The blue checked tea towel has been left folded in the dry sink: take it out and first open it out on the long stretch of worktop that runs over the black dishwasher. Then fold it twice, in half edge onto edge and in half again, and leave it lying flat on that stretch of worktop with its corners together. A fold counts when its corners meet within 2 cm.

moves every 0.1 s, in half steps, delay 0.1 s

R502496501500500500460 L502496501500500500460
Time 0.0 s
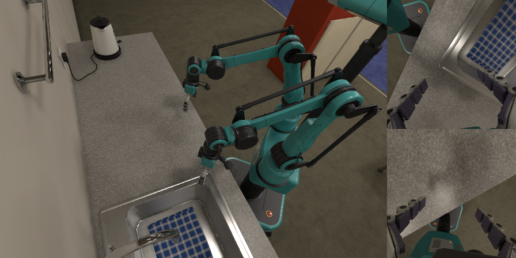C553 R513717456499600501538499593116e614623454 L530712352500600500462500407116e628613372

R503486497499478502460 L505488474501500503460
R504468491499442502460 L510476430502502505460
R507454479498410504460 L516466392505504509460
R509446469500392504460 L522460372504504511460
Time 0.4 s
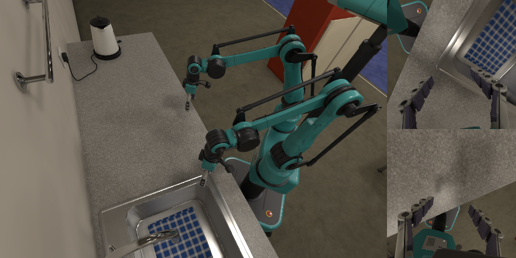C553 R513715455498600500521500598077e615622454 L531710346498600502461501408080e628613372

R509450458500386504470 L525462371503504512474
R511456450500384504500 L526464378503504512500
R511464433500382504500 L527466392503504512500
R514470412502382505500 L530468406503506512500
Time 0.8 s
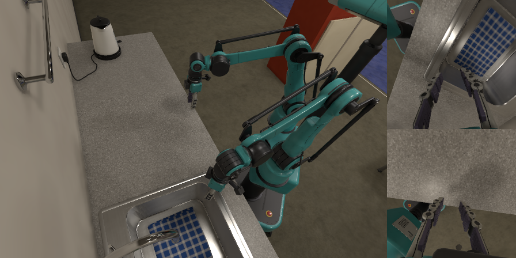C553 R514707449496600499460500592041e619620452 L534705326492600506459502409046e628613374

R520474378502382505500 L530468419504504517500
R528474344504382506500 L534470430508504523500
R534474305503382508500 L538470436512502529500
R535476276503382508500 L543470440514502532500
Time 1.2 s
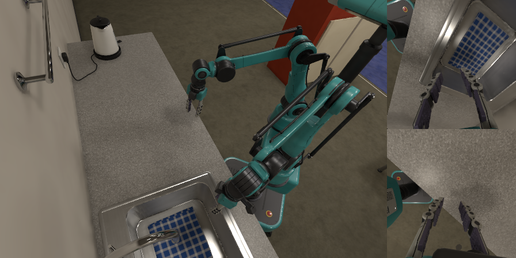C553 R516703429495600498412497548041e622619448 L538700313482598510457501410046e627613375

R537478252504384506500 L548470444515500535500
R539482242504384506500 L553470449517500536500
R541482239504382506500 L555470454515502535500
R542484241504382506500 L558470457515502537500
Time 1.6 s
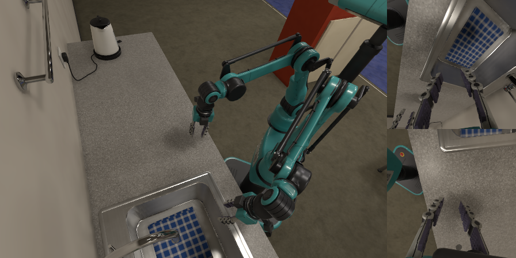C553 R521700389493600497401493485041e621621438 L546696303464591519456502410046e627613377

R538486255506382507500 L559472464515502537500
R533488272505384509500 L563474470515500535500
R523492305505384509500 L563476479515502535500
R515494339505384509500 L566476487515502535500
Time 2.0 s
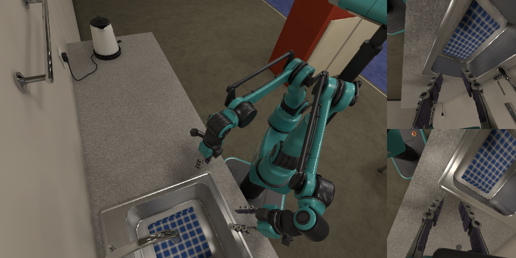C553 R525698350492600497431492428041e615628422 L555692297447580527455501411046e624613377

R504504380508382508500 L569476497517502536500
R495514415508382508500 L569476506517502536500
R489534439509382510500 L558482512514502528500
R487552453509384510500 L537488510
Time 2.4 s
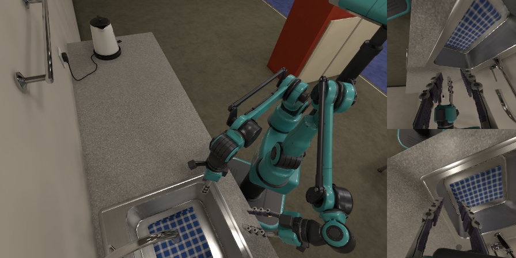C553 R526700330491599496490495401041e610639409 L565689297433566534454500411046e622613375

R486574461508406508500
R486592468504440506500
R488612471503472503500
R490624472 L504496502500500500500
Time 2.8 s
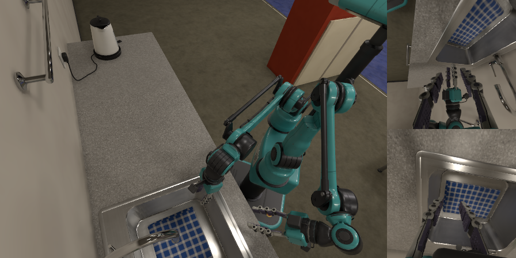C553 R524712323489599495537499407041e607644405 L568688297430561536454500411046e622613374

R492634477
R491638485
R494612493
R496570498
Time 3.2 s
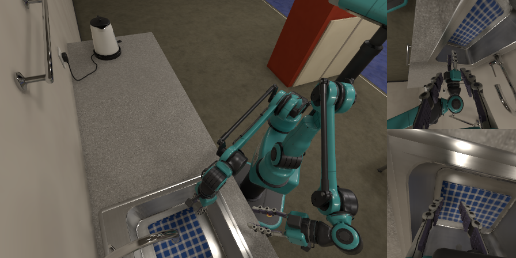C553 R522731320488599495539500408041e604652400 L568688297430561536454500411046e622613374

hold
hold
hold
L502498501
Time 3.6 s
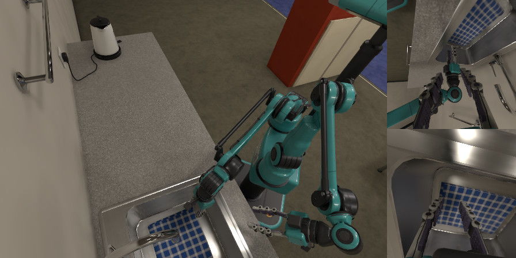C553 R521740320488599495539500408041e603655399 L568688297430561536454500411046e622613374

hold
hold
R504494502
R506492502 L504494502
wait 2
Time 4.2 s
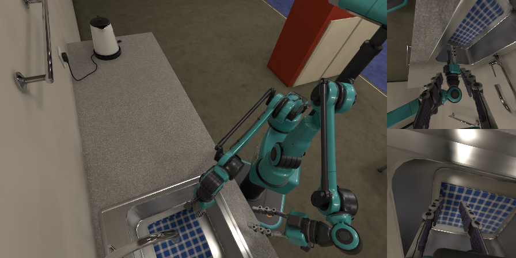C553 R521740320489599495539500408041e603655399 L568688297430561536454500411046e622613374

L504496502
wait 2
R502528501
R499560502
R497582503
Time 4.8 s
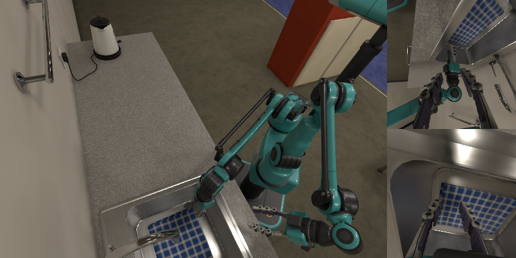C553 R522742320489599495539500408041e603655399 L568688297430561536454500411046e622613374

R494584504
R496576505
R498566504
R499556502
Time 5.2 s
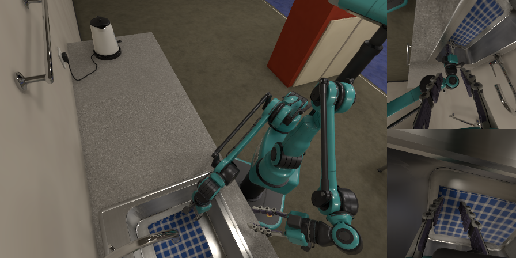C553 R520756320488599495539500408041e600660397 L568688297430561536454500411046e622613374

R502546501
R502538501
R504530500
R504524500
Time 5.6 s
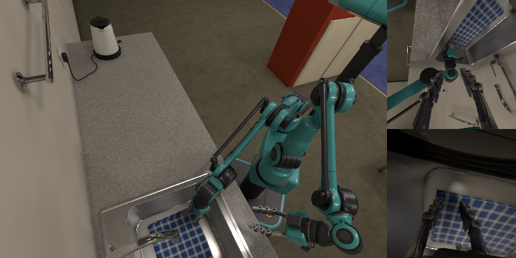C553 R520764320489599495539500408041e599665395 L568688297430561536454500411046e622613374

R504518502
hold
R502502501
hold
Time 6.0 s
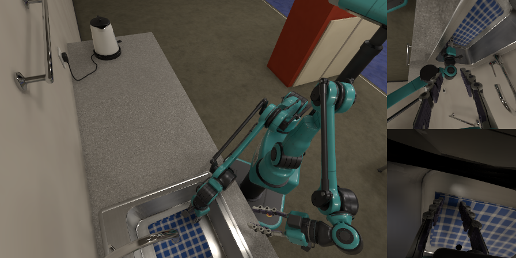C553 R521767320488599495539500408041e598666395 L568688297430561536454500411046e622613374

hold
R502500501500500500490
R502500501500500500490
R502500501500500500490
R502500501500500500490
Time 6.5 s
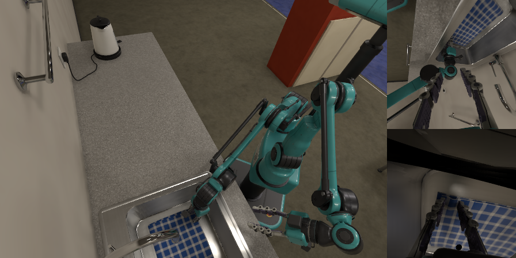C553 R521767320489599495539500408032e598667395 L568688297430561536454500411046e622613374

R502500501500500500490
R502500501500500500490
R501498503500500500490
R499498502500500500493
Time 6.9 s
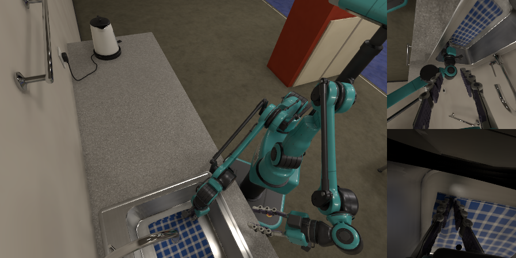C553 R521767320489599495539500408012e598667395 L568688297430561536454500411046e622613374

R499498502499500502494
hold
R502496501500500500495
R502496501500500500500
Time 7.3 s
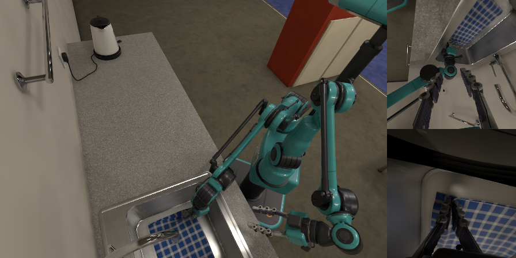C553 R520767320489599495539500408003e598667395 L568688297430561536454500411046e622613374

hold
hold
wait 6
R505452498496508505500
R508408497491514507500
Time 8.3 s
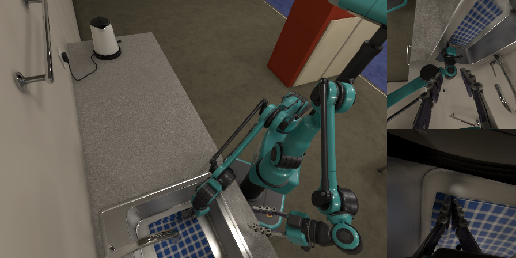C553 R520767320489599495539500408002e598667395 L568688297430561536454500411046e622613374

R509368495487520510500
R507352494484522511500
R502346496484524513500
R496346498484524513500
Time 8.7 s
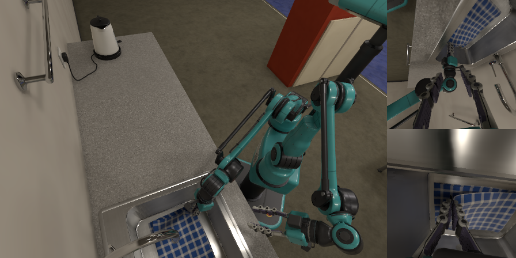C553 R521750319484598491530496405002e603655399 L568688297430561536454500411046e622613374

R497346501482524512500
R499348502482524512500
R500352500482524512500
R501356498480524511500
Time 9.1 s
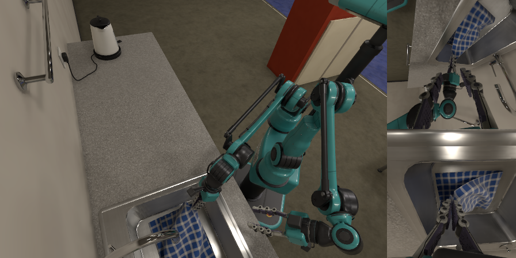C553 R520726319476596484518489402002e609643405 L568688297430561536454500411046e622613374

R498356499476526509500
R499354502472526510500
R498350506467526510500
R499348508465526511500
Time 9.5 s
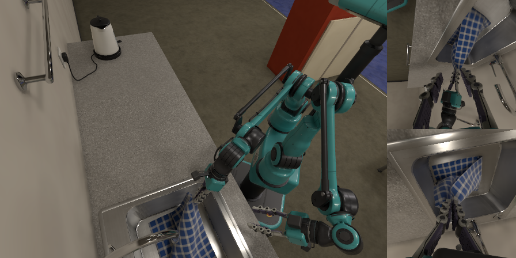C553 R520701319468592476504476403002e615634411 L568688297430561536454500411046e622613374

R497348512463526510500
R497348516461526509500
R496350520462524508500
R497350523460524507500
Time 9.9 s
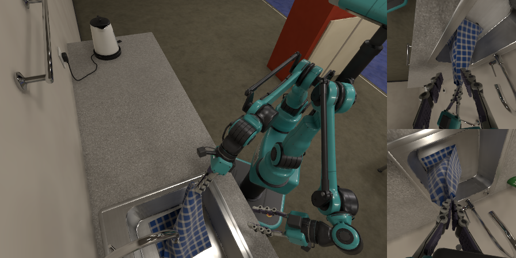C553 R519677321459584464492457410002e621627419 L568688297430561536454500411046e622613374

R493350525461522505500
R493350527461522505500
R492354525459522504500
R492358523459522504500
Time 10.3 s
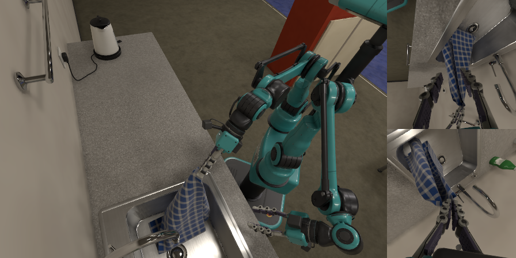C553 R518654325452574453483440422002e626622426 L568688297430561536454500411046e622613374

R494364515459520504500
R496370509457520503500
R499376506449522493500
R502380505440526483500
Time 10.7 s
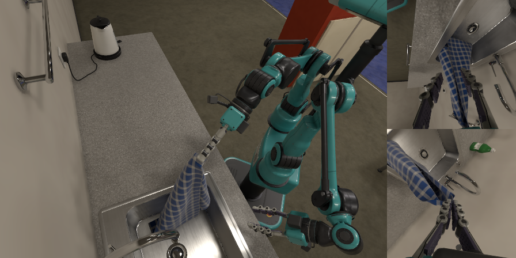C553 R516633327446562444475424440002e629620430 L568688297430561536454500411046e622613374

R502382505435526474500
R502384505433526469500
R504388506432524466500
R506392507431524464500
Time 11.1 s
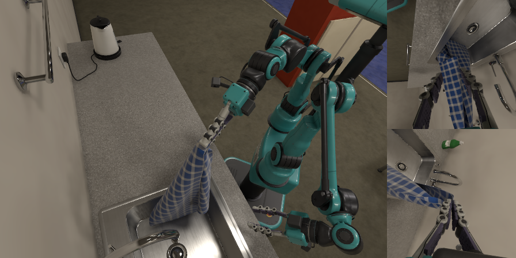C553 R516617327445551434460414468002e630619432 L568688297430561536454500411046e622613374

R506398507429520463500
R506402507430518461500
R503406508430516459500
R506410507433512458500
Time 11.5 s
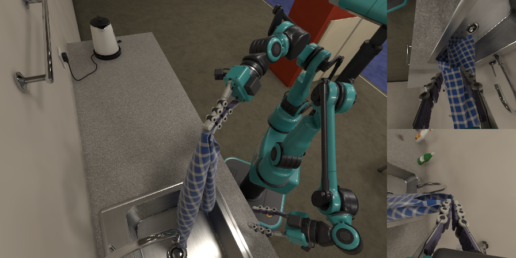C553 R517599328445533423438422510002e630618434 L568688297430561536454500411046e622613374

R508414506433510458500
R510420507435508459500
R508442506452504471500
hold
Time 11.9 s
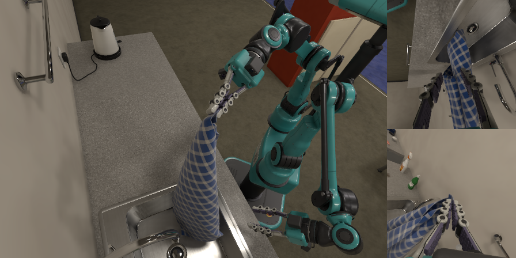C553 R518587329446517418424447538002e630618436 L568688297430561536454500411046e622613374

R504484502
hold
hold
hold
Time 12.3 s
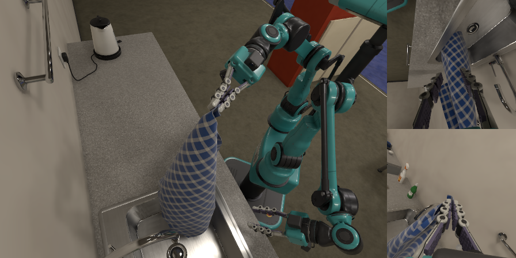C553 R518584329447513416422453542002e631618436 L568688297430561536454500411046e622613374

hold
hold
hold
R506496502
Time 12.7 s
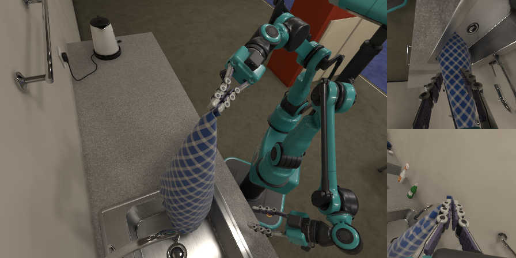C553 R518584329447513416422453542002e631618436 L568688297430561536454500411046e622613374

hold
hold
hold
hold
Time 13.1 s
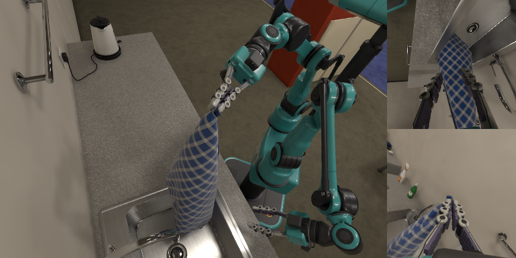C553 R518584329447513416422453542002e631618436 L568688297430561536454500411046e622613374

hold
hold
hold
hold
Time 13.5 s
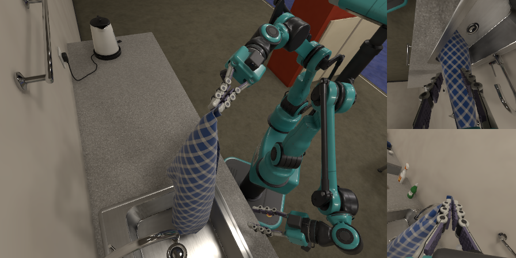C553 R518584329447513416422453542002e631618436 L568688297430561536454500411046e622613374

hold
hold
hold
hold
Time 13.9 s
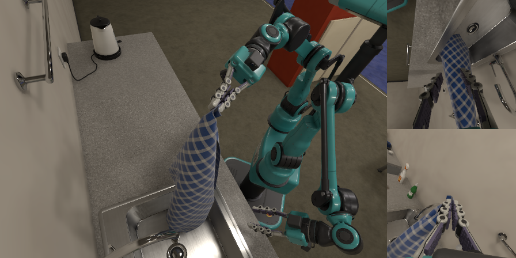C553 R518584329447513416422453542002e631618436 L568688297430561536454500411046e622613374

hold
hold
hold
hold
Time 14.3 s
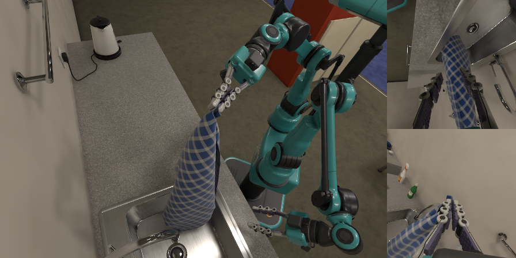C553 R518584329447513416422453542002e631618436 L568688297430561536454500411046e622613374

hold
hold
hold
hold
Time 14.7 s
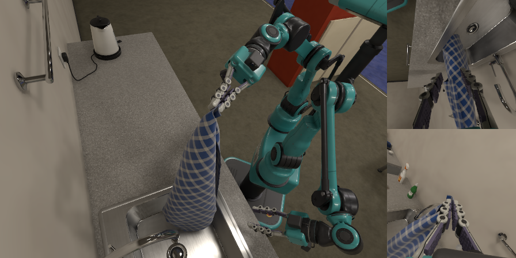C553 R518584329447513416422453542002e631618436 L568688297430561536454500411046e622613374

hold
hold
hold
hold
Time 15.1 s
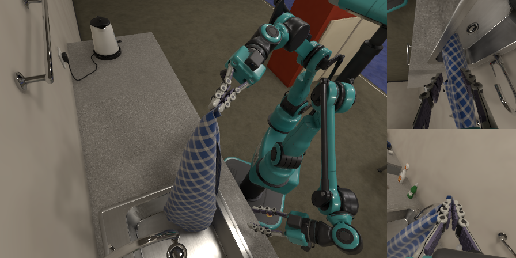C553 R518584329447513416422453542002e631618436 L568688297430561536454500411046e622613374

hold
hold
hold
hold
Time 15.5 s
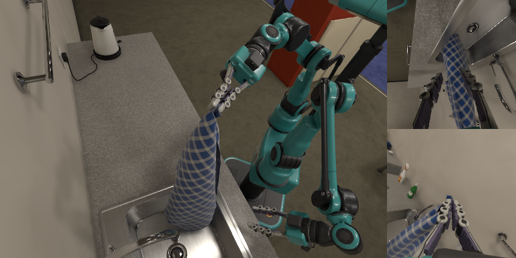C553 R518584329447513416422453542002e631618436 L568688297430561536454500411046e622613374

hold
hold
hold
hold
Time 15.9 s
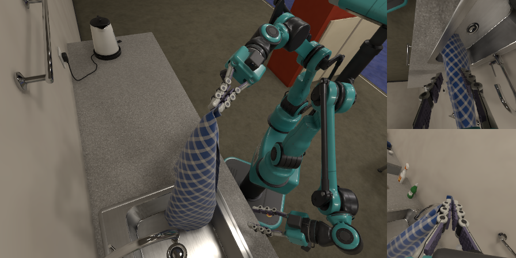C553 R518584329447513416422453542002e631618436 L568688297430561536454500411046e622613374

hold
hold
hold
hold
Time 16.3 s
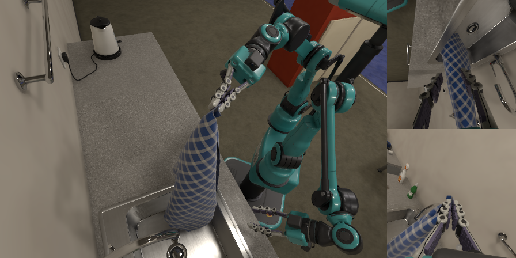C553 R518584329447513416422453542002e631618436 L568688297430561536454500411046e622613374

hold
hold
hold
L486494513500510500500
L468492528500520500500
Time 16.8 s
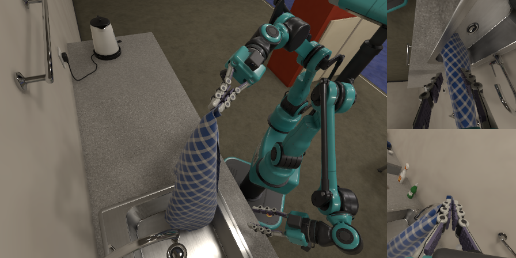C553 R518584329447513416422453542002e631618436 L568688297430561536454500411046e622613374

L455492535502528501500
L449492537502530501500
L447492538503530503500
L448492539503530503500
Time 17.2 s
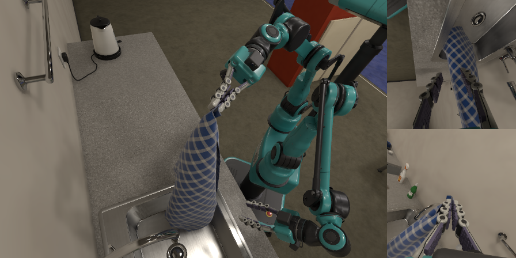C553 R518584329447513416422453542002e631618436 L561687303436561546442501419046e622613372

L448490539502530505500
L453490539502530505500
L466490529502522505500
hold
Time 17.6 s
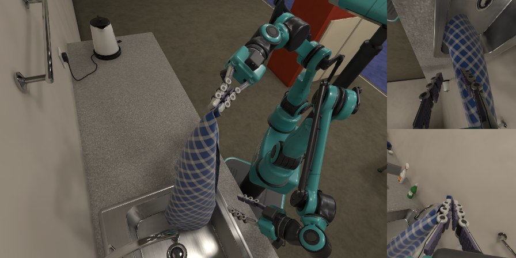C553 R518584329447513416422453542002e631618436 L552686309444559557429500430046e621613367

hold
L501496503
hold
hold
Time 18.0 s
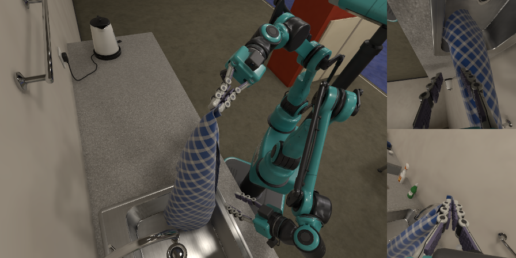C553 R518584329447513416422453542002e631618437 L551686310445558560426500432046e620613366

hold
hold
hold
hold
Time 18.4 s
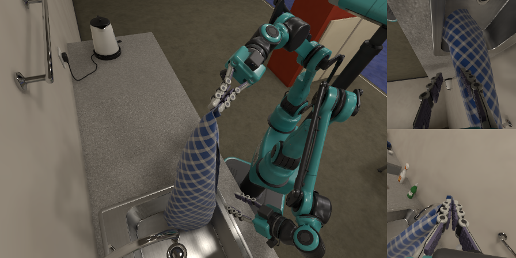C553 R518584329447513416422453542002e631618436 L551686310445558560426500432046e620613366

hold
hold
hold
hold
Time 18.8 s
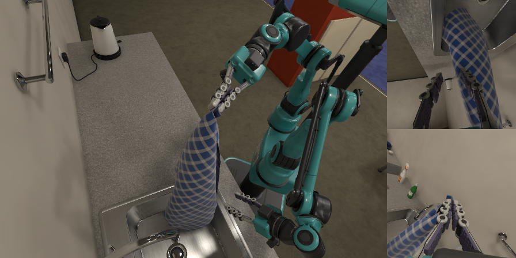C553 R518584329447513416422453542002e631618436 L551686310445558560426500432046e620613366

hold
hold
hold
hold
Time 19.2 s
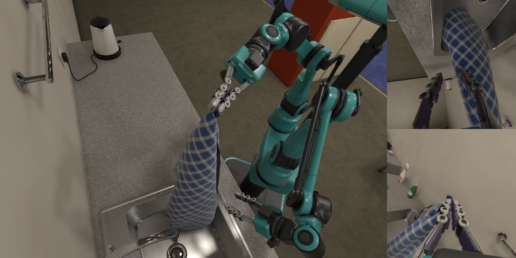C553 R518584329447513416422453542002e631618436 L551686310445558560426500432046e620613366

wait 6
L492496514
L483498525
L473498536
L469500541
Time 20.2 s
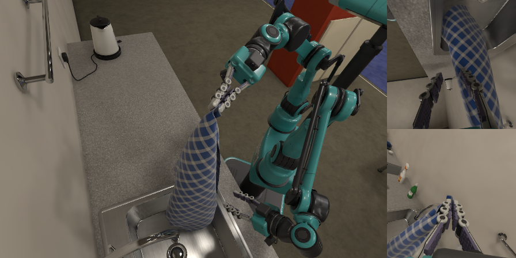C553 R518584329447513416422453542002e631618436 L549686312445558560426500432046e620613367

L469500541
L469500541
L469498541
L471496542
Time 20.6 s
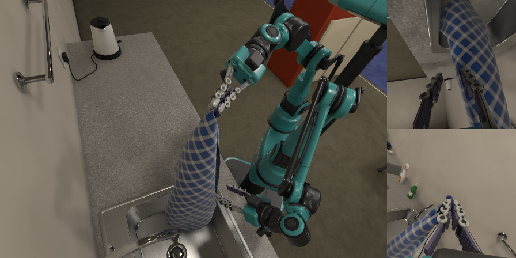C553 R518584329447513416422453542002e631618436 L543687318445559560426500432046e621613370

L469496541
L470496539
L477496529
hold
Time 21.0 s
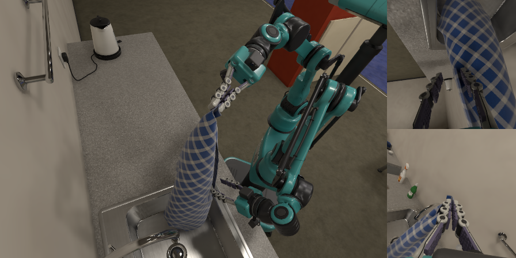C553 R518584329447513416422453542002e631618436 L538687325445559560426500432046e623613373

hold
hold
hold
L504498502500500500460
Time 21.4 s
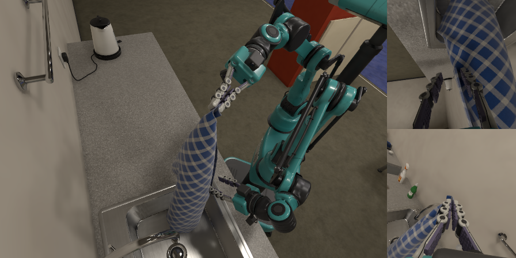C553 R518584329447513416422453542002e631618436 L537687326445558560426500432046e623613374

L504498502500500500460
L504498502500500500460
hold
L502496501500500500467
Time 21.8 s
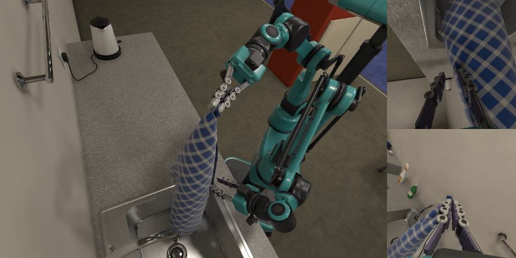C553 R518584329447513416422453542002e631618436 L537687326445558560426500432021e623613374

hold
hold
hold
hold
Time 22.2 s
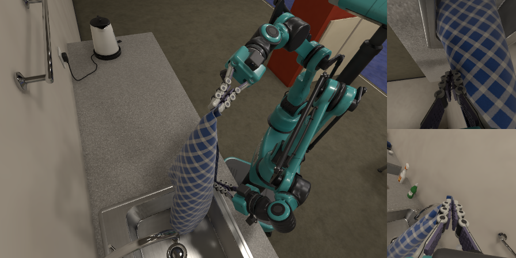C553 R518584329447513416422453542002e631618436 L537687326445558560426500432001e623613373

hold
hold
hold
hold
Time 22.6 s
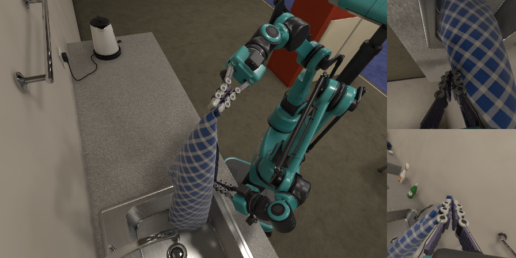C553 R518584329447513416422453542002e631618436 L537687326445558560426500432001e623613373

hold
hold
hold
hold
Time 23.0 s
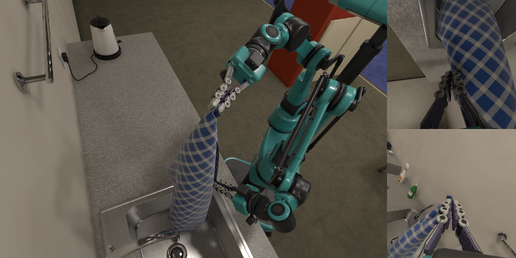C553 R518584329447513416422453542002e631618436 L537687326445558560426500432001e623613373

hold
hold
hold
hold
hold
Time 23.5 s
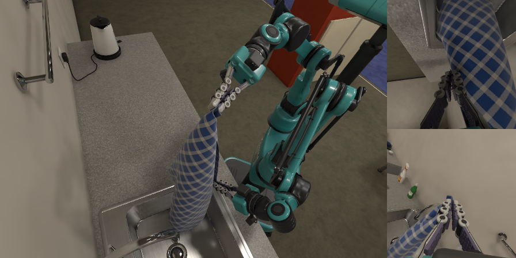C553 R518584329447513416422453542002e631618436 L537687326445558560426500432001e623613373

hold
hold
hold
hold
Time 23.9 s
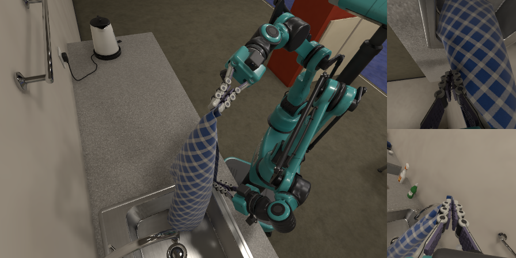C553 R518584329447513416422453542002e631618436 L537687326445558560426500432001e623613373

hold
hold
hold
hold
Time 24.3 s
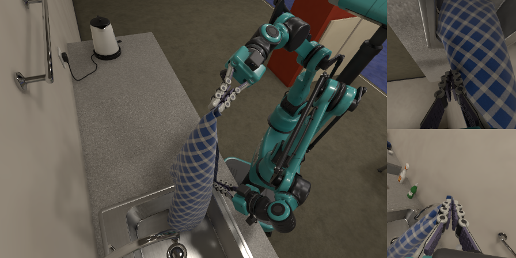C553 R518584329447513416422453542002e631618436 L537687326445558560426500432001e623613373

hold
hold
hold
hold
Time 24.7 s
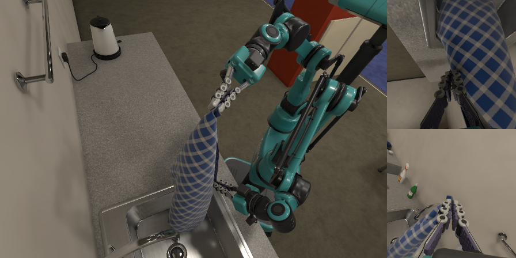C553 R518584329447513416422453542002e631618436 L537687326445558560426500432001e623613373

hold
hold
R506496502498500499500 L504494495
R513494510496496494500 L510486472498500506500
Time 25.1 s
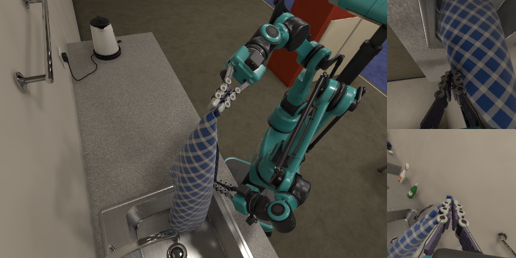C553 R518584329447513416422453542002e631618436 L537687326445558560426500432001e623613373

R522492520495492487500 L514474443494500508500
R529488528495486482500 L513462425491498511500
R533488529493484480500 L506454420490498513500
R536488528493484480500 L497448425490498513500
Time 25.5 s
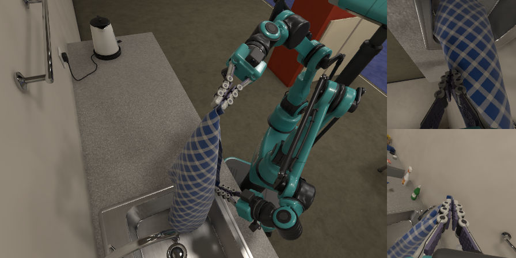C553 R520584331450514414418459541002e632617438 L538684319443558558427496432001e622613371

R536490528493484480500 L490442432489498515500
R539488526493484480500 L481434442489498515500
R537488525493482480500 L476424450489498515500
R538488523493482480500 L468412453489498515500
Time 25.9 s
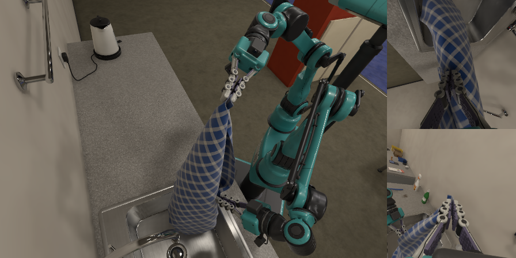C553 R526583335460516410411470534002e633617440 L536675307438557555428487432001e620613367

R537490520493482480500 L461400453489498515500
R537490520493484480500 L455388452489496515500
R538488518492484477500 L451376453489496515500
R540486519492488468500 L446368453489496515500
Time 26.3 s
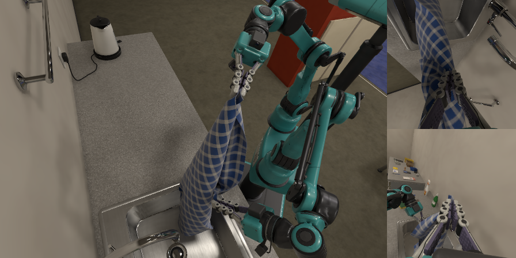C553 R531582339470516406406481527002e633616441 L530661300434555551430477433001e618613364

R540484517490492458500 L444366452489498515500
R545482513491494450500 L445368457491498516500
R550480506490496448500 L445372461491498516500
R552478505492498447500 L446376468491496516500
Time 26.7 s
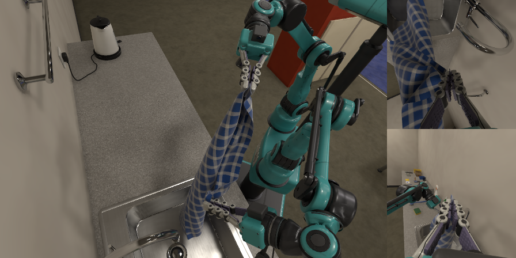C553 R536580341478516404403499523002e633616442 L522643293430554547432470434001e615614357

R555478504492498447500 L446378473488496517500
R553480503492498447500 L447386477483494523500
R552482501493498445500 L447394482478494530500
R551482498493498445500 L445398485474492535500
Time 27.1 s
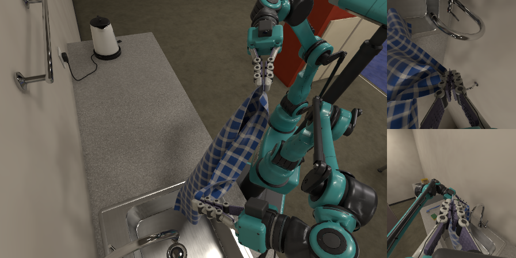C553 R545577341484518403407532521002e635616443 L512621287425551543436459435001e610616350

R549482497495498446500 L446400490473492536500
R545484496495498446500 L446400494473492538500
R541488496495498446500 L442400497471492538500
R535494493497498446500 L441402501471490538500
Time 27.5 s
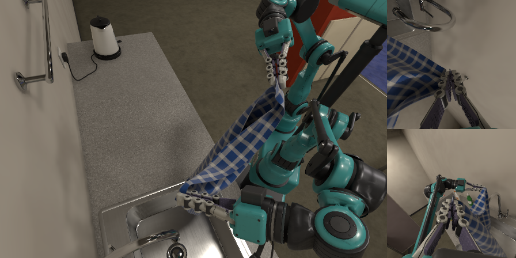C553 R553575341491518402421559519002e635615443 L503606284415541533447440440001e608617348

R534498493497498446500 L442402503471490538500
R532502492498498445500 L440402507471488538500
R531504494498498445500 L439402511471488538500
R529510493500498445500 L436406516469488537500
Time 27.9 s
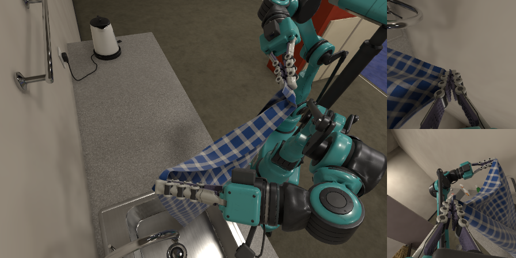C553 R558575339497518402442580517002e636615443 L493591285407529524463422450001e606617347

R527514492501498446500 L437410521469488537500
R524516491501498446500 L436414522470488535500
R522516490502496449500 L440420524472488534500
R516510494501498461500 L455440518480490526500
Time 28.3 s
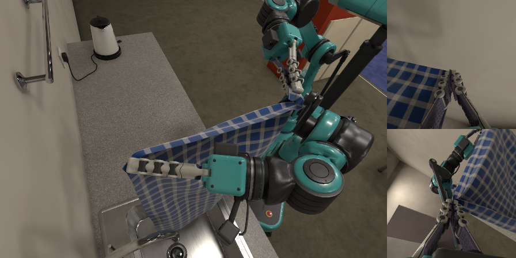C553 R562577338503518402469594516002e638615444 L482577287402514514482409462001e603618348

R511504496501498478500 L476464511
R511500500
hold
hold
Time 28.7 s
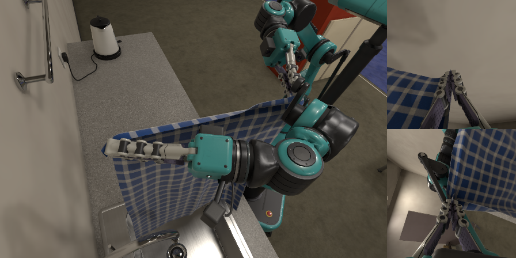C553 R563579336506517402485598516002e638615444 L476570290401504510493405470001e602618349

hold
hold
R503514512503500493500 L490510513496500498500
R500532520505504483500 L482524523492502494500
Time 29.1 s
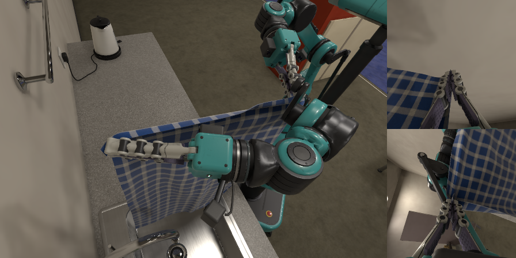C553 R563579336506517402485598516002e638615444 L476570290401504510494405470001e602618349

R497544527507508475500 L477532534488502493500
R497544533506510472500 L477534538488502493500
R496534535506510470500 L478528536488504493500
R494522539508510471500 L478522536490504493500
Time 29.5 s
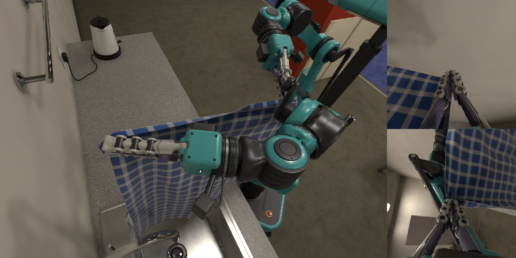C553 R562585339505519402498598519002e643614447 L473574294401507511491404475001e603617352

R491514542508510471500 L481514535489506495500
R489510545506510470500 L480510537489506495500
R487508551506510470500 L481506540491506496500
R487508555506510470500 L480508541491506496500
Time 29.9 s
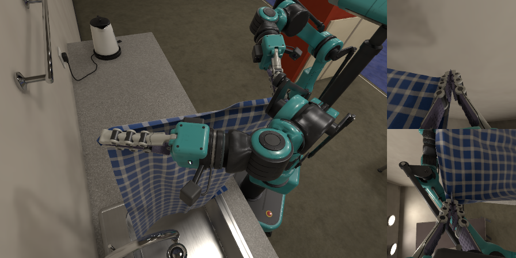C553 R560588345502521402515596521002e646613449 L470578299402511514487403482001e603616353

R484510558506510470500 L477510544490508498500
R479512563506512470500 L475512548488508497500
R477518569512514466500 L474520556485508494500
R477524573520516463500 L472530566481508489500
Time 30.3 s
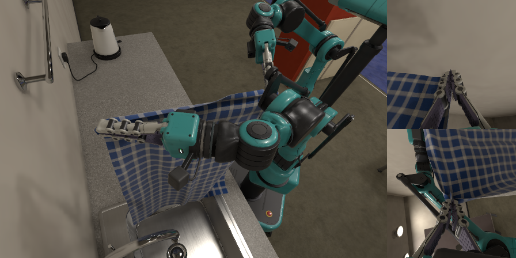C553 R557590354499524403533592523002e647613450 L466579306402513517485402488001e602616354

R477536579524520460500 L465544581480508487500
R474548585526522459500 L460558594478508486500
R469564591529526458500 L452572606476510485500
R464576598529526458500 L450584616476510485500
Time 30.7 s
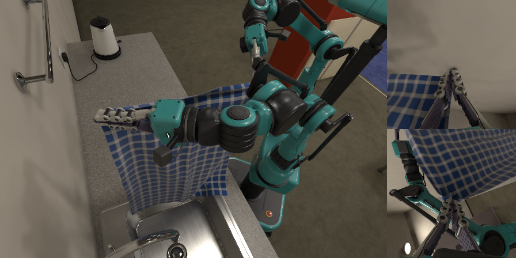C553 R552596365495535406554580527002e647613451 L461586318404521520478402499001e602616357

R459588604528528460500 L447596623476512485500
R460596609527530462500 L445606629476512485500
R460602613527534464500 L444612630476512485500
R461606616527536464500 L446612631478514486500
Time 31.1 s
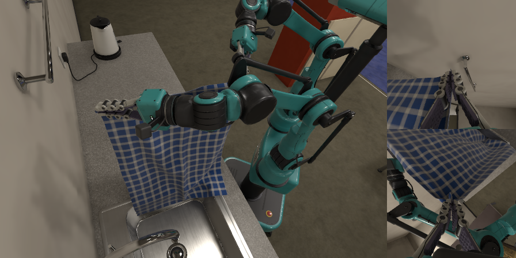C553 R545609381491549413575561527002e648613452 L452601337408531523472405513001e604615363

R460608618526538465500 L442614630478514486500
R458608619526538465500 L438616630478516486500
R456608618525540467500 L438618630478516486500
R454606617524542469500 L443616632477516488500
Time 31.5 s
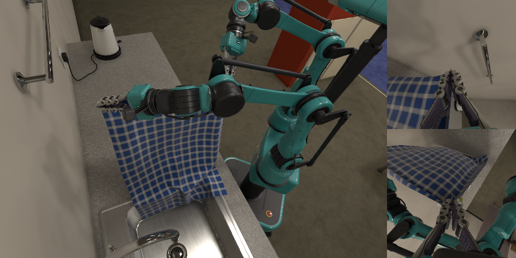C553 R538626398486562423589542517002e650613453 L443619357412540525467410527001e601615366

R455602615527546468500 L450614631475518492500
R455598615530548465500 L456612633474518495500
R455600615532552466500 L452614636474520500500
R454604617534556467500 L445616638473520502500
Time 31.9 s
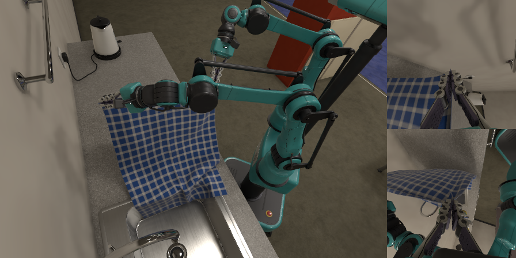C553 R531641414481572434597526501002e648613453 L435636375416547527465415540001e594617368

R452608623532558470500 L443616639473522502500
R451610625533560473500 L443616639473522502500
R449612624532562477500 L445616638472522503500
R448612621532564481500 L446620636472522503500
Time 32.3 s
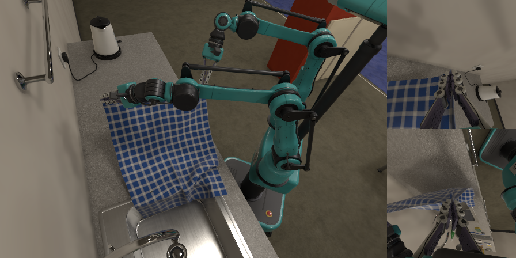C553 R522660434479587455595508471002e643614454 L424658400419551529472423557001e584621373

R445612618532564486500 L449618633472522503500
R444608615533566488500 L451612629472522503500
R445602613532566492500 L452606621472524503500
R447594612530564496500 L455600609475522502500
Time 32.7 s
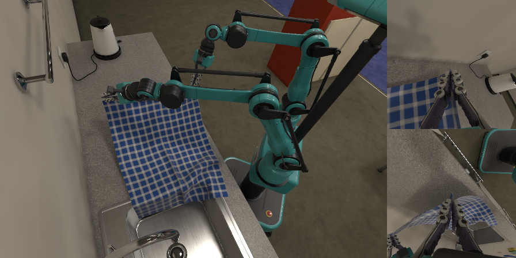C553 R515677451477594475583506444002e636615455 L416675419421554531480431570001e570630381

R449590619523554497500 L458594597481518503500
R449588628514542497500 L463588591
R449588635508532497500 L465582585492506503500
R448586636504526495500 L468578580495504502500
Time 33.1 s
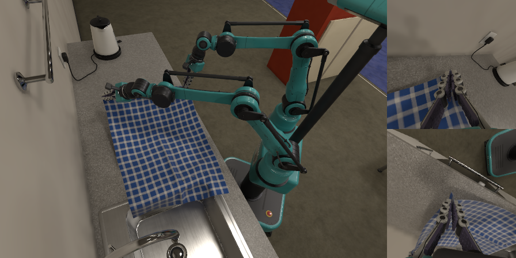C553 R504694471476597498559513420002e626618457 L408693438424556532490441580001e559641388

R450580627502524494500 L471572577495504502500
R455572614502524494500 L474568571
R466562590503524497500 L474564570497504503500
R476556566503524497500 L477562564497504503500
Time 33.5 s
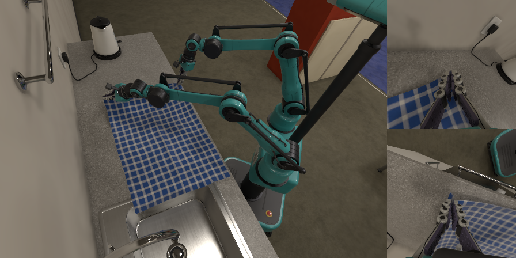C553 R496708492479598502547512413002e612625464 L402706451424557532492443582001e552653395

R486548538 L482558557495504502500
R495542517503510499500 L485554550
R504536502 L487550545496502500500
R508532491 L489544541497502503500
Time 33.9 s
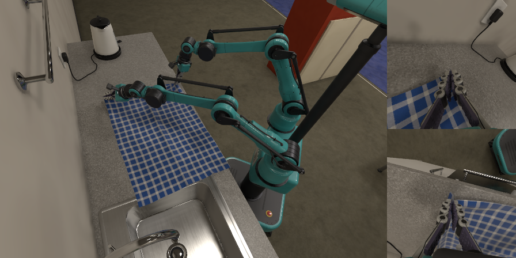C553 R492717500481598505539512409002e606629468 L399716460424557533494445583001e546665400

R512528481 L493530527
R516522474 L496514514499502502500
R512514477
hold
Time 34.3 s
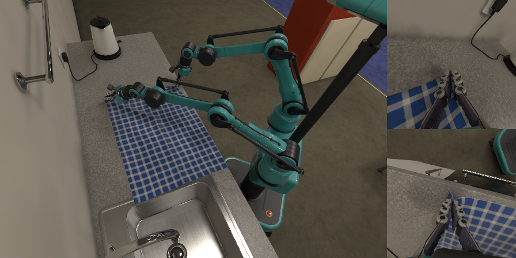C553 R494723498481598506538513408002e606629467 L397722465424556532496446584001e544673403

hold
L502498501
hold
hold
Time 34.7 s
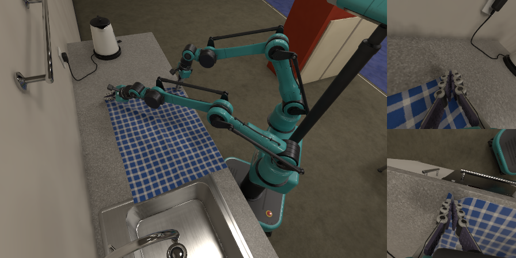C553 R494724496481598506538513408002e606629466 L397723466424557533496446584001e544674403

hold
hold
L503494499
R501498498
L501494498
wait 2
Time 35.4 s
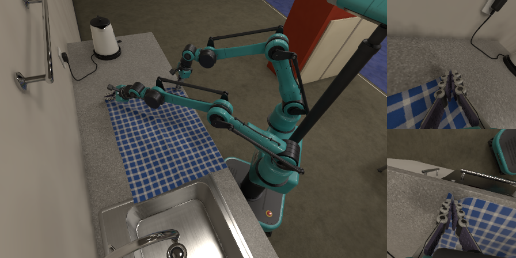C553 R494724496481598506538513408002e606629466 L397722466424557533496446584001e544674403

L503496499
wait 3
R500496500500500500540 L503496499500500500533
hold
hold
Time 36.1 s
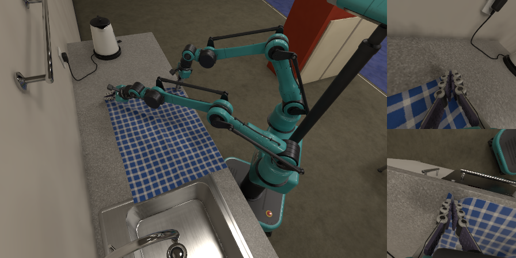C553 R494724496481598506538513408002e606629466 L397722466424557533496446584001e544674403

hold
hold
hold
R503498499
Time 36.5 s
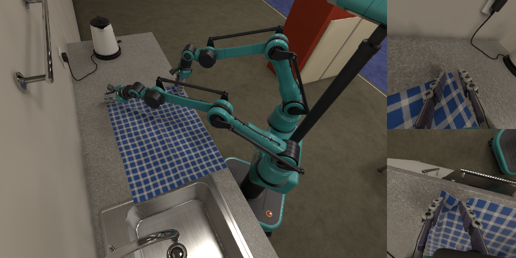C553 R494724496481598506538513408042e605629466 L397722466424557533496446584034e544674403

hold
R503492499 L504492500
R503472499500498504500 L515472500
R502448496501496507500 L528444497
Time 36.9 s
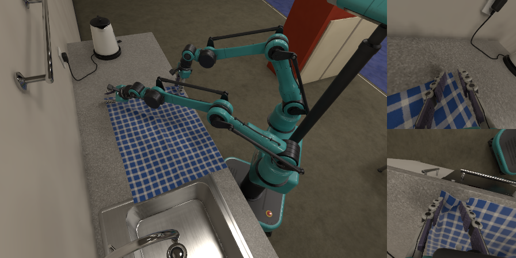C553 R494724496481598506538513408042e606629466 L397722466424557533496446584034e544674403

R505430498502492510500 L540418493
R506426496503492512500 L547404487498500499500
R488448493503492512500 L546416474497498492500
R463472484503492512500 L543436462496498483500
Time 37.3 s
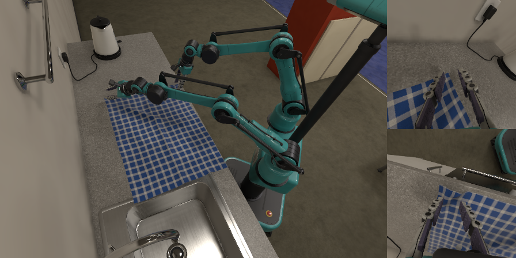C553 R494715496477597506540516410042e610626465 L402712465424557533496446584034e548662402

R427492468505490513500 L542454442494498478500
R393500454505490513500 L544464428496496474500
R366504442505492513500 L552464409494496473500
R350508433505492513500 L558464396494496473500
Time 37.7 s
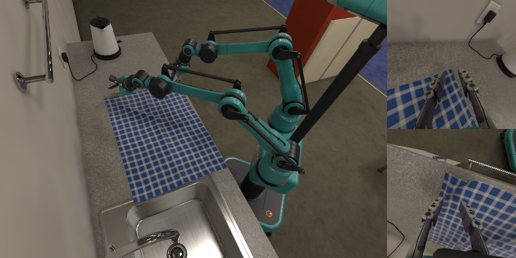C553 R485712492470595507543520412042e607628464 L408704457430565530489449585034e553652398

R351514432505492513500 L563470383492496473500
R363518434505492513500 L569476371492496473500
R390520446504492515500 L570480358492496473500
R419518461504492515500 L570480352492496473500
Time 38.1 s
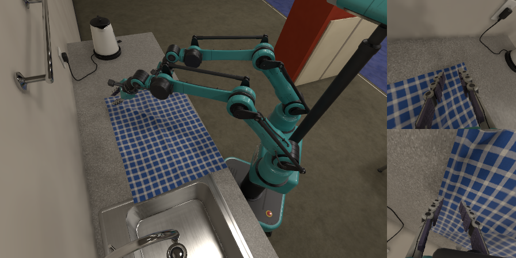C553 R461714482464593509546525415042e591641462 L417699439440575526480454587034e559642390

R451520477 L568482351492496473500
R476522490 L568482353492496473500
R491528496 L565486360492496473500
R496530498 L560488365492494473500
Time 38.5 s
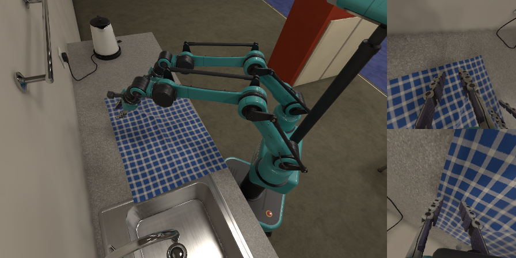C553 R450718477459591509547530417042e584648461 L428697416451584522472461588034e565634381

R500528500 L556492370490494472500
R501522503 L552496374490494474500
R497512512 L550502378490494474500
R492504525 L549510382490494474500
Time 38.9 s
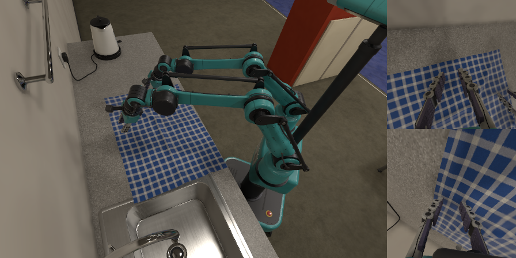C553 R450723476458590509547530417042e583650461 L436696394463591516465470588034e568631375

R482504547 L542518383490494474500
R474506565 L537522383490494474500
R468504575 L535528382490494474500
R466504579 L537530379490494474500
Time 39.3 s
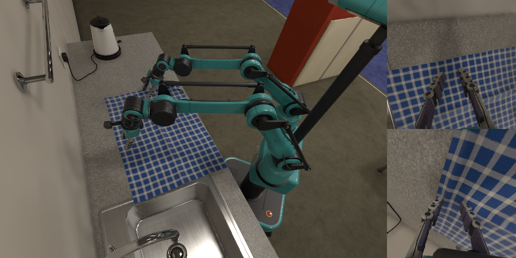C553 R448723480459591509547529417043e581654463 L443698378474596511459478589034e567632370

R470504570 L540532376490494474500
R479500554 L542534372490494474500
R491488535 L538538371490494474500
R504470521 L531540378491496475500
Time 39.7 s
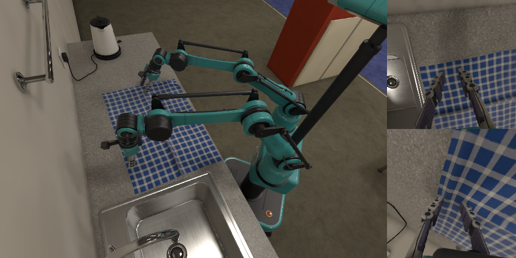C553 R443723491459591508548529417043e576664468 L449704355489599505453491588034e564635364

R517440505 L521530411493496482500
R528420497 L515514450
R524432495 L509502480
hold
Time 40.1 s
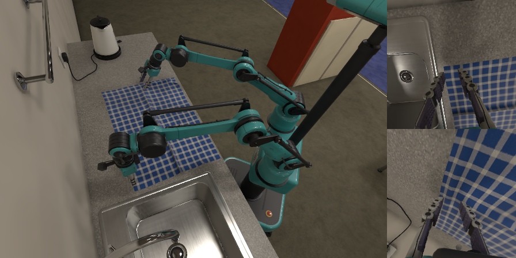C553 R444717493458591509547530417042e578661468 L452710339500600501451499587034e559640359

R506482501 L502498501
hold
hold
hold
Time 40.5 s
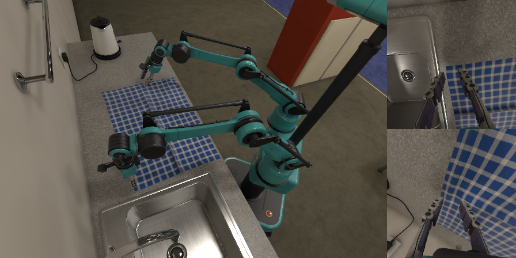C553 R445712493458590509547530417042e579658468 L453710339501600500451500587034e559640358

hold
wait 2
R505496504 L503496503
hold
hold
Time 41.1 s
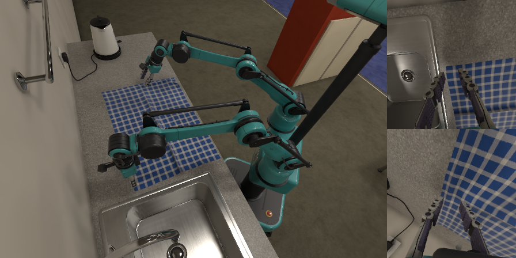C553 R445712493458590509547530417042e579658468 L453710339501600500451500587034e559640358

hold
hold
R534486482509478495492 L506512511500502500500
R565476460517456490500 L509528524500504500500
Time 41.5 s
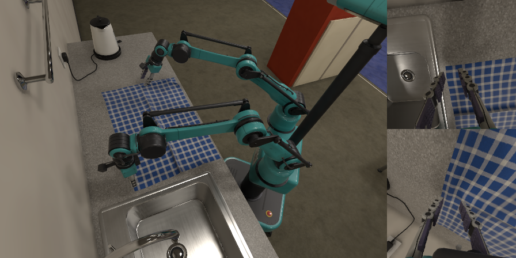C553 R446712493458590509548530417042e579658468 L453710339501600500451500587034e559640359

R593470442525440487500 L514540534500506500500
R606470435527434483500 L513540536500506500500
R609470429527430483500 L511538531500506500500
R607472424526428481500 L507536525500506500500
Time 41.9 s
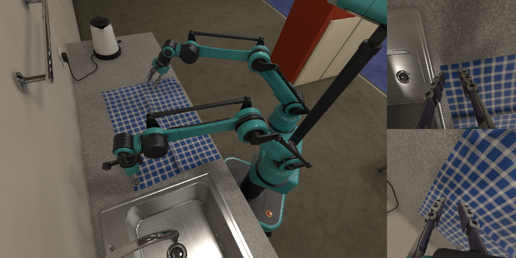C553 R459708484462592509572536441034e589643464 L454717344501600500453500588034e560639360

R608476420525428482500 L504532517
R608480416523428482500 L504528511
R609484408523428482500 L504526506
R608488396521428483500 L505522504
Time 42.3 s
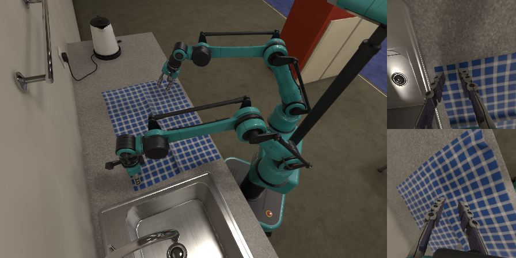C553 R476705471467594508592534479034e602630459 L455722346501600500455500589034e559639361

R613490385521428483500 L504518502
R617492374519426482500 L504512502
R620494367518426484500 L499506502
R621500360516426483500 L495506502
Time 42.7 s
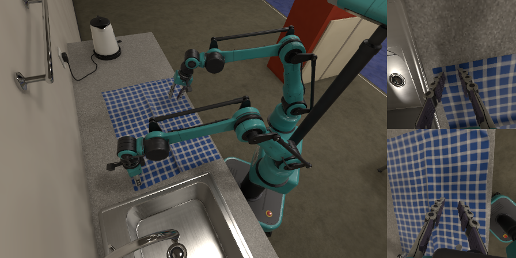C553 R494704453473596507595525520034e615622453 L455725347501600500455500589035e559639361

R622504359516426483500 L485506500
R624506359514424482500 L476506500
R620508362513424484500 L472504499
R614510366511424485500 L472504499
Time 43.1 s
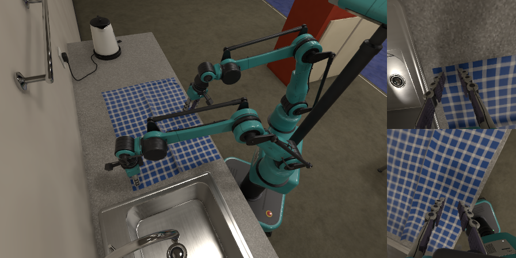C553 R514704430479598506580514559034e627617448 L453725347501600500455501589034e557641361

R607510368509424484500 L476502500
R599508371509424484500 L478500499
R587508379507424483500 L486492498
R579508388506424485500 L493480497
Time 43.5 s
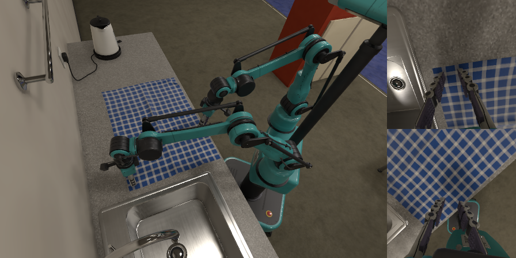C553 R530706410484599504550505587034e634616445 L449725347501600500455501589034e554645361

R569510399504424485500 L498464495
R563512409504424486500 L502450490
R555518417502424486500 L505450483499498502500
R549524421501424487500 L505456474500496500500
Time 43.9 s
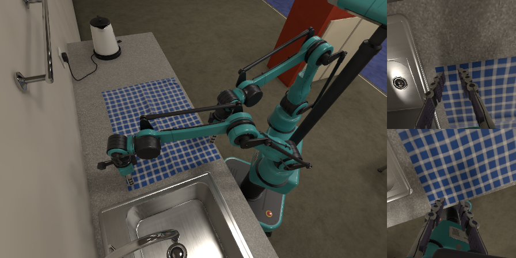C553 R539708396490599502515499599034e635616442 L448721346501600500455500589034e554645361

R542528427501424487500 L506464466500494500500
R538528436498428488500 L508468462500492500500
R527520457499448491500 L508476471
R516510478498470495500
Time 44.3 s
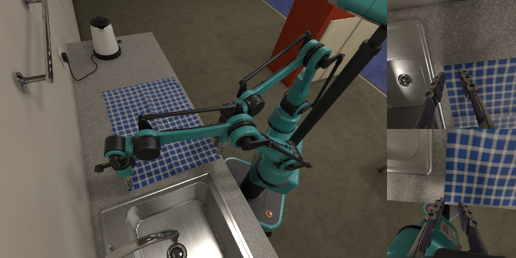C553 R547714383497600500469499595034e632617438 L448715340501600500452500588034e554645359

L505492493
hold
hold
hold
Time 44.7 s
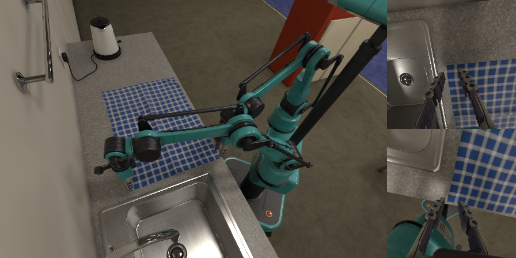C553 R548715381499600499461500592034e631618437 L449714338501600500451500587034e555645358

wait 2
R508512501 L509512499
R514526502 L514528497500498500500
R517536501 L516536494
R513538499 L513536495
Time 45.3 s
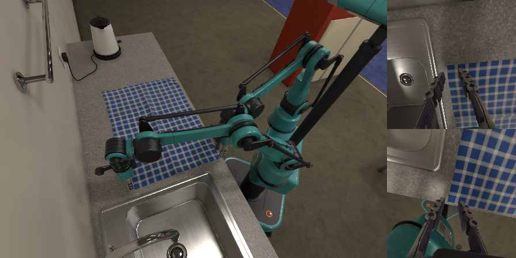C553 R548716381499600499461500592034e631618437 L450716338501600500451500587034e555644358

R509534499 L510532498
R504528500 L506528501
R504522502 L504524500
R504520500 L503520499
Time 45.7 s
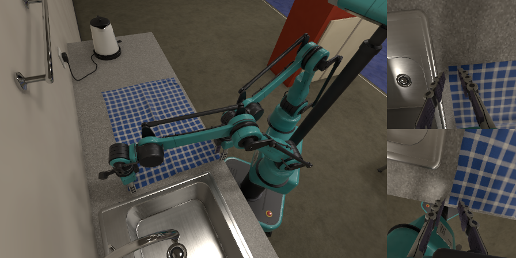C553 R550723381499600499461500592034e629618435 L451722337501600500451500587034e556644357

R504516500 L503514499
R503512499 L502510501
hold
hold
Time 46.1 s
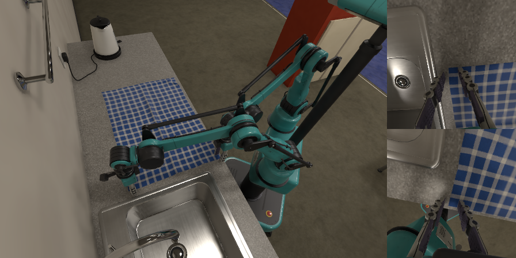C553 R550725380499600499461500592035e628619434 L451725337501600500451500587035e555644357

R502504501
hold
hold
R502504501498500499465 L503504499498500499465
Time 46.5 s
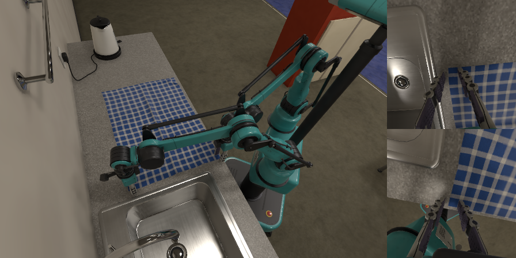C553 R550725381498600500461499592035e628619434 L451725337500600501451500587035e555644357

hold
hold
hold
hold
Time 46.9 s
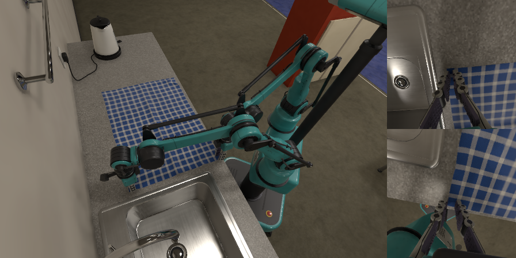C553 R550726381499600500461499592008e628619434 L451726337501600501450500587000e555644357

hold
R502500501500500500500
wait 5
R501488503 L501490503
R500478504 L498480504
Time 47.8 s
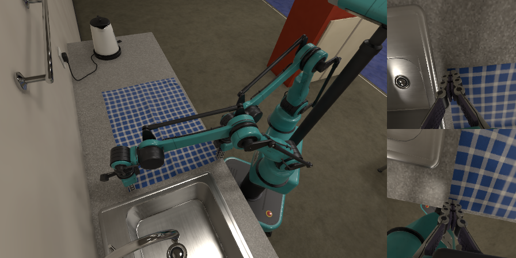C553 R550726381499600500461500592000e628619434 L451726337501600500451500587000e555644357

R499468508 L499468508
R501466509 L501462509
R501472507 L503470508
R502484505
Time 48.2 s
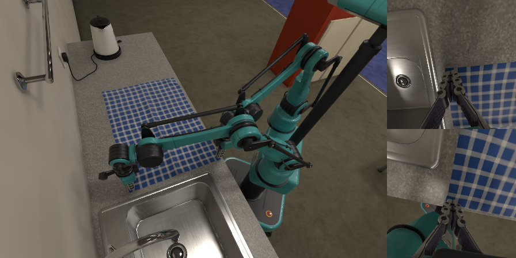C553 R549722381499600500461500592000e629618436 L451723338501600500451500587000e555644358

hold
L502494501
hold
hold
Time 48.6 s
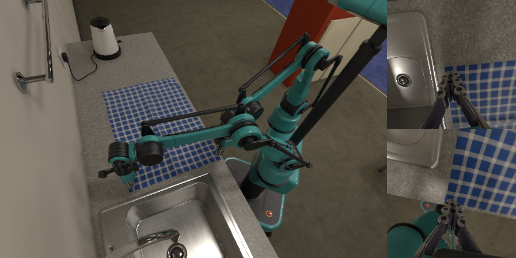C553 R549721382499600500461500592000e630618436 L451721338501600500451500587000e555644358

hold
L502496501
hold
L503496499
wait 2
R499496502500500500537 L501494503500504500537
R497496503 L498494504500508500500
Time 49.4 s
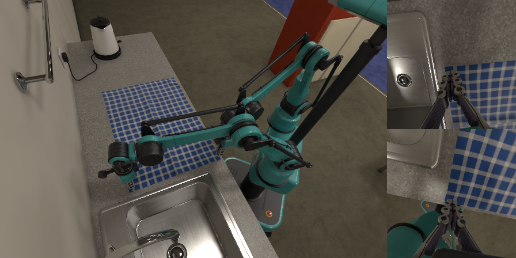C553 R549721382499600500461500592000e630618436 L451721338501600500451500587000e555644358

R496500505 L500500504
R498506504 L501506503
R502514501 L502512501
R503518499 L502514501
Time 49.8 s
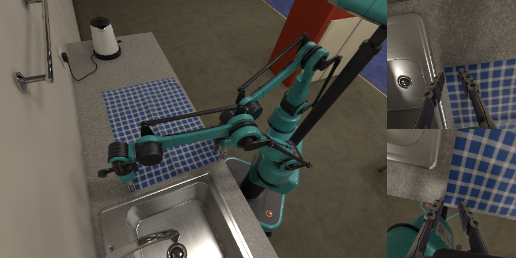C553 R548722382499600500461500592037e629618436 L450722338501600500453500589037e555644358

R503520499 L502518501
R504520500 L501520503
L503514503
R504506502
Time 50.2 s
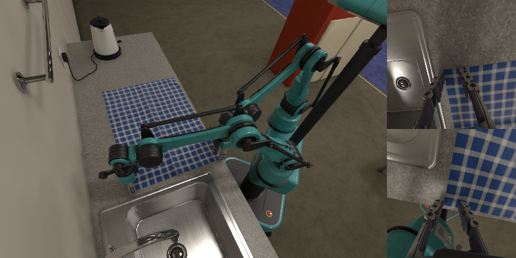C553 R548725382499600500461500592037e628619435 L450725338501600500454500589037e554645358

hold
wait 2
R502502501500500500490 L502502501500500500490
R502502501500500500490 L502502501500500500490
R502502501500500500490 L502502501500500500490
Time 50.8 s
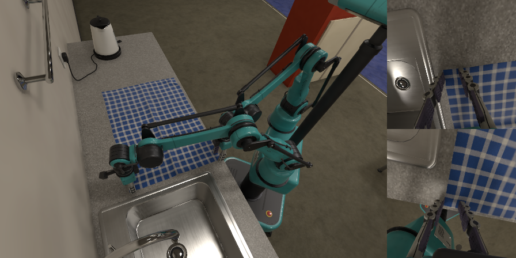C553 R549725382499600500461500592037e628619435 L450725338501600500454500589037e554645358

L502502501500500500490
R502502501498500499490 L502502501500500500490
R502502501498500499490 L502502501498500499490
R502500501500500500490 L502500501498500499491
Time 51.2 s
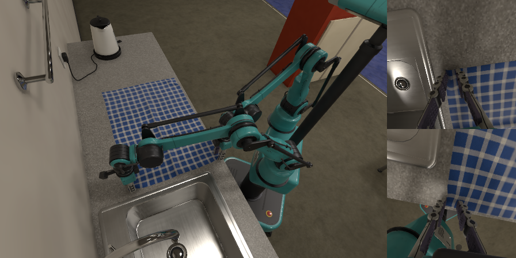C553 R549725382499600500461500592028e628619435 L450725339501600501454500589017e554645358

R502500501500500500490 L502500501498500499492
R503500499500500500491 L503498499500500500495
R504500502500500500493
hold
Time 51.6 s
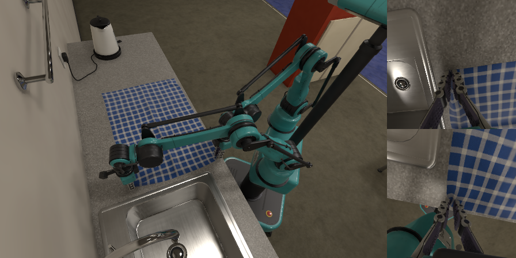C553 R548726382499600500461500592008e628619435 L450726339501600500454500589002e554645358

R504498502500500500495
hold
hold
hold
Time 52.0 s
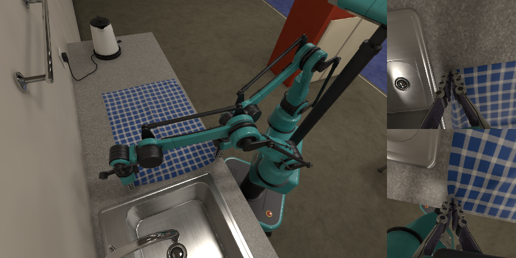C553 R549726382499600500461500592002e628619435 L450726338501600500454500589002e554645358

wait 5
R504476500499500502500 L504476500498498510500
R504452500497500503500 L507454499496498520500
R508432497 L511434496495498526500
R510424498496500505500 L513424495494498530500
R507422494 L513422495494496530500
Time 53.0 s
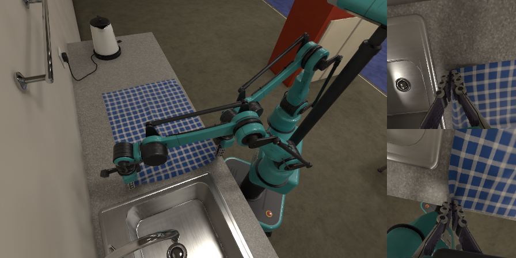C553 R549720382498600499461500592002e631618436 L451721338493600499453498588002e560639359

R503422493498500504500 L511420494495496531500
R504418491497500503500 L512414492499492528500
R509416489496500505500 L511410490504488526500
R512412488 L510408487508484523500
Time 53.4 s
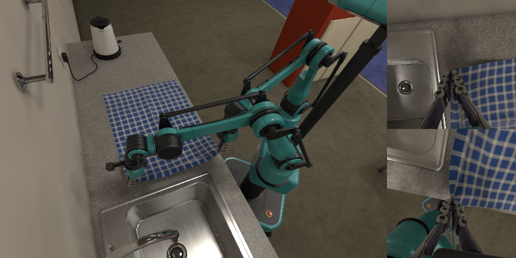C553 R549708380496600498461501592002e635616439 L452708337477597496452492587002e571629360

R513410484496500505500 L510406482510484522500
R512406483 L512404481512484523500
R510404482497500503500 L514402478513484521500
R508400482498500504500 L514400478513484521500
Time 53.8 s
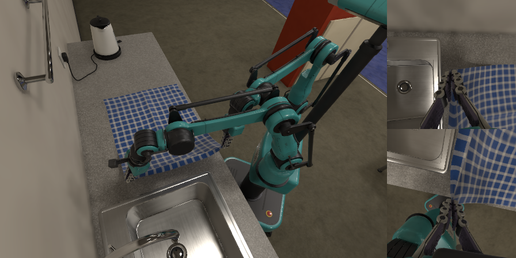C553 R551694378494600496461502592002e640615442 L453694334466594499446482582002e580624360

R506396481498500506500 L511398479513484521500
R507392479496500505500 L509396478513484521500
R508388477496500505500 L510392476515484522500
R509386473 L511390474515484520500
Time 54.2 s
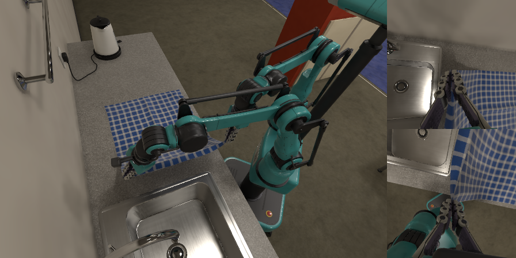C553 R551680375492600495461502592002e641614442 L455680331457590502442471576002e587621360

R510386472497500503500 L513388471515484520500
R510384467497500503500 L513386471515486520500
R511384464496500505500 L511384470515486520500
R513382460496500505500 L510380467515486520500
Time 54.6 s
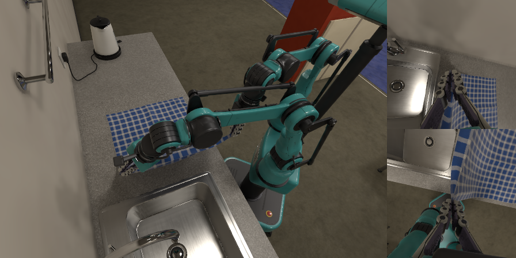C553 R552660370490599493461503592002e639615440 L456661326447584505439457567002e591619359

R512388462496500505500 L508384466515486520500
R509420473 L507414475511490516500
R506454485 L504450485507494509500
hold
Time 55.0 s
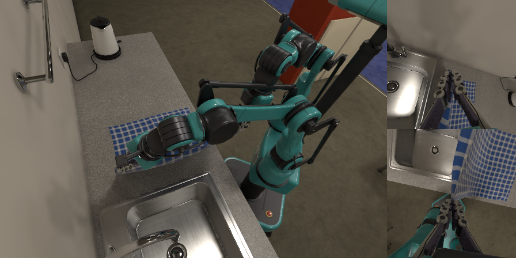C553 R554643364488599491461503592002e633618434 L457644321439578508439447559002e592619357

L502490501
hold
hold
hold
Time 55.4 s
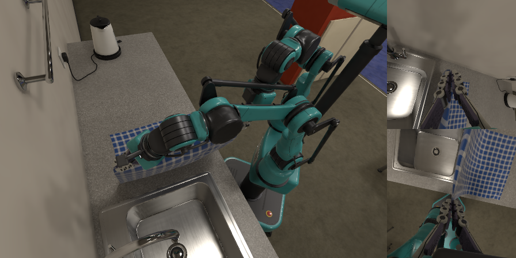C553 R554641363488599491461504592002e632618433 L457641320437577508440445557002e592619357

hold
hold
hold
hold
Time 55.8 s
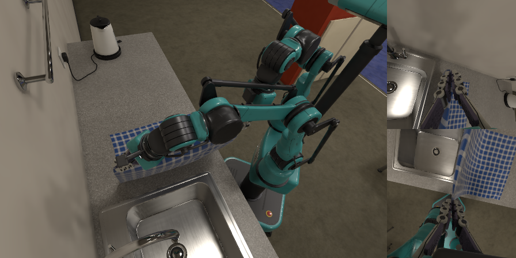C553 R554641363488599491461504592002e632618433 L457641320437577508440445557002e592619357

hold
hold
R490498524502500501500 L490498524490506502500
R477498544504500502500 L477500544481510503500
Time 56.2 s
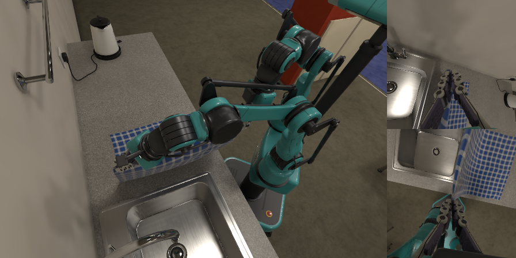C553 R554641363488599491461504592002e632618433 L457641320437577508440445557002e592619357

R465500566505500504500 L463502567475514502500
R460502578 L457504580471514501500
R457514584497500497500 L456510588459516495500
R456528588490500487500 L456524592446518490500
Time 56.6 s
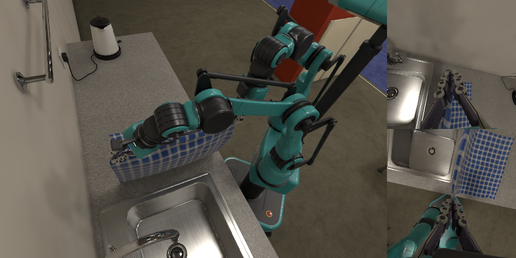C553 R549641372487599493461502592002e632617435 L452642328437577503444451567002e590619360

R454554591484500482500 L453546599436520486500
R454576596481498479500 L450570605433520480500
R455594598481498479500 L452590606431520477500
R457602599481498479500 L453602604430520474500
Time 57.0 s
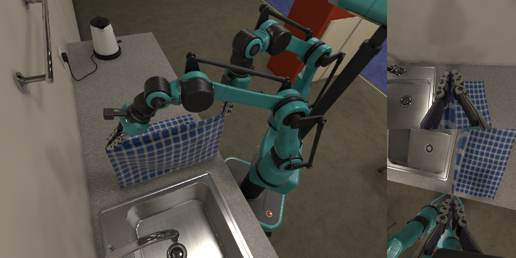C553 R542647384493599487461510592002e633616441 L445648341441580488449475582002e586620366

R455606598481498479500 L457608601431520473500
R453608595479498478500 L461608601435518470500
R450604596476498479500 L462600599446512474500
R452598597473498482500 L462594599455506478500
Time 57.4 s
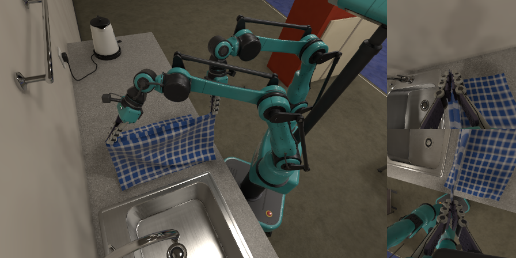C553 R534664399505597476462525589002e630616446 L438665358449578463458515590002e576626375

R457594601471500486500 L464590600463502484500
R462594603471500487500 L464590598467500486500
R465594601471500487500 L465592596469500487500
R466596594469500487500 L464592589469500487500
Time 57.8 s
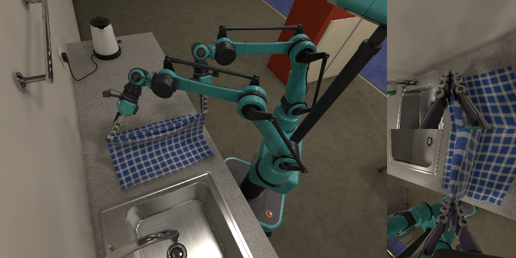C553 R526683417516590459465544583002e622619450 L430683376457571444465544583002e563637385

R469594582469500487500 L468592580467500486500
R471590572471500487500 L472590571469500487500
R478584562480500491500 L480584561478500491500
R482578553 L486580553488502497500
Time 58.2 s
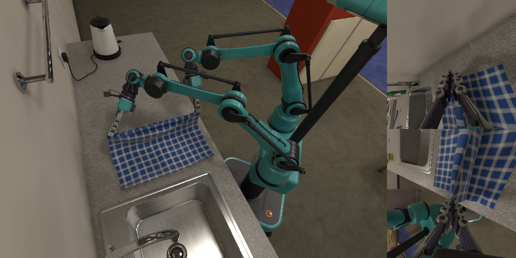C553 R520699430522580444469560574002e610625457 L424698389462563432469560574002e551655396

R487572545 L489574545
R490568539 L491570542497502503500
R492564534 L491566535
R493558527 L492558529499504502500
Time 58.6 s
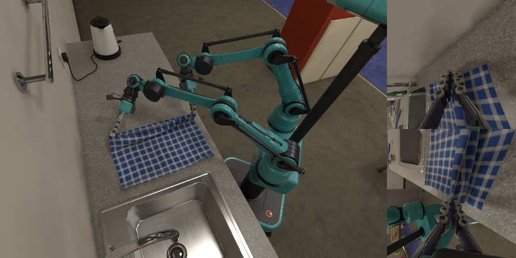C553 R517711438523577440471564571002e602631461 L422711397462560429470565570002e546667401

R496540520 L495540517
L498520510
R503506503500500500500
hold
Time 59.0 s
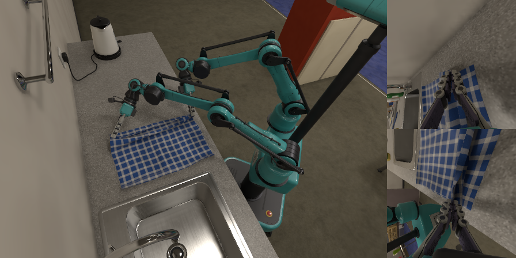C553 R516719442524577440470564571002e598634462 L420719401461559429471565570002e545672403

hold
hold
L504496500499500502500
hold
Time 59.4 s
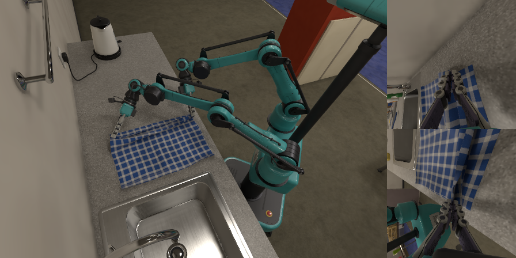C553 R516719442524577440471564571002e598634463 L420720401461559430471565571002e545673403

R501496498
hold
hold
hold
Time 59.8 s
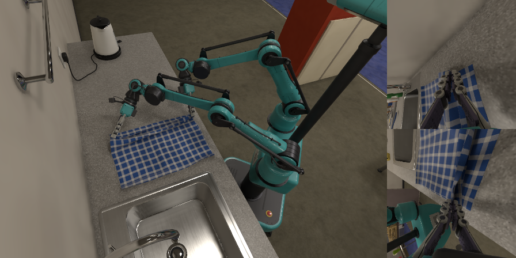C553 R516719442524577440471564571002e598634462 L420720401460559430471565570002e545672403

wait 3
R509470489503500503500 L509470489504498500500
R516444478508502508500 L517444477510498502500
R525420467510504511500 L525422463514498504500
R531410459512506514500 L531412454515498504500
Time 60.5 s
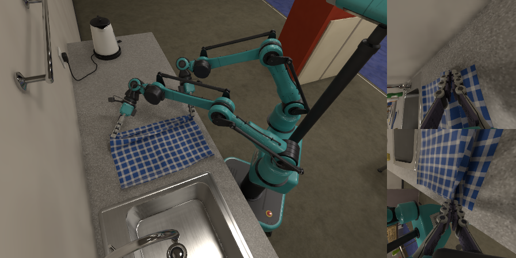C553 R516716440523578441470563572002e601632461 L421717400461560430470563571002e546668402

R534404451512506514500 L530408450518498503500
R535400443514504513500 L530402445518498503500
R536394433516502513500 L531392433521498507500
R538386421522502514500 L535382419524500510500
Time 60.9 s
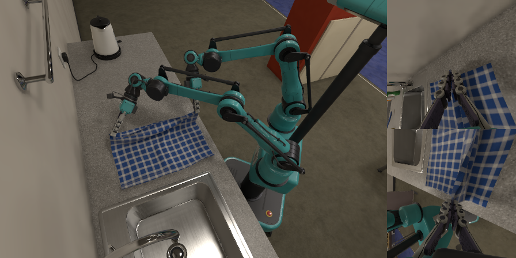C553 R521702433515583447468555577002e614623457 L425703392460566436468556577002e552653396

R541378404525500513500 L540376406525500513500
R543372394527500514500 L547374396527500514500
R548372388527500514500 L553374388527500514500
R555376388527500514500 L556374385529500513500
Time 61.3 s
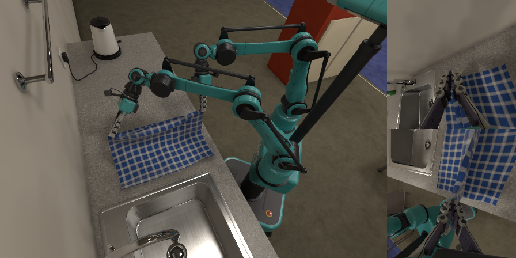C553 R527683419509591459465542584002e627617451 L431684378457572445465543583002e563637386

R559388388527500514500 L556380385529500513500
R561400389527500514500 L556390385530498515500
R560412386523500512500 L555402387538492518500
R559420388520500509500 L553412388547486522500
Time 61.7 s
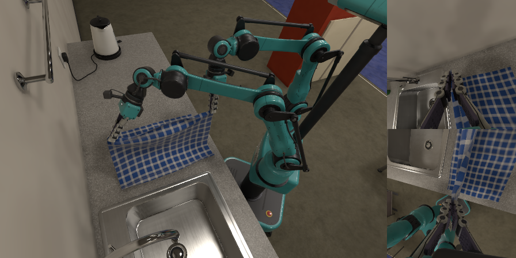C553 R535665401502596474462525589002e634615447 L439665359452577458463526589002e576625375

R560426386517500507500 L552418390554480526500
R557428387517500507500 L550424389558478527500
R551438396514500508500 L547432396561476526500
R537456424510500507500 L544442408558478523500
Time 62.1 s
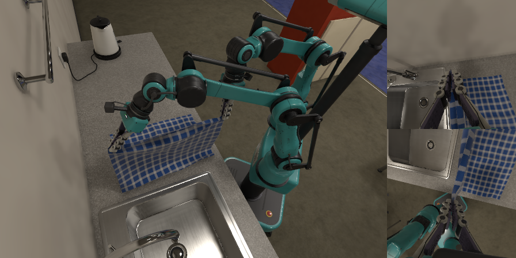C553 R543653382498599485461513591002e633616441 L447653341446580475453495588002e587620367

R522476459 L531458437543484516500
R511488485 L518474469
hold
hold
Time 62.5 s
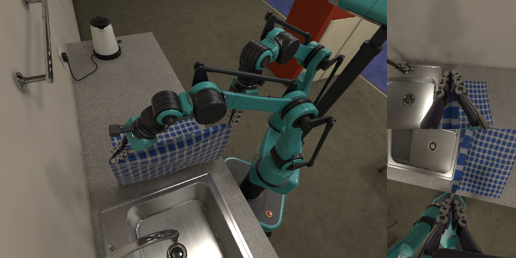C553 R548648373495599490461507592002e631618436 L452646329440579491447468579002e591618362

hold
hold
hold
hold
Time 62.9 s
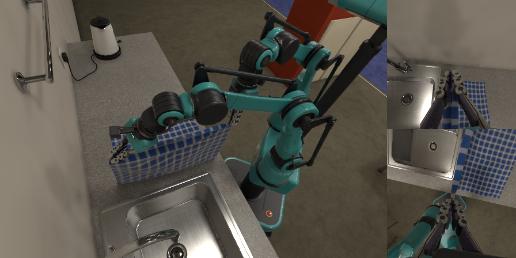C553 R548648373495599490461508592002e631618436 L452645328439579491447467578002e591618362

hold
R503498503
hold
hold
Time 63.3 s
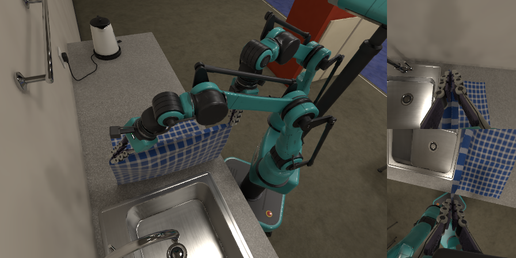C553 R548648373495599490461508592002e631618436 L452645328439579491447467578002e591618362

R503496503
L504496502
hold
hold
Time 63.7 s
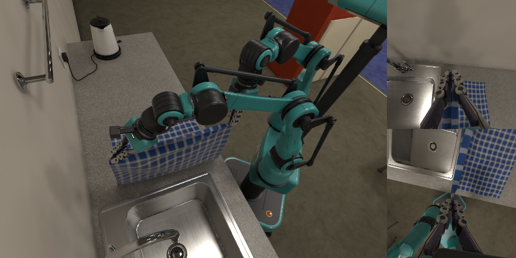C553 R548648373495599490461508592002e631618436 L452645329439579491447467578002e591618362

hold
hold
hold
hold
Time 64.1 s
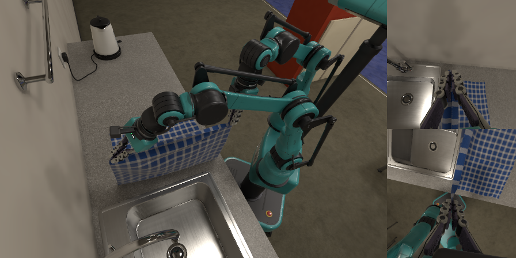C553 R548648373495599490461508592002e631618436 L452645329439579491447467578002e591618362

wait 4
R496498505497500497500 L497492507508498501500
R485502509492500492500 L490488513515496504500
R478506517490500489500 L482488521523494508500
R474510524488500488500 L480492531521496507500
R475520533487500490500 L478504545498504499500
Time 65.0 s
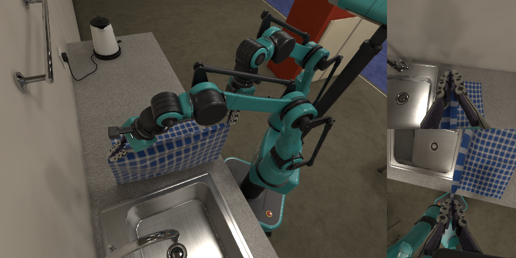C553 R546648374498599487461512592002e629618436 L450645330438579495446462575002e590619361

R475532544484500491500 L477522560471510492500
R471554562483500493500 L470548579451516488500
R466574579483500493500 L462572593442518484500
R462590594483500493500 L457590606437518479500
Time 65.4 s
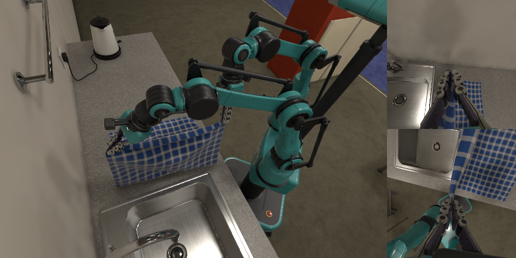C553 R541653380504598478462521590002e629618440 L446648338440579491448469580002e587620364

R458598602483500493500 L452600612438518478500
R459600604483500493500 L455604615437520475500
R462594599485500494500 L462598610441518475500
R475568572 L477568579458512482500
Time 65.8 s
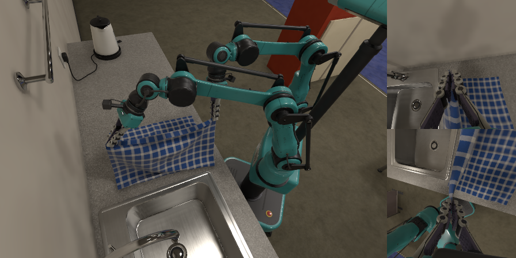C553 R534669395508595469463532587002e630617445 L438664355447579470455505589002e580623372

R489536541494500498500 L489536545
hold
R503500503
hold
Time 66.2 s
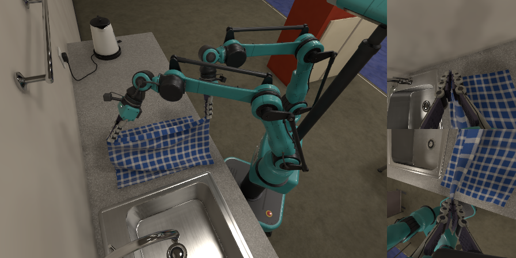C553 R531678404510593464464537586002e629617448 L435674365451576458461524589002e574627377

hold
L501496503498502499500
hold
hold
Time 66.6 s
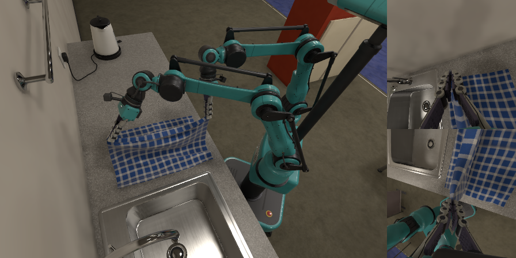C553 R530678404510593464464537586002e628617448 L435674366451577458461524589002e573627377

R503496499 L504496500500500500500
L504496502
hold
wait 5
R503492497 L503490497502500501500
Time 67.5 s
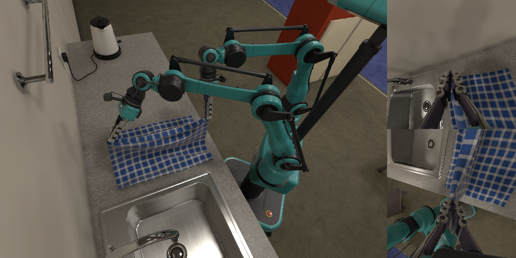C553 R530678404510593464464537586002e628617447 L435674366451577458462525589002e573627377

R510466476498500499500 L508466475513500506500
R519436451496500498500 L516440452526500511500
R525414432494500498500 L522422433536500518500
R528408425494500498500 L525416426540500519500
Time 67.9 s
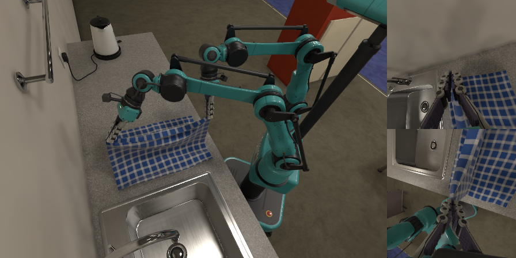C553 R531672399510593464464538586002e628617447 L436669361449578464461517591002e575626375

R528412429493500497500 L527420427541500520500
R527420433 L526426430541498520500
R526428435497500501500 L526432430546492520500
R527436433501500503500 L526436429550484520500
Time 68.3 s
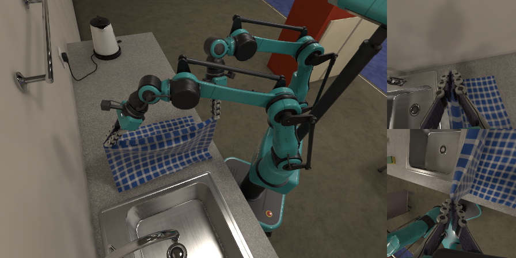C553 R535659388512592461465540585002e627618444 L440657349442579482460491591002e583622369

R528444434505500504500 L529440428555478519500
R529450436507500503500 L527446431556474516500
R526460444507500503500 L524456439557474514500
R521470450507500503500 L520468448555476513500
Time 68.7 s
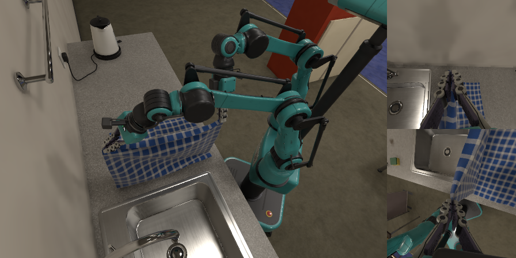C553 R539650377510593465464536586002e626619441 L443648338436577499452461579002e587620363

R518482458 L517480455542482509500
R515492465 L516490463524488506500
R513502471 L514500471512492503500
R510510476 L512508477
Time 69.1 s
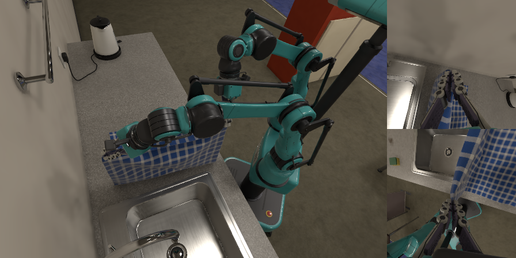C553 R541648370509594467464534587002e624620437 L446646330432573508447443563002e589620360

R511518481 L510518482503496499500
R511524485 L508524486
R510520491 L506520492
hold
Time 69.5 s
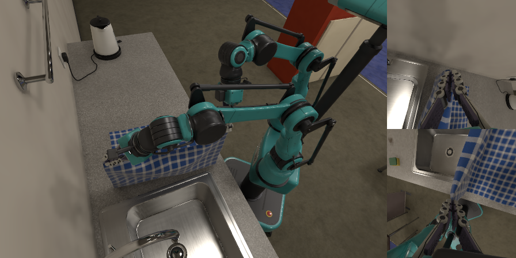C553 R543651367509594467464534587002e625620436 L447649327432573508446442561002e590619359

R504502500
hold
hold
hold
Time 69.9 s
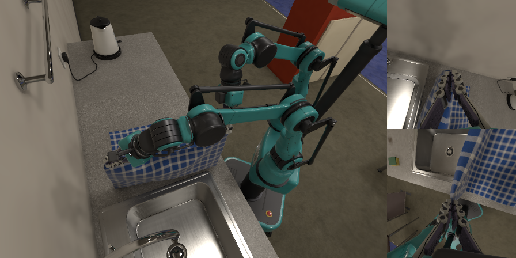C553 R543653366509594467464534587002e626619437 L447651327432573508446443561002e590619359

hold
hold
hold
hold
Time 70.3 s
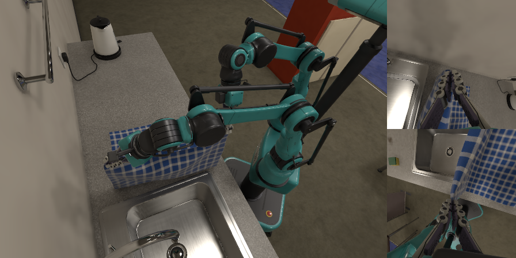C553 R543653366509594467464534587002e626619437 L447651327432573508446443561002e590619359

L504496502502500501500
hold
hold
hold
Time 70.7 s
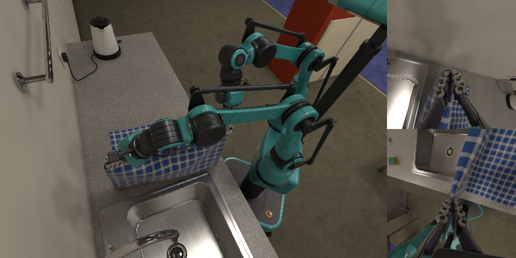C553 R543653366509594467464534587002e626619437 L447651327432573509446442561002e590619359

hold
R503496503 L501494503
R496496509 L494492513497500501500
R489494515498500499500 L487490525496502500500
R483494525496500498500 L481492540495504502500
R481498535494500498500 L479494550493506501500
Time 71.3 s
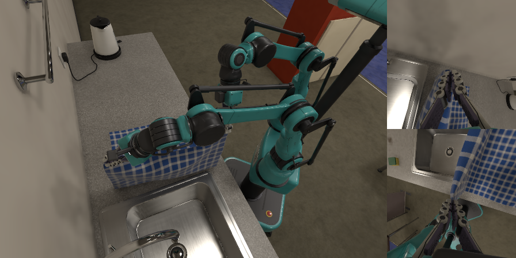C553 R542652367509594467464534587002e625619437 L446650328432573508446443562002e590619359

R484508548493500497500 L477506560477510497500
R483524560491500496500 L474520570462514492500
R478548576491500496500 L472544581449516487500
R473570588491500496500 L467564592444518484500
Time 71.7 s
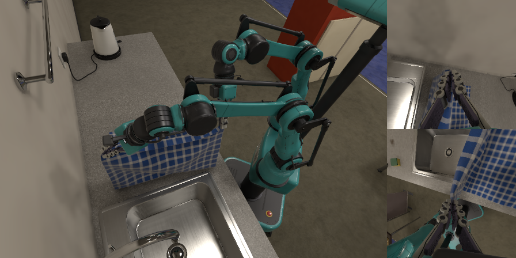C553 R539654374511592463464538585002e625619439 L442652337433575504449450570002e587620361

R469590598491500496500 L465584602442518484500
R467600603491500496500 L462598608443520482500
R466604605491500496500 L464602609443520480500
R466598599493500497500 L467596603446518479500
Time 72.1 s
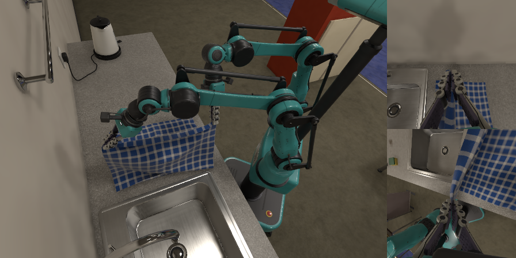C553 R534667388513590458465544583002e627618445 L436664352440579487454479586002e582622368

R478570571494500498500 L478566576461514483500
R489538541 L490534544478508491500
L500510515
hold
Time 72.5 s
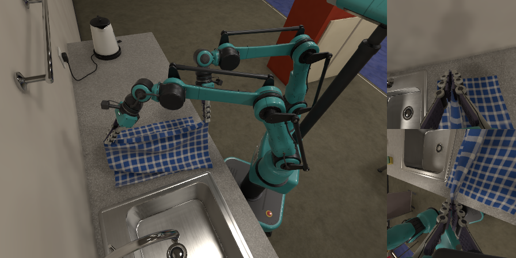C553 R529680401514588454466548581002e625618448 L431678366445579472460505592002e574626374

hold
hold
L501496503
hold
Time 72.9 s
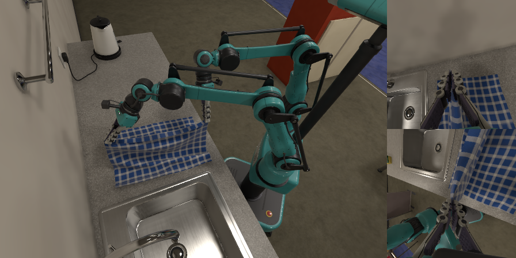C553 R529681401514588454466548581002e624618448 L431678366446579472461506592002e574627375

hold
hold
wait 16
R513466471 L515466470507500503500
R521436441 L526436439515500506500
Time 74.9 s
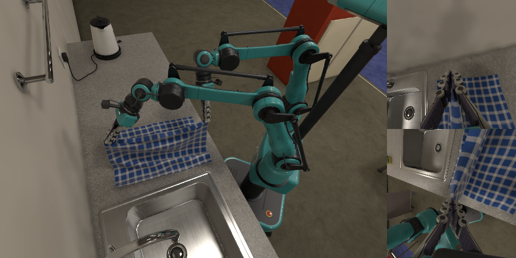C553 R529681401514588454466548581002e624618448 L431678366446579472461505592002e574627374

R530414419502500501500 L534412417520500509500
R535412415 L535406413523500512500
R533418418 L533414418525500513500
R531426424499500502500 L531424424525498513500
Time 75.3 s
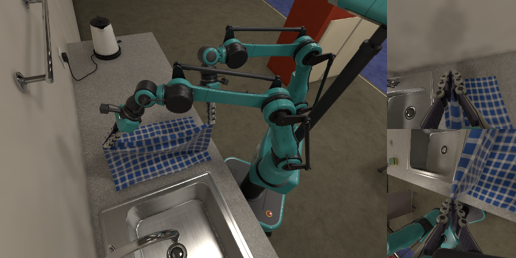C553 R533669389514589456466546582002e626618445 L436665353442579481461494592002e579623370

R530432426501500503500 L529432423534492512500
R530438426503500503500 L528436420544482515500
R527444427506500502500 L529444417553476514500
R526450429506500502500 L529452417557474514500
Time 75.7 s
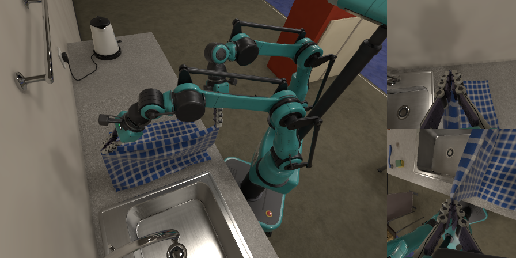C553 R536659378513589457465545582002e626618442 L439656343438578491458477588002e584621364

R524460434507500503500 L527464427558474512500
R525470441 L524474439556474511500
R524486449 L521488452543480507500
R521502457 L517500461
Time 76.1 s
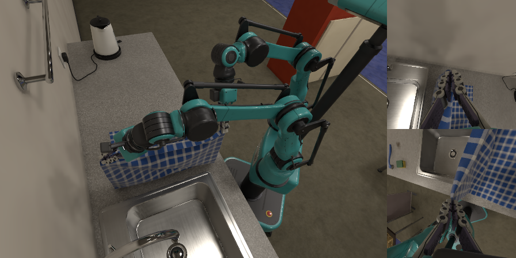C553 R540652366512591461465541584002e623620437 L444650329433574508448446566002e587621359

R517516461 L513512471511494500500
R515526465 L508520475504496500500
R510526472498500499500 L509520480503496499500
R507520479 L508516486
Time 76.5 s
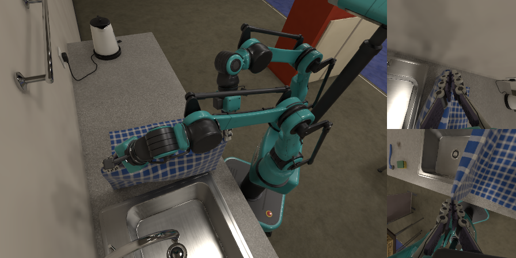C553 R542655360512591461465541584002e624620435 L445653324432573511446441560002e588621357

R505512489 L508510492
hold
R499502506 L501500507
R497500516497500501500 L499500517497502501500
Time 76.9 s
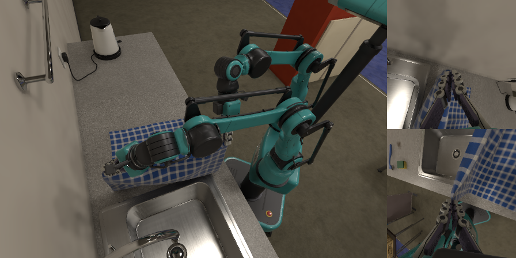C553 R543658357512591460465541584002e624620435 L446655322432573511445441559002e588620357

R492500534 L495500531497504501500
R489500550498500499500 L494500543495506502500
R485500559498500499500 L488502554495506502500
R482502562 L484506558493506501500
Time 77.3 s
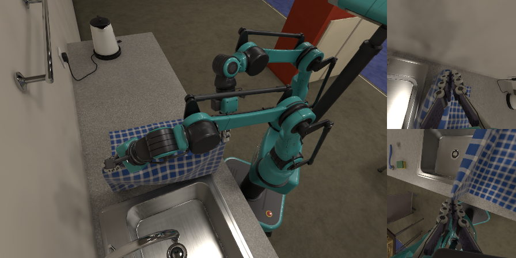C553 R541658363512591459465542584002e625620437 L445656327432573511447441561002e588620358

R483508560498500499500 L482508557484508497500
R486516557498500499500 L484512558474510495500
R486526557496500498500 L483520560464514493500
R488534558 L482526562459514493500
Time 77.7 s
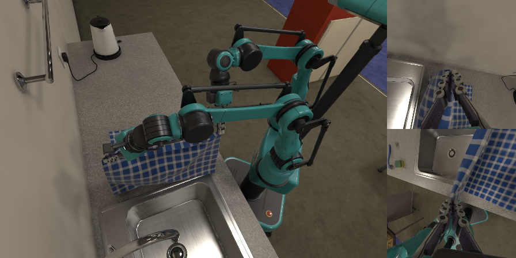C553 R538661372513590458465544583002e626619440 L441658336434575507449449569002e587620360

R487544560496500498500 L482536562457514493500
R485552559 L483544565458514491500
R483558560498500499500 L482552566459514489500
R479564563498500499500 L482558568459516489500
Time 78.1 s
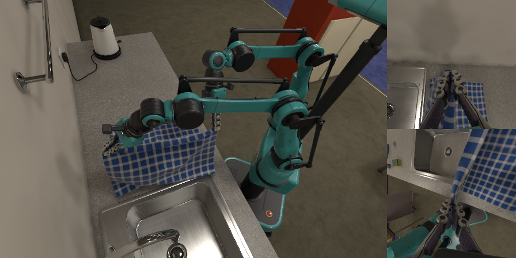C553 R535668381513589456466546582002e627618443 L438665346437578494453468582002e586621365

R479572565498500499500 L478566571458516486500
R479574563498500499500 L480568572460514487500
R486556548498500499500 L485550555472510490500
hold
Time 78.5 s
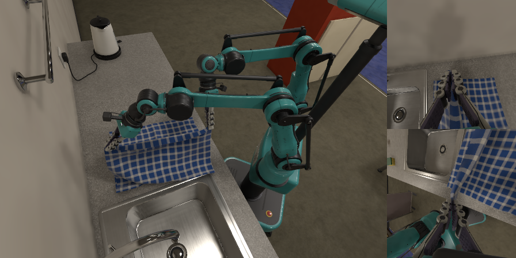C553 R531680391514588454466547581002e626618445 L434676357441579482459491591002e581623369

hold
hold
L504498502
hold
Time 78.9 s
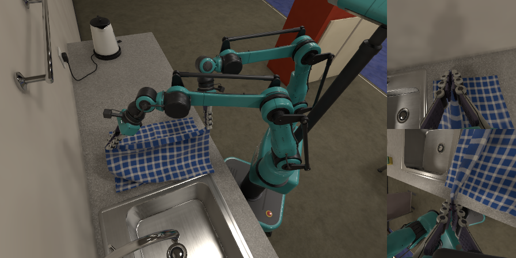C553 R531683393514588454466548581002e625618446 L434678359442579479461495592002e579624371

hold
hold
hold
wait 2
R501488507 L500490504498500499500
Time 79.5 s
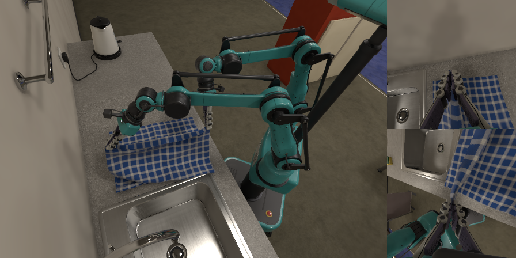C553 R531683393514588454466548581002e625618446 L434678360442579479461495592002e579624371

R497478512 L498486510496500498500
R495470517 L497482516
R495466517 L497480518496500498500
R497466518 L497480518496500500500
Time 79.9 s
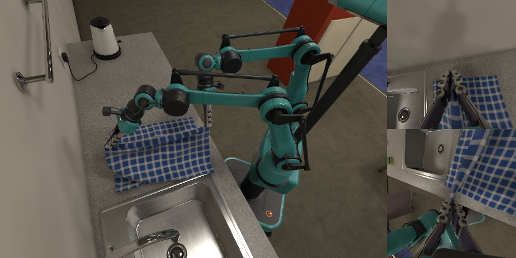C553 R530680395514588454466548581002e625618446 L433677361443579478460497592002e578624372

R497466516 L497480516
R497468516 L497480516496500500500
R497468516 L497480518496500498500
R497468518 L497480518
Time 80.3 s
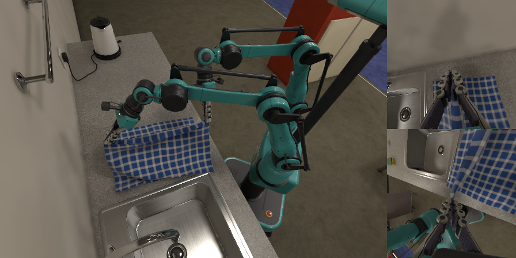C553 R529675397514588454466548581002e624618447 L432674364443579477460499592002e577625373

R497470518 L497480518496500498500
R499478513
R501486507 L501488509
hold
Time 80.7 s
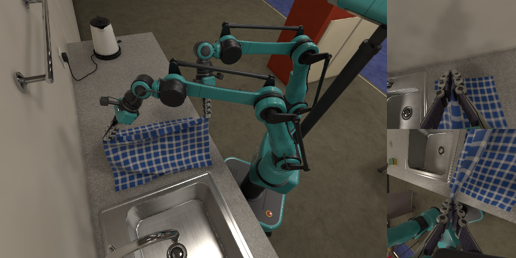C553 R528671400514588454466548581002e624619447 L431672366444579475460501592002e575626374

hold
hold
hold
hold
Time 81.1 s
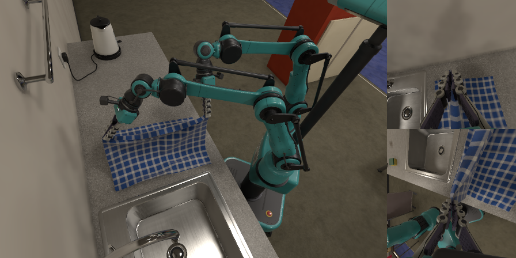C553 R528671400514588454466548581002e624619447 L431672366444579475460501592002e575626374

hold
hold
hold
hold
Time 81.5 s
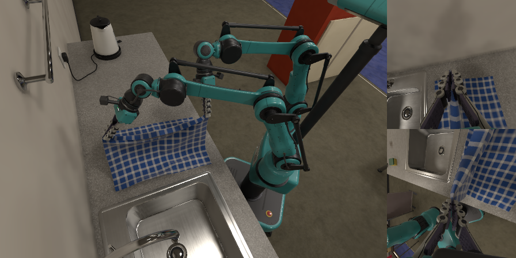C553 R528671400514588454466548581002e624619447 L431672366444579475460501592002e575626374

hold
hold
hold
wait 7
R513480475 L511474474506500502500
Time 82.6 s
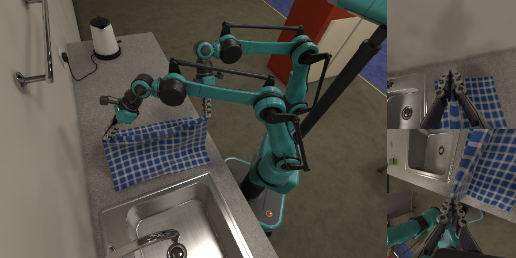C553 R528671400514588454466548581002e624619447 L431672366444579475460501592002e575626374

R523464451502500501500 L520452448511500505500
R533450429504500502500 L527436427517502507500
R536446422504500502500 L530432419518502510500
R533446423504500502500 L528436425519500511500
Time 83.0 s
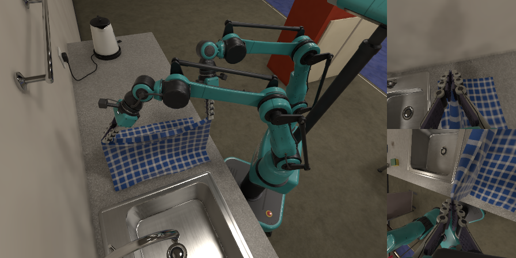C553 R531666392514589456466546582002e625618446 L434665358442579480461494592002e577625371

R530446426 L525442428520498509500
R526446429502500501500 L525446428530492511500
R524448430503500503500 L526446424542484514500
R526450430503500503500 L529448423551478513500
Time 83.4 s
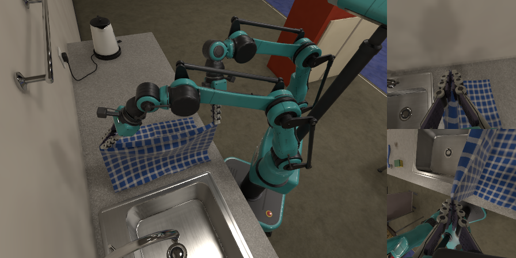C553 R535658380513590458466544583002e625619442 L437657346439579490459480589002e582622366

R527452433505500504500 L528452425555476513500
R523460440 L527462433556474511500
R521470450504500502500 L523472442554476510500
R517486461 L519484456541482507500
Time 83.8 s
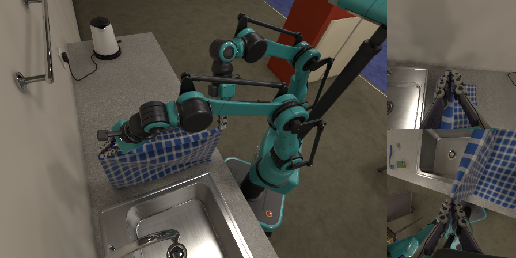C553 R538651370512591460465541584002e623620438 L441651335435576503452455575002e585621361

R512500472502500501500 L513494469
R509508480 L511500481510494502500
R506512487 L507504488
R503510499 L503502499
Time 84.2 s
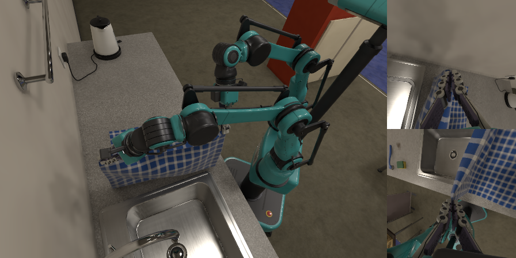C553 R540651364511592462465540585002e622621436 L443650329432573511447442562002e586621358

R499504513498500499500 L499500513500502500500
R494500530 L494498528497504501500
R489500545496500498500 L492498540494504499500
R486506553496500498500 L489502550481506498500
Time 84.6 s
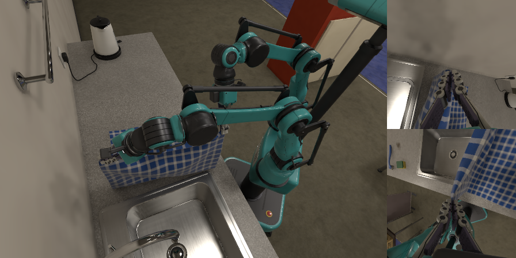C553 R539652366512591461465541584002e622621436 L442651331432573511448442563002e586621358

R484516556496500498500 L486510557467510495500
R483534560496500498500 L483526565458512491500
R481550564496500498500 L481540570455514489500
R478566571496500498500 L478556577453514488500
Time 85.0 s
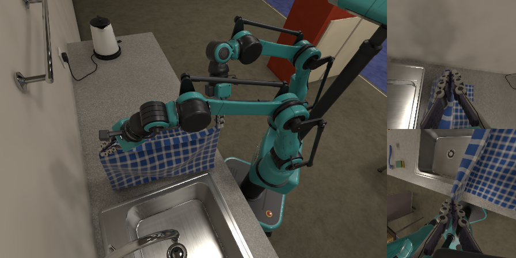C553 R536656375513590459465543583002e623620440 L439654340435576502450455574002e585621361

R475574578496500498500 L474566585451514488500
R474582587496500498500 L473576588452514486500
R476584592496500498500 L470580590451516483500
R477584590496500498500 L472582586453516482500
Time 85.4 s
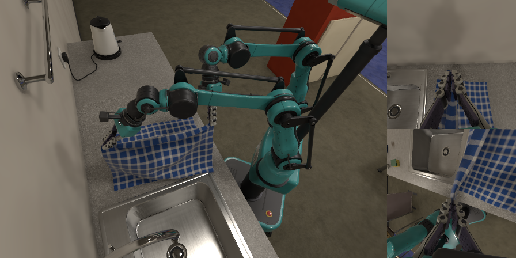C553 R532669388513589456466546582002e625618444 L435665353440579486454480587002e582622367

R477578584 L478578577455514483500
R485554559498500499500 L487554555468510488500
R494528534 L495528531482506492500
hold
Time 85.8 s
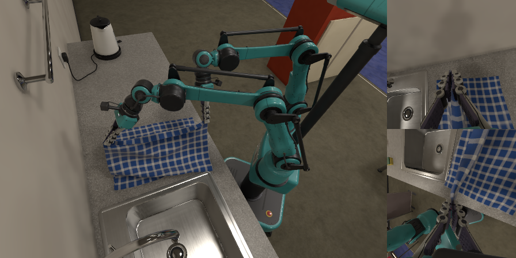C553 R528680400514588454466548581002e624619447 L431677364445579472460504592002e575626373

R503500503
hold
L501496503
hold
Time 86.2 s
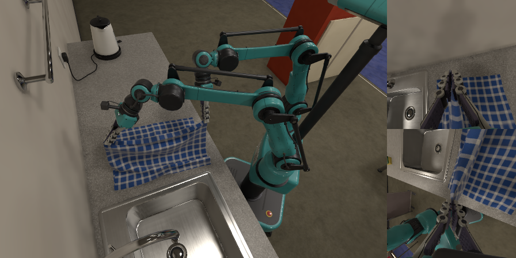C553 R528681401514588454466548581002e623619447 L431678365446579472461506592002e574627374

hold
hold
hold
hold
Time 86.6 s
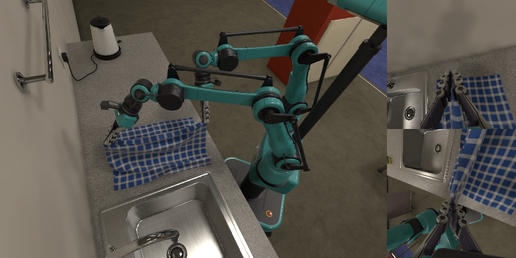C553 R528681401514588454466548581002e623619447 L431678365446579472461506592002e573627374

hold
hold
hold
hold
hold
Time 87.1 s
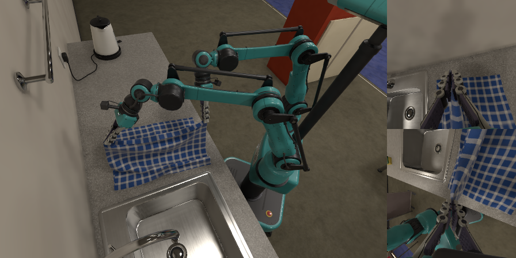C553 R528681401514588454466548581002e623619447 L431678365446579472461506592002e573627374

hold
R498524519496502498500 L494518524490502498500
R493552536493504497500 L487538546481506494500
R487570551492504494500 L481554564472508490500
R484572556492506494500 L481556570470508489500
R485566555492506494500 L482554566468506488500
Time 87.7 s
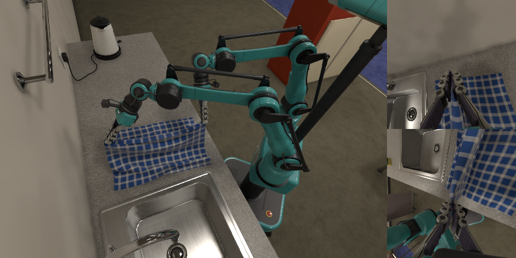C553 R527688405515586451468551580002e622619449 L429683370447578467463514592002e570630377

R487558551492506494500 L484550563470506489500
R487544551492506494500 L485548561468506488500
R482532551492506494500 L485546561470508489500
R483520549492504494500 L485544559472506490500
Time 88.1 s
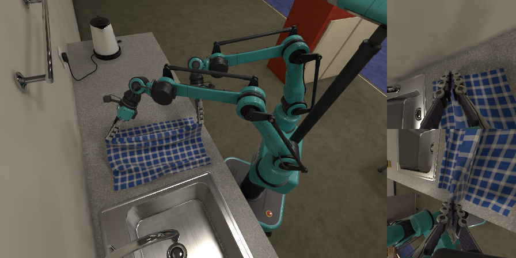C553 R524698413516583447473556579002e617621451 L426692380450575455468532589002e563637384

R486514548492502494500 L487542555475504492500
R487506546493500497500 L486540553477500492500
R489502545493500497500 L486538553477500492500
R491502546493500497500 L486534548477500492500
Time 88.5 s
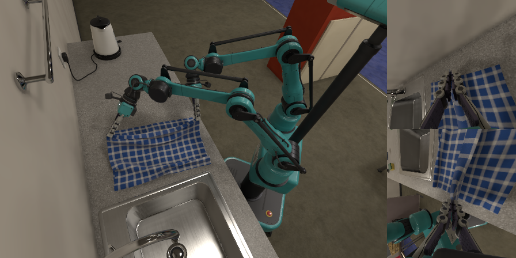C553 R521701421517580443476560576002e612624454 L423700389453570446472546584002e556645391

R492502544493500497500 L489530545479500493500
R495502533 L494518530485500496500
L498508519
hold
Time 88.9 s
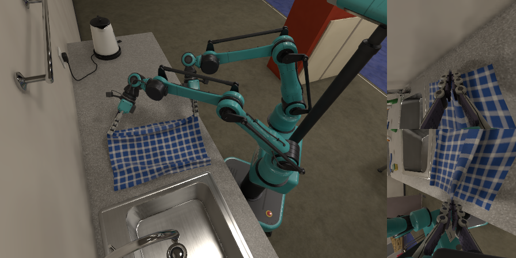C553 R519702428518577439477563574002e609626457 L421705396456565438474557578002e550656397

hold
hold
hold
hold
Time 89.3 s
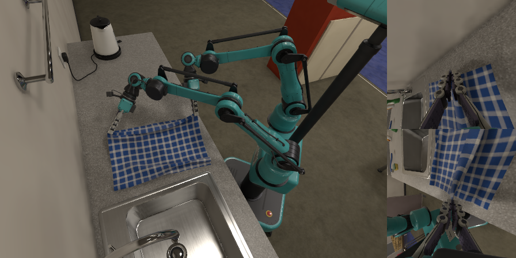C553 R519702428519577439477563574002e609626457 L421706397456564437475558577002e550658398

R499498508 L501494503
R497500516 L501494507498500499500
R496502520 L501492509
R495506522 L500494511496500498500
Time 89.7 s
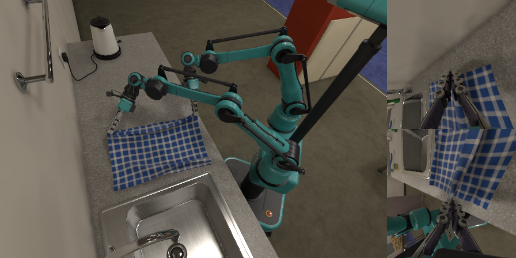C553 R519702429519577439477563574002e608626457 L421706398456564437475558577002e549658398

R497512518 L499498513496500498500
R497518516 L498506514496500498500
R498526514 L499518517496500500500
R501532513 L500524515496500500500
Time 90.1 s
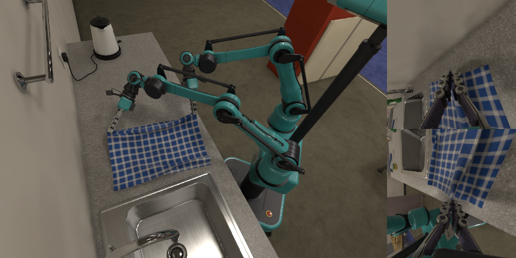C553 R518704432519577439477563574002e607627458 L420706399457564436475560576002e548661400

R501538513 L501530513496500498500
R502538512 L502530512496500498500
R500536511 L500528511
R500532511 L500528511
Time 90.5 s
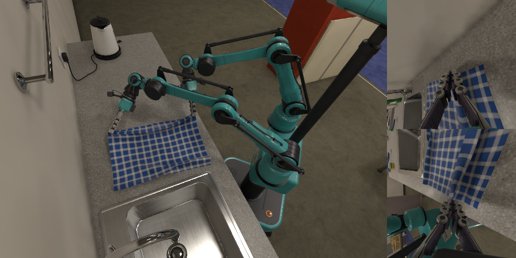C553 R517711434519577439477564574002e605629459 L420711402457562435476562575002e547665402

R500530511 L500526511
R501528509 L498528510499502502500
R501528507 L498526510
R502528505 L500524511499502502500
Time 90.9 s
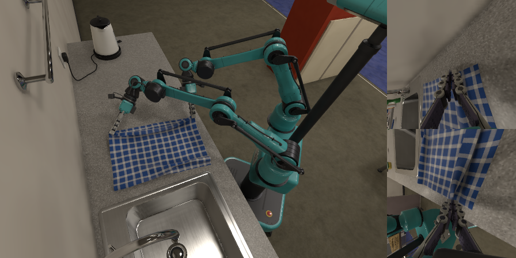C553 R517716436519577439477564574002e602630460 L419716403457562434476562574002e546668403

L501514509
R502508501
hold
hold
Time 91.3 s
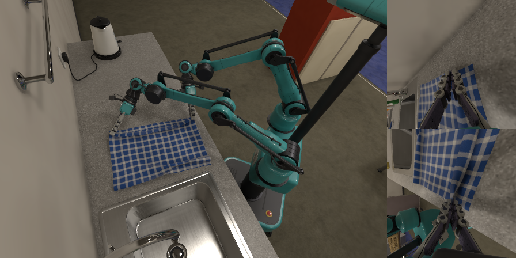C553 R517720436519577439477564574002e601631461 L418719405456561434476562574002e546670403

hold
hold
R504500500511500505500 L502498501514498502500
R504502500525500508500 L501498503528496501500
R506504496536500513500 L502500501539494500500
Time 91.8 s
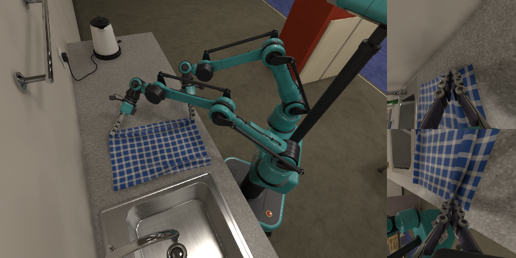C553 R517720436518578440477562575002e601631460 L418720405456562435476561575002e546670403

R504504495541500516500 L502500501545492497500
R506506496541500516500 L502500501547492496500
R503506497542500514500 L499500502547492496500
R503504497542500514500 L500500500547492496500
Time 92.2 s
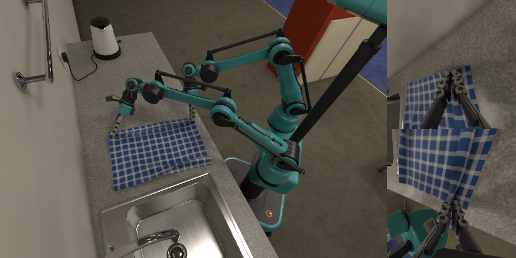C553 R517722436513590457473544585002e607627456 L418720405459576449473543586002e546666399

R503504497540500513500 L499502497544494495500
R504504495539500515500 L499504497542496494500
R504504495538500514500 L499504497543498492500
R502506494538500514500 L502504496543498492500
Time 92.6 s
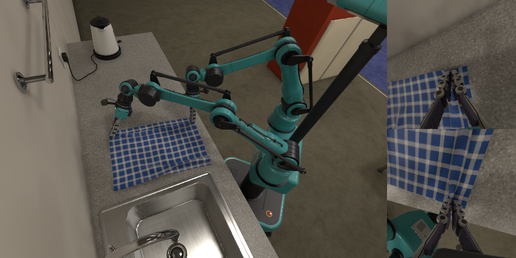C553 R518723435506597478471522593002e612624452 L418721405463587468470522593002e545664394

R503508493536500513500 L502504494538498492500
R502508494527500509500 L502504496528498495500
R503506499 L502504501
R504504502
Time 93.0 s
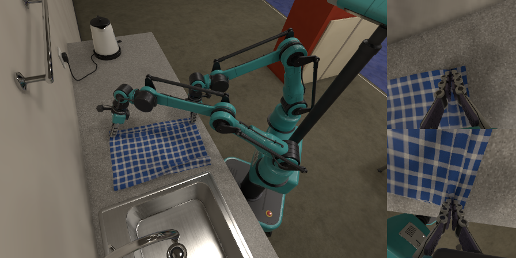C553 R518724434499600498470502595002e615623448 L417723404468594486470504595002e544663389

hold
L504498502
hold
hold
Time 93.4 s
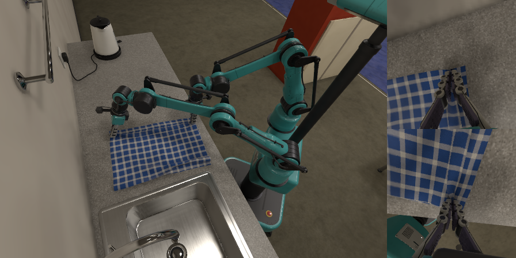C553 R518725434499600500470499595002e615623447 L417724404468594489469501595002e543664388

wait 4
L504498502
hold
hold
hold
R502494501
R502492501
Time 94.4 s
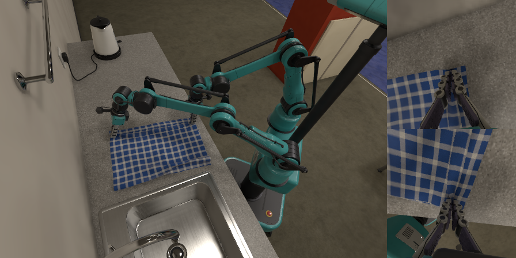C553 R518725434499600500470499595002e615623447 L417724404468594489469501595002e544663388

R502492501
hold
hold
hold
R502496501500500500539 L502496501500500500539
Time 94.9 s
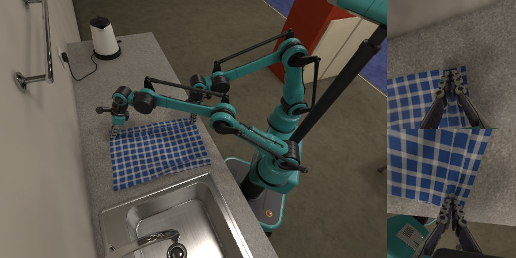C553 R518725434499600500470499595002e615623447 L417724404468594489469501595002e544663388

hold
hold
hold
hold
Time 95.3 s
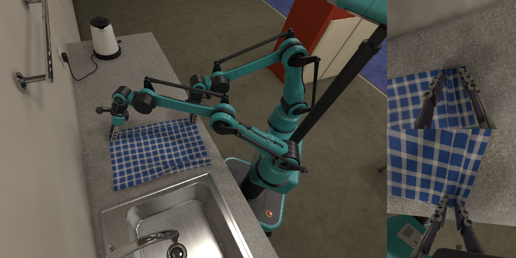C553 R518725434499600500470499595018e615623447 L417724404468594489469501595038e543664388

hold
L504496502
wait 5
R504478502 L508480501503500503500
R504458502498500499500 L515464500503500508500
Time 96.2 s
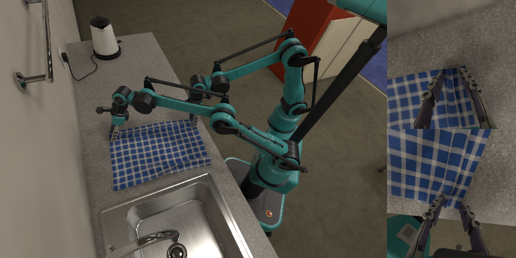C553 R518724434499600500470499595041e615623447 L417724404468594489469501595041e543664388

R504446502496500500500 L520450498504500511500
R505444498494500499500 L523448492506498511500
R506448487494500499500 L522450475506496507500
R509452469494500498500 L521456450504494502500
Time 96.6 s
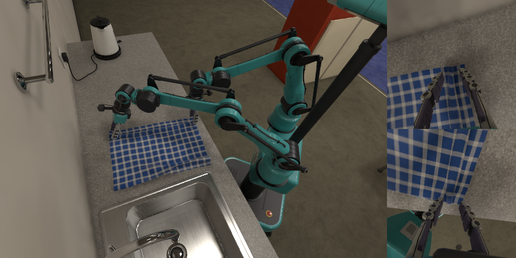C553 R518718434499600498470501595041e617621448 L420718404464593491469497595041e548654387

R517454444494500498500 L527458418503492497500
R525458422494500498500 L531462392502492494500
R533464403494500499500 L536466376503492493500
R536472396494500499500 L535472369503492493500
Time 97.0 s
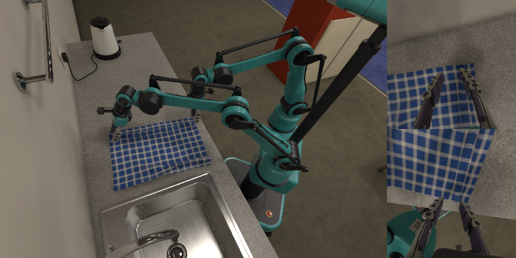C553 R520711427500600496470504595041e620620447 L423712393464593492466495594041e553647381

R534484401494500499500 L533482373503494488500
R531492409494500498500 L531490378503496484500
R528498414494500498500 L528496384502498479500
R526500413493500497500 L527500386503498477500
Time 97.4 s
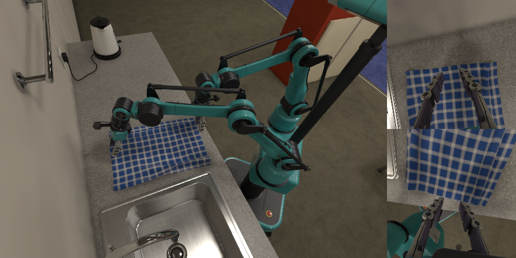C553 R524708411501600493470507595041e623619443 L428709373470595492462496593041e555643373

R526502413 L528502384503500477500
R525504411492500499500 L531504383504500476500
R530508410 L531510383504500476500
R532514411494500498500 L530514389503500477500
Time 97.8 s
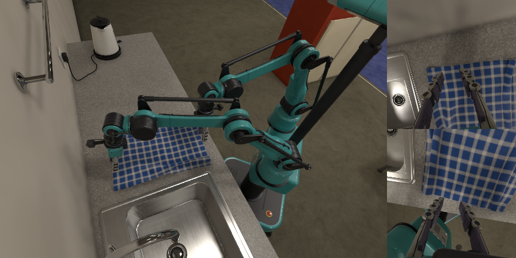C553 R528709396502599490470510595041e622620440 L432710354482598494462498592041e551648365

R529518412494500498500 L523512421503500484500
R525518417493500497500 L515506456
R519512441
hold
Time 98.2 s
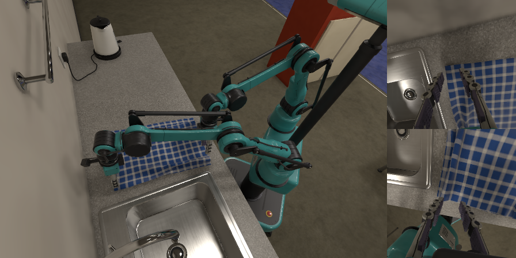C553 R532712382503599487470513595041e621621436 L435712339493600496462500592041e546656358

hold
R503498497
hold
hold
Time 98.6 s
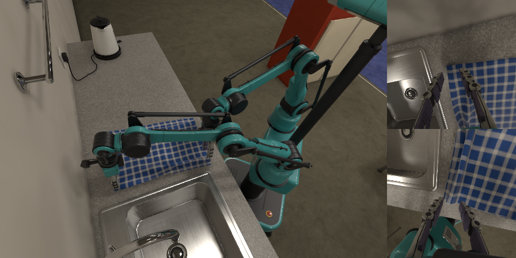C553 R533713378504599486470515594041e621622435 L435712339493600496462501592041e546657358

R504502495499500517512 L504508502502500501500
R508508492499500532500 L504520502
R512512492499502543500 L506528502504500502500
R512514492499502548500 L506530502504500500500
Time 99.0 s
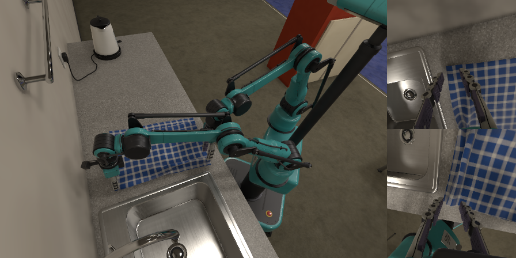C553 R533714377494599485469512594049e624620435 L435715339493600497462500592041e546656358

R512518492498502549500 L506528502504500500500
R511520494500502550500 L504528502504500500500
R511522494500502550500 L504526502
R511520494499500548500 L506522502
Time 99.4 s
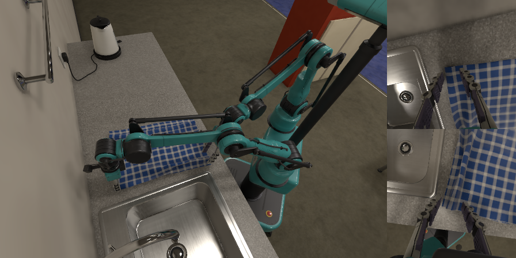C553 R535718376468594486468504595053e633617438 L435720339493600499462498592041e547656358

R510520498498500534500 L506518502
R506520501 L506516502
R506520502 L504516502
R503522503 L504514500
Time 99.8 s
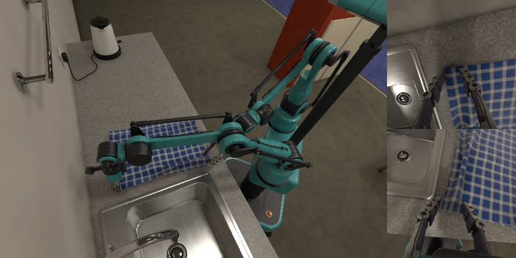C553 R536722375452586485468498595053e638616439 L436724339493600500462497592041e547655358

R505522504 L504508500
R506522502
R504514502
L502500501
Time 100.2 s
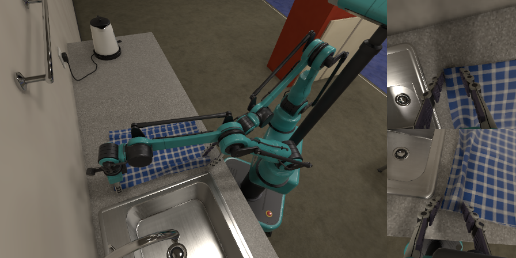C553 R536725375451586485468498595054e636616438 L436725339493600500462497592041e547655357

R502504501500500500500
hold
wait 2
R502504501500500500460 L502500501500500500460
R502504501500500500460 L502500501500500500460
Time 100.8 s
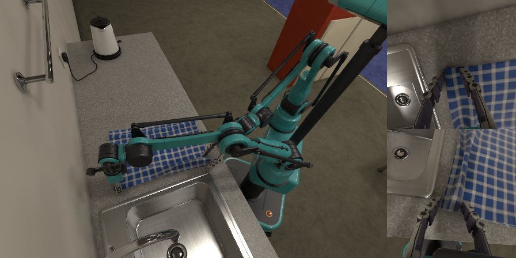C553 R536725376451586486468497595054e636616438 L436725339493600500461497592041e547655357

R502504501499500497460 L502500501500500500460
R502504501499500497460 L500500500498500499490
R502506501499500497490 L500500500498500499495
R503506499498500499492 L500500500500500500491
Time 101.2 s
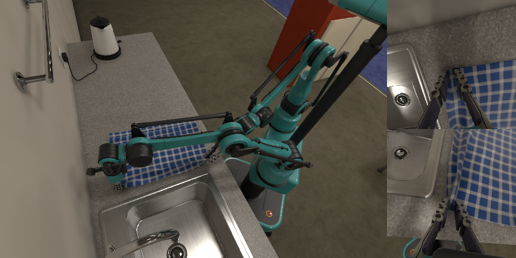C553 R536725376451586486468497595015e636616438 L436725339493600500461497592020e547656357

R503506499498500499492 L502500501500500500490
R501506498498500499492 L503500499500500500490
L503500499500500500494
L501500498500500500494
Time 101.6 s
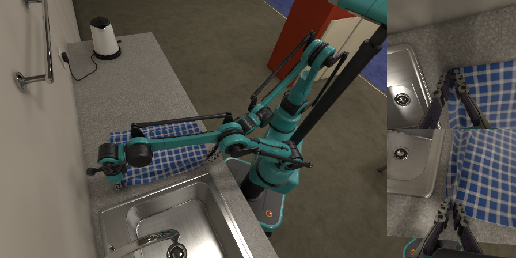C553 R536725376450586486468497595008e636616438 L436725339493600500462497592007e547656357

hold
hold
hold
L502498501
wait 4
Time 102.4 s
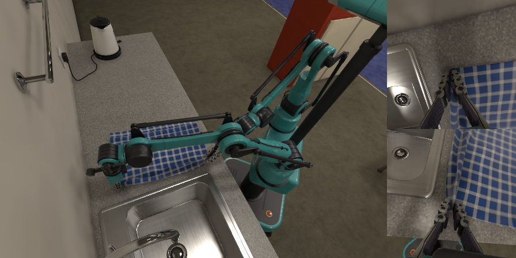C553 R536725376450586485468498595008e636616438 L436725339493600501462497592003e547656357

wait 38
R501488503 L501482503497500503500
R500472504497500497500 L500464504496500505500
R500454511 L502444510493500506500
R501442518496500498495 L505434513493500506500
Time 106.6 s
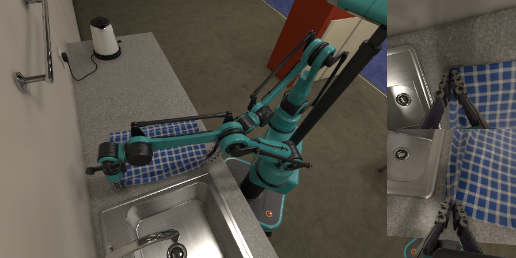C553 R536723376451586485468498595006e637616439 L436723339492600499462498592003e547655358

R499436523496500500500 L505428518495500507500
R495432526496500500500 L505424519494500508500
R490426533 L499420523496500514500
R487420540 L496414529499500522500
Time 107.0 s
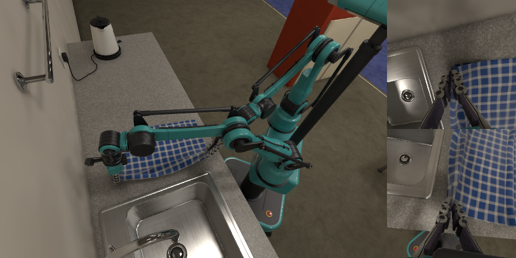C553 R535714379452586483468501595004e642614444 L436712342488599496462499592003e550650360

R485412550500498500500 L495406541502500525500
R483404560 L494396554503500528500
R478396571501498503500 L490392568503500529500
R474392580501498503500 L486392579503500529500
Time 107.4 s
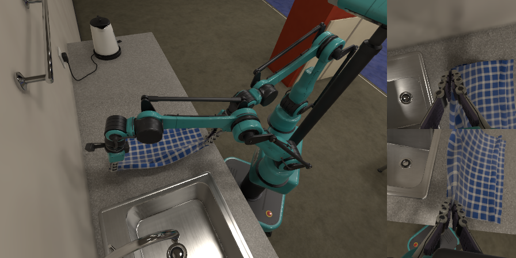C553 R532700387453586483467501594004e648613449 L435697348475597497462493592003e557641362

R474394587501498503500 L481392585503502529500
R474398591501498503500 L477392590503502529500
R471402592501498503500 L474402591503502529500
R470406590502498501500 L474412591504500530500
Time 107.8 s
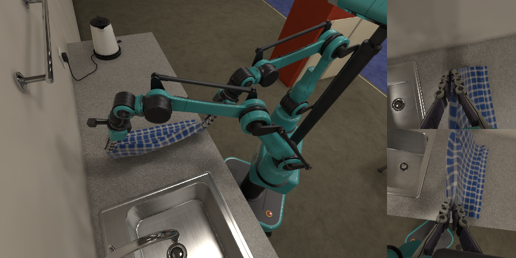C553 R528683401453586482466501594004e654613453 L431681362461592498464486592003e563635367

R470414590504498502500 L474422585507502529500
R471422588506498502500 L477428579510502528500
R470428590507498503500 L477432579510504526500
R469430591507498503500 L478432582513504525500
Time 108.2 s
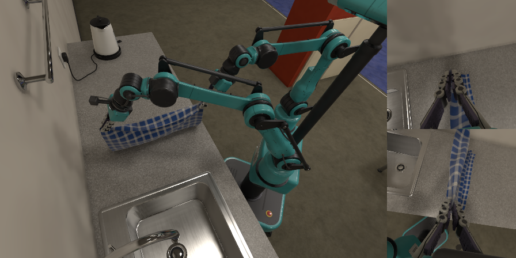C553 R523670415453586483464499593004e656613453 L427669375447585502467478592003e566632371

R468434595507498503500 L475434589513504525500
R468436595507500503500 L473436593513502525500
R469438598510500502500 L472440597512504527500
R468438599510500502500 L470442600512504527500
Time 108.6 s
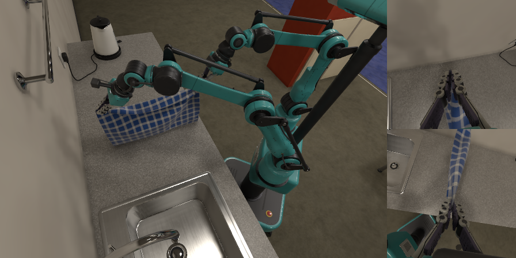C553 R517660430452587486464495593004e653613453 L422659389437577508473468591003e568631374

R468440604508498501500 L467446603512504527500
R464444609507498503500 L464446604513504525500
R462450610507498503500 L463448606513504525500
R460456609509500504500 L463452606513504525500
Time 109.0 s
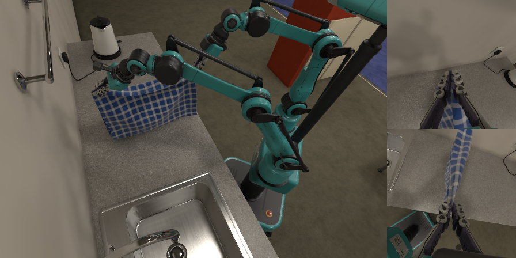C553 R512652444452587489463492592004e647613453 L417651403428568514479459589003e566632379

R459460611508500501500 L463456606512504527500
R462464608508500501500 L465464602511502524500
R473474582 L474474576509502519500
hold
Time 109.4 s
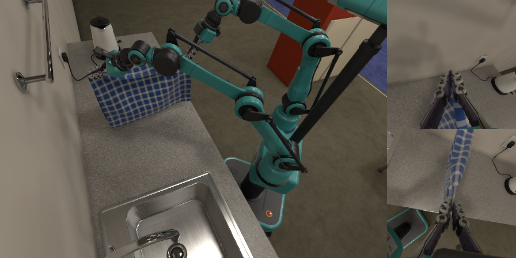C553 R504645463452587492462487592004e638614455 L410644422419556520487451586003e562637384

hold
hold
R504496502502500501500
hold
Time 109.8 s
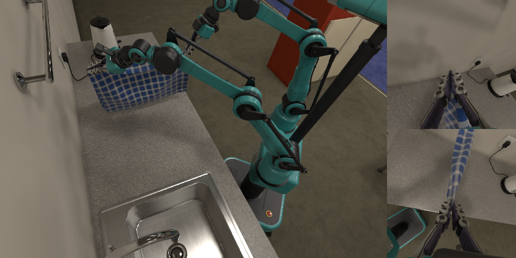C553 R503644467451587493462486592004e635615456 L409643425418553521489448585003e561638386

hold
hold
hold
L503496497
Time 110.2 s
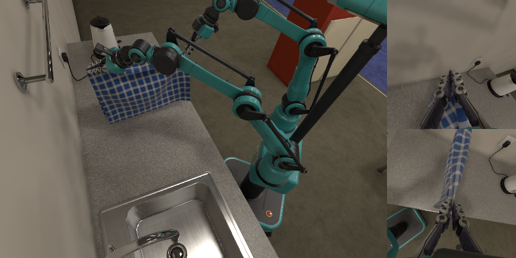C553 R503644467451587493462486591004e635615456 L409643426418552521489448585003e561638386

hold
L503496499
hold
hold
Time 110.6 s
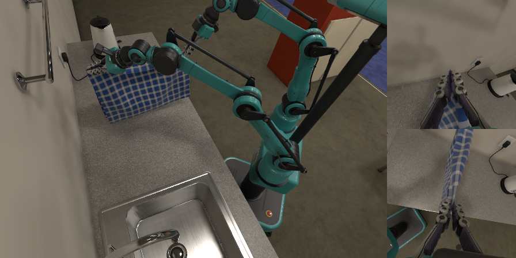C553 R503644467451587493462486591004e635615456 L409643425418552521489448585003e561638386

hold
hold
hold
hold
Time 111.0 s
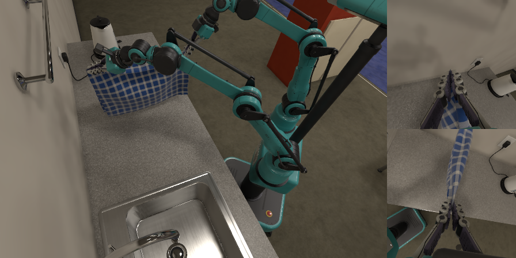C553 R503644467451587493462486591004e635615456 L409643425418552521489448585003e561638386

hold
hold
hold
hold
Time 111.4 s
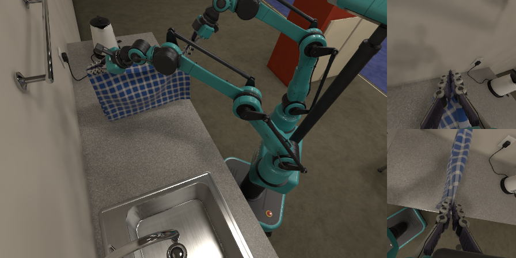C553 R503644467451587493462486591004e635615456 L409643425418552521489448585003e561638386

hold
hold
hold
hold
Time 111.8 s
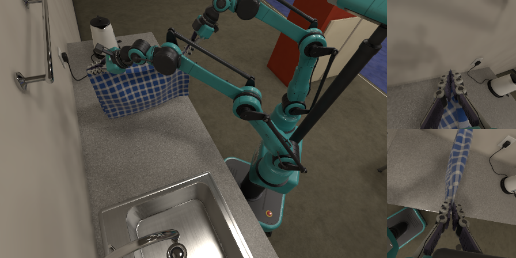C553 R503644467451587493462486591004e635615456 L409643425418552521489448585003e561638386

hold
hold
hold
hold
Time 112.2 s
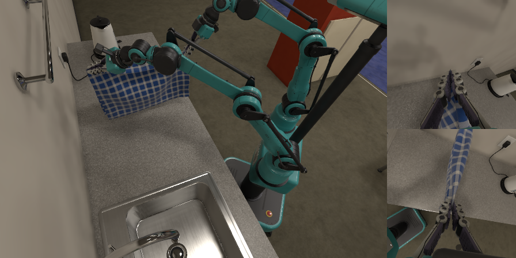C553 R503644467451587493462486591004e635615456 L409643425418552521489448585003e561638386

hold
hold
hold
hold
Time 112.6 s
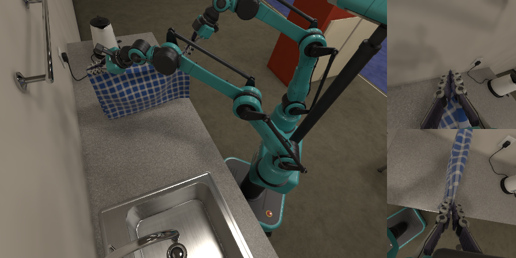C553 R503644467451587493462486591004e635615456 L409643425418552521489448585003e561638386

hold
hold
hold
hold
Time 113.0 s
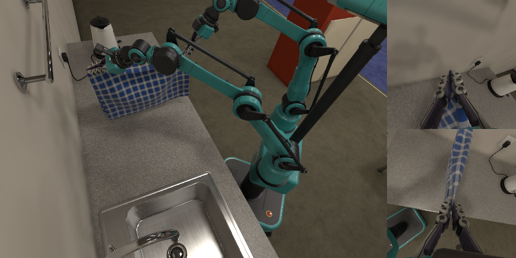C553 R503644467451587493462486591004e635615456 L409643425418552521489448585003e561638386

hold
hold
hold
hold
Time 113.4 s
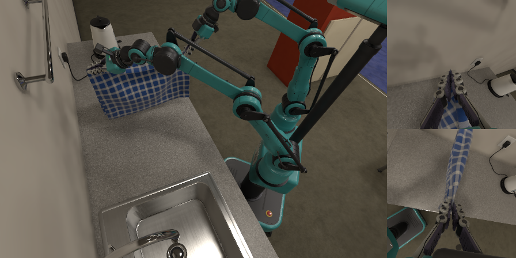C553 R503644467451587493462486591004e635615456 L409643425418552521489448585003e561638386

hold
hold
hold
hold
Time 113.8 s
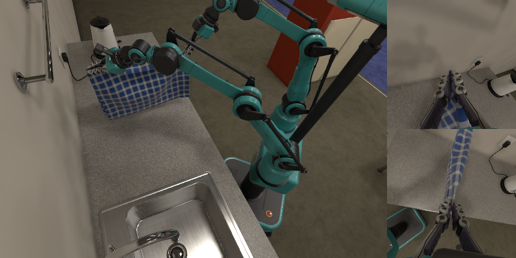C553 R503644467451587493462486591004e635615456 L409643425418552521489448585003e561638386

hold
hold
hold
R504496502491498492500
R503496503479498482500
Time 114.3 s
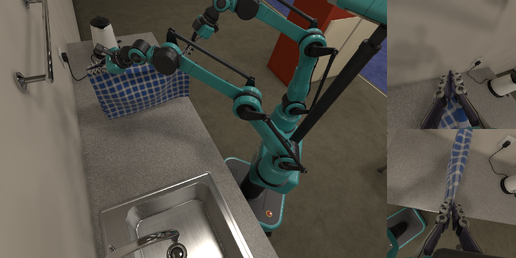C553 R503644467451587493462486591004e635615456 L409643425418552521489448585003e561638386

R499498506469498476500
R497500507464498472500
R497500507465498470500
R498498506465498470500
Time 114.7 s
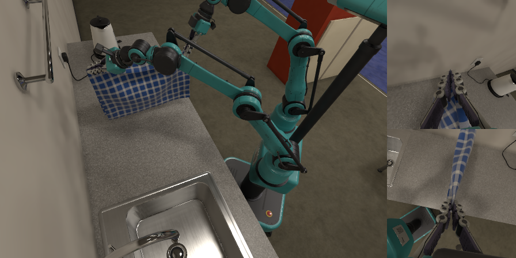C553 R503644468463590479461506592004e626618459 L409643425418552521489448585003e561638386

R498498504465498470500
R498498504467498471500
R501500503475498478500
R504500502
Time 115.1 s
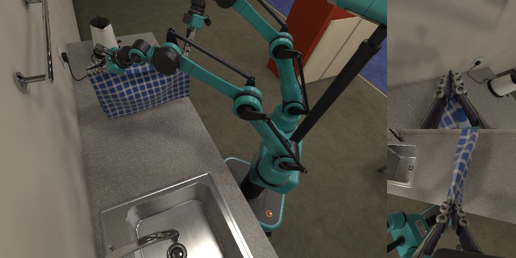C553 R502644469478590462463528588004e609627466 L409643425418552521489448585003e561638386

hold
hold
hold
hold
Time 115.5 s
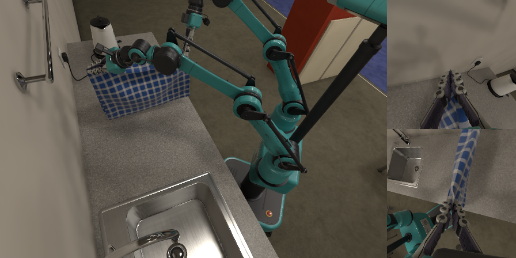C553 R502645469481589458464534587004e604631468 L409643425418552521489448585003e562638386

hold
hold
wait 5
R506530496507502505500 L506512496497500497500
R508562492512502512500 L508528492497500492500
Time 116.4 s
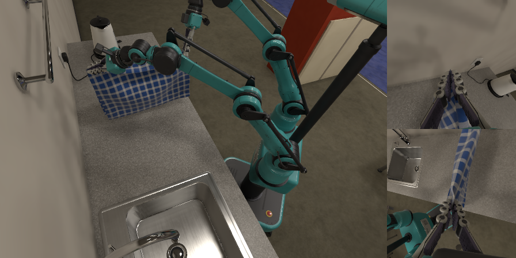C553 R502645469481589458464534587004e604631468 L409643425418552521489448585003e561638386

R513582486517502516500 L509538484495498487500
R518582479519502517500 L512542477495498487500
R520570469519502517500 L516542468493498486500
R523558456519502517500 L522538455491498485500
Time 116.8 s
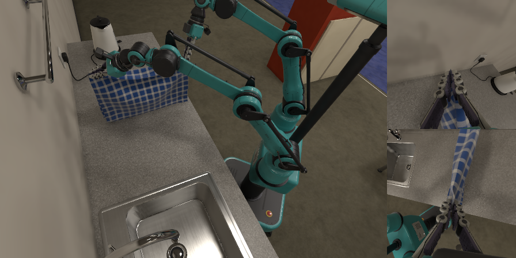C553 R503656467474590464462525589004e619621462 L410649423420557519486451586003e561638386

R531548439517502516500 L529532436489498484500
R537542424517502516500 L538528421489496484500
R541542415517500516500 L544532412489496484500
R543544414515500515500 L547538411490496483500
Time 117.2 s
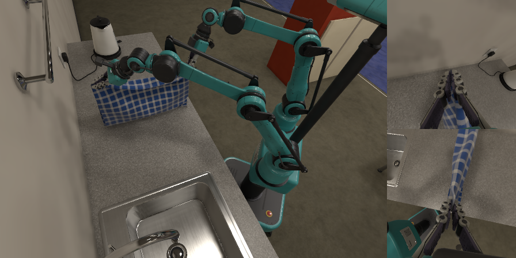C553 R506664460467590473462514591004e633616457 L413655416424564516482456588003e565635382

R544550417512500512500 L543546414493498482500
R546558419507500509500 L540554417493498480500
R544566419506500507500 L538564416494500478500
R543574416504500506500 L536574415494500478500
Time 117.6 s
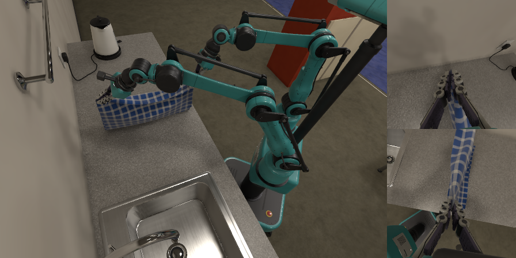C553 R513673445459589481462502592004e645613453 L420663400431572511476463590003e570630378

R540580413505500504500 L539584414496500479500
R538582412505500504500 L539590414497500477500
R538584412505500504500 L541592415497500477500
R536584415504498506500 L541590415497500477500
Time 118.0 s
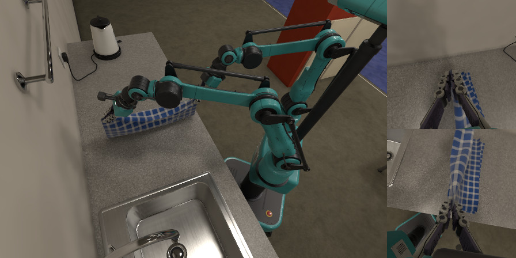C553 R518686431456588483462498592004e651613452 L425676386440579510472468591003e572628373

R537580420 L540588413501498478500
R538576427 L541588411505498478500
R537572429502500501500 L538588407508498477500
R536570431 L534588410509498478500
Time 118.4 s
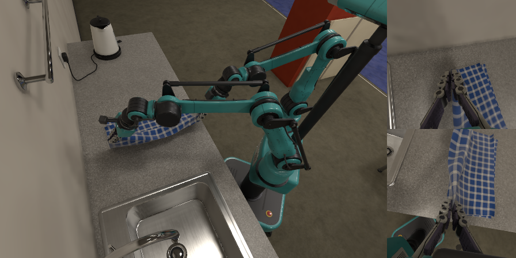C553 R524700417454587485462496592004e651613452 L431691372449586510468471590003e571629369

R534564436 L532584416509498478500
R532558442 L530576426509498480500
R528550451 L527566433508498482500
R523544457 L523558440507496483500
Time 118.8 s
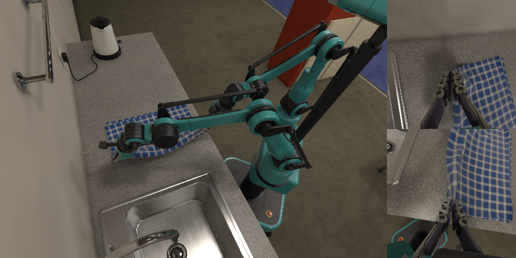C553 R529711407454587486462495592004e647613450 L436706358460590514464470588003e567632363

R518538464 L521550446506496485500
R516534468 L521546452506498487500
R514530473 L517540460503498488500
R511526481 L515536470503498488500
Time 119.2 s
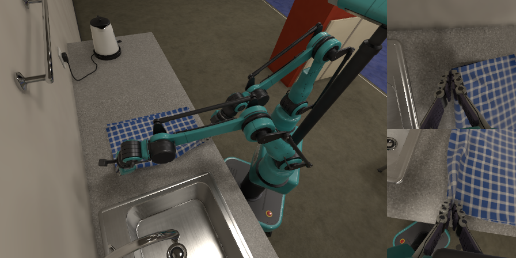C553 R531718401454588486462495592004e643614447 L438714350466593516460470587003e564635359

R509524489 L511532481
R506522496 L508528491
R504516500502500501500
L504506500
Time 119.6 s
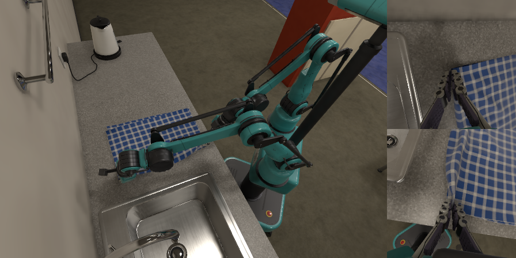C553 R532723397454588486462495592004e641614446 L440722345472594518458471586003e561638357

hold
R504498500
hold
hold
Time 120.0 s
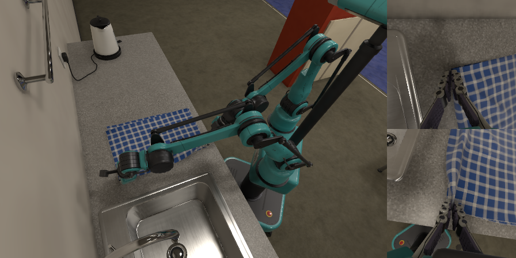C553 R533724397454588486462494592004e640614445 L441723345472594518458471586003e561638356

L502496501
hold
R502498501502500501500 L501496503493500495500
R502498501506500502500 L499494506481502488500
R502500501509500504500 L496494509470504478500
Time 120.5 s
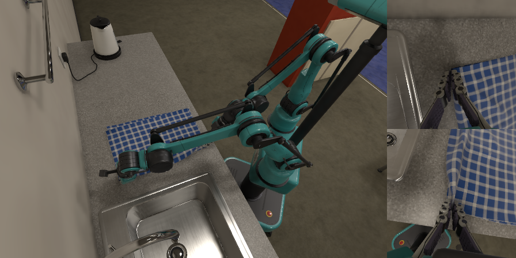C553 R533724397453588487462494592004e640614445 L441723345473595516457473586003e560639357

R502500501511500505500 L496494509464504473500
R503498499511500505500 L496494509460506472500
R503496499511500505500 L497496507458506471500
R503496499511500505500 L499496508458506471500
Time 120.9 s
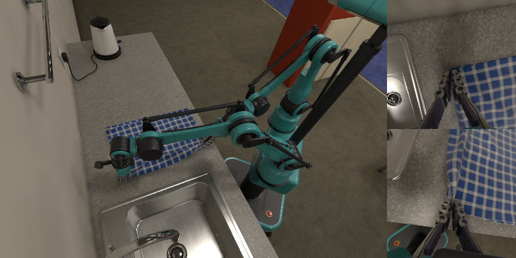C553 R533724397452587491462488592004e640614445 L440723346487599498458496591002e555644361

R503498497513500506500 L497496507459504469500
R503498497511500505500 L499496508465504474500
R503498499
hold
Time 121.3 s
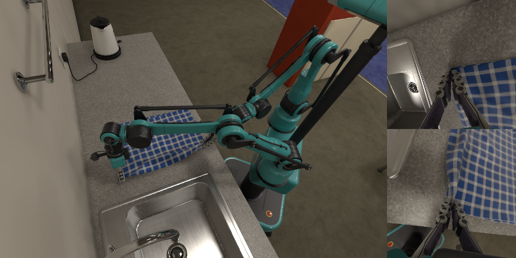C553 R533724397449586497462481591004e639615444 L439723347502597478462521590002e546655366

hold
hold
hold
hold
L502496501
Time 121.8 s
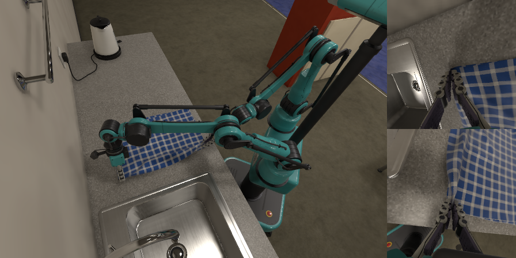C553 R533724397449586497463481591004e639615443 L439723347504597475463525589002e545658367

hold
L501496503
hold
hold
R502498501500500500537 L504496502500500500519
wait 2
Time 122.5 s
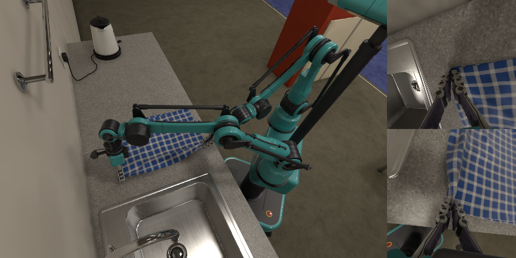C553 R533724397449586497462481591004e639615443 L439723348504597475463525589005e544658368

hold
hold
hold
R503498499
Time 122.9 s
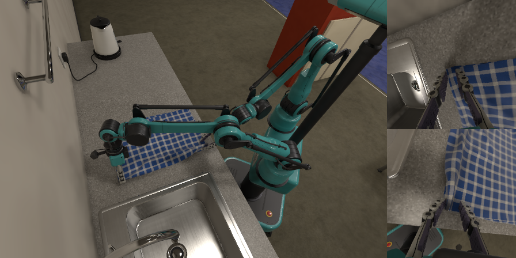C553 R533724397449586497463481591040e639615443 L439723348504597475463525589022e544658368

hold
R504498495
R507498490
R509496484
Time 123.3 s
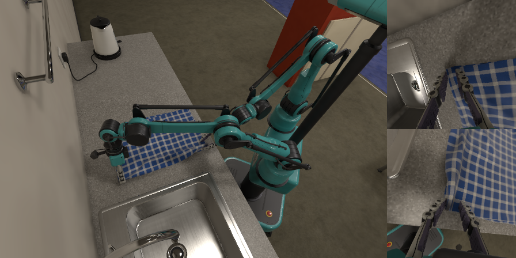C553 R533724396449586497462481591040e639615443 L439723348504597475463525589022e544658368

R511494479
R511494479
hold
hold
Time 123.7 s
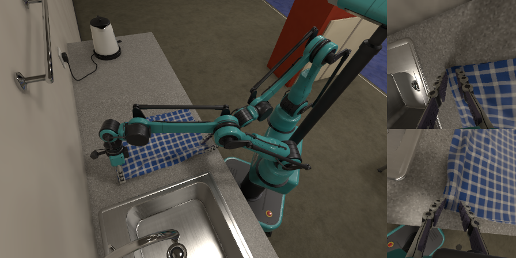C553 R534724393449586498463480591040e639615442 L439723348504597475463525589022e544658368

R505498498
hold
hold
hold
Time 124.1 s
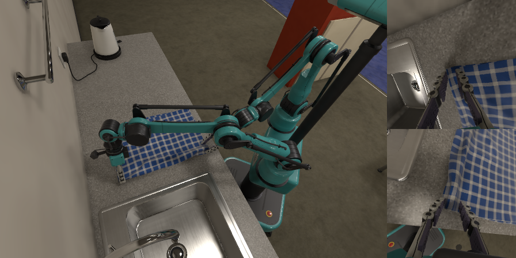C553 R535724392449586497463481591040e639615442 L439723348504597475463525589022e544658368

hold
R501474503498500495500 L504476502
R500452504496500489500 L503456503
R499438506493500486500 L503442503
R498440510491500485500 L504444502
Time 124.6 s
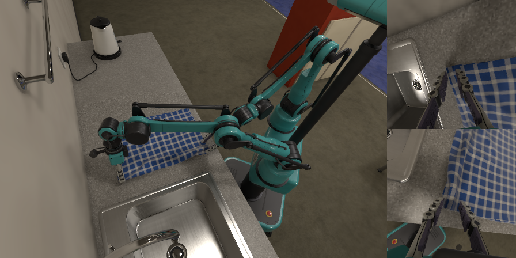C553 R535720392452588496462483591041e641614443 L439719348504597475463525589022e544658368

R492450525492502483500 L504454500
R481460544492502483500 L504464502499500502500
R465468576492502483500 L498474510500502511500
R452472606492500483500 L489480526502502520500
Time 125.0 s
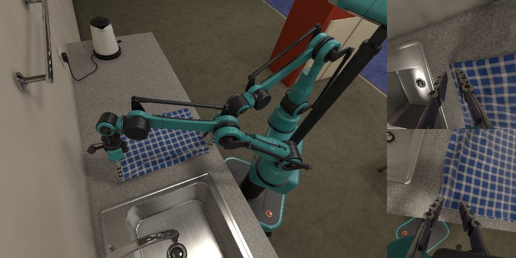C553 R532713397460592493461491592041e643614446 L439713348503597475462524589022e544658368

R444476626494502484500 L480486550503504528500
R440482629494502484500 L472490575504504530500
R445490622497502486500 L459492596505504533500
R450496611501500487500 L451492609505504533500
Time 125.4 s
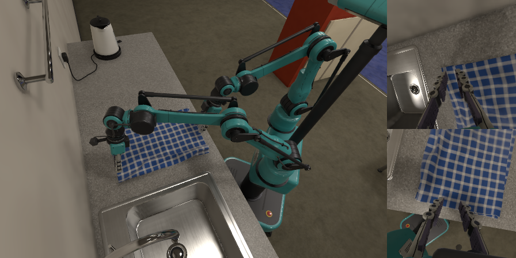C553 R524709416469594489461498592041e640614448 L435711356489597477461518591022e550650370

R455498605506500487500 L447490614505504533500
R458500602506500485500 L450492611504504532500
R460500603508500486500 L453494604503504528500
R462502603508500486500 L454498596501502522500
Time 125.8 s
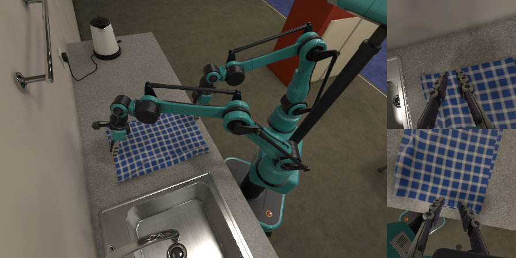C553 R516710433477597490461500592041e632616450 L427711373472594479461509592022e552647376

R460504603508500486500 L454504591500502520500
R461504596506502487500 L455508589499500517500
R472502571504502491500 L458514588499500517500
L461520590500500515500
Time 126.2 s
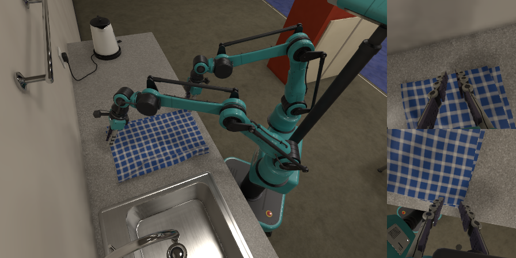C553 R509711449485599494461500592041e622619452 L419712388462590480461504592022e550650382

R497498516503500499500 L461522586500502515500
L463524580500502515500
L471518557
hold
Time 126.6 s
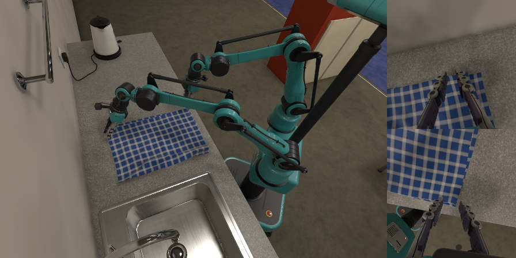C553 R508711452486599495461499592041e619620453 L412716401455587480461501592022e547658388

hold
hold
L503496503499500502500
hold
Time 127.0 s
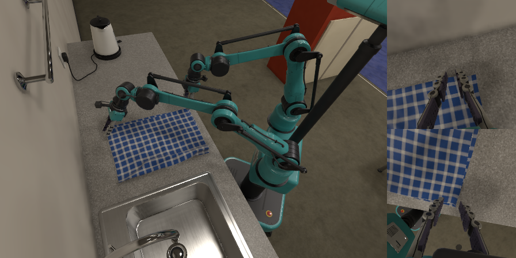C553 R508711452486599495461499592041e619620453 L411717404454586480461501592022e545661390

hold
L501500503501500503521
L500506504505500504500
L497510507507500505500
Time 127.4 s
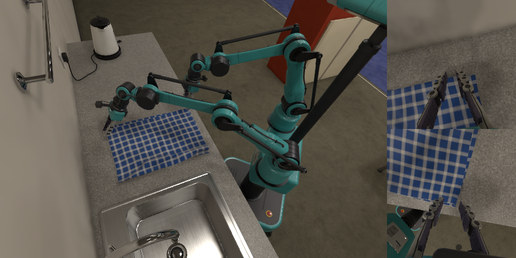C553 R508711452486599495461499592041e619620453 L411717404453586480461500592029e545661390

L496512509506500507500
L497512512506500507500
L499512513506500507500
L499510513507500505500
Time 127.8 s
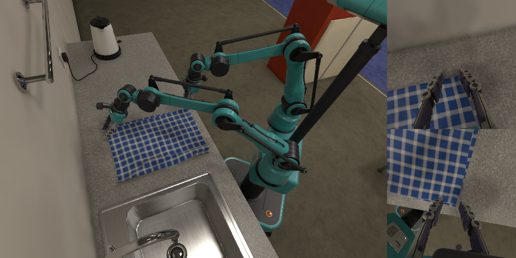C553 R508711452486599495461499592041e619620453 L410720406450585483461496592043e546659390

L498510510507500505500
L497506507
hold
hold
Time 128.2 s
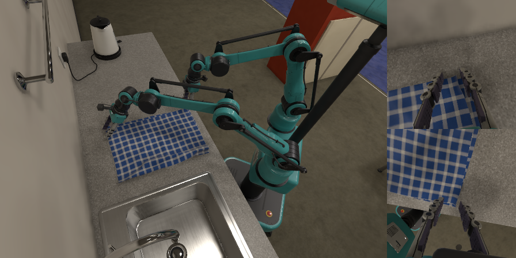C553 R508711452486599495461499592041e619620453 L409722407448584485461492592043e546659390

hold
hold
L503498508497500507500
L502498516494498513500
L500498524492498518500
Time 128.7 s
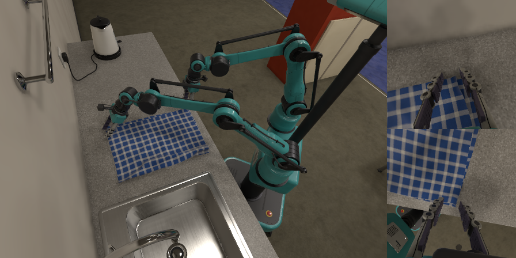C553 R508711452486599495461499592041e619620453 L409723408447583485461492592043e547658390

L499498528492498518500
L494498528494498515500
R502496501 L492498529
L491496527
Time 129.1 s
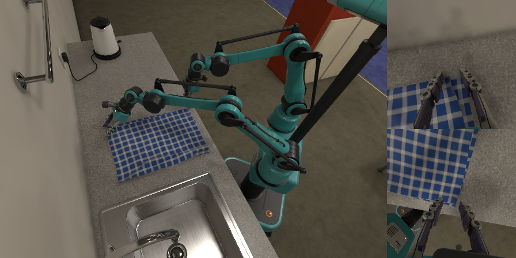C553 R508711452486599495461499592041e619620453 L408723412439577481461492592043e549656392

L492496523
L497498518
L499500513
L501502507
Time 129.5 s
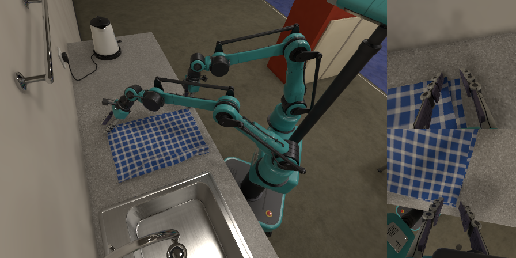C553 R508711452486599495461499592041e619620453 L406723415439577481461492592043e547659394

L500504504
hold
L502500505
L498500510
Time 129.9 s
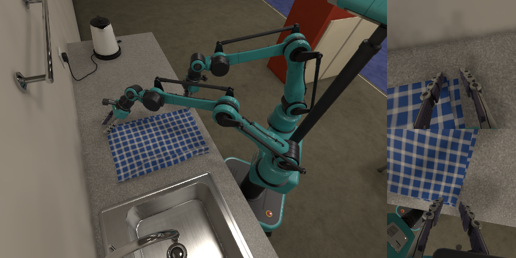C553 R508711452486599495461499592041e619620453 L406724416439577480461492592043e547660395

L496500515
L494500519
L493500521
hold
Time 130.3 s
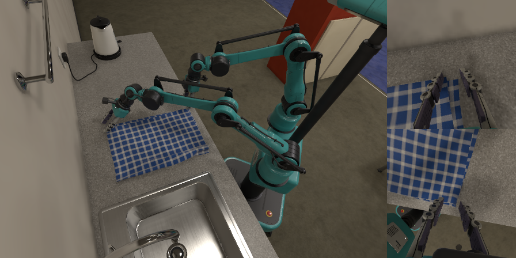C553 R508711452486599495461499592041e619620453 L406724418439577480461492592043e546662396

L496500509
hold
hold
hold
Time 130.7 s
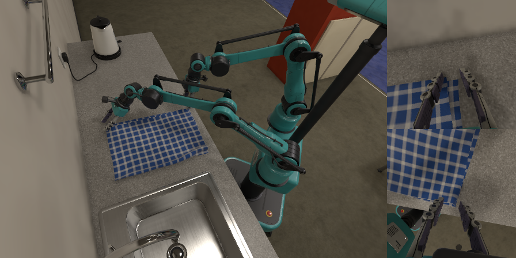C553 R508711452486599495461499592041e619620453 L405724419439577480461493592043e545665397

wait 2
R502502501497500497506 L502488501
R502506501492502494500 L502476501
R503512503489502491500 L504470502
R504512506489502491500 L506468501500500500500
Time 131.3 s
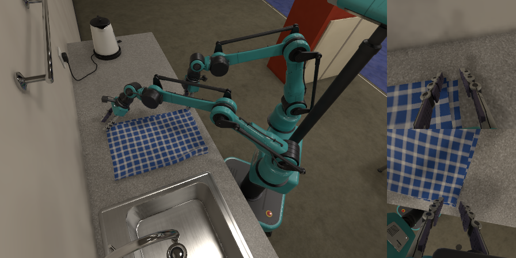C553 R508711452487599494462501592041e618621453 L405723420439577480461492592043e545665397

R503514508489502491500 L510474498498502495500
R503514508487502490500 L512480492498504490500
R503514508487502490500 L517486481497504486500
R503514508487502490500 L519488471496504483500
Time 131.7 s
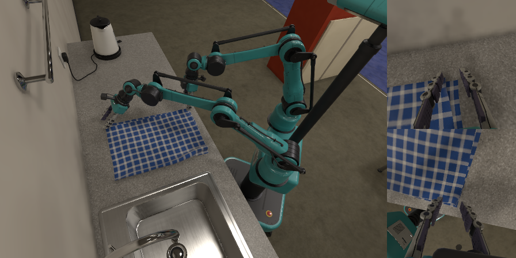C553 R508714453492599487463509592047e615622455 L405719419440578481461493592043e546664397

R503514508489502491500 L525488463496504483500
R502514505489502491500 L528490460496504483500
R503510503492500492500 L523492471497504488500
hold
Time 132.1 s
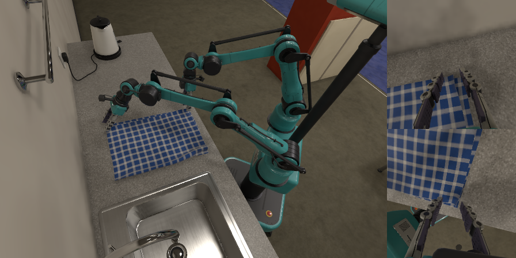C553 R508717454497598481465516592047e611624457 L408718415446582480463498593043e546663394

hold
hold
hold
hold
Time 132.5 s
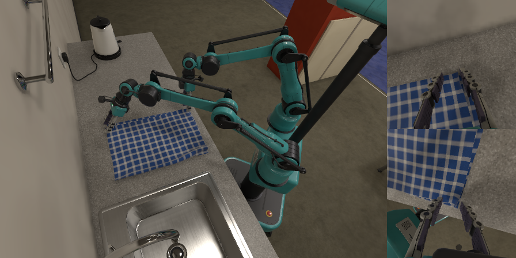C553 R508718454500598479465520592047e610625457 L410718412450584480464501593043e546662393

hold
R503498497500500500514 L503498497498500499515
R504498495 L504498495494500499500
R505500493 L505500493492500499500
R507502494 L507502494490500498500
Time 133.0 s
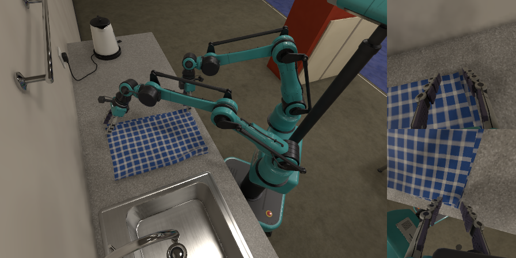C553 R509718453500598479465520592054e610625457 L410718411450584479464503593058e546662393

R507508494 L506508496490500498500
R506516496 L505512498490500498500
R506524496 L505518498490500498500
R505526498 L504520500492500499500
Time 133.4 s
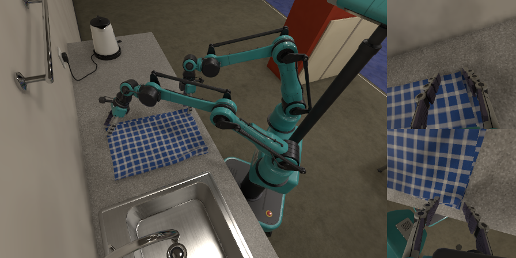C553 R509720452500598479465520592061e610625457 L410720411451583474464508593058e545664394

R504520500 L504514500494500499500
hold
hold
hold
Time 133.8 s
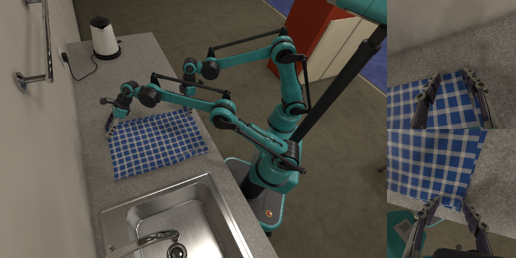C553 R510723452500598479465520592061e609626457 L411723410452583472464511593058e545665395

hold
R503496499500500500460 L502496501500500500460
R503496499500500500460 L502496501500500500460
R503496499500500500460 L503496499500500500460
R502496501500500500460 L504496500500500500460
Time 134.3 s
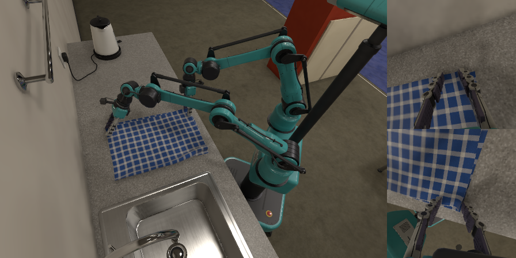C553 R510724452500598479465520592043e609626457 L411723411452583471464511593027e545666395

R502498501500500500469
hold
hold
R504496502 L502496501
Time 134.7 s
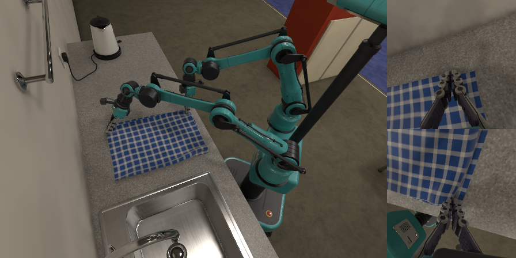C553 R510724452500598479465520592002e608626457 L411723410452583471464511593001e545665395

hold
hold
hold
R503484497498502499500 L508474491501500498500
R507472494496502500500 L513454480
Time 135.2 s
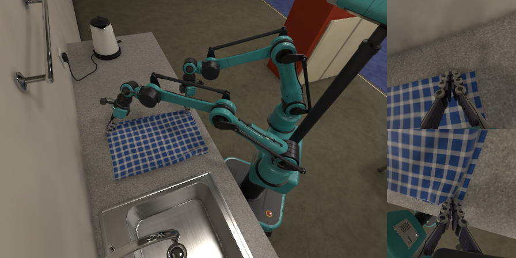C553 R510724452500598479465520592002e609626457 L411723411452583471464511593001e545666395

R510460491494502499500 L519436471502502496500
R513458490494502499500 L520432469502502494500
R511456490494502498500 L521430467502502494500
R508454491494502498500 L519432465502500494500
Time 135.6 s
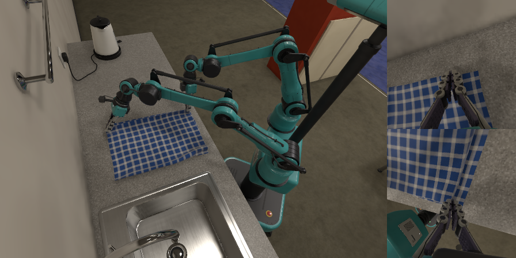C553 R511719451500597476466522591002e611625457 L413715407453584472465511593001e546661393

R510452487493502497500 L520428463504500495500
R514448482491502496500 L523424462
R517446477491500496500 L524422460505500498500
R517446475490500498500 L525424463505500498500
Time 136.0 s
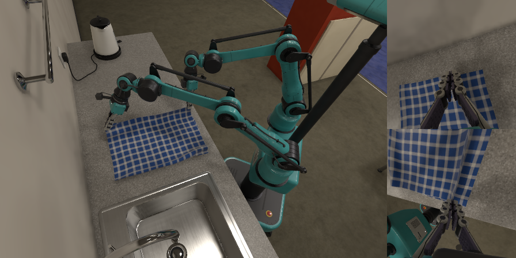C553 R512712449501596473468526591002e613623457 L415704401456586474466511593001e548656390

R517454477490500498500 L523432466505500498500
R515464480490500498500 L518444473
R511472485491500496500 L513456484
R508480491493500497500 L509464493501500503500
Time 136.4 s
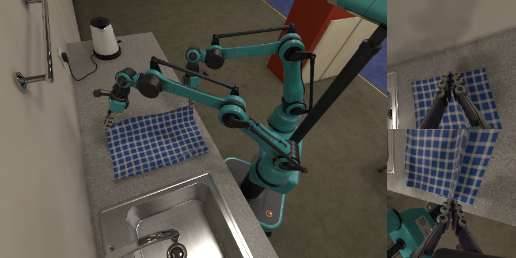C553 R514705445503595468468531589002e616622456 L419694395457587476466508594001e550651387

R507484494494500498500 L506472501
R504488495494500498500 L505476504500500504500
R504490495 L502480510498500504500
R503492497496500498500 L500486515498500506500
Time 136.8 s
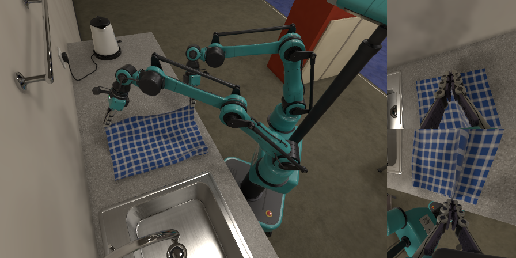C553 R515702443504593465469535588002e616622456 L419689395456587477466508594001e551650386

hold
L501494509
L503494503
hold
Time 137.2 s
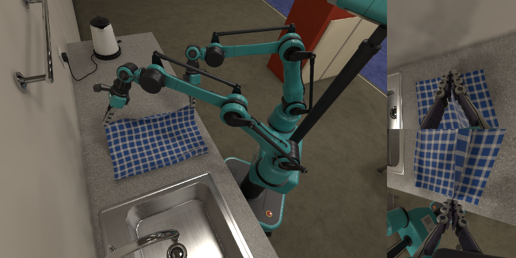C553 R515702443505593463469536588002e616622456 L419688396454586476466508594001e552649387

hold
hold
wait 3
R505490498491504505500 L506482496497502501500
R507484494483506510500 L508470491494502504500
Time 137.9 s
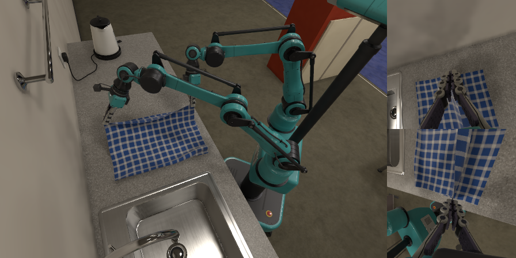C553 R515701443505593463469537588002e616622456 L419688396454586476466508594001e552649387

R511478494477508514500 L510462487493502506500
R513476495476510516500 L509464489492500508500
R511478494477512514500 L507468490493500506500
R509480493479512513500 L504472491491500505500
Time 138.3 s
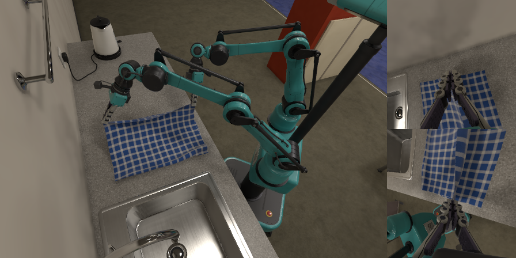C553 R516699442497588453470544584002e620620457 L420683394452583473466510594001e554647387

R509482493479510513500 L503474493
R509482493481510514500 L502476494494500504500
R511484496481510514500 L504480495494500504500
R511486496482510512500 L503482497
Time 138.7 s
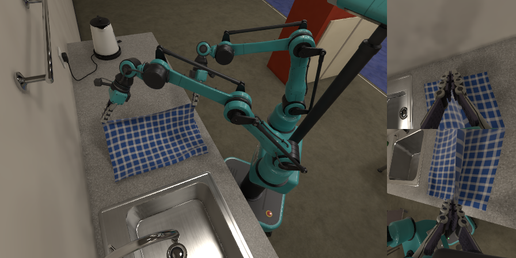C553 R517697440487582444471551581002e626618458 L420679393450582470466513593001e555646387

L504488500497502503500
hold
hold
hold
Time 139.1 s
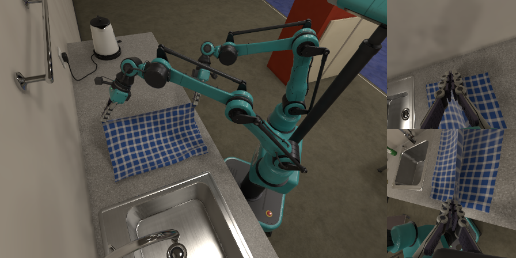C553 R518696440482577439472555579002e629617458 L420678393449580469466514593001e556645387

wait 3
R510486498 L504508506499498497500
R517478496 L503518512497498497500
R520476498 L503526519495500496500
R520478500 L504526521495500496500
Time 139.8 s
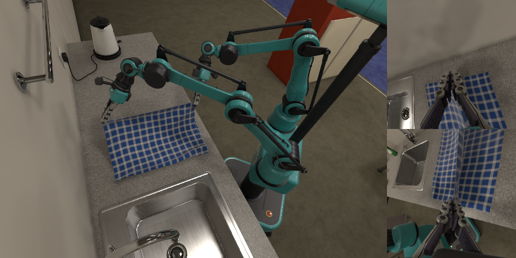C553 R519694440482577439472555579002e630616458 L420680394450581468466515593001e555645387

R517484501 L501526522494500498500
R512490503497500501500 L501524522494500499500
R509496504 L499522523493500501500
L499518523493502501500
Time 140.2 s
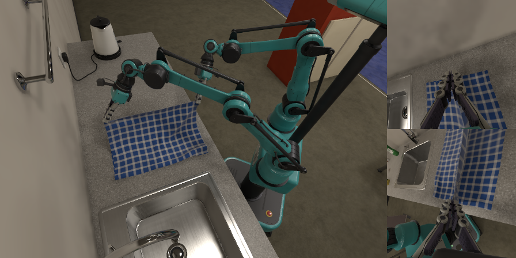C553 R521692439482577439472555579002e633616457 L420684397451580466466519592001e554647389

R507498505500500500500 L498516525493502501500
R506498507 L497512527492502503500
R506498507 L494510528492500503500
R503498508 L496508529492500503500
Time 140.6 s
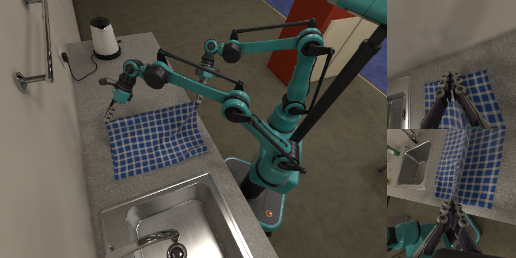C553 R522692440481577439472556578002e634615457 L419688401450579463467522592001e553649392

L497504523
hold
hold
hold
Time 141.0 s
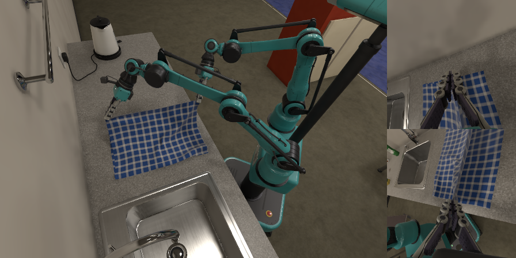C553 R522692441481577439472556578002e634615458 L418689405449577461467525591001e552652394

hold
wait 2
R495510507498500499500 L497512507497502501500
R487522514499498497500 L489530515494502504500
R481534520497498497500 L484544522491502505500
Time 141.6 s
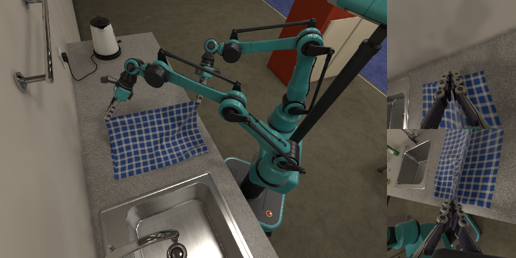C553 R522693441481577439472556578002e633616458 L418689405449577461467525591001e552652395

R479538524498498495500 L481548524491502505500
R481538524498498495500 L484546526491502505500
R485536524498498495500 L486542527491502505500
R484538526497498497500 L489542526491502505500
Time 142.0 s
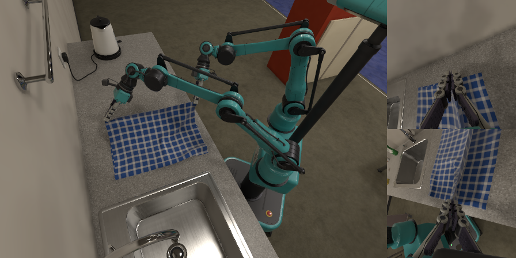C553 R518699445484576437473558577002e626618460 L415697409447573458467528590001e550656397

R486538529497498497500 L489542526491502505500
R488538528498498495500 L489542526491502505500
R489538526498498495500 L492540525492502503500
R491538527498498495500 L493538521492502503500
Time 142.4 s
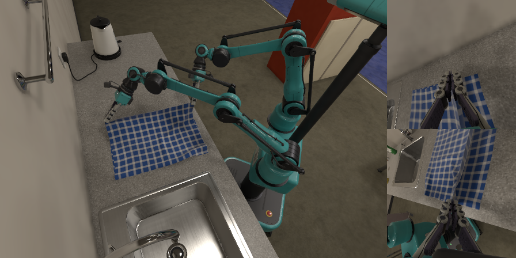C553 R516705449486576436473559576002e619621463 L413705413444570455467532589001e549661400

R491538527498496495500 L495538522492502503500
R491538527 L495540522
R493540525502496496500 L495542522495502502500
R494540524502496496500 L497542516495502502500
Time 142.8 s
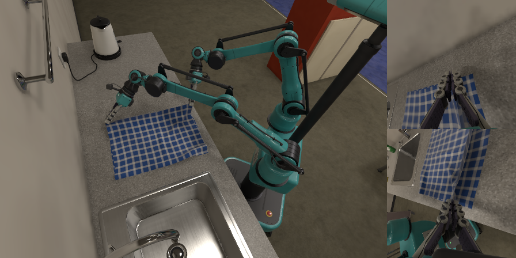C553 R514712453490575435474561575002e613624466 L411711416443567453468535588001e547666403

R495536522502496494500 L497540512
R495532517 L499536508497500503500
R496528514502498496500 L497532507497500503500
R498524510 L499526506
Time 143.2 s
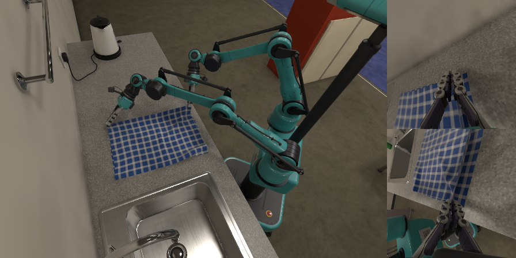C553 R513718457493576435474561575002e608628468 L410718419442565452468536587001e546670405

R499520506501498498500 L500520504496502500500
R501514503 L501512503
hold
L502500501499500502500
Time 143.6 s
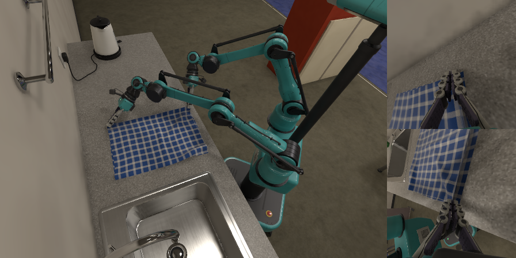C553 R512722458494576435474561575002e605630469 L410723420441564451468538587001e545673406

hold
hold
hold
hold
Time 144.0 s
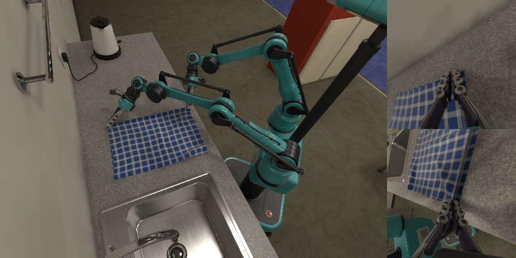C553 R512723458494576436474561575002e605630469 L410723420441563450468538587001e546673406

hold
L501498498
L502498496
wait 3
R507480494501500503500 L505478493503500499500
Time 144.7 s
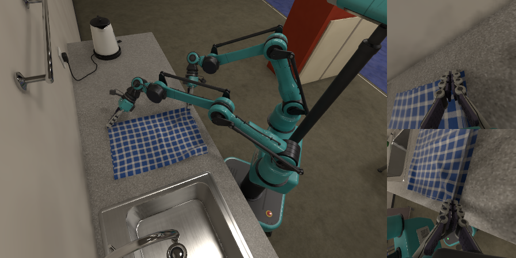C553 R512723458494576436474561575002e605630469 L410723420441563450468538587001e546673406

R511462485501502503500 L507460488505498498500
R517446477502502505500 L512444483508498497500
R519440471502504505500 L514436478508498497500
R519440471501504507500 L514436478508498497500
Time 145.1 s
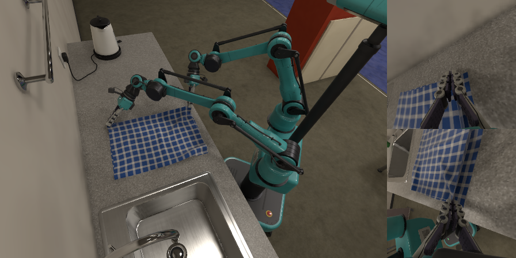C553 R513718456493577436473560575002e609627468 L411718418442566452468536588001e546670405

R521442472501504507500 L516436478508498497500
R521442472501504507500 L516436478508498497500
R522442470 L518434477507498499500
R520442469499504506500 L517434475507498499500
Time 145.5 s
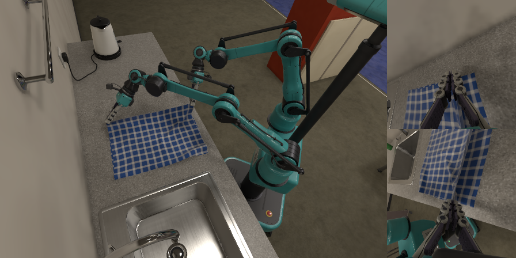C553 R516710452489577437473558577002e617622464 L412709415444569454468533589001e548663402

R519442467499504506500 L517436475510498498500
R519444467499504506500 L516436474510498498500
R519444467501504507500 L516436474510498498500
R521446467 L516436474510500498500
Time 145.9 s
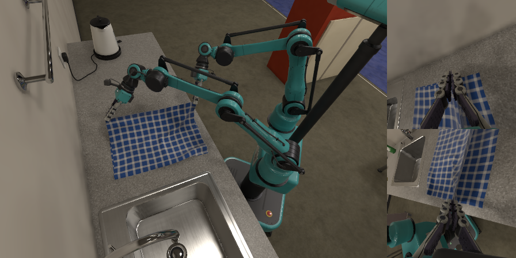C553 R519700446485577438473557578002e625618461 L415698411446572457467529590001e550657399

R522448470499502506500 L515440476507500499500
R518462479500502504500 L512456481505500498500
hold
R506490496
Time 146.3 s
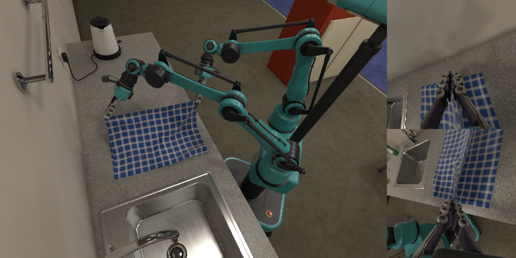C553 R521693441481577439472555579002e632616458 L417690407447575460467525591001e552653396

hold
R503496499 L502496501
hold
hold
hold
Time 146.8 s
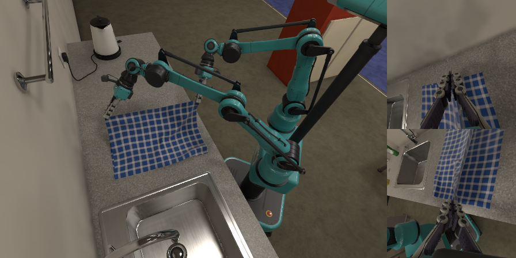C553 R522692441481577439472555579002e633616458 L417689407447575460467525591001e552653396

R495510507498500499500 L497512507498500504500
R489524515497498497500 L492526514496500505500
R482534521 L487540520494500504500
R479538524498498495500 L483546523492502503500
R482538523498498495500 L484546522492502503500
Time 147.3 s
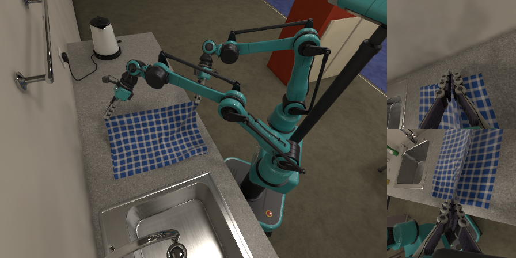C553 R520695442482577438472556578002e630617459 L416692408446573459467526591001e551654397

R485538524498498495500 L487544520492502503500
R488538528497496497500 L491544522491502505500
R489538530497498497500 L492542525491502505500
R489538530498498495500 L492542525491502505500
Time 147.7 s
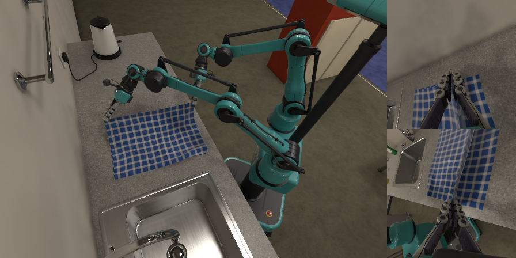C553 R517702447485576437473558577002e623619461 L413701412444570456467530590001e549660400

R487538529498498495500 L491540522491502505500
R487538529498496495500 L492538518491502505500
R487538529 L492538518491502505500
R488540528500496496500 L494540519493502506500
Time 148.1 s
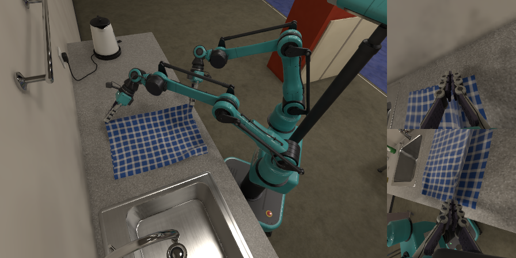C553 R515708451488575436473560575002e616623464 L411707415442567454468533589001e548664402

R491540527 L494540519494502504500
R492540523502496494500 L495540517
R493536521 L496538514495502502500
R494532519502496496500 L497534512
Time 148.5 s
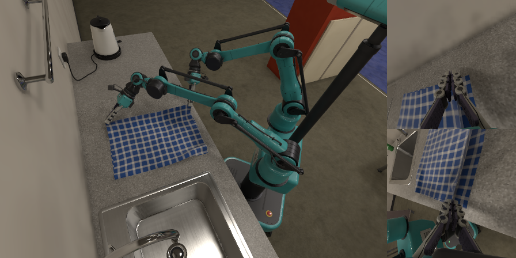C553 R513716456491575435473561575002e610626467 L410715419440564452468536588001e547669405

R495528517502498496500 L500528511
R496522514 L501524507497502501500
R499518508501498498500 L502518505497502503500
R500510504501498498500
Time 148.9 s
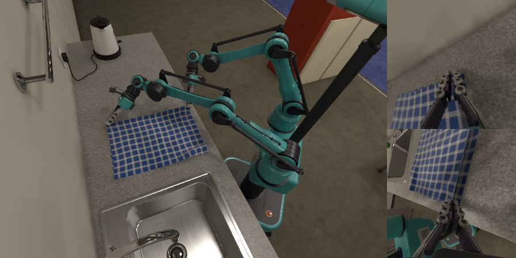C553 R511721459494576435474561575002e606629469 L409721421439562451468537587001e546672406

L502504501497500501500
R502500501
hold
hold
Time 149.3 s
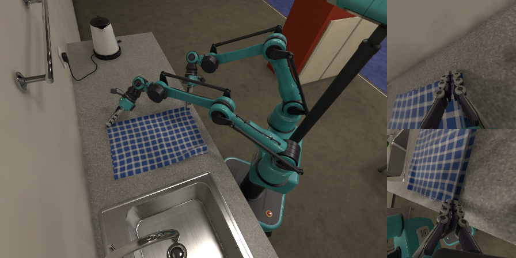C553 R511723459495576436473561575002e604630470 L409722421438561451468538587001e546673406

hold
R502496501500500500521 L503496499500500500533
hold
hold
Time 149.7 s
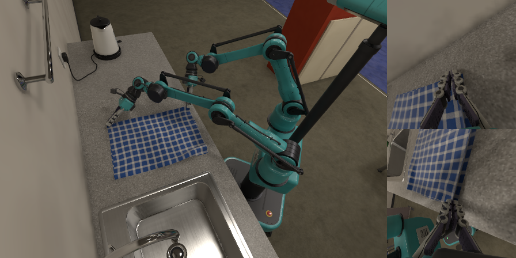C553 R511723459495576436473561575006e604630470 L409722421438561450468538587010e546673406

R503498499
L503496499
hold
R501496503 L502494501
R499492508 L504490502
R497486516 L505482504
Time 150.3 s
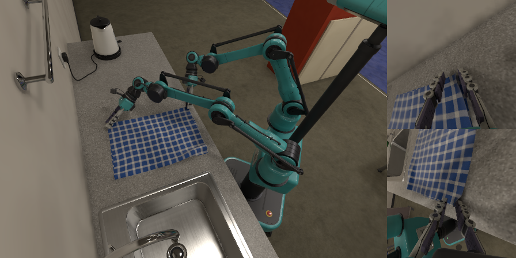C553 R511723459495576436473561575023e604631470 L409722421438561450468538587034e546673406

R493480525 L508470506
R493478525 L508470506
L507476503
R501490509 L504486502
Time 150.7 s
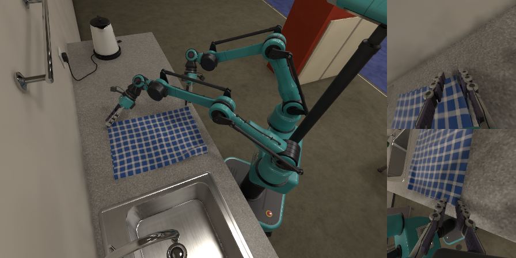C553 R510721463495576436473561575023e604631471 L410719422438561450468538587034e546672407

hold
R502496501
hold
hold
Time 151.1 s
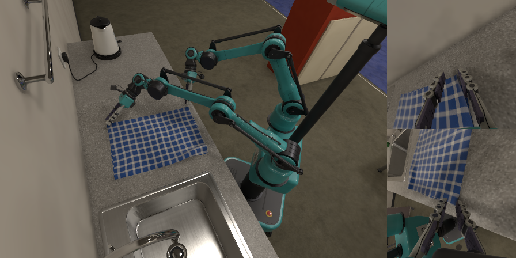C553 R510720464495576436473561575023e604631471 L410718422438561450468538587034e547672407

R502492501 L503494499
R502482501e494490504 L503482499e496498500
R502464501e494472504 L503464499e496480500
R503446499e495454502 L503444497e496462500
R503432499e497446501 L503430497e496456500
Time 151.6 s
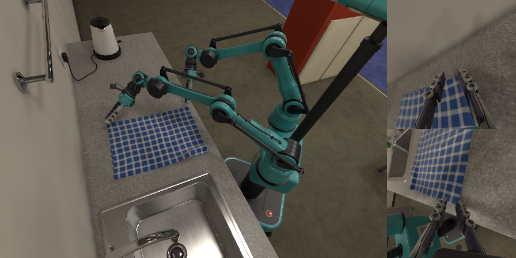C553 R510717464495576436473561575023e604629471 L410715422438561450468538587034e547670407

R503428499e497444501 L503426499e496454500
R501430498e497444501 L503430499e495456502
R501432498e495446502 L503432499e495456502
R503438499e495448502 L503438499e495456502
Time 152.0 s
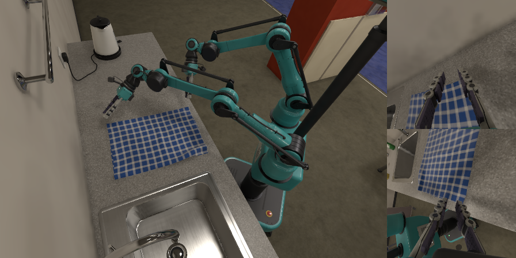C553 R510706464495576436473561575023e605619471 L410704422438561450468538587034e547660407

R503438499e495448502 L503438499e495456502
R503444499e492448503 L503444499e495456502
R502456501e489456504 L503456499e495464502
hold
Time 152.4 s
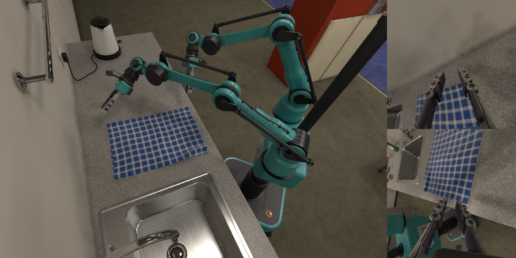C553 R510697464495576436473561575023e605610471 L410695422438561450468538587034e547650407

hold
hold
hold
hold
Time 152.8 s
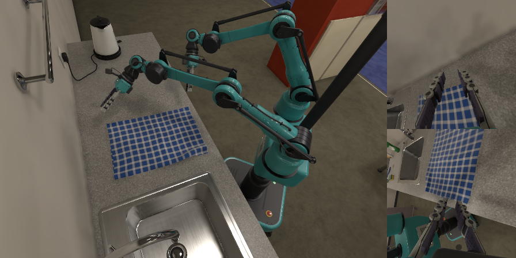C553 R510695464495576436473561575023e604606471 L410693422438561450468538587034e547646407

R496496494510490511535 L528498481522492501523
R490498489519480521500 L553502464540482502500
R484500482527470529500 L574504445556474502500
R480500481530466531500 L583504438561468500500
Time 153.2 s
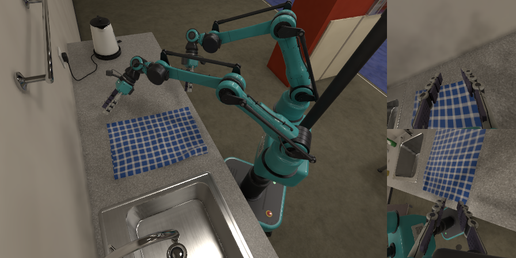C553 R508695463494580440465555576041e605605470 L414694419440566455463527589057e549639404

R475502483533466529500 L582508435563466496500
R472504484533464529500 L578512440563464495500
R471506486534464528500 L575514441562462492500
R472506484535462526500 L575512441561460489500
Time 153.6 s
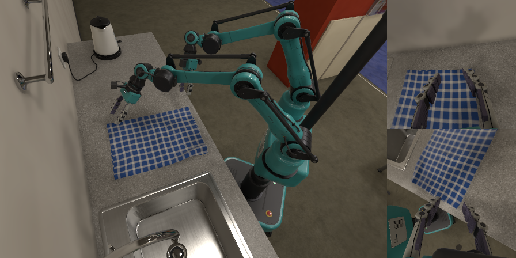C553 R504696461491588453443534575058e606604466 L426696409448580470447497585057e557620394

R473508482535462524500 L575510441560458487500
R472508479535460524500 L575510443556458485500
R467512479536460522500 L575514447548458486500
R463512480535460519500 L575514452537458485500
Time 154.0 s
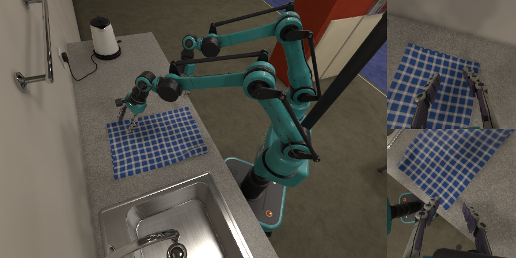C553 R499698458487594469425511565058e606603461 L438698399458590487429477566057e564611385

R460514481533462514500 L576514454526458485500
R460514481530462511500 L574514455521458483500
R459514480529462508500 L572516455518458484500
R459514478528462506500 L569518456518458484500
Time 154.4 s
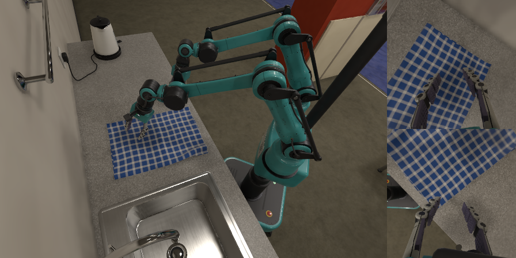C553 R492701455485597483412495547058e603605457 L450701392468594493414474544057e569606380

R459516474527462503500 L569518456516458483500
R458518471528462501500 L571518457514458482500
R458522471528462501500 L569522456513458484500
R456522470527462498500 L568524459512458483500
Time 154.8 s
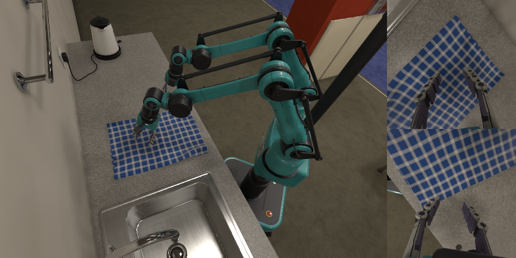C553 R485704450487599495404488526058e597609453 L460705384478597495404479520057e572603377

R452524471527462498500 L569526460512458483500
R450526470528462497500 L569528462510456482500
R446526468526462496500 L569526462510456482500
R446526468527462494500 L567524461508456482500
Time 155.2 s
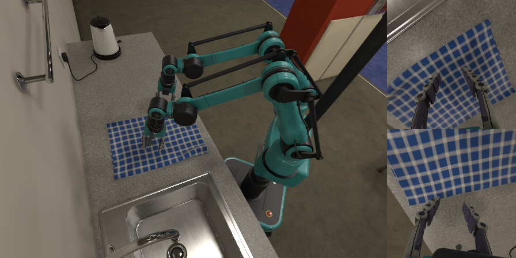C553 R477708446488599508401488503058e589617448 L471710377487599498401487496057e574602374

R443526465527462494500 L566526463506458481500
R443526465527464492500 L561526465506460481500
R441528464525464491500 L543520475504470486500
R445528466525466491500 L526510485
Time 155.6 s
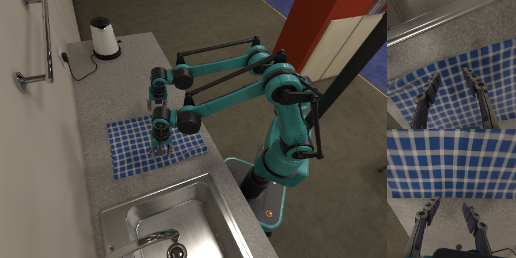C553 R467713440490598520402494481058e580631442 L481715371497600500404497473057e574601371

R465520476518474495500
hold
R497500497
R502498501502498501500
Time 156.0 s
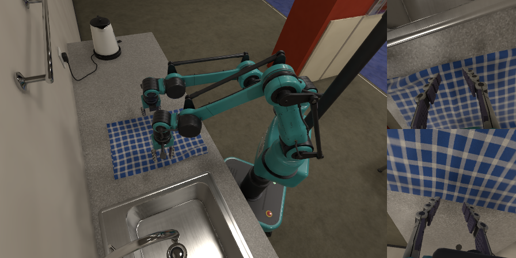C553 R461716436491596527405500468058e573646437 L482716370500600500405500468057e574601370

hold
hold
R502496501
hold
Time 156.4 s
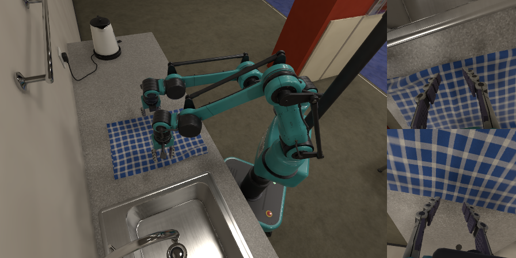C553 R460716436490596528405500467058e573647437 L483716370500600500405500468057e574601370

hold
hold
hold
hold
L503496503
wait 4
R499508502498500499500 L503508503
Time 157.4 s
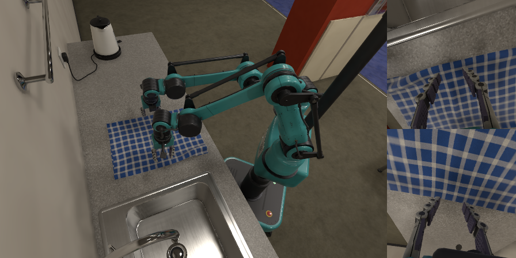C553 R460716436490596528405500468058e573647437 L483716370500600500405500468057e574601371

R497520503496500498500 L505522504
R494528504494500498500 L502530505
R497528503494500499500 L501530503
R499526502 L501524503
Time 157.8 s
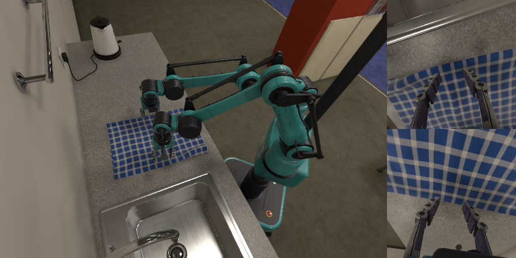C553 R459720436491596526405500468058e572651437 L483720371500600500405500468057e572602371

R502522501 L504520502
R504518500 L503516503
R504516502 L501514503
R504514502 L501512503
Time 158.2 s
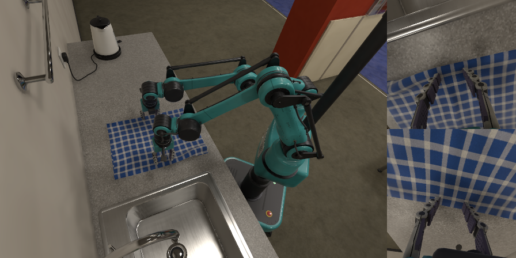C553 R459724436491597525405499468058e571652438 L483724371500600500405500468057e570604371

R502510501
L504502500
R502504501
hold
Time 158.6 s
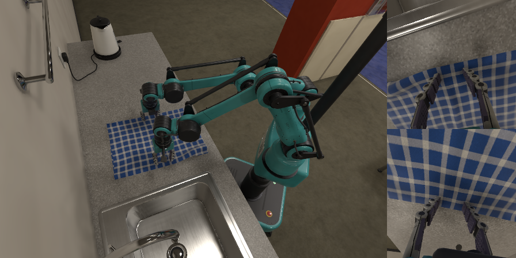C553 R459725436491597525405499468058e571653438 L483725371500600500405500468057e569605371

hold
hold
R504508502
R504510502
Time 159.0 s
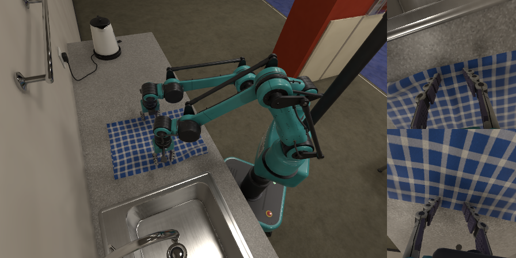C553 R459725436491597525405500468058e571653438 L483725371500600500405500468057e569605371

hold
hold
hold
R502510501500500500490 L501498503500500500490
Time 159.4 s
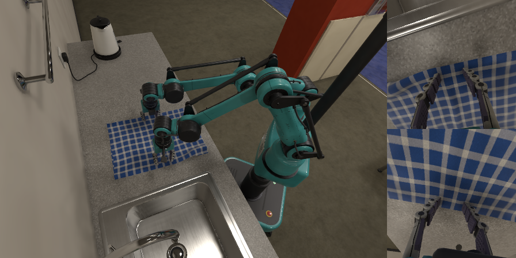C553 R459725436491596525405499468059e571653438 L483725371500600500405500468057e569605371

R502508501500500500490 L502498501500500500490
R502508501500500500490 L502498501500500500490
L500498500500500500490
R499510502500500500490 L499498502500500500490
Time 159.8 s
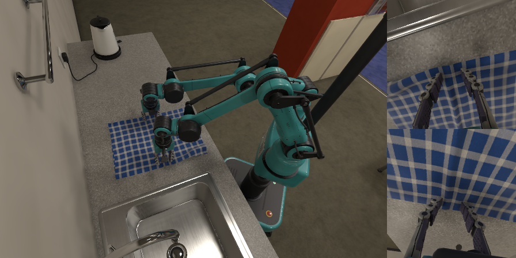C553 R459725436492596525405500468050e571654438 L483725371500600500405500468045e569605371

R499510502499500502490 L499498502500500500490
R499510502499500502490 L499500502500500500490
R499512502499500502490 L502500501500500500490
R499512502497500501490 L502500501500500500490
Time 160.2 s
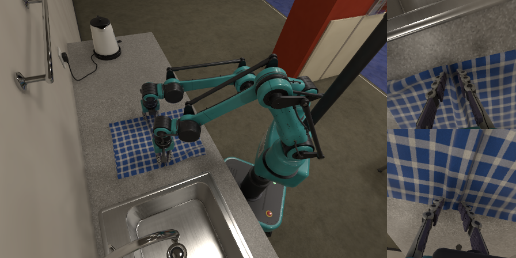C553 R459725436492596525405500468038e571654438 L483725371500600500405500468025e569605371

R499512502497500501490 L500500500500500500490
R500512500499500502490 L499498502500500500491
R500512500499500502490 L499498502500500500493
R500512500499500502490 L502498501500500500495
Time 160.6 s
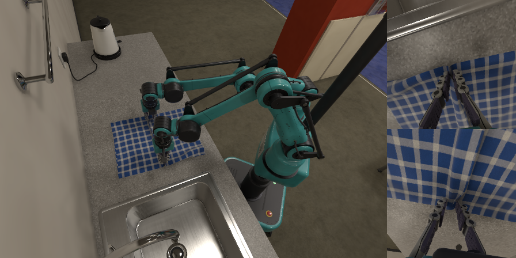C553 R459725436492597524405500468024e570654438 L483725371500600501405500468009e568605371

R499512502500500500491 L502498501
R501512503500500500492
R501512503500500500494
R503512503500500500495 L502496501500500500490
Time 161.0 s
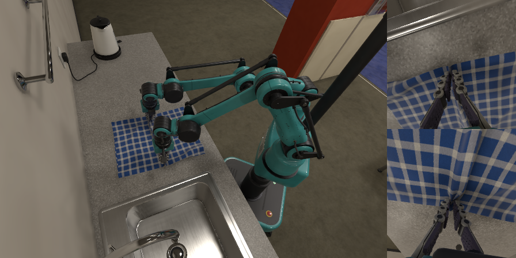C553 R459725436491597524405500468007e570654438 L483725371500600501405500468004e568605371

hold
hold
hold
R503510503500500500490
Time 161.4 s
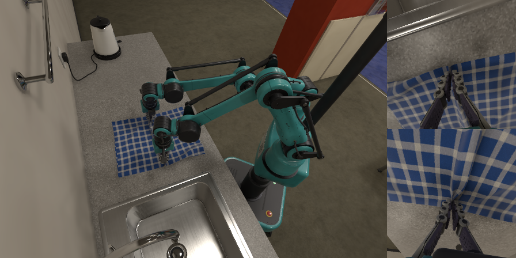C553 R459725436491597524405499468004e571654438 L483725371500600501405500468004e569605371

hold
hold
hold
hold
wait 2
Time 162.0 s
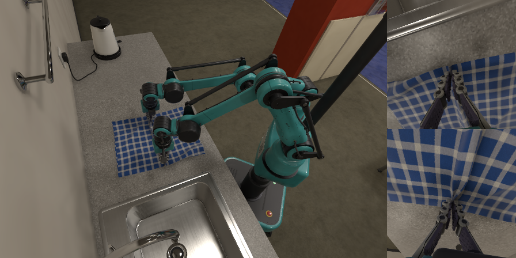C553 R459725436491597525405499468003e571653438 L483725371500600501405500468004e569605371

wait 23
R503510503501500498540
R503510503501500498540
R503510503500500500540
R503510503500500500540
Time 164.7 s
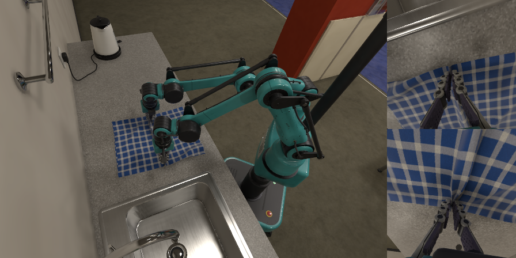C553 R459725436491597525405500468017e571654438 L483725371500600501405500468004e569605371

R501508503500500500529
R502504501
hold
hold
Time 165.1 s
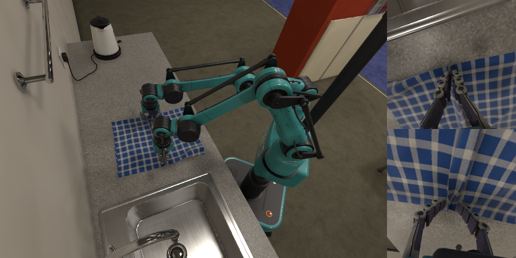C553 R459726436491597525405500468057e571654438 L483725371500600501405500468004e569605371

hold
hold
hold
hold
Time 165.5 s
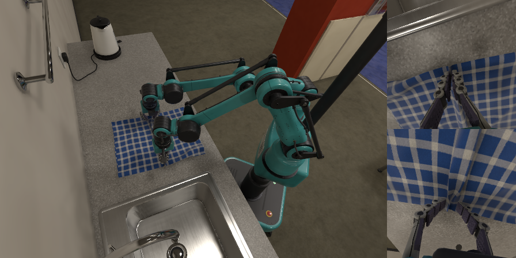C553 R459726436491596525405500468057e571654438 L483725371500600501405500468004e569605371

hold
hold
hold
hold
R504496500500500500490
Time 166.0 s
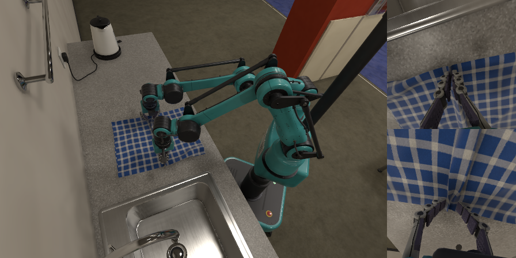C553 R459726436491596525405500468057e571654438 L483725371500600501405500468004e569605371

R504486500499500502490
R507466499500498511490
R511446500500498520490
R518434503502496527490
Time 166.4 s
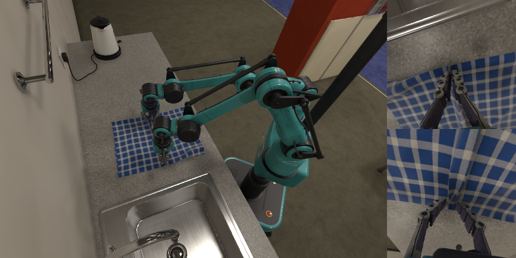C553 R459725436490596525405499467049e571651438 L483725371500600501405501468004e569605371

R523434508501500529491
R526452511491516522500
R525472513478538515500
R528486516469554506500
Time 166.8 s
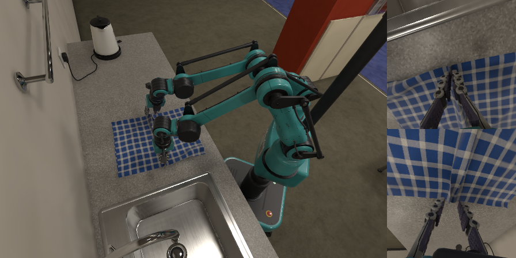C553 R462715437477594525406485468035e580632439 L483725371500600501405500468004e569605371

R531492518464560502500
R540494519464564498500
R549496519465564496500
R555496519466566494500
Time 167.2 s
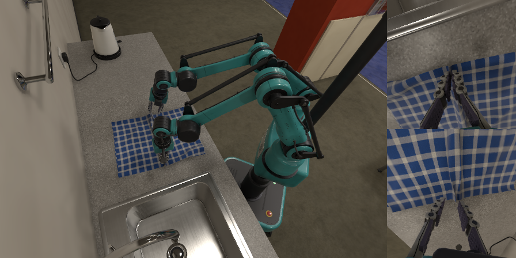C553 R465714439479596516402479497035e582626443 L483725371500600501405501468004e569605371

R561496524466566492500
R565496526469566491500
R568496529470566489500
R573498532471566486500
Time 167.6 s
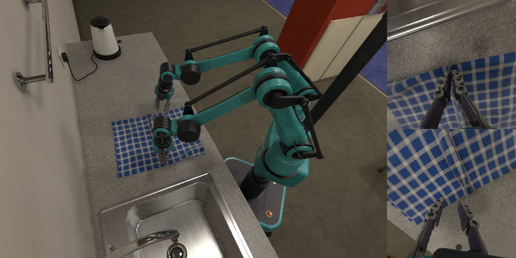C553 R475714443486599502409486540035e586621448 L483725371500600501405501468004e569605371

R580502537472568484500
R584506538473568482500
R589508541474566480500
R596508541475566476500
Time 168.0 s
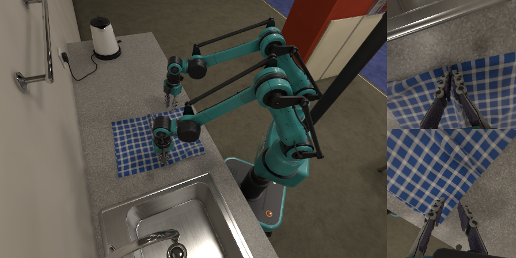C553 R488715448492599491430501572035e591615453 L483725371500600501405501468004e569605371

R596506539478562475500
R572502529485546480500
R543500516
L502498501
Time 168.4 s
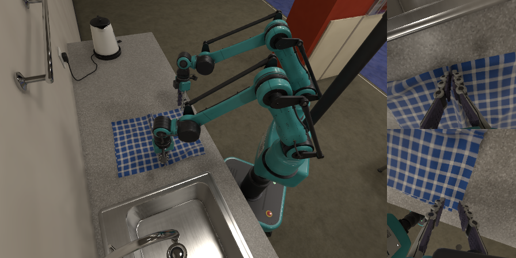C553 R502717454498598480459518590035e597610458 L483725371500600501405501468004e569605371

R507498503
R504498502498500499500
hold
hold
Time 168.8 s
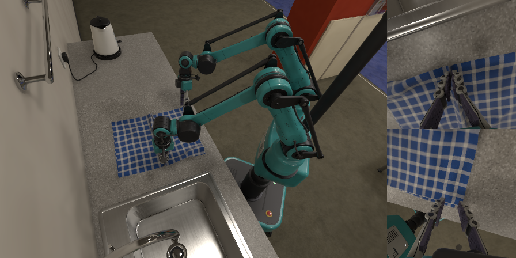C553 R504717454500598478464520591035e597609459 L483725371500600501405501468004e569605371

R504502502493500497535
R505506504485500494500
R504510506480500491500
R504512506479500493500
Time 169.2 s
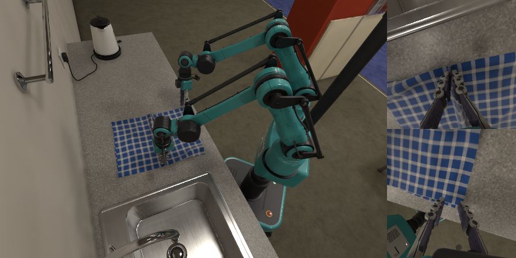C553 R504717454501597476464523590035e596610460 L483725371500600501405500468004e569605371

R502514505485500496500
R504514502
R502514501496500498500
R502514501
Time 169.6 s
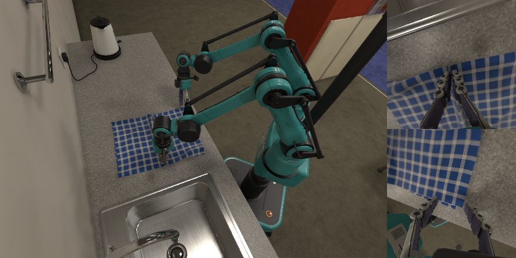C553 R505720455504594466465533588070e593613462 L483725371500600501405500468004e569605371

hold
hold
hold
hold
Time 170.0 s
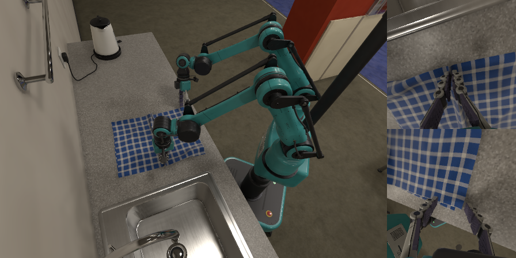C553 R504722455505594466465534587070e592614462 L483725371500600501405500468004e569605371

R504498502500500500460
R504498502500500500460
R502498501500500500460
R501496503500500500460
R502496501500500500460
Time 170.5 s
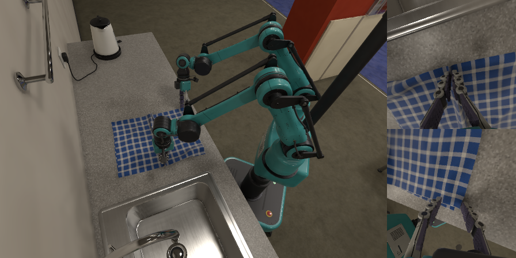C553 R505723455505594466465534587039e592615463 L483725371500600501405500468004e569605371

R502496501500500500471
hold
hold
hold
hold
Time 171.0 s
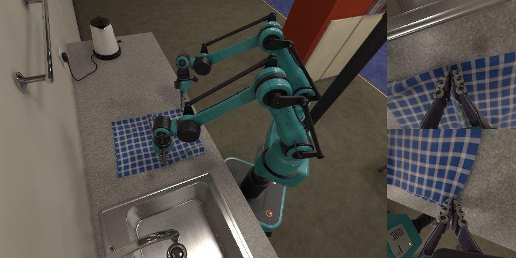C553 R504722455505594466465534587001e592615462 L483725371500600501405500468004e569605371

R502478490498500499500
R500458480494500498500
R498446473492500499500
R497446472492500499500
R499452478493500497500
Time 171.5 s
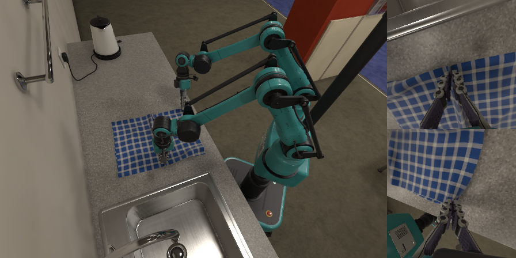C553 R504718453506593464465536587001e593613462 L483725371500600501405500468004e569605371

R500456485493500497500
R501464492
R502470494
R503476497
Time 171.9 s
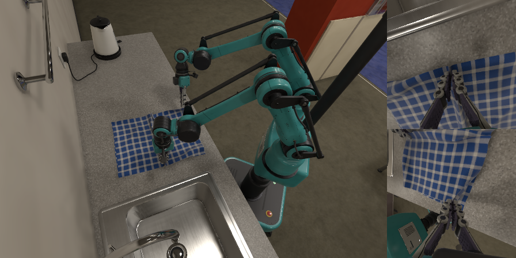C553 R503711450507592460466540585001e594612461 L483725371500600501405501468004e569605371

R504478500
R504480500
R506486502
R506490502
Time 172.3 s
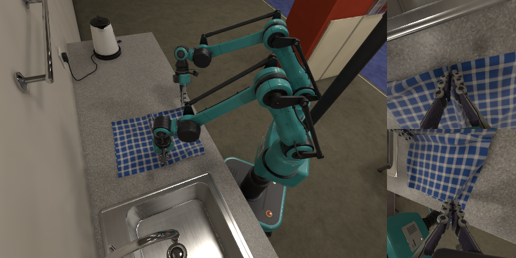C553 R504708449507591460466540585001e596611461 L483725371500600501405500468004e569605371

R504494502
hold
hold
hold
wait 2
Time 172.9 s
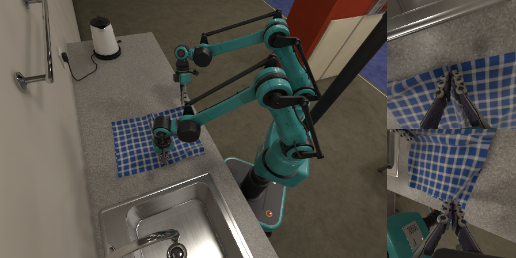C553 R504707449507591460466540585001e596611461 L483725371500600501405500468004e569605371

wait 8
R505496504
R508496506
R511498509
R514498508
R517498507
R515498506
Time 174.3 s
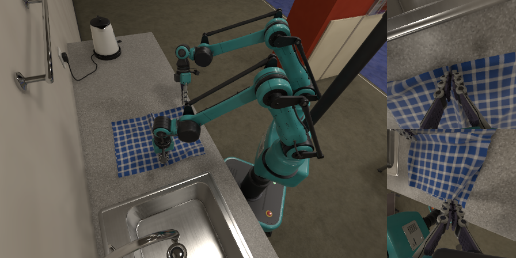C553 R505707450507591460466540585001e597610461 L483725371500600501405500468004e569605371

R511496505
R507496503
hold
hold
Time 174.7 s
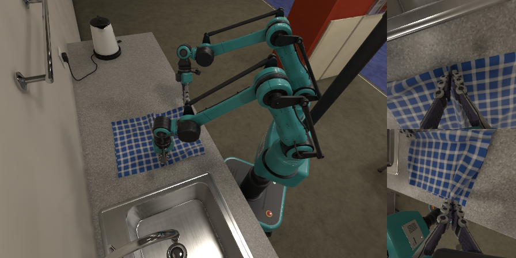C553 R507707451507591460466540585001e598609461 L483725371500600501405500468004e569605371

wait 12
R503510508496500498500
R504522515493500497500
R505530519489500495500
R504532521487500494500
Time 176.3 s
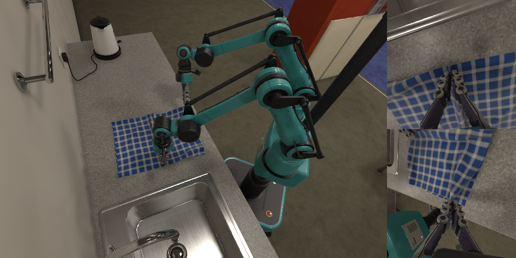C553 R507709452508591459466541585001e597610462 L483725371500600501405500468004e569605371

R503534519486500496500
R503532519488500497500
R501532518493500497500
R502528516
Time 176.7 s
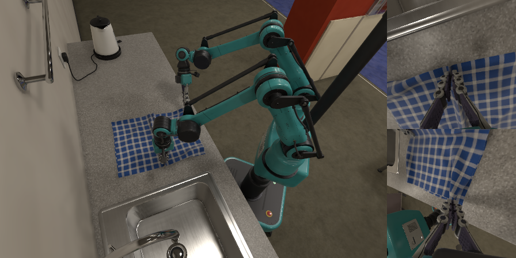C553 R507715455510587452468548581001e593614466 L483725371500600501405500468004e569605371

R503528514
R503528514
R501528513
R501526513
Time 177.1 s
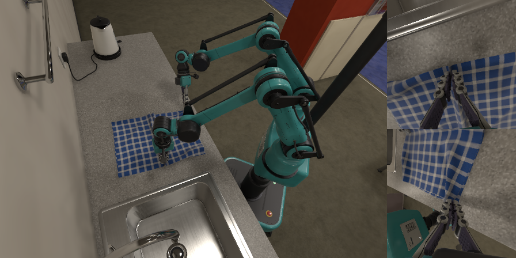C553 R507720457511586451468550581001e590617467 L483725371500600501405500468004e569605371

hold
R502508505
hold
R502498501
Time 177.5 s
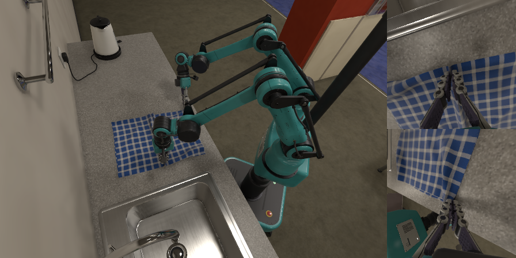C553 R507723458511586451468550581001e589619468 L483725371500600501405500468004e569605371

hold
hold
R502496501500500500522
hold
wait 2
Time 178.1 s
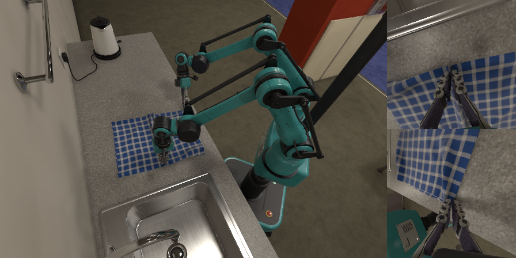C553 R507723458511587451468550581011e589620468 L483725371500600501405500468004e569605371

R501496503
R501490509
R497482516
R492472523
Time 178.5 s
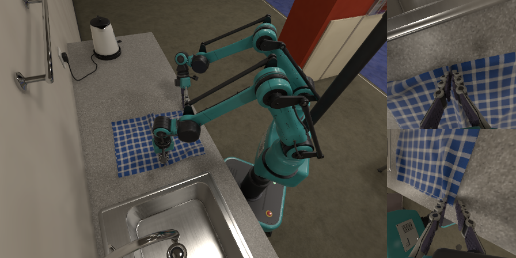C553 R507723459511587451468550581023e589620468 L483725371500600501405500468004e569605371

R490464524500496504500
R488460517507484518500
R487460505514470532500
R481458494521460542500
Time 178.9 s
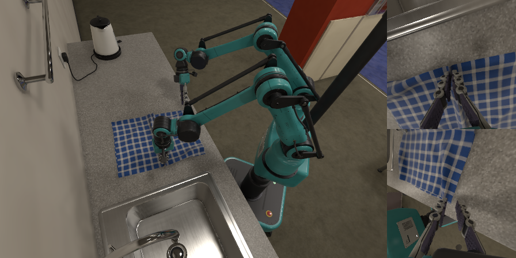C553 R505719462510587452465548580023e590618469 L483725371500600501405501468004e569605371

R473458486524454545500
R464460482528450547500
R457464479529450545500
R454470476532448542500
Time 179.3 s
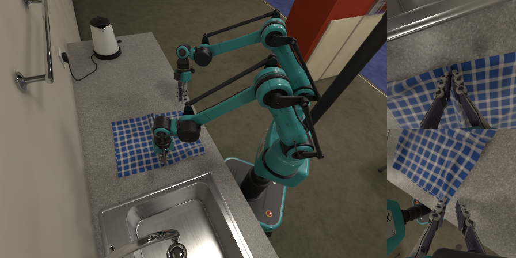C553 R500713461499593464437527573023e596611464 L483725371500600501405500468004e569605371

R452476475534448538500
R450484474536448528500
R449490472537448520500
R450496470538448512500
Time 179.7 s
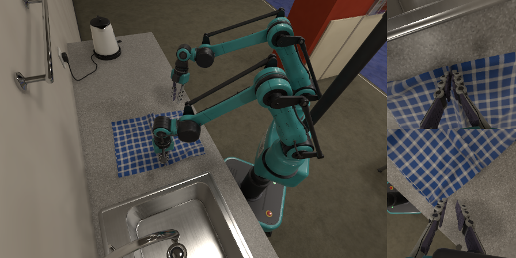C553 R492709457487597479416500554023e598608459 L483725371500600501405500468004e569605371

R448498469541450507500
R447500466540450502500
R445500461541450500500
R444502458540448498500
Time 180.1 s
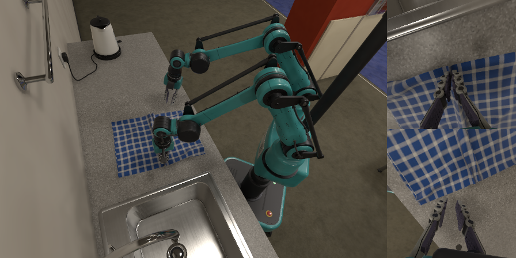C553 R483709452486599497404487526023e593613453 L483725371500600501405500468004e569605371

R443506456541448496500
R441508455540448493500
R438512452541450491500
R437516449540450489500
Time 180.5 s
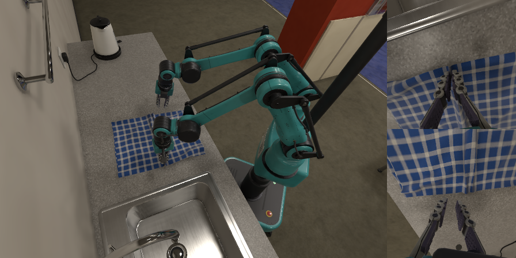C553 R473710445487598515401488495023e585622445 L483725371500600501405500468004e569605371

R442518449538454488500
R459514463527468492500
R480506481515482496500
hold
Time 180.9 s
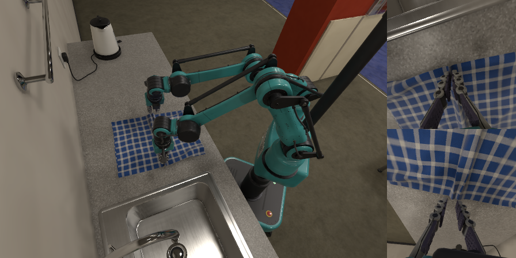C553 R463713437488594532405498469023e576639437 L483725371500600501405501468004e569605371

hold
hold
hold
hold
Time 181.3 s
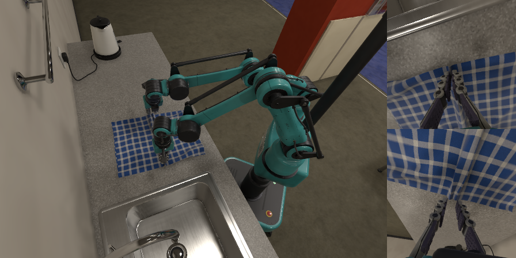C553 R462713436487593534406500466023e575641436 L483725371500600501405500468004e569605371

hold
R499508502498502499540
R496518500494504498540
R495524502493504497540
R495526502492504499540
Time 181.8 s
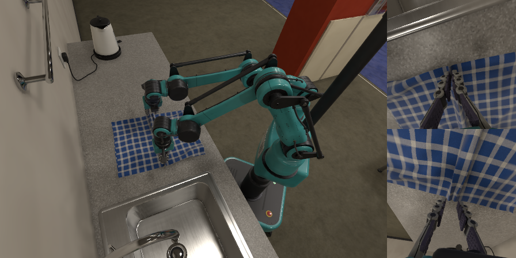C553 R461715436489594532406500467039e575643436 L483725371500600501405500468004e569605371

R497526503492504499520
R498524504492504499500
R500524504493502497500
R500524504493502497500
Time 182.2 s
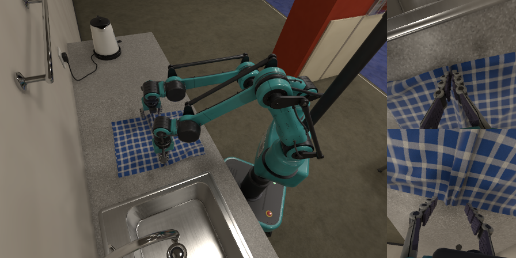C553 R460720436490595529405500469071e573647437 L483725371500600501405500468004e569605371

R501524503
R501522503494500499500
R504522502494500499500
R504518502494500499500
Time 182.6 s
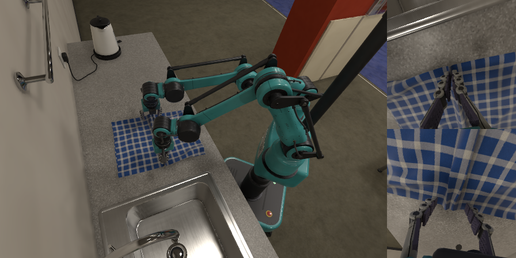C553 R460724437492596525405500469071e572650438 L483725371500600501405500468004e569605371

R504512502
hold
R502504501498500499500
hold
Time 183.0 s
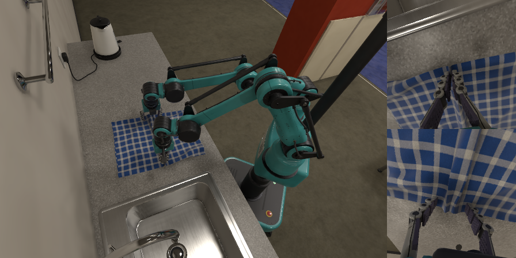C553 R460726437492597523405499469072e571651439 L483725371500600501405500468004e569605371

hold
hold
R502504501500500500490
R502504501500500500490
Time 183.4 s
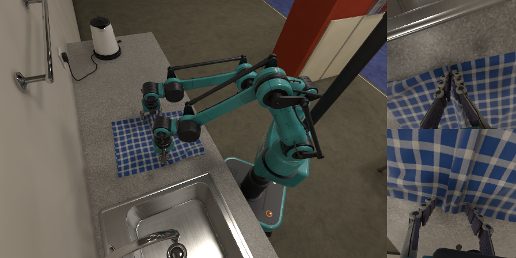C553 R460726437492597523405499469072e571651439 L483725371500600501405500468004e569605371

R502504501501500498490
R502506501501500498490
R504506502501500498490
R503508503501500498490
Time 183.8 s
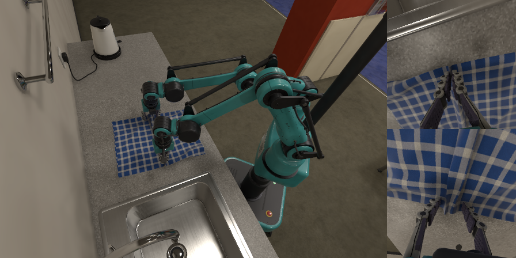C553 R460725437492597523405499469054e571651439 L483725371500600501405500468004e569605371

R503508503501500498490
R503510503501500498490
R503510503501500498490
R503510503501500498490
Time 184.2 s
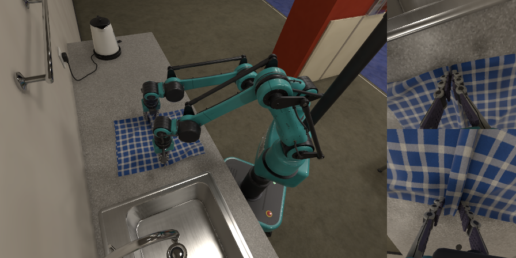C553 R460725437492597523405499469037e571651439 L483725371500600501405500468004e569605371

R501510503501500498490
R501510503501500498490
R503510503501500498490
R504510502500500500490
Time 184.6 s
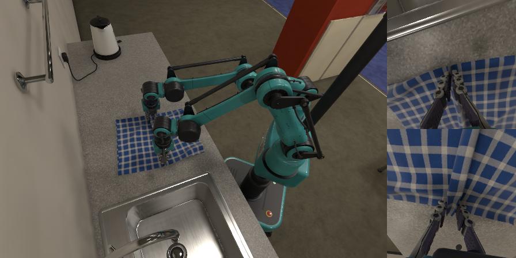C553 R460725437492597523405499469019e571651439 L483725371500600501405500468004e569605371

R502510501500500500491
R502508501500500500494
R501508503500500500495
hold
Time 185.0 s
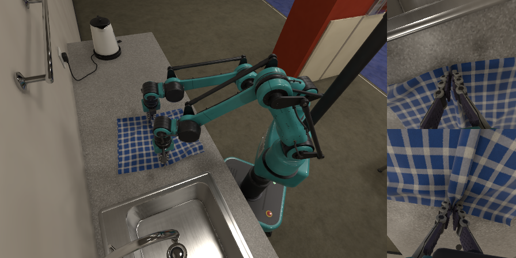C553 R460725437492597523405499469006e571651439 L483725371500600501405500468004e569605371

hold
hold
R503506503500500500490
hold
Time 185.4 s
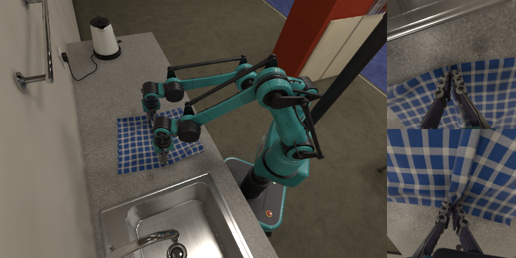C553 R460725437492597523405499469004e571651439 L483725371500600501405500468004e569605371

hold
hold
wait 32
R504494502497500501500 L502480501498500504500
R506482502497500503500 L503460499498500506500
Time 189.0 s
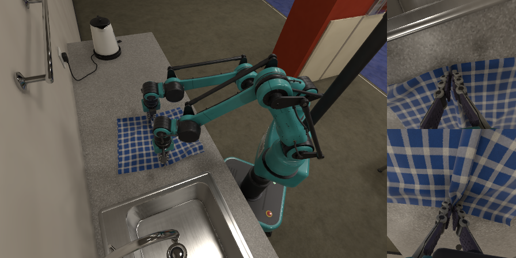C553 R460725437492597523405499469004e571651439 L483725371500600501405500468004e569605371

R502462501495498507500 L501442498496500509500
R500442500494498508500 L501428498495500511500
R494424498491496516500 L498414499494500515500
R488412497487494520500 L496400500489498519500
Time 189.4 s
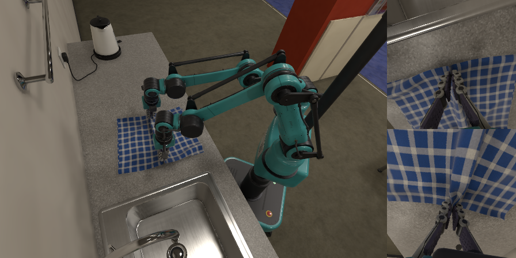C553 R460720437489597520405496469004e573645439 L482717371495600499405495468004e574601371

R482398497484492526500 L497388503488498523500
R478390495483492530500 L500378504486498527500
R476390494482492531500 L501378503486498527500
R473396491482492531500 L498384499486498527500
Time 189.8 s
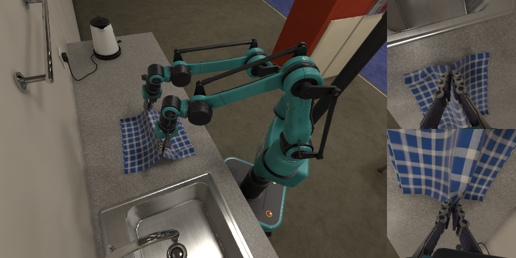C553 R456704436475596512408480466004e578633442 L482699371484598492407482468004e587595372

R472408490484492528500 L494398498487498525500
R472418490487494525500 L493410497488498523500
R472426488489494521500 L490418498489498521500
R474432489489494519500 L490424498491496522500
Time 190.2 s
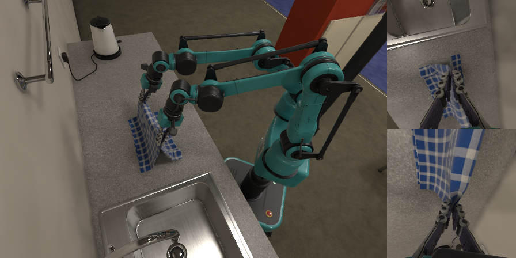C553 R452690434461592503413465465004e584625444 L480683370471595486411468468004e599591372

R478438486488494519500 L488430497491496520500
R480444487488494519500 L488438497491496520500
R481450488488494519500 L486444496489498519500
R481460489488494519500 L489452495490498518500
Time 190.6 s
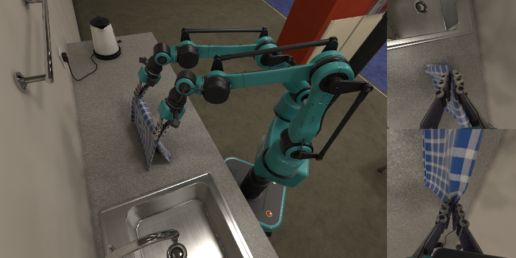C553 R448681432453588496418454465004e585622445 L478673370462590481415457468004e605589372

R488472493492496514500 L493466495494498515500
R493484497
hold
hold
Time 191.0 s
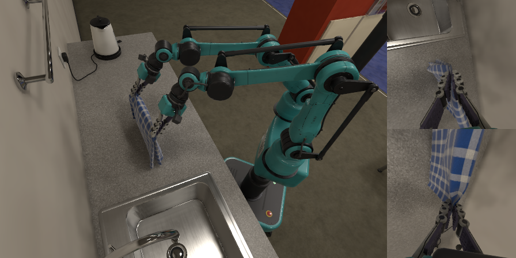C553 R445677430447584491423447465004e587620446 L477668369456587477419451469003e608589372

hold
hold
hold
hold
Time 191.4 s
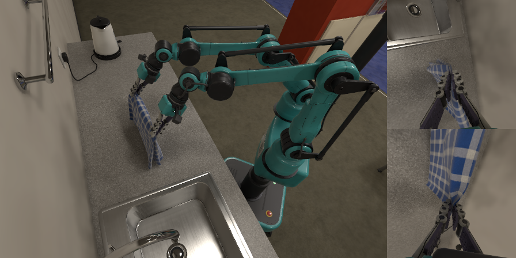C553 R445677430447584491423447465004e587620446 L477668369455587477419450469003e609589372

hold
hold
hold
hold
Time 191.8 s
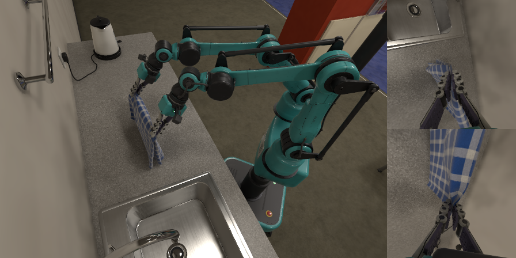C553 R445677430447584491423447465004e587620446 L476668369455587477419450469003e609589372

hold
hold
hold
hold
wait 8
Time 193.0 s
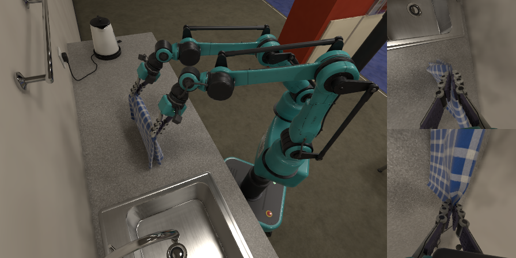C553 R445677430447584491423447465004e587620446 L477668369456587477419450469004e608589372

hold
hold
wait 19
R489500495499500502500 L486500496
R473504491 L472504490
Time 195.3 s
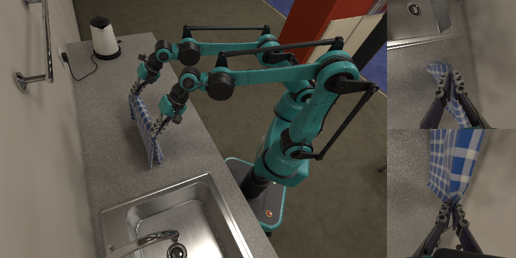C553 R445677430447584491423447465004e587620446 L476668369455587477419450469003e609588372

R468512488498500504500 L465510489497500501500
R472516488 L470516489
R489522495 L486522496498500504500
R504524500498498504500 L504526502
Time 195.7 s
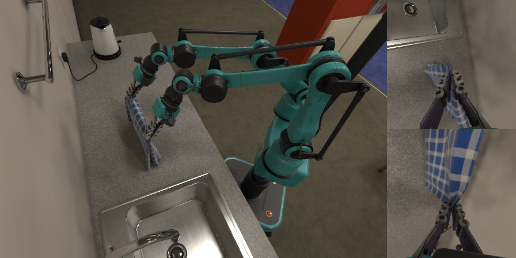C553 R440680429446584491423446465004e583625445 L471671367455586477419450469003e604589372

R524524510498498504500 L525528508
R541522520498500504500 L544526515499500502500
R561520526498500504500 L561522524
R575516532 L576518531499500502500
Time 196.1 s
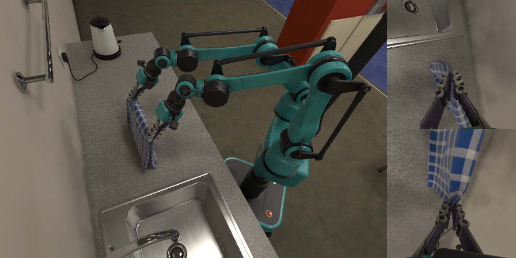C553 R443684430444582490425444465004e585622446 L474676368454585476420448469003e604589372

R585514535499500502500 L585516536
R588516538 L588518538
R589520536499500502500 L586522537
R590526534 L586528537500500500500
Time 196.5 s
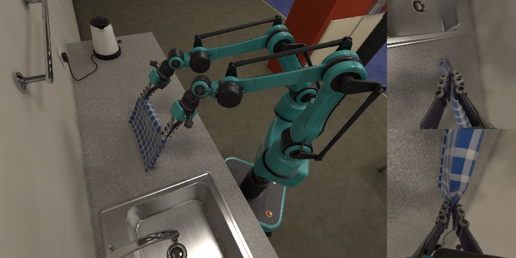C553 R456687435443581490426443465004e596611448 L487679374453585476421447470003e614588372

R592538533496498505500 L586538537
R592548533493498510500 L587550535
R588558533490498513500 L588562533
R582564533490498513500 L589570536
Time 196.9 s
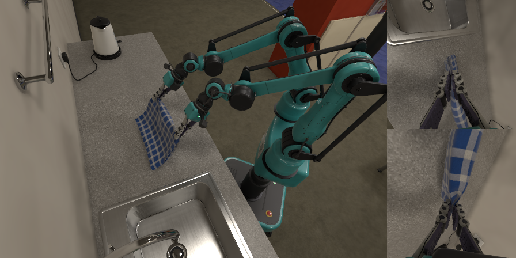C553 R470694440439578487428439466004e605603451 L501686379452585476421447470003e622588370

R578568536490498513500 L588576538501500498500
R576572537489498515500 L586582537
R571574537491498516500 L582590537502500496500
R567574531491498516500 L576594535
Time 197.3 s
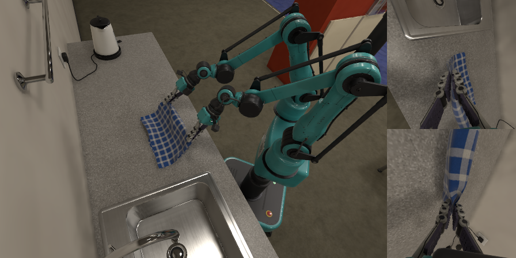C553 R482705446433572482434431469004e609601454 L514699385452585476421447470003e623588370

R559570525491498516500 L567592531
R550564520490496513500 L561588526502500496500
R539550517 L550574520
R531536513496498505500 L541558516
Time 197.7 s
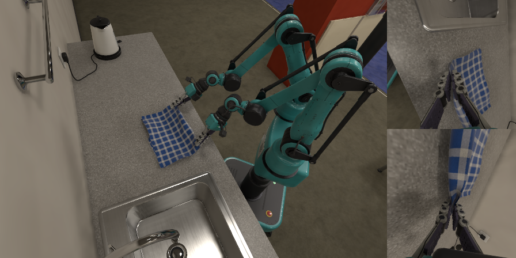C553 R491717450427565478441424472004e604603457 L525714390453585476420447470003e614588374

R522522509 L528540510
L521526507
hold
hold
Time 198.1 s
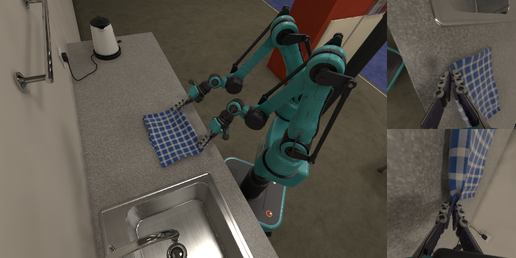C553 R494721451426563477442423473004e601606459 L529721391454585476420448469004e605590380

L504500502
hold
R502498501500500500500
hold
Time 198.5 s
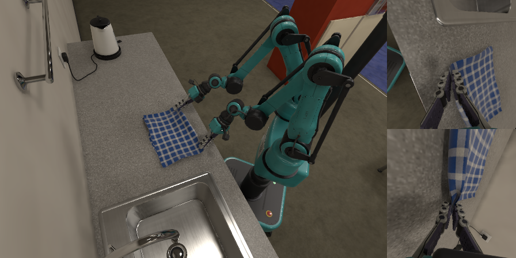C553 R494721451426564477442423473004e601606459 L529722392454586476420449469004e604590381

hold
hold
R503496499500500500517 L503496499500500500515
hold
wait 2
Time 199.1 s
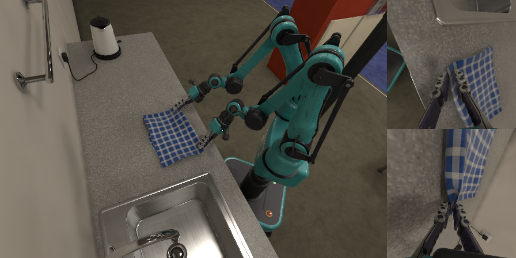C553 R494721451427564477442423473017e601606459 L529722392454586476420449469019e604590381

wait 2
R507496503 L506496502
R515492506 L511496505
R526490511 L520496509
R538486518 L529496513501500498500
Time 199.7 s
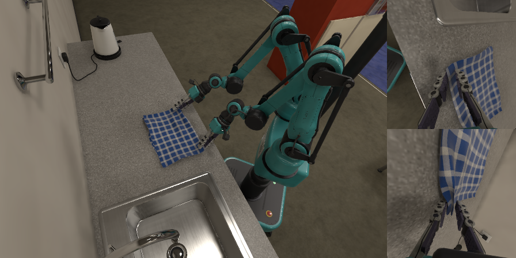C553 R495721452427564477442423473021e602606459 L530722392454586477420449469019e605590380

R547482522 L537498516
R548476525 L539498517
R546468524501500498500 L536492513502500496500
R539458521503500493500 L530478506506500492500
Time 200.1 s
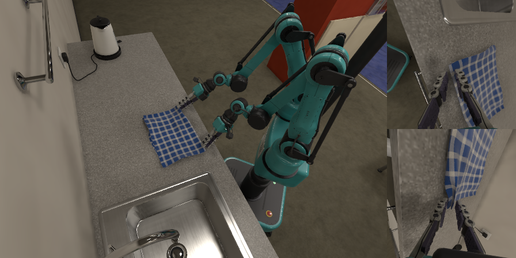C553 R501719455427564477442423473021e606603460 L535722394455586477419449469019e607589380

R527446518505502489500 L525462498507500488500
R510434511506502485500 L520448489508500486500
R494428504506502485500 L516440483510500487500
R478430495506500485500 L511440481510500487500
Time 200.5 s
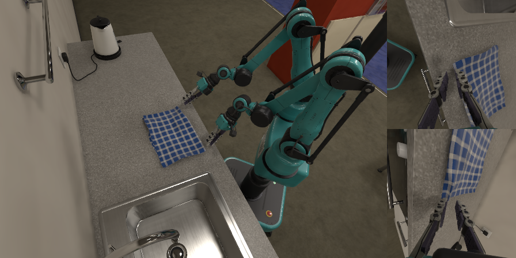C553 R506713458429567478439426472021e616597459 L538718395459589479417454468019e617588373

R468444488506500485500 L504444476510502487500
R462464486510502482500 L497448471510502487500
R458484482511502481500 L491450466510500487500
R451494477513502480500 L488452462508500486500
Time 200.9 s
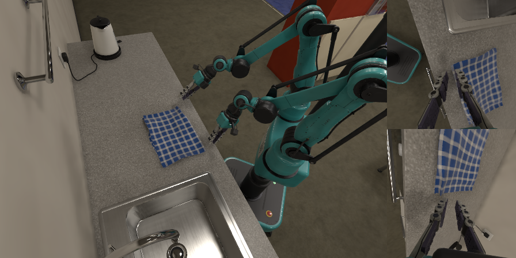C553 R502703457436574481432433469021e622594457 L540709391466593484414463466019e632588365

R440498472513502480500 L482452460508500486500
R431498468513502480500 L475452457508500486500
R420498463513502480500 L477460462507500490500
R413500460513504480500 L485474474
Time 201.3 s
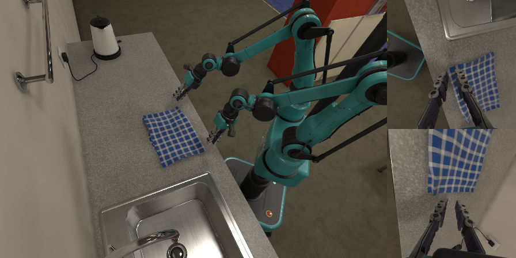C553 R494703453445582487425444466021e616597455 L537702385474596489411472465019e639589365

R402502455511504479500
R392504453511504479500
R406504462509502484500 L501496498500500500500
R439502474
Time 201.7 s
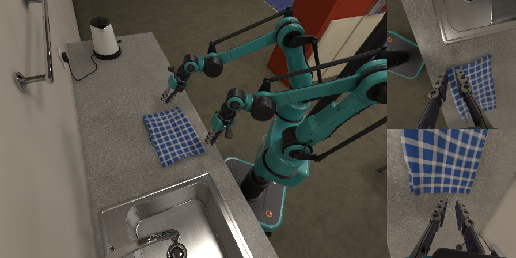C553 R476703446457590494417458464021e602605451 L535698381478597491410476464019e639589366

R474500489503500497500 L502496501
hold
hold
R502496501
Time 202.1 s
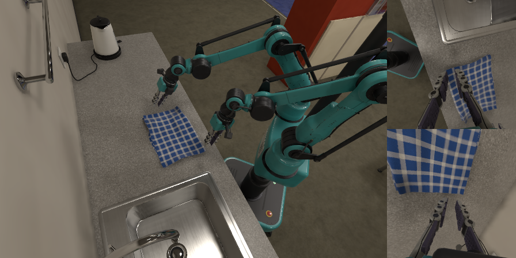C553 R469704443461592497415463463021e594611449 L534698381478597491410476464019e639589366

hold
R520498509501500498515 L499506506501500498514
R556498526500498489500 L496522515503500493500
R586500539500496485500 L492534525505500489500
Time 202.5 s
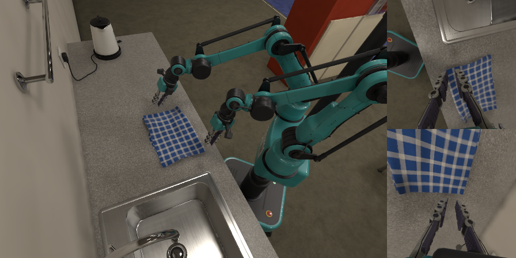C553 R469704443461592497415463463021e595611449 L534699381478597491410476464021e639589366

R597504544500496480500 L487540529506498485500
R594510540501496478500 L487540531506498485500
R587512535501496477500 L489542530507498483500
R577514529501496477500 L491540527507498483500
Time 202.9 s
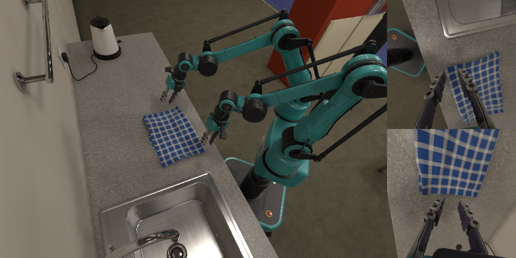C553 R482705449469595496413470461036e601606452 L532705385485599494409484463033e627588369

R566516524501496477500 L494540524507498483500
R552520520501496477500 L494538519506498487500
R543528516501496477500 L496536515
R532534512501496478500 L496534514502500496500
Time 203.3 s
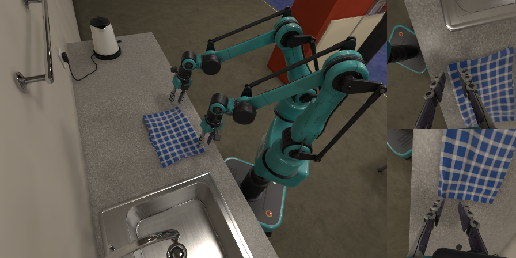C553 R493708453481598496411481459036e603605453 L531712389493600497408493461033e614588372

R521540507501496478500 L498532510
R514540504499496482500 L501532509
R510540502 L502530505
R508538501501498494500 L503526503
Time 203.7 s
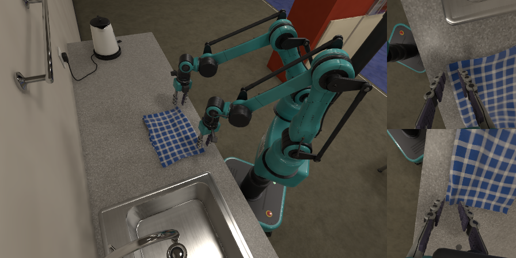C553 R497714454492600496410491457036e598608454 L530717391495600498408495461033e606589374

R506536501 L504524502
R504532500 L502522501
R502532501 L502520501
R502524501 L502514501
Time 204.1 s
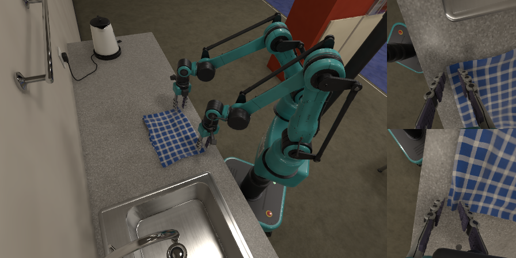C553 R498721454496600496410494456036e595611454 L530723391495600498408495461033e601590376

hold
R504504502
hold
hold
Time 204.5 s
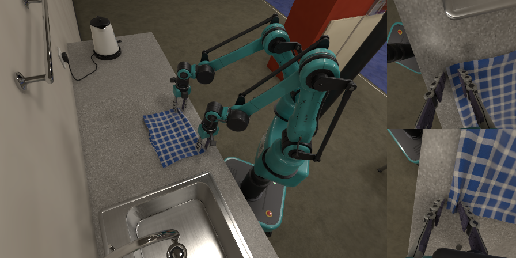C553 R498725454496600496410495456036e594612454 L530725391495600498408495461033e599591376

hold
R502498501
L502498501
R502500501 L502502501
R502502501
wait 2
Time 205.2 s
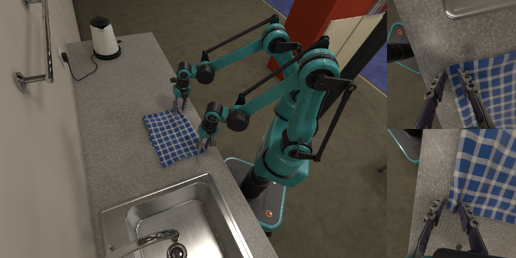C553 R498725454496600496410494456037e593612454 L530725391495600498408495461033e599591376

R502500501500500500463 L502500501500500500467
hold
hold
hold
hold
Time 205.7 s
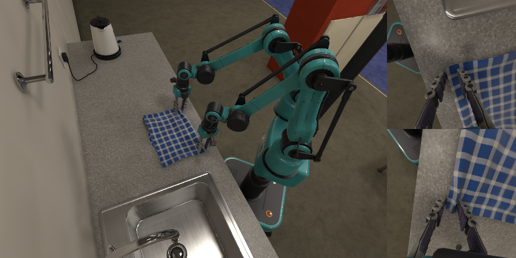C553 R498725454495600496410494456021e593612454 L530725391494600498408494461022e599591376

hold
hold
hold
hold
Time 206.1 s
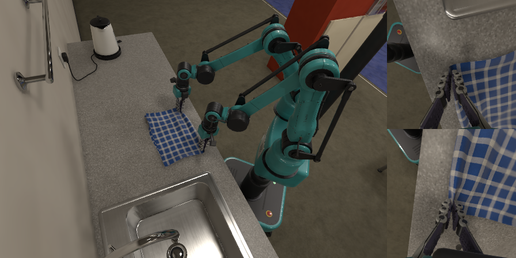C553 R498725454495600496410494456004e593612454 L530725391495600498408494461004e599591376

hold
R506492502494500508500 L504494502497500507500
R509486504489500519500 L508488501494500515500
R515484504486500529500 L512486503491500520500
R519482506484500532500 L515486504490500524500
R522486505483500534500 L515488504489500526500
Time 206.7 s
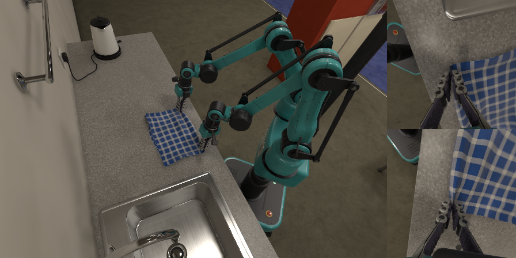C553 R498724455490599493411488456004e597609455 L530725391491599496408490462004e602590376

R521490507484500532500 L515490506489500526500
R520494509484500532500 L517492507489500526500
R522494509484500532500 L518492508490500524500
R524496510483500534500 L521492507490500524500
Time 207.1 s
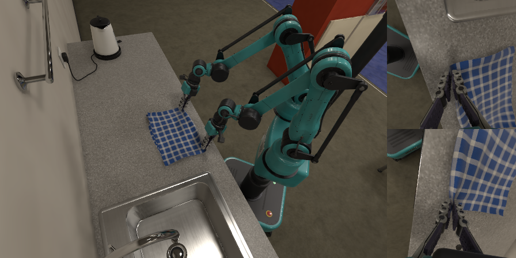C553 R501723455470594484416466459004e604604457 L532723392475596489411473463004e608589376

R524496510483500534500 L521494507490500524500
R523496512483500534500 L523494508489500526500
R523496512485500530500 L524496510492500525500
R517496512489500521500 L518496508
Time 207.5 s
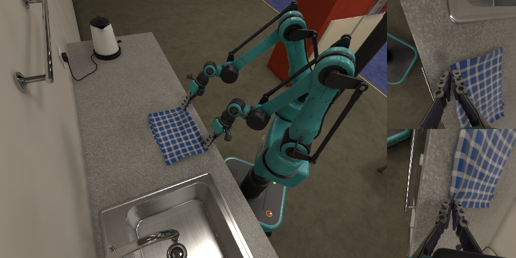C553 R505722457453585475424447463004e608601460 L536722393462591484416459465004e610589377

L513496506496502509500
hold
R503498499
hold
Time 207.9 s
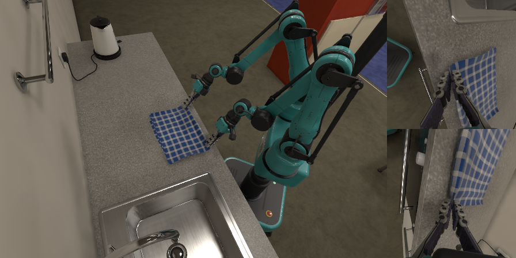C553 R507722458446579471429439465004e609601462 L538722395456588482419452466004e610589378

hold
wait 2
L501498498
hold
hold
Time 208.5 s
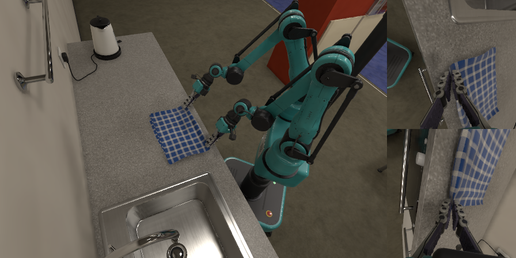C553 R507722458446579471429439465004e608601462 L538722395455588481419452467004e609589378

L503498499
hold
hold
hold
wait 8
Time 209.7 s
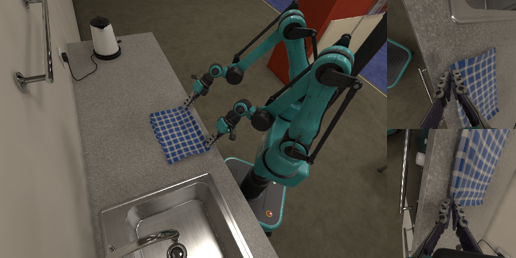C553 R507722458446579471429439465004e608601462 L538722394456588481419452467004e609589379

hold
hold
hold
hold
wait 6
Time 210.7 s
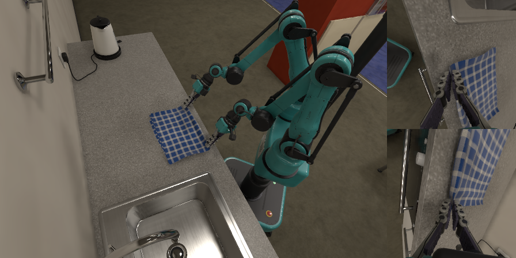C553 R507722458446579471429439465004e608601462 L538722394455588481419452467004e609589379

hold
hold
hold
hold
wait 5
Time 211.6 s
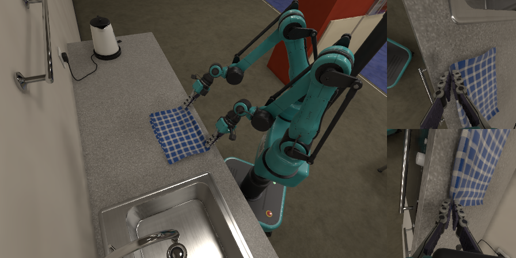C553 R507722458446579471429439465004e608601462 L538722394455588481419452467004e609589379

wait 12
R498480499 L499480497
R495460496500502500500 L493460495
R490442493 L484440491
R482430490 L477426488
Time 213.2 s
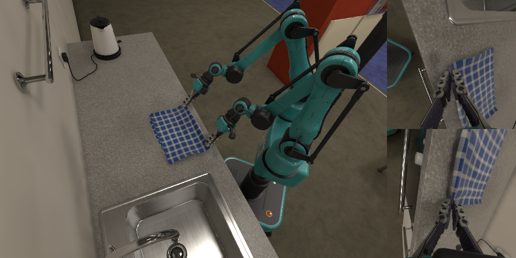C553 R506719458446579471429439466004e610600462 L537719394456588481419452467004e613588376

R471416487503502499500 L463412484
R460404483 L453398482
R446394474 L440388477498500504500
R434390467500502500500 L431382468
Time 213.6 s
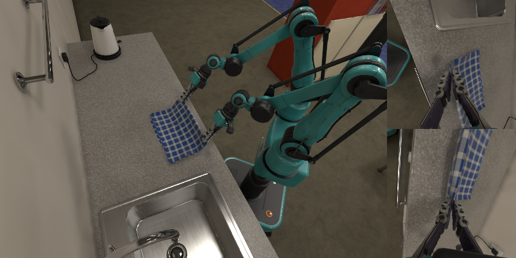C553 R501706456447580473427440466004e617596459 L531706392456588482418453466004e627588367

R422394464500502500500 L422384464
R412398462 L413388460
R404404461500502500500 L403396456
R398406458 L397402451
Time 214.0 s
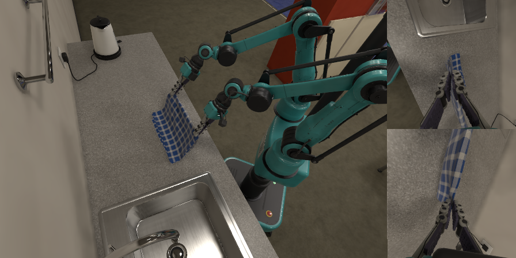C553 R488690450448581474426442466004e618596457 L518688387456588482419452467004e635589365

R394414457 L395412446498498504500
R394424459500502500500 L396422444
R400434459 L396436449
R404442459 L396446453498500504500
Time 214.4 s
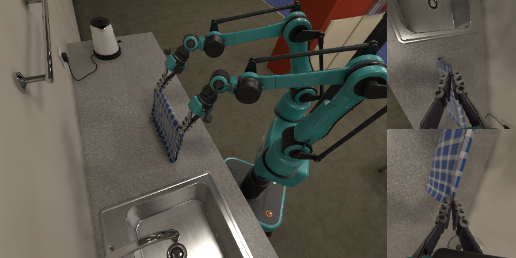C553 R471677444449582474425443466004e610600455 L501675379456588481419452466004e630588368

R406450460502502501500 L400456459
R406458460 L402462460
R406468460 L404470459
R412478462500502500500 L409478459
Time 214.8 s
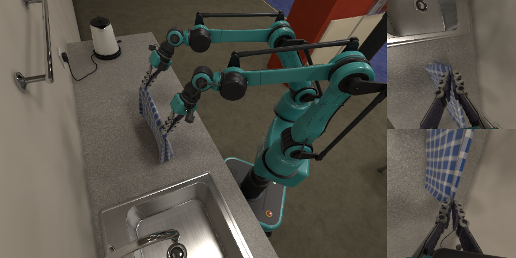C553 R455669437450583475424444466004e597609453 L485668372455587481419451466004e618588371

R438488473 L435486470
R468492484 L464490482
hold
hold
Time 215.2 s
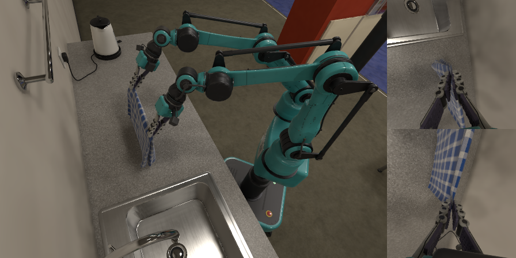C553 R445668433450583476424445466004e586621451 L474666367455587481420451466004e608589371

hold
L500498500
hold
hold
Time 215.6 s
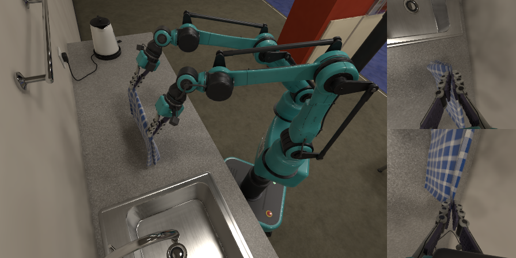C553 R445668433450583475424444467004e585621451 L474666367454587481420451466004e608589372

hold
R505496504 L504494502
L503494503
hold
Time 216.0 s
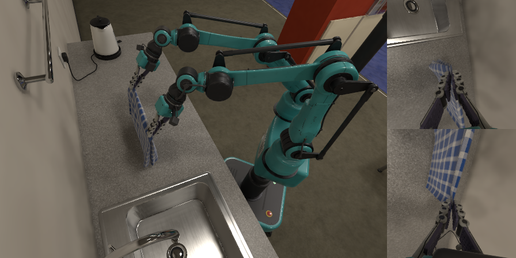C553 R445668433450583476424444467004e585621451 L474666367454587481420451466004e608589371

hold
hold
hold
hold
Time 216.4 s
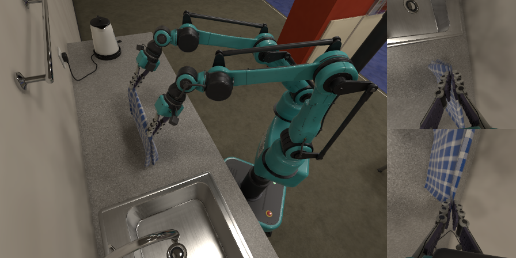C553 R445668433450583475424444467004e585621451 L474666367454587481420451466004e607589372

hold
hold
hold
hold
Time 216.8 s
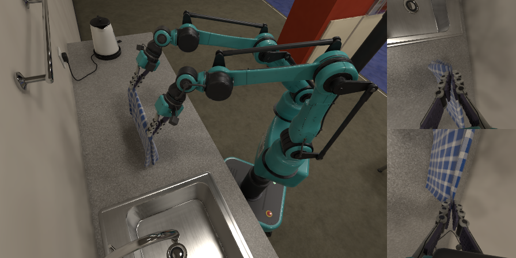C553 R445668433450583476424444467004e585621451 L474666367454587481420451466004e608589372

hold
hold
hold
hold
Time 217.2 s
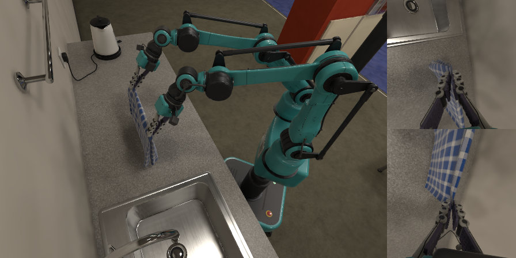C553 R445668433450583476424444467004e585621451 L474666367454587481420451466004e608589372

hold
hold
hold
hold
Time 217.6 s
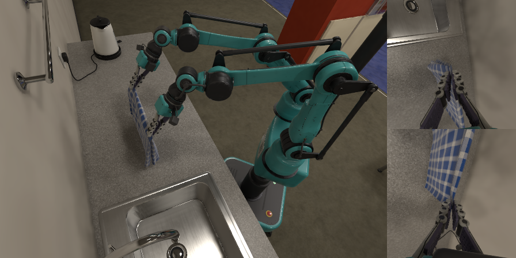C553 R445668433450583476424444467004e585621451 L474666367454587481420451466004e608589372

hold
hold
hold
R485496494498500506500 L484500491
R471498487497500507500 L468502484
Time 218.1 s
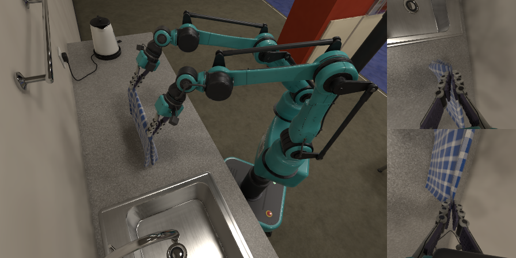C553 R445668433450583475424444467004e585621451 L474666367454587481420451466004e608589372

R461500483495500511500 L460506481
R465502485495500511500 L464510482
R477504488 L479512489500500500500
R490504493 L493516497
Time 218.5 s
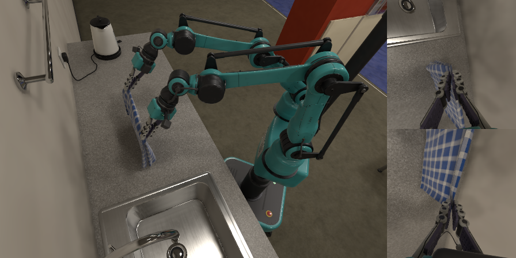C553 R439669430446580474427440468004e582626450 L467668364455587481420451466004e602590371

R506508501502500501500 L509520504
R523514508 L524526510
R542516514503500493500 L540526517501500498500
R559514521506500487500 L555524524
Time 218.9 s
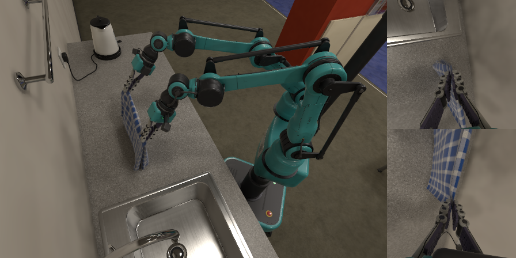C553 R439671430445579474427439468004e582626450 L468672365455587481420451466004e601590372

R566512524507500483500 L564520528
R567510527508500482500 L568518529
R567510527509500480500 L571518528501500498500
R567512527509500480500 L571516528
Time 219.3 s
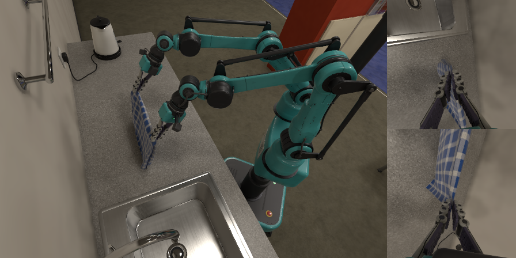C553 R449673434452585477423447466004e588618451 L478676369455587481419451466004e607589372

R568514529509500480500 L571516526
R568518529509500480500 L571516526501500498500
R567522531509500480500 L570520530
R564524529509500480500 L567524531501500498500
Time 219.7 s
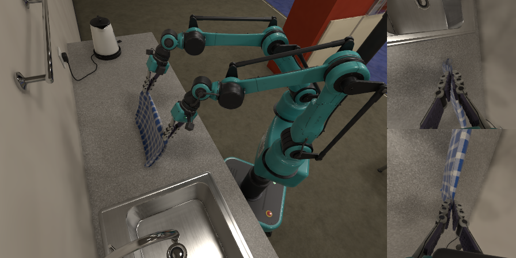C553 R459677438461590481418457463004e592614451 L489679373456588482419452466004e615588371

R552524525511500481500 L556522526
R540520519511500481500 L544518519
R526512511 L528510512501500498500
R515506506504500491500
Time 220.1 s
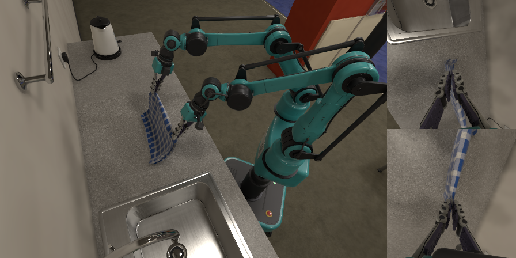C553 R467681442471595485414468461004e594612452 L497683377456588482419452466004e621588370

R507500503
hold
hold
hold
hold
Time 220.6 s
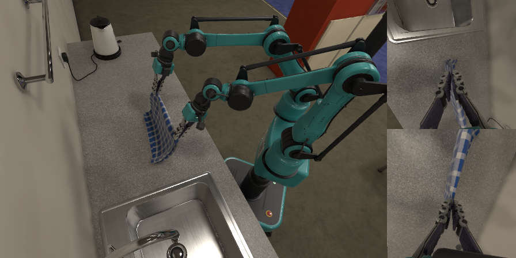C553 R468682442474596486413470461004e593613452 L498683377457588482419453466004e622588370

hold
R518508510 L519506511
R532520516 L535516519
R546530524 L552526527
R554534526 L557534529
R554540527500500500500 L560540528
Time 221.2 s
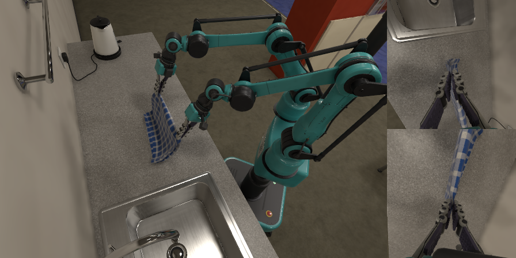C553 R472685444473595486413470461004e596610452 L502686379456588482419453466004e624588370

R554546527 L561546526
R557552529499500502500 L561552526
R561558531 L562556527
R562560529 L560560528
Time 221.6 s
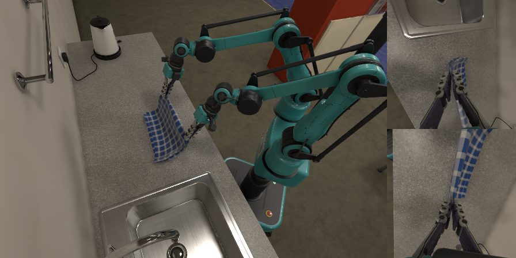C553 R480692448472595486413469461004e602605454 L511694384456588482419452466004e626588369

R558562527 L557562529
R552564525 L554564527
R549566523 L552566527
R550566521 L551566524
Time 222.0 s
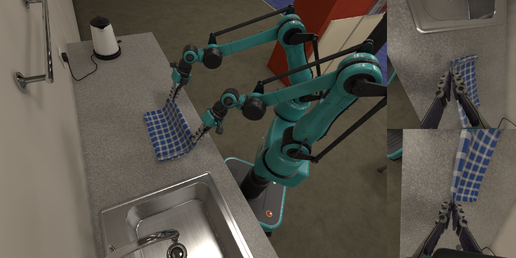C553 R489703452471595486413468461004e606603455 L520704388456588482419452466004e623588370

R550564521 L548564521
R544558519 L542558518
R536550518 L537550516
R529538513 L529540514
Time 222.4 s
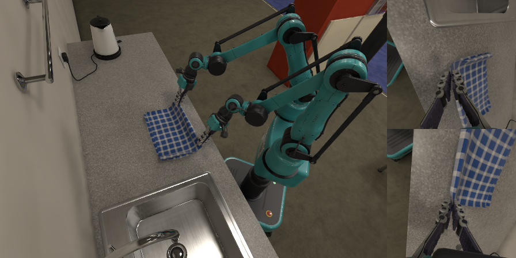C553 R495712455472595486413468461004e606603457 L526714391456588482419452466004e615588374

R526528511 L523532512
R520518509 L518522510
R517512507 L512512507
R511506505
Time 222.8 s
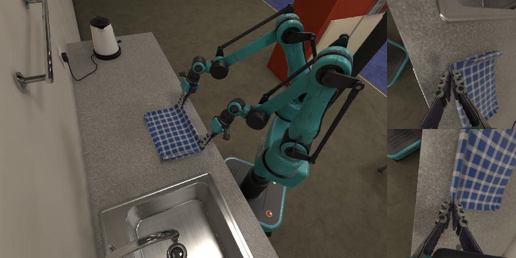C553 R500719457472595486413469461004e605603457 L531721394456588482419453466004e608589378

L506500502
hold
R502498501
L502498501
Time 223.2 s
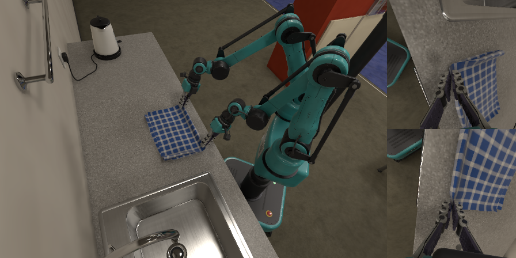C553 R501721458472595486413469461004e605603458 L532722394457588482419453466004e607589379

hold
hold
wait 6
R501496498502500494538 L500492500504500491535
R498494499505500489500 L498490499508500482500
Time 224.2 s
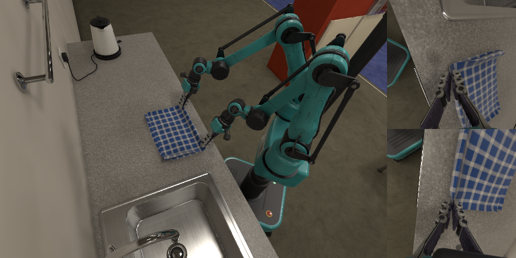C553 R501721458472595486413469461004e605603458 L532722394457588482419453466004e607589379

R500496500508500482500 L499492497513500471500
R502500501509500478500 L498496499516500463500
R506504501510500476500 L502500501517500460500
R510504502510500476500 L507502503517500460500
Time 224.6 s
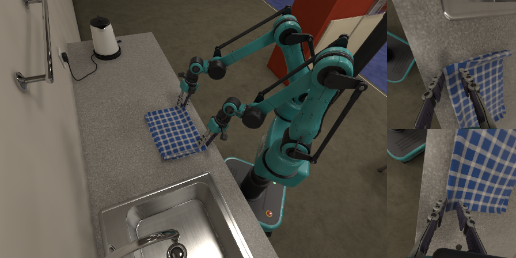C553 R501721458480597489411477460039e602605457 L531722394469594487413466464039e609589376

R518504503508500482500 L515502506513500471500
R525502508 L522500509508500482500
R534502512504500495500 L531498513504500491500
R539500517 L538496514502500494500
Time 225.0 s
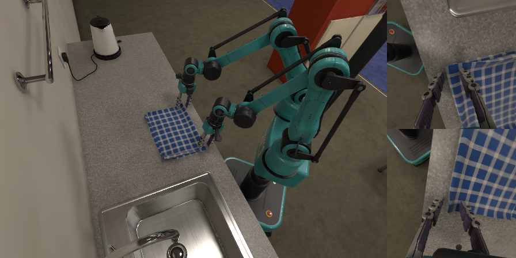C553 R503722458491599493409489460042e600607456 L533723395487599494409486462039e606589376

R542500518501500498500 L534498512
R540500517 L526494511502500496500
R532500516501500498500 L511476509506500496500
R521494511 L499452506508500497500
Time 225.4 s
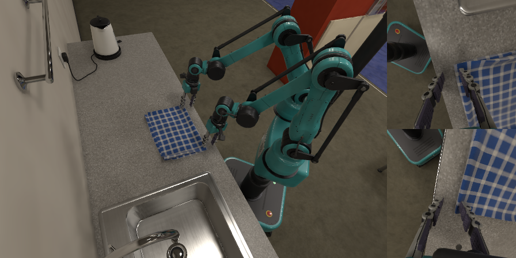C553 R509723461492599494409490460042e603605457 L538723397489599495408488462039e608589376

R508474512496500500500 L486434503510500498500
R496452515489500504500 L473430502510500498500
R483436523484500506500 L451448498510500498500
R474432526483500510500 L425470492510500498500
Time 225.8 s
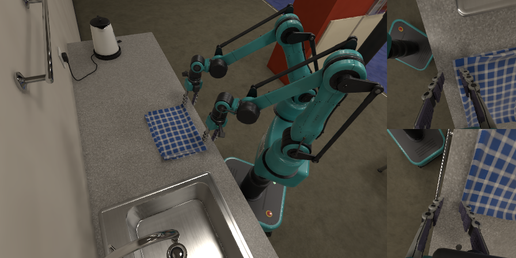C553 R511720463492599493409489460042e605603458 L536714397491600500408492461039e616588372

R461448520481498509500 L392490484510502498500
R447470512481496509500 L367502475512502498500
R430488500481496509500 L349506467511500500500
R413496491480494511500 L345506461509500499500
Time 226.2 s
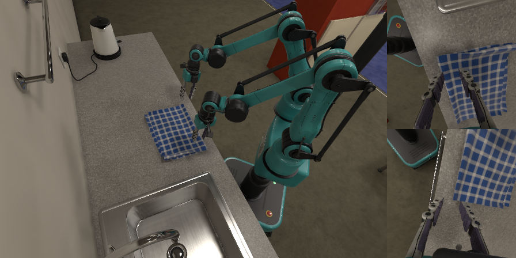C553 R505711466487598483410481460042e606602461 L521711396494600506408496461039e606589374

R399496481480494511500 L361506460509500499500
R389496474480494511500 L385510464509500499500
R384496472480496511500 L419518470
R380496470480496511500 L448530475
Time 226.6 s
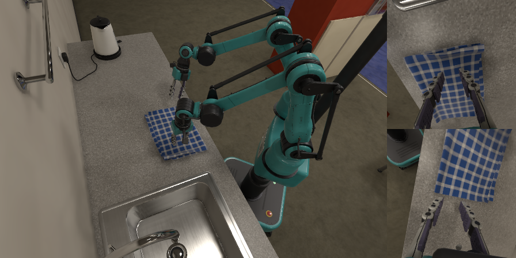C553 R490711464483594472413472460042e597610463 L498713390495599512408500461039e588594374

R383494469479496513500 L469540482
R387494469479496513500 L481546483
R402496469479496513500 L495538482
R417498471481496514500 L506526476
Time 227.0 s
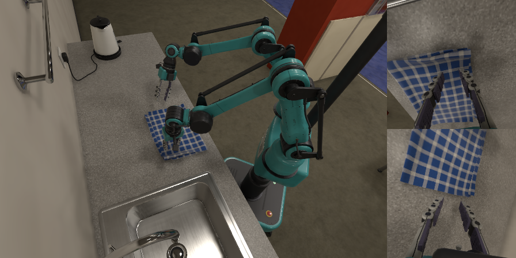C553 R470711459479590461415463461042e585623465 L490719386495599513408500461039e579599373

R433502473481496514500 L513512471
R446508479481496514500 L517504466
R458516482479496513500 L518500462500500500500
R465522485479496513500 L518500462
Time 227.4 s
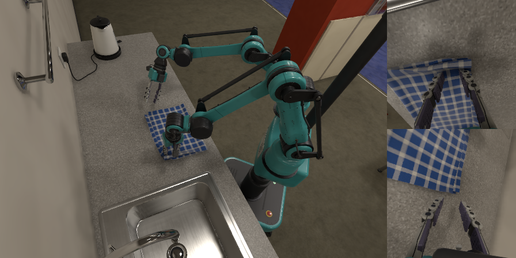C553 R459711455475585453418455463042e578634466 L491723383494599513408500461039e577600372

R471530486479496513500 L518498464
R477532488482496512500 L517498466
R486524492487496510500 L514496471
L512498477
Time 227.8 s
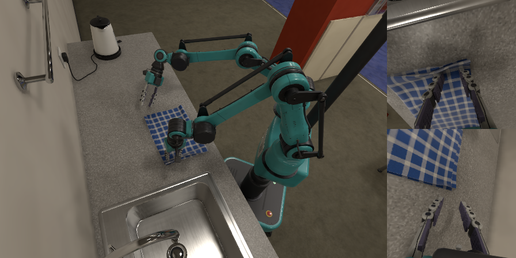C553 R452716452471576442423445467042e574643468 L493723376495599513408500461039e578599370

R501502498
L508498492
L504498495
hold
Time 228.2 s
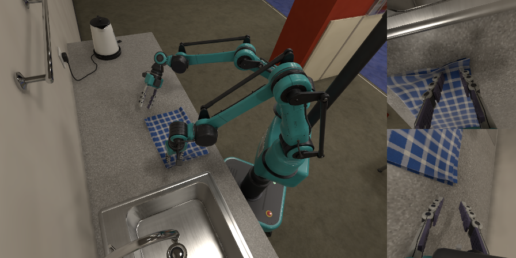C553 R451718451469574440425442468042e574645469 L495724373495599513408500461039e579599369

L503498497
hold
hold
hold
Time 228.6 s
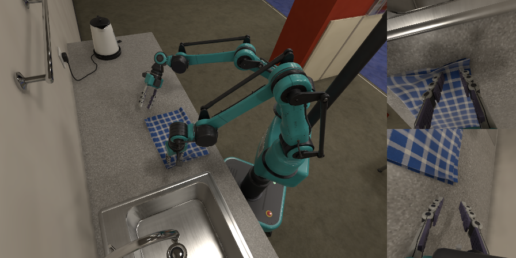C553 R451718451469574440425442468042e574645469 L495724372495599513408500461039e579599368

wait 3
L500476500503514503500
L498454499508530506500
L498440499510540507500
L498438499512544507500
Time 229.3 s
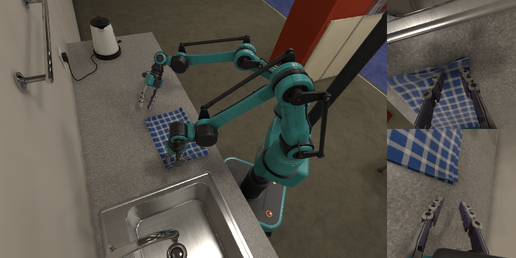C553 R451718451469574440425442468042e574645469 L494721372495599515406500467039e580598368

L486442503513546510500
L468446508512546512500
L441452516512546512500
L416456527512546512500
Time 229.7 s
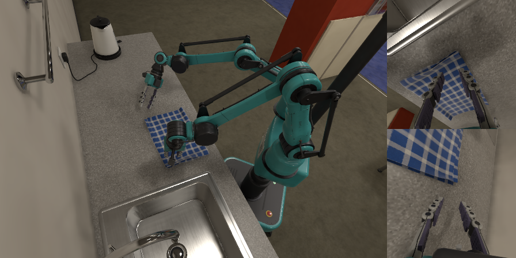C553 R451718451469574440425442468042e574645469 L492712372495597523400497491039e584596367

L396462538512546514500
L386466547513546514500
L389474555513544516500
L399480559514544517500
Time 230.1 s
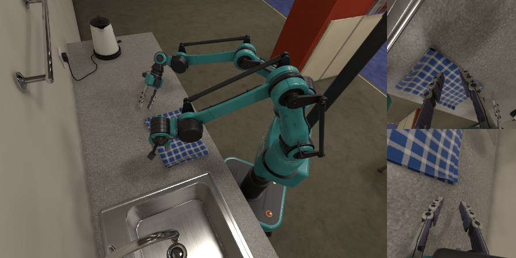C553 R451718451469574440425442468042e574645469 L479707377496595530401491514039e575601366

L410488562519544517500
L418496565526546516500
L422506569530546515500
L425516574532546516500
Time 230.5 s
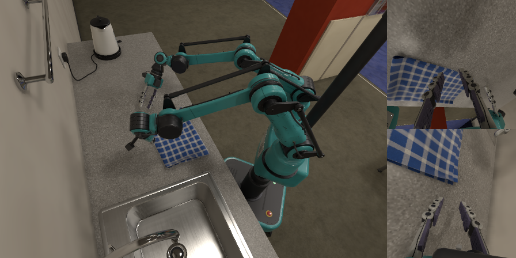C553 R451718451469574440425442468042e574645469 L461704387497591541410480539039e563610367

L429522578533544519500
R504496502498500499500 L434528578534544521500
R504496502 L441530577536542522500
L449534572535540524500
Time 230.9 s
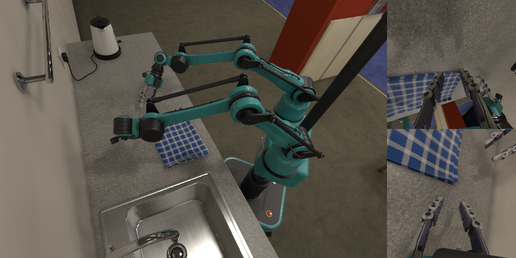C553 R451718451469574440425442468042e574645469 L449708399502583556425464555039e550624367

L458534567537540525500
L468536560536538527500
L476534555538536527500
L484532548536532528500
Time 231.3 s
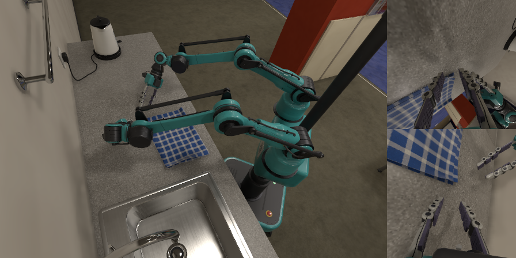C553 R451718452470573439425443468042e574645469 L441714410507571570444444561039e541640368

L492522534528522521500
L498512519516512513500
hold
hold
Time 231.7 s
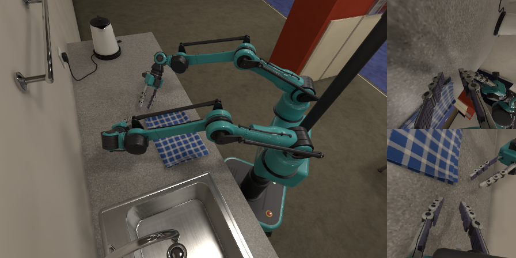C553 R451718452470573439425443468042e574645469 L439718416510559580461429558039e536652368

hold
hold
L511484500490482483461
L520472498481466468500
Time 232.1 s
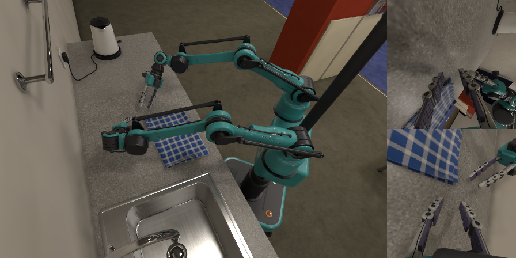C553 R451718452470573439425443468042e574645469 L439719417510559580462428557039e536653368

L529464499473450456500
L533464503472444453500
L533470505472438453500
L532478507473436456500
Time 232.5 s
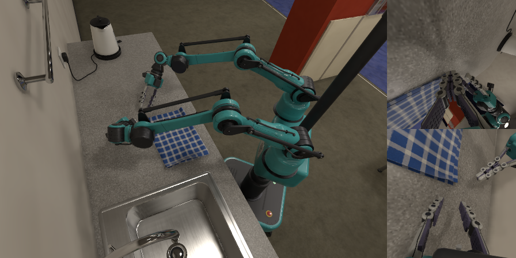C553 R451718452470573439425443468042e574645469 L443714417504567574432448552000e541639370

L535486511474434458500
L538492514476432459500
L540500517479430463500
L543504521481428463500
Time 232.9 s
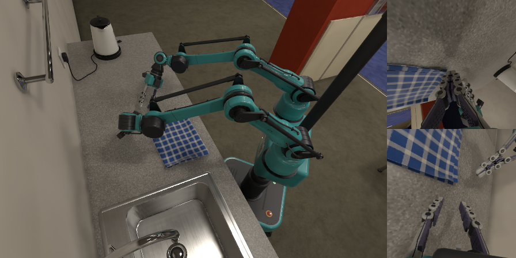C553 R451718452470573439425443468042e574645469 L447713418497576565410470531000e549626373

L543508521482426466500
L543512521483426469500
L538514518486424472500
L530518517489426476500
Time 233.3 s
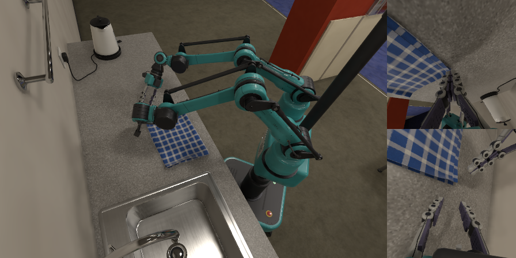C553 R451718452470573439425443468042e574645469 L454715421487585552401492489000e556617377

L517522512493446482500
L508526506
L504530502
L502530501498496499500
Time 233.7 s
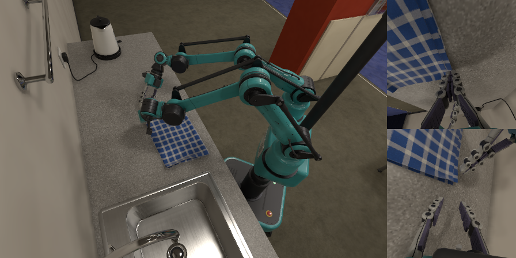C553 R451718452470573439425443468042e574645469 L457719423482588544407500462000e560613380

L502528501
L504522502
L504516502
L504510502498500499500
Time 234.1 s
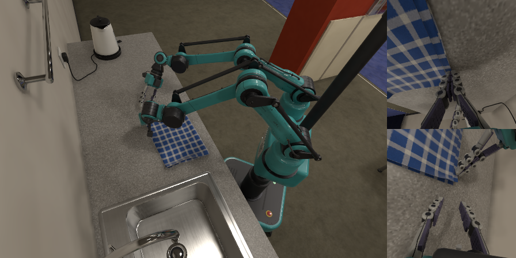C553 R451718452470573439425443468042e574645469 L457724423482588543408500461000e558615381

L503504503489500495500
L502500505478500491500
L501502509469500487500
L501502509463500484500
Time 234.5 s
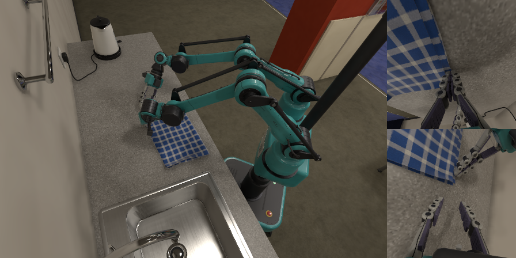C553 R451718451470573439425443468042e574645469 L457725423484591538408500461000e557616382

L501502509461500483500
L499500508460500483500
L499500508461500483500
L497500507462500486500
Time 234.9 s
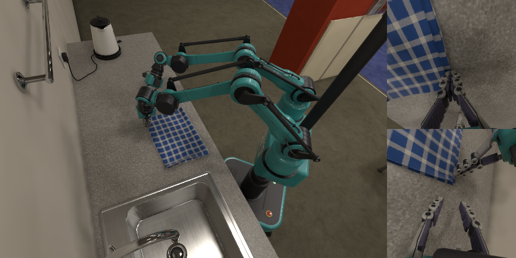C553 R451718452470573439425443468042e574645469 L456725424493598518408501461000e555620387

L498500506466500488500
L500500504472500490500
L501500503482500492500
hold
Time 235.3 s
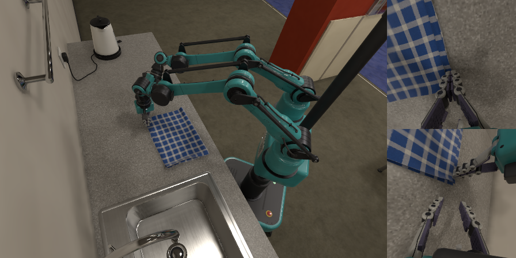C553 R451718452470573439425443468042e574645469 L456725425500600500408500461000e552626393

hold
hold
hold
hold
hold
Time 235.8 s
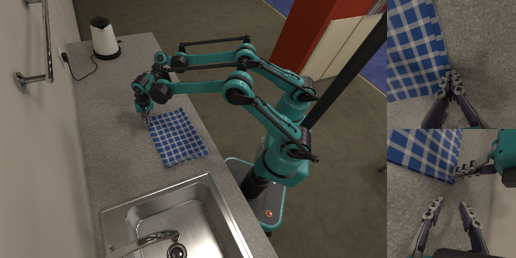C553 R451718452470573439425443468042e574645469 L456725425502600497408500461000e551628394

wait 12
L501480498500500500540
L499462497500500500540
L497450497500500500540
L496446498502504501540
L492452494515524500530
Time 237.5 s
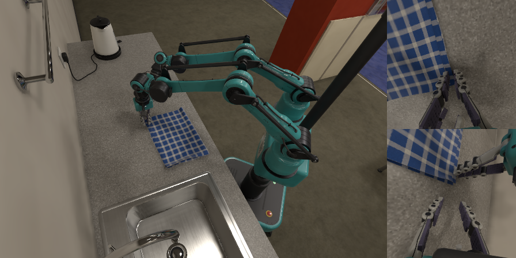C553 R451718452470573439425443468042e574645469 L455721425502600497408501461023e552627394

L485456489530548500500
L476462481542566503500
L469466476550576506500
L464472472552578511500
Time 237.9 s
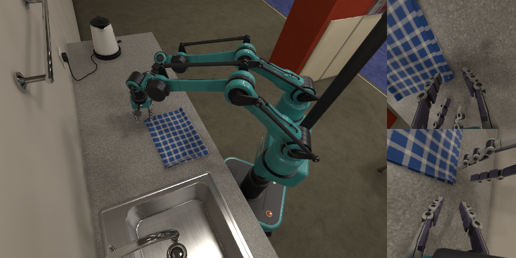C553 R451718452470573439425442468042e574645469 L453715423503600509402505481053e552625390

L462476471554578517500
L465486474555576524500
L470492478555574528500
L474500484555570534500
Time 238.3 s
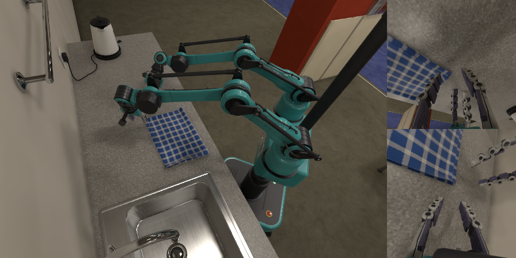C553 R451718452470573439425443468042e574645469 L447711419506593536403497525053e547629381

L475504487555568539500
L477508488555564543500
L479510489556562546500
L482516490557558550500
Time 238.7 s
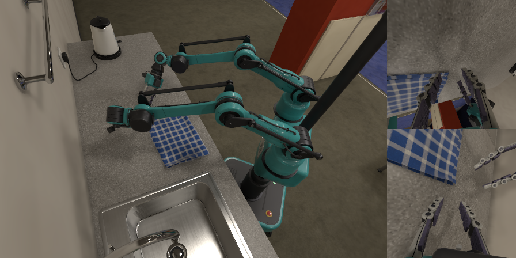C553 R451718452470573439425443468042e574645469 L442712417508580560422467554053e542637374

L486520492554552552500
L492516494540536539500
L497508497523520523500
hold
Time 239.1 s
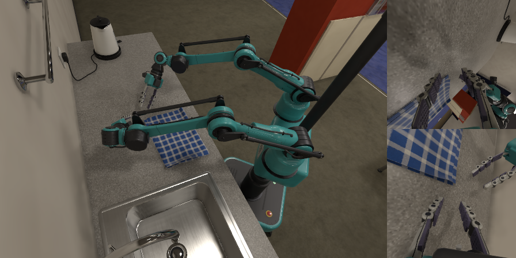C553 R451718451470573439425443468042e574645469 L439716415510562578452434558053e537649368

R504496502 L504498502
hold
hold
R508484497497520481520
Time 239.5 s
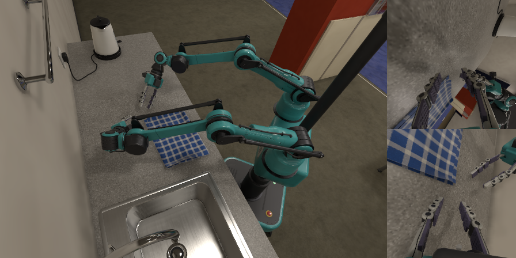C553 R451718452470573439425443468042e574645469 L439716415510559580457430557053e537651367

R516470494495540461500
R522464490494556447500
R522468485494564443500
R518478479494568443500
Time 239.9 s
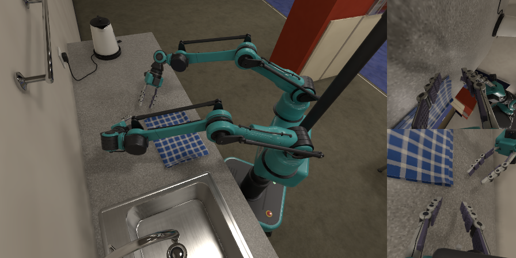C553 R452716451471576442415452479048e575642468 L439716415510559580457430557053e537651367

R514484473496570444500
R514490467498570445500
R516492463500572445500
R519496456501574448500
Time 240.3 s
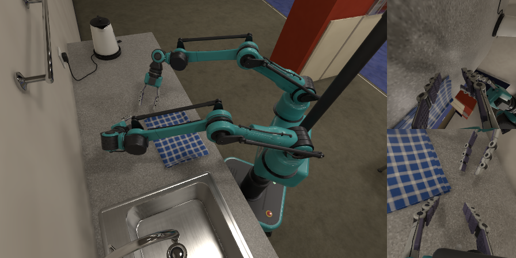C553 R455713447477583450403485520062e575640464 L439716415510559580457430557053e537651367

R519500451502576451500
R520500450502576451500
R518500453503578453500
R516498459505578454500
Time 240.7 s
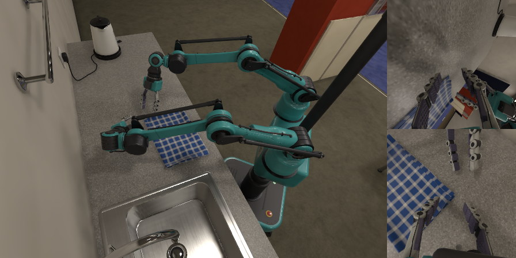C553 R458714440483589459419511557062e575639458 L439716415510559580457430557053e537651367

R512500466507574459500
R510508476506554470500
R509516484
R508526491
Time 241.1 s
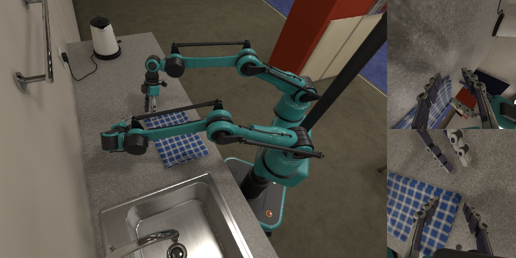C553 R460714434489594467452524584062e573642453 L439716415510559580457430557053e537651367

R507530494
R505530498500502500500
R505524498
R504520500
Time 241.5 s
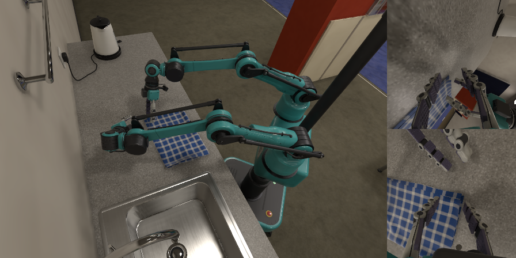C553 R461719432490594468457525587062e573644452 L439716415510559580457430557053e537651367

R504512500
R504506500
hold
hold
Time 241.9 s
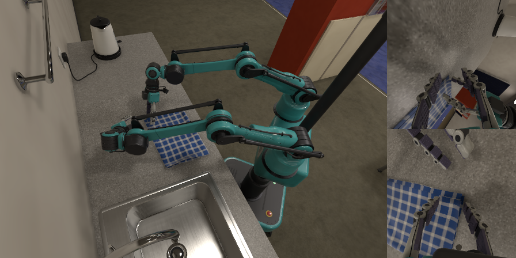C553 R461722432490594468458525587062e572644452 L439716415510559580457430557053e537651367

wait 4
R504496502
hold
hold
R504496502500500500460
R504496502500500500460
R504496502500500500460
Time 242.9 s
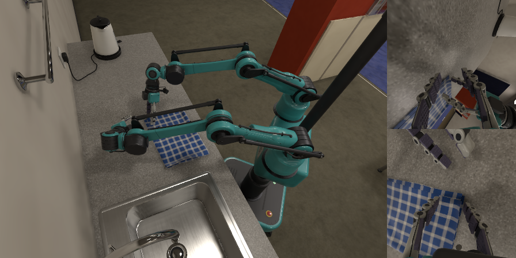C553 R461722432490594468457525587061e572644452 L439716415510559580457430557053e537651367

R504496502500500500460
R504496502500500500478
hold
hold
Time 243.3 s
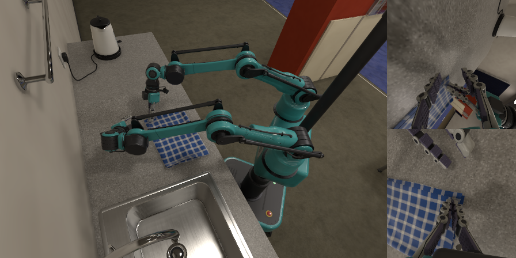C553 R461722432490594468458525587002e572644452 L439716415510559580457430557053e537651367

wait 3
R503484499499500502500
R506470496
R505462493500500504500
R504460491
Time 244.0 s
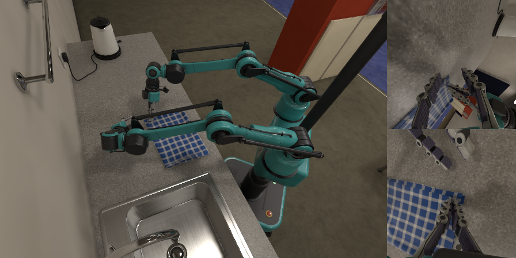C553 R461720432490594468457525587002e573643452 L439716415510559580457430557053e537651367

R502466490500500504500
R498470488
R497476488498500504500
R494482489498500504500
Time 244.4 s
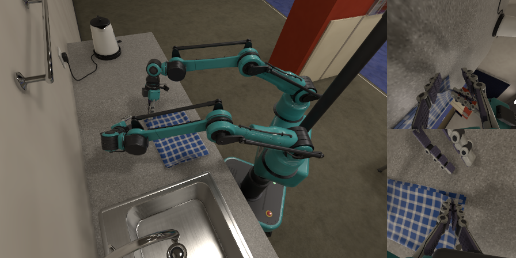C553 R461715430488594468457524587002e574640451 L439716415510559580457430557053e537651367

R494488493497500503500
R493494495495500502500
R494498499493500501500
R495502502493498501500
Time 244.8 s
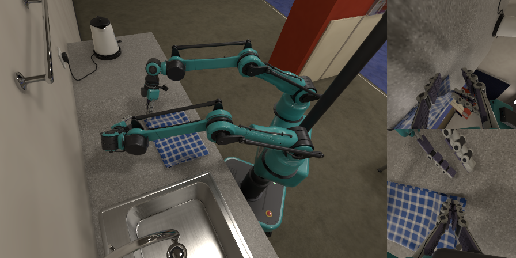C553 R460714428487594467457524587002e574640451 L439716415510559580457430557053e537651367

R497508503493498501500
R498514504493498501500
R499520506494498499500
R501522509492498499500
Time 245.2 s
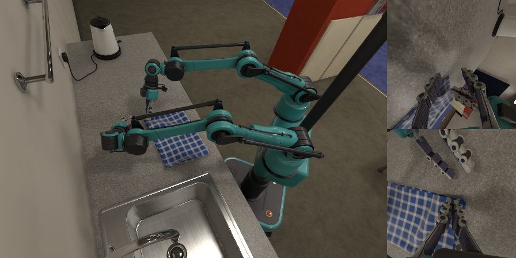C553 R459716429487592463456528585002e573643452 L439716415510559580457430557053e537651367

R500522511492498499500
R497522512491498501500
R498520510491498501500
R499516508
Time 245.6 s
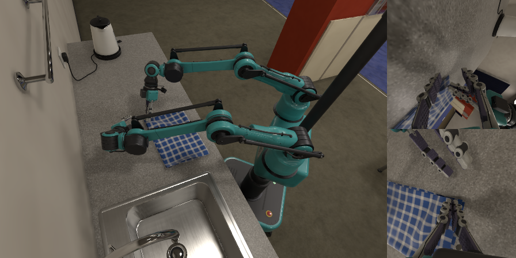C553 R458720430488590459455532583002e572646454 L439716415510559580457430557053e537651367

R499514506494498499500
R500510504494498499500
R500506504
R501502503496500500500
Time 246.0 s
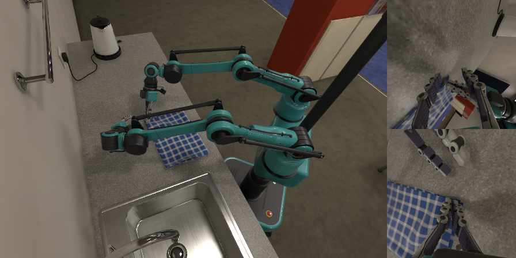C553 R457723431488589456454535582002e570650455 L439716415510559580457430557053e537651367

hold
R504496502
hold
hold
hold
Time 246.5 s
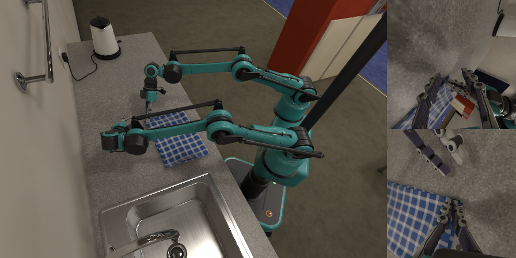C553 R457723431488588454454536581002e570651456 L439716415510559580457430557053e537651367

hold
R505494498514502502521
R506490496527506503500
R503488493537510505500
R501488494543510507500
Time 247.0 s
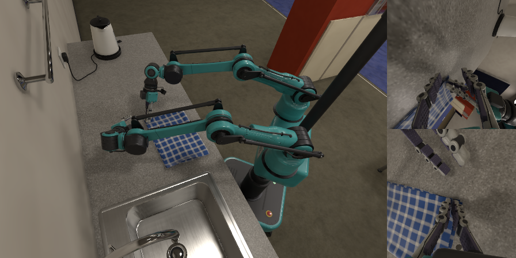C553 R457723431487592462455529585014e571649454 L439716415510559580457430557053e537651367

R498492499544510508500
R495496507544510510500
R491500511544510510500
R490500513541510511500
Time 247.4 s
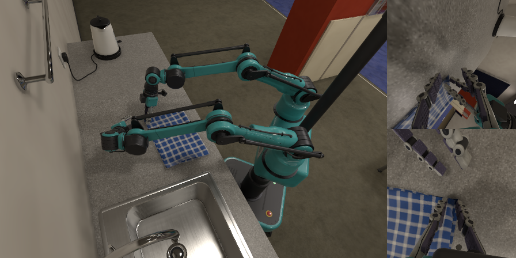C553 R456722431482597485460506591023e573643448 L439716415510559580457430557053e537651367

R489500515531506509500
R489500515
R489500515
R492502514
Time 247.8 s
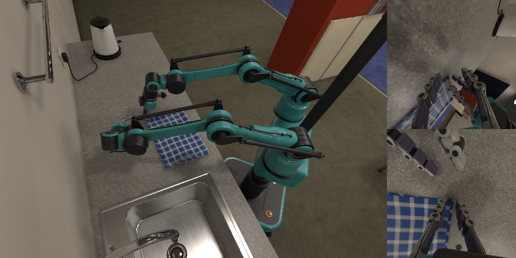C553 R454723433477597501463490592023e573643444 L439716415510559580457430557053e537651368

R494502513
R498502510
R499504506
R500506504
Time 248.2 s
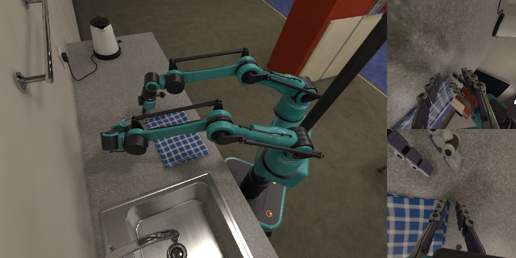C553 R453724435477597502463489592023e572645444 L439716415510559580457430557053e537651367

hold
hold
hold
hold
hold
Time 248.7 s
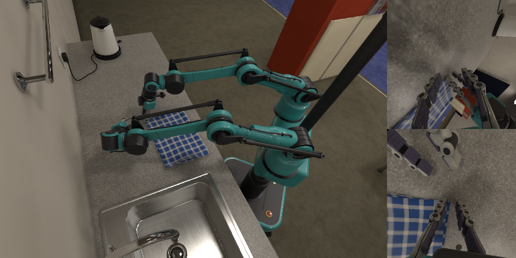C553 R453724435477597502463490592023e572646444 L439716415510559580457430557053e537651367

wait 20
R503484503500500500512
R503466503
R506456502
R507452503499496502500
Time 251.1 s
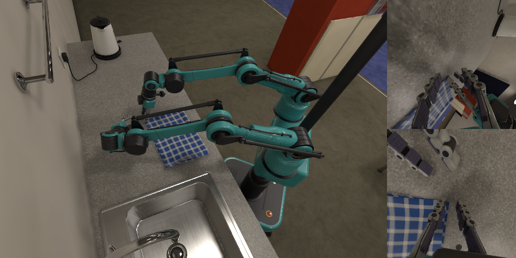C553 R453722435477597502463490592033e572646444 L439716415510559580457430557053e537651367

R510456511494474499500
R513460525488448497500
R520464545485426496500
R526466561481416498500
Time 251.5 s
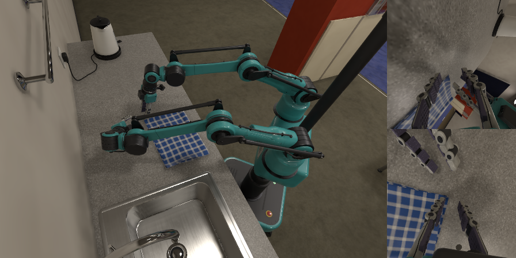C553 R454716437479598495448493585035e574642446 L439716415510559580457430557053e537651368

R533470571480414502500
R539476571478412506500
R540484565476414511500
R538490558474414515500
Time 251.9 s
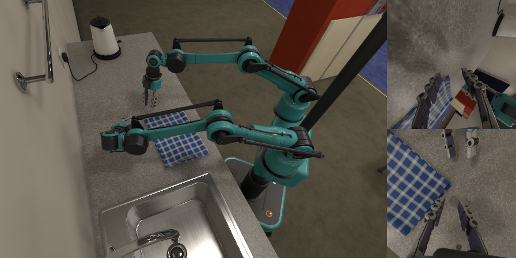C553 R458712448485596475415500552035e575639456 L439716415510559580457430557053e537651367

R536498553472414519500
R536506548471416522500
R535514545471418527500
R535520541469420530500
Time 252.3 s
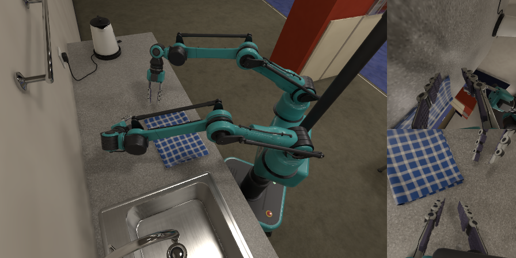C553 R464712456492589456400495508035e575640465 L439716415510559580457430557053e537651367

R535524539468422534500
R534526537469428537500
R526518526475448528500
R517508516
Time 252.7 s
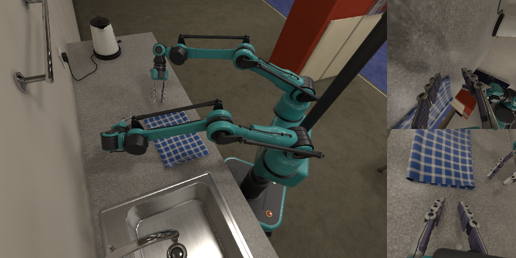C553 R468716461497581441406478473035e574647473 L439716415510559580457430557053e537651367

hold
hold
R504498500500498500500
hold
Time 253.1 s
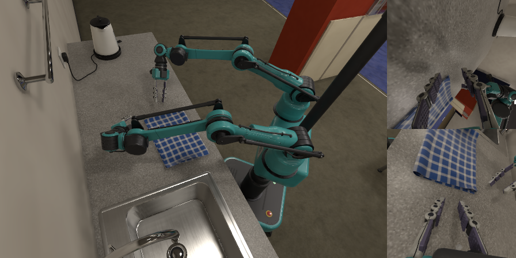C553 R469717462499577436412469464035e573650475 L439716415510559580457430557053e537651367

R504494502503502499500 L504492500498498499481
R509480499510518487500 L509476493486488487500
R516466498518536473500 L517458486474476474500
R525460498524552465500 L527450479465466465500
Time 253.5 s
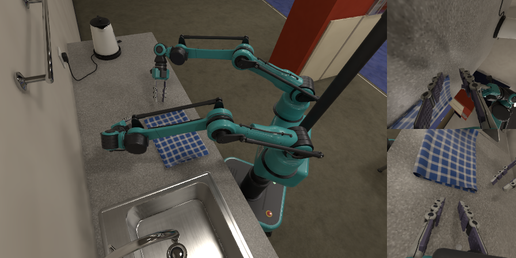C553 R470716463500578438410473467035e574649475 L439715415510561578452434558035e537649367

R532462496529560462500 L534454471460460461500
R539472495531564463500 L545468465458456462500
R545482491531566463500 L559480458457454464500
R551492487529568467500 L579490449458450467500
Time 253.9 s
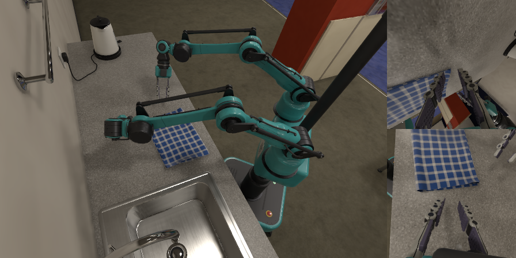C553 R475712462499587451400496496035e578636470 L445709410508575566428459556034e543636369

R559496484531568470500 L598492440457448468500
R567498476531570474500 L616492432458448471500
R571498472530570476500 L629492427459446474500
R573498466531572479500 L637496424458444476500
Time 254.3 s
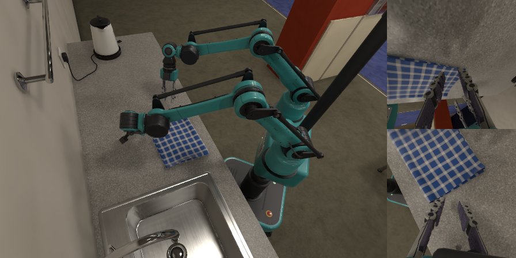C553 R484711459498594466407510534035e585623464 L460708400505587549409484539034e555618370

R571496465530572480500 L642502422459442478500
R566496463530574485500 L645504425460442481500
R559496464530574487500 L645502427459442484500
R550498469530574491500 L637500435460440487500
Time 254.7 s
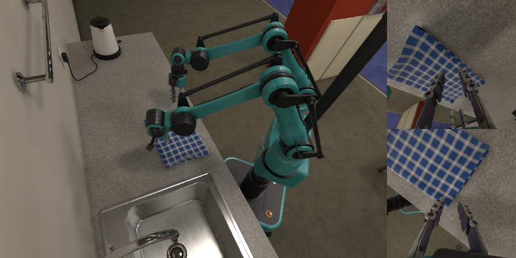C553 R495711453498599483429510570035e594612457 L482709387503595530400500509034e572603370

R541500476528572495500 L625498443460440492500
R529506484521552496500 L605500454461438494500
R518514488512530498500 L585504465462442497500
R511522494 L563516475473458497500
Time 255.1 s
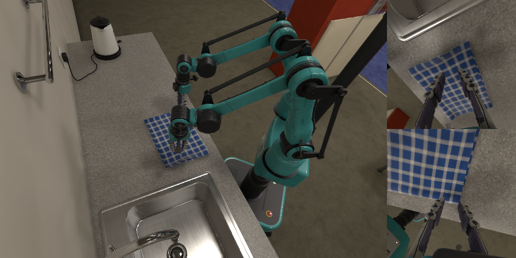C553 R501712449498600498458501591035e598608452 L501709378500600510403502475034e589594371

R509530495 L545528480
R508532497 L533542484
R508530497 L526548485
R507528499 L518546488498498499500
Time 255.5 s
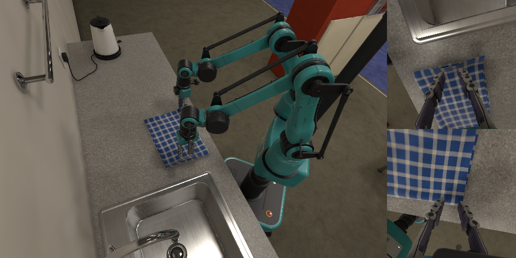C553 R502716448498600500461500592035e597609451 L507713375500600501408500462034e593592371

R508528501 L512542492
R507526503 L509536495
R507524503 L507532494
R506522502 L506524496
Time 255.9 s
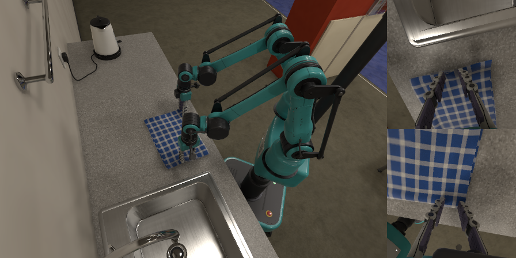C553 R503722448498600500461500592035e596610451 L510722373500600500408500461034e588594371

R504516502 L504516495
R502510501 L503508497
hold
hold
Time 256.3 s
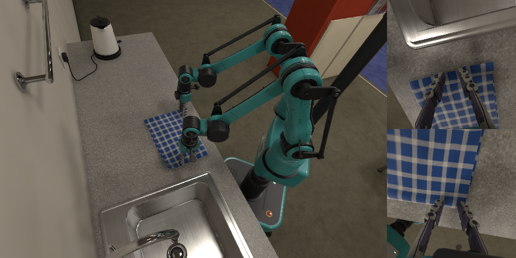C553 R503724448498600500461499592035e595611451 L510725372500600500408500461034e585595371

R502504501
hold
hold
hold
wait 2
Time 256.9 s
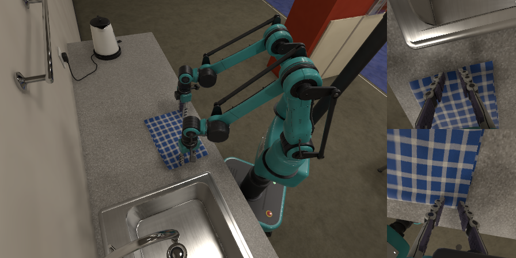C553 R503724448498600500461499592035e595611451 L510725372500600500408500461034e585595371

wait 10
R502488501 L502488501
R500472500 L502474501
R500452500 L502454501
R500436500497496501500 L504438500
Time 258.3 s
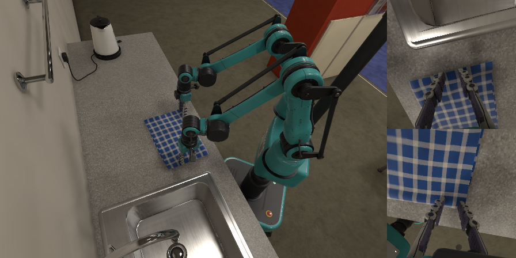C553 R503722448498600500461500592035e595611451 L510723372500600500408500461034e586595371

R500436504494474504500 L508430497497500503500
R498444510487450510500 L509430493494500504500
R493452517483430514500 L512434488489500504500
R488454523482420516500 L517436481489500504500
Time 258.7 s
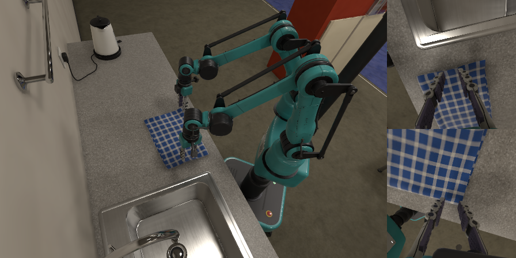C553 R502713449496600495447502585035e599607452 L511713371499600498408499461034e595592371

R479456533481418520500 L524434474489500504500
R473458538482418523500 L532430466489500506500
R463460545484418526500 L541430456489500506500
R458462552486418529500 L546430448487500505500
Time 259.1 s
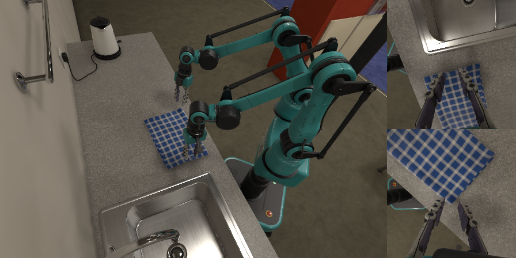C553 R498707454491598482415502553035e602605456 L514702367497600493408494461034e605589371

R451466559487418531500 L552430440488500503500
R444470565488420534500 L554428434488500503500
R439474572489420536500 L559428429489500504500
R435478574490422539500 L558432431489500504500
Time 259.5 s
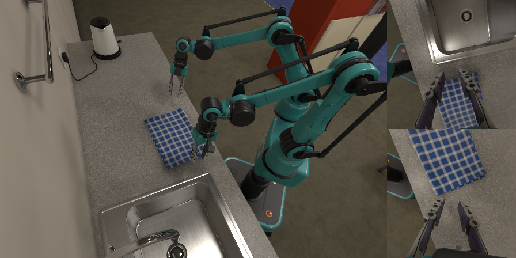C553 R490702463486594470401489510035e599608462 L521691357494599487408490462034e620588370

R431480579493424543500 L544450447
R432484577493428543500 L528470471493500501500
R451488559495448533500
hold
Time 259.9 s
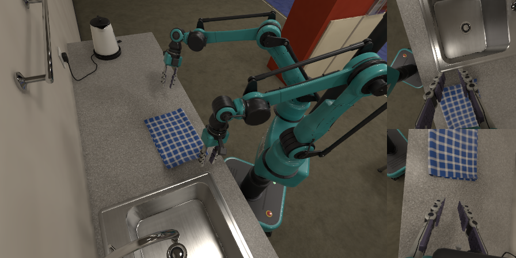C553 R478699475481589458410468471035e592616470 L528684349493598483408487462034e632588372

hold
hold
hold
hold
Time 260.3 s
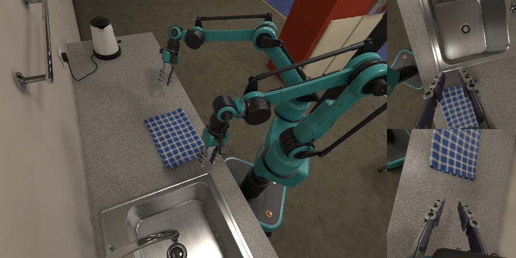C553 R476699477480587456415462464035e590620473 L528684349493598482408486463034e633588372

hold
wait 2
R501496498
hold
R500498500
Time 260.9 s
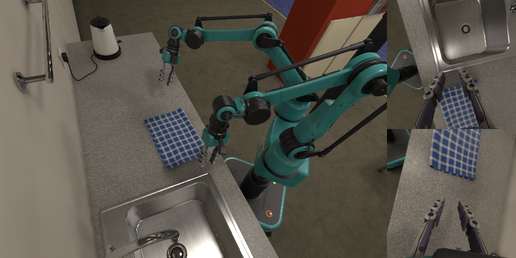C553 R476699477480587456414462464035e590620473 L528684349493598482408486463034e633588372

hold
hold
hold
hold
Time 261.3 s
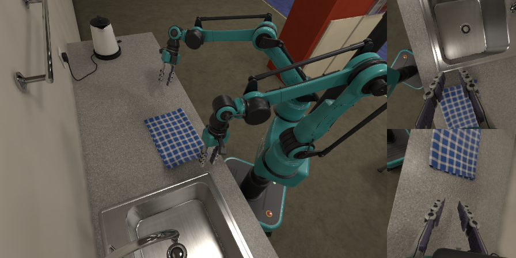C553 R476699477480587456414462464035e589620473 L528684349493598482408486463034e633588372

hold
hold
hold
hold
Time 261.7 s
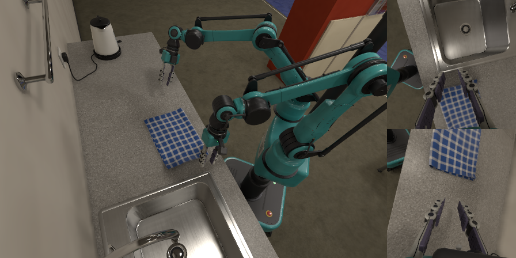C553 R476699477480587456414462464035e589620473 L528684349493598482408486463034e633588372

done
